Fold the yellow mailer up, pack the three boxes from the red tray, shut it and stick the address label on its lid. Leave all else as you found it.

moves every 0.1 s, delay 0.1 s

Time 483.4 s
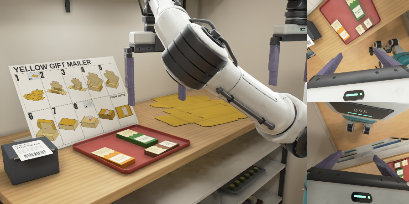C514 R610544482500600500406500465128e672511506 L506548441499600499594501535128e520512374

hold
R500498500 L500498500
R500494500e500494500 L500494500e500494500
R500489500e500488500 L500489500e500488500
R500484500e500483500 L500484500e500483500
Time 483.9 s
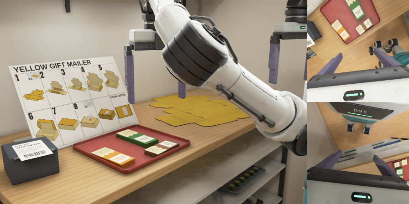C514 R610542482500600500406500465128e672510506 L506545441499600499594501535128e520511374

R500479500e500480500 L500479500e500480500
R500475500e499477499 L500474500e501477501
R500476500e499478499 L500476500e501477501
R500477500e500479499 L500478500e501478500
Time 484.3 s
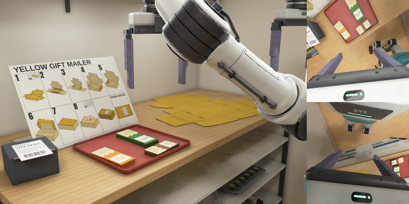C514 R610532482500600500406500465128e672501506 L506535441499600499594501535128e520502374

R500480500e500480500 L500481500e500480500
R500481500e500480500 L500481500e499481500
R500481500e500480500 L500480500e500480500
R500480500e500480500 L500479500e500480500
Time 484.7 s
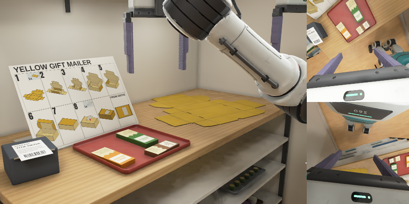C514 R610523482500600500406500465128e672491506 L506526441499600499594501535128e520493374

R500481500e500480500 L500481500e500481500
R500480500e500481500 L500481500e500481500
R500481500e500481500 L500482500e500481500
R500482500e500481500 L500482500e500481500
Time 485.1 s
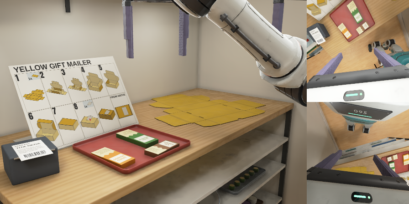C514 R610514482500600500406500465128e672483506 L506517441499600499594501535128e521484374

R500482500e500481500 L500481500e500481500
R500481500e500481500 L500480500e500481500
R500481500e500481500 L500481500e500481500
R500481500e500481500 L500482500e500481500
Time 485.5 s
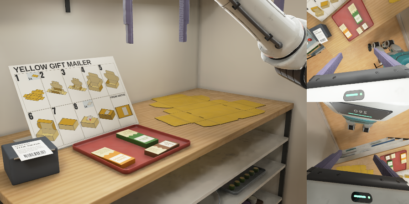C514 R610505482500600500406500465128e672474506 L506509441499600499594501535128e521475374

R500482500e500481500 L500482500e499481500
R500483500e500482501 L500483500e499482499
R500488500e500484503 L500488500e498485498
R500493500e500491502 L500493500e498492499
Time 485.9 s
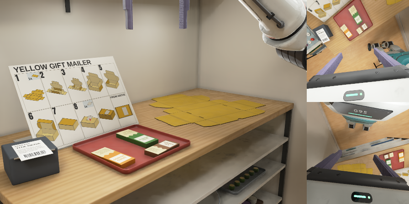C514 R610497482500600500406500465128e672466506 L506501441499600499594501535128e520467374

Re500497500
hold
hold
hold
L500500500
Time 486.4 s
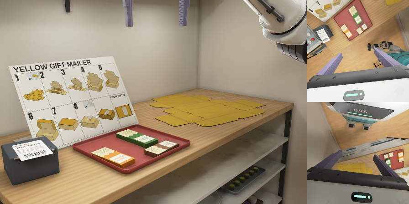C514 R610497482500600500406500465128e672463506 L506500441499600499594501535128e520465374

B502500497
B508500486
B516500471
L500500504 B525499456
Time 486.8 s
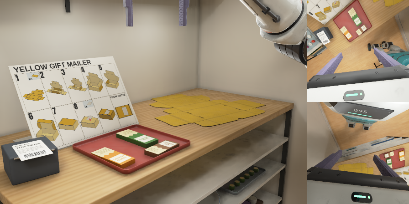C514 R611496484500600501405500468128e673463507 L506500446499600500595501532128e519465377

R500501503 B532498445
B537498437
B538498433
B537498434
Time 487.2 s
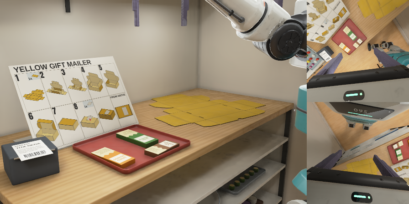C514 R621497503500600500401500485128e685463513 L511500485499600500599501515128e511464411

B535498439
B530498448
B523499460
B514499474
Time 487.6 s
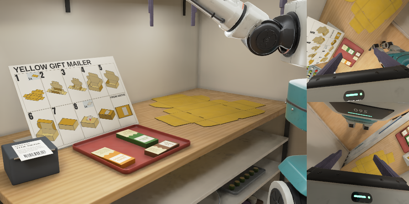C514 R634497520500600500400500503128e699463518 L522500521499600499600501497128e509464450

B506500490
L499500497 B504500510
B509500529
R498500500 L498500500 B515501542
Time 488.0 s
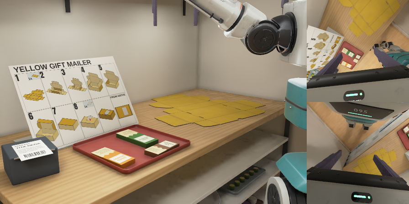C514 R634496523500600500400500504128e702463520 L523500524499600500600501497128e510464459

L499500501 B517501544
B514500535
L500500499 B508500518
L502499500
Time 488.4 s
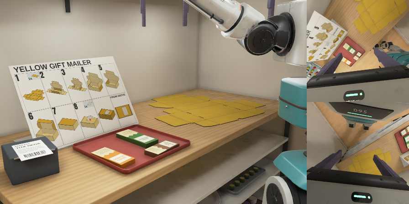C514 R625497529500600500400500492128e692463534 L514500517499600500600501508128e509465449

R501500500 B500500500
B500500502
B501500505
B502500507
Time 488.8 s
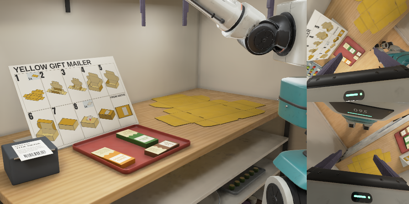C514 R624497529500600500400500491128e691463536 L514500517499600500600501509128e509465449

B503500508
B504500509
B505500510
B505500511
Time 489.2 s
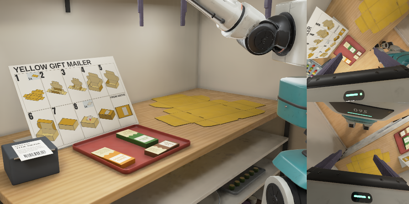C514 R622497530500600500401500489128e689463538 L512500515499600500599501512128e509465447

B504500512
B505500514
B505500515
B506500515
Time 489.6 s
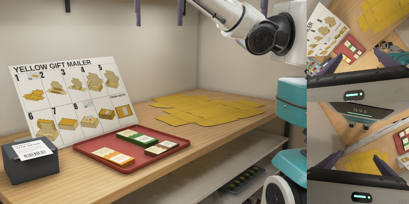C514 R619497532500600500401500485128e685463542 L509500512499600500599501516128e509465445

B506500515
B506500516
B506500517
B506500517
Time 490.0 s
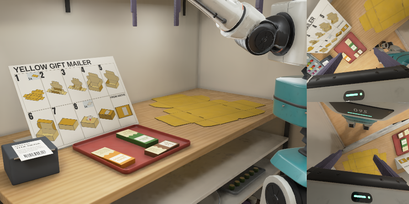C514 R615497534500600500402500480128e681463547 L506500509499600500598501520128e509465441

B507500517
B507500517
B506500517
B506501517
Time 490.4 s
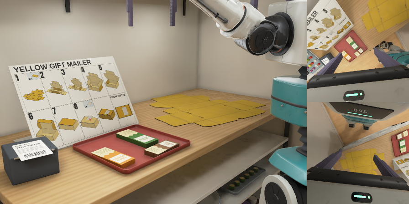C514 R610497535500600500403500474128e675463553 L503500505499600499597501526128e510465437

B506501517
B506500516
B506500515
B506500514
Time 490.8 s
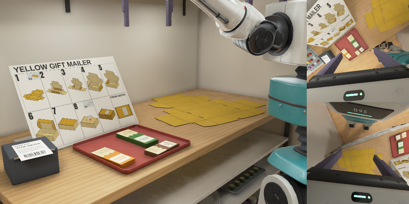C514 R605497537500600500405500470128e670463557 L500500500499600499595501531128e510465433

B505500513
B504500513
B504500512
B504500510
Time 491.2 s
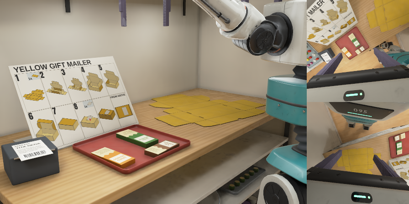C514 R602497537500600500406500466128e665463561 L498500497499600499594501535128e511465430

B504500509
B503500508
B502500507
B502500505
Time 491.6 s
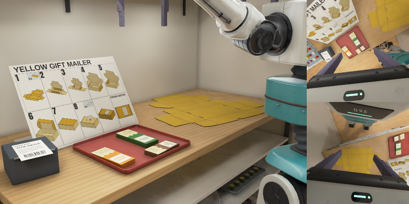C514 R599497538500600500407500463128e661463563 L497500495499600499593501537128e512465428

B502500503
B501500502
hold
hold
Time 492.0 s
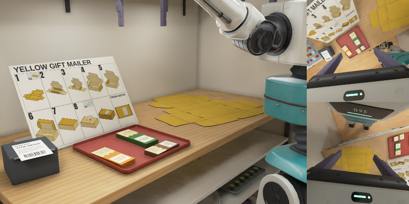C514 R599497538500600500407500462128e660463564 L496500494499600499593501538128e512465428

hold
hold
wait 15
B500500503
B500500514
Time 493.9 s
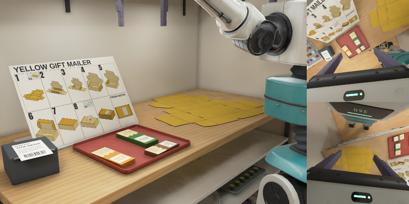C514 R599497538500600500407500462128e660463564 L496500494499600499592501538128e512465428

B500500532
R499500499 L499500498 B500500547
B500500552
B500500546
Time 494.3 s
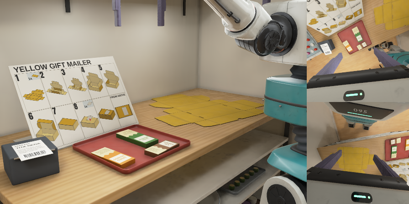C514 R591497534500600500412500452128e651463567 L494500479499600499588501548128e516465417

B500500533
B500500514
R501500501 L501500502
hold
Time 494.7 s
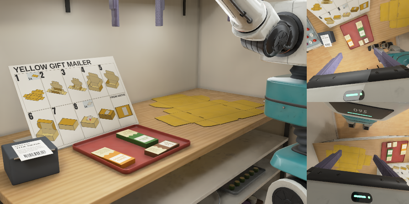C514 R586497531500600500416500445128e641463568 L494500467499600500584501555128e522465405

hold
hold
hold
hold
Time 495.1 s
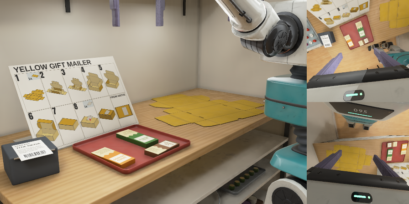C514 R586497531500600500416500446128e642463568 L494500468499600499584501555128e522465406

hold
hold
L500502499501500499500
L501505498501501498500
L502509498502503497500
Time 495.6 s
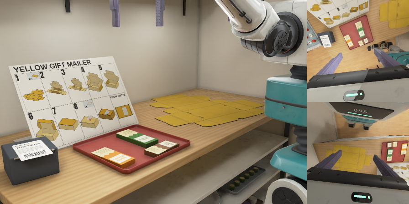C514 R586497531500600500416500446128e642463568 L494501468500600500584500555128e522465406

L502513498504504495500
L503517498505505494500e494520492
L505520500505506493500e493522492
L508522503506508491500e490527494
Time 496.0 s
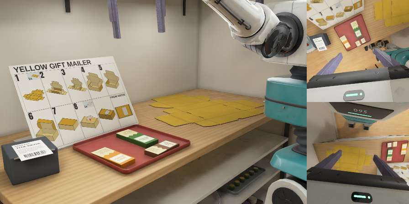C514 R586497531500600500416500446128e642463568 L496507467509599506587490548128e519472403

L511525506507511490500e487533496
L514526511508513490500e486537499
L517526516509515491500
L520526521509517491500e483540510
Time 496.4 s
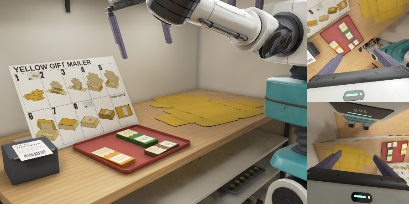C514 R586497531500600500416500446128e642463568 L501518471525596514591472530128e513487401

L521526527509519492500e482539517
L520526532509520493500e481540524
L517527538510519495500e481540530
L513529544510517497500e484536534
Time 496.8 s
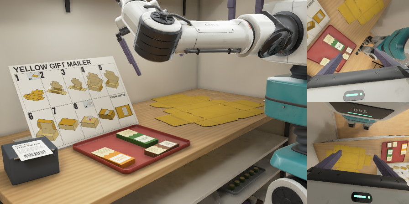C514 R586496531500600500416500445128e642463568 L511530483541589517591458498128e506505409

L511530549510515500500
L511532553510513501500
L514532555510513501500
L517531555510513502500
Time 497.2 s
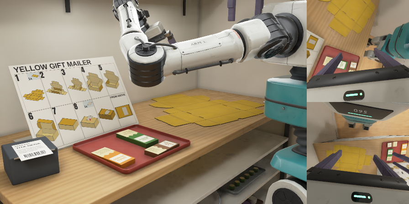C514 R586496531500600500416500446128e642464568 L517544506547586519587460470128e500521426

L522528555511512503500e503530543
L527525554511512504500e507529543
L530522552511512504500e509525543
L532518549510512504500e511521541
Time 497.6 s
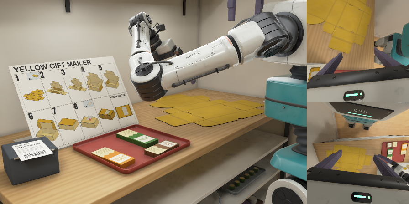C514 R586497531500600500416500445128e642463568 L529556530548585523579470447128e501535447

L534514546510512504500e514518539
L535510542510511504500e515515536
L535508538510510504500e516513532
L533506533510509504500e516511528
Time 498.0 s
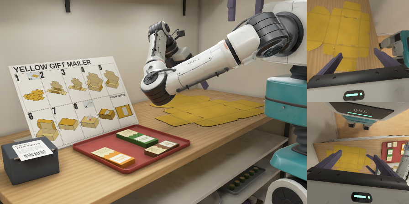C514 R586497531500600500416500445128e642463568 L545561549548584526568483429128e508543465

L531503529509508504500e515509525
L528501524507507503500e513507522
L524500519506506502500e512505518
L520500515505505502500e510504513
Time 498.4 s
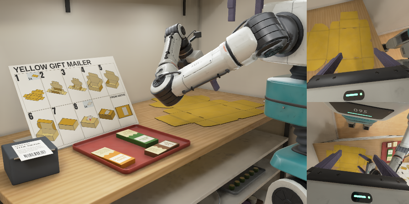C514 R586497531500600500416500446128e642463568 L559563561547583530559495419128e515546477

L515500511504503501500e507503510
L509499507503502501500e504502506
hold
hold
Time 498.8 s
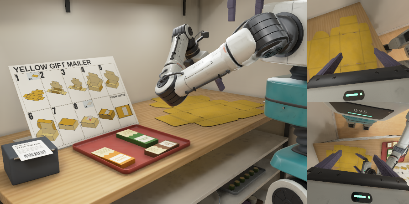C514 R586497531500600500416500446128e642463568 L565562565547582532555501416128e518548482

hold
hold
L500504506500500500491
L501508514500500500475
L501513520
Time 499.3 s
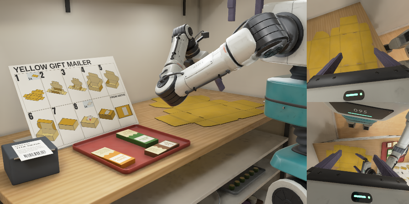C514 R586497531500600500416500445128e642463568 L565563566547582532555501417128e519548483

L501517524500500500472
L501519525
L502519525500500500487
L502521523
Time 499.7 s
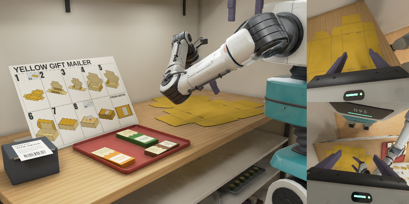C514 R586497531500600500416500445128e642463568 L566570576548582531555500416088e523548488

L501523521501499500490
L500525519
L500526516501499501496
L501525511
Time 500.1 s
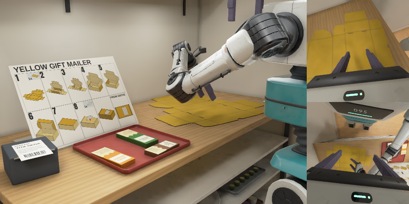C514 R586497531500600500416500445128e642463568 L566581586548582532555500416065e528548493

L501522507
L500517504500500500500
L500512502
L500508500
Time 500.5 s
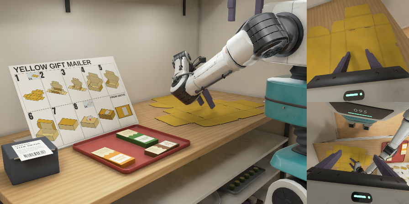C514 R586497531500600500416500445128e642463568 L567590589547582532555501417061e531550495

L500505500
L500504500
L501504500
L500504501
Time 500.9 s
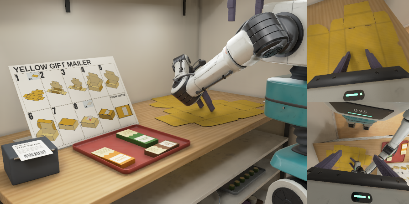C514 R586497531500600500416500445128e642463568 L567593589547582532555501417061e532551494

L500505500
hold
hold
L500505496
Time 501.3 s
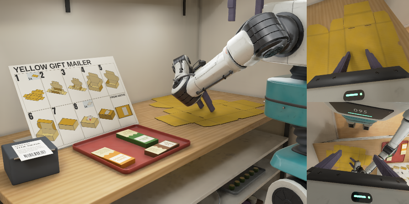C514 R586497531500600500416500445128e642463568 L567593589547582532555501417061e532551494

L501505490
L501505484
L501506480
L501505478
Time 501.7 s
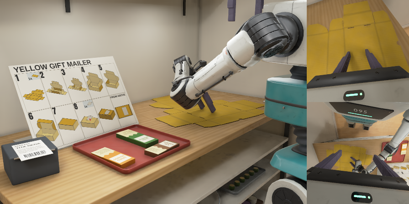C514 R586497531500600500416500446128e642463568 L567593585547582533555501417060e530553491

L501505478
L501505478
L502505478
L501505478
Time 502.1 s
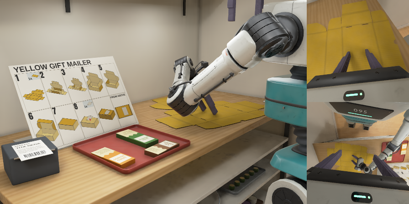C514 R586497531500600500416500446128e642463568 L568593577547582533556502417060e527557484

L501505478
L501505480
L501505482
L500505486
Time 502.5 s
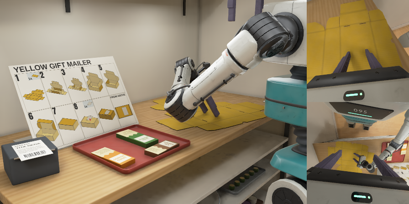C514 R586497531500600500416500446128e642463568 L568593569547581533556502417060e525559476

L500505489
hold
hold
L500505497
hold
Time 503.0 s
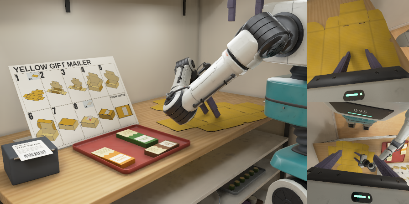C514 R586497531500600500416500446128e642463568 L568593566548582533556501417060e524560473

hold
R499502501500501500500
R498506505499503501500
R497511510499507501500e502511510
R496517515498511501500e501518514
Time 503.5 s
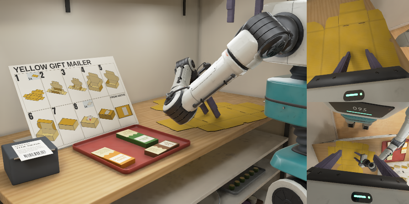C514 R586498532499600500414499449128e642464569 L568593566548582533555501417060e524560473

R495523519498514502500e504525518
R495529523497517502500e506530520
R495535525497520502500e509535521
R496541526497522503500e511541521
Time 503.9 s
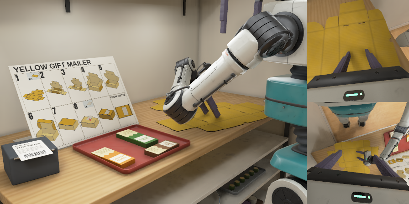C514 R584510541496600496405495471128e644475576 L568593566547582533555501417060e524560473

R498546525496524503500e514545521
R501550525496526502500e517548518
R504553522496527501500e519550514
R507555519496528501500e523550511 Le500501500
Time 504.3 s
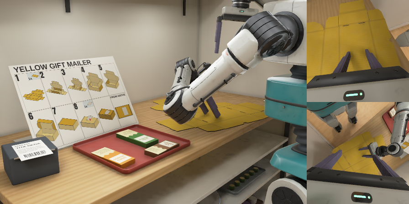C514 R584531552490599494401490509128e650495585 L568593566548582533555501417060e524559473

R510554516496528501500e526548507
R514553513497527500500e528547503
R516551509497525500500e528543499
R517546505497524500500e529538496
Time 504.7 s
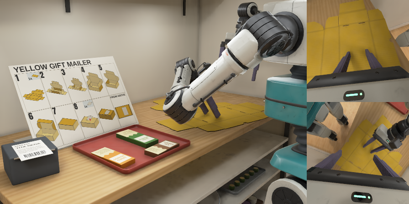C514 R590556559486599493414491550128e662517588 L568593566547582533555501417060e524559473

R517541503498522500500e527533494
R517536501498519500500e525528493
R516531499498516499500e522523493
R514524499498513499500e518517494
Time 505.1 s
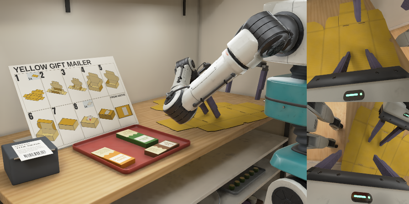C514 R597573559483598494435493576128e674532585 L568593566548582533555501417060e524559473

R511517498499510500500e514512495
R507511498500507500500e509508496
R504506499
R501502500499501499500
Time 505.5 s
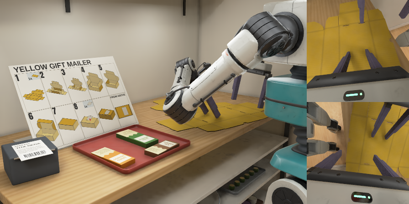C514 R602580558483598496446494584128e681538583 L568593566547582533555501417060e524560473

hold
R500500500500500500500
R500500500
R499501500
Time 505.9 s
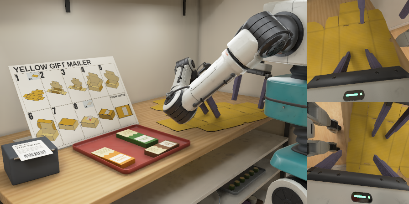C514 R602580558483598495446495584128e681538583 L568593566548582533555501417060e524559473

R497503499
R495507498
R493510497 L500506498
R492513496500501500500
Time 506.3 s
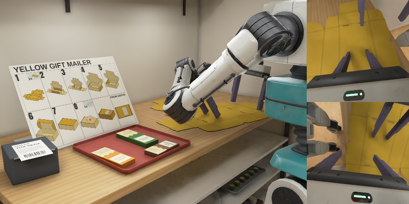C514 R600583558483598495446495584128e680539582 L568593566548582533555501417060e524559473

R492514496
R493514497
R496513499
R498511500 L499507498
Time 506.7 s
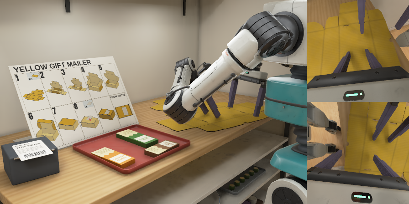C514 R597589556483598495447495585128e678542581 L568593566548582533555501417060e524559473

R499509500
R499506500
R499505500
R499505500
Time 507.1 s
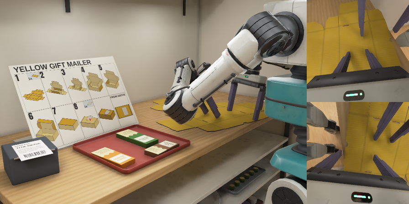C514 R597592556483598495447495585128e678544580 L568593566548581533555501417060e524559473

R500505500
R500505500
R500505501
R500505501
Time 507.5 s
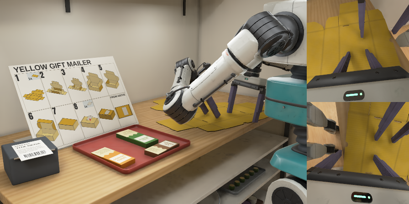C514 R597594556483598495447495585128e678544580 L568593566548581533555501417060e524559473

hold
hold
R499499501
R498497502
R497498503
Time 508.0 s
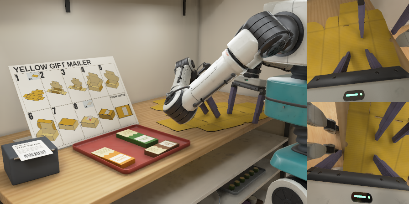C514 R597595556483598495447495585128e679545580 L568593566548581533555501417060e524559473

R497500503
R497501502
R498501502
R498501502
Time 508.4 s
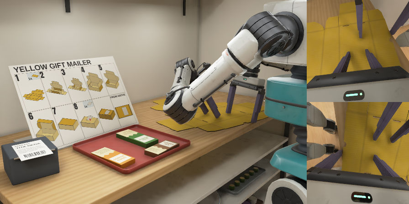C514 R596595557483598495447495585128e678544580 L568593566548581533555501417060e524559473

R498501503
R498501504
R498501504
R498500503501500501500
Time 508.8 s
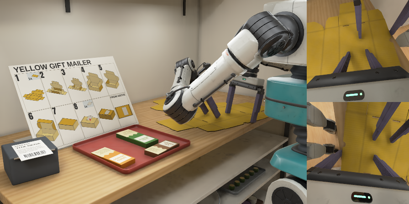C514 R595595558483598495447496585128e678544580 L568593566548581533555501417060e524559473

R499498502
R499496503
R499495503502500501500
R499494503
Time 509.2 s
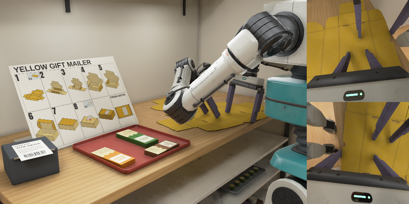C514 R595594558483598495447495584128e678544580 L568593566548581533555501417060e524560473

R498493503502501501500
R499493501
R499493501501500501500
R499492501501500501500
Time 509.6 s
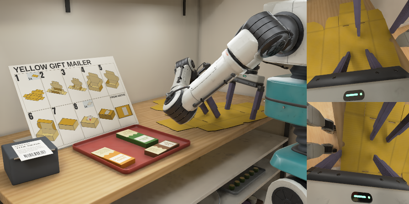C514 R595591559482598498447492585128e677543581 L568593566548581533555501417060e524559473

R499492502502500501500
R499493502
R499494502501500501500
R499496501
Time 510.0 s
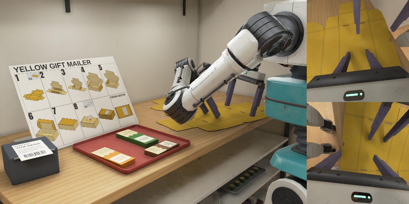C514 R595587560480598500447490584128e677541581 L568593566548581533555501417060e524559473

R499498501
R499499501
hold
hold
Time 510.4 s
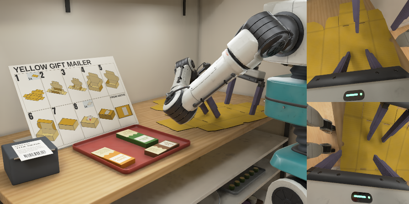C514 R594586560479598500448489584128e677541582 L568593566548581533555501417060e524559473

R503499501501500500500 L500503498
R506498502503501499500 L500500499
R510498502504501499500 L501496503
R512497501505500499500 L502492507
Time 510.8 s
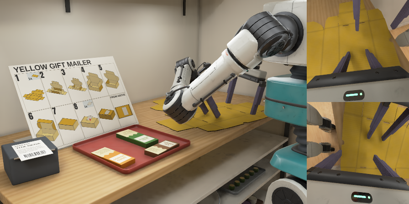C514 R596585561480598503448487584128e677540582 L568593566547582532555501417061e524559473

R514498502505500499500 L503492510
R513498503505500499500 L504494511
R513498503505500499500 L504496512
R513499503506501500500 L503497513
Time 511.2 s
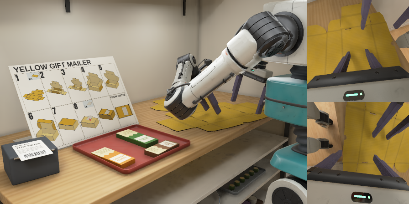C514 R602584561481598511448481583128e680539582 L570590570547582532555501417061e525558478

R513500502506501500500 L504500513
R514501502506500500500 L504501512
R513502504507500500500 L503504510
R512503504507501501500 L503506508
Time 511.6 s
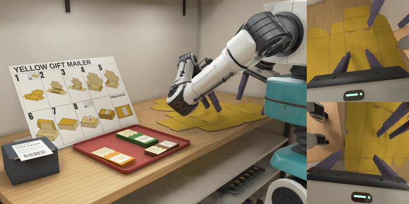C514 R608584562481596521449472581128e684539582 L571590576547582532555501417061e527556483

R511505504506501501500 L502505505
R510507504506500502500 L500504503
R508509505506500502500 L500505501
R506510505505500502500 L500505500
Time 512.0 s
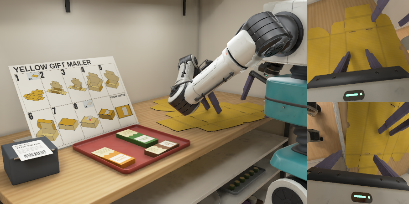C514 R613587564479593531450463578128e689539581 L572592578547582532555501417061e529556485

R503510505504500502500 L500505500
R500509504 L500505499
R499507503501500500500 L500506499
R499505502 L500508499
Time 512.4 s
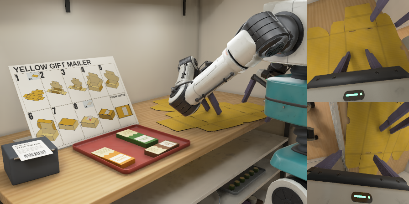C514 R614591566478591535451458576128e693540579 L572593578547582532555501417060e529557485

hold
R500501501
hold
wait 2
R497500504
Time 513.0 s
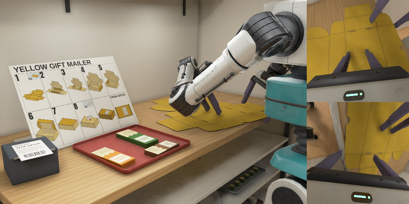C514 R614592566478591536451458576128e694541579 L572593578548582533555501417060e529557484

R495500507
R496500507
R497500505
R498500503
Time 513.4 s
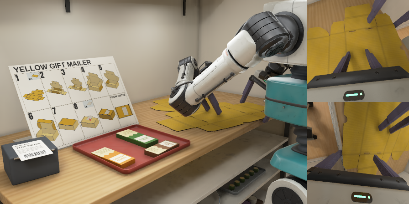C514 R612592568478591536451458576128e693540579 L572593578548582533555501417060e529557484

R498499502
R499497502
R499495502
R499493502
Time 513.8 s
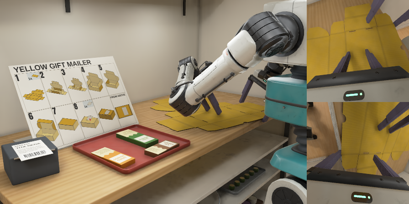C514 R612591569478591535451458576128e693540580 L572593578548582533555501417060e529557484

R498492502
R497490503
R497488504
R497488504
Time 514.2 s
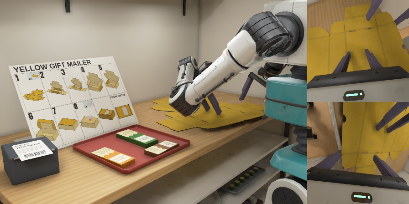C514 R612588569478591535450458576128e692539581 L572593578548582533555501417060e529557484

R496488504 L500508499499501501500
R495488506
R495488506
R495489506
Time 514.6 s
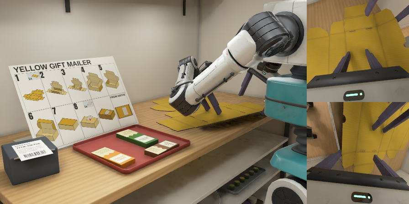C514 R611583571478591535450458576128e691537582 L572593578548582533555501417060e529557485

R494490506
R494492506
R495493505
R496496504
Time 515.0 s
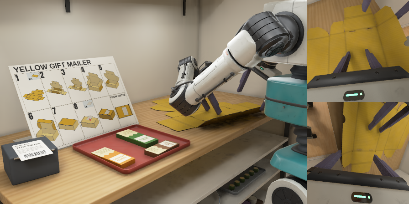C514 R610579573478591535450459576128e689535583 L572593578548582533555501417060e529557485

hold
hold
R496499504
R494498506500500502500
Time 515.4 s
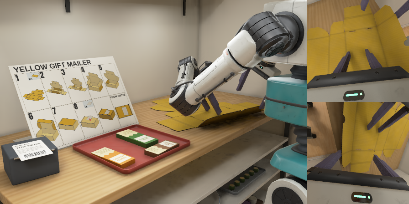C514 R609579573478591535450459576128e689534583 L572593578548582533555501417060e529557485

R493498508500499502500
R492499510500499502500
R491498510500499502500
R491497508499500502500
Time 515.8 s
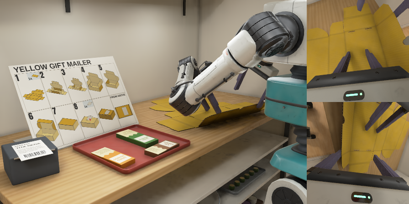C514 R607578576476591534449459576128e690534583 L572593578548582533555501417060e529557485

R490496506498500502500
R489496503497500502500
R489497502496500501500
R489498503496500501500
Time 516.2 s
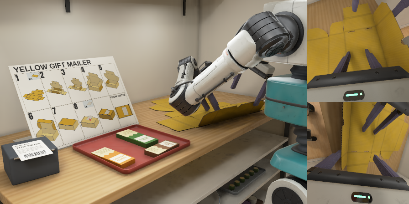C514 R604577578475592529449462577128e689533584 L572593578548582533555501417060e529557485

R489498504495500501500
R489499503494500501500
R489499503494500501500
R489499504495500500500
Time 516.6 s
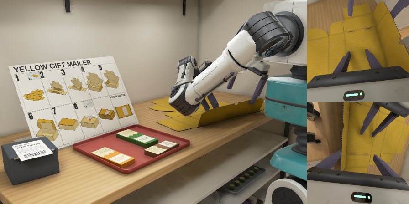C514 R600576579475594521448468579128e687532584 L572593578547582533555501417060e529557485

R489499505495500500500
R490500505494501500500
R490501505494500501500
R490501505495500501500
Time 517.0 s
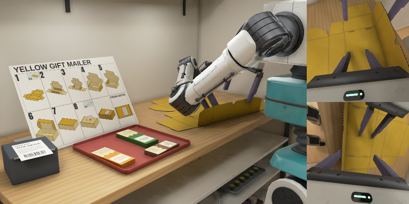C514 R596576580476596513447476582128e684532585 L572593578548582533555501417060e529557485

R491501506496500500500
R491502507496500500500
R491502507496500500500
R491502507497500499500
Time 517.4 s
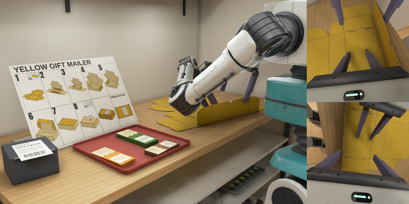C514 R594577583477597505446483583128e681532585 L572593578547582533555501417060e529557485

R491503507497500499500
R492503507
R493503507498500500500
R494504506
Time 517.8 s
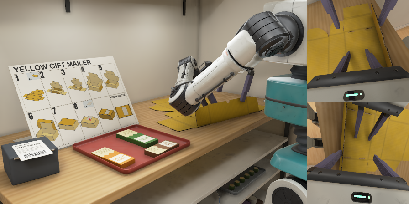C514 R591578585479598501445488583128e677532585 L572593578548582533555501417060e529557485

R495503505499500500500
R496502504
hold
hold
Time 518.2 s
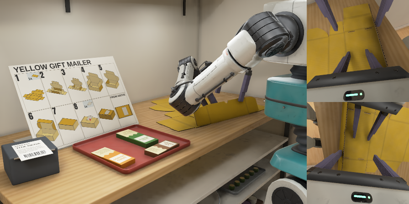C514 R590579587480598498445490583128e675532585 L572593578548582533555501417060e529557485

hold
R501501498
R503500495
R506500492
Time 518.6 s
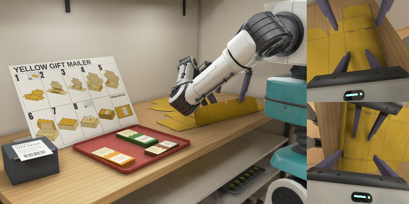C514 R590579586480598499445490583128e676532585 L572593578548582533555501417060e529557485

R508500490
R509500488
R509500489
R508500490
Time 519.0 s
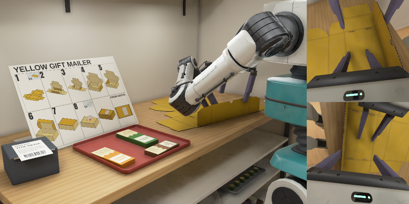C514 R593578581480598499445489583128e679532585 L572593578548582533555501417060e529557485

R507500491
R505500493
R503499496
hold
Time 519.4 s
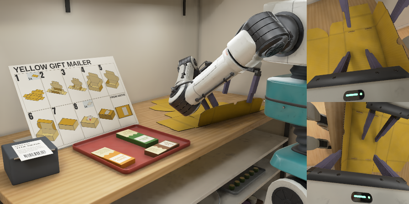C514 R596578577480598499445489583128e682533585 L572593578548582533555501417060e529557485

R500500500
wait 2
R502501498
R503502496
R505503494501500500500
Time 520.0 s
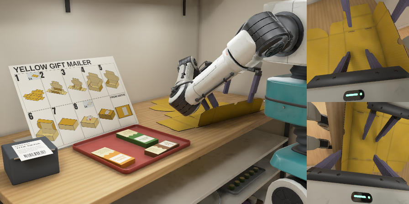C514 R597578576480598499445489583128e682533585 L572593578548582533555501416060e529557485

R506503493
R506503492501501501500
R506503492
R506503492
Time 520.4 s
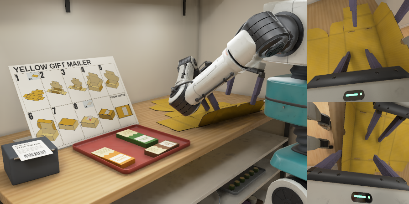C514 R599579573479598501446487583128e684534584 L572593578548582533555501416060e529557485

R505503494500500500500
R504502496
R503501497500500500500
R501501498
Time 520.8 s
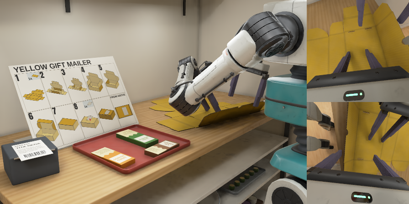C514 R601580570478598502446487583128e687534584 L572593578548582533555501416060e529557485

hold
hold
hold
R496500504
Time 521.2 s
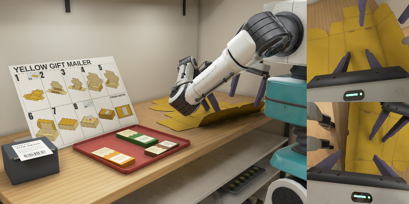C514 R601580570478598502446487583128e687534584 L572593578548582533555501416060e529557485

R492500508
R490500509499499499500
R489500508498499498500
R489497509498500499500
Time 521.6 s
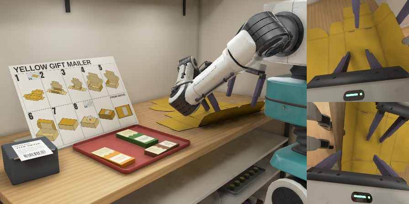C514 R598580572480598500445489583128e684534584 L572593578548582533555501416060e529557485

R490495511
R490495513
R490496515
R489498516
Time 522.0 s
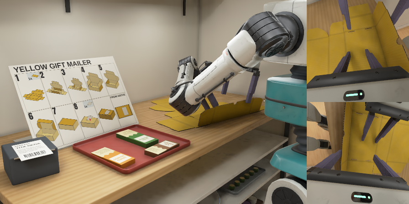C514 R594578577480598499445490583128e680533585 L572593578548582533555501416060e529557485

R489500516 L501508498499500500485
R490502515
R491503513 L501508498499500501470
R491505512
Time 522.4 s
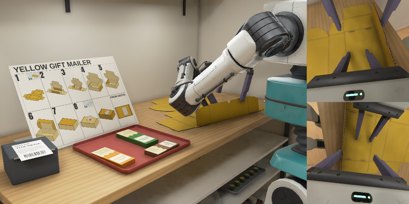C514 R590578584480598498445490583128e676532586 L572593578548581533555501417060e529557485

R492506511 L501509498499500501464
R492507510
R493508510
R494509508
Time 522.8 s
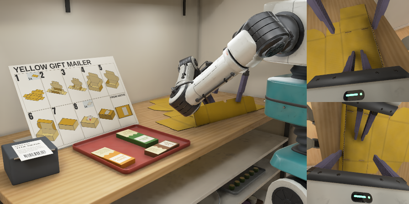C514 R587580588481598498445491583128e673532586 L572593578548582532555501416021e529557484

R495509507
R495509507
R495510507
R496509506
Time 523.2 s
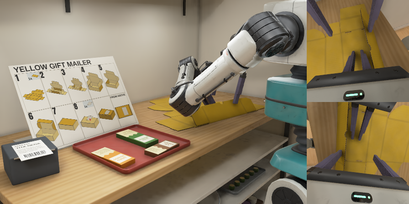C514 R585583591480598498445491583128e671532585 L572593578548582533555501416021e529557484

R497508504
R498509504
R498509504
hold
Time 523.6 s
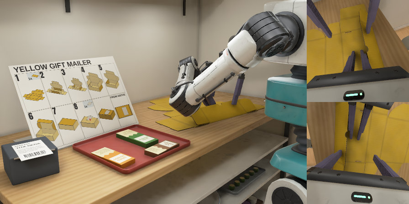C514 R584584592481598498445491583128e670533585 L572593578548582533555501416021e529557484

hold
hold
hold
hold
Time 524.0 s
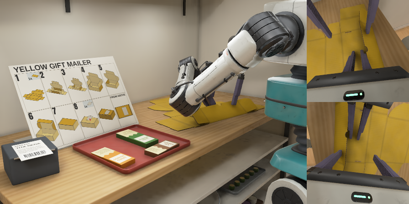C514 R584585592481598497445492583128e670533585 L572593578548582533555501416021e529557484

hold
hold
hold
R501502499
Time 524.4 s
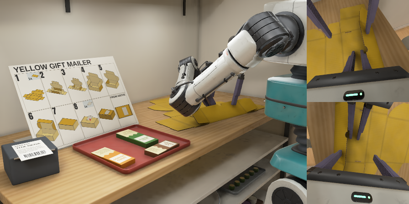C514 R584585592481598497445491583128e670533585 L572593578548582533555501416021e529557484

R504497496
R507492491
R509488488
R511489485
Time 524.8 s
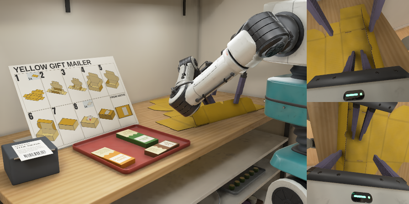C514 R586582589480598499445490583128e672532585 L572593578548582533555501416021e529557484

R512491483
R513495482
R514498482
R513501484
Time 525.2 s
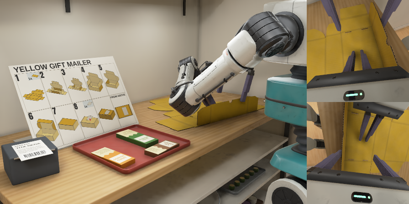C514 R591578581480598500446489583128e677532586 L572593578548582532555501416021e529557484

R510503486
R507504490
R505504493e503506498
R503503497
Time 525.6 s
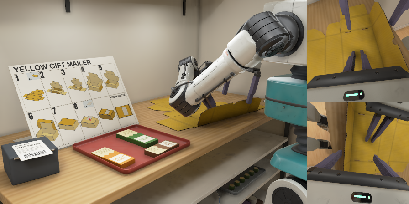C514 R595579575480598499446489583128e681533585 L572593578548582532555501416021e529557484

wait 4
R499501501
hold
hold
hold
R499501501e496512495
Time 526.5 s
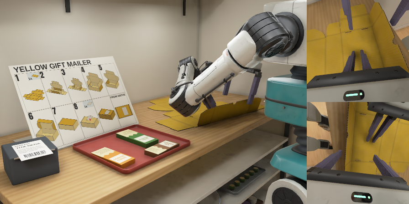C514 R596579575480598499445490583128e681534585 L572593578548582532555501416021e529557484

Re493524490
Re491527487
Re489527486
Re488526484
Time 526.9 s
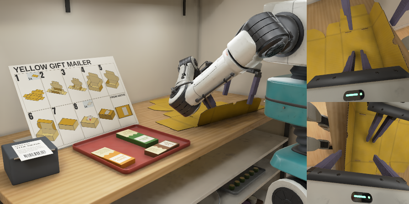C514 R596579575480598499445490583128e678542581 L572593578548582532555501416021e529557484

Re487525483
R500501501e491516488
Re496506496
hold
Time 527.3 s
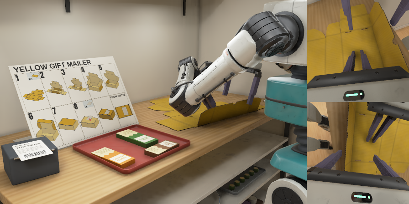C514 R596579575480598499445490583128e673552575 L572593578548582532555501416021e529557484

hold
hold
R503502504
R507504507500499499500e511494505
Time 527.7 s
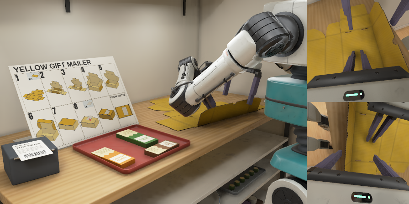C514 R596579575480598499445490583128e673553575 L572593578548582532555501416021e529557484

R511505509e517489508
R512506511501499499500e521487508
R513507512e522486507
R514508512500499499500e522486506
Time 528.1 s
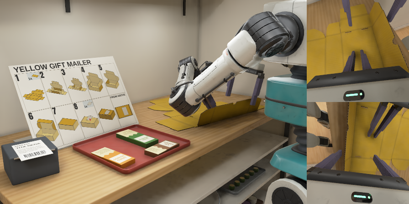C514 R601582579481598500444489582128e680549577 L572593578548582532555501416021e529557484

R514508512e521487505
R512508512500499500500e518492503
R512509513
R511509513500499499500
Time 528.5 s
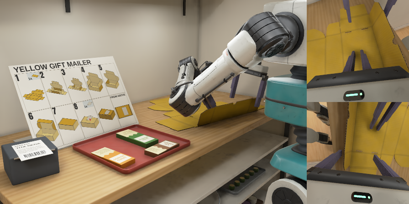C514 R607585584482598500443489581128e689543579 L572593578548582533555501416021e529557484

R510509514
R509509514
R506508516501500500500
R501507517
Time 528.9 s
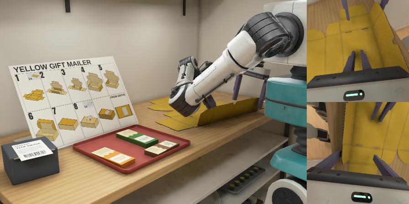C514 R612589590483598500442490581128e694543578 L572593578548582532555501416021e529557485

R496503516
R491498515
R488495515
R487495514
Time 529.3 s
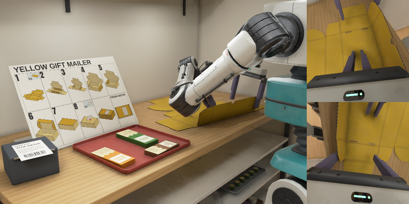C514 R610589596483598500442489581128e692542579 L572593578548582532555501416021e529557485

R485495511
R483494509
R482494506
R481496502
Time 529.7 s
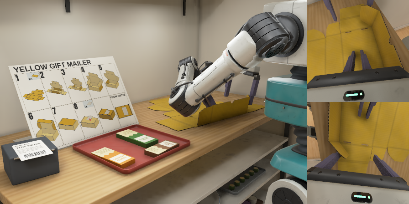C514 R603586601483599500442490581128e685541581 L572593578548582533555501417021e529557485

R481497499
R482498497
R483500493
R484501490
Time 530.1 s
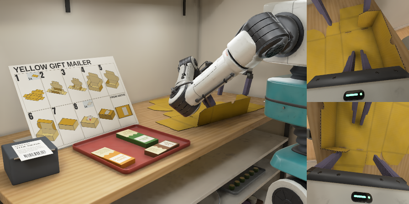C514 R595585600483599501442489581128e677540582 L572593578548582533555501417021e529557485

R486501489
R488502487
R491503485
R493504483
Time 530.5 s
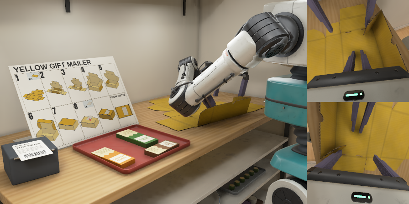C514 R589585595483599501442489581128e672541582 L572593578548582533555501417021e529557485

R496505485
R499505487
R500504491
R501503494
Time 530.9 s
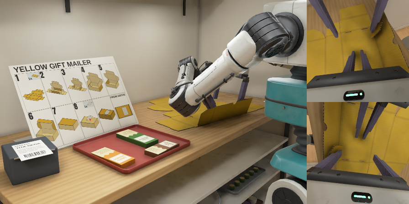C514 R588587588483598501442489581128e671543581 L572593578548582533555501416021e529557485

R501502497
hold
hold
R499495501e496500499
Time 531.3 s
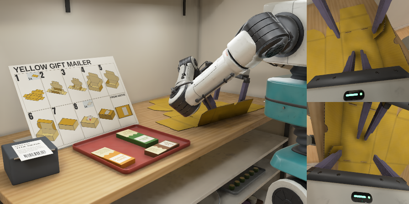C514 R588587587483598501442489581128e671543581 L572593578548582533555501416021e529557485

R498487500500500500495
R499480499e497488506
R501476497500500500487e500480510
R503475494e503479510
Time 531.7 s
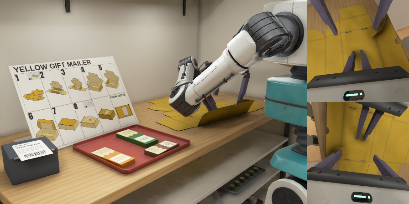C514 R588580586482598501442489581118e670541582 L572593578548582533555501416021e529557484

R504476491499500501488e505480509 L499507499499500501495
R505478487499500502500e508481508 L499500498
R507481484499500502486e510483506 L498491496499499502490
R508484480499499503500e510490503 L497479492499498504500
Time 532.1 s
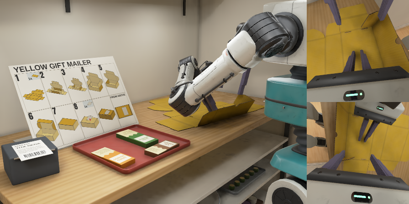C514 R590570581480598501442488581093e673532586 L572593577547582532555501417020e529557484

R509488478499499503485 L495471487498498506491
R510493477499499503500 L495471482497498507500
R510498476499500503486 L495474479497498508500
R508503475499500504500 L495477476497499508500
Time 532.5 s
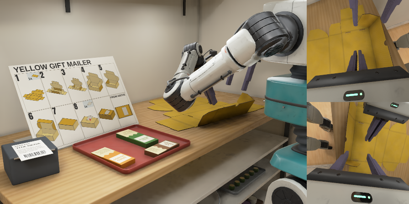C514 R594565571475597500442485580063e677530586 L570581571538587532558504419006e525553484

R506509477499499504491 L495479474497499508500
R503516482499499503500 L494481472497499509500
R501522487499500502497 L494483470497499509494e482480495
R499525493 L494485468497499509500e476471492
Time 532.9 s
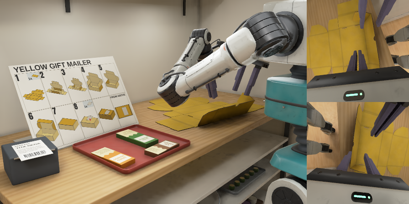C514 R596571562470595499443483580047e682534584 L567571559525592530559510420006e520549483

R497526498500499500497 L494488467496499509500e476469491
R497527502 L495492466496500508500e479471490
R497527503500500500497 L495496465496500507500e481472486
R496523504 L494500465497499506500e482473483
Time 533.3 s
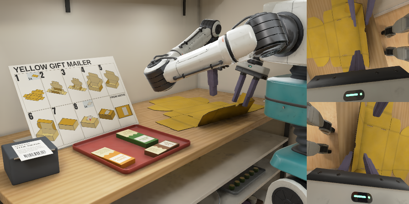C514 R595582562470595499442483580041e684539582 L564567544511596526558515420000e510536479

R496520504 L494506465497499506500e486482481
R497515503 L493513468497500505500e492496480
R498510502500500501479 L493519473498500503500e494505478
R499506501 L493527481498500502500e497510478
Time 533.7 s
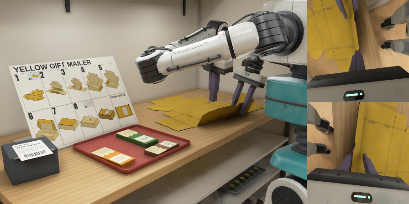C514 R593590563470595499442483580031e685542580 L561570530502597524558518420000e503529471

R498501502500500500479 L493531490e500511481
R498499502 L495530497
R500501501 L496526501
L496519504
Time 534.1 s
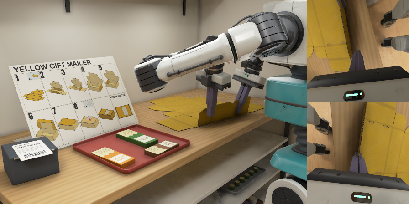C514 R593591564469595499442482580002e685543580 L558583526501597522558518420000e503533462

R499501501 L497513503
L499507501
R500501501
hold
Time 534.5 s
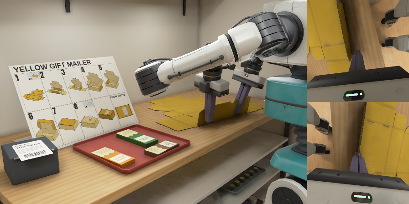C514 R592591564469595499442483580002e685543580 L557588527501597522557518420000e503536460

hold
L497499505
L494498510
L491497513
L488496515
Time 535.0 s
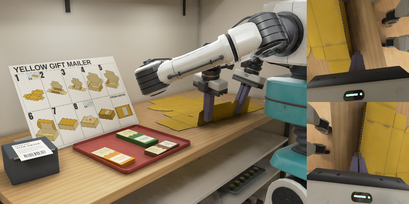C514 R592591564469595499442482580002e685543580 L556588529501597522558518420000e503535461

L487496516
R500501500 L488496517
L491496519501500501500
L495497520
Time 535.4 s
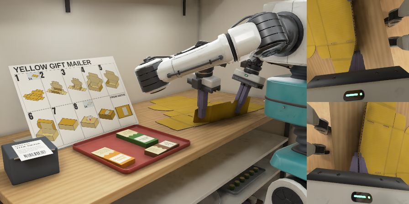C514 R592591565469595499443482581002e685543580 L551586536501598522557517420000e503534464

L499497520
L504497520
L508498520
L511499518
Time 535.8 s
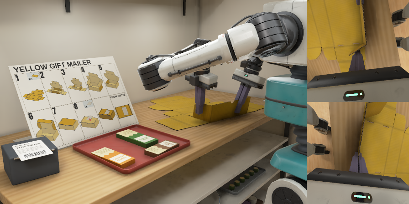C514 R592591565469595500444482581002e685543580 L550585545501597522557518420000e505534471

L514499515
L517500513
L519501510
L520501506
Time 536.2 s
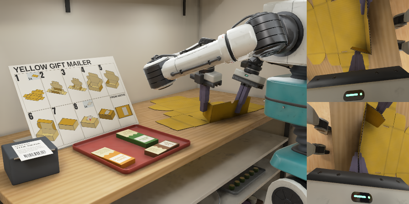C514 R592591564469595499443482580002e685543580 L557585552500597522557518420000e510535480

L518501503
L515502500
L512502499
L509501499
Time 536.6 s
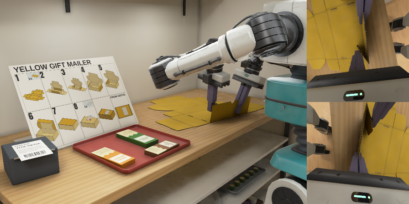C514 R593591564469595499443482580002e685543580 L564585553500597523557519420000e513536485

L505501499
hold
hold
hold
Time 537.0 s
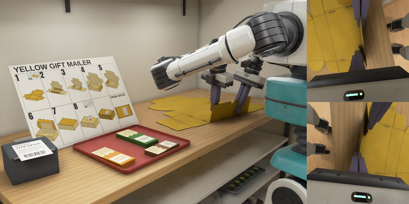C514 R593591564469595499443482580002e685543580 L567586553500597523557519420000e514537486

Re498506497
Re497516491
Re495523487
Re494525484
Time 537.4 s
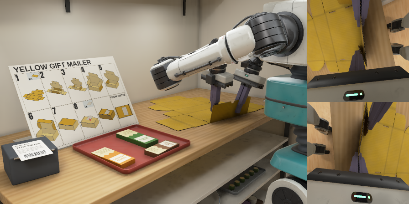C514 R593591564469595499443482580002e685546578 L567586553500597523557519420000e514537486

Re493525483
Re494518486
hold
hold
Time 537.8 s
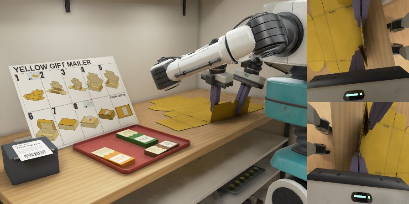C514 R593591564469595499442483580002e682556572 L567586553500597523557519420000e514537486

hold
hold
L497492501
L494482501500499499514
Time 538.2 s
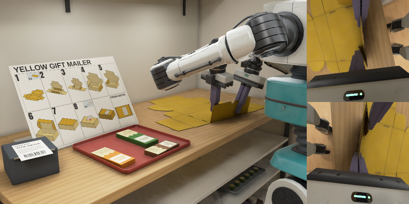C514 R593591564469595499442483580002e682556571 L567585553500597523557518420000e514537486

L490474498499497496507
L487470495499495493512
L486472494499492491500
L486477494499491489514
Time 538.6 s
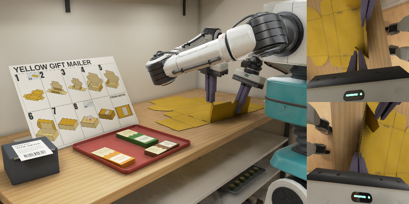C514 R593591564469595499442483580002e682556571 L562573551506597522563513424014e511532484

L486483495499490488500
L486487495499490487517
L487489495498490487500
L488490495498490488508
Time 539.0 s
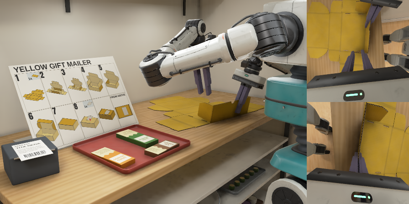C514 R593591564469595499442483580002e682556571 L556566549521595522575499434026e506531476

R499499501 L488492496499490488500
R499497501500499501500 L488493497499490488507
R500494500501498502500 L489494497499490488500
R500493500501497502500 L490494496499490488507
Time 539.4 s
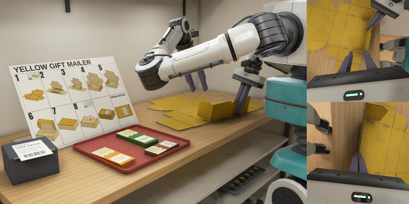C514 R592590564469595498442482579002e682556571 L550562548535590524583482447041e504532468

R500493500500497502500 L489495496499490488500
R501493500500497503500 L488496497499491488508e497500482
R502493499500497503500 L489497498499491488500
R502494499500497502500 L489497498499490488507
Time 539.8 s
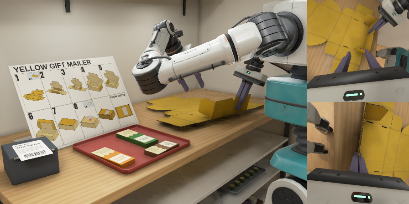C514 R593587564465594498439479576002e684555572 L545560546548583529585465460056e502533459

R502495499501498502500 L488498498499490488500
R502495499501498502500 L488499498499490488507
R503496499500497502500 L489499498499490488500
R503496499500496503500 L489499498499490488508
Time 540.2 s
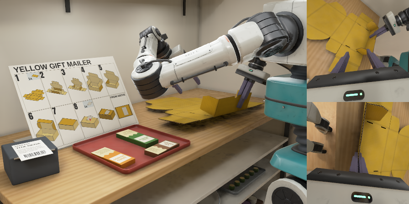C514 R594585564463593498437476574002e686554572 L540559546558574535582448474070e502535452

R503496499501497503500 L489499499499490488500
R503496498501498502500 L489500499499490488507
R504497498500497502500 L489501499499490488500
R505498499500497502500 L488501499499490488507
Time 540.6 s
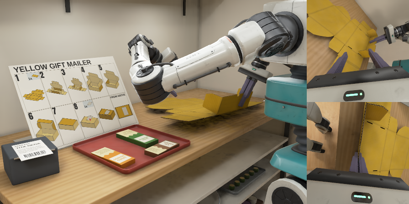C514 R595583563459591497435473571002e690553572 L535559545564563543573433488085e502537445

R505498499500497502500 L489501500499491488500
R504497499500497503500 L489502500499491488508
R504497499500498503500 L488503500499490488500
R505498498501498502500 L488504500498490488507
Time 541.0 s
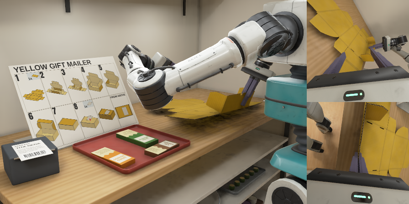C514 R597582563456590495432470567002e695552571 L530559545568551552560420500100e504539439

R505498498501497502500 L488505500499490488500
R505498498500497502500 L489506500499490488508
R505499498500498502500 L489507501499490488500
R504499499500498502500 L489508502499490488507
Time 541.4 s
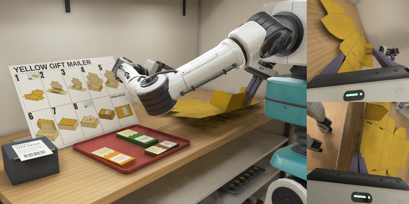C514 R600581562454589495431468564002e699551571 L524562545568540562544411510115e505541434

R503499499 L489510502499490488500
R503500499500499501500 L490513503499490488505
L493516505499491489500
L496517506499493491500
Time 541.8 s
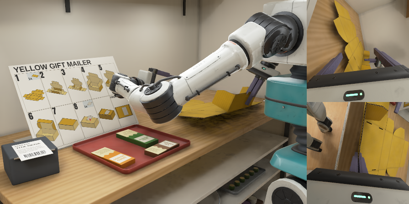C514 R601581561452588494430466563002e702550570 L520567547564529571524404517127e508545431

L499516506499496495500e504507501
L502512506500498498500e502504502
L502506504
hold
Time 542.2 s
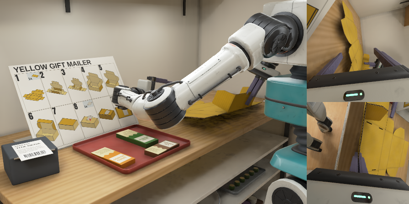C514 R601581561452588494430466563002e702550570 L520573549562525574516403519127e510549431

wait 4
R500499499
hold
hold
hold
L504501505
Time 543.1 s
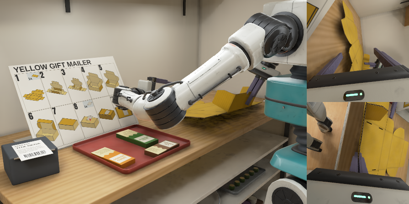C514 R601581561452588494430466563002e702550570 L520573549562525574516403519127e511549431

L508502511
L513503517
L517504521
L518503522
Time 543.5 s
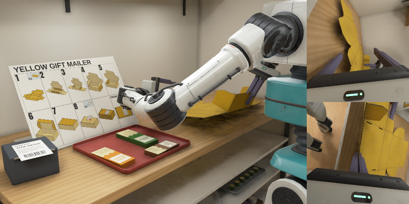C514 R601581561452588494430466563002e702550570 L524574555562525574516403519127e511551434

L518502522
L518502522
L518502521
L516501520
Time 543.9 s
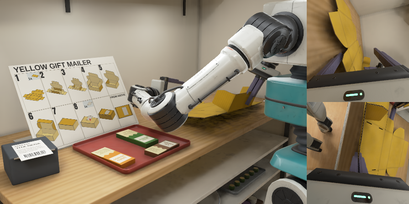C514 R601581561452588494430466563002e702550570 L533575565562525574516403519127e513554441

L514501517
L511501513
L507501508
R500502500499500498500 L504501504
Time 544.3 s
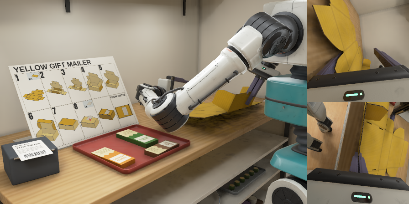C514 R601581561452588494430466563002e702550570 L539576571562525574516403519127e514556447

R500505500498499496500 L501500501
R499508500497499493500
R498509501496500491500
R498510501496500490500 L501500499502500502500
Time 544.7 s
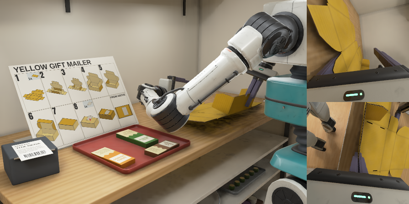C514 R601584561460591490427474563002e698551571 L539576572562525574516403519127e515557448

R498510501496500490500 L503501498504501505500
R498509501497500490500 L504501496506502507500e500500494
R498509501497500490500 L505501496507502508500
R499509501497500491500 L506501496507501509500
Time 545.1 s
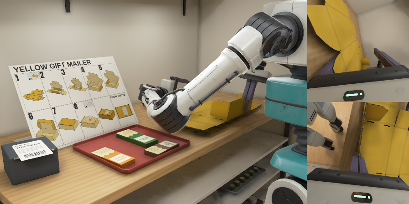C514 R600588561474595484424490564002e688552574 L541576571561524575524404511127e515557447

R499508501498500493500 L507500495508502509500
R499505501499500494500e490494505 L506500495508502509500
R500504500499500495500e493492506 L506500496508502508497
Re495495504 L506499495508504508507
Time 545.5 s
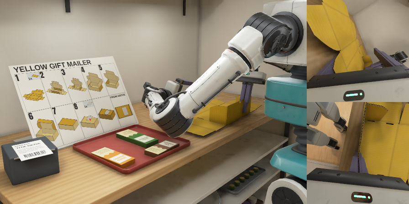C514 R599590562483596480423499564002e682550576 L543577569560524577538407499128e517559443

L507497495507505508504
L507496495507506508500
L507497494508506508490
R501503500 L507498495507506508490
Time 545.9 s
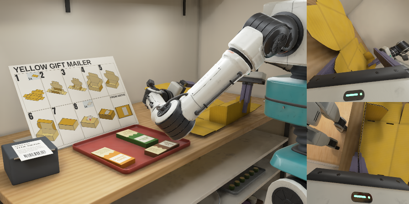C514 R599590562482596480423499564002e682549576 L545576566562523575549414486126e518560442

L506498495507506508483
L506499496507507508500
L506500496506507509491
L505500496506507509500
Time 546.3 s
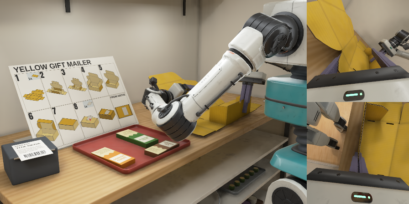C514 R599590562482596480423499564002e682549576 L546577564565523572558423473102e519561441

L505500496506506509493
L504500496505506508500
L504500497504505507496
L503500498503504505500
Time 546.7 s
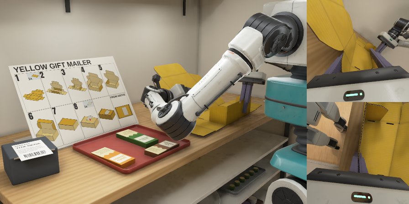C514 R599590562482596480423499564002e682549576 L548578562568527569565434462093e518560442

L503499498502503503500
L503499500502502502500
hold
hold
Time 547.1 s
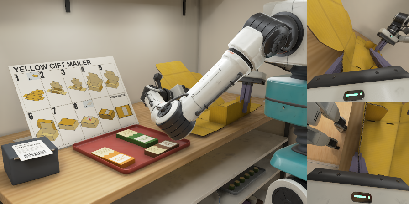C514 R599590562482596480423499564002e682549576 L548578561568528568567439458093e518560442

hold
L502499499501502502494
L503500499503503506485
L504500498504504509500
L505500497505506511481
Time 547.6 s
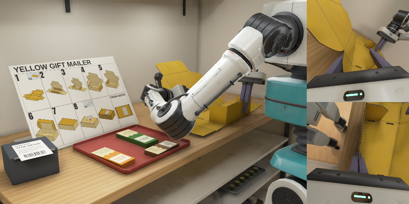C514 R599590562482596480423499564002e682549576 L548578561568530567569442456088e518560442

L504501497505506512500
L504502498505505513490
L504501498505504513500
L504501498505504513490
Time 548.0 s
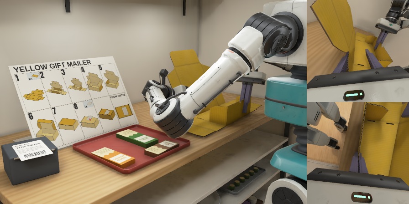C514 R599591562483597480423500564002e682549576 L549579560567537565574459447061e516559442

L503502497505504513500e495493496
L504502497505503513491
L503502498505502513500
L503502498505502513492
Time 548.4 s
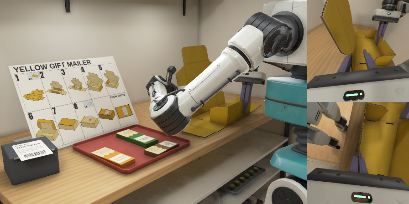C514 R599591562484597480423500563002e682549577 L550580558562544565577479440044e515556440

L504502498505502513500
L504502498506502513493
L504503497506501513500
L504503497507500512495
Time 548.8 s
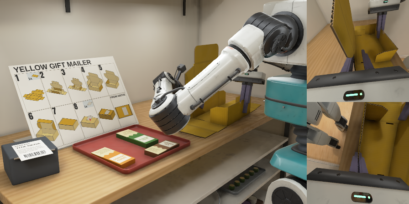C514 R600591562485597480422501563002e681549577 L551581558554550568578500437030e514555437

L504503498507500511500
L504502498506501509500
L503502498504501506500
L502501499502500505500
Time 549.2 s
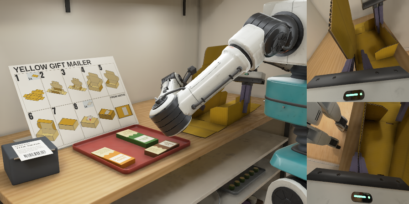C514 R599591562485597480422501563002e681549577 L553582557546550573576520438026e514554433

L502501499501500503500
L502501500501500500503
L501501500
L500500500499500500500
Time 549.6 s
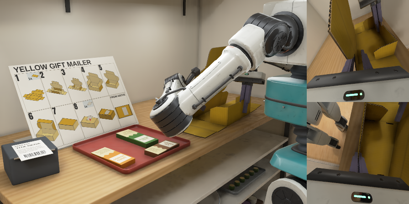C514 R600591562485597480422501563002e681549577 L553582556544550575575525439025e515554432

hold
L501500500500500500495
hold
hold
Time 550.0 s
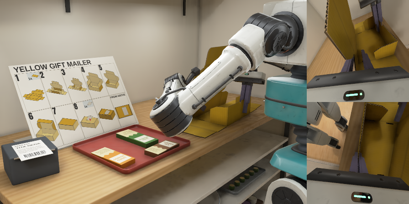C514 R600591562485597480423501563002e681549577 L553582556544550575575525439029e514554432

L501500500500500500504
hold
R499502500500501500500 L501501500500500500507
R500502500502501502500 L501501499501500502500
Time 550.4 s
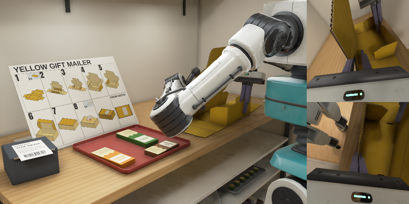C514 R600591562485597480423501563002e681549577 L553582556544550575575526439023e515554432

R500502499505501505500 L502502499502500505506
R501502499507501508500 L502503498504500507500
R501502499508501510500 L503504498505500508508
R501502499509501510500 L504505497506500510500
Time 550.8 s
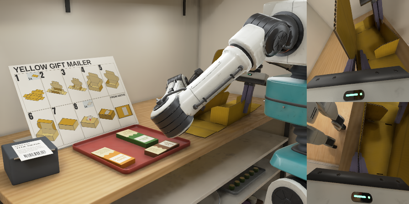C514 R600591562477596486423491563002e686549576 L553582556540549577573533441018e515554430

R501502499508501510500 L505505497507500511507
R501502499508501510500 L504505497508500510500
R501503499507501509500 L504505497508500510514
R501503499506501507500 L504505497507500509500
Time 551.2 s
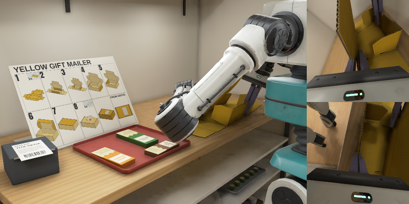C514 R601591561462592498426470561002e698550572 L555583555533545583567551446014e518556425

R501502499505501506500 L504505497505500507500
R501502499504501504500 L502504498504500506500
R500502500502501502500 L502503498503500504503
L501502499501500502485
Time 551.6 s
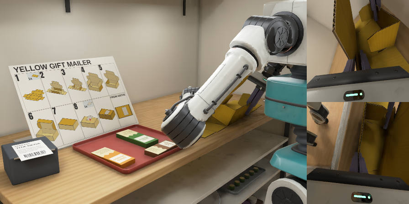C514 R601591560453588506430458558002e705550569 L556585554527541587560563452028e521558422

hold
hold
hold
hold
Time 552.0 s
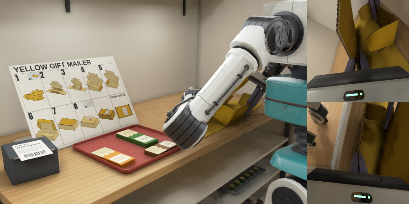C514 R601591560452588506430458558002e705550569 L556585554527540588559565452014e522558421

hold
L501502499502500503500
L502503498504500506500
L503503498505500506503
L503503498505500505500
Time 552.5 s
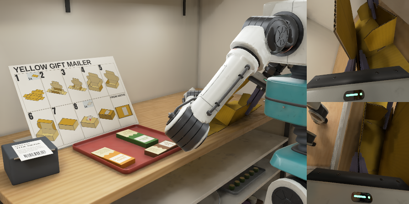C514 R601591560452588506430458558002e705550569 L556586553525538589556569455014e523559420

L503504498503500505500
L503504499502500504500
R499502501501501500500 L503503499502501503503
L503502499502501502503
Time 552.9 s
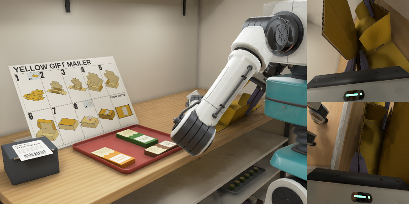C514 R601591560452588506430458557002e705549569 L557587553522535591551575459014e526561418

L502502499501500501503
L502501499500500500494
hold
hold
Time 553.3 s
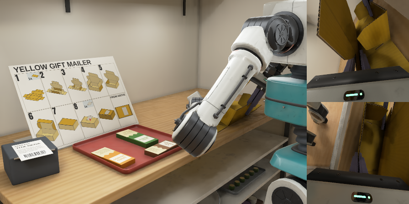C514 R601591560452587506430457557002e706549569 L557587553522533592550577460018e527561417

L502501500500500500504
hold
hold
hold
hold
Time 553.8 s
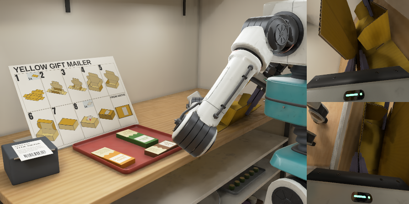C514 R601591560452587506430457557002e706549569 L557587553522533592550577461014e527561417

hold
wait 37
L501501500497500497500
L500499501494501494514
L499497503492501491500
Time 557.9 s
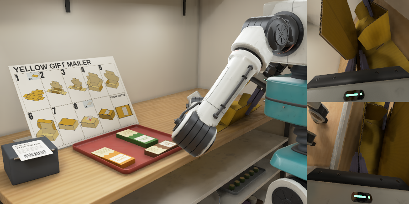C514 R601591560452587506430457557002e706549569 L557587553522534591551576459013e526560418

L497496504491500488500
L496495504490500487500
L495495504489500487491
R499501501499500498500 L495495504489500487500
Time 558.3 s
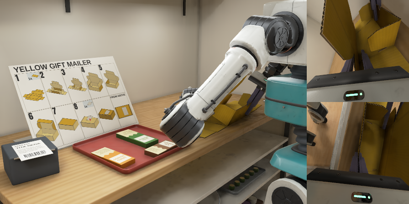C514 R601591560452588507430457557002e705550569 L556585554529542586562560450028e519556423

R499501501497500496500 L494496504490500487500
R499501501496500495500 L494497504490500487500
R499501501495501494500 L494497504490500488500
R498501501495501493500 L495496505490500488500
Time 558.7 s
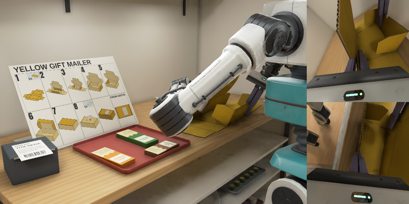C514 R601591561457590503428463559002e702550570 L553583556538549578572537441014e514552429

R498501501495500493500 L494497505490500487500
R499501501495500494500 L493497505490500487500
R499501501496500495500 L494498505490500488500
R499501501496500495500 L494499505490500488500
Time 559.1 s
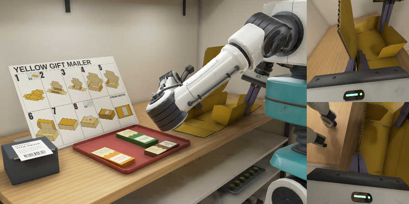C514 R600591561466594496425475562002e695550573 L551582558548553570577512437014e512552437

R499501500497500496500 L493499505490500487503
L491497503490499487500
R500501500 L489495500491499488509
L486494497492500490500
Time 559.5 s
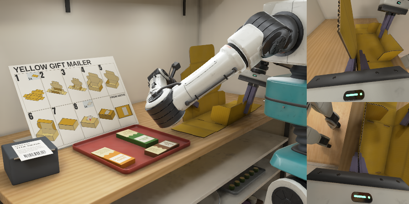C514 R600591561471595492424482563002e691550574 L548581560559553561577487437014e511552444

L484492495493500491514
L485492494495500494500
L487494494497500496500
L490496495498500497500
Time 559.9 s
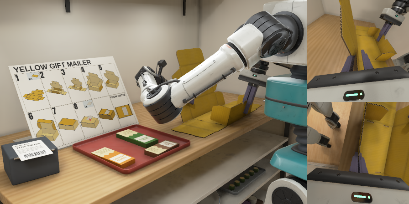C514 R600591561471595492424482563002e691550574 L541577558566551556574470440028e510550447

L493497496
L496498498499500500500
L499500499499500500505
hold
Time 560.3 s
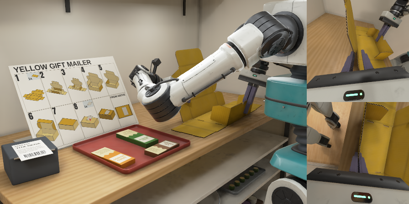C514 R600591561471595492424482563002e691550574 L538576556567550554573467440028e509549447

hold
hold
hold
L500500501500500500497
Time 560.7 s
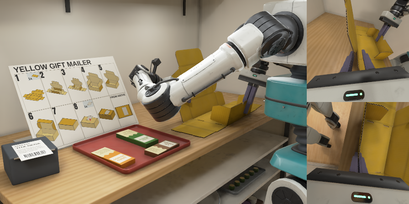C514 R600591561471595492424482563002e691550574 L538576556567550554573466441033e509549447

hold
hold
L500500500
hold
L497498498500500500485
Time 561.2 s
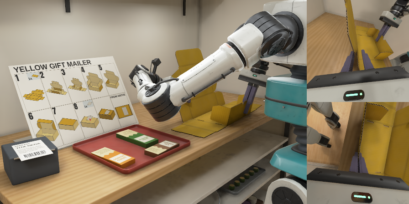C514 R600591561471595492424482563002e691550574 L538576556567550554573466441030e509549447

L491494493
L487491490500500500485
L487491490
L488495493500500501500
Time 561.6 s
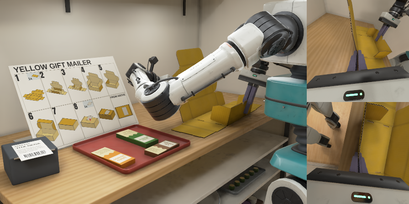C514 R600591561471595492424482562002e691550574 L535574554567550554573466441002e508548445

L489502497500501504500
L490509500499501507500
L488514502499501510500
L487517503499501512500
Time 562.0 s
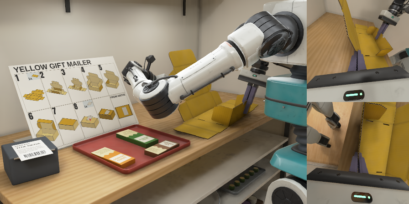C514 R600591561470595491423481561003e691550574 L531574553566554553574470439002e507546446

L489517503498501512500
L494518502498501510500
L501520502498500507500
L507518504498500504500
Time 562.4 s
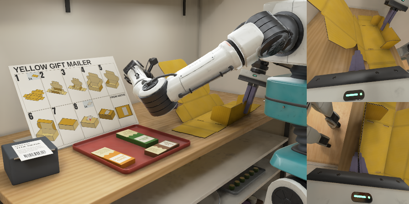C514 R600591561470595492424482562002e691550574 L527581554558564551576480438000e507546448

L512521503497501503500
L516518499497501504500
R495501501500501501500 L521510494496501504500
L524505490495502505500
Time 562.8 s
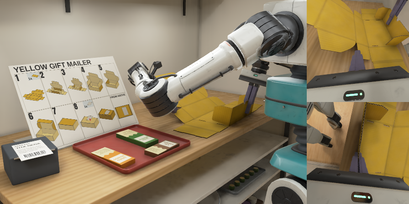C514 R602591561472596490423484562002e691549575 L527586555551569551579486440000e507546448

L525502488494503507500
L527503487492504508500
L530505487491504508500
L531507489491504508500
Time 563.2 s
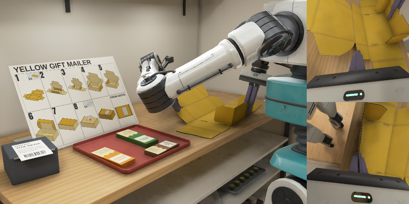C514 R603591561474596489422486561003e691549575 L530583552539579548581496441000e505542446

L532509491491504507500
L533511493491503506500
L534513496491503506500
L534516500491503505500
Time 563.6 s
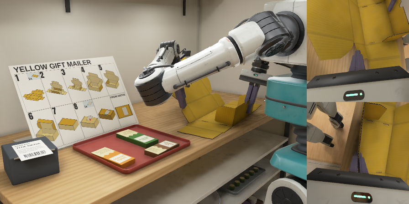C514 R603591561474596489422486561003e691549575 L535579548521589541580508441000e504539451

L534517504492503504500
L532519508493503504500
L529522511495503503500
L523523513496502502500
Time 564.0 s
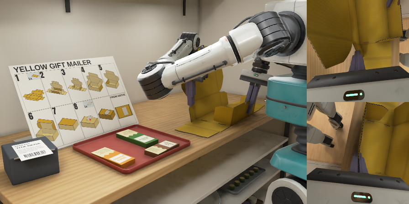C514 R603591561474596491425485564003e691549575 L544577548507595532578515439000e505538464

L521520514497502500500
L525520520
L527521522
L524522522
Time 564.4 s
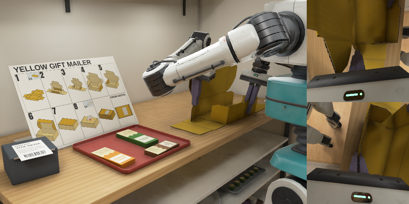C514 R603591562473596492425485565004e692549574 L547578552498596528577519440000e509539474

L522523523500504494500
L521522522
L519524519
L518525516
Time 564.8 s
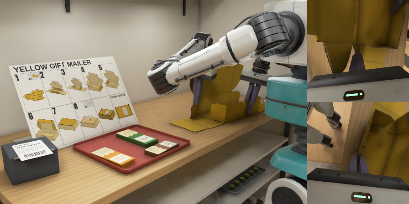C514 R603591562473596492426485565007e692549574 L549579559497596529577520440000e512539481

L517525513
L507521508
hold
hold
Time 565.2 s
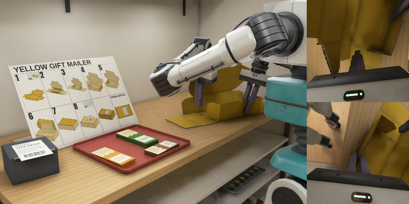C514 R601591562472596492426483565011e691550574 L553584564503595530577517438000e514541482

hold
hold
L502503497
L502502494
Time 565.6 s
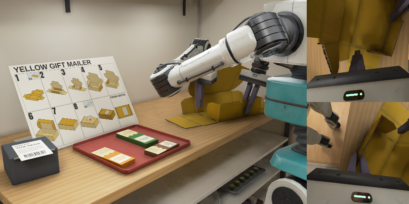C514 R601591562471596493426483565011e691550574 L553584564504595530577516438000e514541482

L501500491
L500500489
L499499488
L498499488499500499500
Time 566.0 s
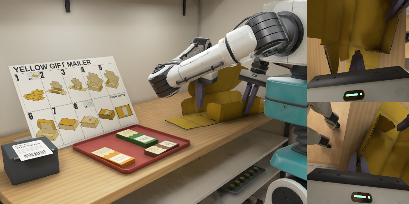C514 R600591562471595492426482565010e691550574 L553583560504596529576516437000e513541480

L497499488500500498500
L496499488500500498500
L495499488500500498500
L494499489501500497500
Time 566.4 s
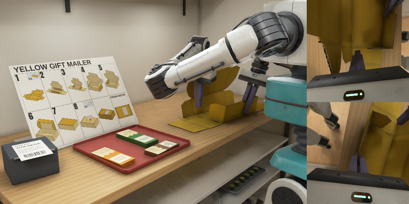C514 R600591562470595492426482565005e691550574 L551581555506595530577515438000e510541475

L494500489502500497500
R501502498 L494500490502500497500
L494500491503500496500
L494499491504500496500
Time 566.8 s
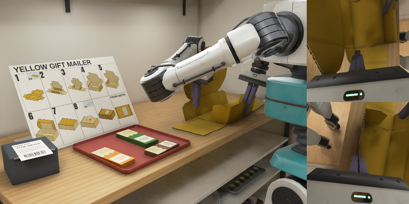C514 R600591561469595491425482564002e692550574 L548580551510594534578514439000e507541467

L492498491504499496500
L493498491504499496500
L493498491505499496500
L492498492506499497500
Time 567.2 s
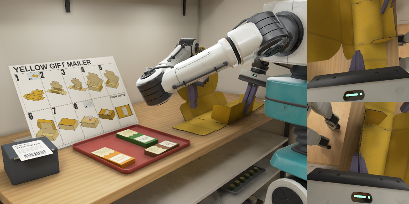C514 R600591561469595491425482564002e692550574 L545579547515590540579513440000e505541456

L493498492506499496500
L493498492506500496500
L493499491507499496500
L493499491507499496500
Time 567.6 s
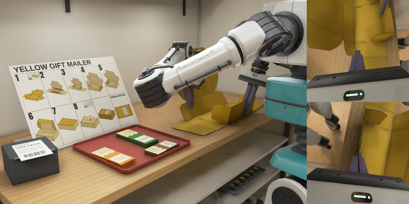C514 R600591561469595491425482564002e692550574 L541578543520585549581514443000e503539443

L494498492506499496500
L495498494506499497500
L496499495504499498500
L497499497503499498500
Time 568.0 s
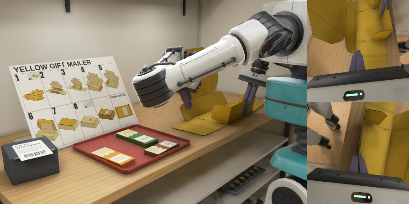C514 R600591561469595491425482564002e692550574 L539578540523579557583515446000e504536431

hold
L499500499
hold
hold
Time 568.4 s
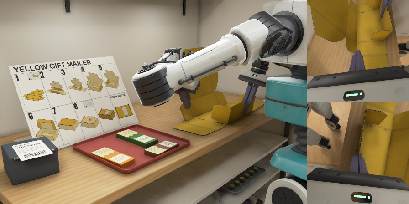C514 R600591561469595490425482564002e692550574 L538577539524578558583515446000e504534428

L498501501500499497500
L495501501501498492500
L492501501501496488500
L490501502502495486500
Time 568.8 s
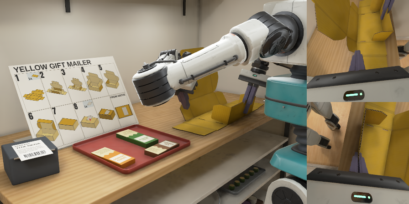C514 R600591561469595490425482564002e692550574 L537577540529575559585508448000e504534426

L488502503502495486500
L487503504502495485500e501500496
R501501500500499497500 L486503506502495485500
R500501500499499495500 L485504508502494485500
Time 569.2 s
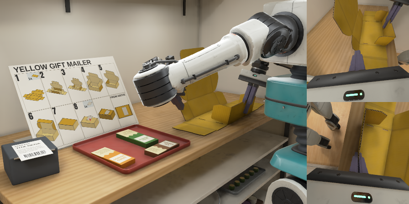C514 R600591561469595490425482564002e692550574 L531578541540566564589489455000e504533423

R500501501499499495500 L485507510502495486500
R500502501499499495500 L484510513502496488500
R500501501498500495500 L485512516501497491500
R500501501498500495500 L489512518500498494500
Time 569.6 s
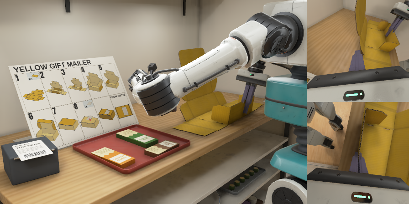C514 R600591561475596486424489564002e688550575 L524582547548555568587471461000e506539426

R500501501499500495500 L500510519500498496500
R500501501499500496500 L509507519501497496500
L513506520501497495500
L515506520500498495500
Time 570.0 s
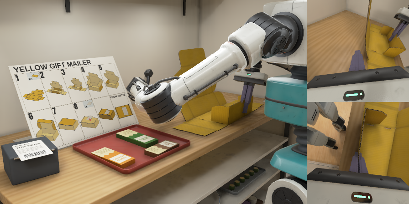C514 R599591562480596482424496564002e685549576 L526586555551551570586465463000e508546434

R500501500501499498500 L515505520500498495500
L515504520501498495500
L517503518501498495500
R501501500501500499500 L519500517500498496500
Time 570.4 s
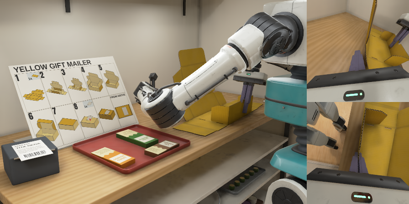C514 R599591562480596482423496564002e684549576 L533588564553546571584458465000e511552442

L518499515500499497500e502503510
L515500513501499498500
L511500509
L509500506
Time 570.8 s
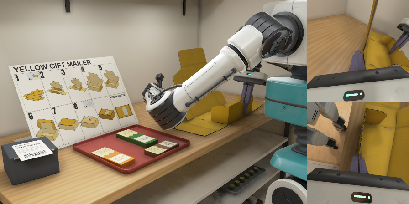C514 R599591562480596482423496564002e684549576 L540588570553543573583454467000e513554446

L506497502502501501500
L505495498505503504500
L505494495507506507500
L505494495508507508500
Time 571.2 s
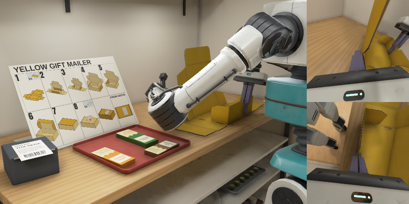C514 R599591561480596482423496564002e684549576 L543586570554542573583460462000e513555447

L505494496508507509500
L505495496508508510500
L505496496508508510500
L506497495508508510500
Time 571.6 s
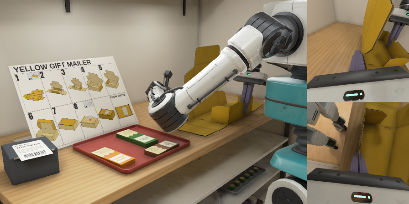C514 R599591561480596482423496564002e684549576 L545584568557540572582478448000e514556445

L506497495507508510500
L505497496507507511500
L505496496507506511500
L506497495507505511500
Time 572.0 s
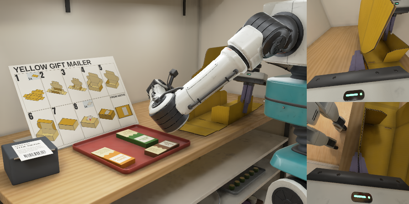C514 R599591561480596482423496564002e684549576 L548583566558541570578497437000e514556445

L506498495508504512500
L506499495509503512500
L506500495509502512500e499497488
L506500495509501512500
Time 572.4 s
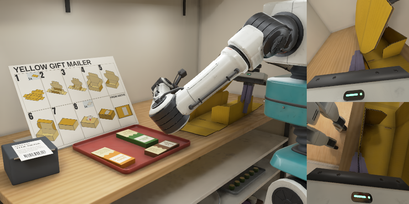C514 R600591561480596482423496564002e684549576 L550582564555542572572520434000e514556441

L507501495508500511500
L507502495508500511500
L506503495508501510500
L506504495507501508500
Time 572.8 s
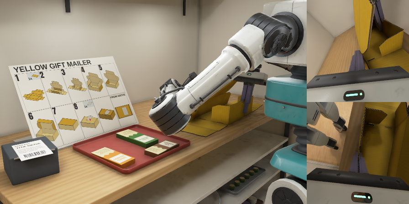C514 R600591561480596481423496564002e684549576 L552581562547540578567541438000e514554435

L505505496505500506500
L504505496503500505500
hold
hold
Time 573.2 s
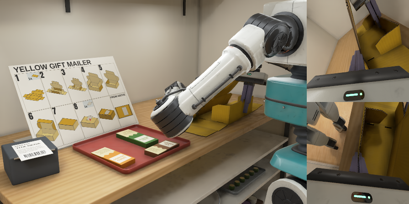C514 R600591561480596481423496564002e685549576 L554581561544538582563552442000e515555432

L502506498
hold
L502506498498501499500
L501506499495504498500
L500506500492506496500
L499505500490507495500
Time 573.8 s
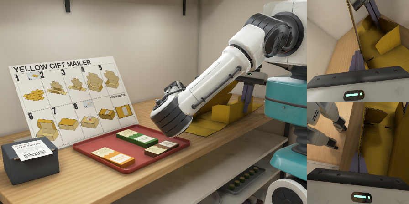C514 R600591561480596482423496564002e684549576 L554581561546539579562550439000e514555433

L499504500490507496500
L501504498495505499500
L503504497501502503500
L504505496503501506500
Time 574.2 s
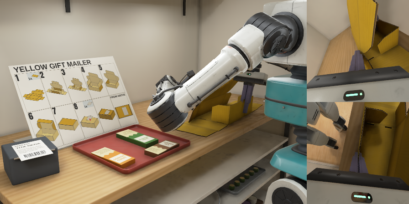C514 R600591561481596482423496564002e684549576 L553581562555545571558541430000e513554439

L504506495504500507500
L505506495504501506500
L505507495502501505500
L504507496500501503500
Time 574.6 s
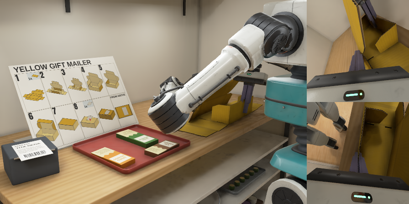C514 R600591561480596482423496564002e684549576 L554581561550543575554552434000e513554436

hold
hold
hold
R498500500502501503500
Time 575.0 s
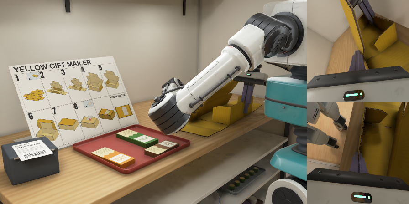C514 R600591561482597483422497563002e684549576 L555582560549543575553554435000e513554435

R498500500504501505500
R499501500505501506500
R499500500505501507500
R499501500505501507500
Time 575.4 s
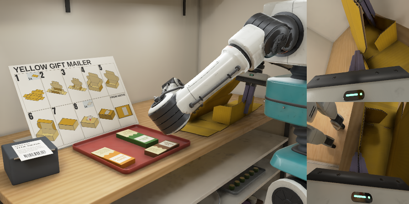C514 R600591561476596487423489563002e688549576 L555582560549544575553554434000e513554435

R499501500505501506500
R499500500503501504500
R498500500502501502500
hold
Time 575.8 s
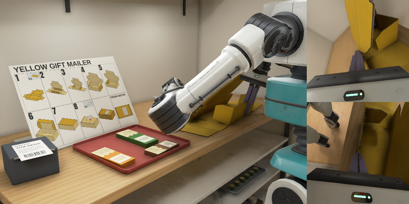C514 R601591561468595493424479562002e693550574 L555582560549544575553554434000e513554435

hold
R499501500503501503500 L501502499500500501500
R499501500504501505500 L502503499502500503500
R500501500505501505500 L503503498502500504500
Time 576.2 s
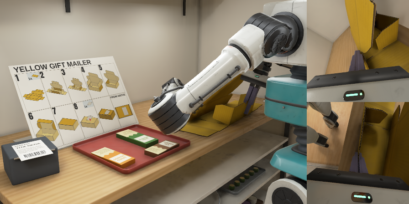C514 R601591561466594495425476561002e695550573 L555583560549544575552555434000e513554435

R500501500504501505500 L503503498502501503500
R499501500503501504500 L503503499502501503500
R499501500502501502500 L503503499502500503500
R499501500502501502500 L503504498502500503500
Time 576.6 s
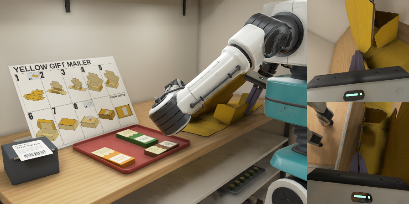C514 R601591561459591501427467560002e700550571 L555583560547543577549561437000e514554433

L503504498502501503500
R499501500501501501500 L503505498502501503500
L503505498501500503500
L503504498500500502500
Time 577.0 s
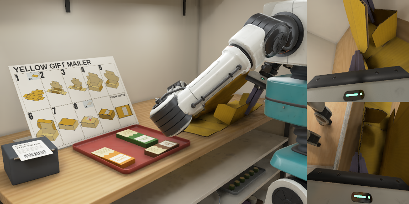C514 R601591560457590502428464559002e702550571 L556583559544541580546566440000e514554431

L502504499
hold
hold
L500503500496501496500
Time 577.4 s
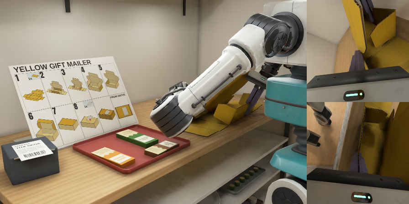C514 R601591560457590503428464559002e702550571 L556583559543541580544568441000e514554431

L498502502493501493500
R499500500500501499500 L496500503491500490500
R499500500499501498500 L495499504489500488500
R499500501 L494499505489500487500
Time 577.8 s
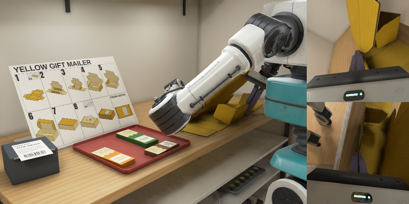C514 R601591560458591502428465559002e701550571 L555583560549544576551556435000e514554434

R499500501500501499500 L493499506489500486500
R499500501499501499500 L494499505489500486500
R499500501499500498500 L494498505489500487500
R499500501499500498500 L494498505490498487500
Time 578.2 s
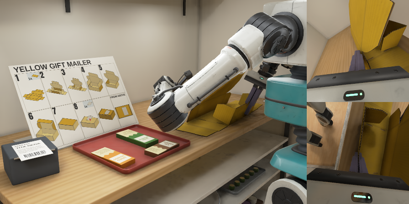C514 R601591561460591501427467560002e700550571 L553582562558545568560532427000e513554441

L493499506490496487500
R500500500499501498500 L493500506491495487500
R499500500498501498500 L493501506492494488500
R499500501498500498500 L494502505493492489500
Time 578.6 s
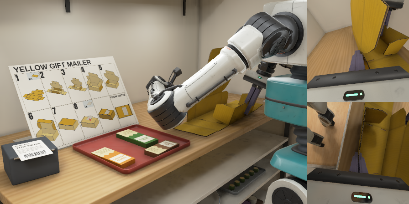C514 R600591561462593499426471561002e698550572 L550582565563543565569508428000e513554446

R500500501498500498500 L494502505494489489500
R500500500498500498500 L493503505494488490500
R499500500498500498500 L493503505493489490500e499498495
R499500500498500498500 L494504504492490489500e498498497
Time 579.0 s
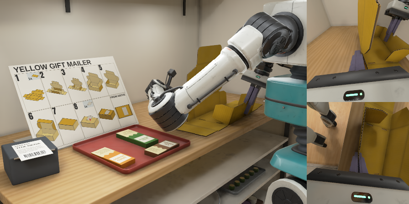C514 R600591561465594496425475562002e695550573 L547583567559540570579488440000e514556446

R499500500498500498500 L494505504492491489500e499499499
R500500500498500498500 L495505504492492490500
R500500500498500498500 L496504504493493492500
R500500500498500498500 L498503503495495494500
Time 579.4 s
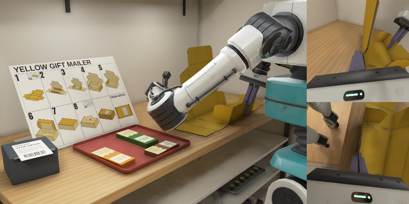C514 R600591561468595494424479562002e693550574 L544585569556540572583468454000e513555445

R499500500498500498500 L498502502496497496500
R500500500498500499500 L499501501498498498500
R500500500 L500500500
hold
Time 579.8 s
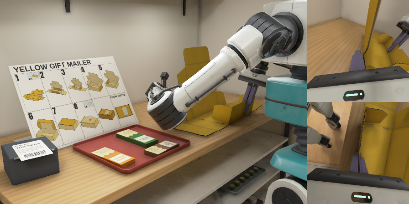C514 R600591561471595491424482562002e691549575 L544586570555541573583462459000e513555446

hold
L499500495499500501500
L497500489498499501500
L495500484497499501500
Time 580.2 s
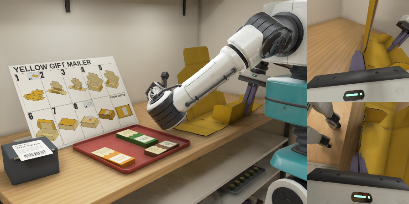C514 R600591561471595491424482562002e691549575 L543586568554542573584462460000e512554445

L495500481496499501500
L494501479495499501500
R500501500500501500500 L494501479495498501500
L494500480496498502500
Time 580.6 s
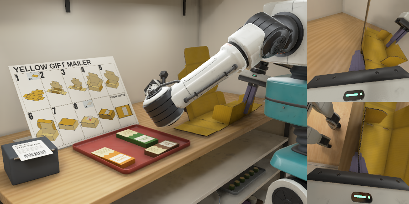C514 R600591561471595491424482562002e691549575 L541586560551548571585461464000e510550438

L495499480496498501500
L501498483495495498500
L508497488494492496500
L513497491494490495500
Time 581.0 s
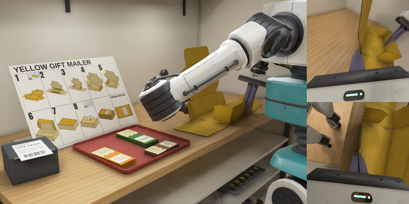C514 R600591561471595491423483562002e691549575 L540585552547553571587459473000e508544430

L514497494495488494500
L515497497496488493500
L516497499496488492500
L516497502496489491500
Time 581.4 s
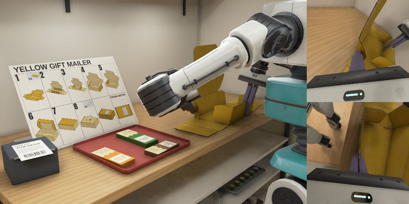C514 R600591561471595491423483562002e691549575 L546584549538554575586450493000e507540425

L517498505497490490500
L516498509498490490500
L515499512498490490500
L513500515498491491500
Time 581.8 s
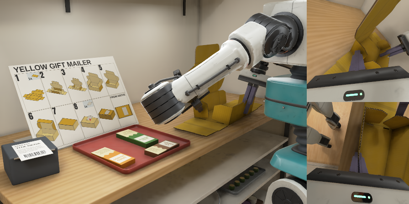C514 R600591561471595491424482563002e691549575 L553583552533553578578438509000e509544426

L511500515499493492500
L506500510499496495500
hold
hold
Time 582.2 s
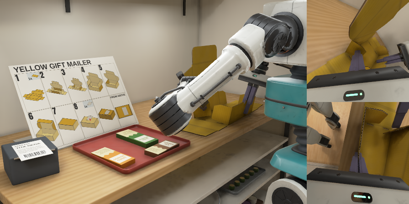C514 R600591561471595492424482563002e691549575 L556583557531552580571431517000e514553431

hold
hold
hold
L500501501
hold
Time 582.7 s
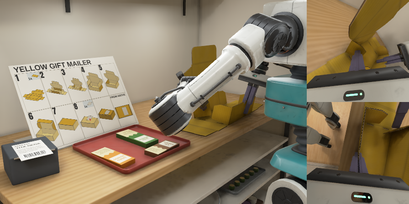C514 R600591561471595492424482563002e691549575 L556583557531552580571431517000e514553431

L500501500
hold
hold
L502502509500497498500
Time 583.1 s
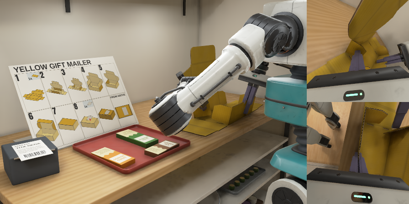C514 R600591561471595492424482563002e691549575 L556583557531552580571431517000e514553431

L504503518500495496500
L503504519500495496500
L500503516500496497500
L499503512500498498500e502504510
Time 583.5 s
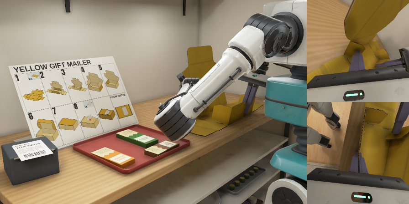C514 R600591561471595492424482563002e691549575 L557585563529551581566428521000e517559436

L498502509500499498500
hold
hold
hold
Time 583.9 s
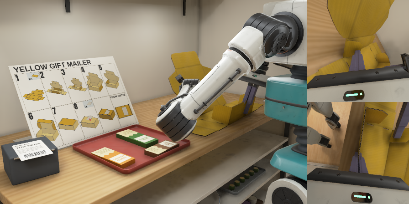C514 R600591561471595492424482563002e691549575 L557585567529550582564427523000e518560439

L500500501
hold
L499501504
L498501506500501500500
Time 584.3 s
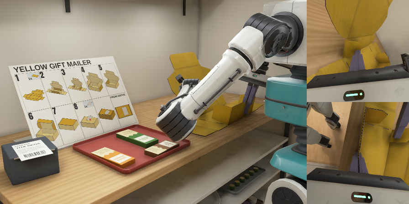C514 R600591561471595492424482563002e691549575 L557585567528550582564427523000e518560439

L498501507
L498501506
L500501504
hold
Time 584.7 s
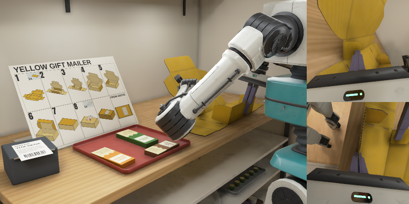C514 R600591561471595492425482563002e691549575 L556586569529550581564427522000e518560441

hold
hold
L500499498498498498500
L501498495495495496500
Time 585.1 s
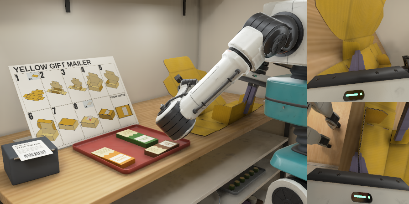C514 R600591561471595492425482563002e691549575 L556586570529550581564426523000e518560442

L501498493493492494500
L502497491492490493500
L502496490491489492500
R500500500499499500527 L501496490490489492500
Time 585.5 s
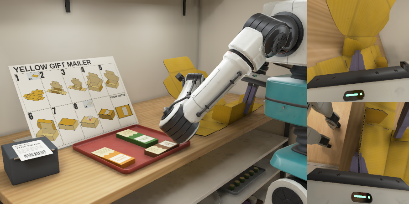C514 R600591561471595492424482563002e691549575 L557584566524557579553424539000e520563442

L498495486489494496500
L494493481488499500500
L488490480488502502500
L485488482488504502500
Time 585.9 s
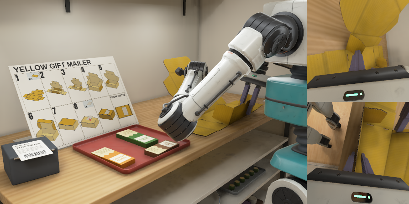C514 R600591561471595491424483563030e691549575 L555582559520569569546431556000e519562444

L491485485489505502500
R500499500 L500482487490505501500
R503490501 L510480488491504500500
R506479502e500495503 L518481490493504500500
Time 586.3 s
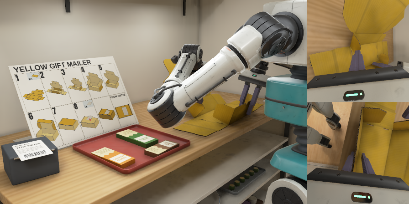C514 R600590561471595491424483563029e691549575 L552574552522580556552442563000e513554449

R509470503 L523489500494503500500
R510467505500500500495 L525498510495502500500
R507471513501500500500 L526502515495501501500
R502477520501501501485 L525504515496501501500
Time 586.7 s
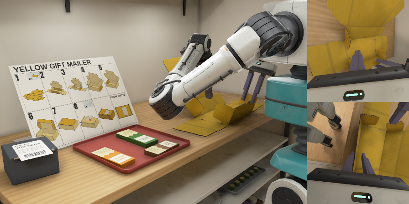C514 R604577563470595491424482563029e692545577 L563571553524584548555448565000e514553462

R497484528502501501500 L521511513496501501500
R494490535503500502491 L517519511497501500500
R493492538503500502500 L515523511497501500500
R494493538502501502495 L514525510497501501500
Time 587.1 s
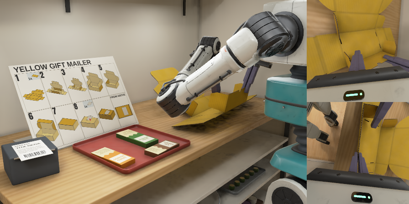C514 R603571577468595494425478562004e692540580 L572577558523588542556452568000e519554474

R494495538500503502500 L510527508
R495497539499507502500 L506529505
R495497542498511502500 L501532499498500500500
R496498543495514502500 L500529498
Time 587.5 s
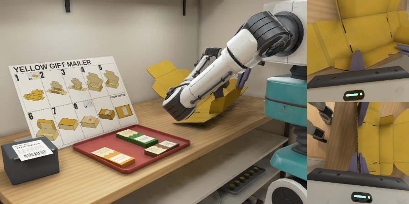C514 R601570592468594494427479566008e690538581 L576588563523588542557453568000e524558476

R496499544494515502500 L501524496
R496498547496516502500 L500521493
R496497546496516502500 L499516491
R496496546496516502500 L499515490
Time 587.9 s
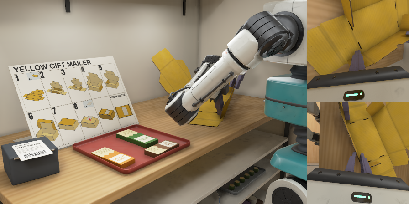C514 R600573608468594488438488578020e685536583 L577592565524587544556451567000e525561473

R498495533499513503500
R499493518502509503500
R500493511
hold
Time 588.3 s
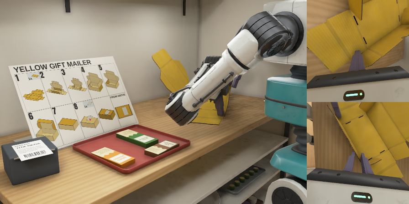C514 R600573616467594487444492583024e680534585 L577593564524587544556451567000e525561473

hold
L499512492
hold
R499496510503503503500
R499498509503498504500
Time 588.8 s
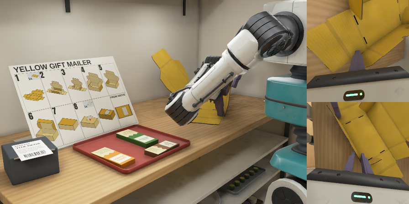C514 R600573616467593487444492583024e681534585 L577593564524587543556451567000e525561473

R500501508504494504500
R500502506505491504500
R500503505505489503500
R500504503504488503500
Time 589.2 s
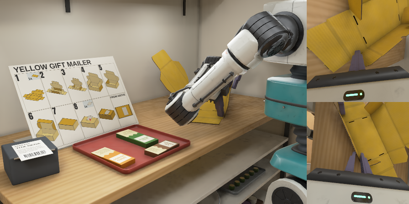C514 R600575617466593485433487573018e681534584 L577594564524587543556452567000e525561473

R499505502504488504500
R499506501504488504500e499505498
R499506500504487503500e498505498
R498506500504487503500
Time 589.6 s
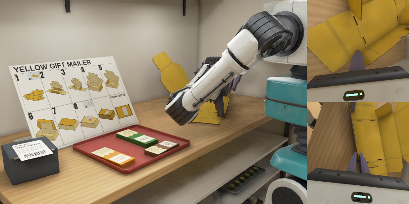C514 R601577617467592481418482555010e680534584 L577594564523588542557452567000e525561473

R498506499503488503500
R498506499503490502500
R498505498502493502500
R497504498501496502500
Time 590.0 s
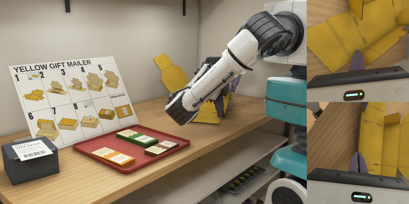C514 R601580617469593479409477535003e678534584 L577594563523588542557453567000e525561473

hold
R498502498501500500500
R498502498
hold
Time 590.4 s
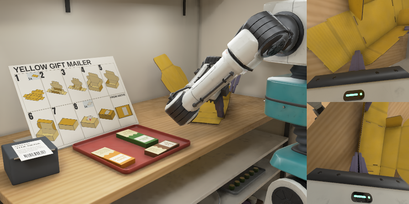C514 R601580617468592478408476531002e678535584 L576594563523588542557453568000e525561473

L499507497
L497502499
L494496501
L490487504
L489478507e492487510
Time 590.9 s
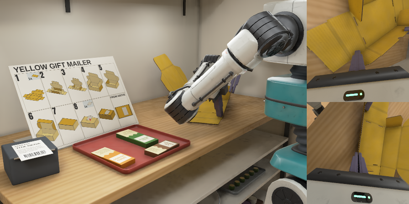C514 R600581617468592478408475531002e678535584 L575593563523589540557454569000e525560474

L489476508
L489476508
L491475507
L493475506
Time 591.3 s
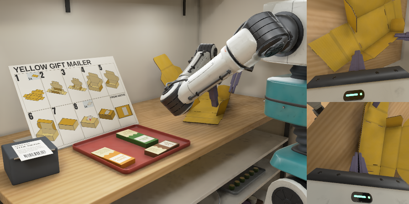C514 R600581616468592478408475531002e678535584 L570582567523589540557454568000e522555479

L495478505
L496481504
L497485502
R500501500 L498489501
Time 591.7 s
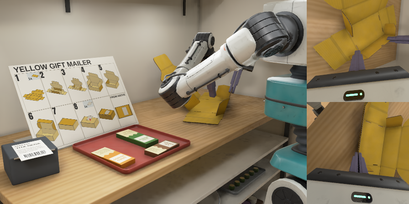C514 R600581616468592478408475531002e678535584 L568572569523589540557454568000e521550483

R500501497 L499491499
R501501494500501500500 L499492494501501500500
R502500489500503500500 L498496485501503498500
R502499483501504499500 L497500477502504497500
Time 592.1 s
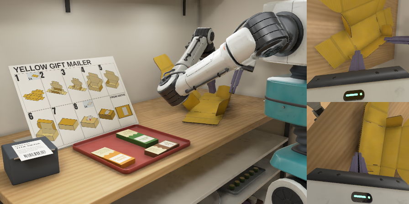C514 R601581614467592478409475533002e679536584 L568568567524588540558453567000e520548484

R502499478501504499500 L497502475502504497500
R503500474500504500500 L497502474502505496500
R504500471500505500500 L497501475502505496500
R504500467500506499500 L497501474502505497500
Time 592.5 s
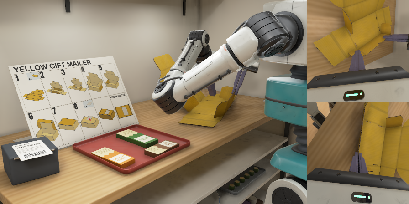C514 R601581604466592482412475539002e686539582 L566569556532585541559448562000e516551472

R503499465499507499500 L497502474502505497500
R503500464499507500500 L496502474501504497500
R502500464500506500500 L497501475501504496500
R503501464500506499500 L497501475502505496500
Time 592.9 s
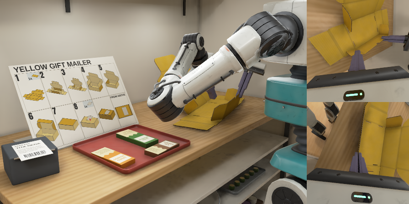C514 R602580588464592486417475550002e694542578 L564569544538582541561444556000e512553458

R503501465499506499500 L496502474502505497500
R502501467499506500500 L496502474502505497500
R502501470499505500500e501509495 L497501474502505496500
R501501472499504499500e498509496 L497501475501504497500
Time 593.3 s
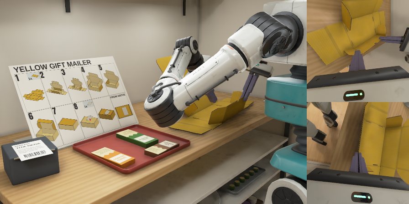C514 R603581573463592490423475558002e698544576 L562570533546579541561438549000e511551442

R501501477500504499500 L497501478501504497500
R501501481500503499500 L498501481501504497500
R501501486500502500500 L498501485501503498500
R501501491500501500500 L498500490501502499500
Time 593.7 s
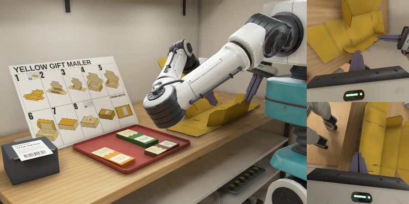C514 R603581563462592492427475563002e698547574 L561570523552576540561435544000e510547428

L500500495
hold
hold
hold
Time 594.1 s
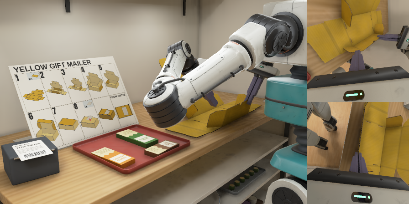C514 R603581562462592492427475564002e698547574 L560570521553575540561434543000e510546425

R500500500
L501502498
L503506494
L504512491
L505518490
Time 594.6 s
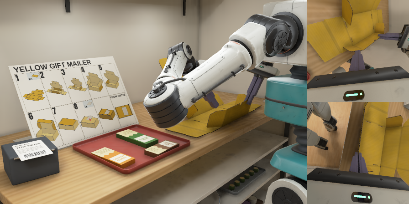C514 R603581562462592492427475564002e698547574 L561572520553575540561434543000e511545423

L505521492
L505522496
L504523500
L502522503
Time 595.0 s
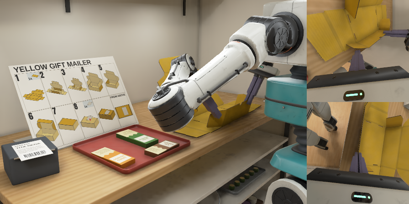C514 R603581562462592492427475564002e698547574 L563582517553575540561434543000e513546417

L497515508
L490503514
L488496518
L491495521
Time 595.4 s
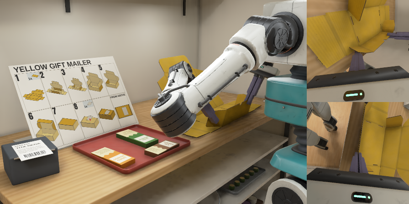C514 R603581562462592492427475564002e698547574 L561586522553575540561434543000e515550420

L496495522
L499496523
L503497523
L507498522
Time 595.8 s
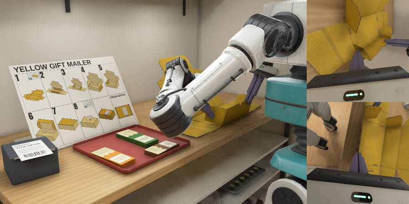C514 R603581562462592492427475564002e698547574 L560584532553575539561434543000e514554431

L511499520
L514500518
L517500516
L520501512
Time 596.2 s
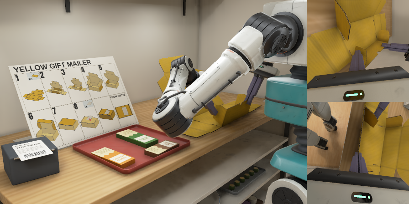C514 R603581562462592492427475564002e698547574 L566584540553575539562434543000e516558442

L520502508
R500500500500500499500 L519503504
L516503501
L513502499
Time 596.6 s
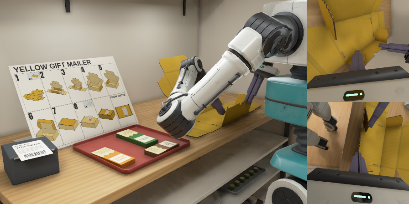C514 R603581562462592492427476564002e698547574 L574585543553575540562434543000e519561448

L507501499
hold
L501500500
hold
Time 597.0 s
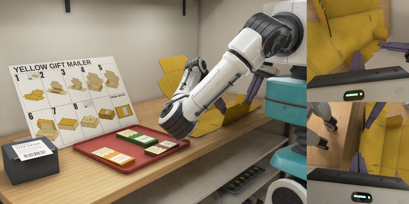C514 R603581562462592492427476564002e698547574 L577586543553575540561434543000e520562448

hold
hold
L493498500
L484496499
L477493495499498501500
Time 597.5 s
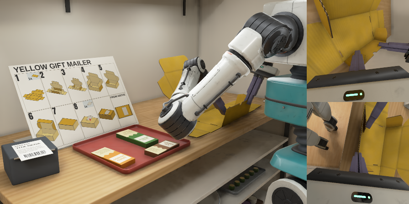C514 R603581562462592492427476564002e698547574 L575585543553575540561434543000e520562448

L474491490497496501500
L477488484496495502500
L483485481496494503500
L490479487496494503500
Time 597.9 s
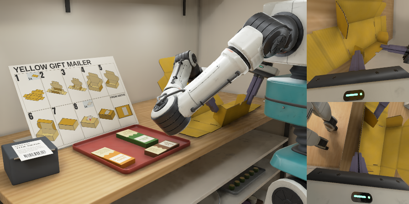C514 R603581562462592492427476564002e698547574 L564580538548578540560437550000e515557443

L495475497497494503500
L501481510497495503500
L505490520497495503500
L507497527498495502500
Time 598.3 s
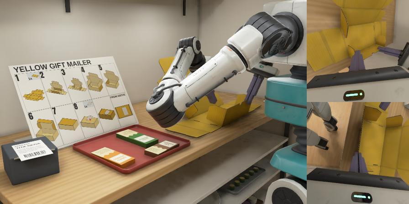C514 R603581562462592492427476564002e698547574 L563571538541582540558443558000e512553447

L508502530498495502500
L508510527498496503500
L508517524499497504500
L506522521499497504500
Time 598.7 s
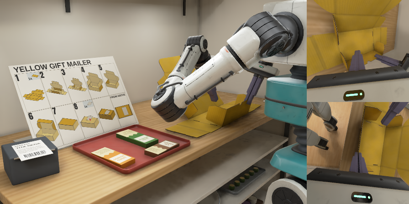C514 R603581562462592492427476564002e698547574 L567574551534585540556448564000e515554463

L505524518499498504500
L505527514
L504529510
L503527507
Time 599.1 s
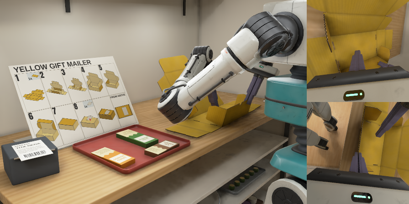C514 R603581562462592492427476564002e698547574 L569586558530587539557451566000e520558469

L504524505501500501500
L503518504
L501512502
L500510501
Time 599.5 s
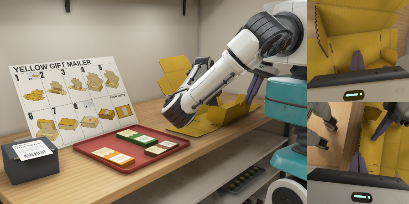C514 R603581562462592492427476564002e698547574 L571594560529587540558451565000e523561467

L500509501499499500500
R499499499
hold
R499498499501499500540
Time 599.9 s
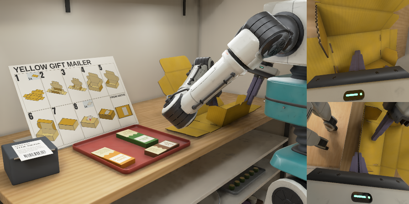C514 R603582562462592492427476564002e698547574 L571594560529587540558451565000e523561467

R499498499501499500540
R499498499500499500540
R499498499500500499540
R499499500501500499532
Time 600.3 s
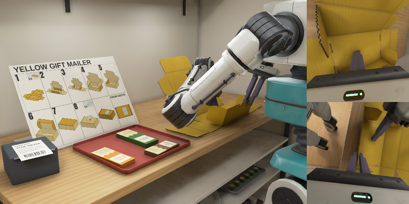C514 R603581562462592492427476564023e698547574 L571594560529587540558451565000e523561467

L500508501
R500500502
R502495502
R505490502
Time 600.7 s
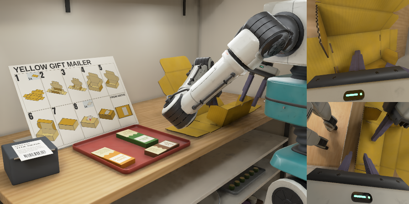C514 R603581562463592493427475564044e697547574 L571594560529587540558451565000e523561467

R506485502
R506482503
R504484504
R501488505
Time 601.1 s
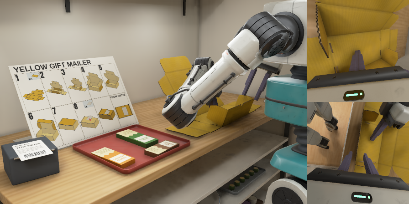C514 R606573562462592493427475564044e698544576 L571594560529587540558451565000e523561467

R500493505
hold
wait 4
R499501502
hold
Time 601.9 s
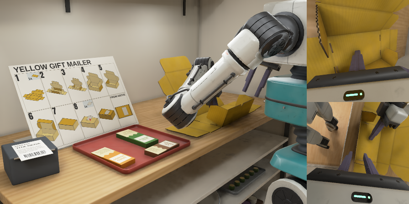C514 R606571564463592493427475564044e698543577 L571594560529587540557451565000e523561467

hold
R499501501
hold
R499501502500500500495
R496499509
R492497517501500499486
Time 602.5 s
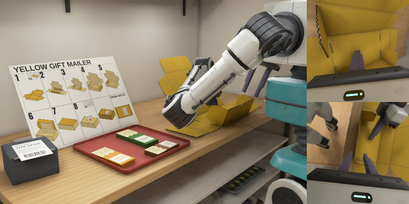C514 R606571564463592493427475564044e698543577 L571594560529587540557451565000e523561467

R488496526502501499500
R486496532503501499493
R486497535502502499500
R487499535500504500494
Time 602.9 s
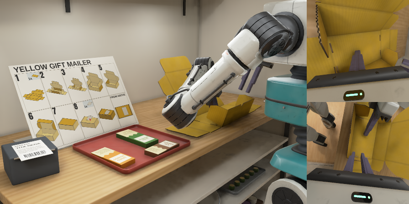C514 R601569574464593496427475564023e693541579 L571594560529587540557451565000e523561467

R491502535496507501500
R493504536493509501494
R493505537492510501500
R493505536492510502496
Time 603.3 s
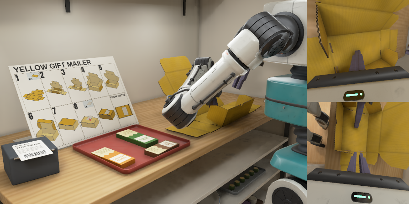C514 R598570590463593494434479572011e689539581 L571594560529587540557451565000e523561467

R493505535492511502500
R493505535492511501495
R492506534492510501500
R490508532492509502500e481500502
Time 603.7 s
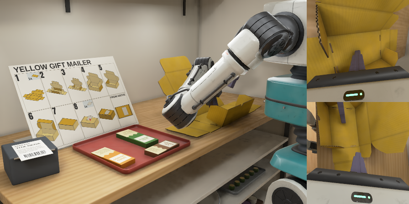C514 R595572606460591487447488584000e684538582 L571594560529587540557451565000e523561467

R486514529491507503500
R482518525490505504500
R482518521491503504500
R484516518493503503500
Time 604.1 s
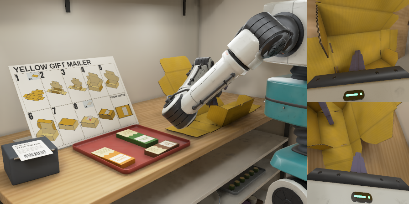C514 R590577618454586478456499590000e674538583 L571594560529587540557451565000e523561467

R487513514495503502500
R491509509497502502500
R495505505499501501500
hold
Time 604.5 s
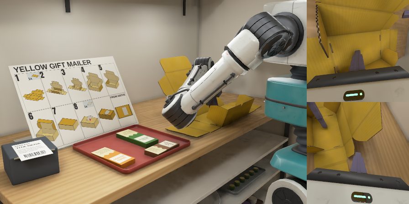C514 R584582624449581472459506591000e664535584 L571594560529587540557451565000e523561467

R500501501500500500500
R500501501
hold
R499502501
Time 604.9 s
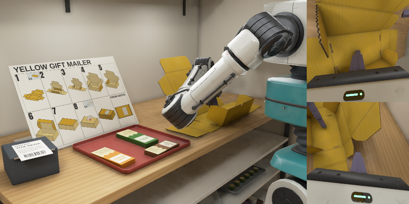C514 R584582624449581472459506591000e663534584 L571594560529587540557451565000e523561467

R498504499
R495508497499500501500
R493512496498500502500
R491514495498499502500
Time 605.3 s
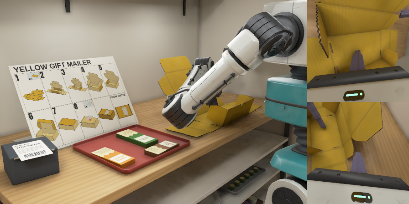C514 R582585623448580471459506591000e663535583 L571594560529587540557451565000e523561467

R491513496
R492512496
R495510498
R497506499
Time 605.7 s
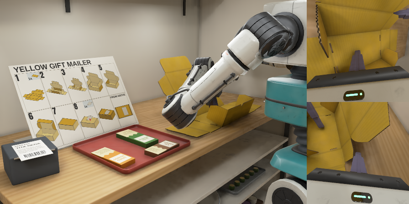C514 R579590621447579469458507590000e660537582 L571594560529587540557451565000e523561467

R501501497500501500500
R505498495
R509496492501502501500
R512495489502503502500
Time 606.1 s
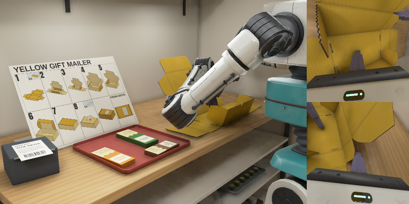C514 R580589619446579471459506591000e663539582 L571594560529587540557451565000e523561467

R514496487502503501500
R513497486502503501500
R510496485503503501500
R508496484505502500500e523510492
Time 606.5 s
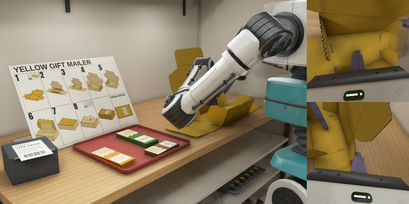C514 R586587613443579478464500593000e677545579 L571594560529587540557451565000e523561467

R506495483505502500500
R505494484505502500500
R501495484507502500500
R497496483508501499500
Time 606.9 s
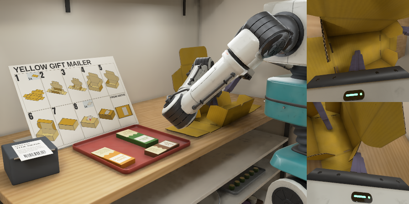C514 R588584606443581488468492594000e687549576 L571594560529587540557451565000e523561467

R495497483508500499500
R494497483508499499500
R492499484507498499500
R491500487506497498500
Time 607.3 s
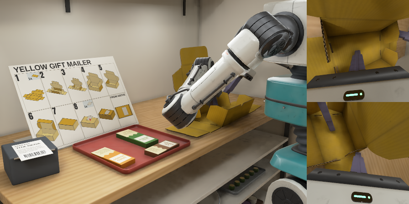C514 R586582598444583499468480592000e690550575 L571594560529587540557451565000e523561467

R493501493
R497501498
R500501500500500500500
hold
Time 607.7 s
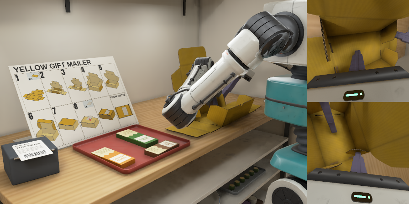C514 R583582595446584501465476591000e688550575 L571594560529587540557451565000e523561467

hold
R494502495502498499500
R487503490505496497500
R484504489506495497500
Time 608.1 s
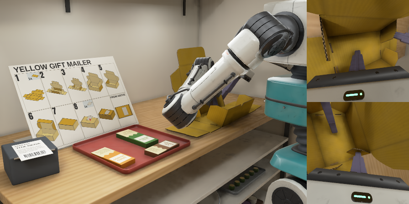C514 R582583594447585503463474589000e687550575 L571594560529587540557451565000e523561467

R484506490506495497500
R484509492505495496500
R484509495504495496500
R490506498
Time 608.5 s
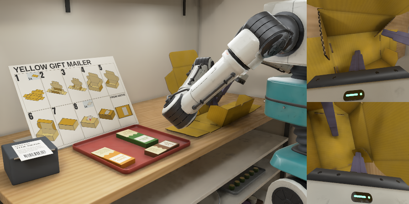C514 R575585590452587506455469584000e679551576 L571594560529587540557451565000e523561467

hold
hold
hold
hold
R495505501500499499500
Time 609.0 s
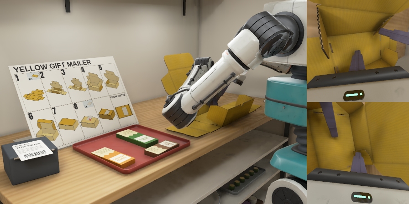C514 R573586589453588507453469583000e676550576 L571594560529587540557451565000e523561467

R491509501500499498500
R493507500
hold
R499500501
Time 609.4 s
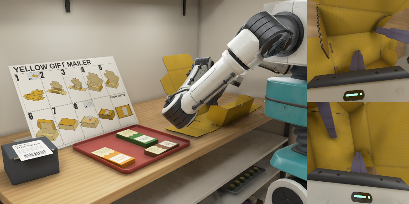C514 R571588589454589506452469582000e673551576 L571594560529587540557451565000e523561467

hold
hold
hold
hold
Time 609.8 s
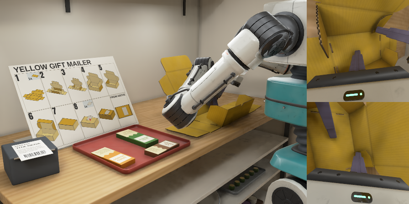C514 R571588589454589506452469582000e673551576 L571594560529587540557451565000e523561467

R506496501499501501500
R513491502498502502500
R518488505497502503500
R521487509496503502500
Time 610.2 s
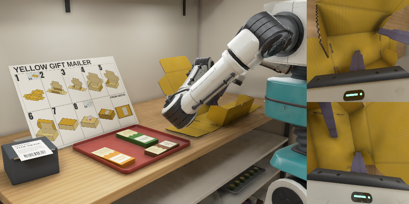C514 R573586589452588506454469583000e676550576 L571594560529587540557450565000e523561467

R520487515495503501500e516496502
R516488521494501499500
R511490523497498497500
R506488521500495497500
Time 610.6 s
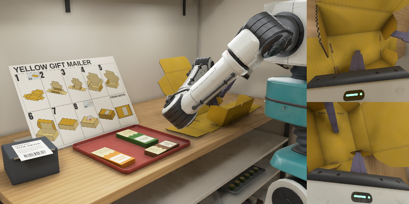C514 R582580595451587501457475587000e683548577 L571594560529587540557451565000e523561467

R504487510504491496500
R504485499507487496500
R505485495508486497500
R505485494508486497500
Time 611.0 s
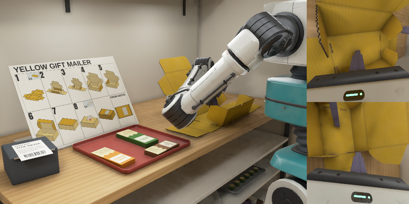C514 R585573599456590500445473579000e681542581 L571594560529587540557451565000e523561467

R505487491507487497500
R506489487505490498514
R508494481503495499509
R510499474502498500515
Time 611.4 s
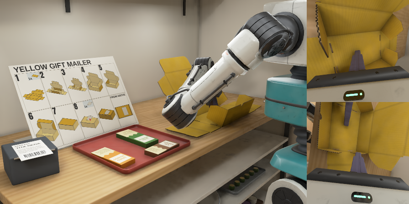C514 R587567595459591501430468564000e681538583 L571594560529587540557450565000e523561467

R510501470
R510500471500500500507
R510501471
R511503471500500499518e504507496
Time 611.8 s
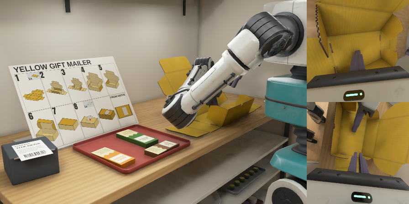C514 R592566582459591503429466562008e686540581 L571594560529587540557451565000e523561467

R512506472
R512509473499500501514
R514511475
R514511475500500501504
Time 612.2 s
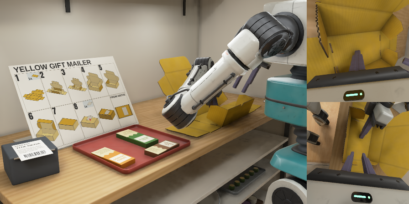C514 R597568569459591504429465562032e689543579 L571594560529587540557450565000e523561467

R512510477
R510508480499499500500
R507507486499499500500
R505505491
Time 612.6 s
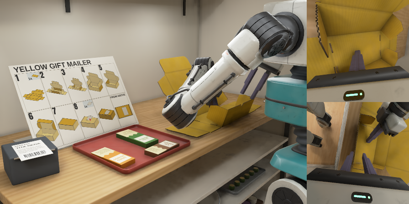C514 R602572558457590504430464561036e694545576 L571594560529587540557450565000e523561467

R503502495
R500501499500500500505
hold
hold
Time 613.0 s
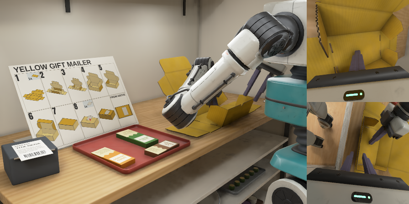C514 R603574555457590504430464561036e696546575 L571594560529587540557451565000e523561467

hold
R500500501500500500497
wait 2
R497506502499500500500
R494511502499500499496
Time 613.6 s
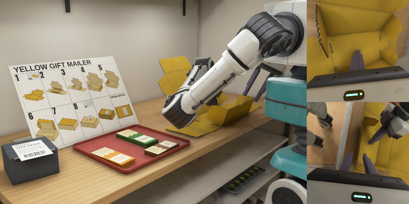C514 R603573555457590504430464561040e695546575 L571594560529587540557450565000e523561467

R491516501498500498500
R489519501498500498500
R489521501
R490520501499500499497
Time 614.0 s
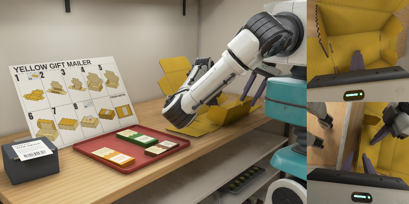C514 R600580556459591502429467562036e693549574 L571594560529587540557451565000e523561467

R491518501
R492516501
R494513501
R497509501
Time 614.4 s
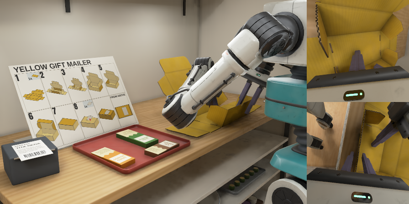C514 R596588556460592501428468562033e691552573 L571594560529587540557450565000e523561467

hold
R499501501500500500503
hold
R499500500500500500467
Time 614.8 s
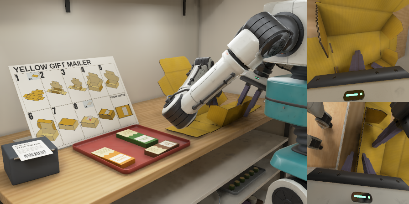C514 R595590556460592501429468562033e691553572 L571594560529587540557451565000e523561467

hold
R500501501
hold
hold
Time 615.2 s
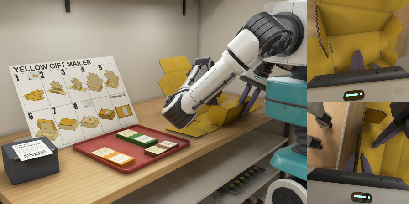C514 R595590556460592501429468562011e691553572 L571594560529587540557450565000e523561467

hold
hold
hold
L497499496
L494488492500500499500
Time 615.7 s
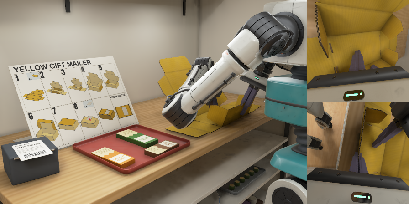C514 R595590556460592501429468563002e691553572 L571594560529587540557450565000e523561467

L491474487501500498500
R500500500 L490463485502501498500
R500500500499500499500 L488461483502501497500
R500500500498500497500 L486464480502501496500
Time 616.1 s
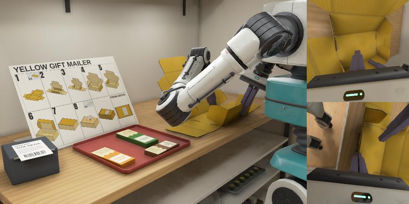C514 R595590556460592501429468562002e691553572 L567582554532585542556448564000e519558464

R499499500498500497500 L483471477503501496500
R499500501498500497500 L480479474502501496500
R500500501498500497500 L478486470502501496500
R500500501498500497500 L476493468502501497500
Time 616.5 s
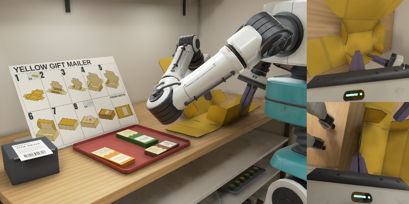C514 R595590556464593497427474563002e688553573 L558570544537581545553442561000e512553453

R500499501496500498500 L474499467502501497500
R500498501495500499500 L473503467502501497500
R500497501495501499500 L474506466502500498500
R500497501495500499500 L474507466502500498500
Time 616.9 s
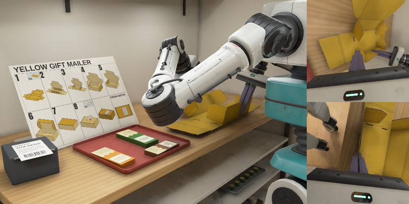C514 R595589557466594491426480565002e687552574 L546569529541578547551437559000e509547430

R500498501495500500500 L474507467502500498500e510477453
R500497501495500500500 L474509468502500498500e515486461
R500497501494500500500 L476516470502500498500e521500469
R500497501495500500500 L479522472501500498500e524511477
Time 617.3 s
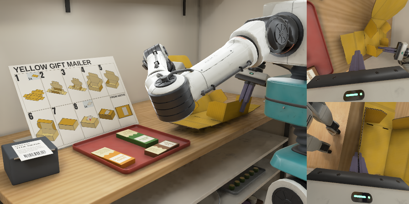C514 R595588557467593484426485566002e687551574 L534573515544575550549433556000e513537409

R500498501496500501500 L483524476501500499500
R500498501497500501500 L488524483501500499500
R500499501498500501500 L495521492
R500500500 L500517499
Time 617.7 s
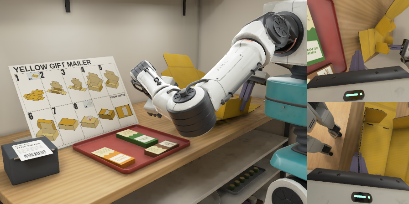C514 R595587558466592479426488566002e688551574 L527583506545572553548431554000e523543400

L501510501
hold
hold
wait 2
R500500499 L500499501
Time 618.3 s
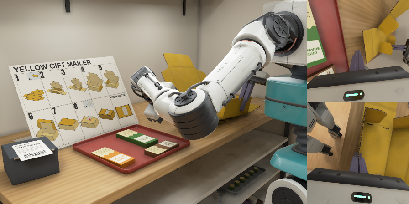C514 R595587558466592479426488566002e688551574 L527586506545572552548431554000e524544400

R501499498
hold
hold
hold
L502502502
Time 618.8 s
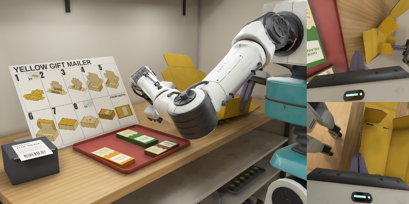C514 R595587557466592479426488566002e688551574 L527586506545572552548431554000e523544401

L504505504
L506507507
L507508509
L507507510
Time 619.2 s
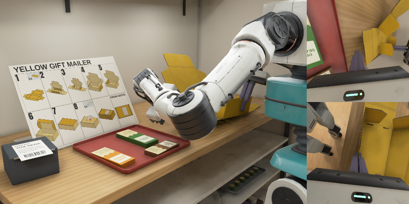C514 R595587557466592479426488566002e688551574 L529588509545573552548431555000e523545402

L507506510
L507506509
L506505508500500500500
L505503506
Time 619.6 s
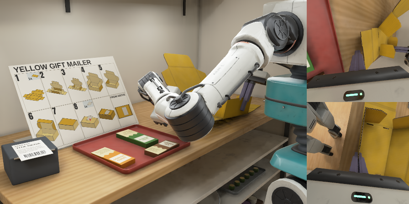C514 R595587557466592479426488566002e688551574 L533591513545573552548431555000e522546404

L504502504
R500501500500500501500
R500502499502500501500 L501500501
R500503498505501501500e501505497
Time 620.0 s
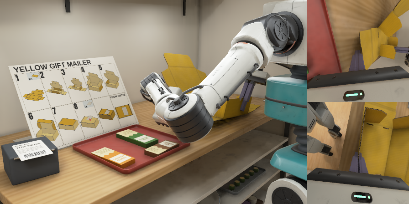C514 R595587557466592480426487566002e689551574 L534592514545573552548431555000e522548406

R500504498506501502500 L501499501
R500504498507500503500 L502498502
R500504498508500503500 L502498502
R500504497507500502500 L502499502
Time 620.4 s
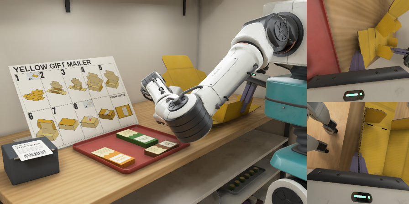C514 R595589557463592491428477565002e690552573 L535591515545573552548431555000e522548406

R500504498506500502500 L502499501
R500503499505500501500 L501499501
R500502499503500501500
L500500501
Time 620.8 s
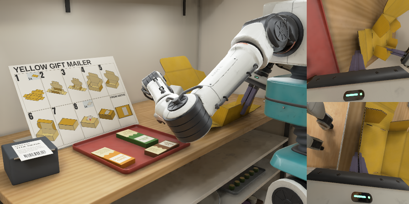C514 R595590556461592500429470563002e690554572 L535591515545573552548431555000e521548407

hold
hold
R500500500501499499540
R500500500501499500540
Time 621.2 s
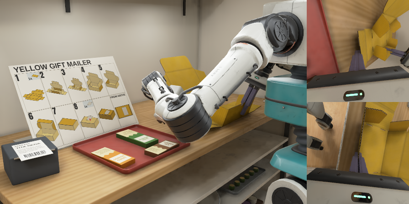C514 R595590556460592500429469563002e691554572 L535591515545573552548431555000e521548407

R500500499500500500540
R500500500500500500536
R500500500
hold
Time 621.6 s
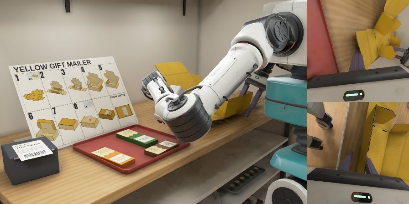C514 R595590556460592500428469562046e691554572 L535591515545573552548431555000e521548407

R501500500
R502496500
R504490500
R507484501
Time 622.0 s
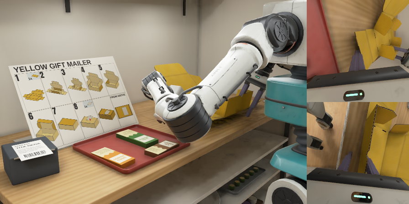C514 R596589555460592500428469562046e691553572 L535591516545573552548431555000e521548407

R509478501
R511475501
R511474501
R508477502
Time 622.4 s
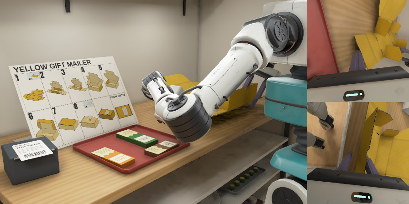C514 R600579556460592501428468562046e692549574 L535591516545573552548431555000e521548407

R504482503500500499500
R502490502
hold
hold
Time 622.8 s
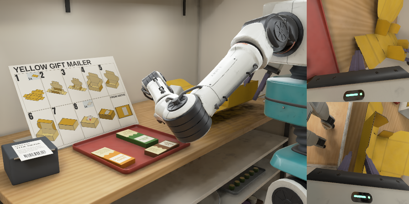C514 R602572557461592500428469562046e691546577 L535591516545573552548431555000e521548407

hold
R499500500498501499496
R499500500495502497490
R498500500493502495500e490495505
R498499500492502493486e489490508
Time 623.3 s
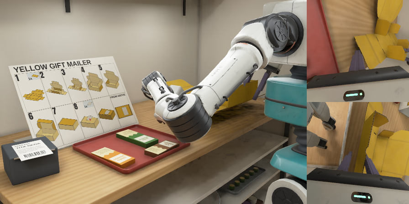C514 R602572557463593498429473565046e690546577 L535591515545573552548431555000e521548407

R498499500493502493500e489491506
R499500499494502495500e491496503
R499500499495502496500e495497503
R499499500496502497500e497494504
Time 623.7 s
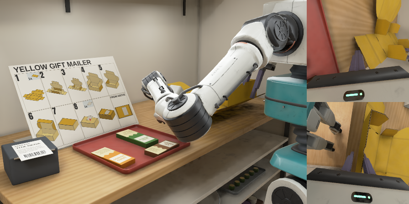C514 R601572556471595488429487569032e685542580 L535591515545573552548431555000e521548407

hold
R500500500500500500503
R500500500
R500500500500500500468
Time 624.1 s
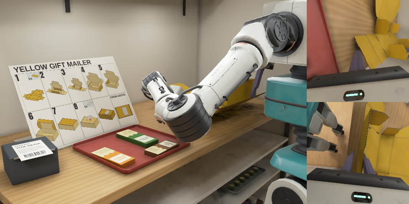C514 R601572556473595485430491571032e684541581 L535591515545573552548431555000e521548407

hold
hold
hold
hold
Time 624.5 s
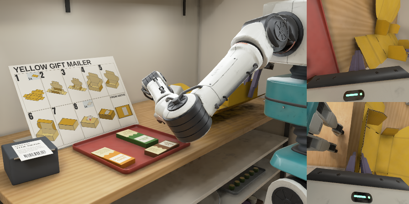C514 R601572556473595485430491571006e684541581 L535591515545573552548431555000e521548407

hold
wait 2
R500504500501500501500
R499508500502499502500 L501500501
R499511500502499502500 L501500502500501500500
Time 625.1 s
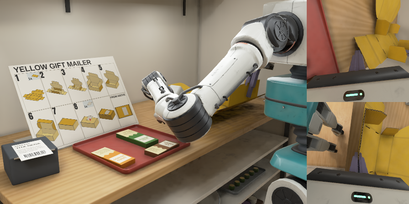C514 R601572556473595486430490571002e685541581 L535591515545573552548431555000e521548407

R499514500503499503500 L501499502
R498515501503499503500 L501500501
R499514500503499503500 L502500501
R498514500503499503500
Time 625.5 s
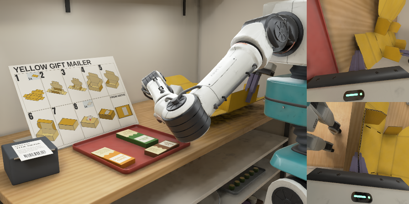C514 R600578557469594489429485569002e689544579 L536591516546573551548431554000e521548408

R498514500503499503500 L502500501500501500500
R498514500503499503500 L502500501
R498514500503499503500
R498513500503499503500 L501500501
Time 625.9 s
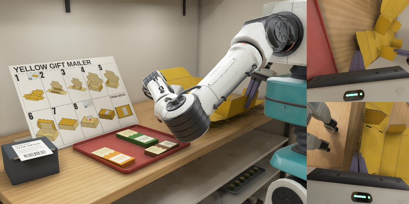C514 R599584557465593493429478567002e693546576 L536591516546573551549431554000e521548408

R499512501502499502500 L502500502500501500500
R499509500502499501500
R499506500 L501500502
R500503500501499500500
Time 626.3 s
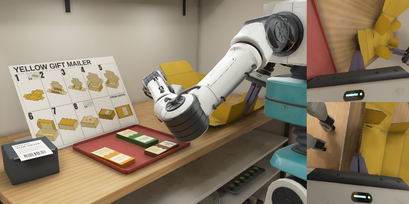C514 R599590557461592496430473566002e696548574 L537591517547573550549431554000e520548409

hold
R500500499500499500500
R500500499
hold
hold
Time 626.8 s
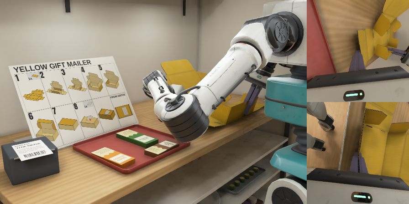C514 R599590557461592497430472566002e696548574 L537591517547573551549431554000e520549409

L502496502
L503490504
L505484505
L506480507
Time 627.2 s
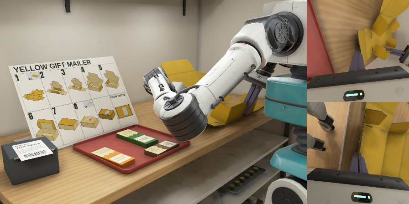C514 R599590557461592497430472566002e696548574 L538588518546573551549431554000e520548410

L507479507
L507480507
L509482510
L511485514
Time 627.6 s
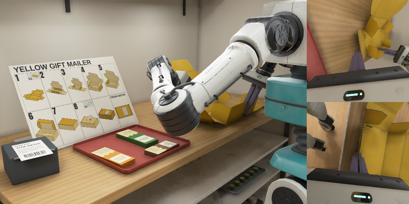C514 R599590557461592497430472565002e696548574 L541579521546573550549432554000e516547413

L513487515
L514488516
L515490517
L515492517
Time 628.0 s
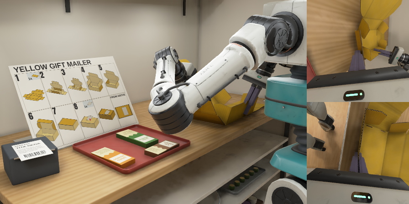C514 R599590557461592497430472565002e696548574 L547573528546573550549432554000e514548421

L515492517
L515494517
L513496516
L512497514
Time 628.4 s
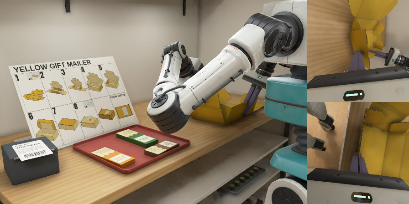C514 R599590557461592497430472565002e696548574 L554570535546573550549431554000e513552432

L509499511
L506500507
hold
L500500501
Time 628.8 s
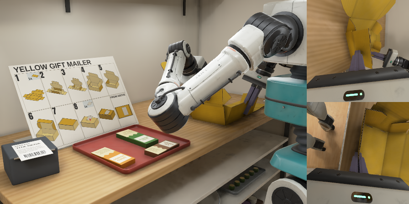C514 R599590557461592497430472565002e696548574 L557569539547573550549431554000e513554438

hold
hold
L497501496
L493502491
L488503487
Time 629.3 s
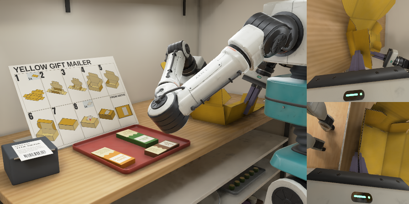C514 R599590557461592497430472565002e696548574 L556569538547573551549431554000e513554437

L485504484
L485506483
L486508483
L486510484
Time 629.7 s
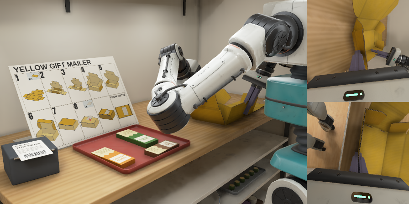C514 R599590557461592496430472565002e696548574 L549571531547573551549431553000e513550428

L487511485
L489511487
L490511489
L493509492
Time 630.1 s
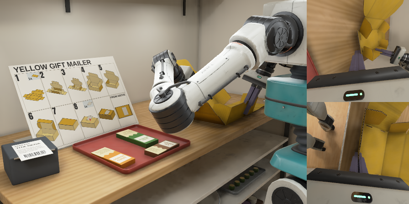C514 R599590557461592496429472565002e696548574 L544576525547572551549431553000e514547418

R500500500500500499540 L495506494
R500500500500500499540 L498503497
R500500500500500500540
R500500500501500500540
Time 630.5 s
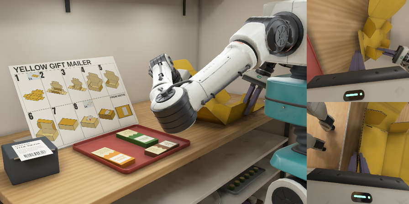C514 R599590557461592496429473565021e696548574 L542578523547573551549431553000e515546415

L500500500
R500500500
hold
hold
R501493498
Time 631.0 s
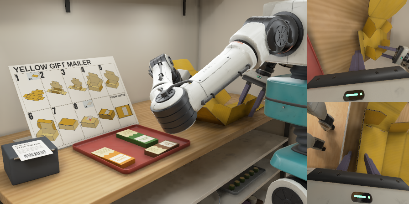C514 R599590557461592497429472565050e696548574 L542579523547573551549431553000e515546415

R502484496
R503476493
R504471492500500500505
R503469494
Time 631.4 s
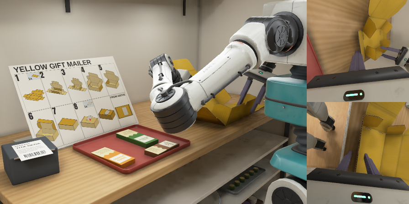C514 R599584555461592497429472565050e694546576 L542579523547573551549431554000e515546415

R501472498499500498516
R497479510499500495500
R493485523500501493514
R491490529499501492500
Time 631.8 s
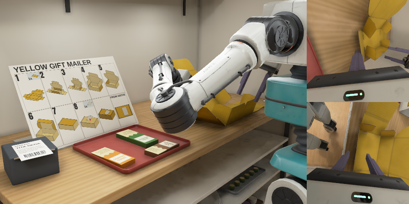C514 R600572556464593497429475565066e688541580 L542579523547573551549431553000e515546415

R491493530499501491513e482477512
R493495531499500490500e485468514
R495497532498500490513e485472511
R496498532498501490500e484475508
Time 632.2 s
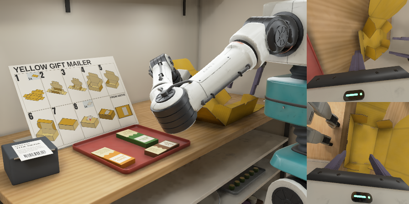C514 R597568569478597495427487567093e680531586 L542579523547573551549431554000e515546415

R496498532498501490513e483472507
R495497532498500490500e481470505
R495498532499500491504e479477502
R496502529500501494500e485489500
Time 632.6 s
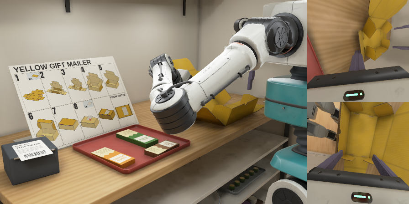C514 R595567583494599490426502567119e672519589 L542578523547573551549431554000e515546415

R496507524e492497500
R497507518e497500500
R498503513
R498501507
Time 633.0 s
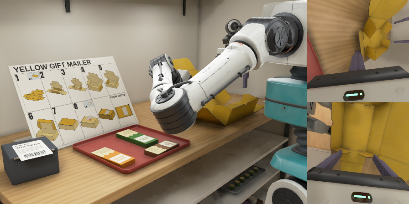C514 R594569594499599489427507568123e667516589 L542579523547573550549431554000e515546415

R499501502
hold
hold
R501506499
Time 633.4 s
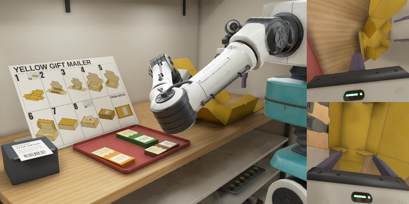C514 R593569596499599490427506568123e667516589 L542579523547573551549431553000e515546415

R501512499
R501512499
R502509498
R505504496
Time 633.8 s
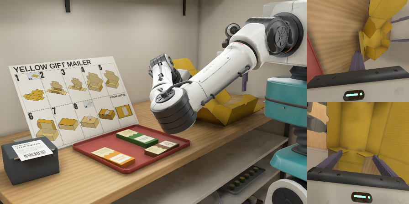C514 R594574595499599490427506568123e667518589 L542579523547573551549431554000e515546415

R508500494
R509500492500500500500
R509501492500500501500
R508503493502500503500
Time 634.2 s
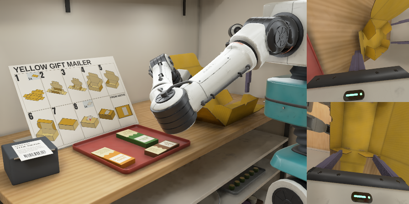C514 R597574593498600491427505568124e671519589 L542579523547573551549431553000e515546415

R508505494504500504491
R506504495
R504503497
R502504498
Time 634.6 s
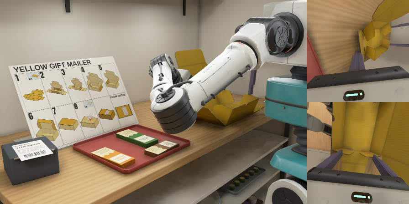C514 R600574590493600495427498568114e678520589 L542578523547573551549431553000e515546415

hold
hold
hold
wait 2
R501504500499500500487
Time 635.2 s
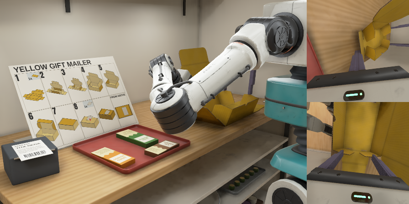C514 R600574590494600495427499568114e678520589 L542579523547573551549431553000e515546415

R501504500499500499473
R501505501
R500506501500500499472
R500505500
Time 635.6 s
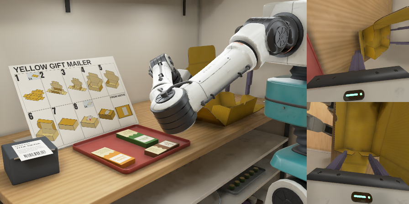C514 R600575590494600494427500568077e678520589 L542579523547573551549431553000e515546415

R500505500500500500491
R500506500
R500505500
hold
hold
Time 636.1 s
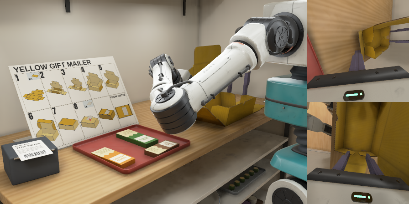C514 R600576590494600495427499568064e678521589 L542578523547573551549431553000e515546415

R500506500
R500506500500500501493
R500507500
R500508500501500501488
hold
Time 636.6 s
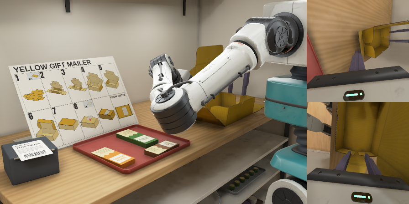C514 R600577590493600495427498568051e679521588 L542579523547573551549431553000e515546415

R500506500500500500495
R500506500500499500500
R499505501
R499505500500500500500
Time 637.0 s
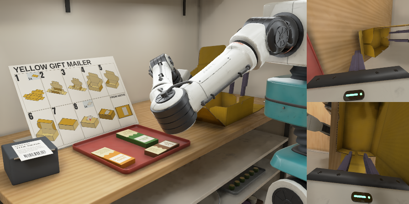C514 R600577590491600497426496567045e680521588 L542578523547573551549431553000e515546415

hold
R500505500500500500500
hold
hold
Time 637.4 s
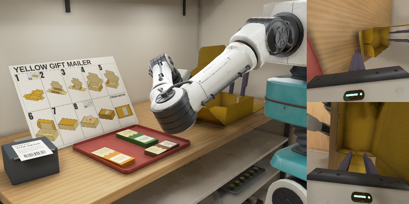C514 R600577590491600497426495568045e680521588 L542578523547573551549431553000e515546415

R499505501501500501504
R499504501501500502500 L500500501
R499504501 L503497503
R500504501500500500500 L507493506
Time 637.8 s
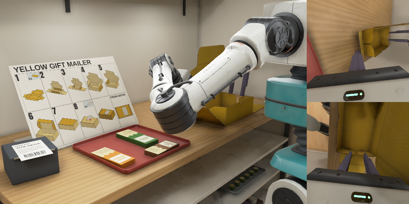C514 R599577590489599499427493568045e681522588 L542578523547573551549431554000e515546415

L512489510500501500500
R500505500 L514487513
L515488515
L515490516
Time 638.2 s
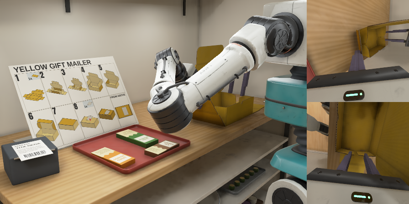C514 R599577591489599499427492568048e681522588 L548573527547573550550431553000e513547420

L515492517
L515494518
L515496517
L512497515
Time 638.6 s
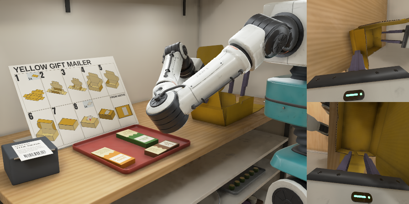C514 R599577591489599499427492568048e681522588 L555570535547573550550431553000e512551431

L509498511
L506499508
L503500504
L501500502
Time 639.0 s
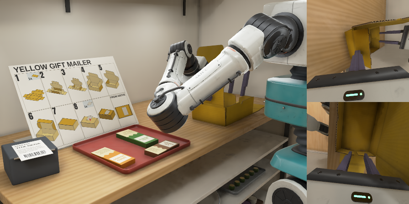C514 R599577591489599499427492568048e681522588 L559569539547573550550431553000e512554438

hold
hold
L502502503500500500540
L503503505500500500540
L504504505500500500540
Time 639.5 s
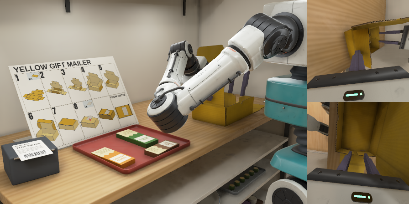C514 R599577591489599499427492568048e681522588 L559569539547573550550431553000e513554439

L504505505500500500540
L504507505500500500540
L504508506500500500523
L505509507499500500500
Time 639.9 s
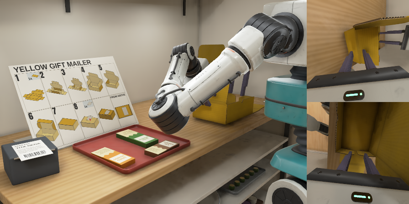C514 R599577591489599499427492568048e681522588 L561571541547573550550431553045e514556441

L506509508498500501496
L506509509494500505500
L507508509491500508500
L506506508490500509506
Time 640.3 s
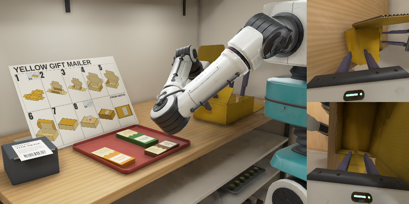C514 R599577591489599499427492568048e681522588 L563575543544576547552435556049e515557446

L504506505490500509500
L503507504490500509500
L502507503490500508500
L501505502494500505500
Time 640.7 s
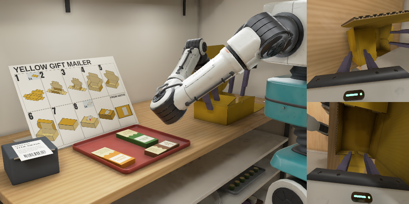C514 R599577591489599499427492568049e681522588 L565577545533588535560452564045e515555462

hold
L500502500499500501500
hold
hold
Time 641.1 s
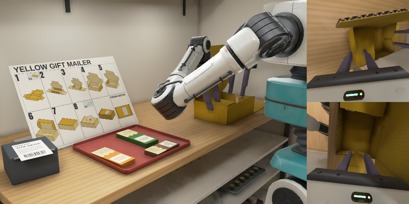C514 R599577591489599499427492568049e681522588 L565578546529591531562458566045e515554467

L501503501495500504494
L502503502491501508488e502488527
L502504503489501509500e499480531
L502505502489500509487e499478530
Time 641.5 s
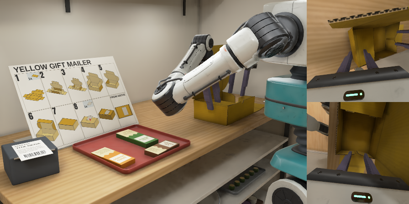C514 R599577591489599499427492568049e681521588 L566578546523594525565466568043e516551473

L500506500489500509500e500479528
L499509500489500509500e501479525
L499512499490500509500e502481522
L499513499491500508500e503483518
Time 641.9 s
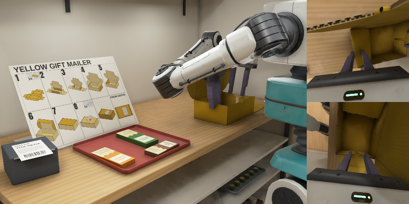C514 R599577590489599499427492568048e681521588 L566580547510599510568486572030e516541485

L499514499493500506500e503489513
L498515499495500504500e502494507
L498515499e500497502
L499513500e498497499
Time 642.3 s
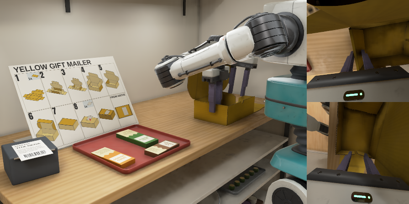C514 R599577591489599499427493568048e681521588 L566585547500600500569500572030e518536491

L499508499
hold
hold
hold
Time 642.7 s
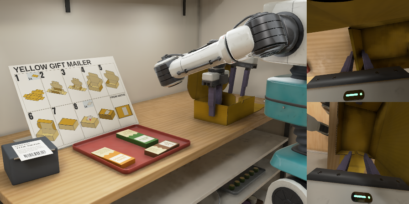C514 R599577591489599499427493568048e681521588 L566588547500600499569501572030e517535491

L499500500500500500492
L498499499500500500485e497494500
L498499498e496493500
L497498497500500501470
L498499497499500501500
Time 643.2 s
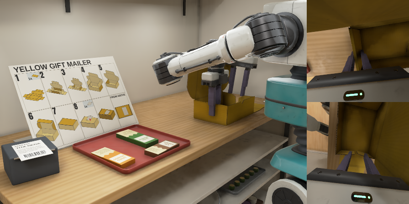C514 R599577591489599499427492568048e681522588 L566588546500600500569499573022e516534491

L498500498
hold
hold
hold
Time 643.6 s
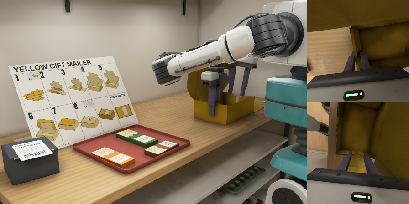C514 R599577591489599499427492568049e681522588 L565587546501600501569499573019e515534490

L500503500498500501514
L501504502498500501510
L501504502498500502500
L501505502497500503514
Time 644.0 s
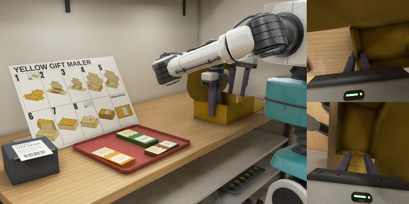C514 R599577590489599499427492568049e681522588 L565588546500600500568500573022e515534490

L501507501496500503500
L499508500497500503504e504495507
L499509499497501503500e503495507
L499509499497500503489e505499506
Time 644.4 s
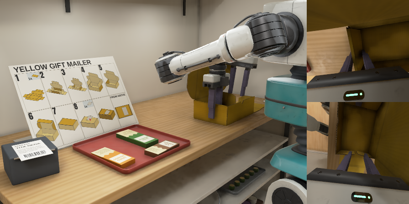C514 R599577591489599499427492568049e681521588 L565591546496600496568506573036e518533493

L498507498
L497503498499500500463
L497502498
L497502497
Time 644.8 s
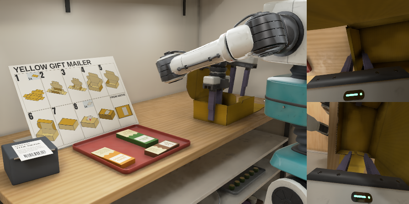C514 R599577591488599499427492568049e681521588 L565592546495600494568508573024e518533494

L499503498499500501500
L500502500500500500500
L499503500501500499500
L499502500501500499500
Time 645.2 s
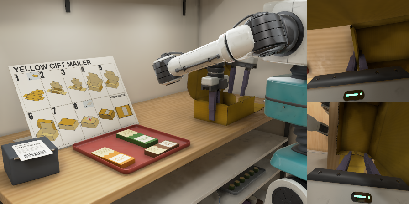C514 R599577591489599499427492568049e681521588 L565593545499600499569502573009e516534490

hold
L500501500500500500500
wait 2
L499503500
L499505500
L499507500
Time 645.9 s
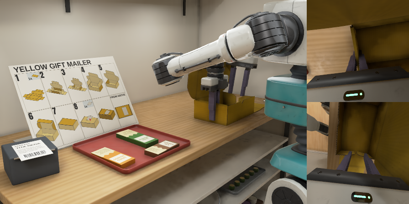C514 R599577591489599499427492568049e681521588 L565593546499600499569501573009e515534489

L499509500
L499511500
L499512500
L499513500
hold
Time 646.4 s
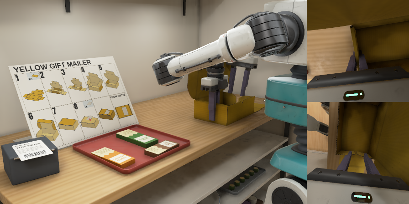C514 R599577591488599499427492568049e681521588 L565593546499600499569501573009e515534489

hold
L499511500500500500507
L499509500
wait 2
L499510500
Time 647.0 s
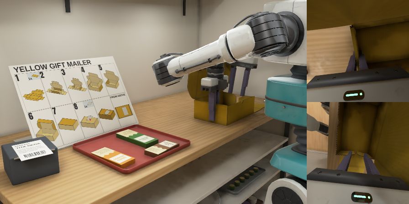C514 R599577591489599499427492568049e681521588 L565593546500600500569501573009e515534489

hold
hold
hold
hold
L500505500499500500490
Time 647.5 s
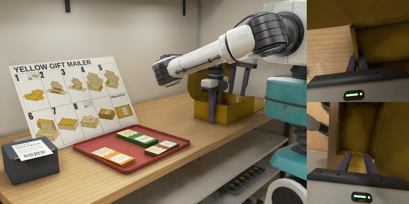C514 R599577591489599499427492568049e681521588 L565594546499600500569501573009e515535489

hold
L500506500
L500507501
L499509501
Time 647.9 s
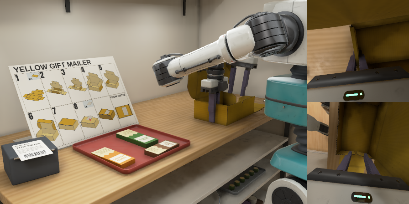C514 R599577591489599499427492568049e681521588 L565595546499600499569501572009e516535489

L499511501
L499513501
L500515501
L499517501
L500517500
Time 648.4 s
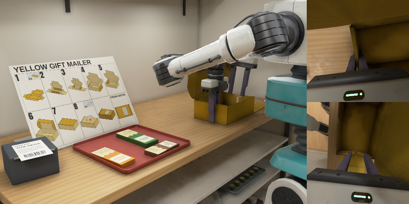C514 R599577591489599499427492568049e681521588 L565595546499600499569501572010e516535489

L500517500
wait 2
L500510500
L500505501500500499514
L500503501500500499513
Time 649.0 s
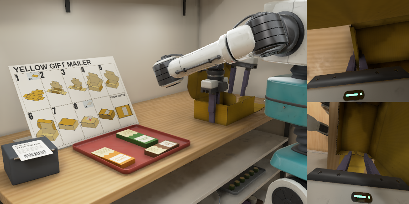C514 R599577591489599499427492568049e681521588 L565595546499600500569501573009e516535489

L500501501
hold
L500500501
hold
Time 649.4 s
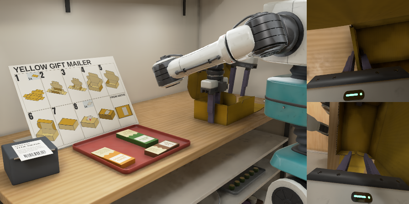C514 R599577590489599499427492568049e681521588 L565595546499600500569501573022e516535489

hold
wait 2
L500490500500500500505
L500480500
L500473501
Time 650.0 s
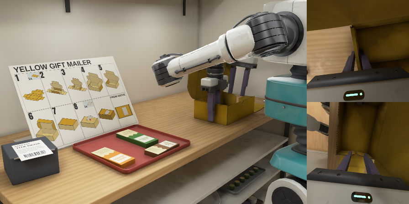C514 R599577591489599499427493568049e681521588 L565592546500600500569500573022e515535489

L500469501e496477508
L500469501499500500505e494469508
L499471500499500500497e495470506
L497478500e495474502
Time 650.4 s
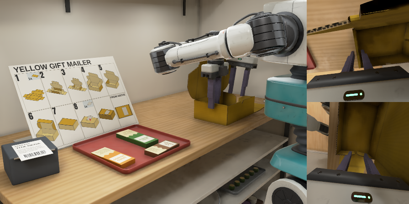C514 R599577591489599499427493568049e681521588 L565578546499600499569501573027e514525492

L494486500e495483499
L491492499
L490497498
L492503499
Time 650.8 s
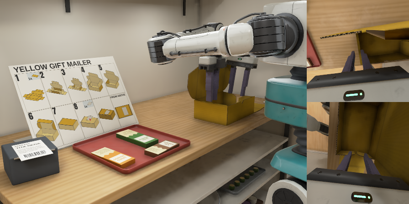C514 R599577591489599499427493568049e681522588 L562572545499600499569501573024e511517491

L496508499
L498509500
L499508501
L500507501
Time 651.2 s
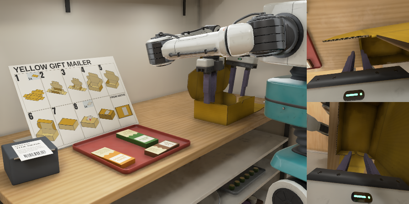C514 R599577591489599499427493568049e681522588 L560575545499600499569501573024e510519490

L500507500
L500508500
L500509500
hold
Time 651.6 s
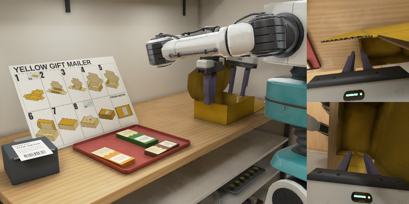C514 R599577591489599499427492568049e681522588 L560576545500600500569500573023e510519489

L499509499
hold
hold
L499511499
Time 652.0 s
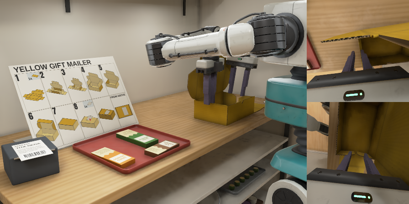C514 R599577590489599499427492568049e681522588 L560576545500600500569500572024e510519489

L499512499
L499513499
L499515498
hold
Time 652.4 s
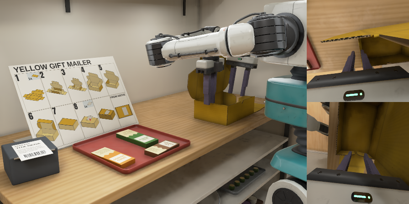C514 R599577590489599499427492568049e681522588 L560576545500600501569499572023e510519489

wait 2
L499509499498500501505
L500503499498500501506
L501496500
L503491501499500501508
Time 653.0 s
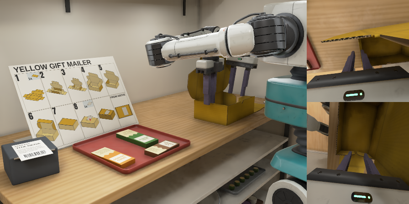C514 R599577591489599499427492568049e681522588 L560576545500600500569499573024e510520489

L507491503
L510497504
L507506504
L504514502
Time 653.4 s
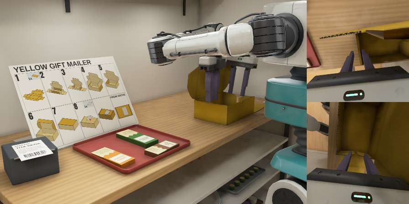C514 R599577591489599499427492568049e681522588 L563573546500600500569501573032e512518492

L502520500
L500523500
L499522501
L500518501
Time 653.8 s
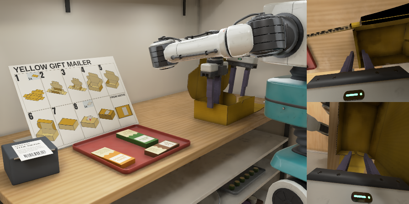C514 R599577591489599499427492568049e681522588 L564581546499600499569501573032e513522492

L500511501
hold
hold
hold
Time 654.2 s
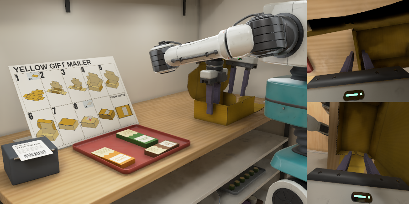C514 R599577591489599499427492568049e681522588 L564586546499600500569501573032e513525491

L500500500500500500496
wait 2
L500500501500500500496
hold
L500501501499500500496
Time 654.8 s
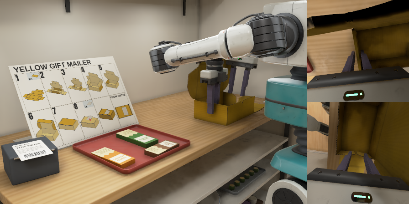C514 R599577591489599499427492568049e681522588 L564586546499600500569501573024e513525491

hold
L500500500500500500496
hold
L499500500500500500496
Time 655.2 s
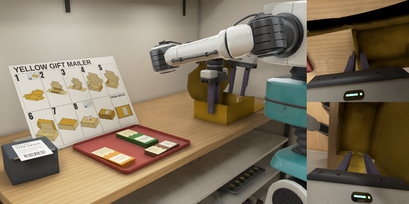C514 R599577591489599499427492568049e681522588 L564586546499600499569501572016e513525492

hold
L500501501500500500497
hold
L500501501500500500497
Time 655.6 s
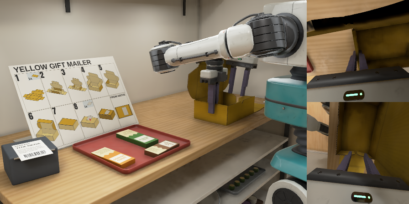C514 R599577591489599499427492568049e681522588 L564586546499600499569501572009e513525492

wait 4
R500500500
R500494500
R502488499
R503484498500499500495
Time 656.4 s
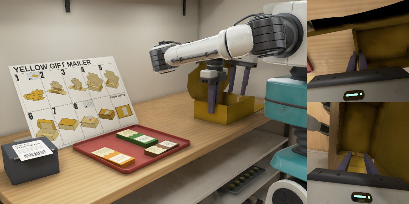C514 R600575590489599499427493568049e681521588 L564586547499600499569501572009e513525492

R502489501500497501500 L497501498
R499496504500494503487 L494500496
R495500506500490505500 L490500492
R492501506501487505490 L486500490e491496486
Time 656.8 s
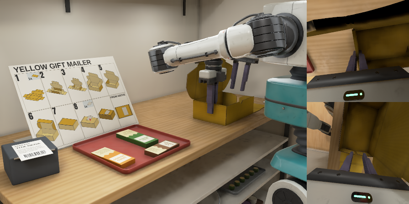C514 R600572591486599498422490562036e682520588 L562586545499600499569501572009e512525490

R490500504501486506500 L482500487e489495482
R488500502501486506491 L479500485e487497478
R487500500500487506500 L476500483e487498475
R486500499500487506492 L474500482e487497473
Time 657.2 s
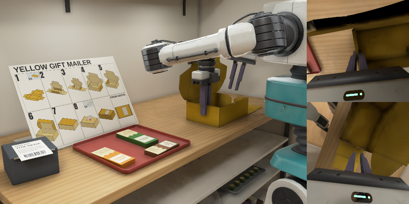C514 R595572593478597495412482544018e683520588 L554586540500600500569501572009e507523482

R486500499501486506500 L473500480e488496470
R487501499501486506489 L472500479e489496469
R487500500500487506500 L471500480500501500500
R489501501500487506500 L471500480
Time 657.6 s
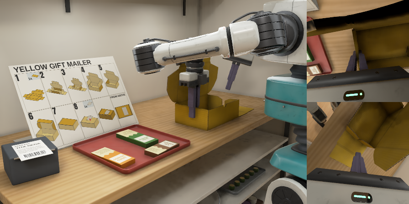C514 R589572593471595491407474524000e682521588 L541586531500600500569501572009e501522469

R494501501501486507500 L472500481
R499504500501486507500 L474500482
R502506500501487506500 L476501483
R502506500500487506500 L478501484
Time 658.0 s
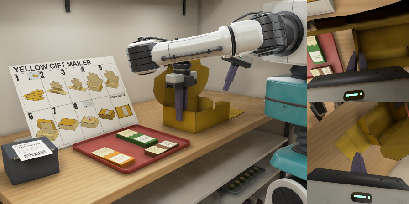C514 R587573593464592485407464504000e683524587 L528586523500600500570501572009e498520455

R503506500500486506500 L481501486500500500500
R503507500501486506500 L484501489501500499500
R503507500501487506500 L488501492502500498500
R503507499500487506500 L491500494502500498500
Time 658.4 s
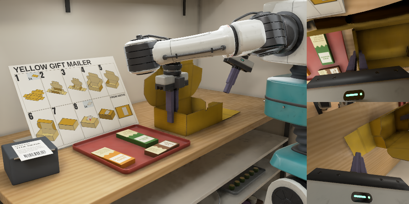C514 R588576593460589478412456484000e686526586 L520586518501600501570499571009e497518446

R503507500500486505500 L495500496503500497500
R503506500501486505500 L498500498504500496500
R503506499501486506500 L498500499504499496500
R504507499501487506500 L498500499504499496500
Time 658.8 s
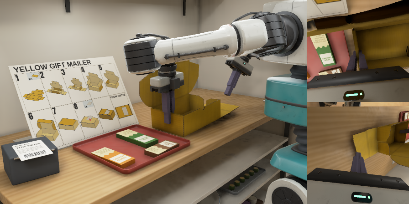C514 R589579593458585470422449465000e687529585 L518586516506600506570492571009e497517439

R504506500500487506500 L499500499504500497500
R504506500500487506500 L499500499503500497500
R503506499501488505500 L499500499502500498500
R502505499501489504500 L500500500501500499500
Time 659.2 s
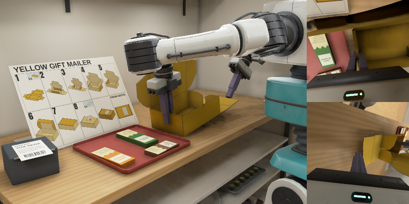C514 R591582592457581461435442450000e687531585 L518586515511599511569485571009e498517434

R502504499500492503500 L500500500501500499500
R501503499500495502500
R501501500500497501500
hold
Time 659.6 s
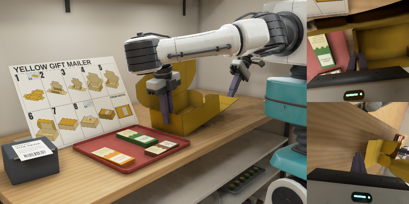C514 R592583592458580457444440443000e686533584 L518586515511599512569484570009e498516433

R500500500
hold
R500501500
R499503498
R497506495
R495510492
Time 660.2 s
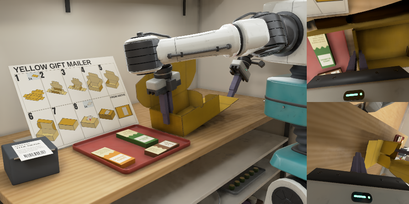C514 R591583592458580457444440443000e686533584 L518586515511599512569484570009e498516433

R494512491
R493511490
R493510489500500501500
R493508490 L500500500499500500500
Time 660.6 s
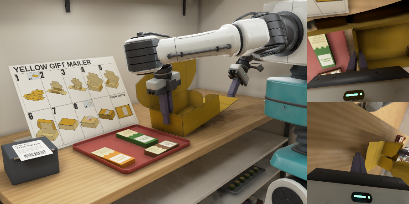C514 R589588588458580457444440443000e684535583 L518586515511599512569484570009e498516433

R494506491499500501500 L501500500498500501500
R495504493 L501500501498500502500
R496503495 L501500501498500503500
L502500501497500503500
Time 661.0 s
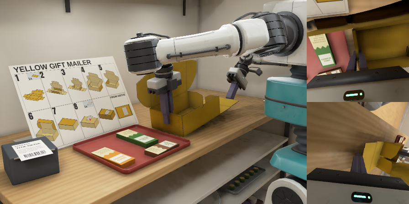C514 R586591584457579456445438444000e684538583 L518586516509599509569487571009e498517435

L503500503496500503500
L502500503496500503500
R499500499 L502500503497500503500
R498498498 L502501502497500503500
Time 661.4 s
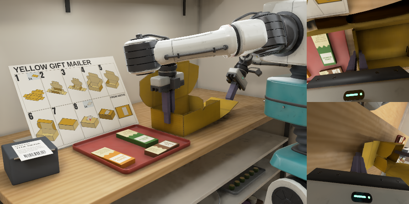C514 R586591583457579456445439444000e683538583 L518586516503600503570496571009e497518441

R497496496 L502501502497500502500
R496494495 L501501501497500499500
R495492494 L501501500497500496500
R495491494 L502501499496500494500
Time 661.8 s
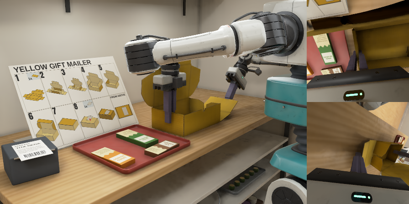C514 R584590582457579456445439444000e683537583 L519585517500600498570501571009e497518445

R495491495 L502502499494500493500e499498509
R497490496499500501500 L502501499494500493500
R498489498 L502501500494500493506
R499488499499500501500 L502502500494500493500
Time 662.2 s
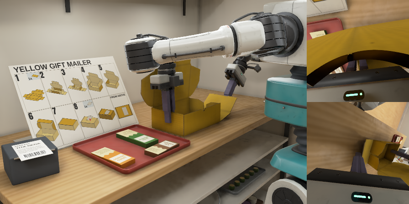C514 R583586580456578456445438444000e682537583 L519585516507599491570501571009e497518448

R499488499 L503502499495500494500
R499489500499500501500 L502502499495499495500
R499490500 L501502499495499495500
R500493500
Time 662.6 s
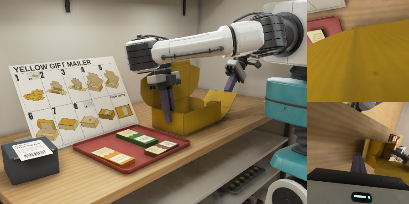C514 R582581580455577455446436445000e683535584 L520585516515598484570500571010e497518452

R500495500 L500503499498500499500
hold
hold
hold
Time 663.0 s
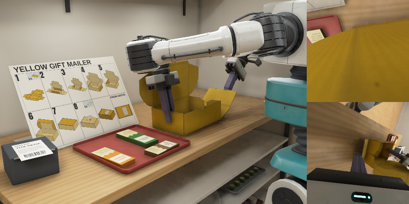C514 R582578580455577455446436445000e683535584 L520585516518597483570500571010e497519453

R500500501499500500500
R500499500
R498498498 L500503499498500499500
R496496496500499501500 L500503499497500499500
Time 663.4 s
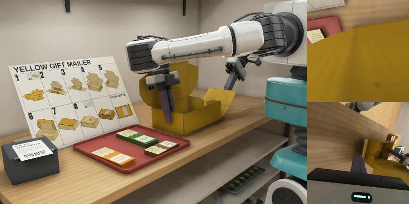C514 R582578580455577454446436446000e683535584 L520585516518597482570500571010e497519453

R494493494499499502500 L499503499497500499500
R493492493498500502500 L499503499497500498500
R492492492 L500504499496500498500
R491492492499500501500 L500504499496500499500
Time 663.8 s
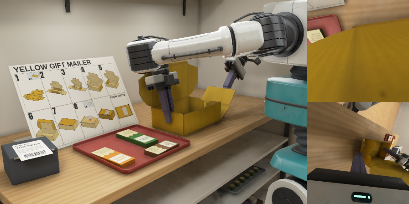C514 R580576578454575453448434446000e682535584 L520585516520596480570501571010e497519454

R491493491498500501500 L500504499497499499500
R492494491498500502500
R492495491 L500504499498500499500
R493496492499500501500
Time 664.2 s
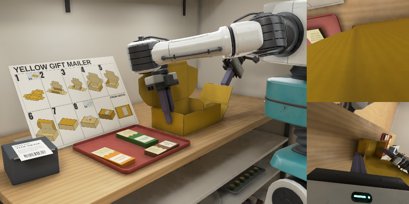C514 R576572574452573452449432448000e680535584 L520586516521595477570502571010e498520457

R494497494
R496498497499500500500
hold
R499500500
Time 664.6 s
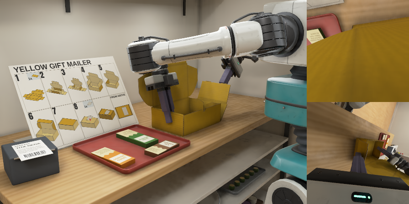C514 R574570571451572451449431448000e678535585 L520586516521595476570502571009e498520457

hold
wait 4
R498501501
hold
R499500500
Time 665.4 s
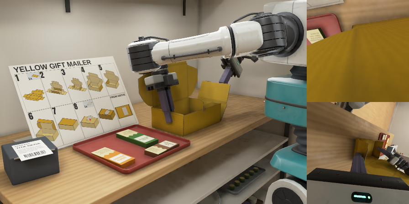C514 R574570571451572451449431449000e678535585 L520586516521595476570502571009e498520457

hold
hold
R497500497
R495499494
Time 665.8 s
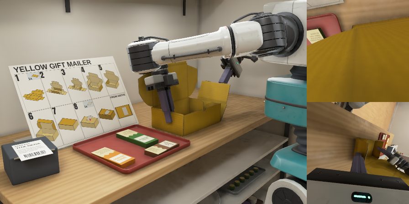C514 R574570571451572451449431449000e678535585 L520586516521595476570502571009e498520457

R492499492500501500500
R490499490
R488498489
R488498488
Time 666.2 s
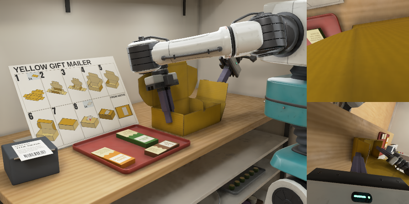C514 R571570568451572451449431449000e676535584 L520586516521595476570502571009e498520457

R490499490
R492500492
R493500494
R495501495500500500517
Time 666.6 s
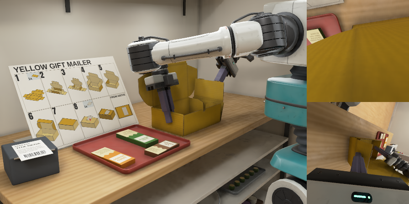C514 R566569564451572451449431449000e672535584 L520586516521595476570502571009e498520457

R496502496
R496503497499500500534
R496503497
R496503497500500500540
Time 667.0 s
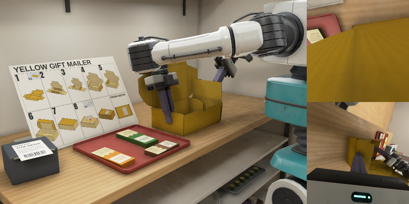C514 R564569562451572451449431449003e670536584 L520586516521595476570502571009e498520457

R497502497500500500525
R497502497
R496504497
R496507496
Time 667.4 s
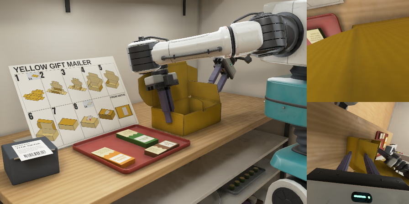C514 R563570561451572451449430450049e669536584 L520586516521595476570502571009e498520457

R495510495501500499500
R494513494503500498500
R494511494504500496503
R496508496505500495495
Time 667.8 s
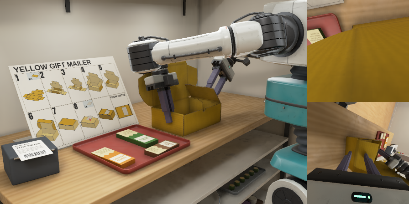C514 R561573558451573452449431449050e667537583 L520586516521595476570502571009e498520457

R497506497505500495500
R496506497505500495500
R496505497505500495500
R498505499505500495500
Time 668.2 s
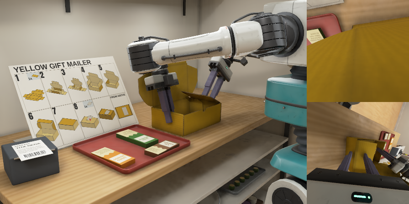C514 R559575557456579457444439444045e662535583 L520586516521595476570502571009e498520457

R498504499505500495500
R498504499505500495500
R498504499505500495500
R498503499505500495500
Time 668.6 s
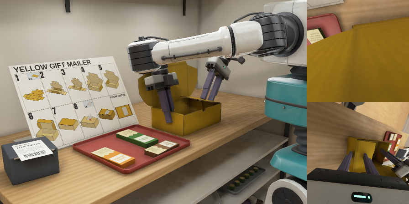C514 R558577556462585463440447440045e658532584 L520586516521595476570502571009e498520457

R499504499505500495500
R499503500504500496500
R499503500503500497500
R499503500502500498500
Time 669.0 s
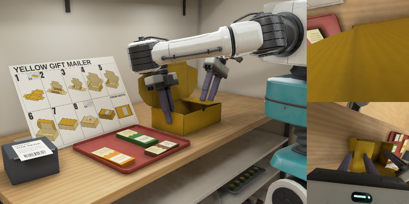C514 R558577556468589469437455437045e653529583 L520586516521595476570502571009e498520457

hold
hold
R500502500501500499503
R500502500502500498500
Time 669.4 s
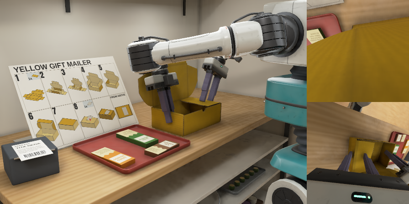C514 R558578556470590470436457436045e652529583 L520586516521595476570502571009e498520457

R500503500504500496500
R500504500504500496496
R500505501504500496500
R500505501505500496492
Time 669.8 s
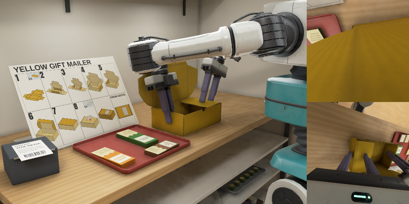C514 R558579556474593474434463434048e649527583 L520586516521595476570502571009e498520457

R500504501505500496500
R500504501504500496497
R500505501504500496500
R500506501504500496496
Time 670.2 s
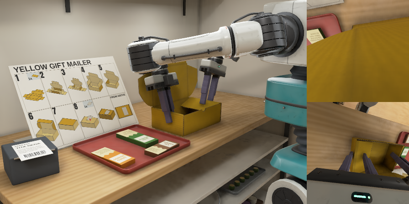C514 R558580556479596481432472432040e645525582 L520586516521595476570502571009e498520457

R500506501504500495500
R500506501504500495497
R500506501504500496500
R500507501504500496497
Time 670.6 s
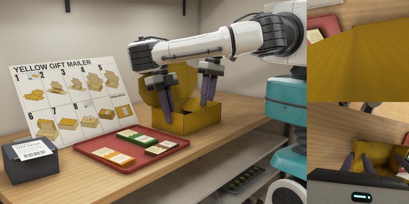C514 R559581556486598487430481431035e641523580 L520586516521595476570502571009e498520457

R501507501504500496500
R500507500504500496497
R500508500504500496500
R500509500504500496497
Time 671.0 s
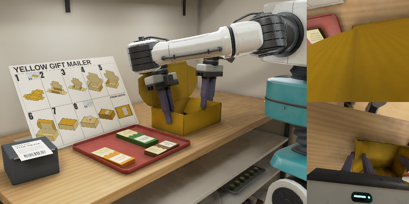C514 R559583557493599493429490430032e637521579 L520586516521595476570502571009e498520457

R500511500504500496500
R500513500504500496500
R500514501504500496500
R500513501504500497506
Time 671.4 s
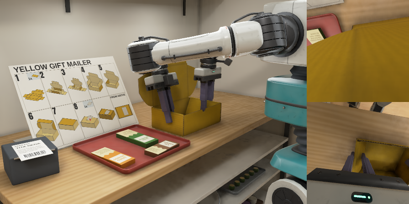C514 R559586557499600500429499429029e632521576 L520586516521595476570502571009e498520457

R501512502503500497500
R501511501503500497508
R500509501503500497500
R500507501
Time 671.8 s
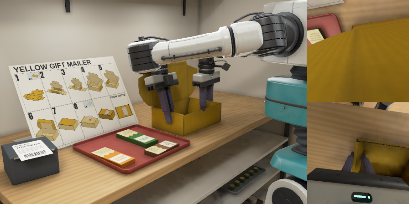C514 R559591557504600505429506430037e629521574 L520586516521595476570502571009e498520457

R500503501501500499500
hold
hold
hold
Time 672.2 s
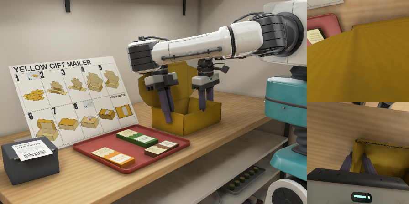C514 R560592557506600506429509430037e628522573 L520586516521595476570502571009e498520457

hold
L500503499499500500514
L500502499499500500519
L500501499
L499500499499499500530
hold
R500500500500500500497 L500500500500500500500
R500500500500500500496
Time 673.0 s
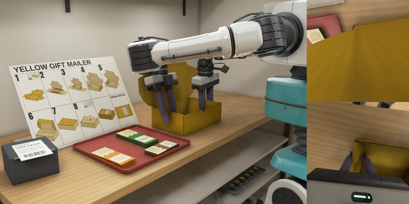C514 R560592557506600506429509430038e628522573 L520585516521594475570503571039e498520457

R500500500500500500509
L500499500501500501500
L500498500503500503500
L500496500505501505500
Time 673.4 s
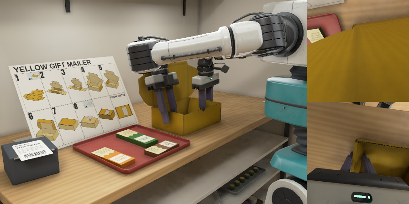C514 R559592557505600506429508430036e628522573 L520585516520595477570503571039e498520457

R500501500501500499490 L500495500506501506500
R501501500501500500490 L501493500507500506500
R501501501500500500490 L501492499507500506500
R502501502500500500490 L500490500507501506500
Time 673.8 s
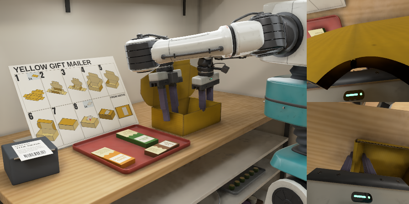C514 R560592557505600506429508430032e628522573 L520583516511598486570502571039e497518452

R502503502501500499490 L501487501506501506500
R502502502501500498490 L501483500506500506500
R502502502501500498490 L500480499505500505500
R502502502 L499481500503500503500
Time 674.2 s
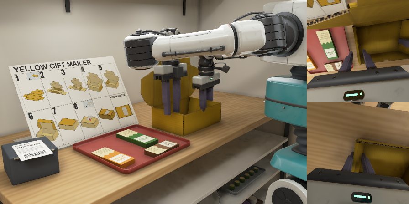C514 R560592558504600505429506430029e629522574 L521576516502600496571501571039e496515447

R503503503502500498490 L500483500502500502500
R503503502502500498490 L500487500
R503503502502500498490 L500491500
R502503501502500498490
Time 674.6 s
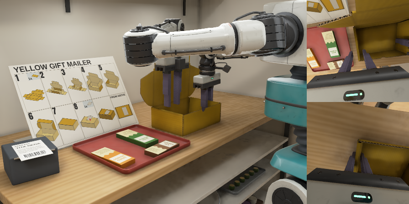C514 R560592558502600503429504430018e631522575 L521569516499600500571501571039e496513445

R501502501501500499492
R501502500500500499493
R501502500500500500495
R501502500499500500495
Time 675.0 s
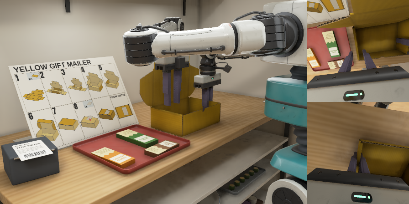C514 R560592558501600501429501430009e632523575 L521568516499600499571501571039e496512445

R501502500499500500500
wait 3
R500502500500500500500
hold
hold
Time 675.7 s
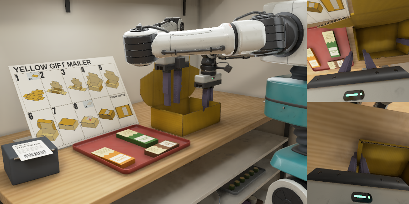C514 R560592558500600501429500430008e633523576 L521568516499600499571501571039e496512445

R500501500500500500514
R500501499500500500511
R500500499
R500500499500500500515
R499499500
R499498500
R499496500
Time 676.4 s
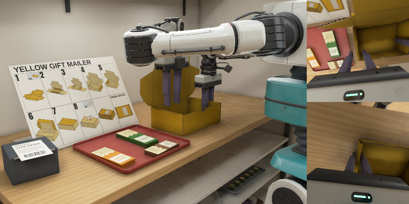C514 R560592558500600501429500430019e633523576 L521568516499600499571501571039e496512445

R499493501
R499489502
R499486502
R498485502
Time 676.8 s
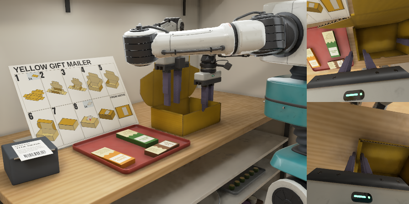C514 R560589559500600501429500430019e633521576 L521568516499600499571501571039e496512445

R498485502
R499485501
R498485501
R498485502
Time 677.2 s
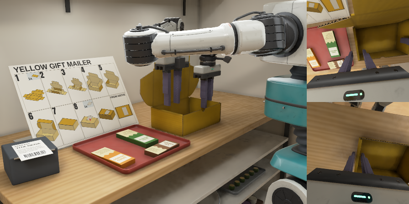C514 R559582559499600501429500430023e633518577 L521568516499600499571501571039e496512445

R499485502
R499485502
R499487503
R501490505
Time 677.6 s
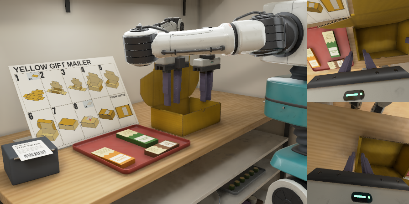C514 R559576560499600501429500430023e632514577 L521568516499600499571501571039e496512445

R503494506
R503499506
R503502504
hold
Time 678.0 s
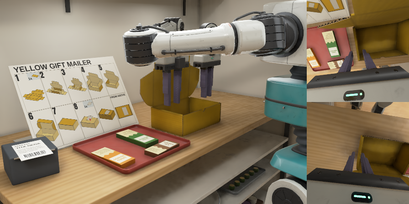C514 R560573563499600501429500429023e633513578 L521568516499600499571501571039e496512445

hold
hold
R501501502
R502502503
R503503503
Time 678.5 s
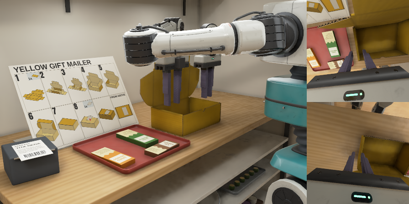C514 R560573563500600501429500430023e634513578 L521568516499600499571501571039e496512445

R502504502
R501505501
R500505500
R500505500
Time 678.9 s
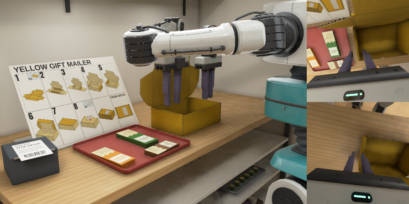C514 R561575564499600500429500430023e635514579 L521568516499600499571501571039e496512445

R500506500
R499508500
R499510500 L499500501
R499512500
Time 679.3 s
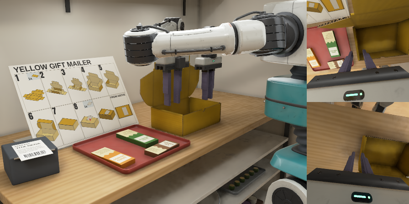C514 R561576564499600500429500429023e635514579 L521568516499600499571501571039e496512445

R499514500
hold
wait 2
R500509500
R500505500
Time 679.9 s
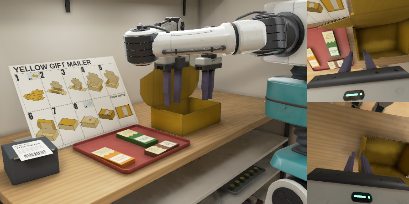C514 R561576564499600500429499429022e635515579 L521568516499600499571501571039e496512446

R500501499
R499498499
R498498498
R497499497
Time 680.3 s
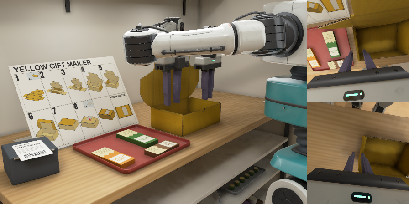C514 R561575564499600500429500429023e635514578 L521568516499600499571501571039e496513446

R498500498
R499502499
R500504500
R500506500
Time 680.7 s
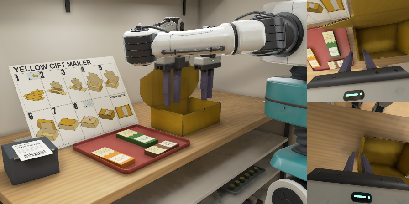C514 R560575563499600501429500430023e634514578 L521568516499600499571501571039e496512446

R500509500
R500512500
R500514500
R500516501
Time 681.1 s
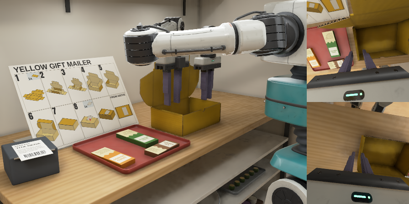C514 R560575563499600500429499429023e634514578 L521568516499600499571501571039e496512446

hold
R501516501
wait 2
R500516500
R499515499
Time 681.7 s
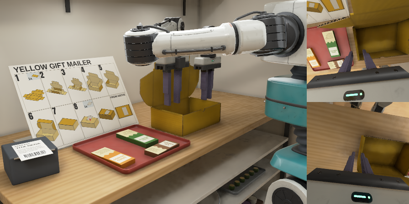C514 R560575563498600499429498429023e634514578 L521568516499600499571501571039e496512446

hold
R498515498
hold
R497515498
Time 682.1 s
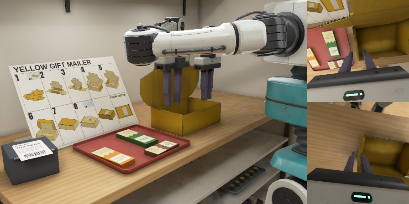C514 R560575563499600500429499429022e633514578 L521568516499600499571501571039e496512446

hold
hold
hold
R498513498 L502502506502501497496
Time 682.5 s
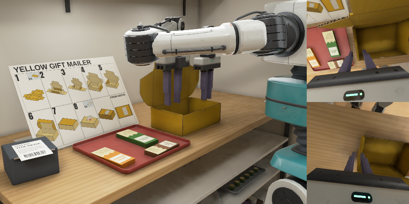C514 R560575563500600500429500429021e633514577 L521568516499600499571501571039e496512446

R498510499 L506502512505500495500
R499508499 L509501517508500493500
R500506500 L512501521510500491500
R500505500 L514502522510500490496e501502496
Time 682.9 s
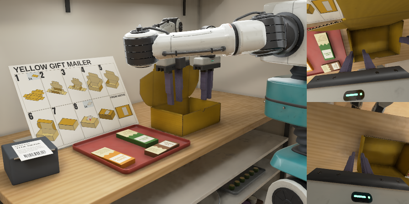C514 R560575563500600500429500429023e633514578 L525568521508599508571489570035e496513445

R499504500 L514503523510500490500e501502496
L515506523511500490496
L516510522511500490500
L515511522511500490496
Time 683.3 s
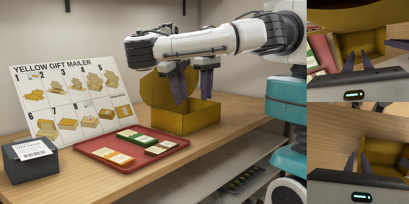C514 R560575563500600500429500429023e633513578 L532570531523595523567467566028e497515443

R500504500 L514511522510500490500
L514513521509500491496
L515515520509500492500
L516515519509500492496
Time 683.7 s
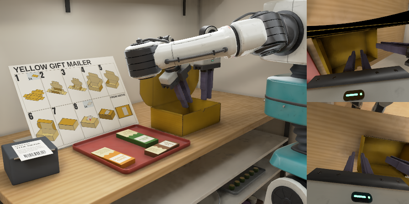C514 R560575563500600500429500429023e633513578 L539576541537586536561449560020e497521443

L516515519508500493500
L515517519507500493496
L514518518507500493500
L514518517506500495497
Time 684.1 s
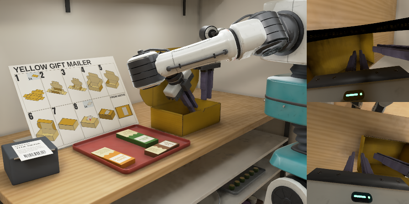C514 R560575563499600500429500429023e633513578 L546583549546576545554435554012e499527444

L514517516505499496500e503512509
L513516514504499497497
L512513512503500497500
L509509509502500498500
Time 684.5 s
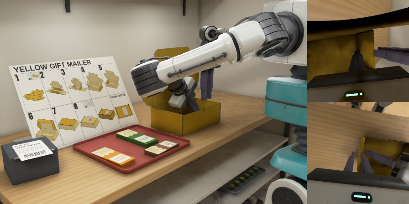C514 R560575563499600500429500429023e633514578 L553590556551570550550429549000e501533448

L506506507501500499500
L505503506
L503502504
L502501503
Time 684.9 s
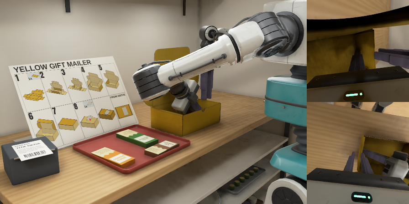C514 R560575563499600500429500429023e633514578 L556592558552569551549427548000e502536451

L503500504
L504500504
L504501505
R499504499 L504501504
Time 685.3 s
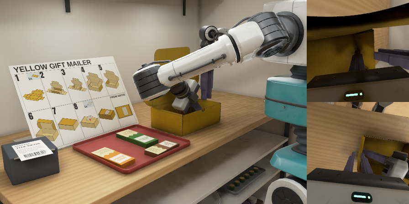C514 R560575563500600501429500430022e633514578 L556592559552569551549427548000e502537452

hold
R499506499
R500508499
R500510499
R500512499 L503502502
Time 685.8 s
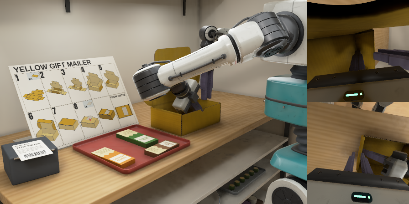C514 R560575563499600501429500430022e633514578 L556592559552569551549427548000e502537452

R500513499
R500515499 L503503502
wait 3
R500514499 L503502503
R499513499 L504501503
R499512499 L505501504
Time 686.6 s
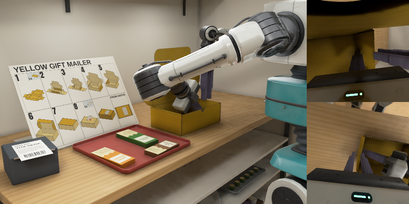C514 R560575563499600500429500430022e634514578 L556592559552569551549427548000e503537452

R499511498 L505500505
L506500505
R499510498 L506499506501500499500
hold
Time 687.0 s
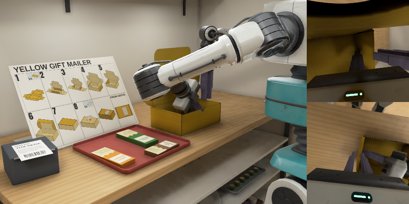C514 R560575563500600501429500430022e633514578 L556592559551569551549428549000e503537452

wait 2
R499512498 L506500506
R499514498 L506501506
R499516498
R499517498 L506503506
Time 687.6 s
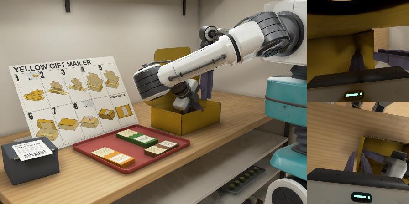C514 R560575563499600501429500430021e633514578 L556592559551569551549428549000e503537453

R499519499
R499520499 L507504506
R499521499 L507505506
hold
L506505506
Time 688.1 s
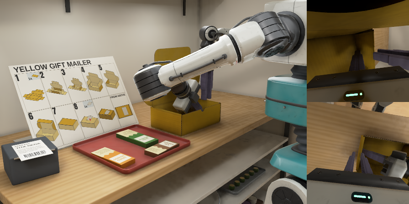C514 R560575563499600500429500429021e633514578 L556592559551569552549427548000e503537452

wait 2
R500518499 L505504504
R500514499 L504503503
R500510499 L503501502
R500506500500500500495 L502500501
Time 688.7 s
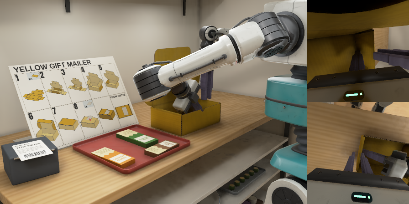C514 R560575563499600500429500429022e633514578 L556592559552568552549427548000e503537452

R500501500 L502500501
R500497500499500501485 L502500501
R502495502497500503500
R504496504496500505491
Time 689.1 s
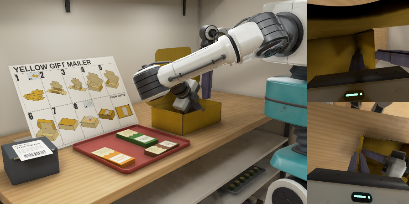C514 R560574563498600499429498429006e634514578 L557592559552568551549427548000e503537452

R504499505495500505500
R504502504495500504500
R503506502496500503500 L499501499
R502509501498500502500
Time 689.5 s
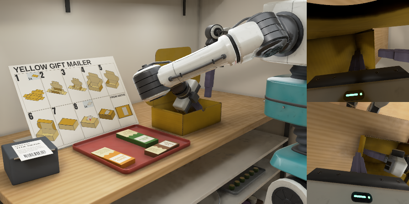C514 R562574565491599492430488430000e641515582 L557592559552568551549427548000e503537452

R500510500
R499510499
R499507499
R498504499
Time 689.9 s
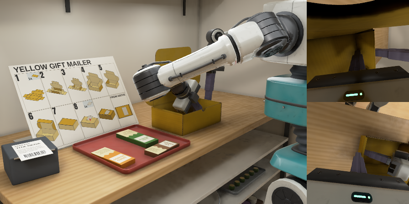C514 R562578565490599491430486430000e643518582 L556592559552568551549427548000e503537452

R498503498 L501500501
R498502498 L502500502
R498501497 L503500503
R497500496 L504500505
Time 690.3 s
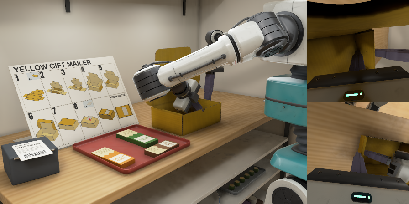C514 R561579564490599491430487430000e642518582 L557592559552568551549427548000e503537452

R496500496 L505500506
R495500495 L505500506
R495500493 L506500505
L507500506
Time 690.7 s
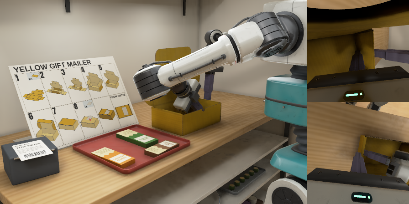C514 R561579565491599492429488431000e641518581 L557592560551569551549428549000e503537453

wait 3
R495501492
L507502506
L507503506
L507504506
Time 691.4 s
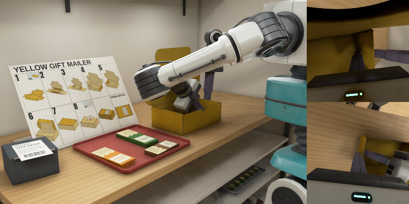C514 R561579564492599493429489431000e640518581 L557592560551569551549428549000e503537453

R495502492 L507505506
L507506506
R495502492497499502500 L508506507
L508507507
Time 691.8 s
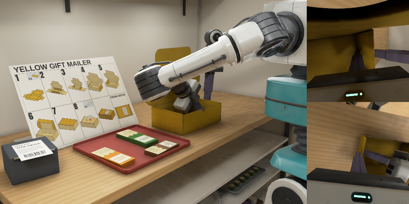C514 R561579564492599493429489431000e640518581 L557592560552568551549427548000e503538453

hold
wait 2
R496501494 L506506505
R498500495 L505504504
R499500497 L504503503
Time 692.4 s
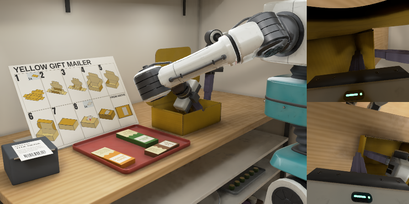C514 R561579565491599493429489431000e641518581 L557592560552568552549427548000e503538453

R500499497 L503502501
R500497498 L502501501
R500495499 L501500500
R500490500500500500500
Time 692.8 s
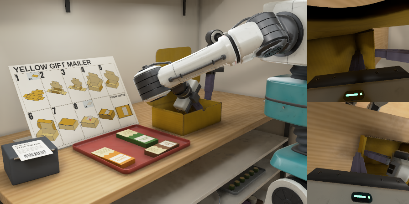C514 R562579565491599491429487430000e642518582 L557592560552568551549427548000e503538453

R500487500502500498514
R499488499504500497510
R499491498505500496521
R498496498504500496500
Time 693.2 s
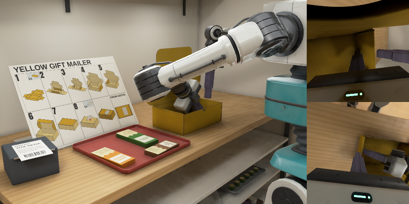C514 R562574565493600494429491430001e640515581 L558592560552568551549427548000e503538453

R497500497503500496513
R498502498502500497500
R498504498502500499500
R499505499
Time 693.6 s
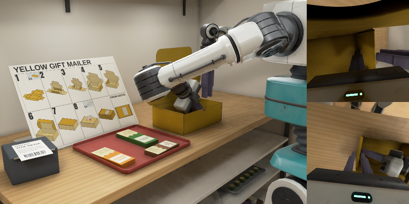C514 R561573564499600499429499430023e635513579 L558592560552568551549427548000e503538453

R500506499
R500506500
R500506500
R500506500 L500501500
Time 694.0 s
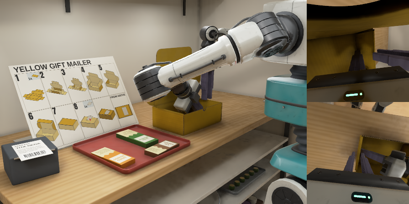C514 R560576563499600500429500430023e634514578 L558592560552568551549427548000e503538453

R499506499 L501501501
R499505499
R499504499 L501501501
R500503500 L502502502
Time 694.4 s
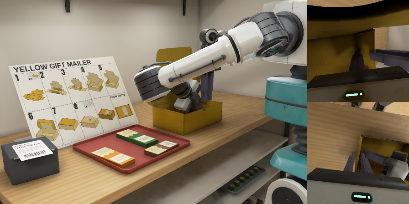C514 R560578563499600500429500430023e634515578 L558592561552568551549427548000e503538453

R500502500
hold
hold
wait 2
R500495500
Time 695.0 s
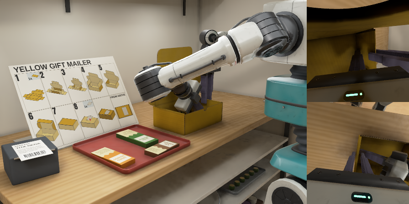C514 R560579563499600500429500430023e634515578 L558593561552568551549427548000e503538454

R501490500
R501488501
R502490502
R503493503
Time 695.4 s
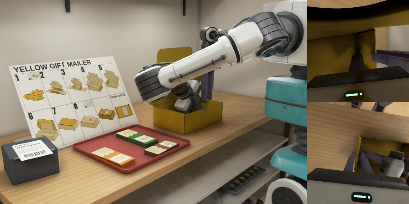C514 R560576563499600500429500430023e634513578 L558593561552568551549427548000e503538454

R504496504500500499500
R504500505
R504503504
R503505502
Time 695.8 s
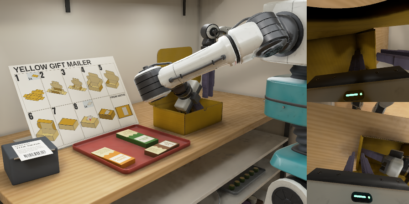C514 R562574565500600500429500430023e635512579 L558593561552568551549427548000e503538454

R501506501
R500506500
R500505500
R500508500
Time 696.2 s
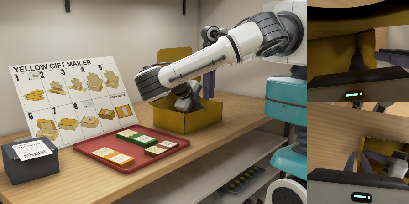C514 R563576565500600500429500430023e636513579 L558593561552568551549427548000e503538454

R500510500
R500511501
R500512501
R500513501
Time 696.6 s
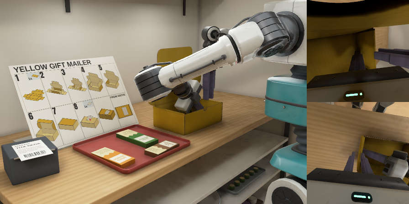C514 R562576565499600500429499430022e636514579 L558593561552568552549427548000e503538454

hold
hold
hold
R501502501 L493496495499500501500
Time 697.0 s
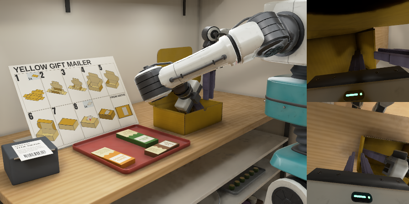C514 R562576565499600500429499430022e636514579 L559593561552568552549427548000e503538454

R501492502500501499500e500499500 L486490488498500502500
R502483502498506501500 L481481483496500503500
R504478501496512503505 L480474480494500506509
R505479503495515503500 L479474477492500508500e491473491
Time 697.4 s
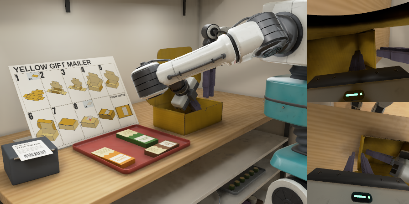C514 R563572566499600498426498433023e637513580 L553588556550571549551430550000e501534450

R505481504495516503500 L477476475490501509518
R505482504495516503500 L475477474489501509500
R506482504494516503500 L476478473489500510532
R505483504494516503500 L475482473488500511500
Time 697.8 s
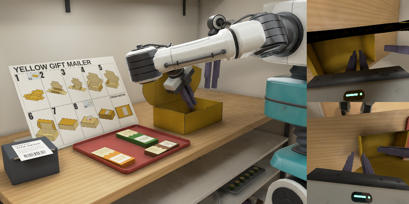C514 R565563567492599492412489453028e643512583 L542577546539583539560445558018e498523446

R503483505494516502500 L474486473488500511515
R502484507493516501500 L473488474488500510500
R501484507492515500500 L473489473488500510512
R501485508492515500500 L472491473489500510500
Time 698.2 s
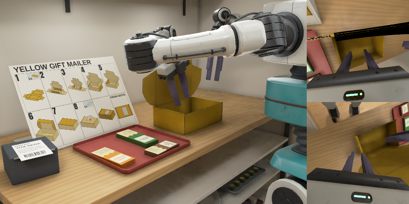C514 R567556569485598485404482478028e649510585 L531570534524594524567466566047e497516445

R500485508493516500500 L471494472491501509510
R500485507493516500500 L470499471492501507500
R500485507493516500504 L469502470493500506509e501492482
R500485508493515501500 L469504470494500505500
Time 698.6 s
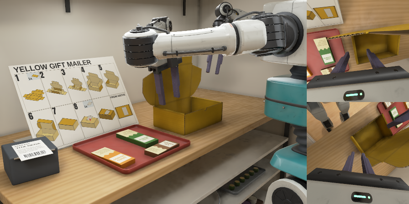C514 R567549573481596478402481504028e651509586 L518567522511599511571485569069e496513441

R500485509493515501500 L469504470494500505503
R500485508492516500500 L471510472495499505500
R499485509493516500500 L473517474497499503500
R495489510493515500500 L474520474497499502500
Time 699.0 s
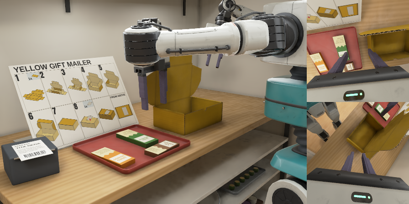C514 R568542577474593473406482530032e654508587 L504570509503600503571496570081e497511432

R491494511493515500500 L475521475498498502503
R489497512493516500503 L478525479498498502500
R488496511493516500500 L482529483
R489497510494514499500 L489531490
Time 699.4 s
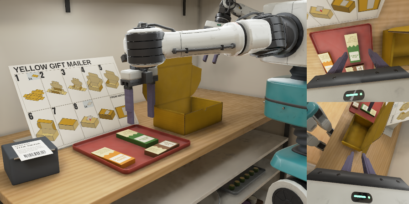C514 R564538581466589470417486553032e655507587 L492580498501600500569500572084e500511423

R491497509495512499495 L495530495500500501500
R493498507496509500500 L498523498
R496499505497506500500 L499515500
R498500503499503500505 L500508501
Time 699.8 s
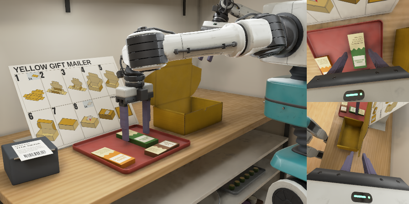C514 R560537585461587469428492569035e653507587 L489592495500600499569501572084e500513422

R499500501
L500500500
hold
hold
hold
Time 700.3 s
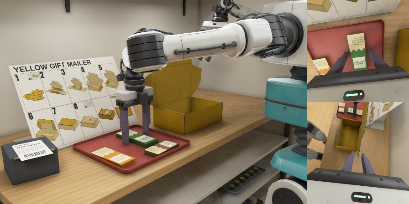C514 R560537586461587469430493571030e653507587 L489594496500600499569501572084e500514422

hold
hold
R501500500
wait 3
L500500500500500500496
hold
L500500500500500500496
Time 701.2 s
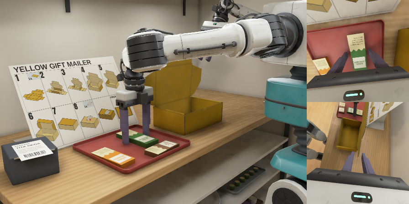C514 R560537586461587469430493571030e653507587 L489594496500600499569501572084e500514422

L500500500500500500496
L500500500500500500496
L500500500500500500496
L500500500500500500496
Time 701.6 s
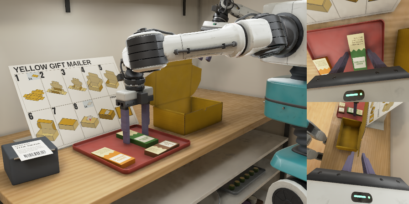C514 R560537586461587469430493571030e653507587 L489594496500600499569501572074e500514422

L500500500500500500496
L500500500500500500496
L500500500500500500496
L500500500500500500496
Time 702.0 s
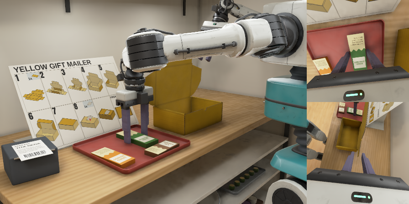C514 R560537586461587469430493571030e653507587 L489594496500600499569501572066e500514422

L500500500500500500496
L500500500500500500496
L500500500500500500496
L500500500500500500496
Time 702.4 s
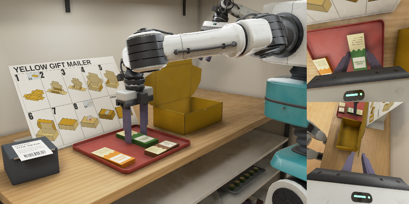C514 R560537586461587469430493571030e653507587 L489594496500600499569501572058e500514422

L500500500500500500496
hold
L500500500500500500496
L500500500500500500505
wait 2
L500491500
L500481500500501500500
L503475501500505500500
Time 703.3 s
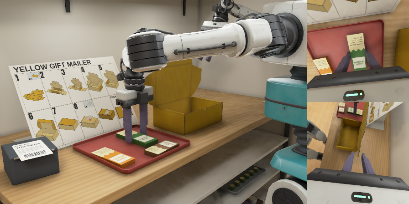C514 R560537586461587469430493571030e653507587 L489593496500600499569501572057e500514422

L507474501500510500500
L509476501500514500500
L511479501500517500500e500493500
L512481502500517500500
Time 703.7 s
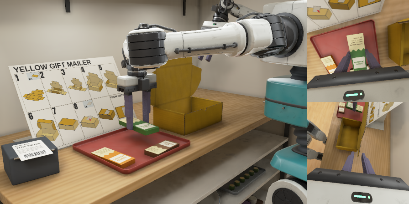C514 R560537586461587469430493571030e653507587 L491582496499600500579501562057e500511421

L513482504499517500500
L515487506499518500500
L515492509500518500500
L515494509500517499500
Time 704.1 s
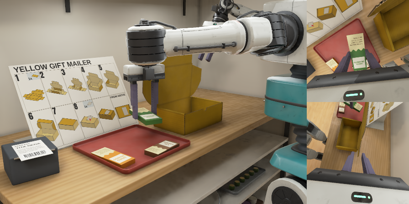C514 R560537586461587469430493571030e653506587 L497574497499600499593502538057e500510422

L515494509500517499500
L516494510500517500500
L516494510500517500500
L515494510500517500500
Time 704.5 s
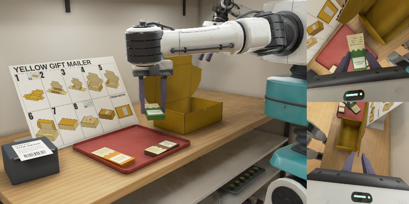C514 R560537586461587469430493571030e653506587 L504571501499600500599501512057e499511427

L516494511500517500500
L516496514500517500500e496498517
L517499517500517500500
L518500518500517500500
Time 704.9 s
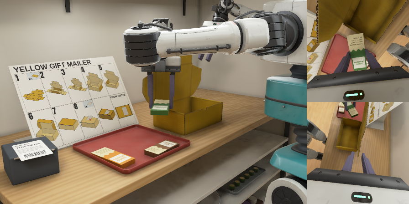C514 R560537586461587469430493571030e653506587 L512569506499600500599501485057e497511433

L518500517500517499500
L518500517500517499500
L518500518501517500500
L519500520501517500500
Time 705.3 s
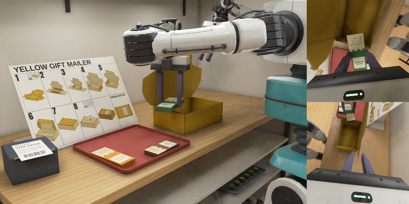C514 R560537586461587469430493571030e653506587 L520569514499600500591501459057e496512443

L521500522500515500500
L523501526500513500500
L526502529501513500500e504500537
L526503529501511500500
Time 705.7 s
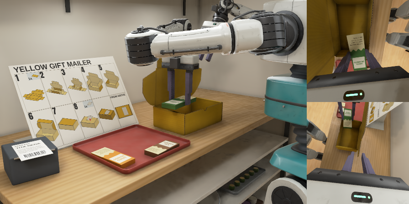C514 R560537586461587469430493571030e653506587 L530569524499600500579501439057e497514457

L524505528500508500500
L519508524500504500500
L514509517
L508505509
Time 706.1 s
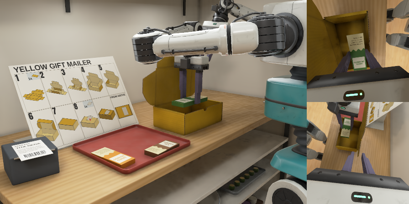C514 R560537586461587469430493571030e653507587 L540572536499600500571501429057e501515473

L502501502501500500500
L500500500
hold
R500500500 L500501500
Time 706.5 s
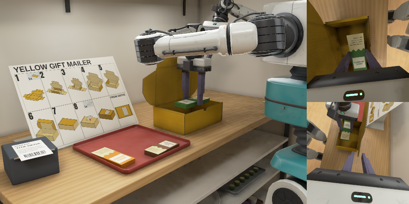C514 R560537586461587469430493571030e653507587 L542573538499600501570501429057e502516475

L500504500
L500509501
L501515502
L501519502
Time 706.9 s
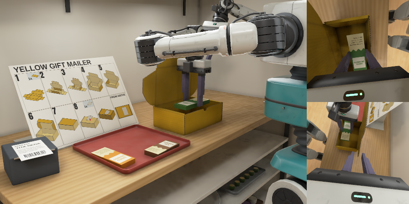C514 R560537586461587469430493571030e653507587 L543575538499600501571501429057e502517475

L501520501
L500520501
L500521500
L500521501
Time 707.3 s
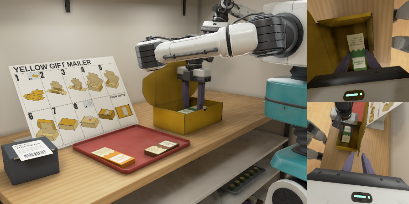C514 R560537586461587469430493571030e653507587 L543584539499600501570501429057e503521475

L500519501
L499515501
L499511500
L500508500
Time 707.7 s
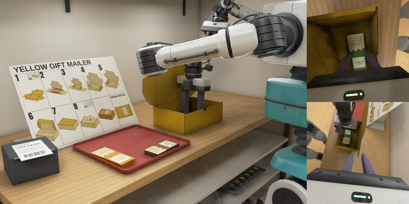C514 R560537586461587469430493571030e653507587 L543593539499600501571501429057e504525475

hold
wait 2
L500502500500500500514
L500502500500500500504
hold
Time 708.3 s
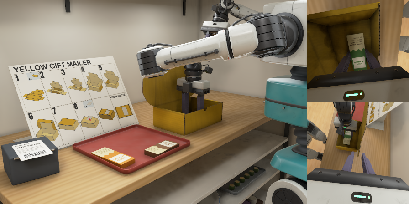C514 R560537586461587469430493571030e653507587 L543594539499600501571501429057e504525474

hold
hold
hold
L500500500500500500505
L500500500
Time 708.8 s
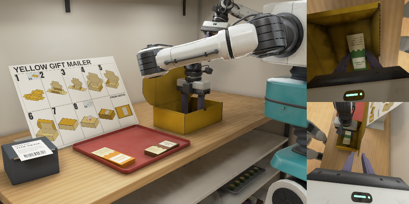C514 R560537586461587469430493571030e653507587 L543595539499600501571501429061e504526474

hold
hold
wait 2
L500499500
hold
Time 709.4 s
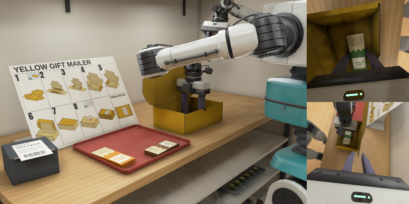C514 R560537586461587469430493571030e653507587 L543595539499600501571501429066e504526474

L500493500
L500484499
L500473498e497485501
L498463497e496480500
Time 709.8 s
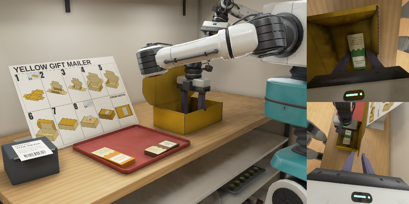C514 R560537586461587469430493571030e653507587 L543591539499600501571501429066e503524474

L497459495500498500504
L495462491500495500500
L493471486499491500507
L491484481499487500500
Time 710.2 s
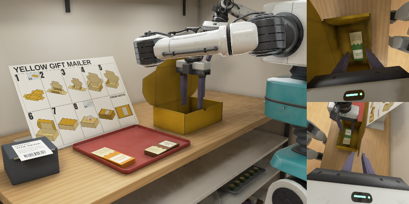C514 R560537586461587469430493571030e653507587 L541574536499600501573502432066e501516473

L488492478500483500505
L488495477500482500500
L489495477499483500506
L490494477499483499500
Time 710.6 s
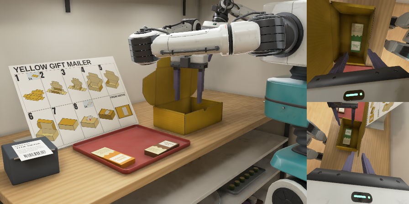C514 R560537586461587469430493571030e653507587 L536569527498600501587502451078e498514463

L490496477500483499506
L490499477500483500500
L490501477500482500507
L490502477500482500500
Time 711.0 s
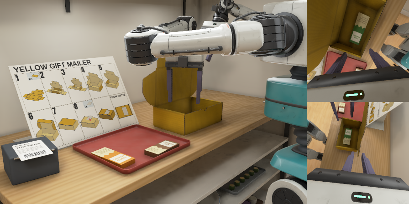C514 R560537586461587469430493571030e653507587 L531567517499600501597501476090e496513451

L491502476500483500506
L491502476500483500500
L491503476499483500506
L490503476499483500500
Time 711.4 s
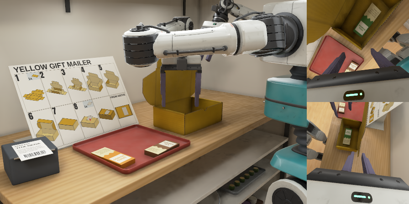C514 R560537586461587469430493571030e653507587 L527568507498600501600501504103e497512438

L490503477500483500506
L491503477501483500500
L491505476501483501504
L491510475500483501500
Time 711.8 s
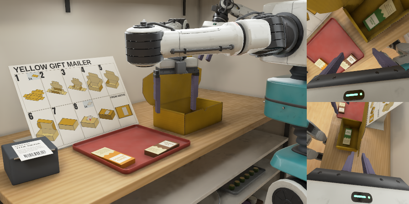C514 R560537586461587469430493571030e653507587 L522570496498600501595501530115e499510424

L491513475500483500503
L491514475501482500500
L492513474501482501503
L492513474501483501500
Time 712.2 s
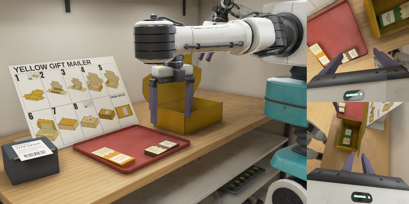C514 R560537586461587469430493571030e653507587 L518575485497600502584501555122e505507409

L491514475501484500503
L491517476501486501500
L492522481502490502500
L494527489502495502500
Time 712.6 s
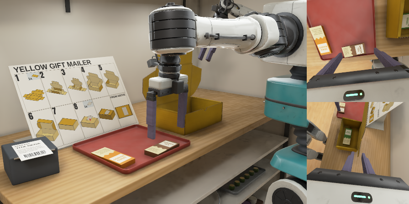C514 R560537586461587469430493571030e653507587 L514582474495600503567501574128e513502397

L496526495501499502500
L498520499
L500512501
L500505500
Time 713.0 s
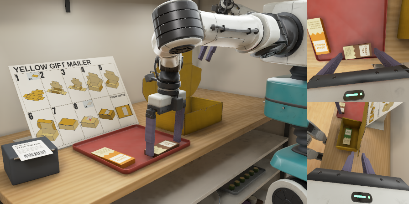C514 R560537586461587469430493571030e653507587 L512593471493600504564501577128e515501396

hold
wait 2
L500500500500500500496
hold
L500500500500500500496
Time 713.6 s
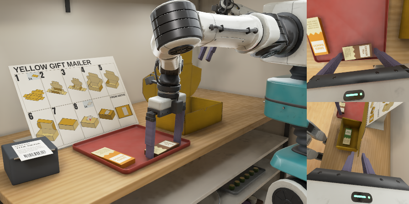C514 R560537586461587469430493571030e653507587 L512594471493600504564501577128e514501397

L500500500500500500505
L500500500500500500505
L500500500500500500505
L500500500500500500505
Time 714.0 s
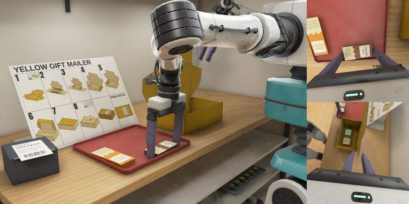C514 R560537586461587469430493571030e653507587 L512594471493600504564501577117e514501397

L500500500500500500505
L500500500500500500505
L500500500500500500505
L500500500500500500505
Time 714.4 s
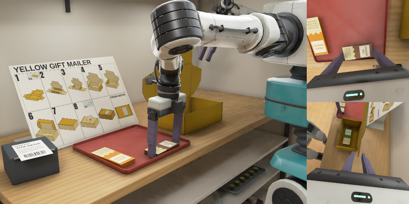C514 R560537586461587469430493571030e653507587 L512594471493600504564501577109e514501397

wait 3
L500491501500500500505
L500481502e504501495
L500475508
L501473515500501500500
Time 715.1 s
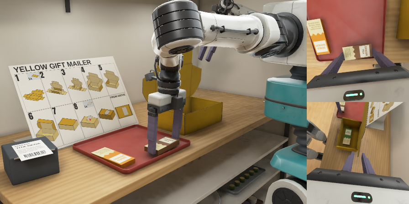C514 R560537586461587469430493571030e653507587 L512590472493600505564501577108e515501396

L501473520500502500500
L502475524
L504479528500501499500
L506484532500502499500
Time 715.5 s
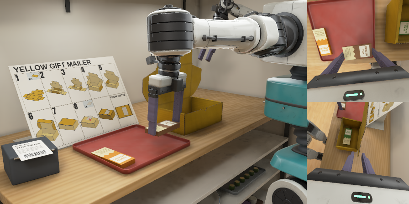C514 R560537586461587469430493571030e653507587 L512578480493600505565501576108e510504401

L507488534501502500500
L508490535501502501500
L509491535e482505542
L509492535500501500500e485504541
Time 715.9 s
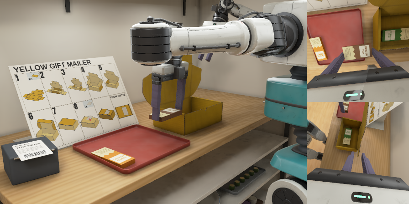C514 R560537586461587470430493571030e653507587 L516572495493600505568501574108e502509417

L509494535500502500500
L509498535
L509499536501501500500
L510500536501501500500
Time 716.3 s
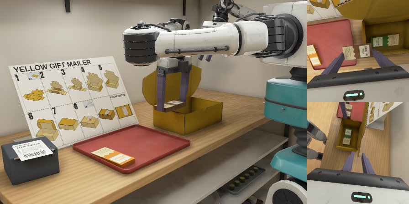C514 R560537586461587469430493571030e653507587 L520569510493600505569501572108e497511437

L510500535500502500500
L510500535
L512501535501501500500
L513503534
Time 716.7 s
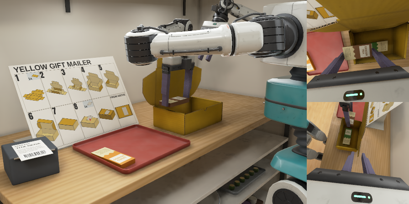C514 R560537586461587470430493571030e653507587 L525569526494600504570501571108e497513455

L513506534
L514510532
L511516527
L507522521
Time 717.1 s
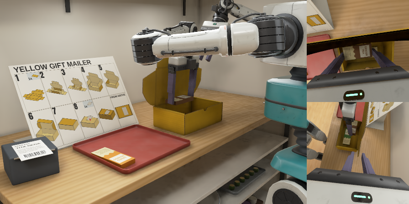C514 R560537586461587470430493571030e653507587 L532572541494600505571501571108e500515471

L502529515
L499532510
L498526505
L498517502
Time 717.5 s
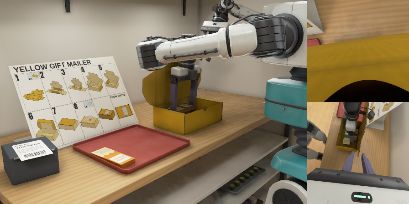C514 R560537586461587469430493571030e653507587 L533584548494600505571501571108e504521477

L499509501
hold
hold
hold
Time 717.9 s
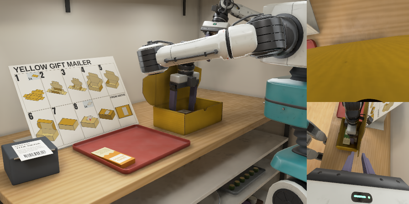C514 R560537586461587469430493571030e653507587 L533589549494600506571501571108e504523477

L501503500
L501508501
L500510501
L500510500
L500508500
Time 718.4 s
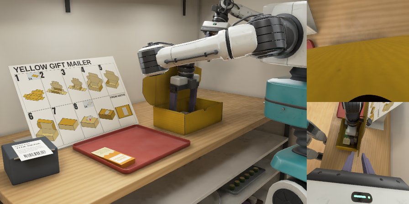C514 R560537586461587469430493571030e653507587 L533592549494600506571501571108e504525477

L500504500
L500501500
hold
hold
L500501500500500500514
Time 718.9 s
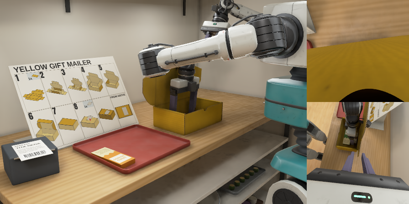C514 R560537586461587469430493571030e653507587 L533594549493600505571501570108e505526477

L500501500500500500506
hold
hold
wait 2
L500500500500500500506
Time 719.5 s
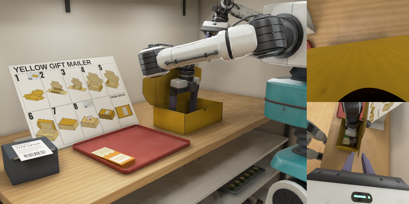C514 R560537586461587469430493571030e653507587 L533594549493600505571501571114e505526477

hold
hold
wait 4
L500499500
L500492500
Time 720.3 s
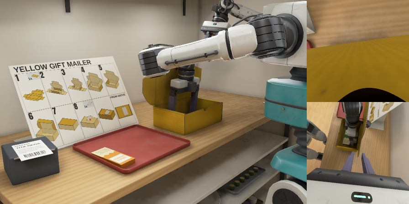C514 R560537586461587469430493571030e653507587 L533594549493600505571501570120e505526477

L501482499
L502471496500500500503
L502461491
L499458485499500499496
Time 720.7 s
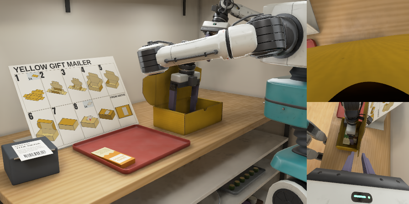C514 R560537586461587469430493571030e653507587 L534587548493600505571501570120e504523477

L495464478498500498500
L489475471497500497496e490485476
L483485463497499497500
L479491458497499497496
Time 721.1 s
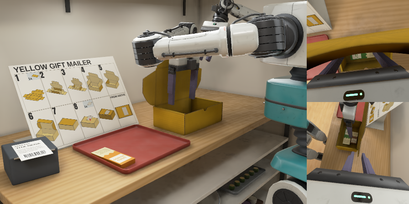C514 R560537586461587469430493571030e653507587 L531571539496600504571501570116e500516470

L478492457497499497500
L478495458499499497496
L479501459501499496500
L478505459503499495496
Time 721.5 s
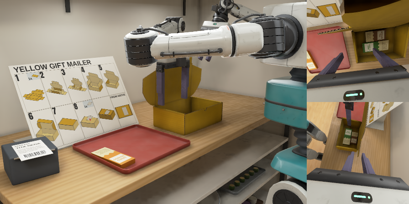C514 R560537586461587469430493571030e653507587 L521568520500600501570499571119e496514449

L478506460504499495496
L478505460505499495500
L478504460505499495496
L478504460505498495500
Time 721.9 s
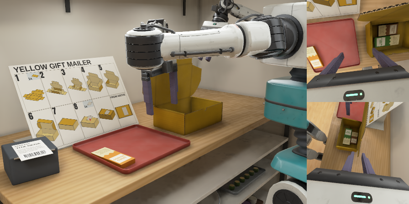C514 R560537586461587469430493571030e653507587 L511570502508599508568489572115e500511422

L477506460505498495496
L478508460505499495496
L478509461505499495496
L478509462505499496500
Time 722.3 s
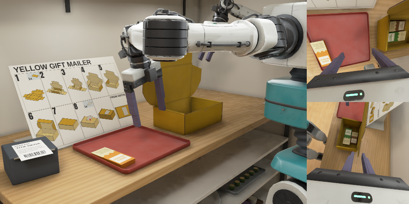C514 R560537586461587469430493571030e653507587 L500572485516597516566477572111e511505401

L478509461505499496496
L478509460506499496505e517495484
L478510461506499496505e513499488
L480509464505499496500
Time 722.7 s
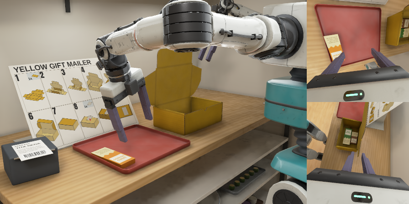C514 R560537586461587469430493571030e653507587 L490576467523594525562466571107e520500391

L483508468504500496500
L487509476503500497496
L493511487502500498500
L497510495501500499496
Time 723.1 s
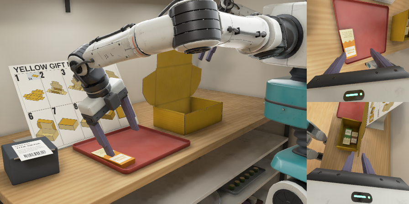C514 R560537586461587469430493571030e653507587 L482580454528590532559457568098e522500389

L499505499
L500501500500500500496
hold
L500500500500500501496
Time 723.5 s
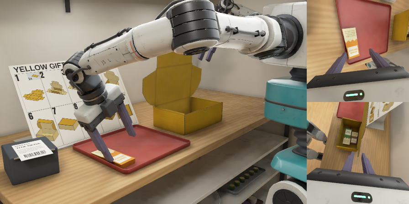C514 R560537586461587469430493571030e653507587 L481583452530589534559455568090e521501390

hold
hold
L502504501501500499500e499495501
L504508501
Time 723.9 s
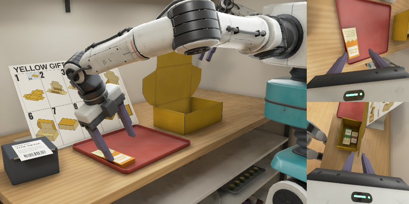C514 R560537586461587469430493571030e653507587 L481583452529590534559456567086e521501389

L504509500501500499500
L503507500500500499503
L502505501500500500503
L502506501500500500503
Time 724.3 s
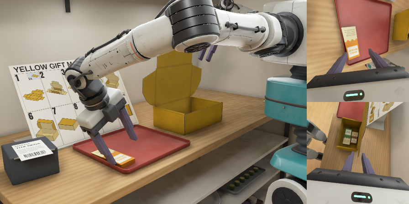C514 R560537586461587469430493571030e653507587 L482586453530589535558454567086e520499390

L503506502500500500503
L504507503498500501496
L505509505495498502500
L504510506493496504496
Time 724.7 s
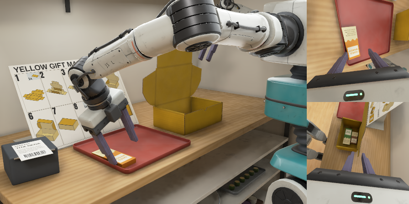C514 R560537586461587469430493571030e653507587 L483587453528590533559457568084e521499390

L505512506491496506500
L504512506490496508496
L504513506489496508500
L503513505489497507497
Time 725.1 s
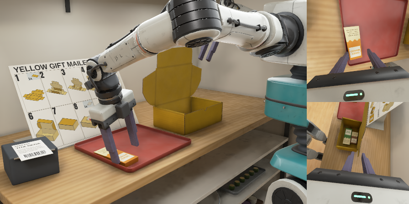C514 R560537586461587469430493571030e653507587 L484589455515597519559476577075e521497390

L502512504491497505500
L502511504493498505500
L502510503495499503500
L502509503497500501500
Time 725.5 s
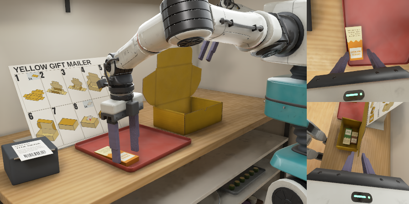C514 R560537586461587469430493571030e653507587 L484592456501600502557498582073e518497393

hold
hold
hold
L502505503
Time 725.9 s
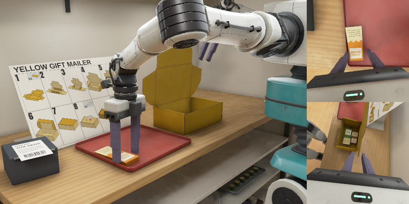C514 R560537586461587469430493571030e653507587 L483592456498600497556503583073e516498394

L502503503
L502501502
L502499502502500499503
hold
L501500501501500499496
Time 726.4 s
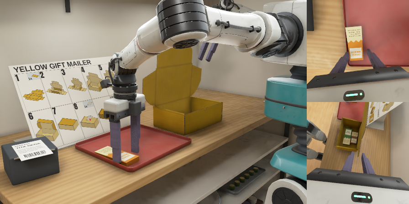C514 R560537586461587469430493571030e653507587 L484592456499600498556502583072e517498394

L501500501500499499496
L502500503500498500500
L502500505501497500500
L502501505501496500500
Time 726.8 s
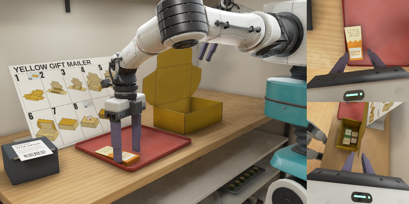C514 R560537586461587469430493571030e653507587 L484592457499600499555502584076e517498394

L501503504500497500496
L500505502500498500500
L499505501500499500496
L500503500500499500505
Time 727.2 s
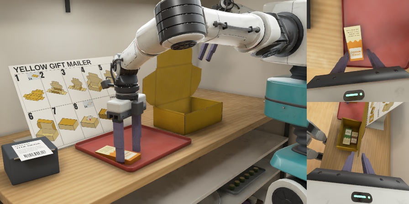C514 R560537586461587469430493571030e653507587 L485593459499600499551501586071e516499395

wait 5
L500500500500500500494
hold
hold
hold
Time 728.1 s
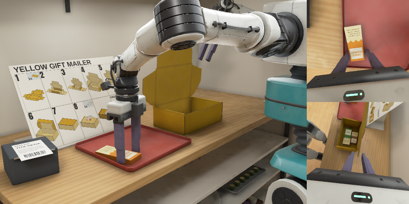C514 R560537586461587469430493571030e653507587 L485594459500600499550501586066e516499395

hold
L500501500500500500494
hold
L500501500500501500494
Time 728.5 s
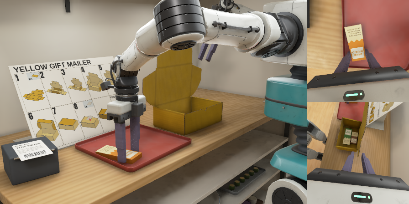C514 R560537586461587469430493571030e653507587 L485594459499600499550501586056e516499395

hold
hold
hold
hold
L500491500
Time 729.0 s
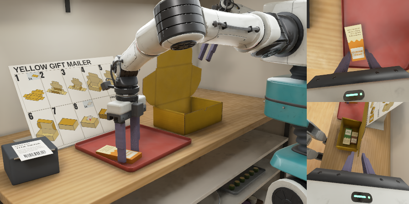C514 R560537586461587469430493571030e653507587 L485594459499600499551501586056e516499395

L500481501
L503477504500505500500
L506478508500511500500
L507481511500515500500
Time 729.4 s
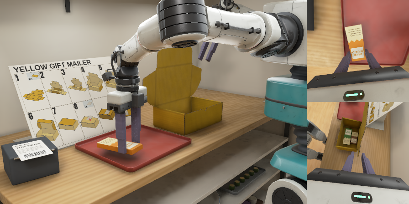C514 R560537586461587469430493571030e653507587 L486586460499600499556501583056e517498394

L507483513500516500500
L508484514500517500500
L508485514500517500500
L509488514500517500500
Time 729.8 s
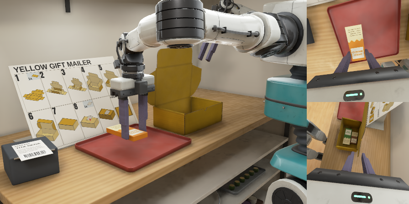C514 R560537586461587469430493571030e653507587 L490578466499600500575501566056e516498395

L510491515500517500500
L510492516500517500500
L511493516500517500500
L512494516500516500500
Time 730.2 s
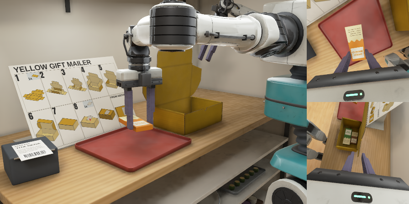C514 R560537586461587469430493571030e653507587 L494574472499600500590501544056e513501398

L511494517500516499500
L511493517500517499500
L511494515500516500500
L507496509500510500500
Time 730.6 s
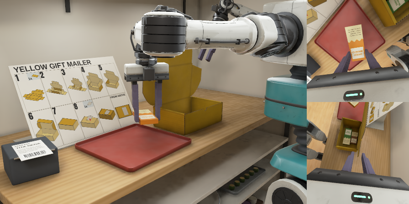C514 R560537586461587469430493571030e653507587 L500571479499600499598501519056e509504404

hold
L500500500
hold
L501500501
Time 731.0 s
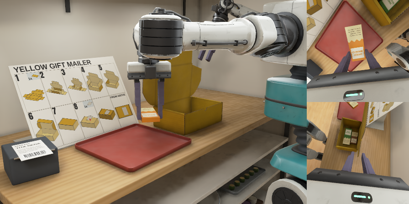C514 R560537586461587469430493571030e653507587 L501571481499600500599501514056e507505406

L503498505500504501500
L506495510500508501500
L510494516500512500500
L513494519500515499500
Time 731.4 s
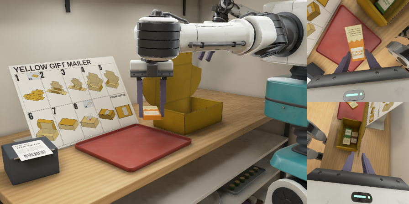C514 R560537586461587469430493571030e653507587 L503569484498600500600502506056e506506408

L514496521500516500500
L514498521501517500500e490505522
L513500521501517500500e491504522
L513500521500516500500
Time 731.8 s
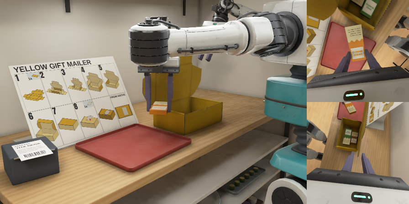C514 R560537586461587469430493571030e653506587 L509568493499600500598501480056e502509417

L513500520500516500500
L514499521501516500500
L515500523501516500500
L516501525500516500500
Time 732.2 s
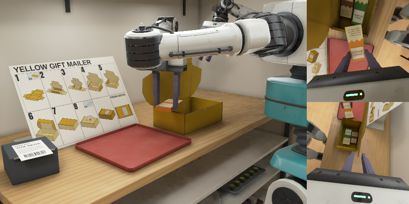C514 R560537586461587469430493571030e653507587 L516568502499600501590501456056e498512428

L518501529500514500500
L520501534500513500500
L522501535500513500500
L522502535501513500500
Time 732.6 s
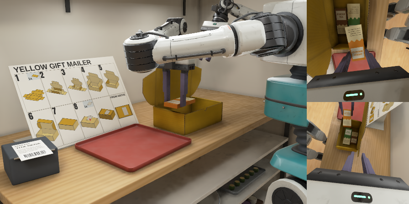C514 R560537586461587470430493571030e653507587 L525569516499600500578501437056e497517445

L522508533501508500500e504505538
L521516530501504500500
L515525523
L507532513
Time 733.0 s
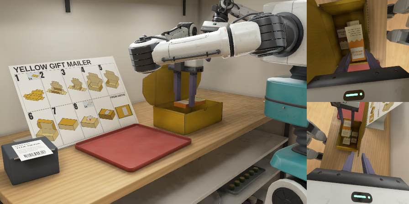C514 R560537586461587469430493571030e653507587 L534574529499600500570501429056e499520463

L502533506
L500531502
L500524500
L500516499
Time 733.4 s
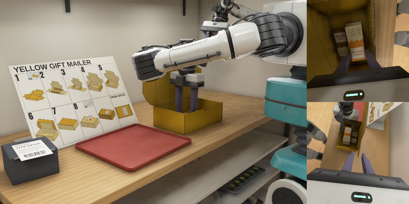C514 R560537586461587469430493571030e653507587 L535588532499600501570501429056e501526465

L499507500
hold
hold
L499503499499500500514
L499503499499500500503
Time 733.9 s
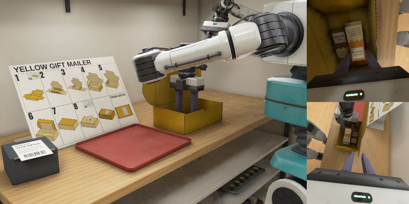C514 R560537586461587469430493571030e653507587 L536590532499600501570501429056e501528465

L499503499500500500509
hold
hold
L500501500
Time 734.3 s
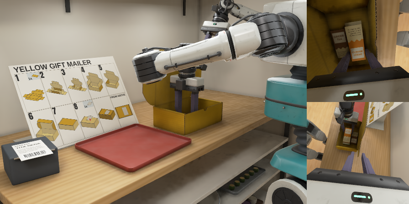C514 R560537586461587469430493571030e653507587 L535591532499600501570501429065e501528465

hold
L500499500
L500497500
L500488500
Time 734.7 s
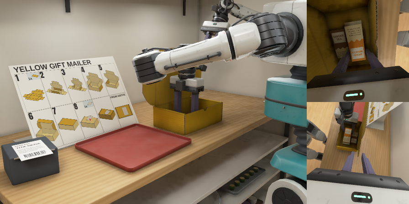C514 R560537586461587469430493571030e653507587 L535591532499600501570501429065e501528465

L500479499500500500503
L498470496501500499500
L496464493503500497495
L494462490505500495500
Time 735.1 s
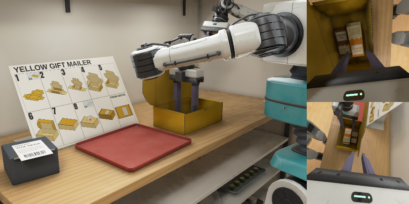C514 R560537586461587469430493571030e653507587 L535580531500600502570501429068e500525464

L491463486506500493494e493483468
L486467484508500492500e494483458
L482472482509500492500
L480474480509501491494
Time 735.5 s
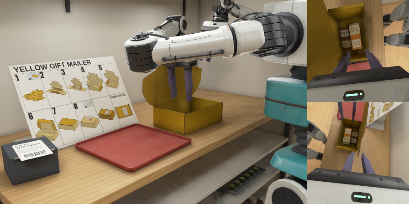C514 R560537586461587469430493571030e653507587 L529565524511598513571502429062e497517450

L479473480508500491500
L477473483508500492500
L475474487507500493500
L472475490506500493500
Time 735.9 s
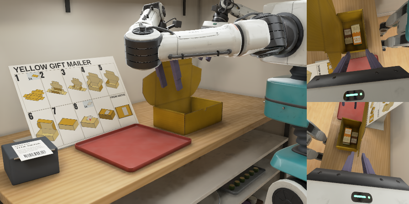C514 R560537586461587469430493571030e653507587 L519552516524594526570502429057e498512429

L471475493506500494494
L470477498506500496500
L470480505506500497494
L472486512505500500500
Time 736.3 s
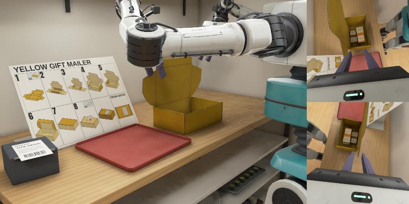C514 R560537586461587469430493571030e653507587 L506541515532588534570502429043e499510424

L475490517504500502494
L481494515503500502500
L487497511502500502494
L494498506
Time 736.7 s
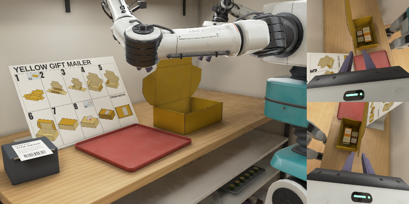C514 R560537586461587469430493571030e653507587 L496537521531586539570507429031e498511430

hold
L500500500
hold
R499502500500500500496 L500502501500499500494
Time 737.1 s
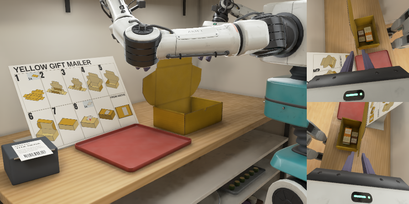C514 R560537586461587469430493571030e653507587 L496537522531586540570508429032e497511432

R494511500499501499500 L500511508499500499500
R489521499498501498490 L500521514498501499494e498503511
R488524497 L503525514499500499500
R491523495500500500485 L506523510500500499494
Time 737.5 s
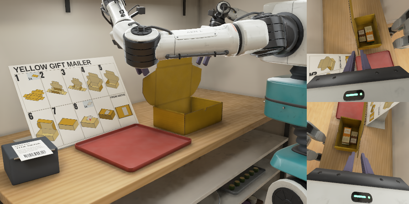C514 R557543586462587468430496571020e651508586 L496543526532587538570506429020e497512435

R494519493 L506519506500500500500
R496514495 L505514505501499501495
R498508497500503501500 L504508502501497500500
R501502497500507501500 L503502498500494500500
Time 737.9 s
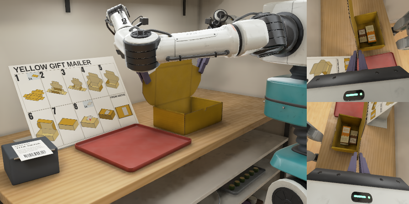C514 R554551584462587468430495572009e649513586 L499551529531587539571506430007e497514435

R504500496501511500500 L504499497500489501500
R505500495501515500503 L505499496501485501500
R505500494500516500503 L506500495501484500500
R505500494500516500503 L506500496500484500500
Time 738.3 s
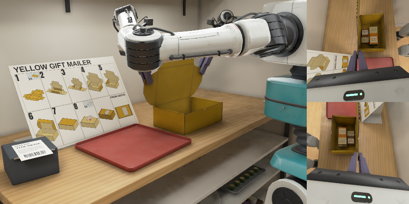C514 R556551582456587477446494584009e656514587 L500551528523587545582507444007e498513428

R504500494500516500503 L506500497500484500500
R504500494500517500496 L507500497500483500500
R503501493500517500500 L507501496499482500500
R503501492500518499500 L508501497499482500500
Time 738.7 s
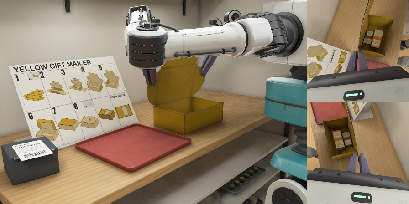C514 R557551579451587490469493595012e662515588 L503551526510587549594508467009e500511421

R502502492500519499504 L508501498499482500500
R501501492500519500500 L508501498499481499500
R501501492499519500500 L508501499500481499500
R501501491498519499500 L508501500500481499500
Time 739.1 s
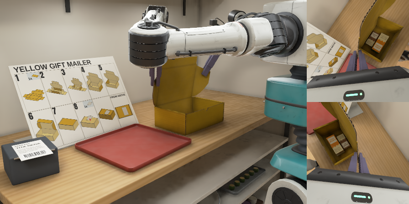C514 R558552575451587504497493600007e662513589 L507552525496587548600507495008e501510419

R500501490497518499490 L509501501500482497500
R499501490497517500514 L510501502500483496500
R499502491495517501506 L509502502500482496500
R498502489494517501507 L509502503500482496500
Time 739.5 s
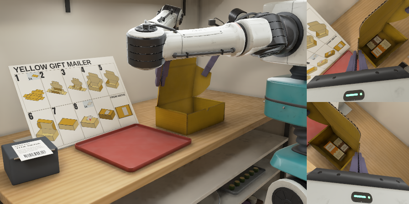C514 R558552572455588516525495597002e657512588 L510552525486588546597504523008e500511423

R497503488493517501500 L510502503501483496500
R496502490493517501496 L509501504501484495503e496501516
R496501490494515501500 L508501504502485495500
R496501491494513502500 L508501505502486495504
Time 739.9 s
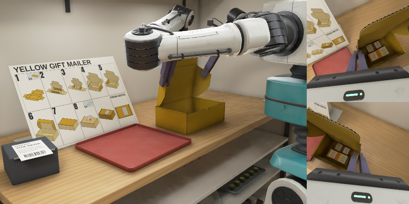C514 R557552568458589520550503587011e651512586 L514552526480588542588497547010e498513430

R495501492494513503500 L508502504502486494500
R495501492494513503500 L507501505503486494500
R494501492494513503500 L506501505504487494500
R494501493494512503505 L505500505504488495500
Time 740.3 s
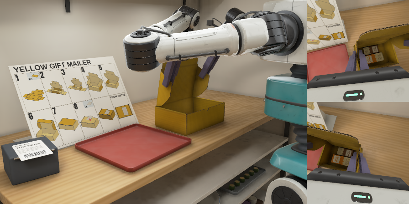C514 R555553565459588523566512574011e647513585 L517553528478589541575489565012e497515436

R496501496496507502500 L503500503502493497500
L501500502500498499504
hold
R499501499499500500496
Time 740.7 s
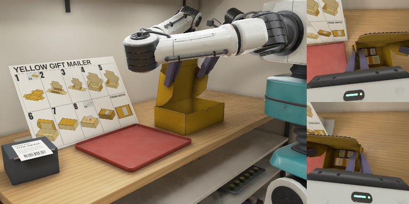C514 R554553563459588523572516567017e645514584 L518553529478589541568485572012e497516439

hold
L501500500501500500504
R500500500 L500500500501500500497
hold
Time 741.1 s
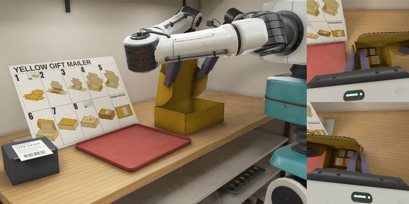C514 R554553563459588522573517567013e645514583 L518553529477588541568484571016e497516438

hold
hold
hold
R502502497498499502500 L502502499501502498500
R504503494496499503504 L504503496503504496500
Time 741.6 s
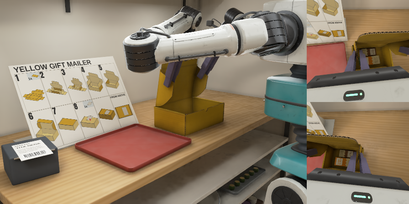C514 R554553563459588522572517567013e645514584 L518553529478588541568484571014e497515438

R505504493496498504500 L505504495504503496500
R504504494497497505500 L505505496505503497506
R505505494496496506500 L507506496507504496500
R505506493494495508506 L507506495509505494505
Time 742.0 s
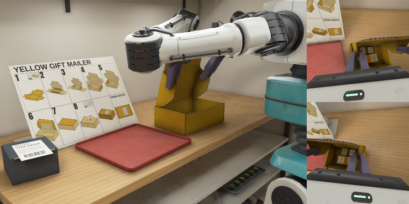C514 R556555561452586516568526568017e650518585 L520555527485586548571475566014e498514429

R505507493494495510500 L508507495509506494500
R505507494494495509500 L507506495509505494500
R503504497496497505500 L504503497506503496500
R500501499
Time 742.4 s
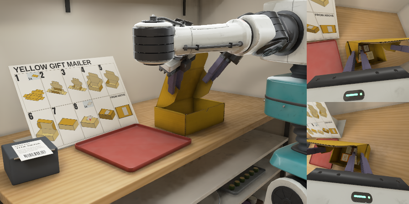C514 R558557558440580505559540570019e662525586 L523558524496580560572461557019e504508412

hold
hold
hold
hold
R502504497497497505506 L503504498505503497503
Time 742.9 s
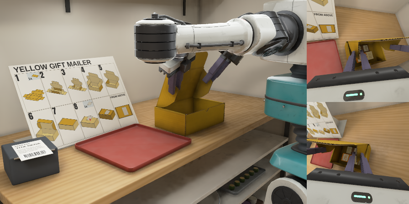C514 R558557558440580505559541570019e663526586 L523557524497580560573460556019e505507411

R504507494494494510500 L506507496510506494506
R505508493493493512500 L507507494511507494500e519482474
R504507494494493511500 L505507495511507494500e516486480
R503506496495494509500 L503506496509506495500
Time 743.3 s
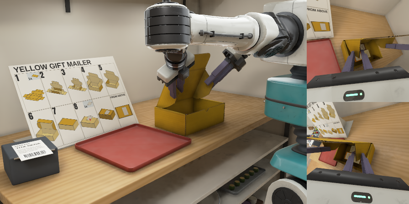C514 R560560555429570493546554571025e674533585 L526560522509571570573448543025e510501402

R503505496497495508500 L501504496508505497500
R504506497498495506500 L502505497507505498500
R503506498498496506500 L501505498506504498500
R502506498497496506500 L502505498505504498500
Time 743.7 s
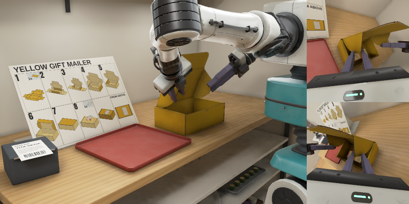C514 R561562554423562485534561572028e684537583 L526562521518561577573439531028e514497397

R502506498497496506500 L502505498505504499500
R501504500498498504515 L501503500504502499505
L500502501502501499500
R500502500499500500490 L500501501
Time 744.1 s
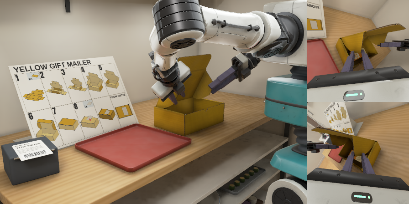C514 R562564553419556481527564572029e689539581 L527564520522556580573437525028e515498396

R499501500499499500490
L501500501500500499497
hold
R500500499
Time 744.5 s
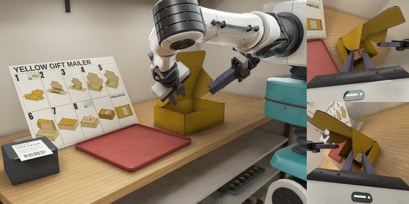C514 R562564553419556480526564572021e689539581 L527564520522556580573436524032e515498396

hold
hold
hold
hold
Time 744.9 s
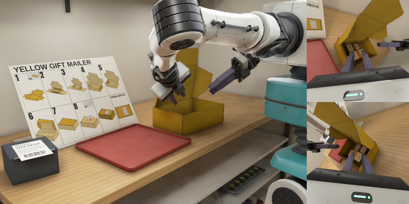C514 R562564553419556480526565572029e689539581 L527564520523556580573436524029e515499396

hold
R503499501497502498500 L498499497498499498500
R506497503494505496504 L495497494495497494500
R508495504491506494500 L492496491493495491500
R510495505489507492500 L490494489492493489504
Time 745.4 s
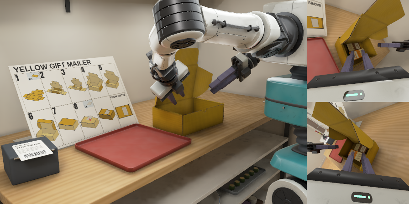C514 R563563554420557480531567567029e690539581 L526563519523558578570434528029e515498396

R510495506488508491500 L489494488491493488500
R510494504487508491500e501489504 L489494488491493488500
R510494504487508491500 L489494488491493488500
R510494505488508491500 L489495488491493488500
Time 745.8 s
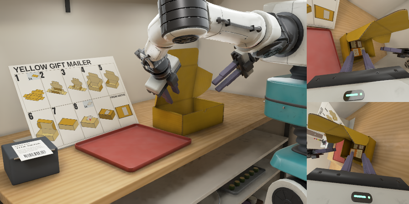C514 R568561556425562478547573549033e691535582 L521561514526564572554428545033e517495394

R510494505488508491503 L489494489491493488500
R510493506488508491500 L489493490491493488500
R507493509488508491500 L489492494491493488500
R503491512488508492500 L488492497491493488505
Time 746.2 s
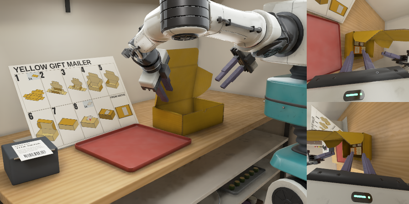C514 R573558558431567474561574528033e692532584 L516558509530569566534428560033e517494394

R501490513487508492500 L487491499491493488500
R502490513487508491500 L486490499491493488504
R503489513488508491500 L487490499491493488500
R502489512488508492504 L487490500492493488500
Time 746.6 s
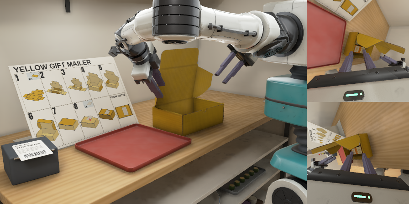C514 R574554563436570469573569505036e689529585 L510554508536572559514433573038e513497398

R497491513488508492500 L486491504492493488500
R492493515488508491505 L486492509491493488507
R487495517488508491500 L485494515491493488500
R483496517489508492505 L485496519492494489513
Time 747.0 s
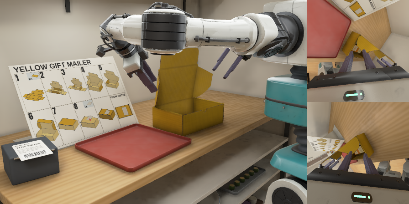C514 R573549569441571463580557483045e684526587 L504549510544572553494444582037e508504406

R479500514492506494500 L487501522494495492500
R477504511495504496500 L490504525496497495515
R480504508497502498500 L494504521498498498500
R484504505 L497504516499499499511
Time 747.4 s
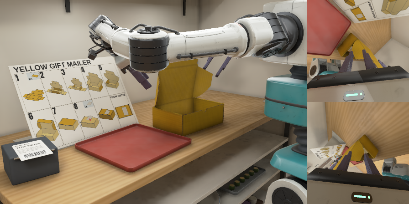C514 R564549576444571458583546468050e672524588 L498549519550571549481454587037e501514421

R487505496500501500500 L505505513
R487506489500501500495 L513506512
R487504487 L515504512
R487501487501500501492 L514501512500499500494
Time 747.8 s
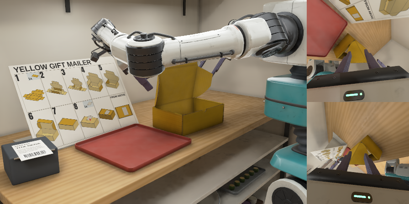C514 R558551575444571457583545467050e666525587 L501552526550571548480455587049e499517426

R488500487 L514500510500500500494
R491500487 L513500508
R493500487 L513500507501500501500
R495500488 L513501504
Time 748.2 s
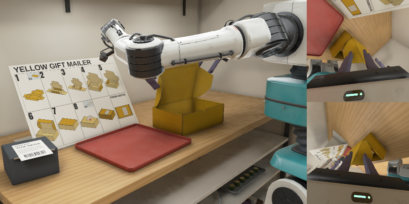C514 R553552569444571458583545467042e662525587 L507552530550572548479455587042e499518427

R498500489501500501500 L511501501501500501500
R499500491501500502500 L509502501502500500500
R499500494 L507502501
R498500497500500501500
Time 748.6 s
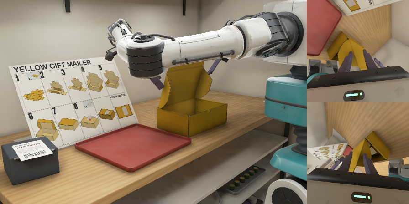C514 R552552565443571459582547468042e662525586 L511552531549572550480453586042e500517425

hold
L502502501500500500500
hold
R500500500 L501502501
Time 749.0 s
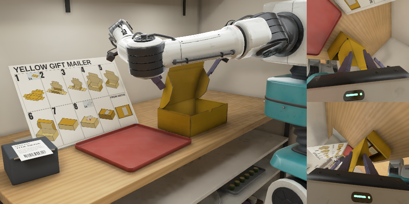C514 R551552565443571459582547468042e662525586 L511552531549572550480453586042e500517425

R502500503 L499502498
R505500506499500500503 L496502495500500500504
R509501511498501499500 L490501488499497498500
R512501515496502497511 L487501483497494496511
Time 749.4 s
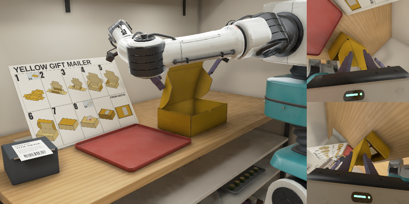C514 R553552566443571458582547468042e663525587 L511552530549572550480453586042e500517424

R512501515494503495500 L490500484495492495500
R511502514494504494507 L495501489494490494509
R507502510494504494500 L499502493494490493500
R503501506494503495500 L501501495495491494500
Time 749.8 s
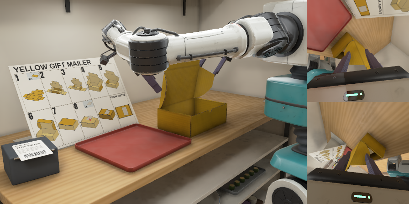C514 R558553572446571455583539461059e665525587 L506553523548572551467461586059e501514419

L501501497497495497500
R500500501499500499500 L500500499499498499500
L500500500
hold
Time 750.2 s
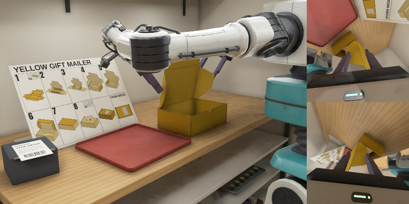C514 R559553574448571452584533457059e664525587 L507553522547571551457468584059e502513417

hold
R498500498 L502500500
R497500496500499499500 L504500500500499500500
R497501494 L506501501
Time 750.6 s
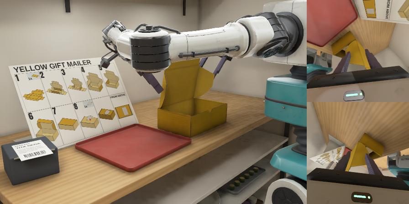C514 R558553573448571452584533457059e664524587 L507553522547571551457468584059e502512417

R499501492 L507501501
R500501491 L508501501
R499501492 L508501502
R498501492 L508501502499500499500
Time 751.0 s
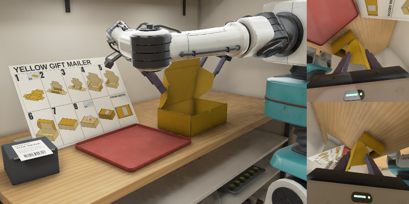C514 R558553570449571452585532458059e663525587 L510554522547571552456468584059e503512415

R498501492 L509501502
R498501492 L508501502
R498501492 L508501502501500500500
R498501493500500501500 L507501503
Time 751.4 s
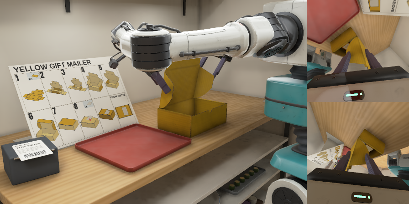C514 R557554567449571452585532457059e663525587 L513554523547572551456469584059e502512416

R497501493 L507501504
R496501494 L507501505500500501500
R496501494500500500500 L505501505
R497501495 L504501504
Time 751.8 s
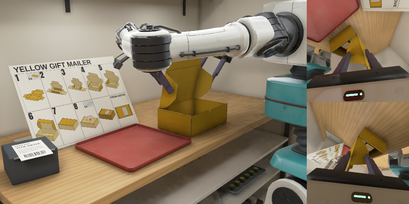C514 R555554564449571452585533458059e662526586 L517554524547572552456468584059e502512416

R498500496 L504500503501500500500
R498500498
R499500499
hold
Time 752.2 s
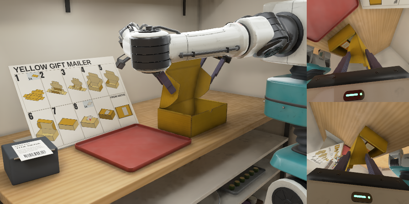C514 R554554562448571452584533458059e661526586 L518555526547572552457467584059e502513416

hold
R501501498501500501500 L501502499
R502502497501500502500 L503503497501500501500
R503504496501499502500 L504503496502500502500
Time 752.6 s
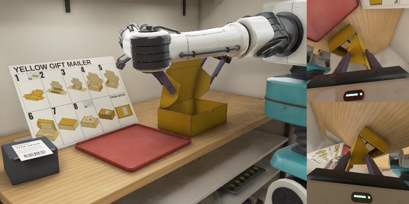C514 R554554562448571453584534458059e662526586 L518555525546571552457467584059e502513416

R504504496502499502500 L504503496502500502500
R504505496503500502500 L504505497502500502500
R504506496503500503500 L504505497503500503500
R505506496502500503500 L504505496503500503500
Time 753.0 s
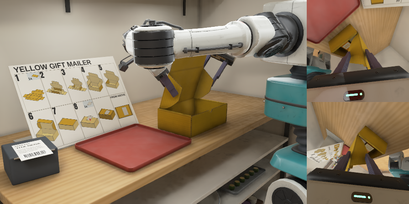C514 R556556560445571455583538460059e665527586 L520557524544571555458463583059e504510412

R505506496502500503500 L505505496503500503500
R504507496503500503500 L504506497503500503500
R504507496503500503500 L504506497503500503500
R503507497503500502500 L504506497503500503500
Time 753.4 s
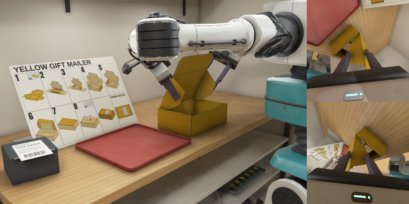C514 R558559558442570458581545461059e670530586 L522559522541571558460457581059e506507408

R503507497503500502500 L503506497503500503500
R503507497502500503500 L502506498503500503500
R503506497502499502500 L502505498502500502500
L501503499
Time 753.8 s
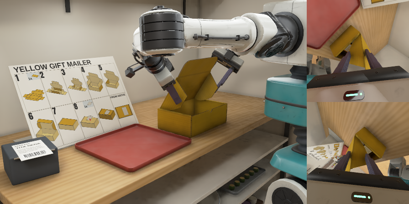C514 R559561557439569461579550463059e674532586 L523562520537570561462451579059e508503405

R500502499500500500500
hold
hold
R501503498501498503500 L501503500502499502500
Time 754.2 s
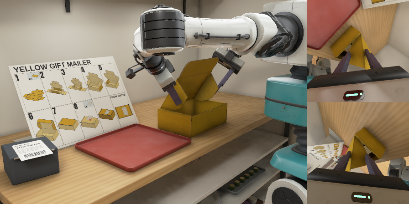C514 R559562557438569462578550464059e674532585 L523563520537570561462451579059e508503405

R501506497502497508500 L502506498503499503500
R502507497503496510500 L503506497503499503500
R502506497503496510500 L503507498503500503500
R502506497503496510500 L502507499503500503500
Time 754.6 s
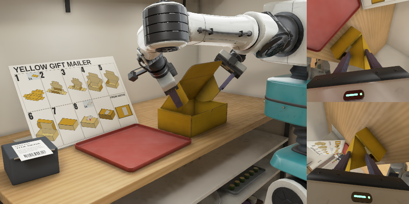C514 R560564556432562461574560469059e679536584 L524565519534568565464446576059e509501403

R502506496504496510500 L502506499502500503500
R503505495502497507500 L502504499501500502500
R502505495500498503500 L501503500
R500506497499498500500
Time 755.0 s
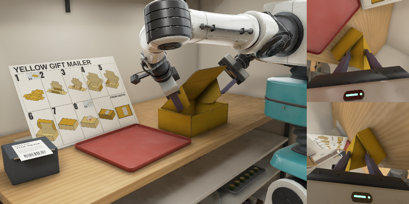C514 R561566554427555460566570475059e685541581 L525567519531568567466442574059e510499402

R499507498499499498500
R499507498
R499507498500500499497 L499500500501500500500
R499507498499500499496
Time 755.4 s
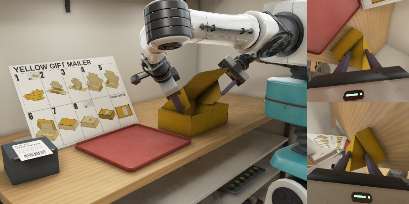C514 R561567554427555459567570475059e685542581 L525567519531568567466442574059e510499402

R499507498499500498509
L500500501
hold
hold
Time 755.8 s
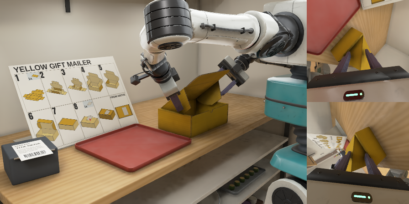C514 R561568554427555458567570475056e684542581 L525567519531567567466442574059e510499402

hold
hold
L497493494500500499503
L495484487499502499494
L496475483498506497500e510493488
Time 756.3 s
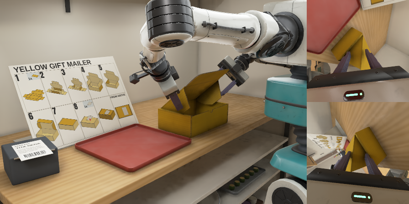C514 R561568554428555458567570475057e684542581 L524565517532567567466442574059e511498401

L498469482498509495500
L502467483497512493494
L508468486497513492494
L513471491497514492494
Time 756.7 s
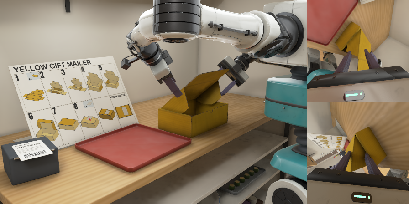C514 R561568554428555458567570475057e684542581 L524551509546567558473448581054e514496398

L516474494497514492494
L519477497496514492500
L522480499496514492494
L524483502497514492500
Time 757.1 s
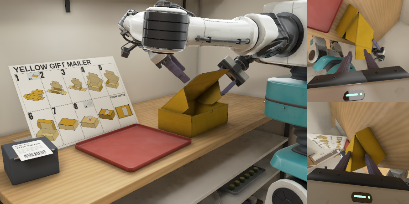C514 R561568554428555458567570475057e684542581 L532540506565563543486455588047e509502403

L526485505497514492494
L529488507497514492500e484520533
L532490509497514492500e485518537
L534494512497513493504
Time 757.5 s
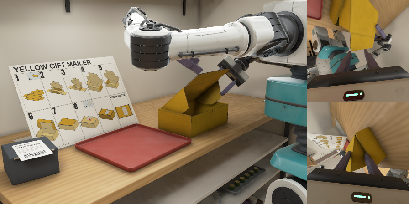C514 R561568554428555458567570475057e684542581 L545533508579556524500461592051e502511417

L535496516497512493500
L535500518497512493500
L534505519498510494494
L529509519498508495500
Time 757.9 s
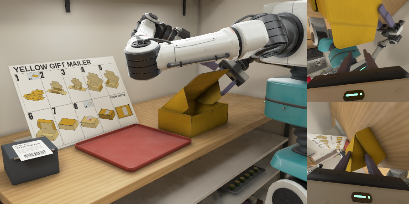C514 R561568554428555458567570475057e684542581 L561533515587549505515465592045e498520437

L523510517499506496500
L515510513500503498500
L509509509500501499494
L504505505
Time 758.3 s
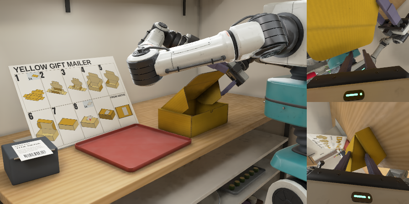C514 R561568554428555458567570475057e684542581 L570537521589545496521466592032e499526451

L500502502500499500494
hold
L499500500500500500494
hold
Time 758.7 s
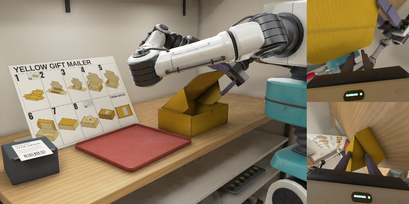C514 R561568554428555458567570475057e684542581 L571538522590544497520466592020e499527452

L499500500500500500494
hold
L500500500500500500495
L500500500
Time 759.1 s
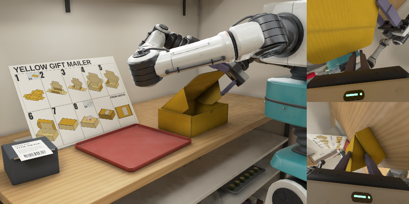C514 R561568554428555458567570475057e684542581 L571538522590544497520466592009e499527452

L500500500500500500497
L499500500
L499501500500500500497
L497503502
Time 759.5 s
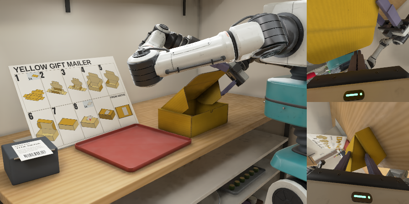C514 R561568554428555458567570475057e684542581 L571538522590544497520466592000e499527452

L496506503
L499508501501501501500
L503509498502501503500
L504510496502501504500
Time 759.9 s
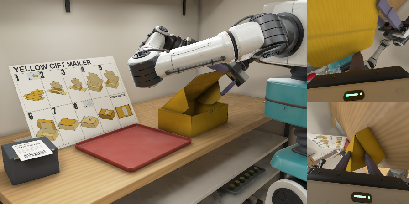C514 R561568554428555458567570475057e684542581 L570540522589546496522465591000e499528452

R499505499 L504512496502502504500
L504514496503502506500
L503517498505502509500
R499505499500500500500 L502519499505503511500
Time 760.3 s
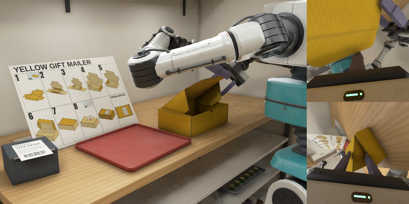C514 R561568554428555458567569475057e684542581 L573545520585553496527463589000e499528451

L501521501506504512500
L499521503506504513500
L497521505507503514500
L495521506507503514500
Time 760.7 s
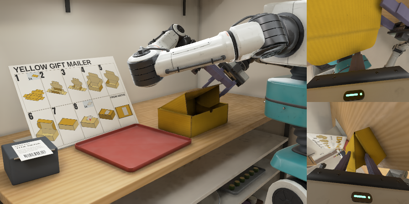C514 R561568554427555459567570475056e684542581 L573553519573568497540461583000e499527452

L494521508507502514500
L493520510507502514500
L492519512507502514500
L491517514507501514500
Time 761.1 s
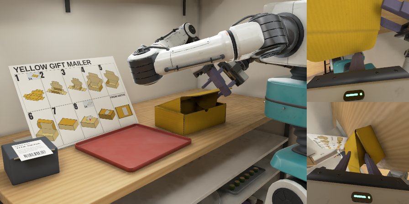C514 R561568555427555460566571476056e684542581 L572562520558582501552463577000e499526454

L491516515507501514500
L491515514506501513500
L490512512505501512500
L490510510505501512500
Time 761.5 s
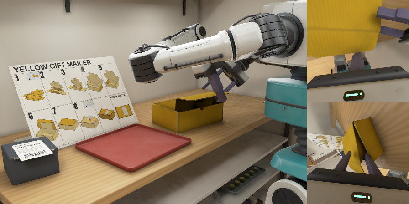C514 R561569554427555459567570476057e684542581 L568568524541591508561467572000e499526458

L490509511505500512500
L491508510504500511500
L491507509504500511500
L493506507504500509500
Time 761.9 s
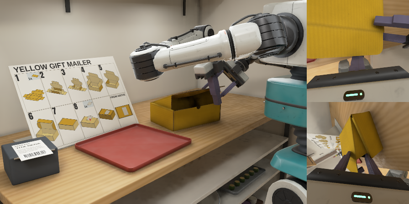C514 R561569553428555458567570475058e684542581 L565572528524596515567473569000e500525462

L493504506504500507500
L495502505502500504500
hold
hold
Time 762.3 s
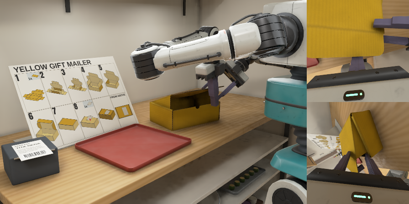C514 R561569553427555458567570475058e684542581 L562573530516597519569475568000e500525464

hold
L501499492501500497500
L501498483503500493514
L496497478505500489507
L490496478506500486509e498489433
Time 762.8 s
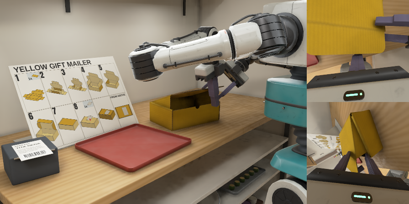C514 R561569553427555458567570475058e684543581 L562573527520595522568470567000e499525457

L487495479507500485500
L485495481507500485510
L483495484507500485500
L481494486507500485504
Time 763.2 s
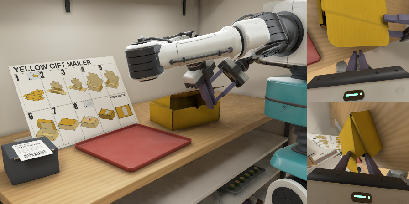C514 R561569553427555458567570475058e684542580 L557571517541586531559450563010e499518427

L480494487507500485500
L480494488508500485503
L480494489508500485500
L479494490507500486504
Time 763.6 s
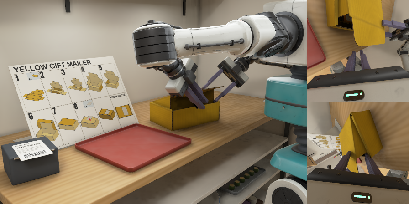C514 R561569553427555458567570475058e684542580 L548568512559570539544431557017e505509410

L478494491507500486500
L478494493508501485503
L478493494508501485500
L479493496507500485504
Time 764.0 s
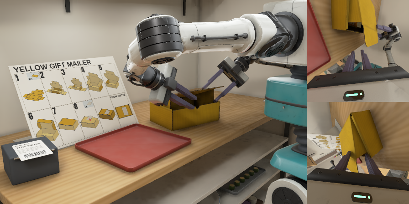C514 R561569553427555458567570475058e684542580 L538565508573550546526417549024e506507407

L479493499507500485500
L479493502507500486503
L481493505507500487500e497532513
L482493507507500487503e500539513
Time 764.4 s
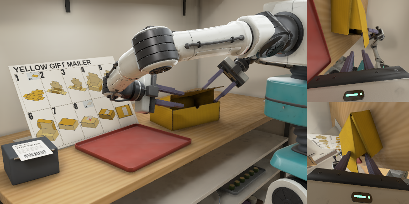C514 R561569553428555458567570475058e684542580 L528562507582527550506408539031e504513412

L484494511506500486500e501539516
L490494517506500488500e501533520
L498495518504500492500e502526516
L505497515502500496500e504518508
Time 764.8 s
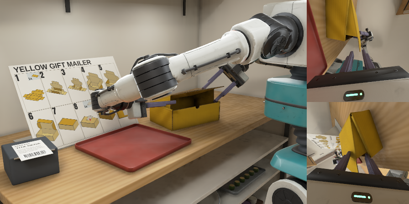C514 R561569553428555458567570475058e684542580 L521559513585505552488406530034e504529419

L506499509501500498500e503511503
L503500504e502504500
hold
hold
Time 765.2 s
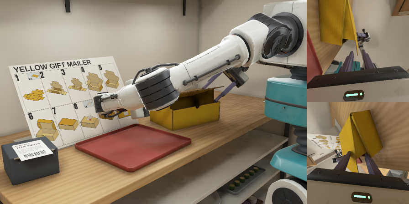C514 R561569553428555458567570475058e684542580 L523558517586501552483406529034e506535422

L501500501500500500503
L508500505
L516501510500500500492e505508498
L521501514e508515499
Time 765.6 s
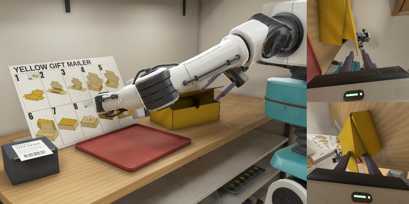C514 R561569553428555458567570475058e684542580 L525558518586501552483406529034e506535422

L524501516501500501486e509518500
L523500515e509517501
L520500513500499500480e509515502
L513501509e507512502
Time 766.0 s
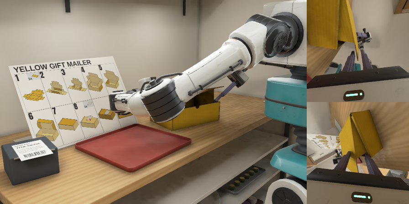C514 R561569553428555458567570475058e684542580 L535558524586501552484405528020e509543422

L507501505e504508501
L503500502
hold
hold
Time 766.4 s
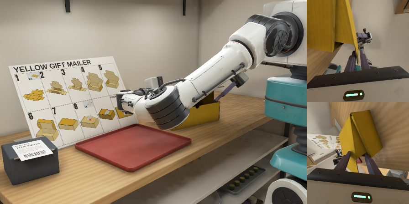C514 R561569553428555458567570475058e684542580 L539559526585501552484405528016e511546422

L500500500500500500484
hold
hold
hold
hold
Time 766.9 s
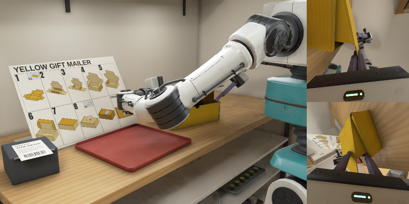C514 R561569553427555458567570475058e684542580 L539559526585501552484405528003e511546422

hold
R504494503501499500504
R508488508502497500505
R507484516506493502500
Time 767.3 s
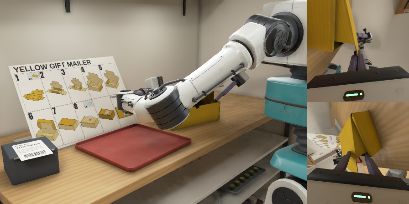C514 R562567554428555458568570476058e685542581 L539558526585501552484405528002e511546422

R505485523509490504510
R500489525510488505500 L500501500
R496493523510487505503
R493496520510487504500
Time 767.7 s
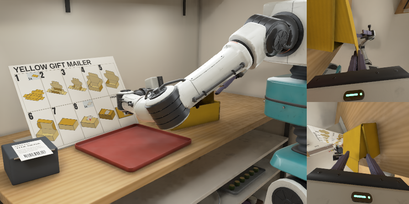C514 R564562564432557454565576497071e683538583 L539558526585501553484405528002e511546422

R491498519511488504504
R489500518511488505500 L499498501
R488501517511488505504 L498495502499500500500e501504503
R487502514511488505500 L498493503499500499500e502505503
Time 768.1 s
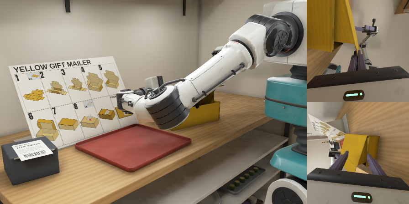C514 R560561572437561451558578522079e674536584 L539558527585501552484405528002e511546422

R485502513511488505504 L498493502499500499500e501504503
R484503512511488504500 L498492503499500500500e501504503
R483505511511488504503 L498493503499500500500e501503504
R482506509511488505500 L498494503499500499500
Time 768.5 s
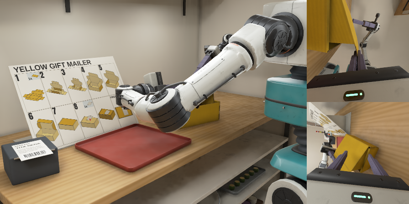C514 R553562578443565450546576545086e662532584 L538555528585501552483406530002e512548424

R481507506511488505504 L498494503
R480510503511488505500 L497493503499500500500
R480512500511488504500 L497493504
R483514494509490504500 L498494504499500500500
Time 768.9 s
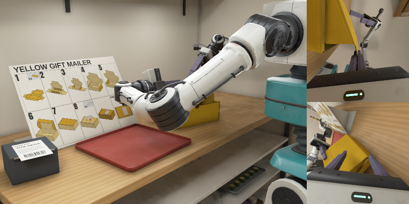C514 R545566581448569450530570565090e648529582 L537552529585501552481407532002e512548425

R486514489507493503500 L498494504
R494513488504496502500 L498493504500500500500
R499508489502499501505 L498494503
R501504495 L499496502500499500500
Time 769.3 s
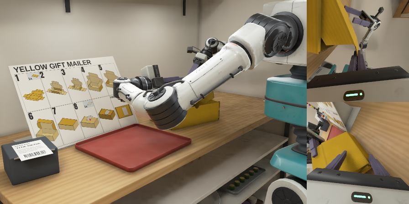C514 R540572576451572451521564574090e642529579 L536549531586501552481408534002e511548427

L499498501
R500500499499500500496
hold
hold
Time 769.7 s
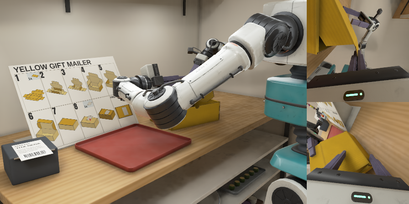C514 R540572576450572451521564574095e643530579 L536548531585501552480408534002e511547428

R500500499500500500507
L500500501501499501500
hold
hold
L500503500507499505500
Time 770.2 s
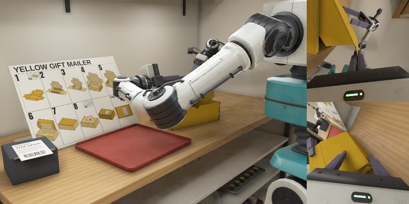C514 R540573576450572452521564574092e643530579 L536548531585501552480408534002e511547428

L500505499513499509500
L501506499515499510500
L500506500515499510500
L500507501515499510500
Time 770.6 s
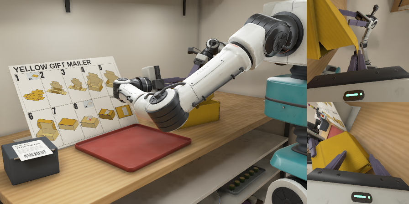C514 R540573576450572452521564574092e643530579 L536550531585501552489403520002e512550428

L500507501515499511500
L500507501515499511500
L499507501515499510500
L499507502515499510500
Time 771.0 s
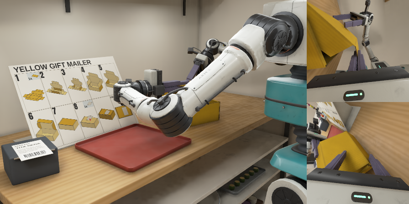C514 R540573576450572452521564574092e643530579 L536553530585501552503400497002e514553429

L499507502515499510500
L499506502515499510500e503505503
L499506503515499510500
L499506503515499510500
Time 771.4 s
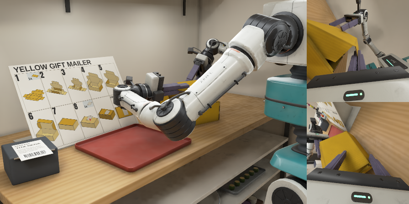C514 R540573576450572452521564574092e643530579 L536556531585501552517405475002e516556430

L499506503515499510500
L498506504515499510500
L498506504515499510500
L498505504515499510500
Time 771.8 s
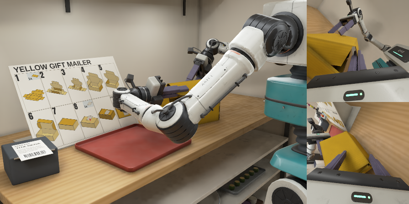C514 R540573576450572452521564574092e643530579 L535558532585501553530416454002e518559433

L498505504514499509500
L499503503508499505500
L500501502503499502500
L500500501
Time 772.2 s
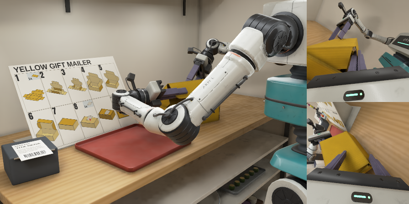C514 R540573575450572452521564574092e643530579 L535560533585501553539430440002e520561436

hold
L500499501499499499500
L501497499493499496500
L502495498487500491514
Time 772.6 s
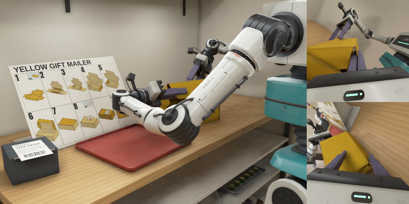C514 R540573575450572452521564574092e643530579 L535560533585501553539430440002e520561436

L502495498485500490506
L502495498485500490512e494492491
L501494497484500489500
L499493496484500490505
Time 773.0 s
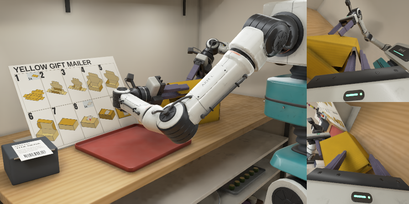C514 R540572575450572452521564574091e643530579 L536558532585501553528414457017e518559433

L496493495486500491500
L492494492487500491507
L484496488489500493500
L478497485492500495500
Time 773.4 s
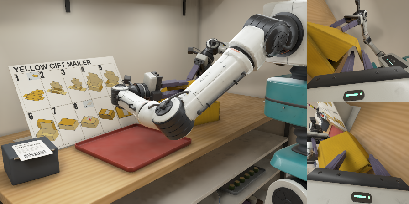C514 R540572575450572451521564574091e643530579 L534555530585501553515404478028e515555430

L473497482495500496500
L473498481496500497500
L483499488
L495500497500500500505
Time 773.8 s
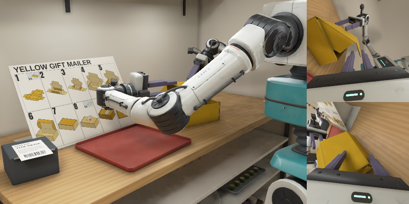C514 R540572575450572451521564574091e643530579 L522554522585501553509401488028e512551428

hold
hold
hold
L500500500500500500497
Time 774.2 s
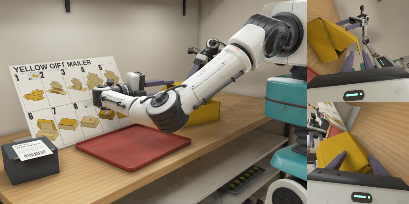C514 R540572575450572451521564574091e643530579 L521554522585501553509401488033e512550429

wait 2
L500500490497501501504
L502500481494501503490
L511501481490502505494
L520502485486503506493e495475477
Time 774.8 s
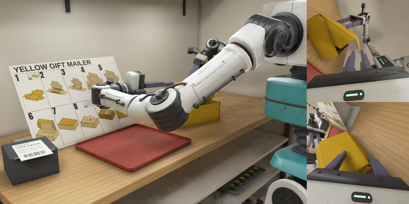C514 R540573575450572451521564574091e643530579 L521554518585506552511401493023e512548424

L525502491485504507500
L526501496485504508496
L526501500485503508500
L526501503485503507500
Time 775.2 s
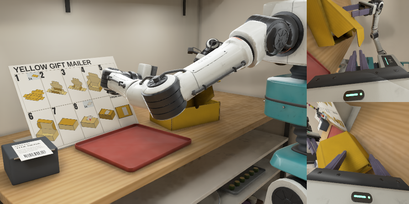C514 R540572575450572451521564574091e643530579 L531554513586526544523404514012e509538417

L525501506485503507500
L524500507485503508496
L524500509485503508500
L525500510485503507500
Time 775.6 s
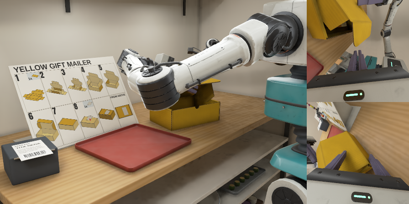C514 R540573575450572451521564574091e643530579 L543555515583546532535413534006e506534421

L524499511485503507500
L523499513485503507494
L523499515485503507500
L523499515485502508500
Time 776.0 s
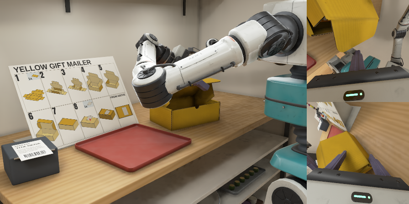C514 R540572575450572452521564574091e643530579 L554555520578561515547428550000e503537437

L522498517485502508500
L520498519485503507500
L518498519487503506500
L516499518489502506500e506487542
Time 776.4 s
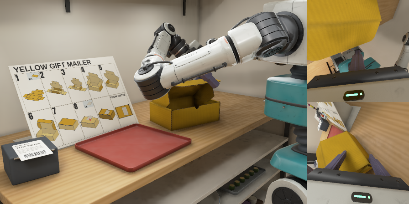C514 R540572575450572452521564574091e643530579 L564554527569572496558448563000e504536462

L512499516492501504500e503484530
L507500514496500502500e503489521
L501504512499500501500e504496512
L496508510501500501500
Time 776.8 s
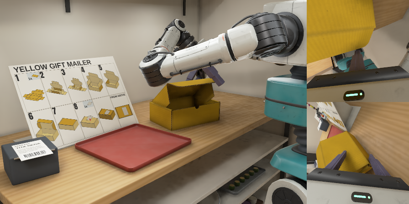C514 R540573575450572452521564574091e643530579 L569554534564575484563461567000e506531477

L496510506503501503500
L498511504504501505500
L498512504505501507500
L497513505505501508500
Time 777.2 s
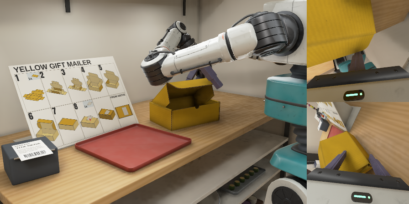C514 R540572575450572452521564574091e643530579 L568558537560578486565462565000e507531478

L496513505506502508500
L496512506506502508500
L495511507506501508500
L496510507506501508500
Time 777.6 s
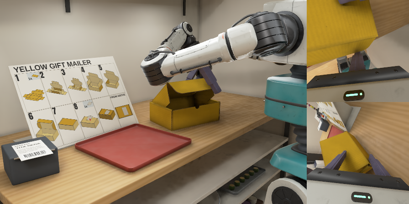C514 R540572576450572452521564574092e643530579 L567564539550586491571464560000e507531478

L497506505
hold
hold
hold
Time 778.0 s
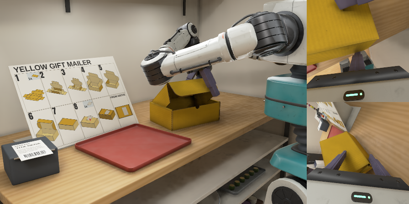C514 R540572576450572452521564574091e643530579 L566567540544590495574466558000e507531478

L497503505503500504500
L495507508506501508500
L494508509507501509500
R501501499 L494507510506501509500
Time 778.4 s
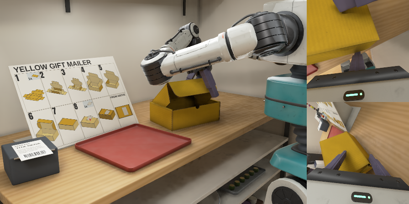C514 R540572576450572452521564574092e643530579 L565568542539592499577468556000e507531478

L494506510506500509500
L494505510506500508500
L494504509506500508500
L494504509505500507500
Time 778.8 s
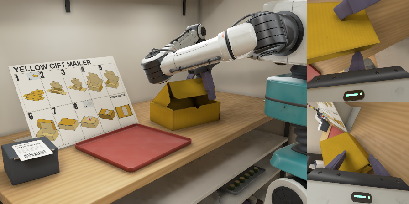C514 R540572576450572452521564573092e643530579 L563571546527596507581474552000e507530479

L495502508505500505500
L496501507505500504500
R501502498502499500500 L497499504504500503500
R501503498503499501500 L499496502503500502500
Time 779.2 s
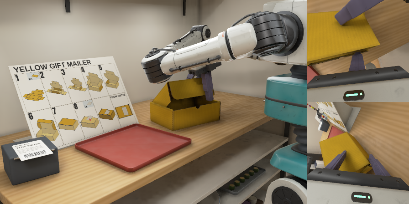C514 R540572576450571452521565573092e643530579 L561573549518597514583477551000e507530479

R501504498504499502500 L499496501503500502500
R501505497505499502500 L499497501504500502500
R502507496505499502500 L500497500504499502500
R502508496504499501500 L500497500504499502500
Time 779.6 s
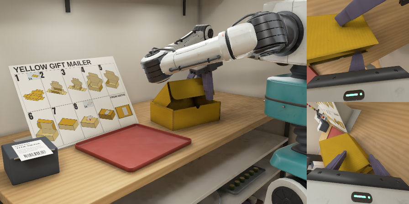C514 R540571576447572455519562576091e646531580 L561572549516597518584477549000e507530478

R502507497503499500500 L499497501503500502500
L499498501
hold
hold
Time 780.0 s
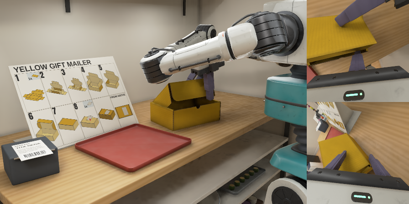C514 R540572575445572457518560578091e648532580 L561572548513597522584478549000e507530478

L499498501498500494500
L499498500495500488500
L499498500494500486500
L499498501493499486500
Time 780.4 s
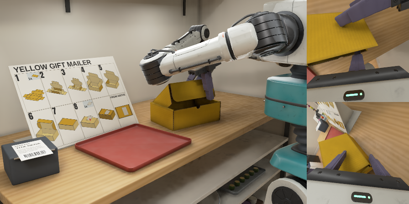C514 R540572575445572457518560578091e648532580 L562572548525596516582471550000e506530476

L499498501494499487500
L499499500495499489500
R501505498502498500500 L499499500498499494500
R501505498503498500500 L499500500501500499500
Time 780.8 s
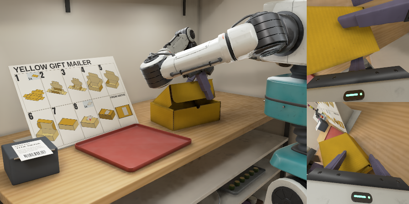C514 R540573575445572457518560578091e648532580 L562571548541591507575461554000e507533476

R501505498504499500500 L499500500502500501500
R500505498 L499500501503499502500
R500505498503500501500 L499500501504499502500
L500500500503500502500
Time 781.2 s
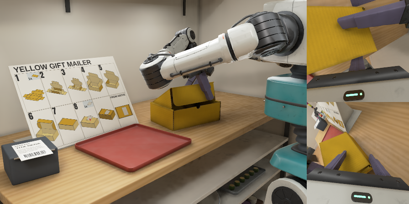C514 R540574574445573460517557580091e649532580 L562572548540591511575461553000e506533474

R501504499
R500503500 L499500501
hold
hold
R500503500502499500500 L499500501503500502500
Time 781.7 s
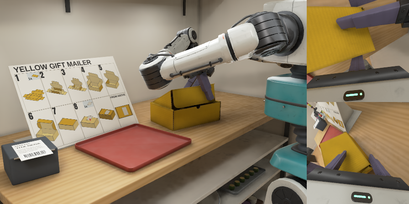C514 R540574574444573460517557581091e649533581 L562572548539591512576461552000e506533473

R499504499 L499500500505500505500
R500505499503500501500 L500499499505500506500
R499504499 L501499498504500506500
R500504499502499500500 L501500497504500506500
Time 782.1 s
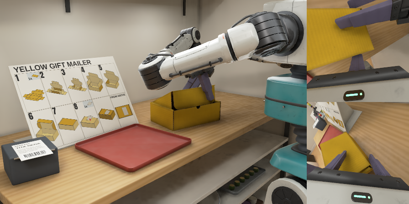C514 R539574574443573462516555582091e650534581 L562572547534593517578462549000e506533472

R500504498502499500500 L501499497505499505500
R500504499502500500500 L502499496504499505500
R500504499502500501500 L503499496503500505500
R500504500 L503498496501500504500
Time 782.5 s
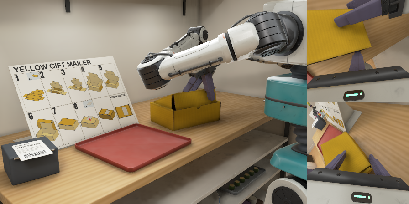C514 R539575573442573463515554583091e651534581 L563571546526594523581466548000e505533470

R500505499 L502498495500500503500
L502499497
R500504499502499499500 Le498497500
L500500500500500500500
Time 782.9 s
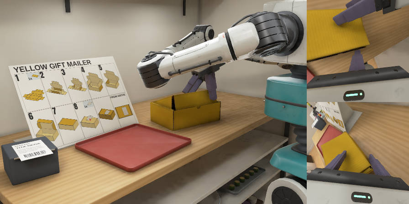C514 R539576573442573464514553583092e651535580 L564571544522594525583469547000e505532471

L500500500
L500499500
L500494499
L498489499
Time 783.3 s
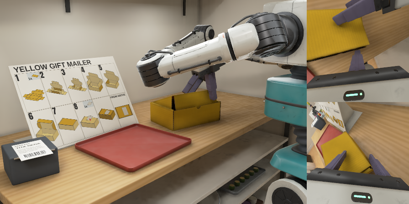C514 R539575573442573464514553584092e651535581 L564570544522594525583469547000e504531471

L494484499499500500500
L489481498497500500500
L485481499497500499500
L481484500496500499500
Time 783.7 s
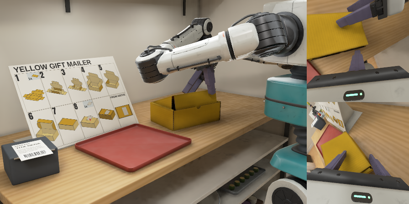C514 R539575573442573464514553584092e651535581 L561564543522595523582470548000e503527472

L479489500496500500500
L478493501496500500500
L476497502496500500500
L476501502497500500500
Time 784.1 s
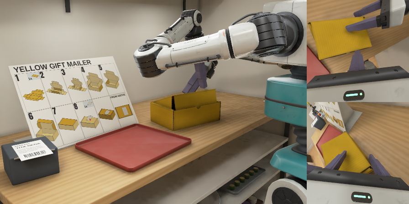C514 R539575573442573464514553584091e651535581 L552558544522596517582472549000e502524472

L480506502498500500500
L484509502
R501503500 L490509501
R501502500 L495509500
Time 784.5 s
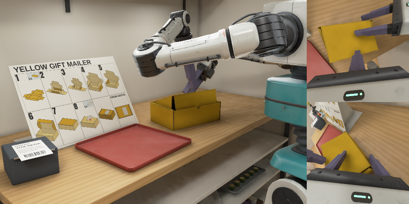C514 R539575573442573464514553584092e651535581 L543560545523596514582473550000e502523470

R501497501502499500500 L499510499
R501491503503497500494 L501511498
R503482504506493499500 L502512498
R505478504508489499488 L502512498
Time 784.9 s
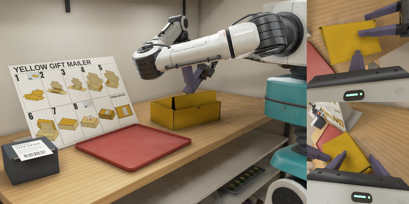C514 R539574573443574464512551585091e650533581 L542564544523596514582473550000e502525468

R507480503510488500500 L502512498
R508483503510487500482 L502511498
R509484502510487499500 L501511499
R508486500510487499495 L501511499
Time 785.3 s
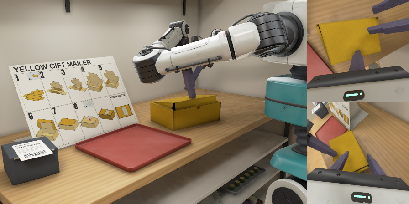C514 R542565575450579466497538592073e648526583 L543569544522596514582473550000e502528466

R508488500511486499500 L501510499
R509490500510486499494 L500509500
R509491499510487499500 L500508500
R508492499510487500494 L500507500
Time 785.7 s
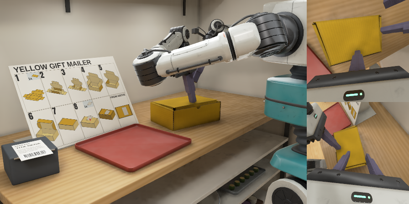C514 R546559575458585469477523595062e646519583 L543573543523596514582473550000e502529465

R508493499510487500500 L500506500
R508494499510487499496 L500506500
R507495498509488499500 L500504500
R506497498508490499500 L500503500
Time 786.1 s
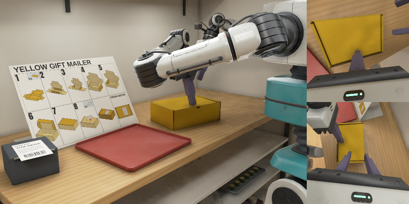C514 R550556574465590476459508591052e646515584 L543576543523596514582473550000e502530465

R505498499506492499500 L500503500499499500500
R503499500504495500500
R501499500502498500500
R500499500500499500503
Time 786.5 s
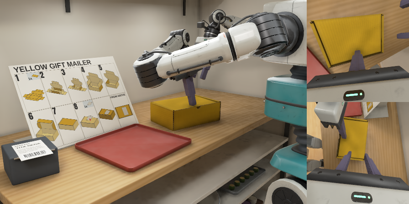C514 R552555574468593480448500585052e646513584 L543576543522596514582474551000e502530465

R499500500
hold
hold
R500500500500500500503
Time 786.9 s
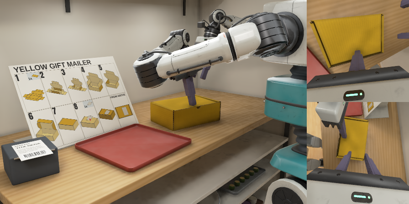C514 R552555574468593480447500585052e646512584 L543576543522596514582474551000e502530465

R500500500500500500494
hold
hold
L500500500
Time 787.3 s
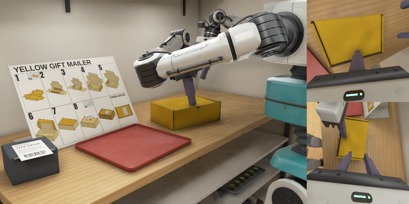C514 R552555573468593480447500585049e646512584 L543576543522596514582474551000e502530465

L499496500
L498491499
L497485498
R500500500 L495480495
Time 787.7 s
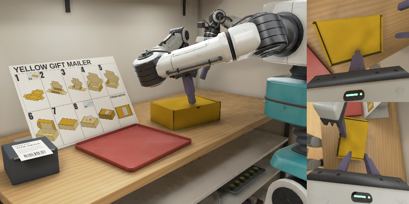C514 R552555574468593480447500585049e646512584 L543573543522596514582474551000e502530465

L494478493
L496486495
hold
L500500500
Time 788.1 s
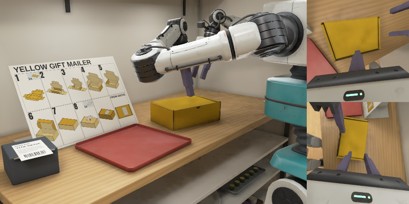C514 R552555574468593480447500585049e646512584 L541566541522596514582474551000e501526464

hold
B499500500
B491500500
B476500500
B461500500
B452500500
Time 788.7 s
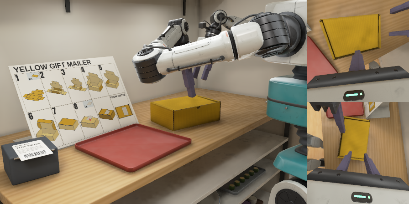C514 R554555570469593480447501585049e648512580 L543567537523596513582474551000e503526460

B452500500
B459500500
B473500500
B489500500
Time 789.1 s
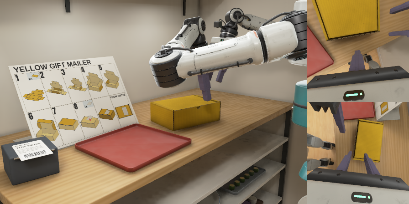C514 R566554552468593480447500585049e659512563 L555566519522596514582474551000e514526443

hold
hold
hold
hold
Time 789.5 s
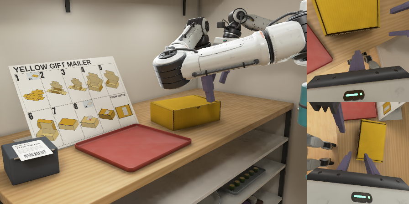C514 R567555551468593480447500585049e661512561 L556566518522596514582474551000e516526441

hold
hold
L489498495501499500500
L478495488502498500500
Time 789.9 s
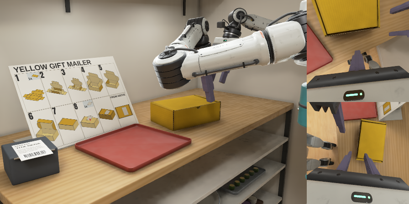C514 R567555550468593480447500585049e661512561 L556566518522596514582474551000e516526441

L469493480505495499500
L463494474507492498514
L461495470509489498507
L462496468510488498509
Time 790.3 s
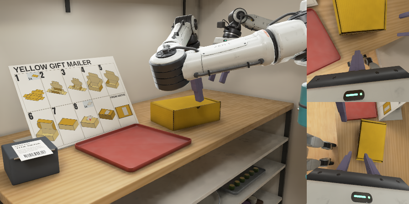C514 R567555550468593480447500585049e661512561 L543564510522595522577469555000e513524424

L464496467511488498500
L465496467512487498510
L466497467512487498500
L466498468511487498508
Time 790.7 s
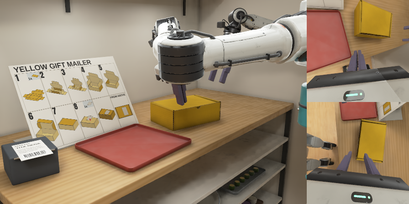C514 R567555550468593480447500585049e661513561 L526562496519588542564456562004e518512392

L466499469511487498500e532455461
L465499469512486498503e531467469
L465498468512486498500
L466499467512487498500
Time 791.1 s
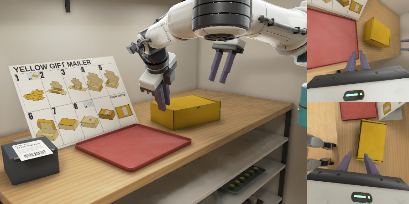C514 R567555550468593480447500585049e661512561 L510561482512578561549442565015e531493373

L467500467512487498500
L466500468512486498505
L466501467511487498500e519519482
L467502467511487498500e519530482
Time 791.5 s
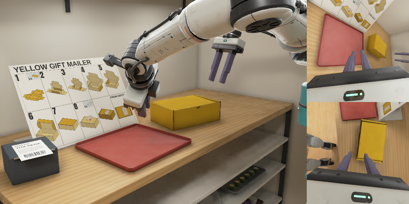C514 R567555550468593480447500585049e661512561 L495561468500565576533428561020e541491363

L468503467512487498500e518535484
Re500498500 L468503467511487498505e517537487
L467503467511487498500e516541492
L466504467511487498500e514543496
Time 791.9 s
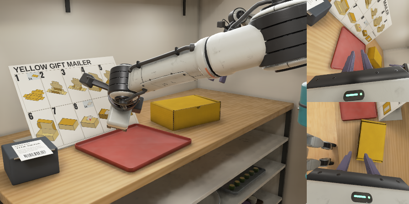C514 R567555550468593480447500585049e661512561 L479562453486551585519417553025e549506356

L465505468512486498500e511543501
L464506467512486498505e509545505
L464506466511486498500e505545511
L463507466511486498500e502544516
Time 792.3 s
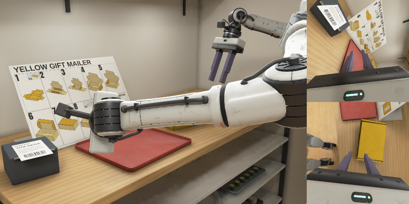C514 R567555550468593480447500585049e661512561 L463564438470535588506408539030e554526356

L463509466512487498500e496541521
L463512467511487498504e491537525
L466515472510488498500
L470516478508490499500
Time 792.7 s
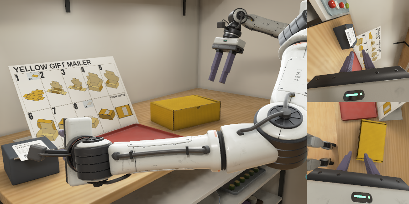C514 R567555550468593480447500585049e661512561 L447568424453521586496403522034e553544366

L478515486505493499500
L486513494503495499500
L493508498
hold
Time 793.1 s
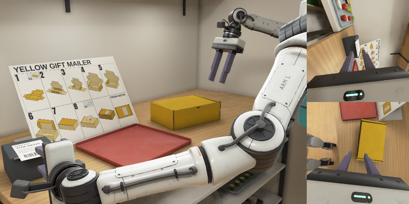C514 R567555550468593480447500585049e661512561 L437575417445514582492401512034e546549374

hold
hold
L496503506499499500496
L491505512499499500490
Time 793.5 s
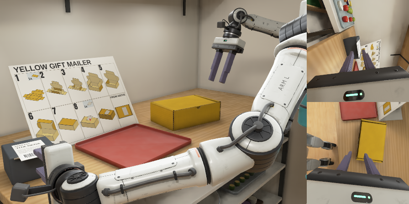C514 R567555550468593480447500585049e661512561 L436576417444515582492401512034e546549374

L489504515
L489503514500500500484
L491502512
L492501510499500500496
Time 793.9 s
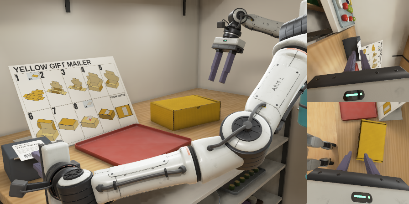C514 R567555550468593480447500585049e661512561 L432578423444515581492401512018e543550378

L494500507
L497501504
L499500502
hold
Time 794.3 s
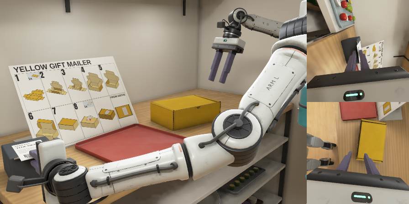C514 R567555550468593480447500585049e661512561 L429578427444516581492401513014e540550381

hold
L500501500501500500486
hold
hold
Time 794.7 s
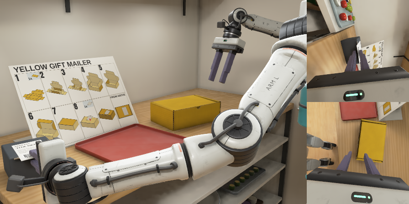C514 R567555550468593480447500585049e661512561 L429578427444515581492401513014e540550381

hold
hold
hold
L500507499498500498500
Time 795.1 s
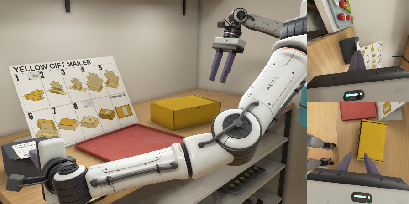C514 R567555550468593480447500585049e661512561 L429576427443513581493401511000e540550381

hold
hold
L501503499
L501499500
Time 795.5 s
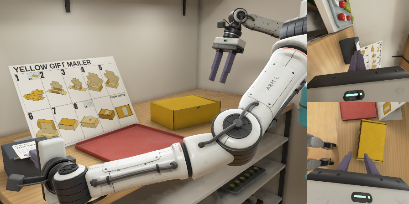C514 R567555550468593480447500585049e661512561 L429576427443513581493401511000e540550381

L501496499498500499500
L501493499
L502491498499500499500
L502491498499500499500
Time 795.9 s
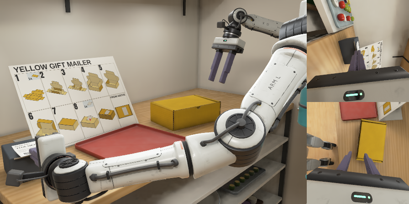C514 R567555550468593480447500585049e661512561 L429575427443516581491401513000e541549379

L503490496499500499500
L503489495499500499500
L504488495
L505487494499500500500
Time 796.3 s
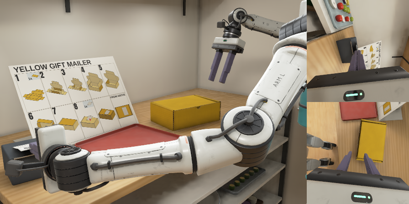C514 R567555550468593480447500585049e661512561 L431570425444518581490402515000e543546375

L505486493
L505486493
L503492496
L501498499
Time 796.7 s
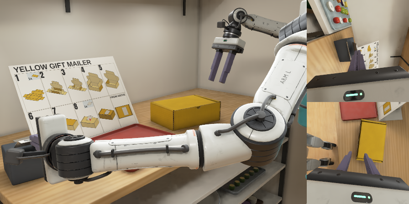C514 R567555550468593480447500585049e661512561 L433564422444519580490402516000e546544371

hold
hold
R499500501500500501503 L509495505
R498500502500501501496 L518490511
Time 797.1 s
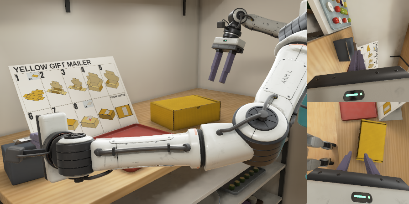C514 R567555550468593480447500585049e661512561 L433563422444519580490402516000e546544370

R497500503499502501500 L525488519
R495500504499502502493 L529488527
R495501505499502502500 L530490532
R496501505499502502494 L530492534501501500500
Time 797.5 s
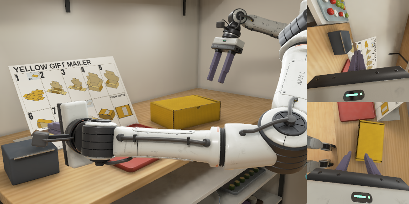C514 R566555552466592480449500586045e661513561 L443559430443519580490402516000e556544364

R495501504499502502500 L531494535
R495501504499502502497 L530495535500502500500
R495502504499502503500 L529496536
R495502504500502503497 L528495537
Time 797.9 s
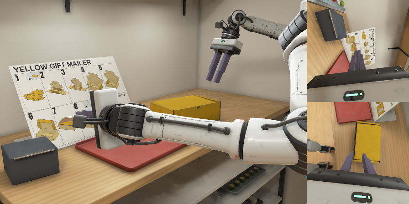C514 R564555554463591480451500587036e661514561 L457556445444519581490402516000e564542359

R496501504500502502500 L528495537
R496500505499502502497 L528496536
R495501505499503502500 L528498536500501500500
R495501504499502502497 L527497537
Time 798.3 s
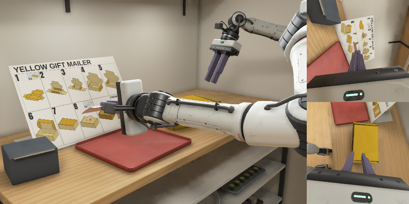C514 R562556555459589480454499589030e662515561 L470554461444519581490402516000e563533355

R495501504499502502500 L527497537500501500500e467459504
R495501505499502502497 L528497538e466467511
R495501505499502502500 L527498537500501500500e465475517
R495501504500502502497 L527499536e463479522
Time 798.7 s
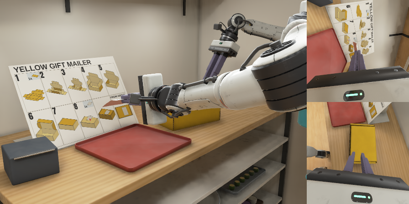C514 R560556558456587480457499590024e662516561 L483553477445519582490402516000e549516357

R495502504500502502500 L527500535e461483528
R494501504499502503497 L528500536e462490533
R495501504499502503500 L528500537500501500500
R496501504499502502497 L527500537
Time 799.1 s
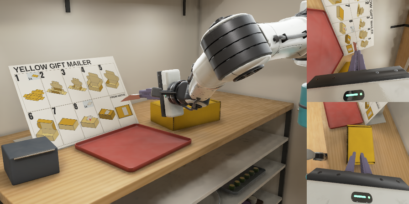C514 R557557559452586481460498592018e662517561 L496553493446519582490402516000e532508370

R495502504499502502500 L528502536
R495502504499502502497 L528502537
R496502504499502502500 L528501537
R496502504499502502500 L528501537500501500500
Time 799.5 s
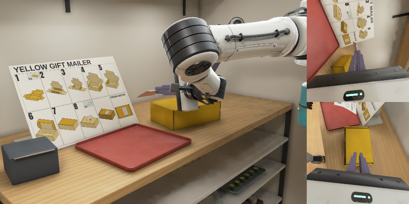C514 R555557561449584481463498593012e662518560 L509553509447519582490402516000e518510391

R495501504499502502500 L528502536
R495501504500502502496 L528503535e490507562
R495502504500502502500 L528504535e495506562
R495501505499502502500 L528505536e501509559
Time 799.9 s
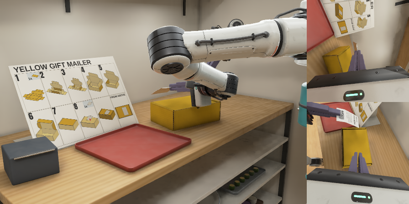C514 R553558563446582482466498594006e662519560 L523554525447519583490402516000e512513418

R495501505499502502500 L530506536500501500500e507512556
R496502504499502502494 L530508534e510514550
R496501503499502502500 L527508529e512517541
R497501503 L523508524e513521530
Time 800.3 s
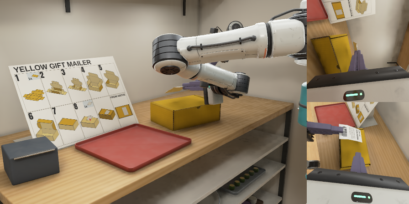C514 R551559565443580483469498595000e661520560 L536557541448519583490402516000e515518443

R497500502500501501500 L518508518e511521518
R498500501500501502500 L513507511e509519509
L507504505e505512502
Le501504499
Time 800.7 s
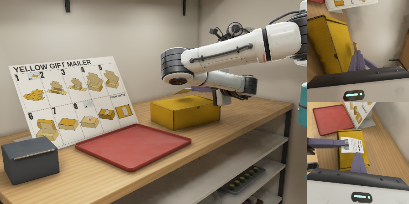C514 R550559566441579483471498596000e661521560 L544560549448519583490402517000e520527453

hold
hold
hold
hold
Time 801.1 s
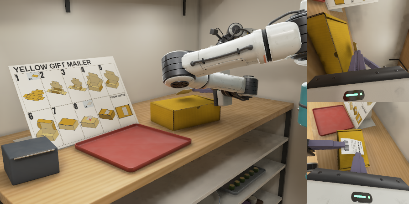C514 R550559566440578483471498596000e662521560 L545561549448519583490402517000e520528453

hold
R499500501
hold
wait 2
R499501500 L500505500
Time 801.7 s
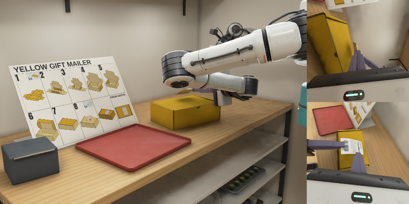C514 R550559567440578483471498596000e661521560 L545561549448519583490402516000e520528452

R497502500 L500511501e503511498
R495504500 L499513501e503514497
R494506500 L499512500e503512496
R494507500 L501510498499500499500
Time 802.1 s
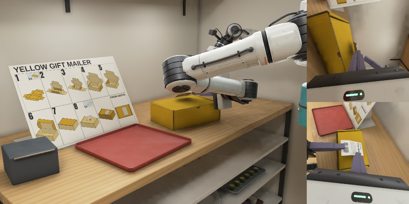C514 R548560567440578483471498596000e660522559 L545564549448519583490402516000e521532452

R493507500 L502509497
R491508500 L502511497499500499500
R490509500 L501511497498500499500
R490509500 L501509497498500499500
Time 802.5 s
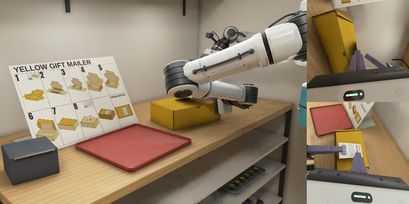C514 R545563567440578483471498596000e657522557 L545569548448521583489402518000e522535451

R492508501 L501507498
R493507501 L501505499
R495505501 L501504500
R497503500
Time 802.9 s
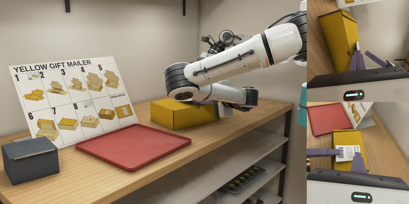C514 R541567567440578483471498596000e653523555 L546572547448523583488403519000e522536450

hold
hold
hold
R496504498
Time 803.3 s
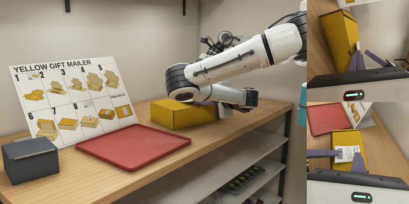C514 R541568567440578483471498596000e652523555 L546573547448523582488403519000e523536450

R491509495
R490512494
R491512495
R494510498
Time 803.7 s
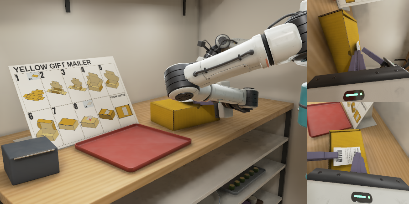C514 R537572565440578483471498596000e649524553 L546573547448523583488403519000e523536450

R497507499
R499505499
R499505499 L501500500500500500514
L500500500499500500510
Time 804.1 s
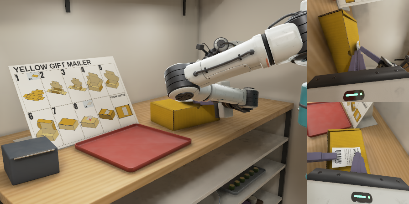C514 R536574565440578483471498596000e647525551 L546573547448523582488403519000e523536450

L500500500499500499511
L500498500
L500498500500500500512
L500498499
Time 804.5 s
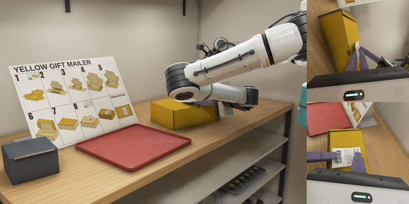C514 R536574565440578483471498596000e647525551 L546572548448524582488403520012e522536450

L500498499
hold
hold
hold
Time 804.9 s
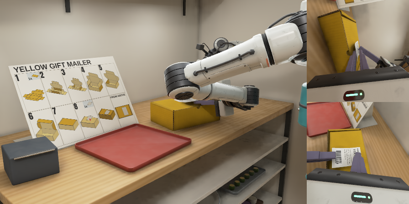C514 R536574565440578483471498596000e647525551 L546571547448523582488403520012e522536450

hold
hold
L499501501
hold
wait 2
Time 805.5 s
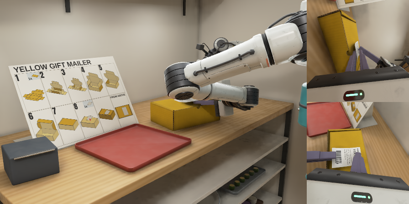C514 R536574565440578483471498596000e647525551 L546571547448523582488403520012e522536450

L501501498
L503501495500500500505
L505500491
L506499489500500500506
L508500488
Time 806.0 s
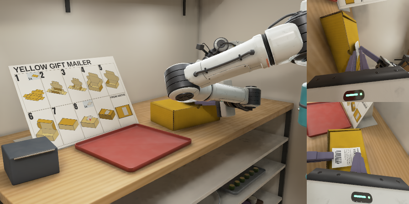C514 R536574565440578483471498596000e647525551 L547571545448523582488403520013e522537450

L508499487500500500510
L507496485499500499500e500508489
L504495482498500499512e499509483
L499490480497500498500
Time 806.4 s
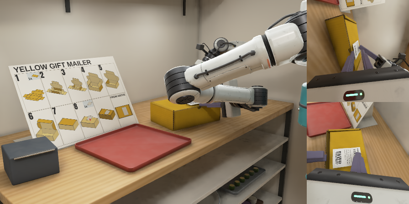C514 R536574565440578483471498596000e647525551 L551570539448524582488403520028e522539447

L494485480497500498510
L489482480496500498500
L486482481496500497507
L486485486e495497471
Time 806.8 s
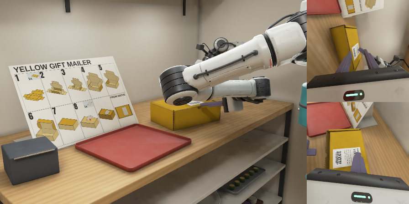C514 R536574565440578483471498596000e647525551 L548564530449529581485404525050e518535438

L489489490499500498500e506521464
L490493492499499499500e510525469
R500504500500500499500 Le507513485
L498499500500500501500
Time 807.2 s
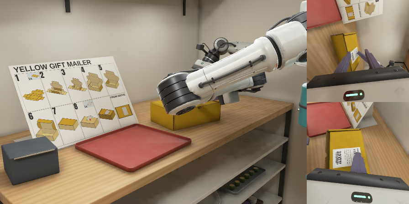C514 R536574565440578483471498596000e647525551 L543558524450534580482406528057e519540424

hold
hold
R500504498500500500514 L500501501
R501504495500500500525
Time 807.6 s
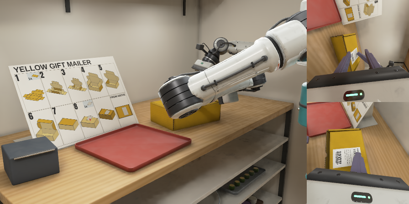C514 R536574565440578483471498596000e647525551 L543558524450533580483406528057e519540423

R502504492
R503504490499500499540
R504504490499500499535
R503504492500500499528
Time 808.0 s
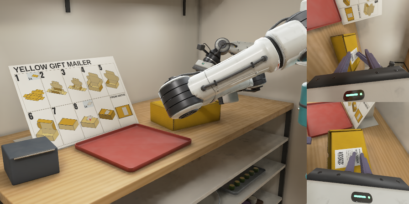C514 R536574562440578483471498596029e649526552 L543558524450533580483406528057e519540423

R504504492
R504504493500500500515
R504504491
R503503492499500499512
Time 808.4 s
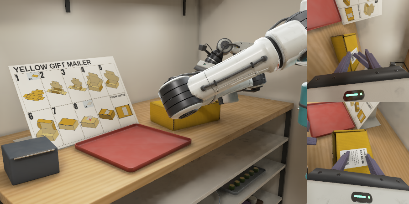C514 R537574558440578484471497596072e651527553 L543558524450533580483406528057e519540423

R503504491
R503504493
R502503495
R501503496
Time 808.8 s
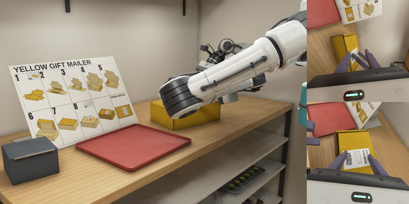C514 R539575555440578484471497596084e653528554 L543558524450533580483406528057e519540423

hold
R501503498499500499504
hold
hold
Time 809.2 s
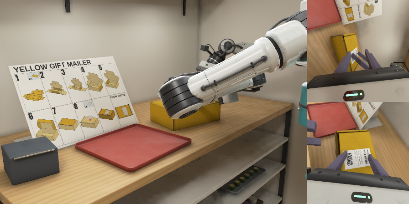C514 R539575555440578484471497596084e653528554 L543558524450533580483406528057e519540423

hold
R500503500499499499497
hold
hold
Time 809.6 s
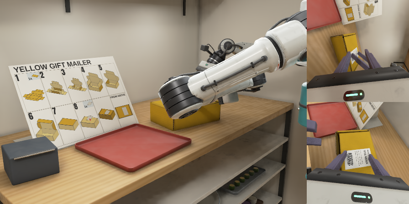C514 R539575555440578484471497596088e653528554 L543558524450533580483406528057e519540423

L503505502500500500492
L506509503500500500480
L509513505499500499500
L511517506499500499474
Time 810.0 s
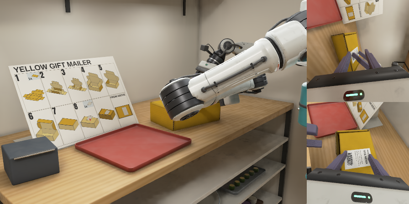C514 R539575555440579484471498596086e653528554 L544560525449533580483406528051e520542424

R500504499 L512518507
L512518507499500499490
L512519508
L511519509499500499493
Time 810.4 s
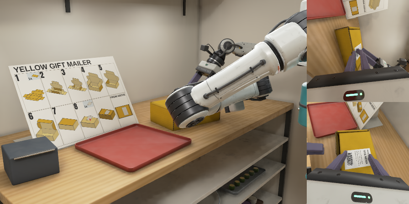C514 R539575555440579484471497596086e653528554 L550568528450535579482406530015e524548429

L510518510499500499500
L509518510498500499494
L507516510e506506512
L505514510
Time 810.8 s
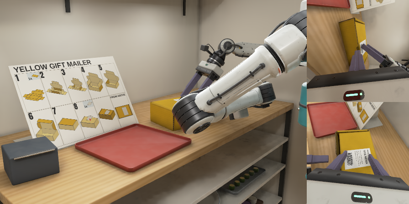C514 R539575555440579484471497596086e653528554 L554576532450537578481407531000e529554434

L501509509
L498506507499500499500
L496503506
L496501506
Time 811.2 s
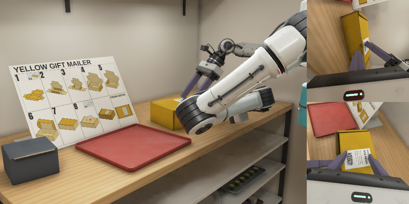C514 R539575555440579484471497596086e653528554 L555580536450538578480407532000e530555437

L495500506
L496500506
L497500506
L496501506
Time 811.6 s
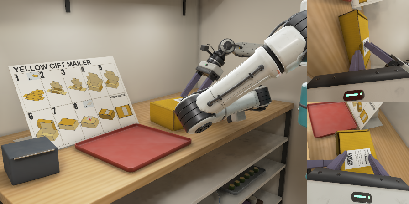C514 R539575555440578484471497596086e653528554 L554580538450538578480408532000e530555438

L496501506
L496501505
L497501504
hold
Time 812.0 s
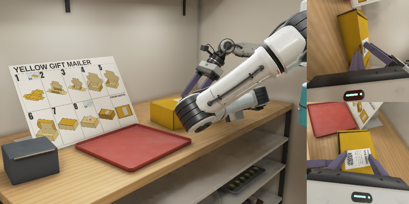C514 R539575555440578484471497596086e653528554 L553580540450538578480408532000e530554438

hold
L497502503
L496502504
L496502505
L497501505
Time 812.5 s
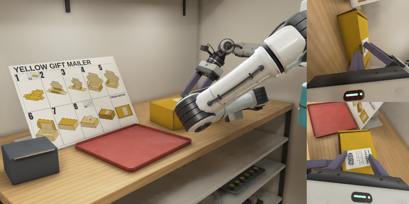C514 R539575555440578484470497596086e653528554 L552580541450538578480407532000e530554439

L498501504
L497501503
hold
hold
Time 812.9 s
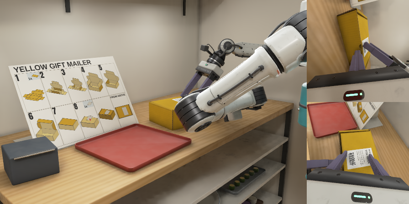C514 R539575555440578484470497595086e653528554 L552580542450538578480408532000e530554439

hold
L500501499
L501501497
R501502499 L504500493
R501499500 L507498489500500500514e499499497
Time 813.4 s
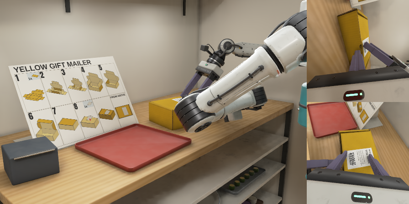C514 R539575555440578484471497596086e653528554 L552581541450538578480408532000e530554439

R501493500 L508495487499500499508
R502486501 L508491486498500499524
R504479503 L507487486498500499500
R507474505 L506482487497500498534e500501498
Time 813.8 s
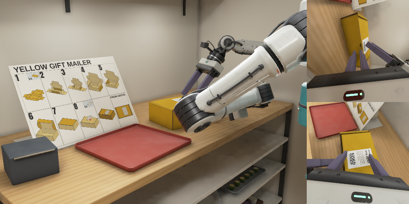C514 R539571555441579483470498595086e653526554 L556577535451540577479408534015e529554437

R511472506 L504478489496500497500e505508496
R515470508 L504476492496500497525e520525491
R517471509 L502476494497500498500e537539489
R517474509 L499478495497499498512e546541492
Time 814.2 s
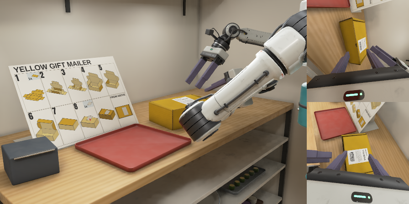C514 R545558558441579483471498596086e657521558 L557567530453547575475412540070e533559435

R515480507500500500500 L497483496497499499500e542531499
R511486506 L497489497498499500500e531520502
R505494503 L498494498e516511502
R501498501 Le505504501
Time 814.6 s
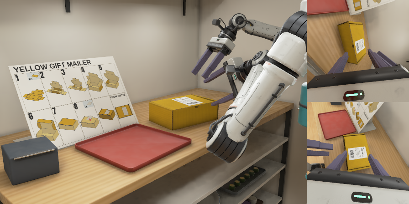C514 R551550561440579483471498596086e662517561 L556561529454551573473414543080e550572433

L500500500500500500500
hold
hold
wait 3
L501500500
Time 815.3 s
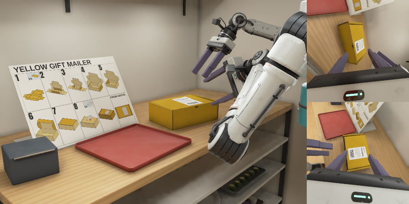C514 R551550561441579483471498596086e663517561 L557561528454551573473414543080e551573433

hold
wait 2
R496504502500500500485
R491508505500500500462
R486513508
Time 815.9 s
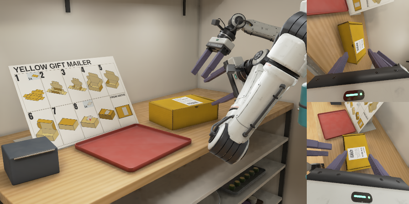C514 R550551561441579483470498596086e662517561 L557560528454551573473414543080e551573433

R484517509500500500460
R484519509500500500471
R486520508500501500478
R487522507
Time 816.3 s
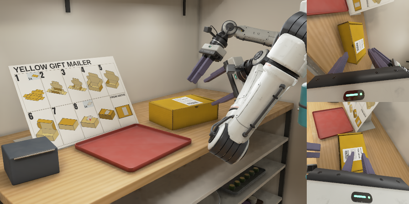C514 R543558565441579482470499595020e655519557 L557561528454551573473414543080e551573433

R489523507501500501496
R492521505
R495519503
R497515502
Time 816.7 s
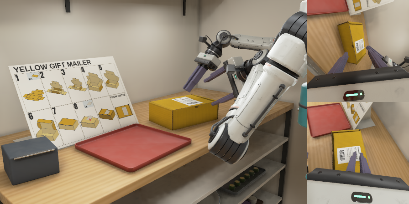C514 R539568568440578483470498595014e650522554 L557561528454551573473414543080e551573433

R498511501
R499509500
R500508500
R500506501
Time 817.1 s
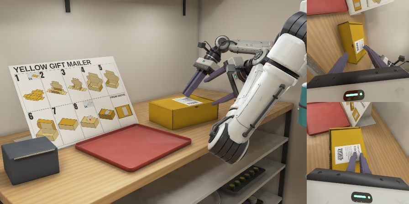C514 R538573568440578483470498596014e648524552 L557560528454551573473414543080e551573433

R500505501
R500503500
R500503500
hold
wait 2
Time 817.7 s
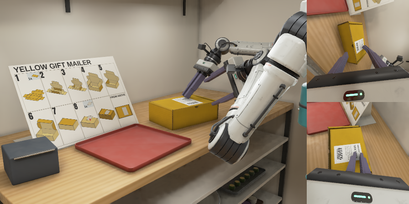C514 R538574569440578483471498596014e648525552 L557560528454551573473414543080e551573433

R501501500
R501497500
R501491500
R501484499500500500516
R505479498
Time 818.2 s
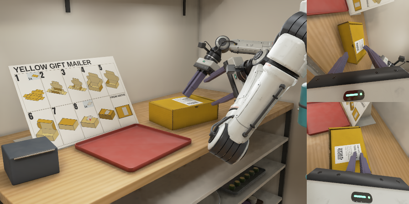C514 R539572568440578483471498596014e649524553 L557561528454551573473414543080e551573433

R509475497500500500538
R512471496
R514470495499500500540
R517472494499500499537
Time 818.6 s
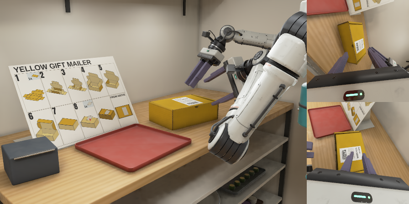C514 R543560567440578484471498596045e653520556 L557560528454551573473414543080e551573433

R518474494500500500530
R515480494
R510487496
R505494497
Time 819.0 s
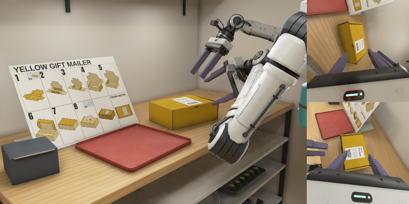C514 R550550564440578484471497596084e661517560 L557560528454551573473414543080e551573433

hold
hold
hold
hold
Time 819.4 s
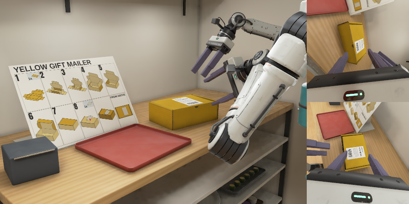C514 R551549564440578484471498596084e662516561 L557561528454551573473414543080e551573433

hold
hold
hold
hold
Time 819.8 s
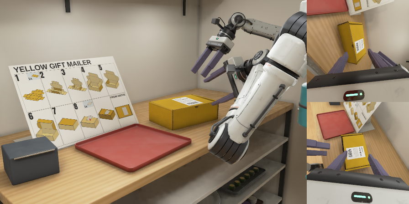C514 R550549564440578484471498596084e662516561 L557561528454551573473414543080e551573433

hold
hold
hold
hold
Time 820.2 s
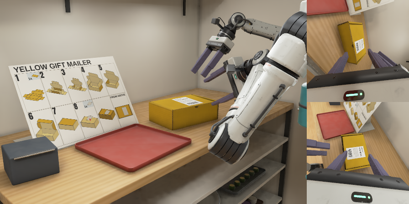C514 R550549564440578484471498596084e662516561 L557561528454551573473414543080e551573433

done
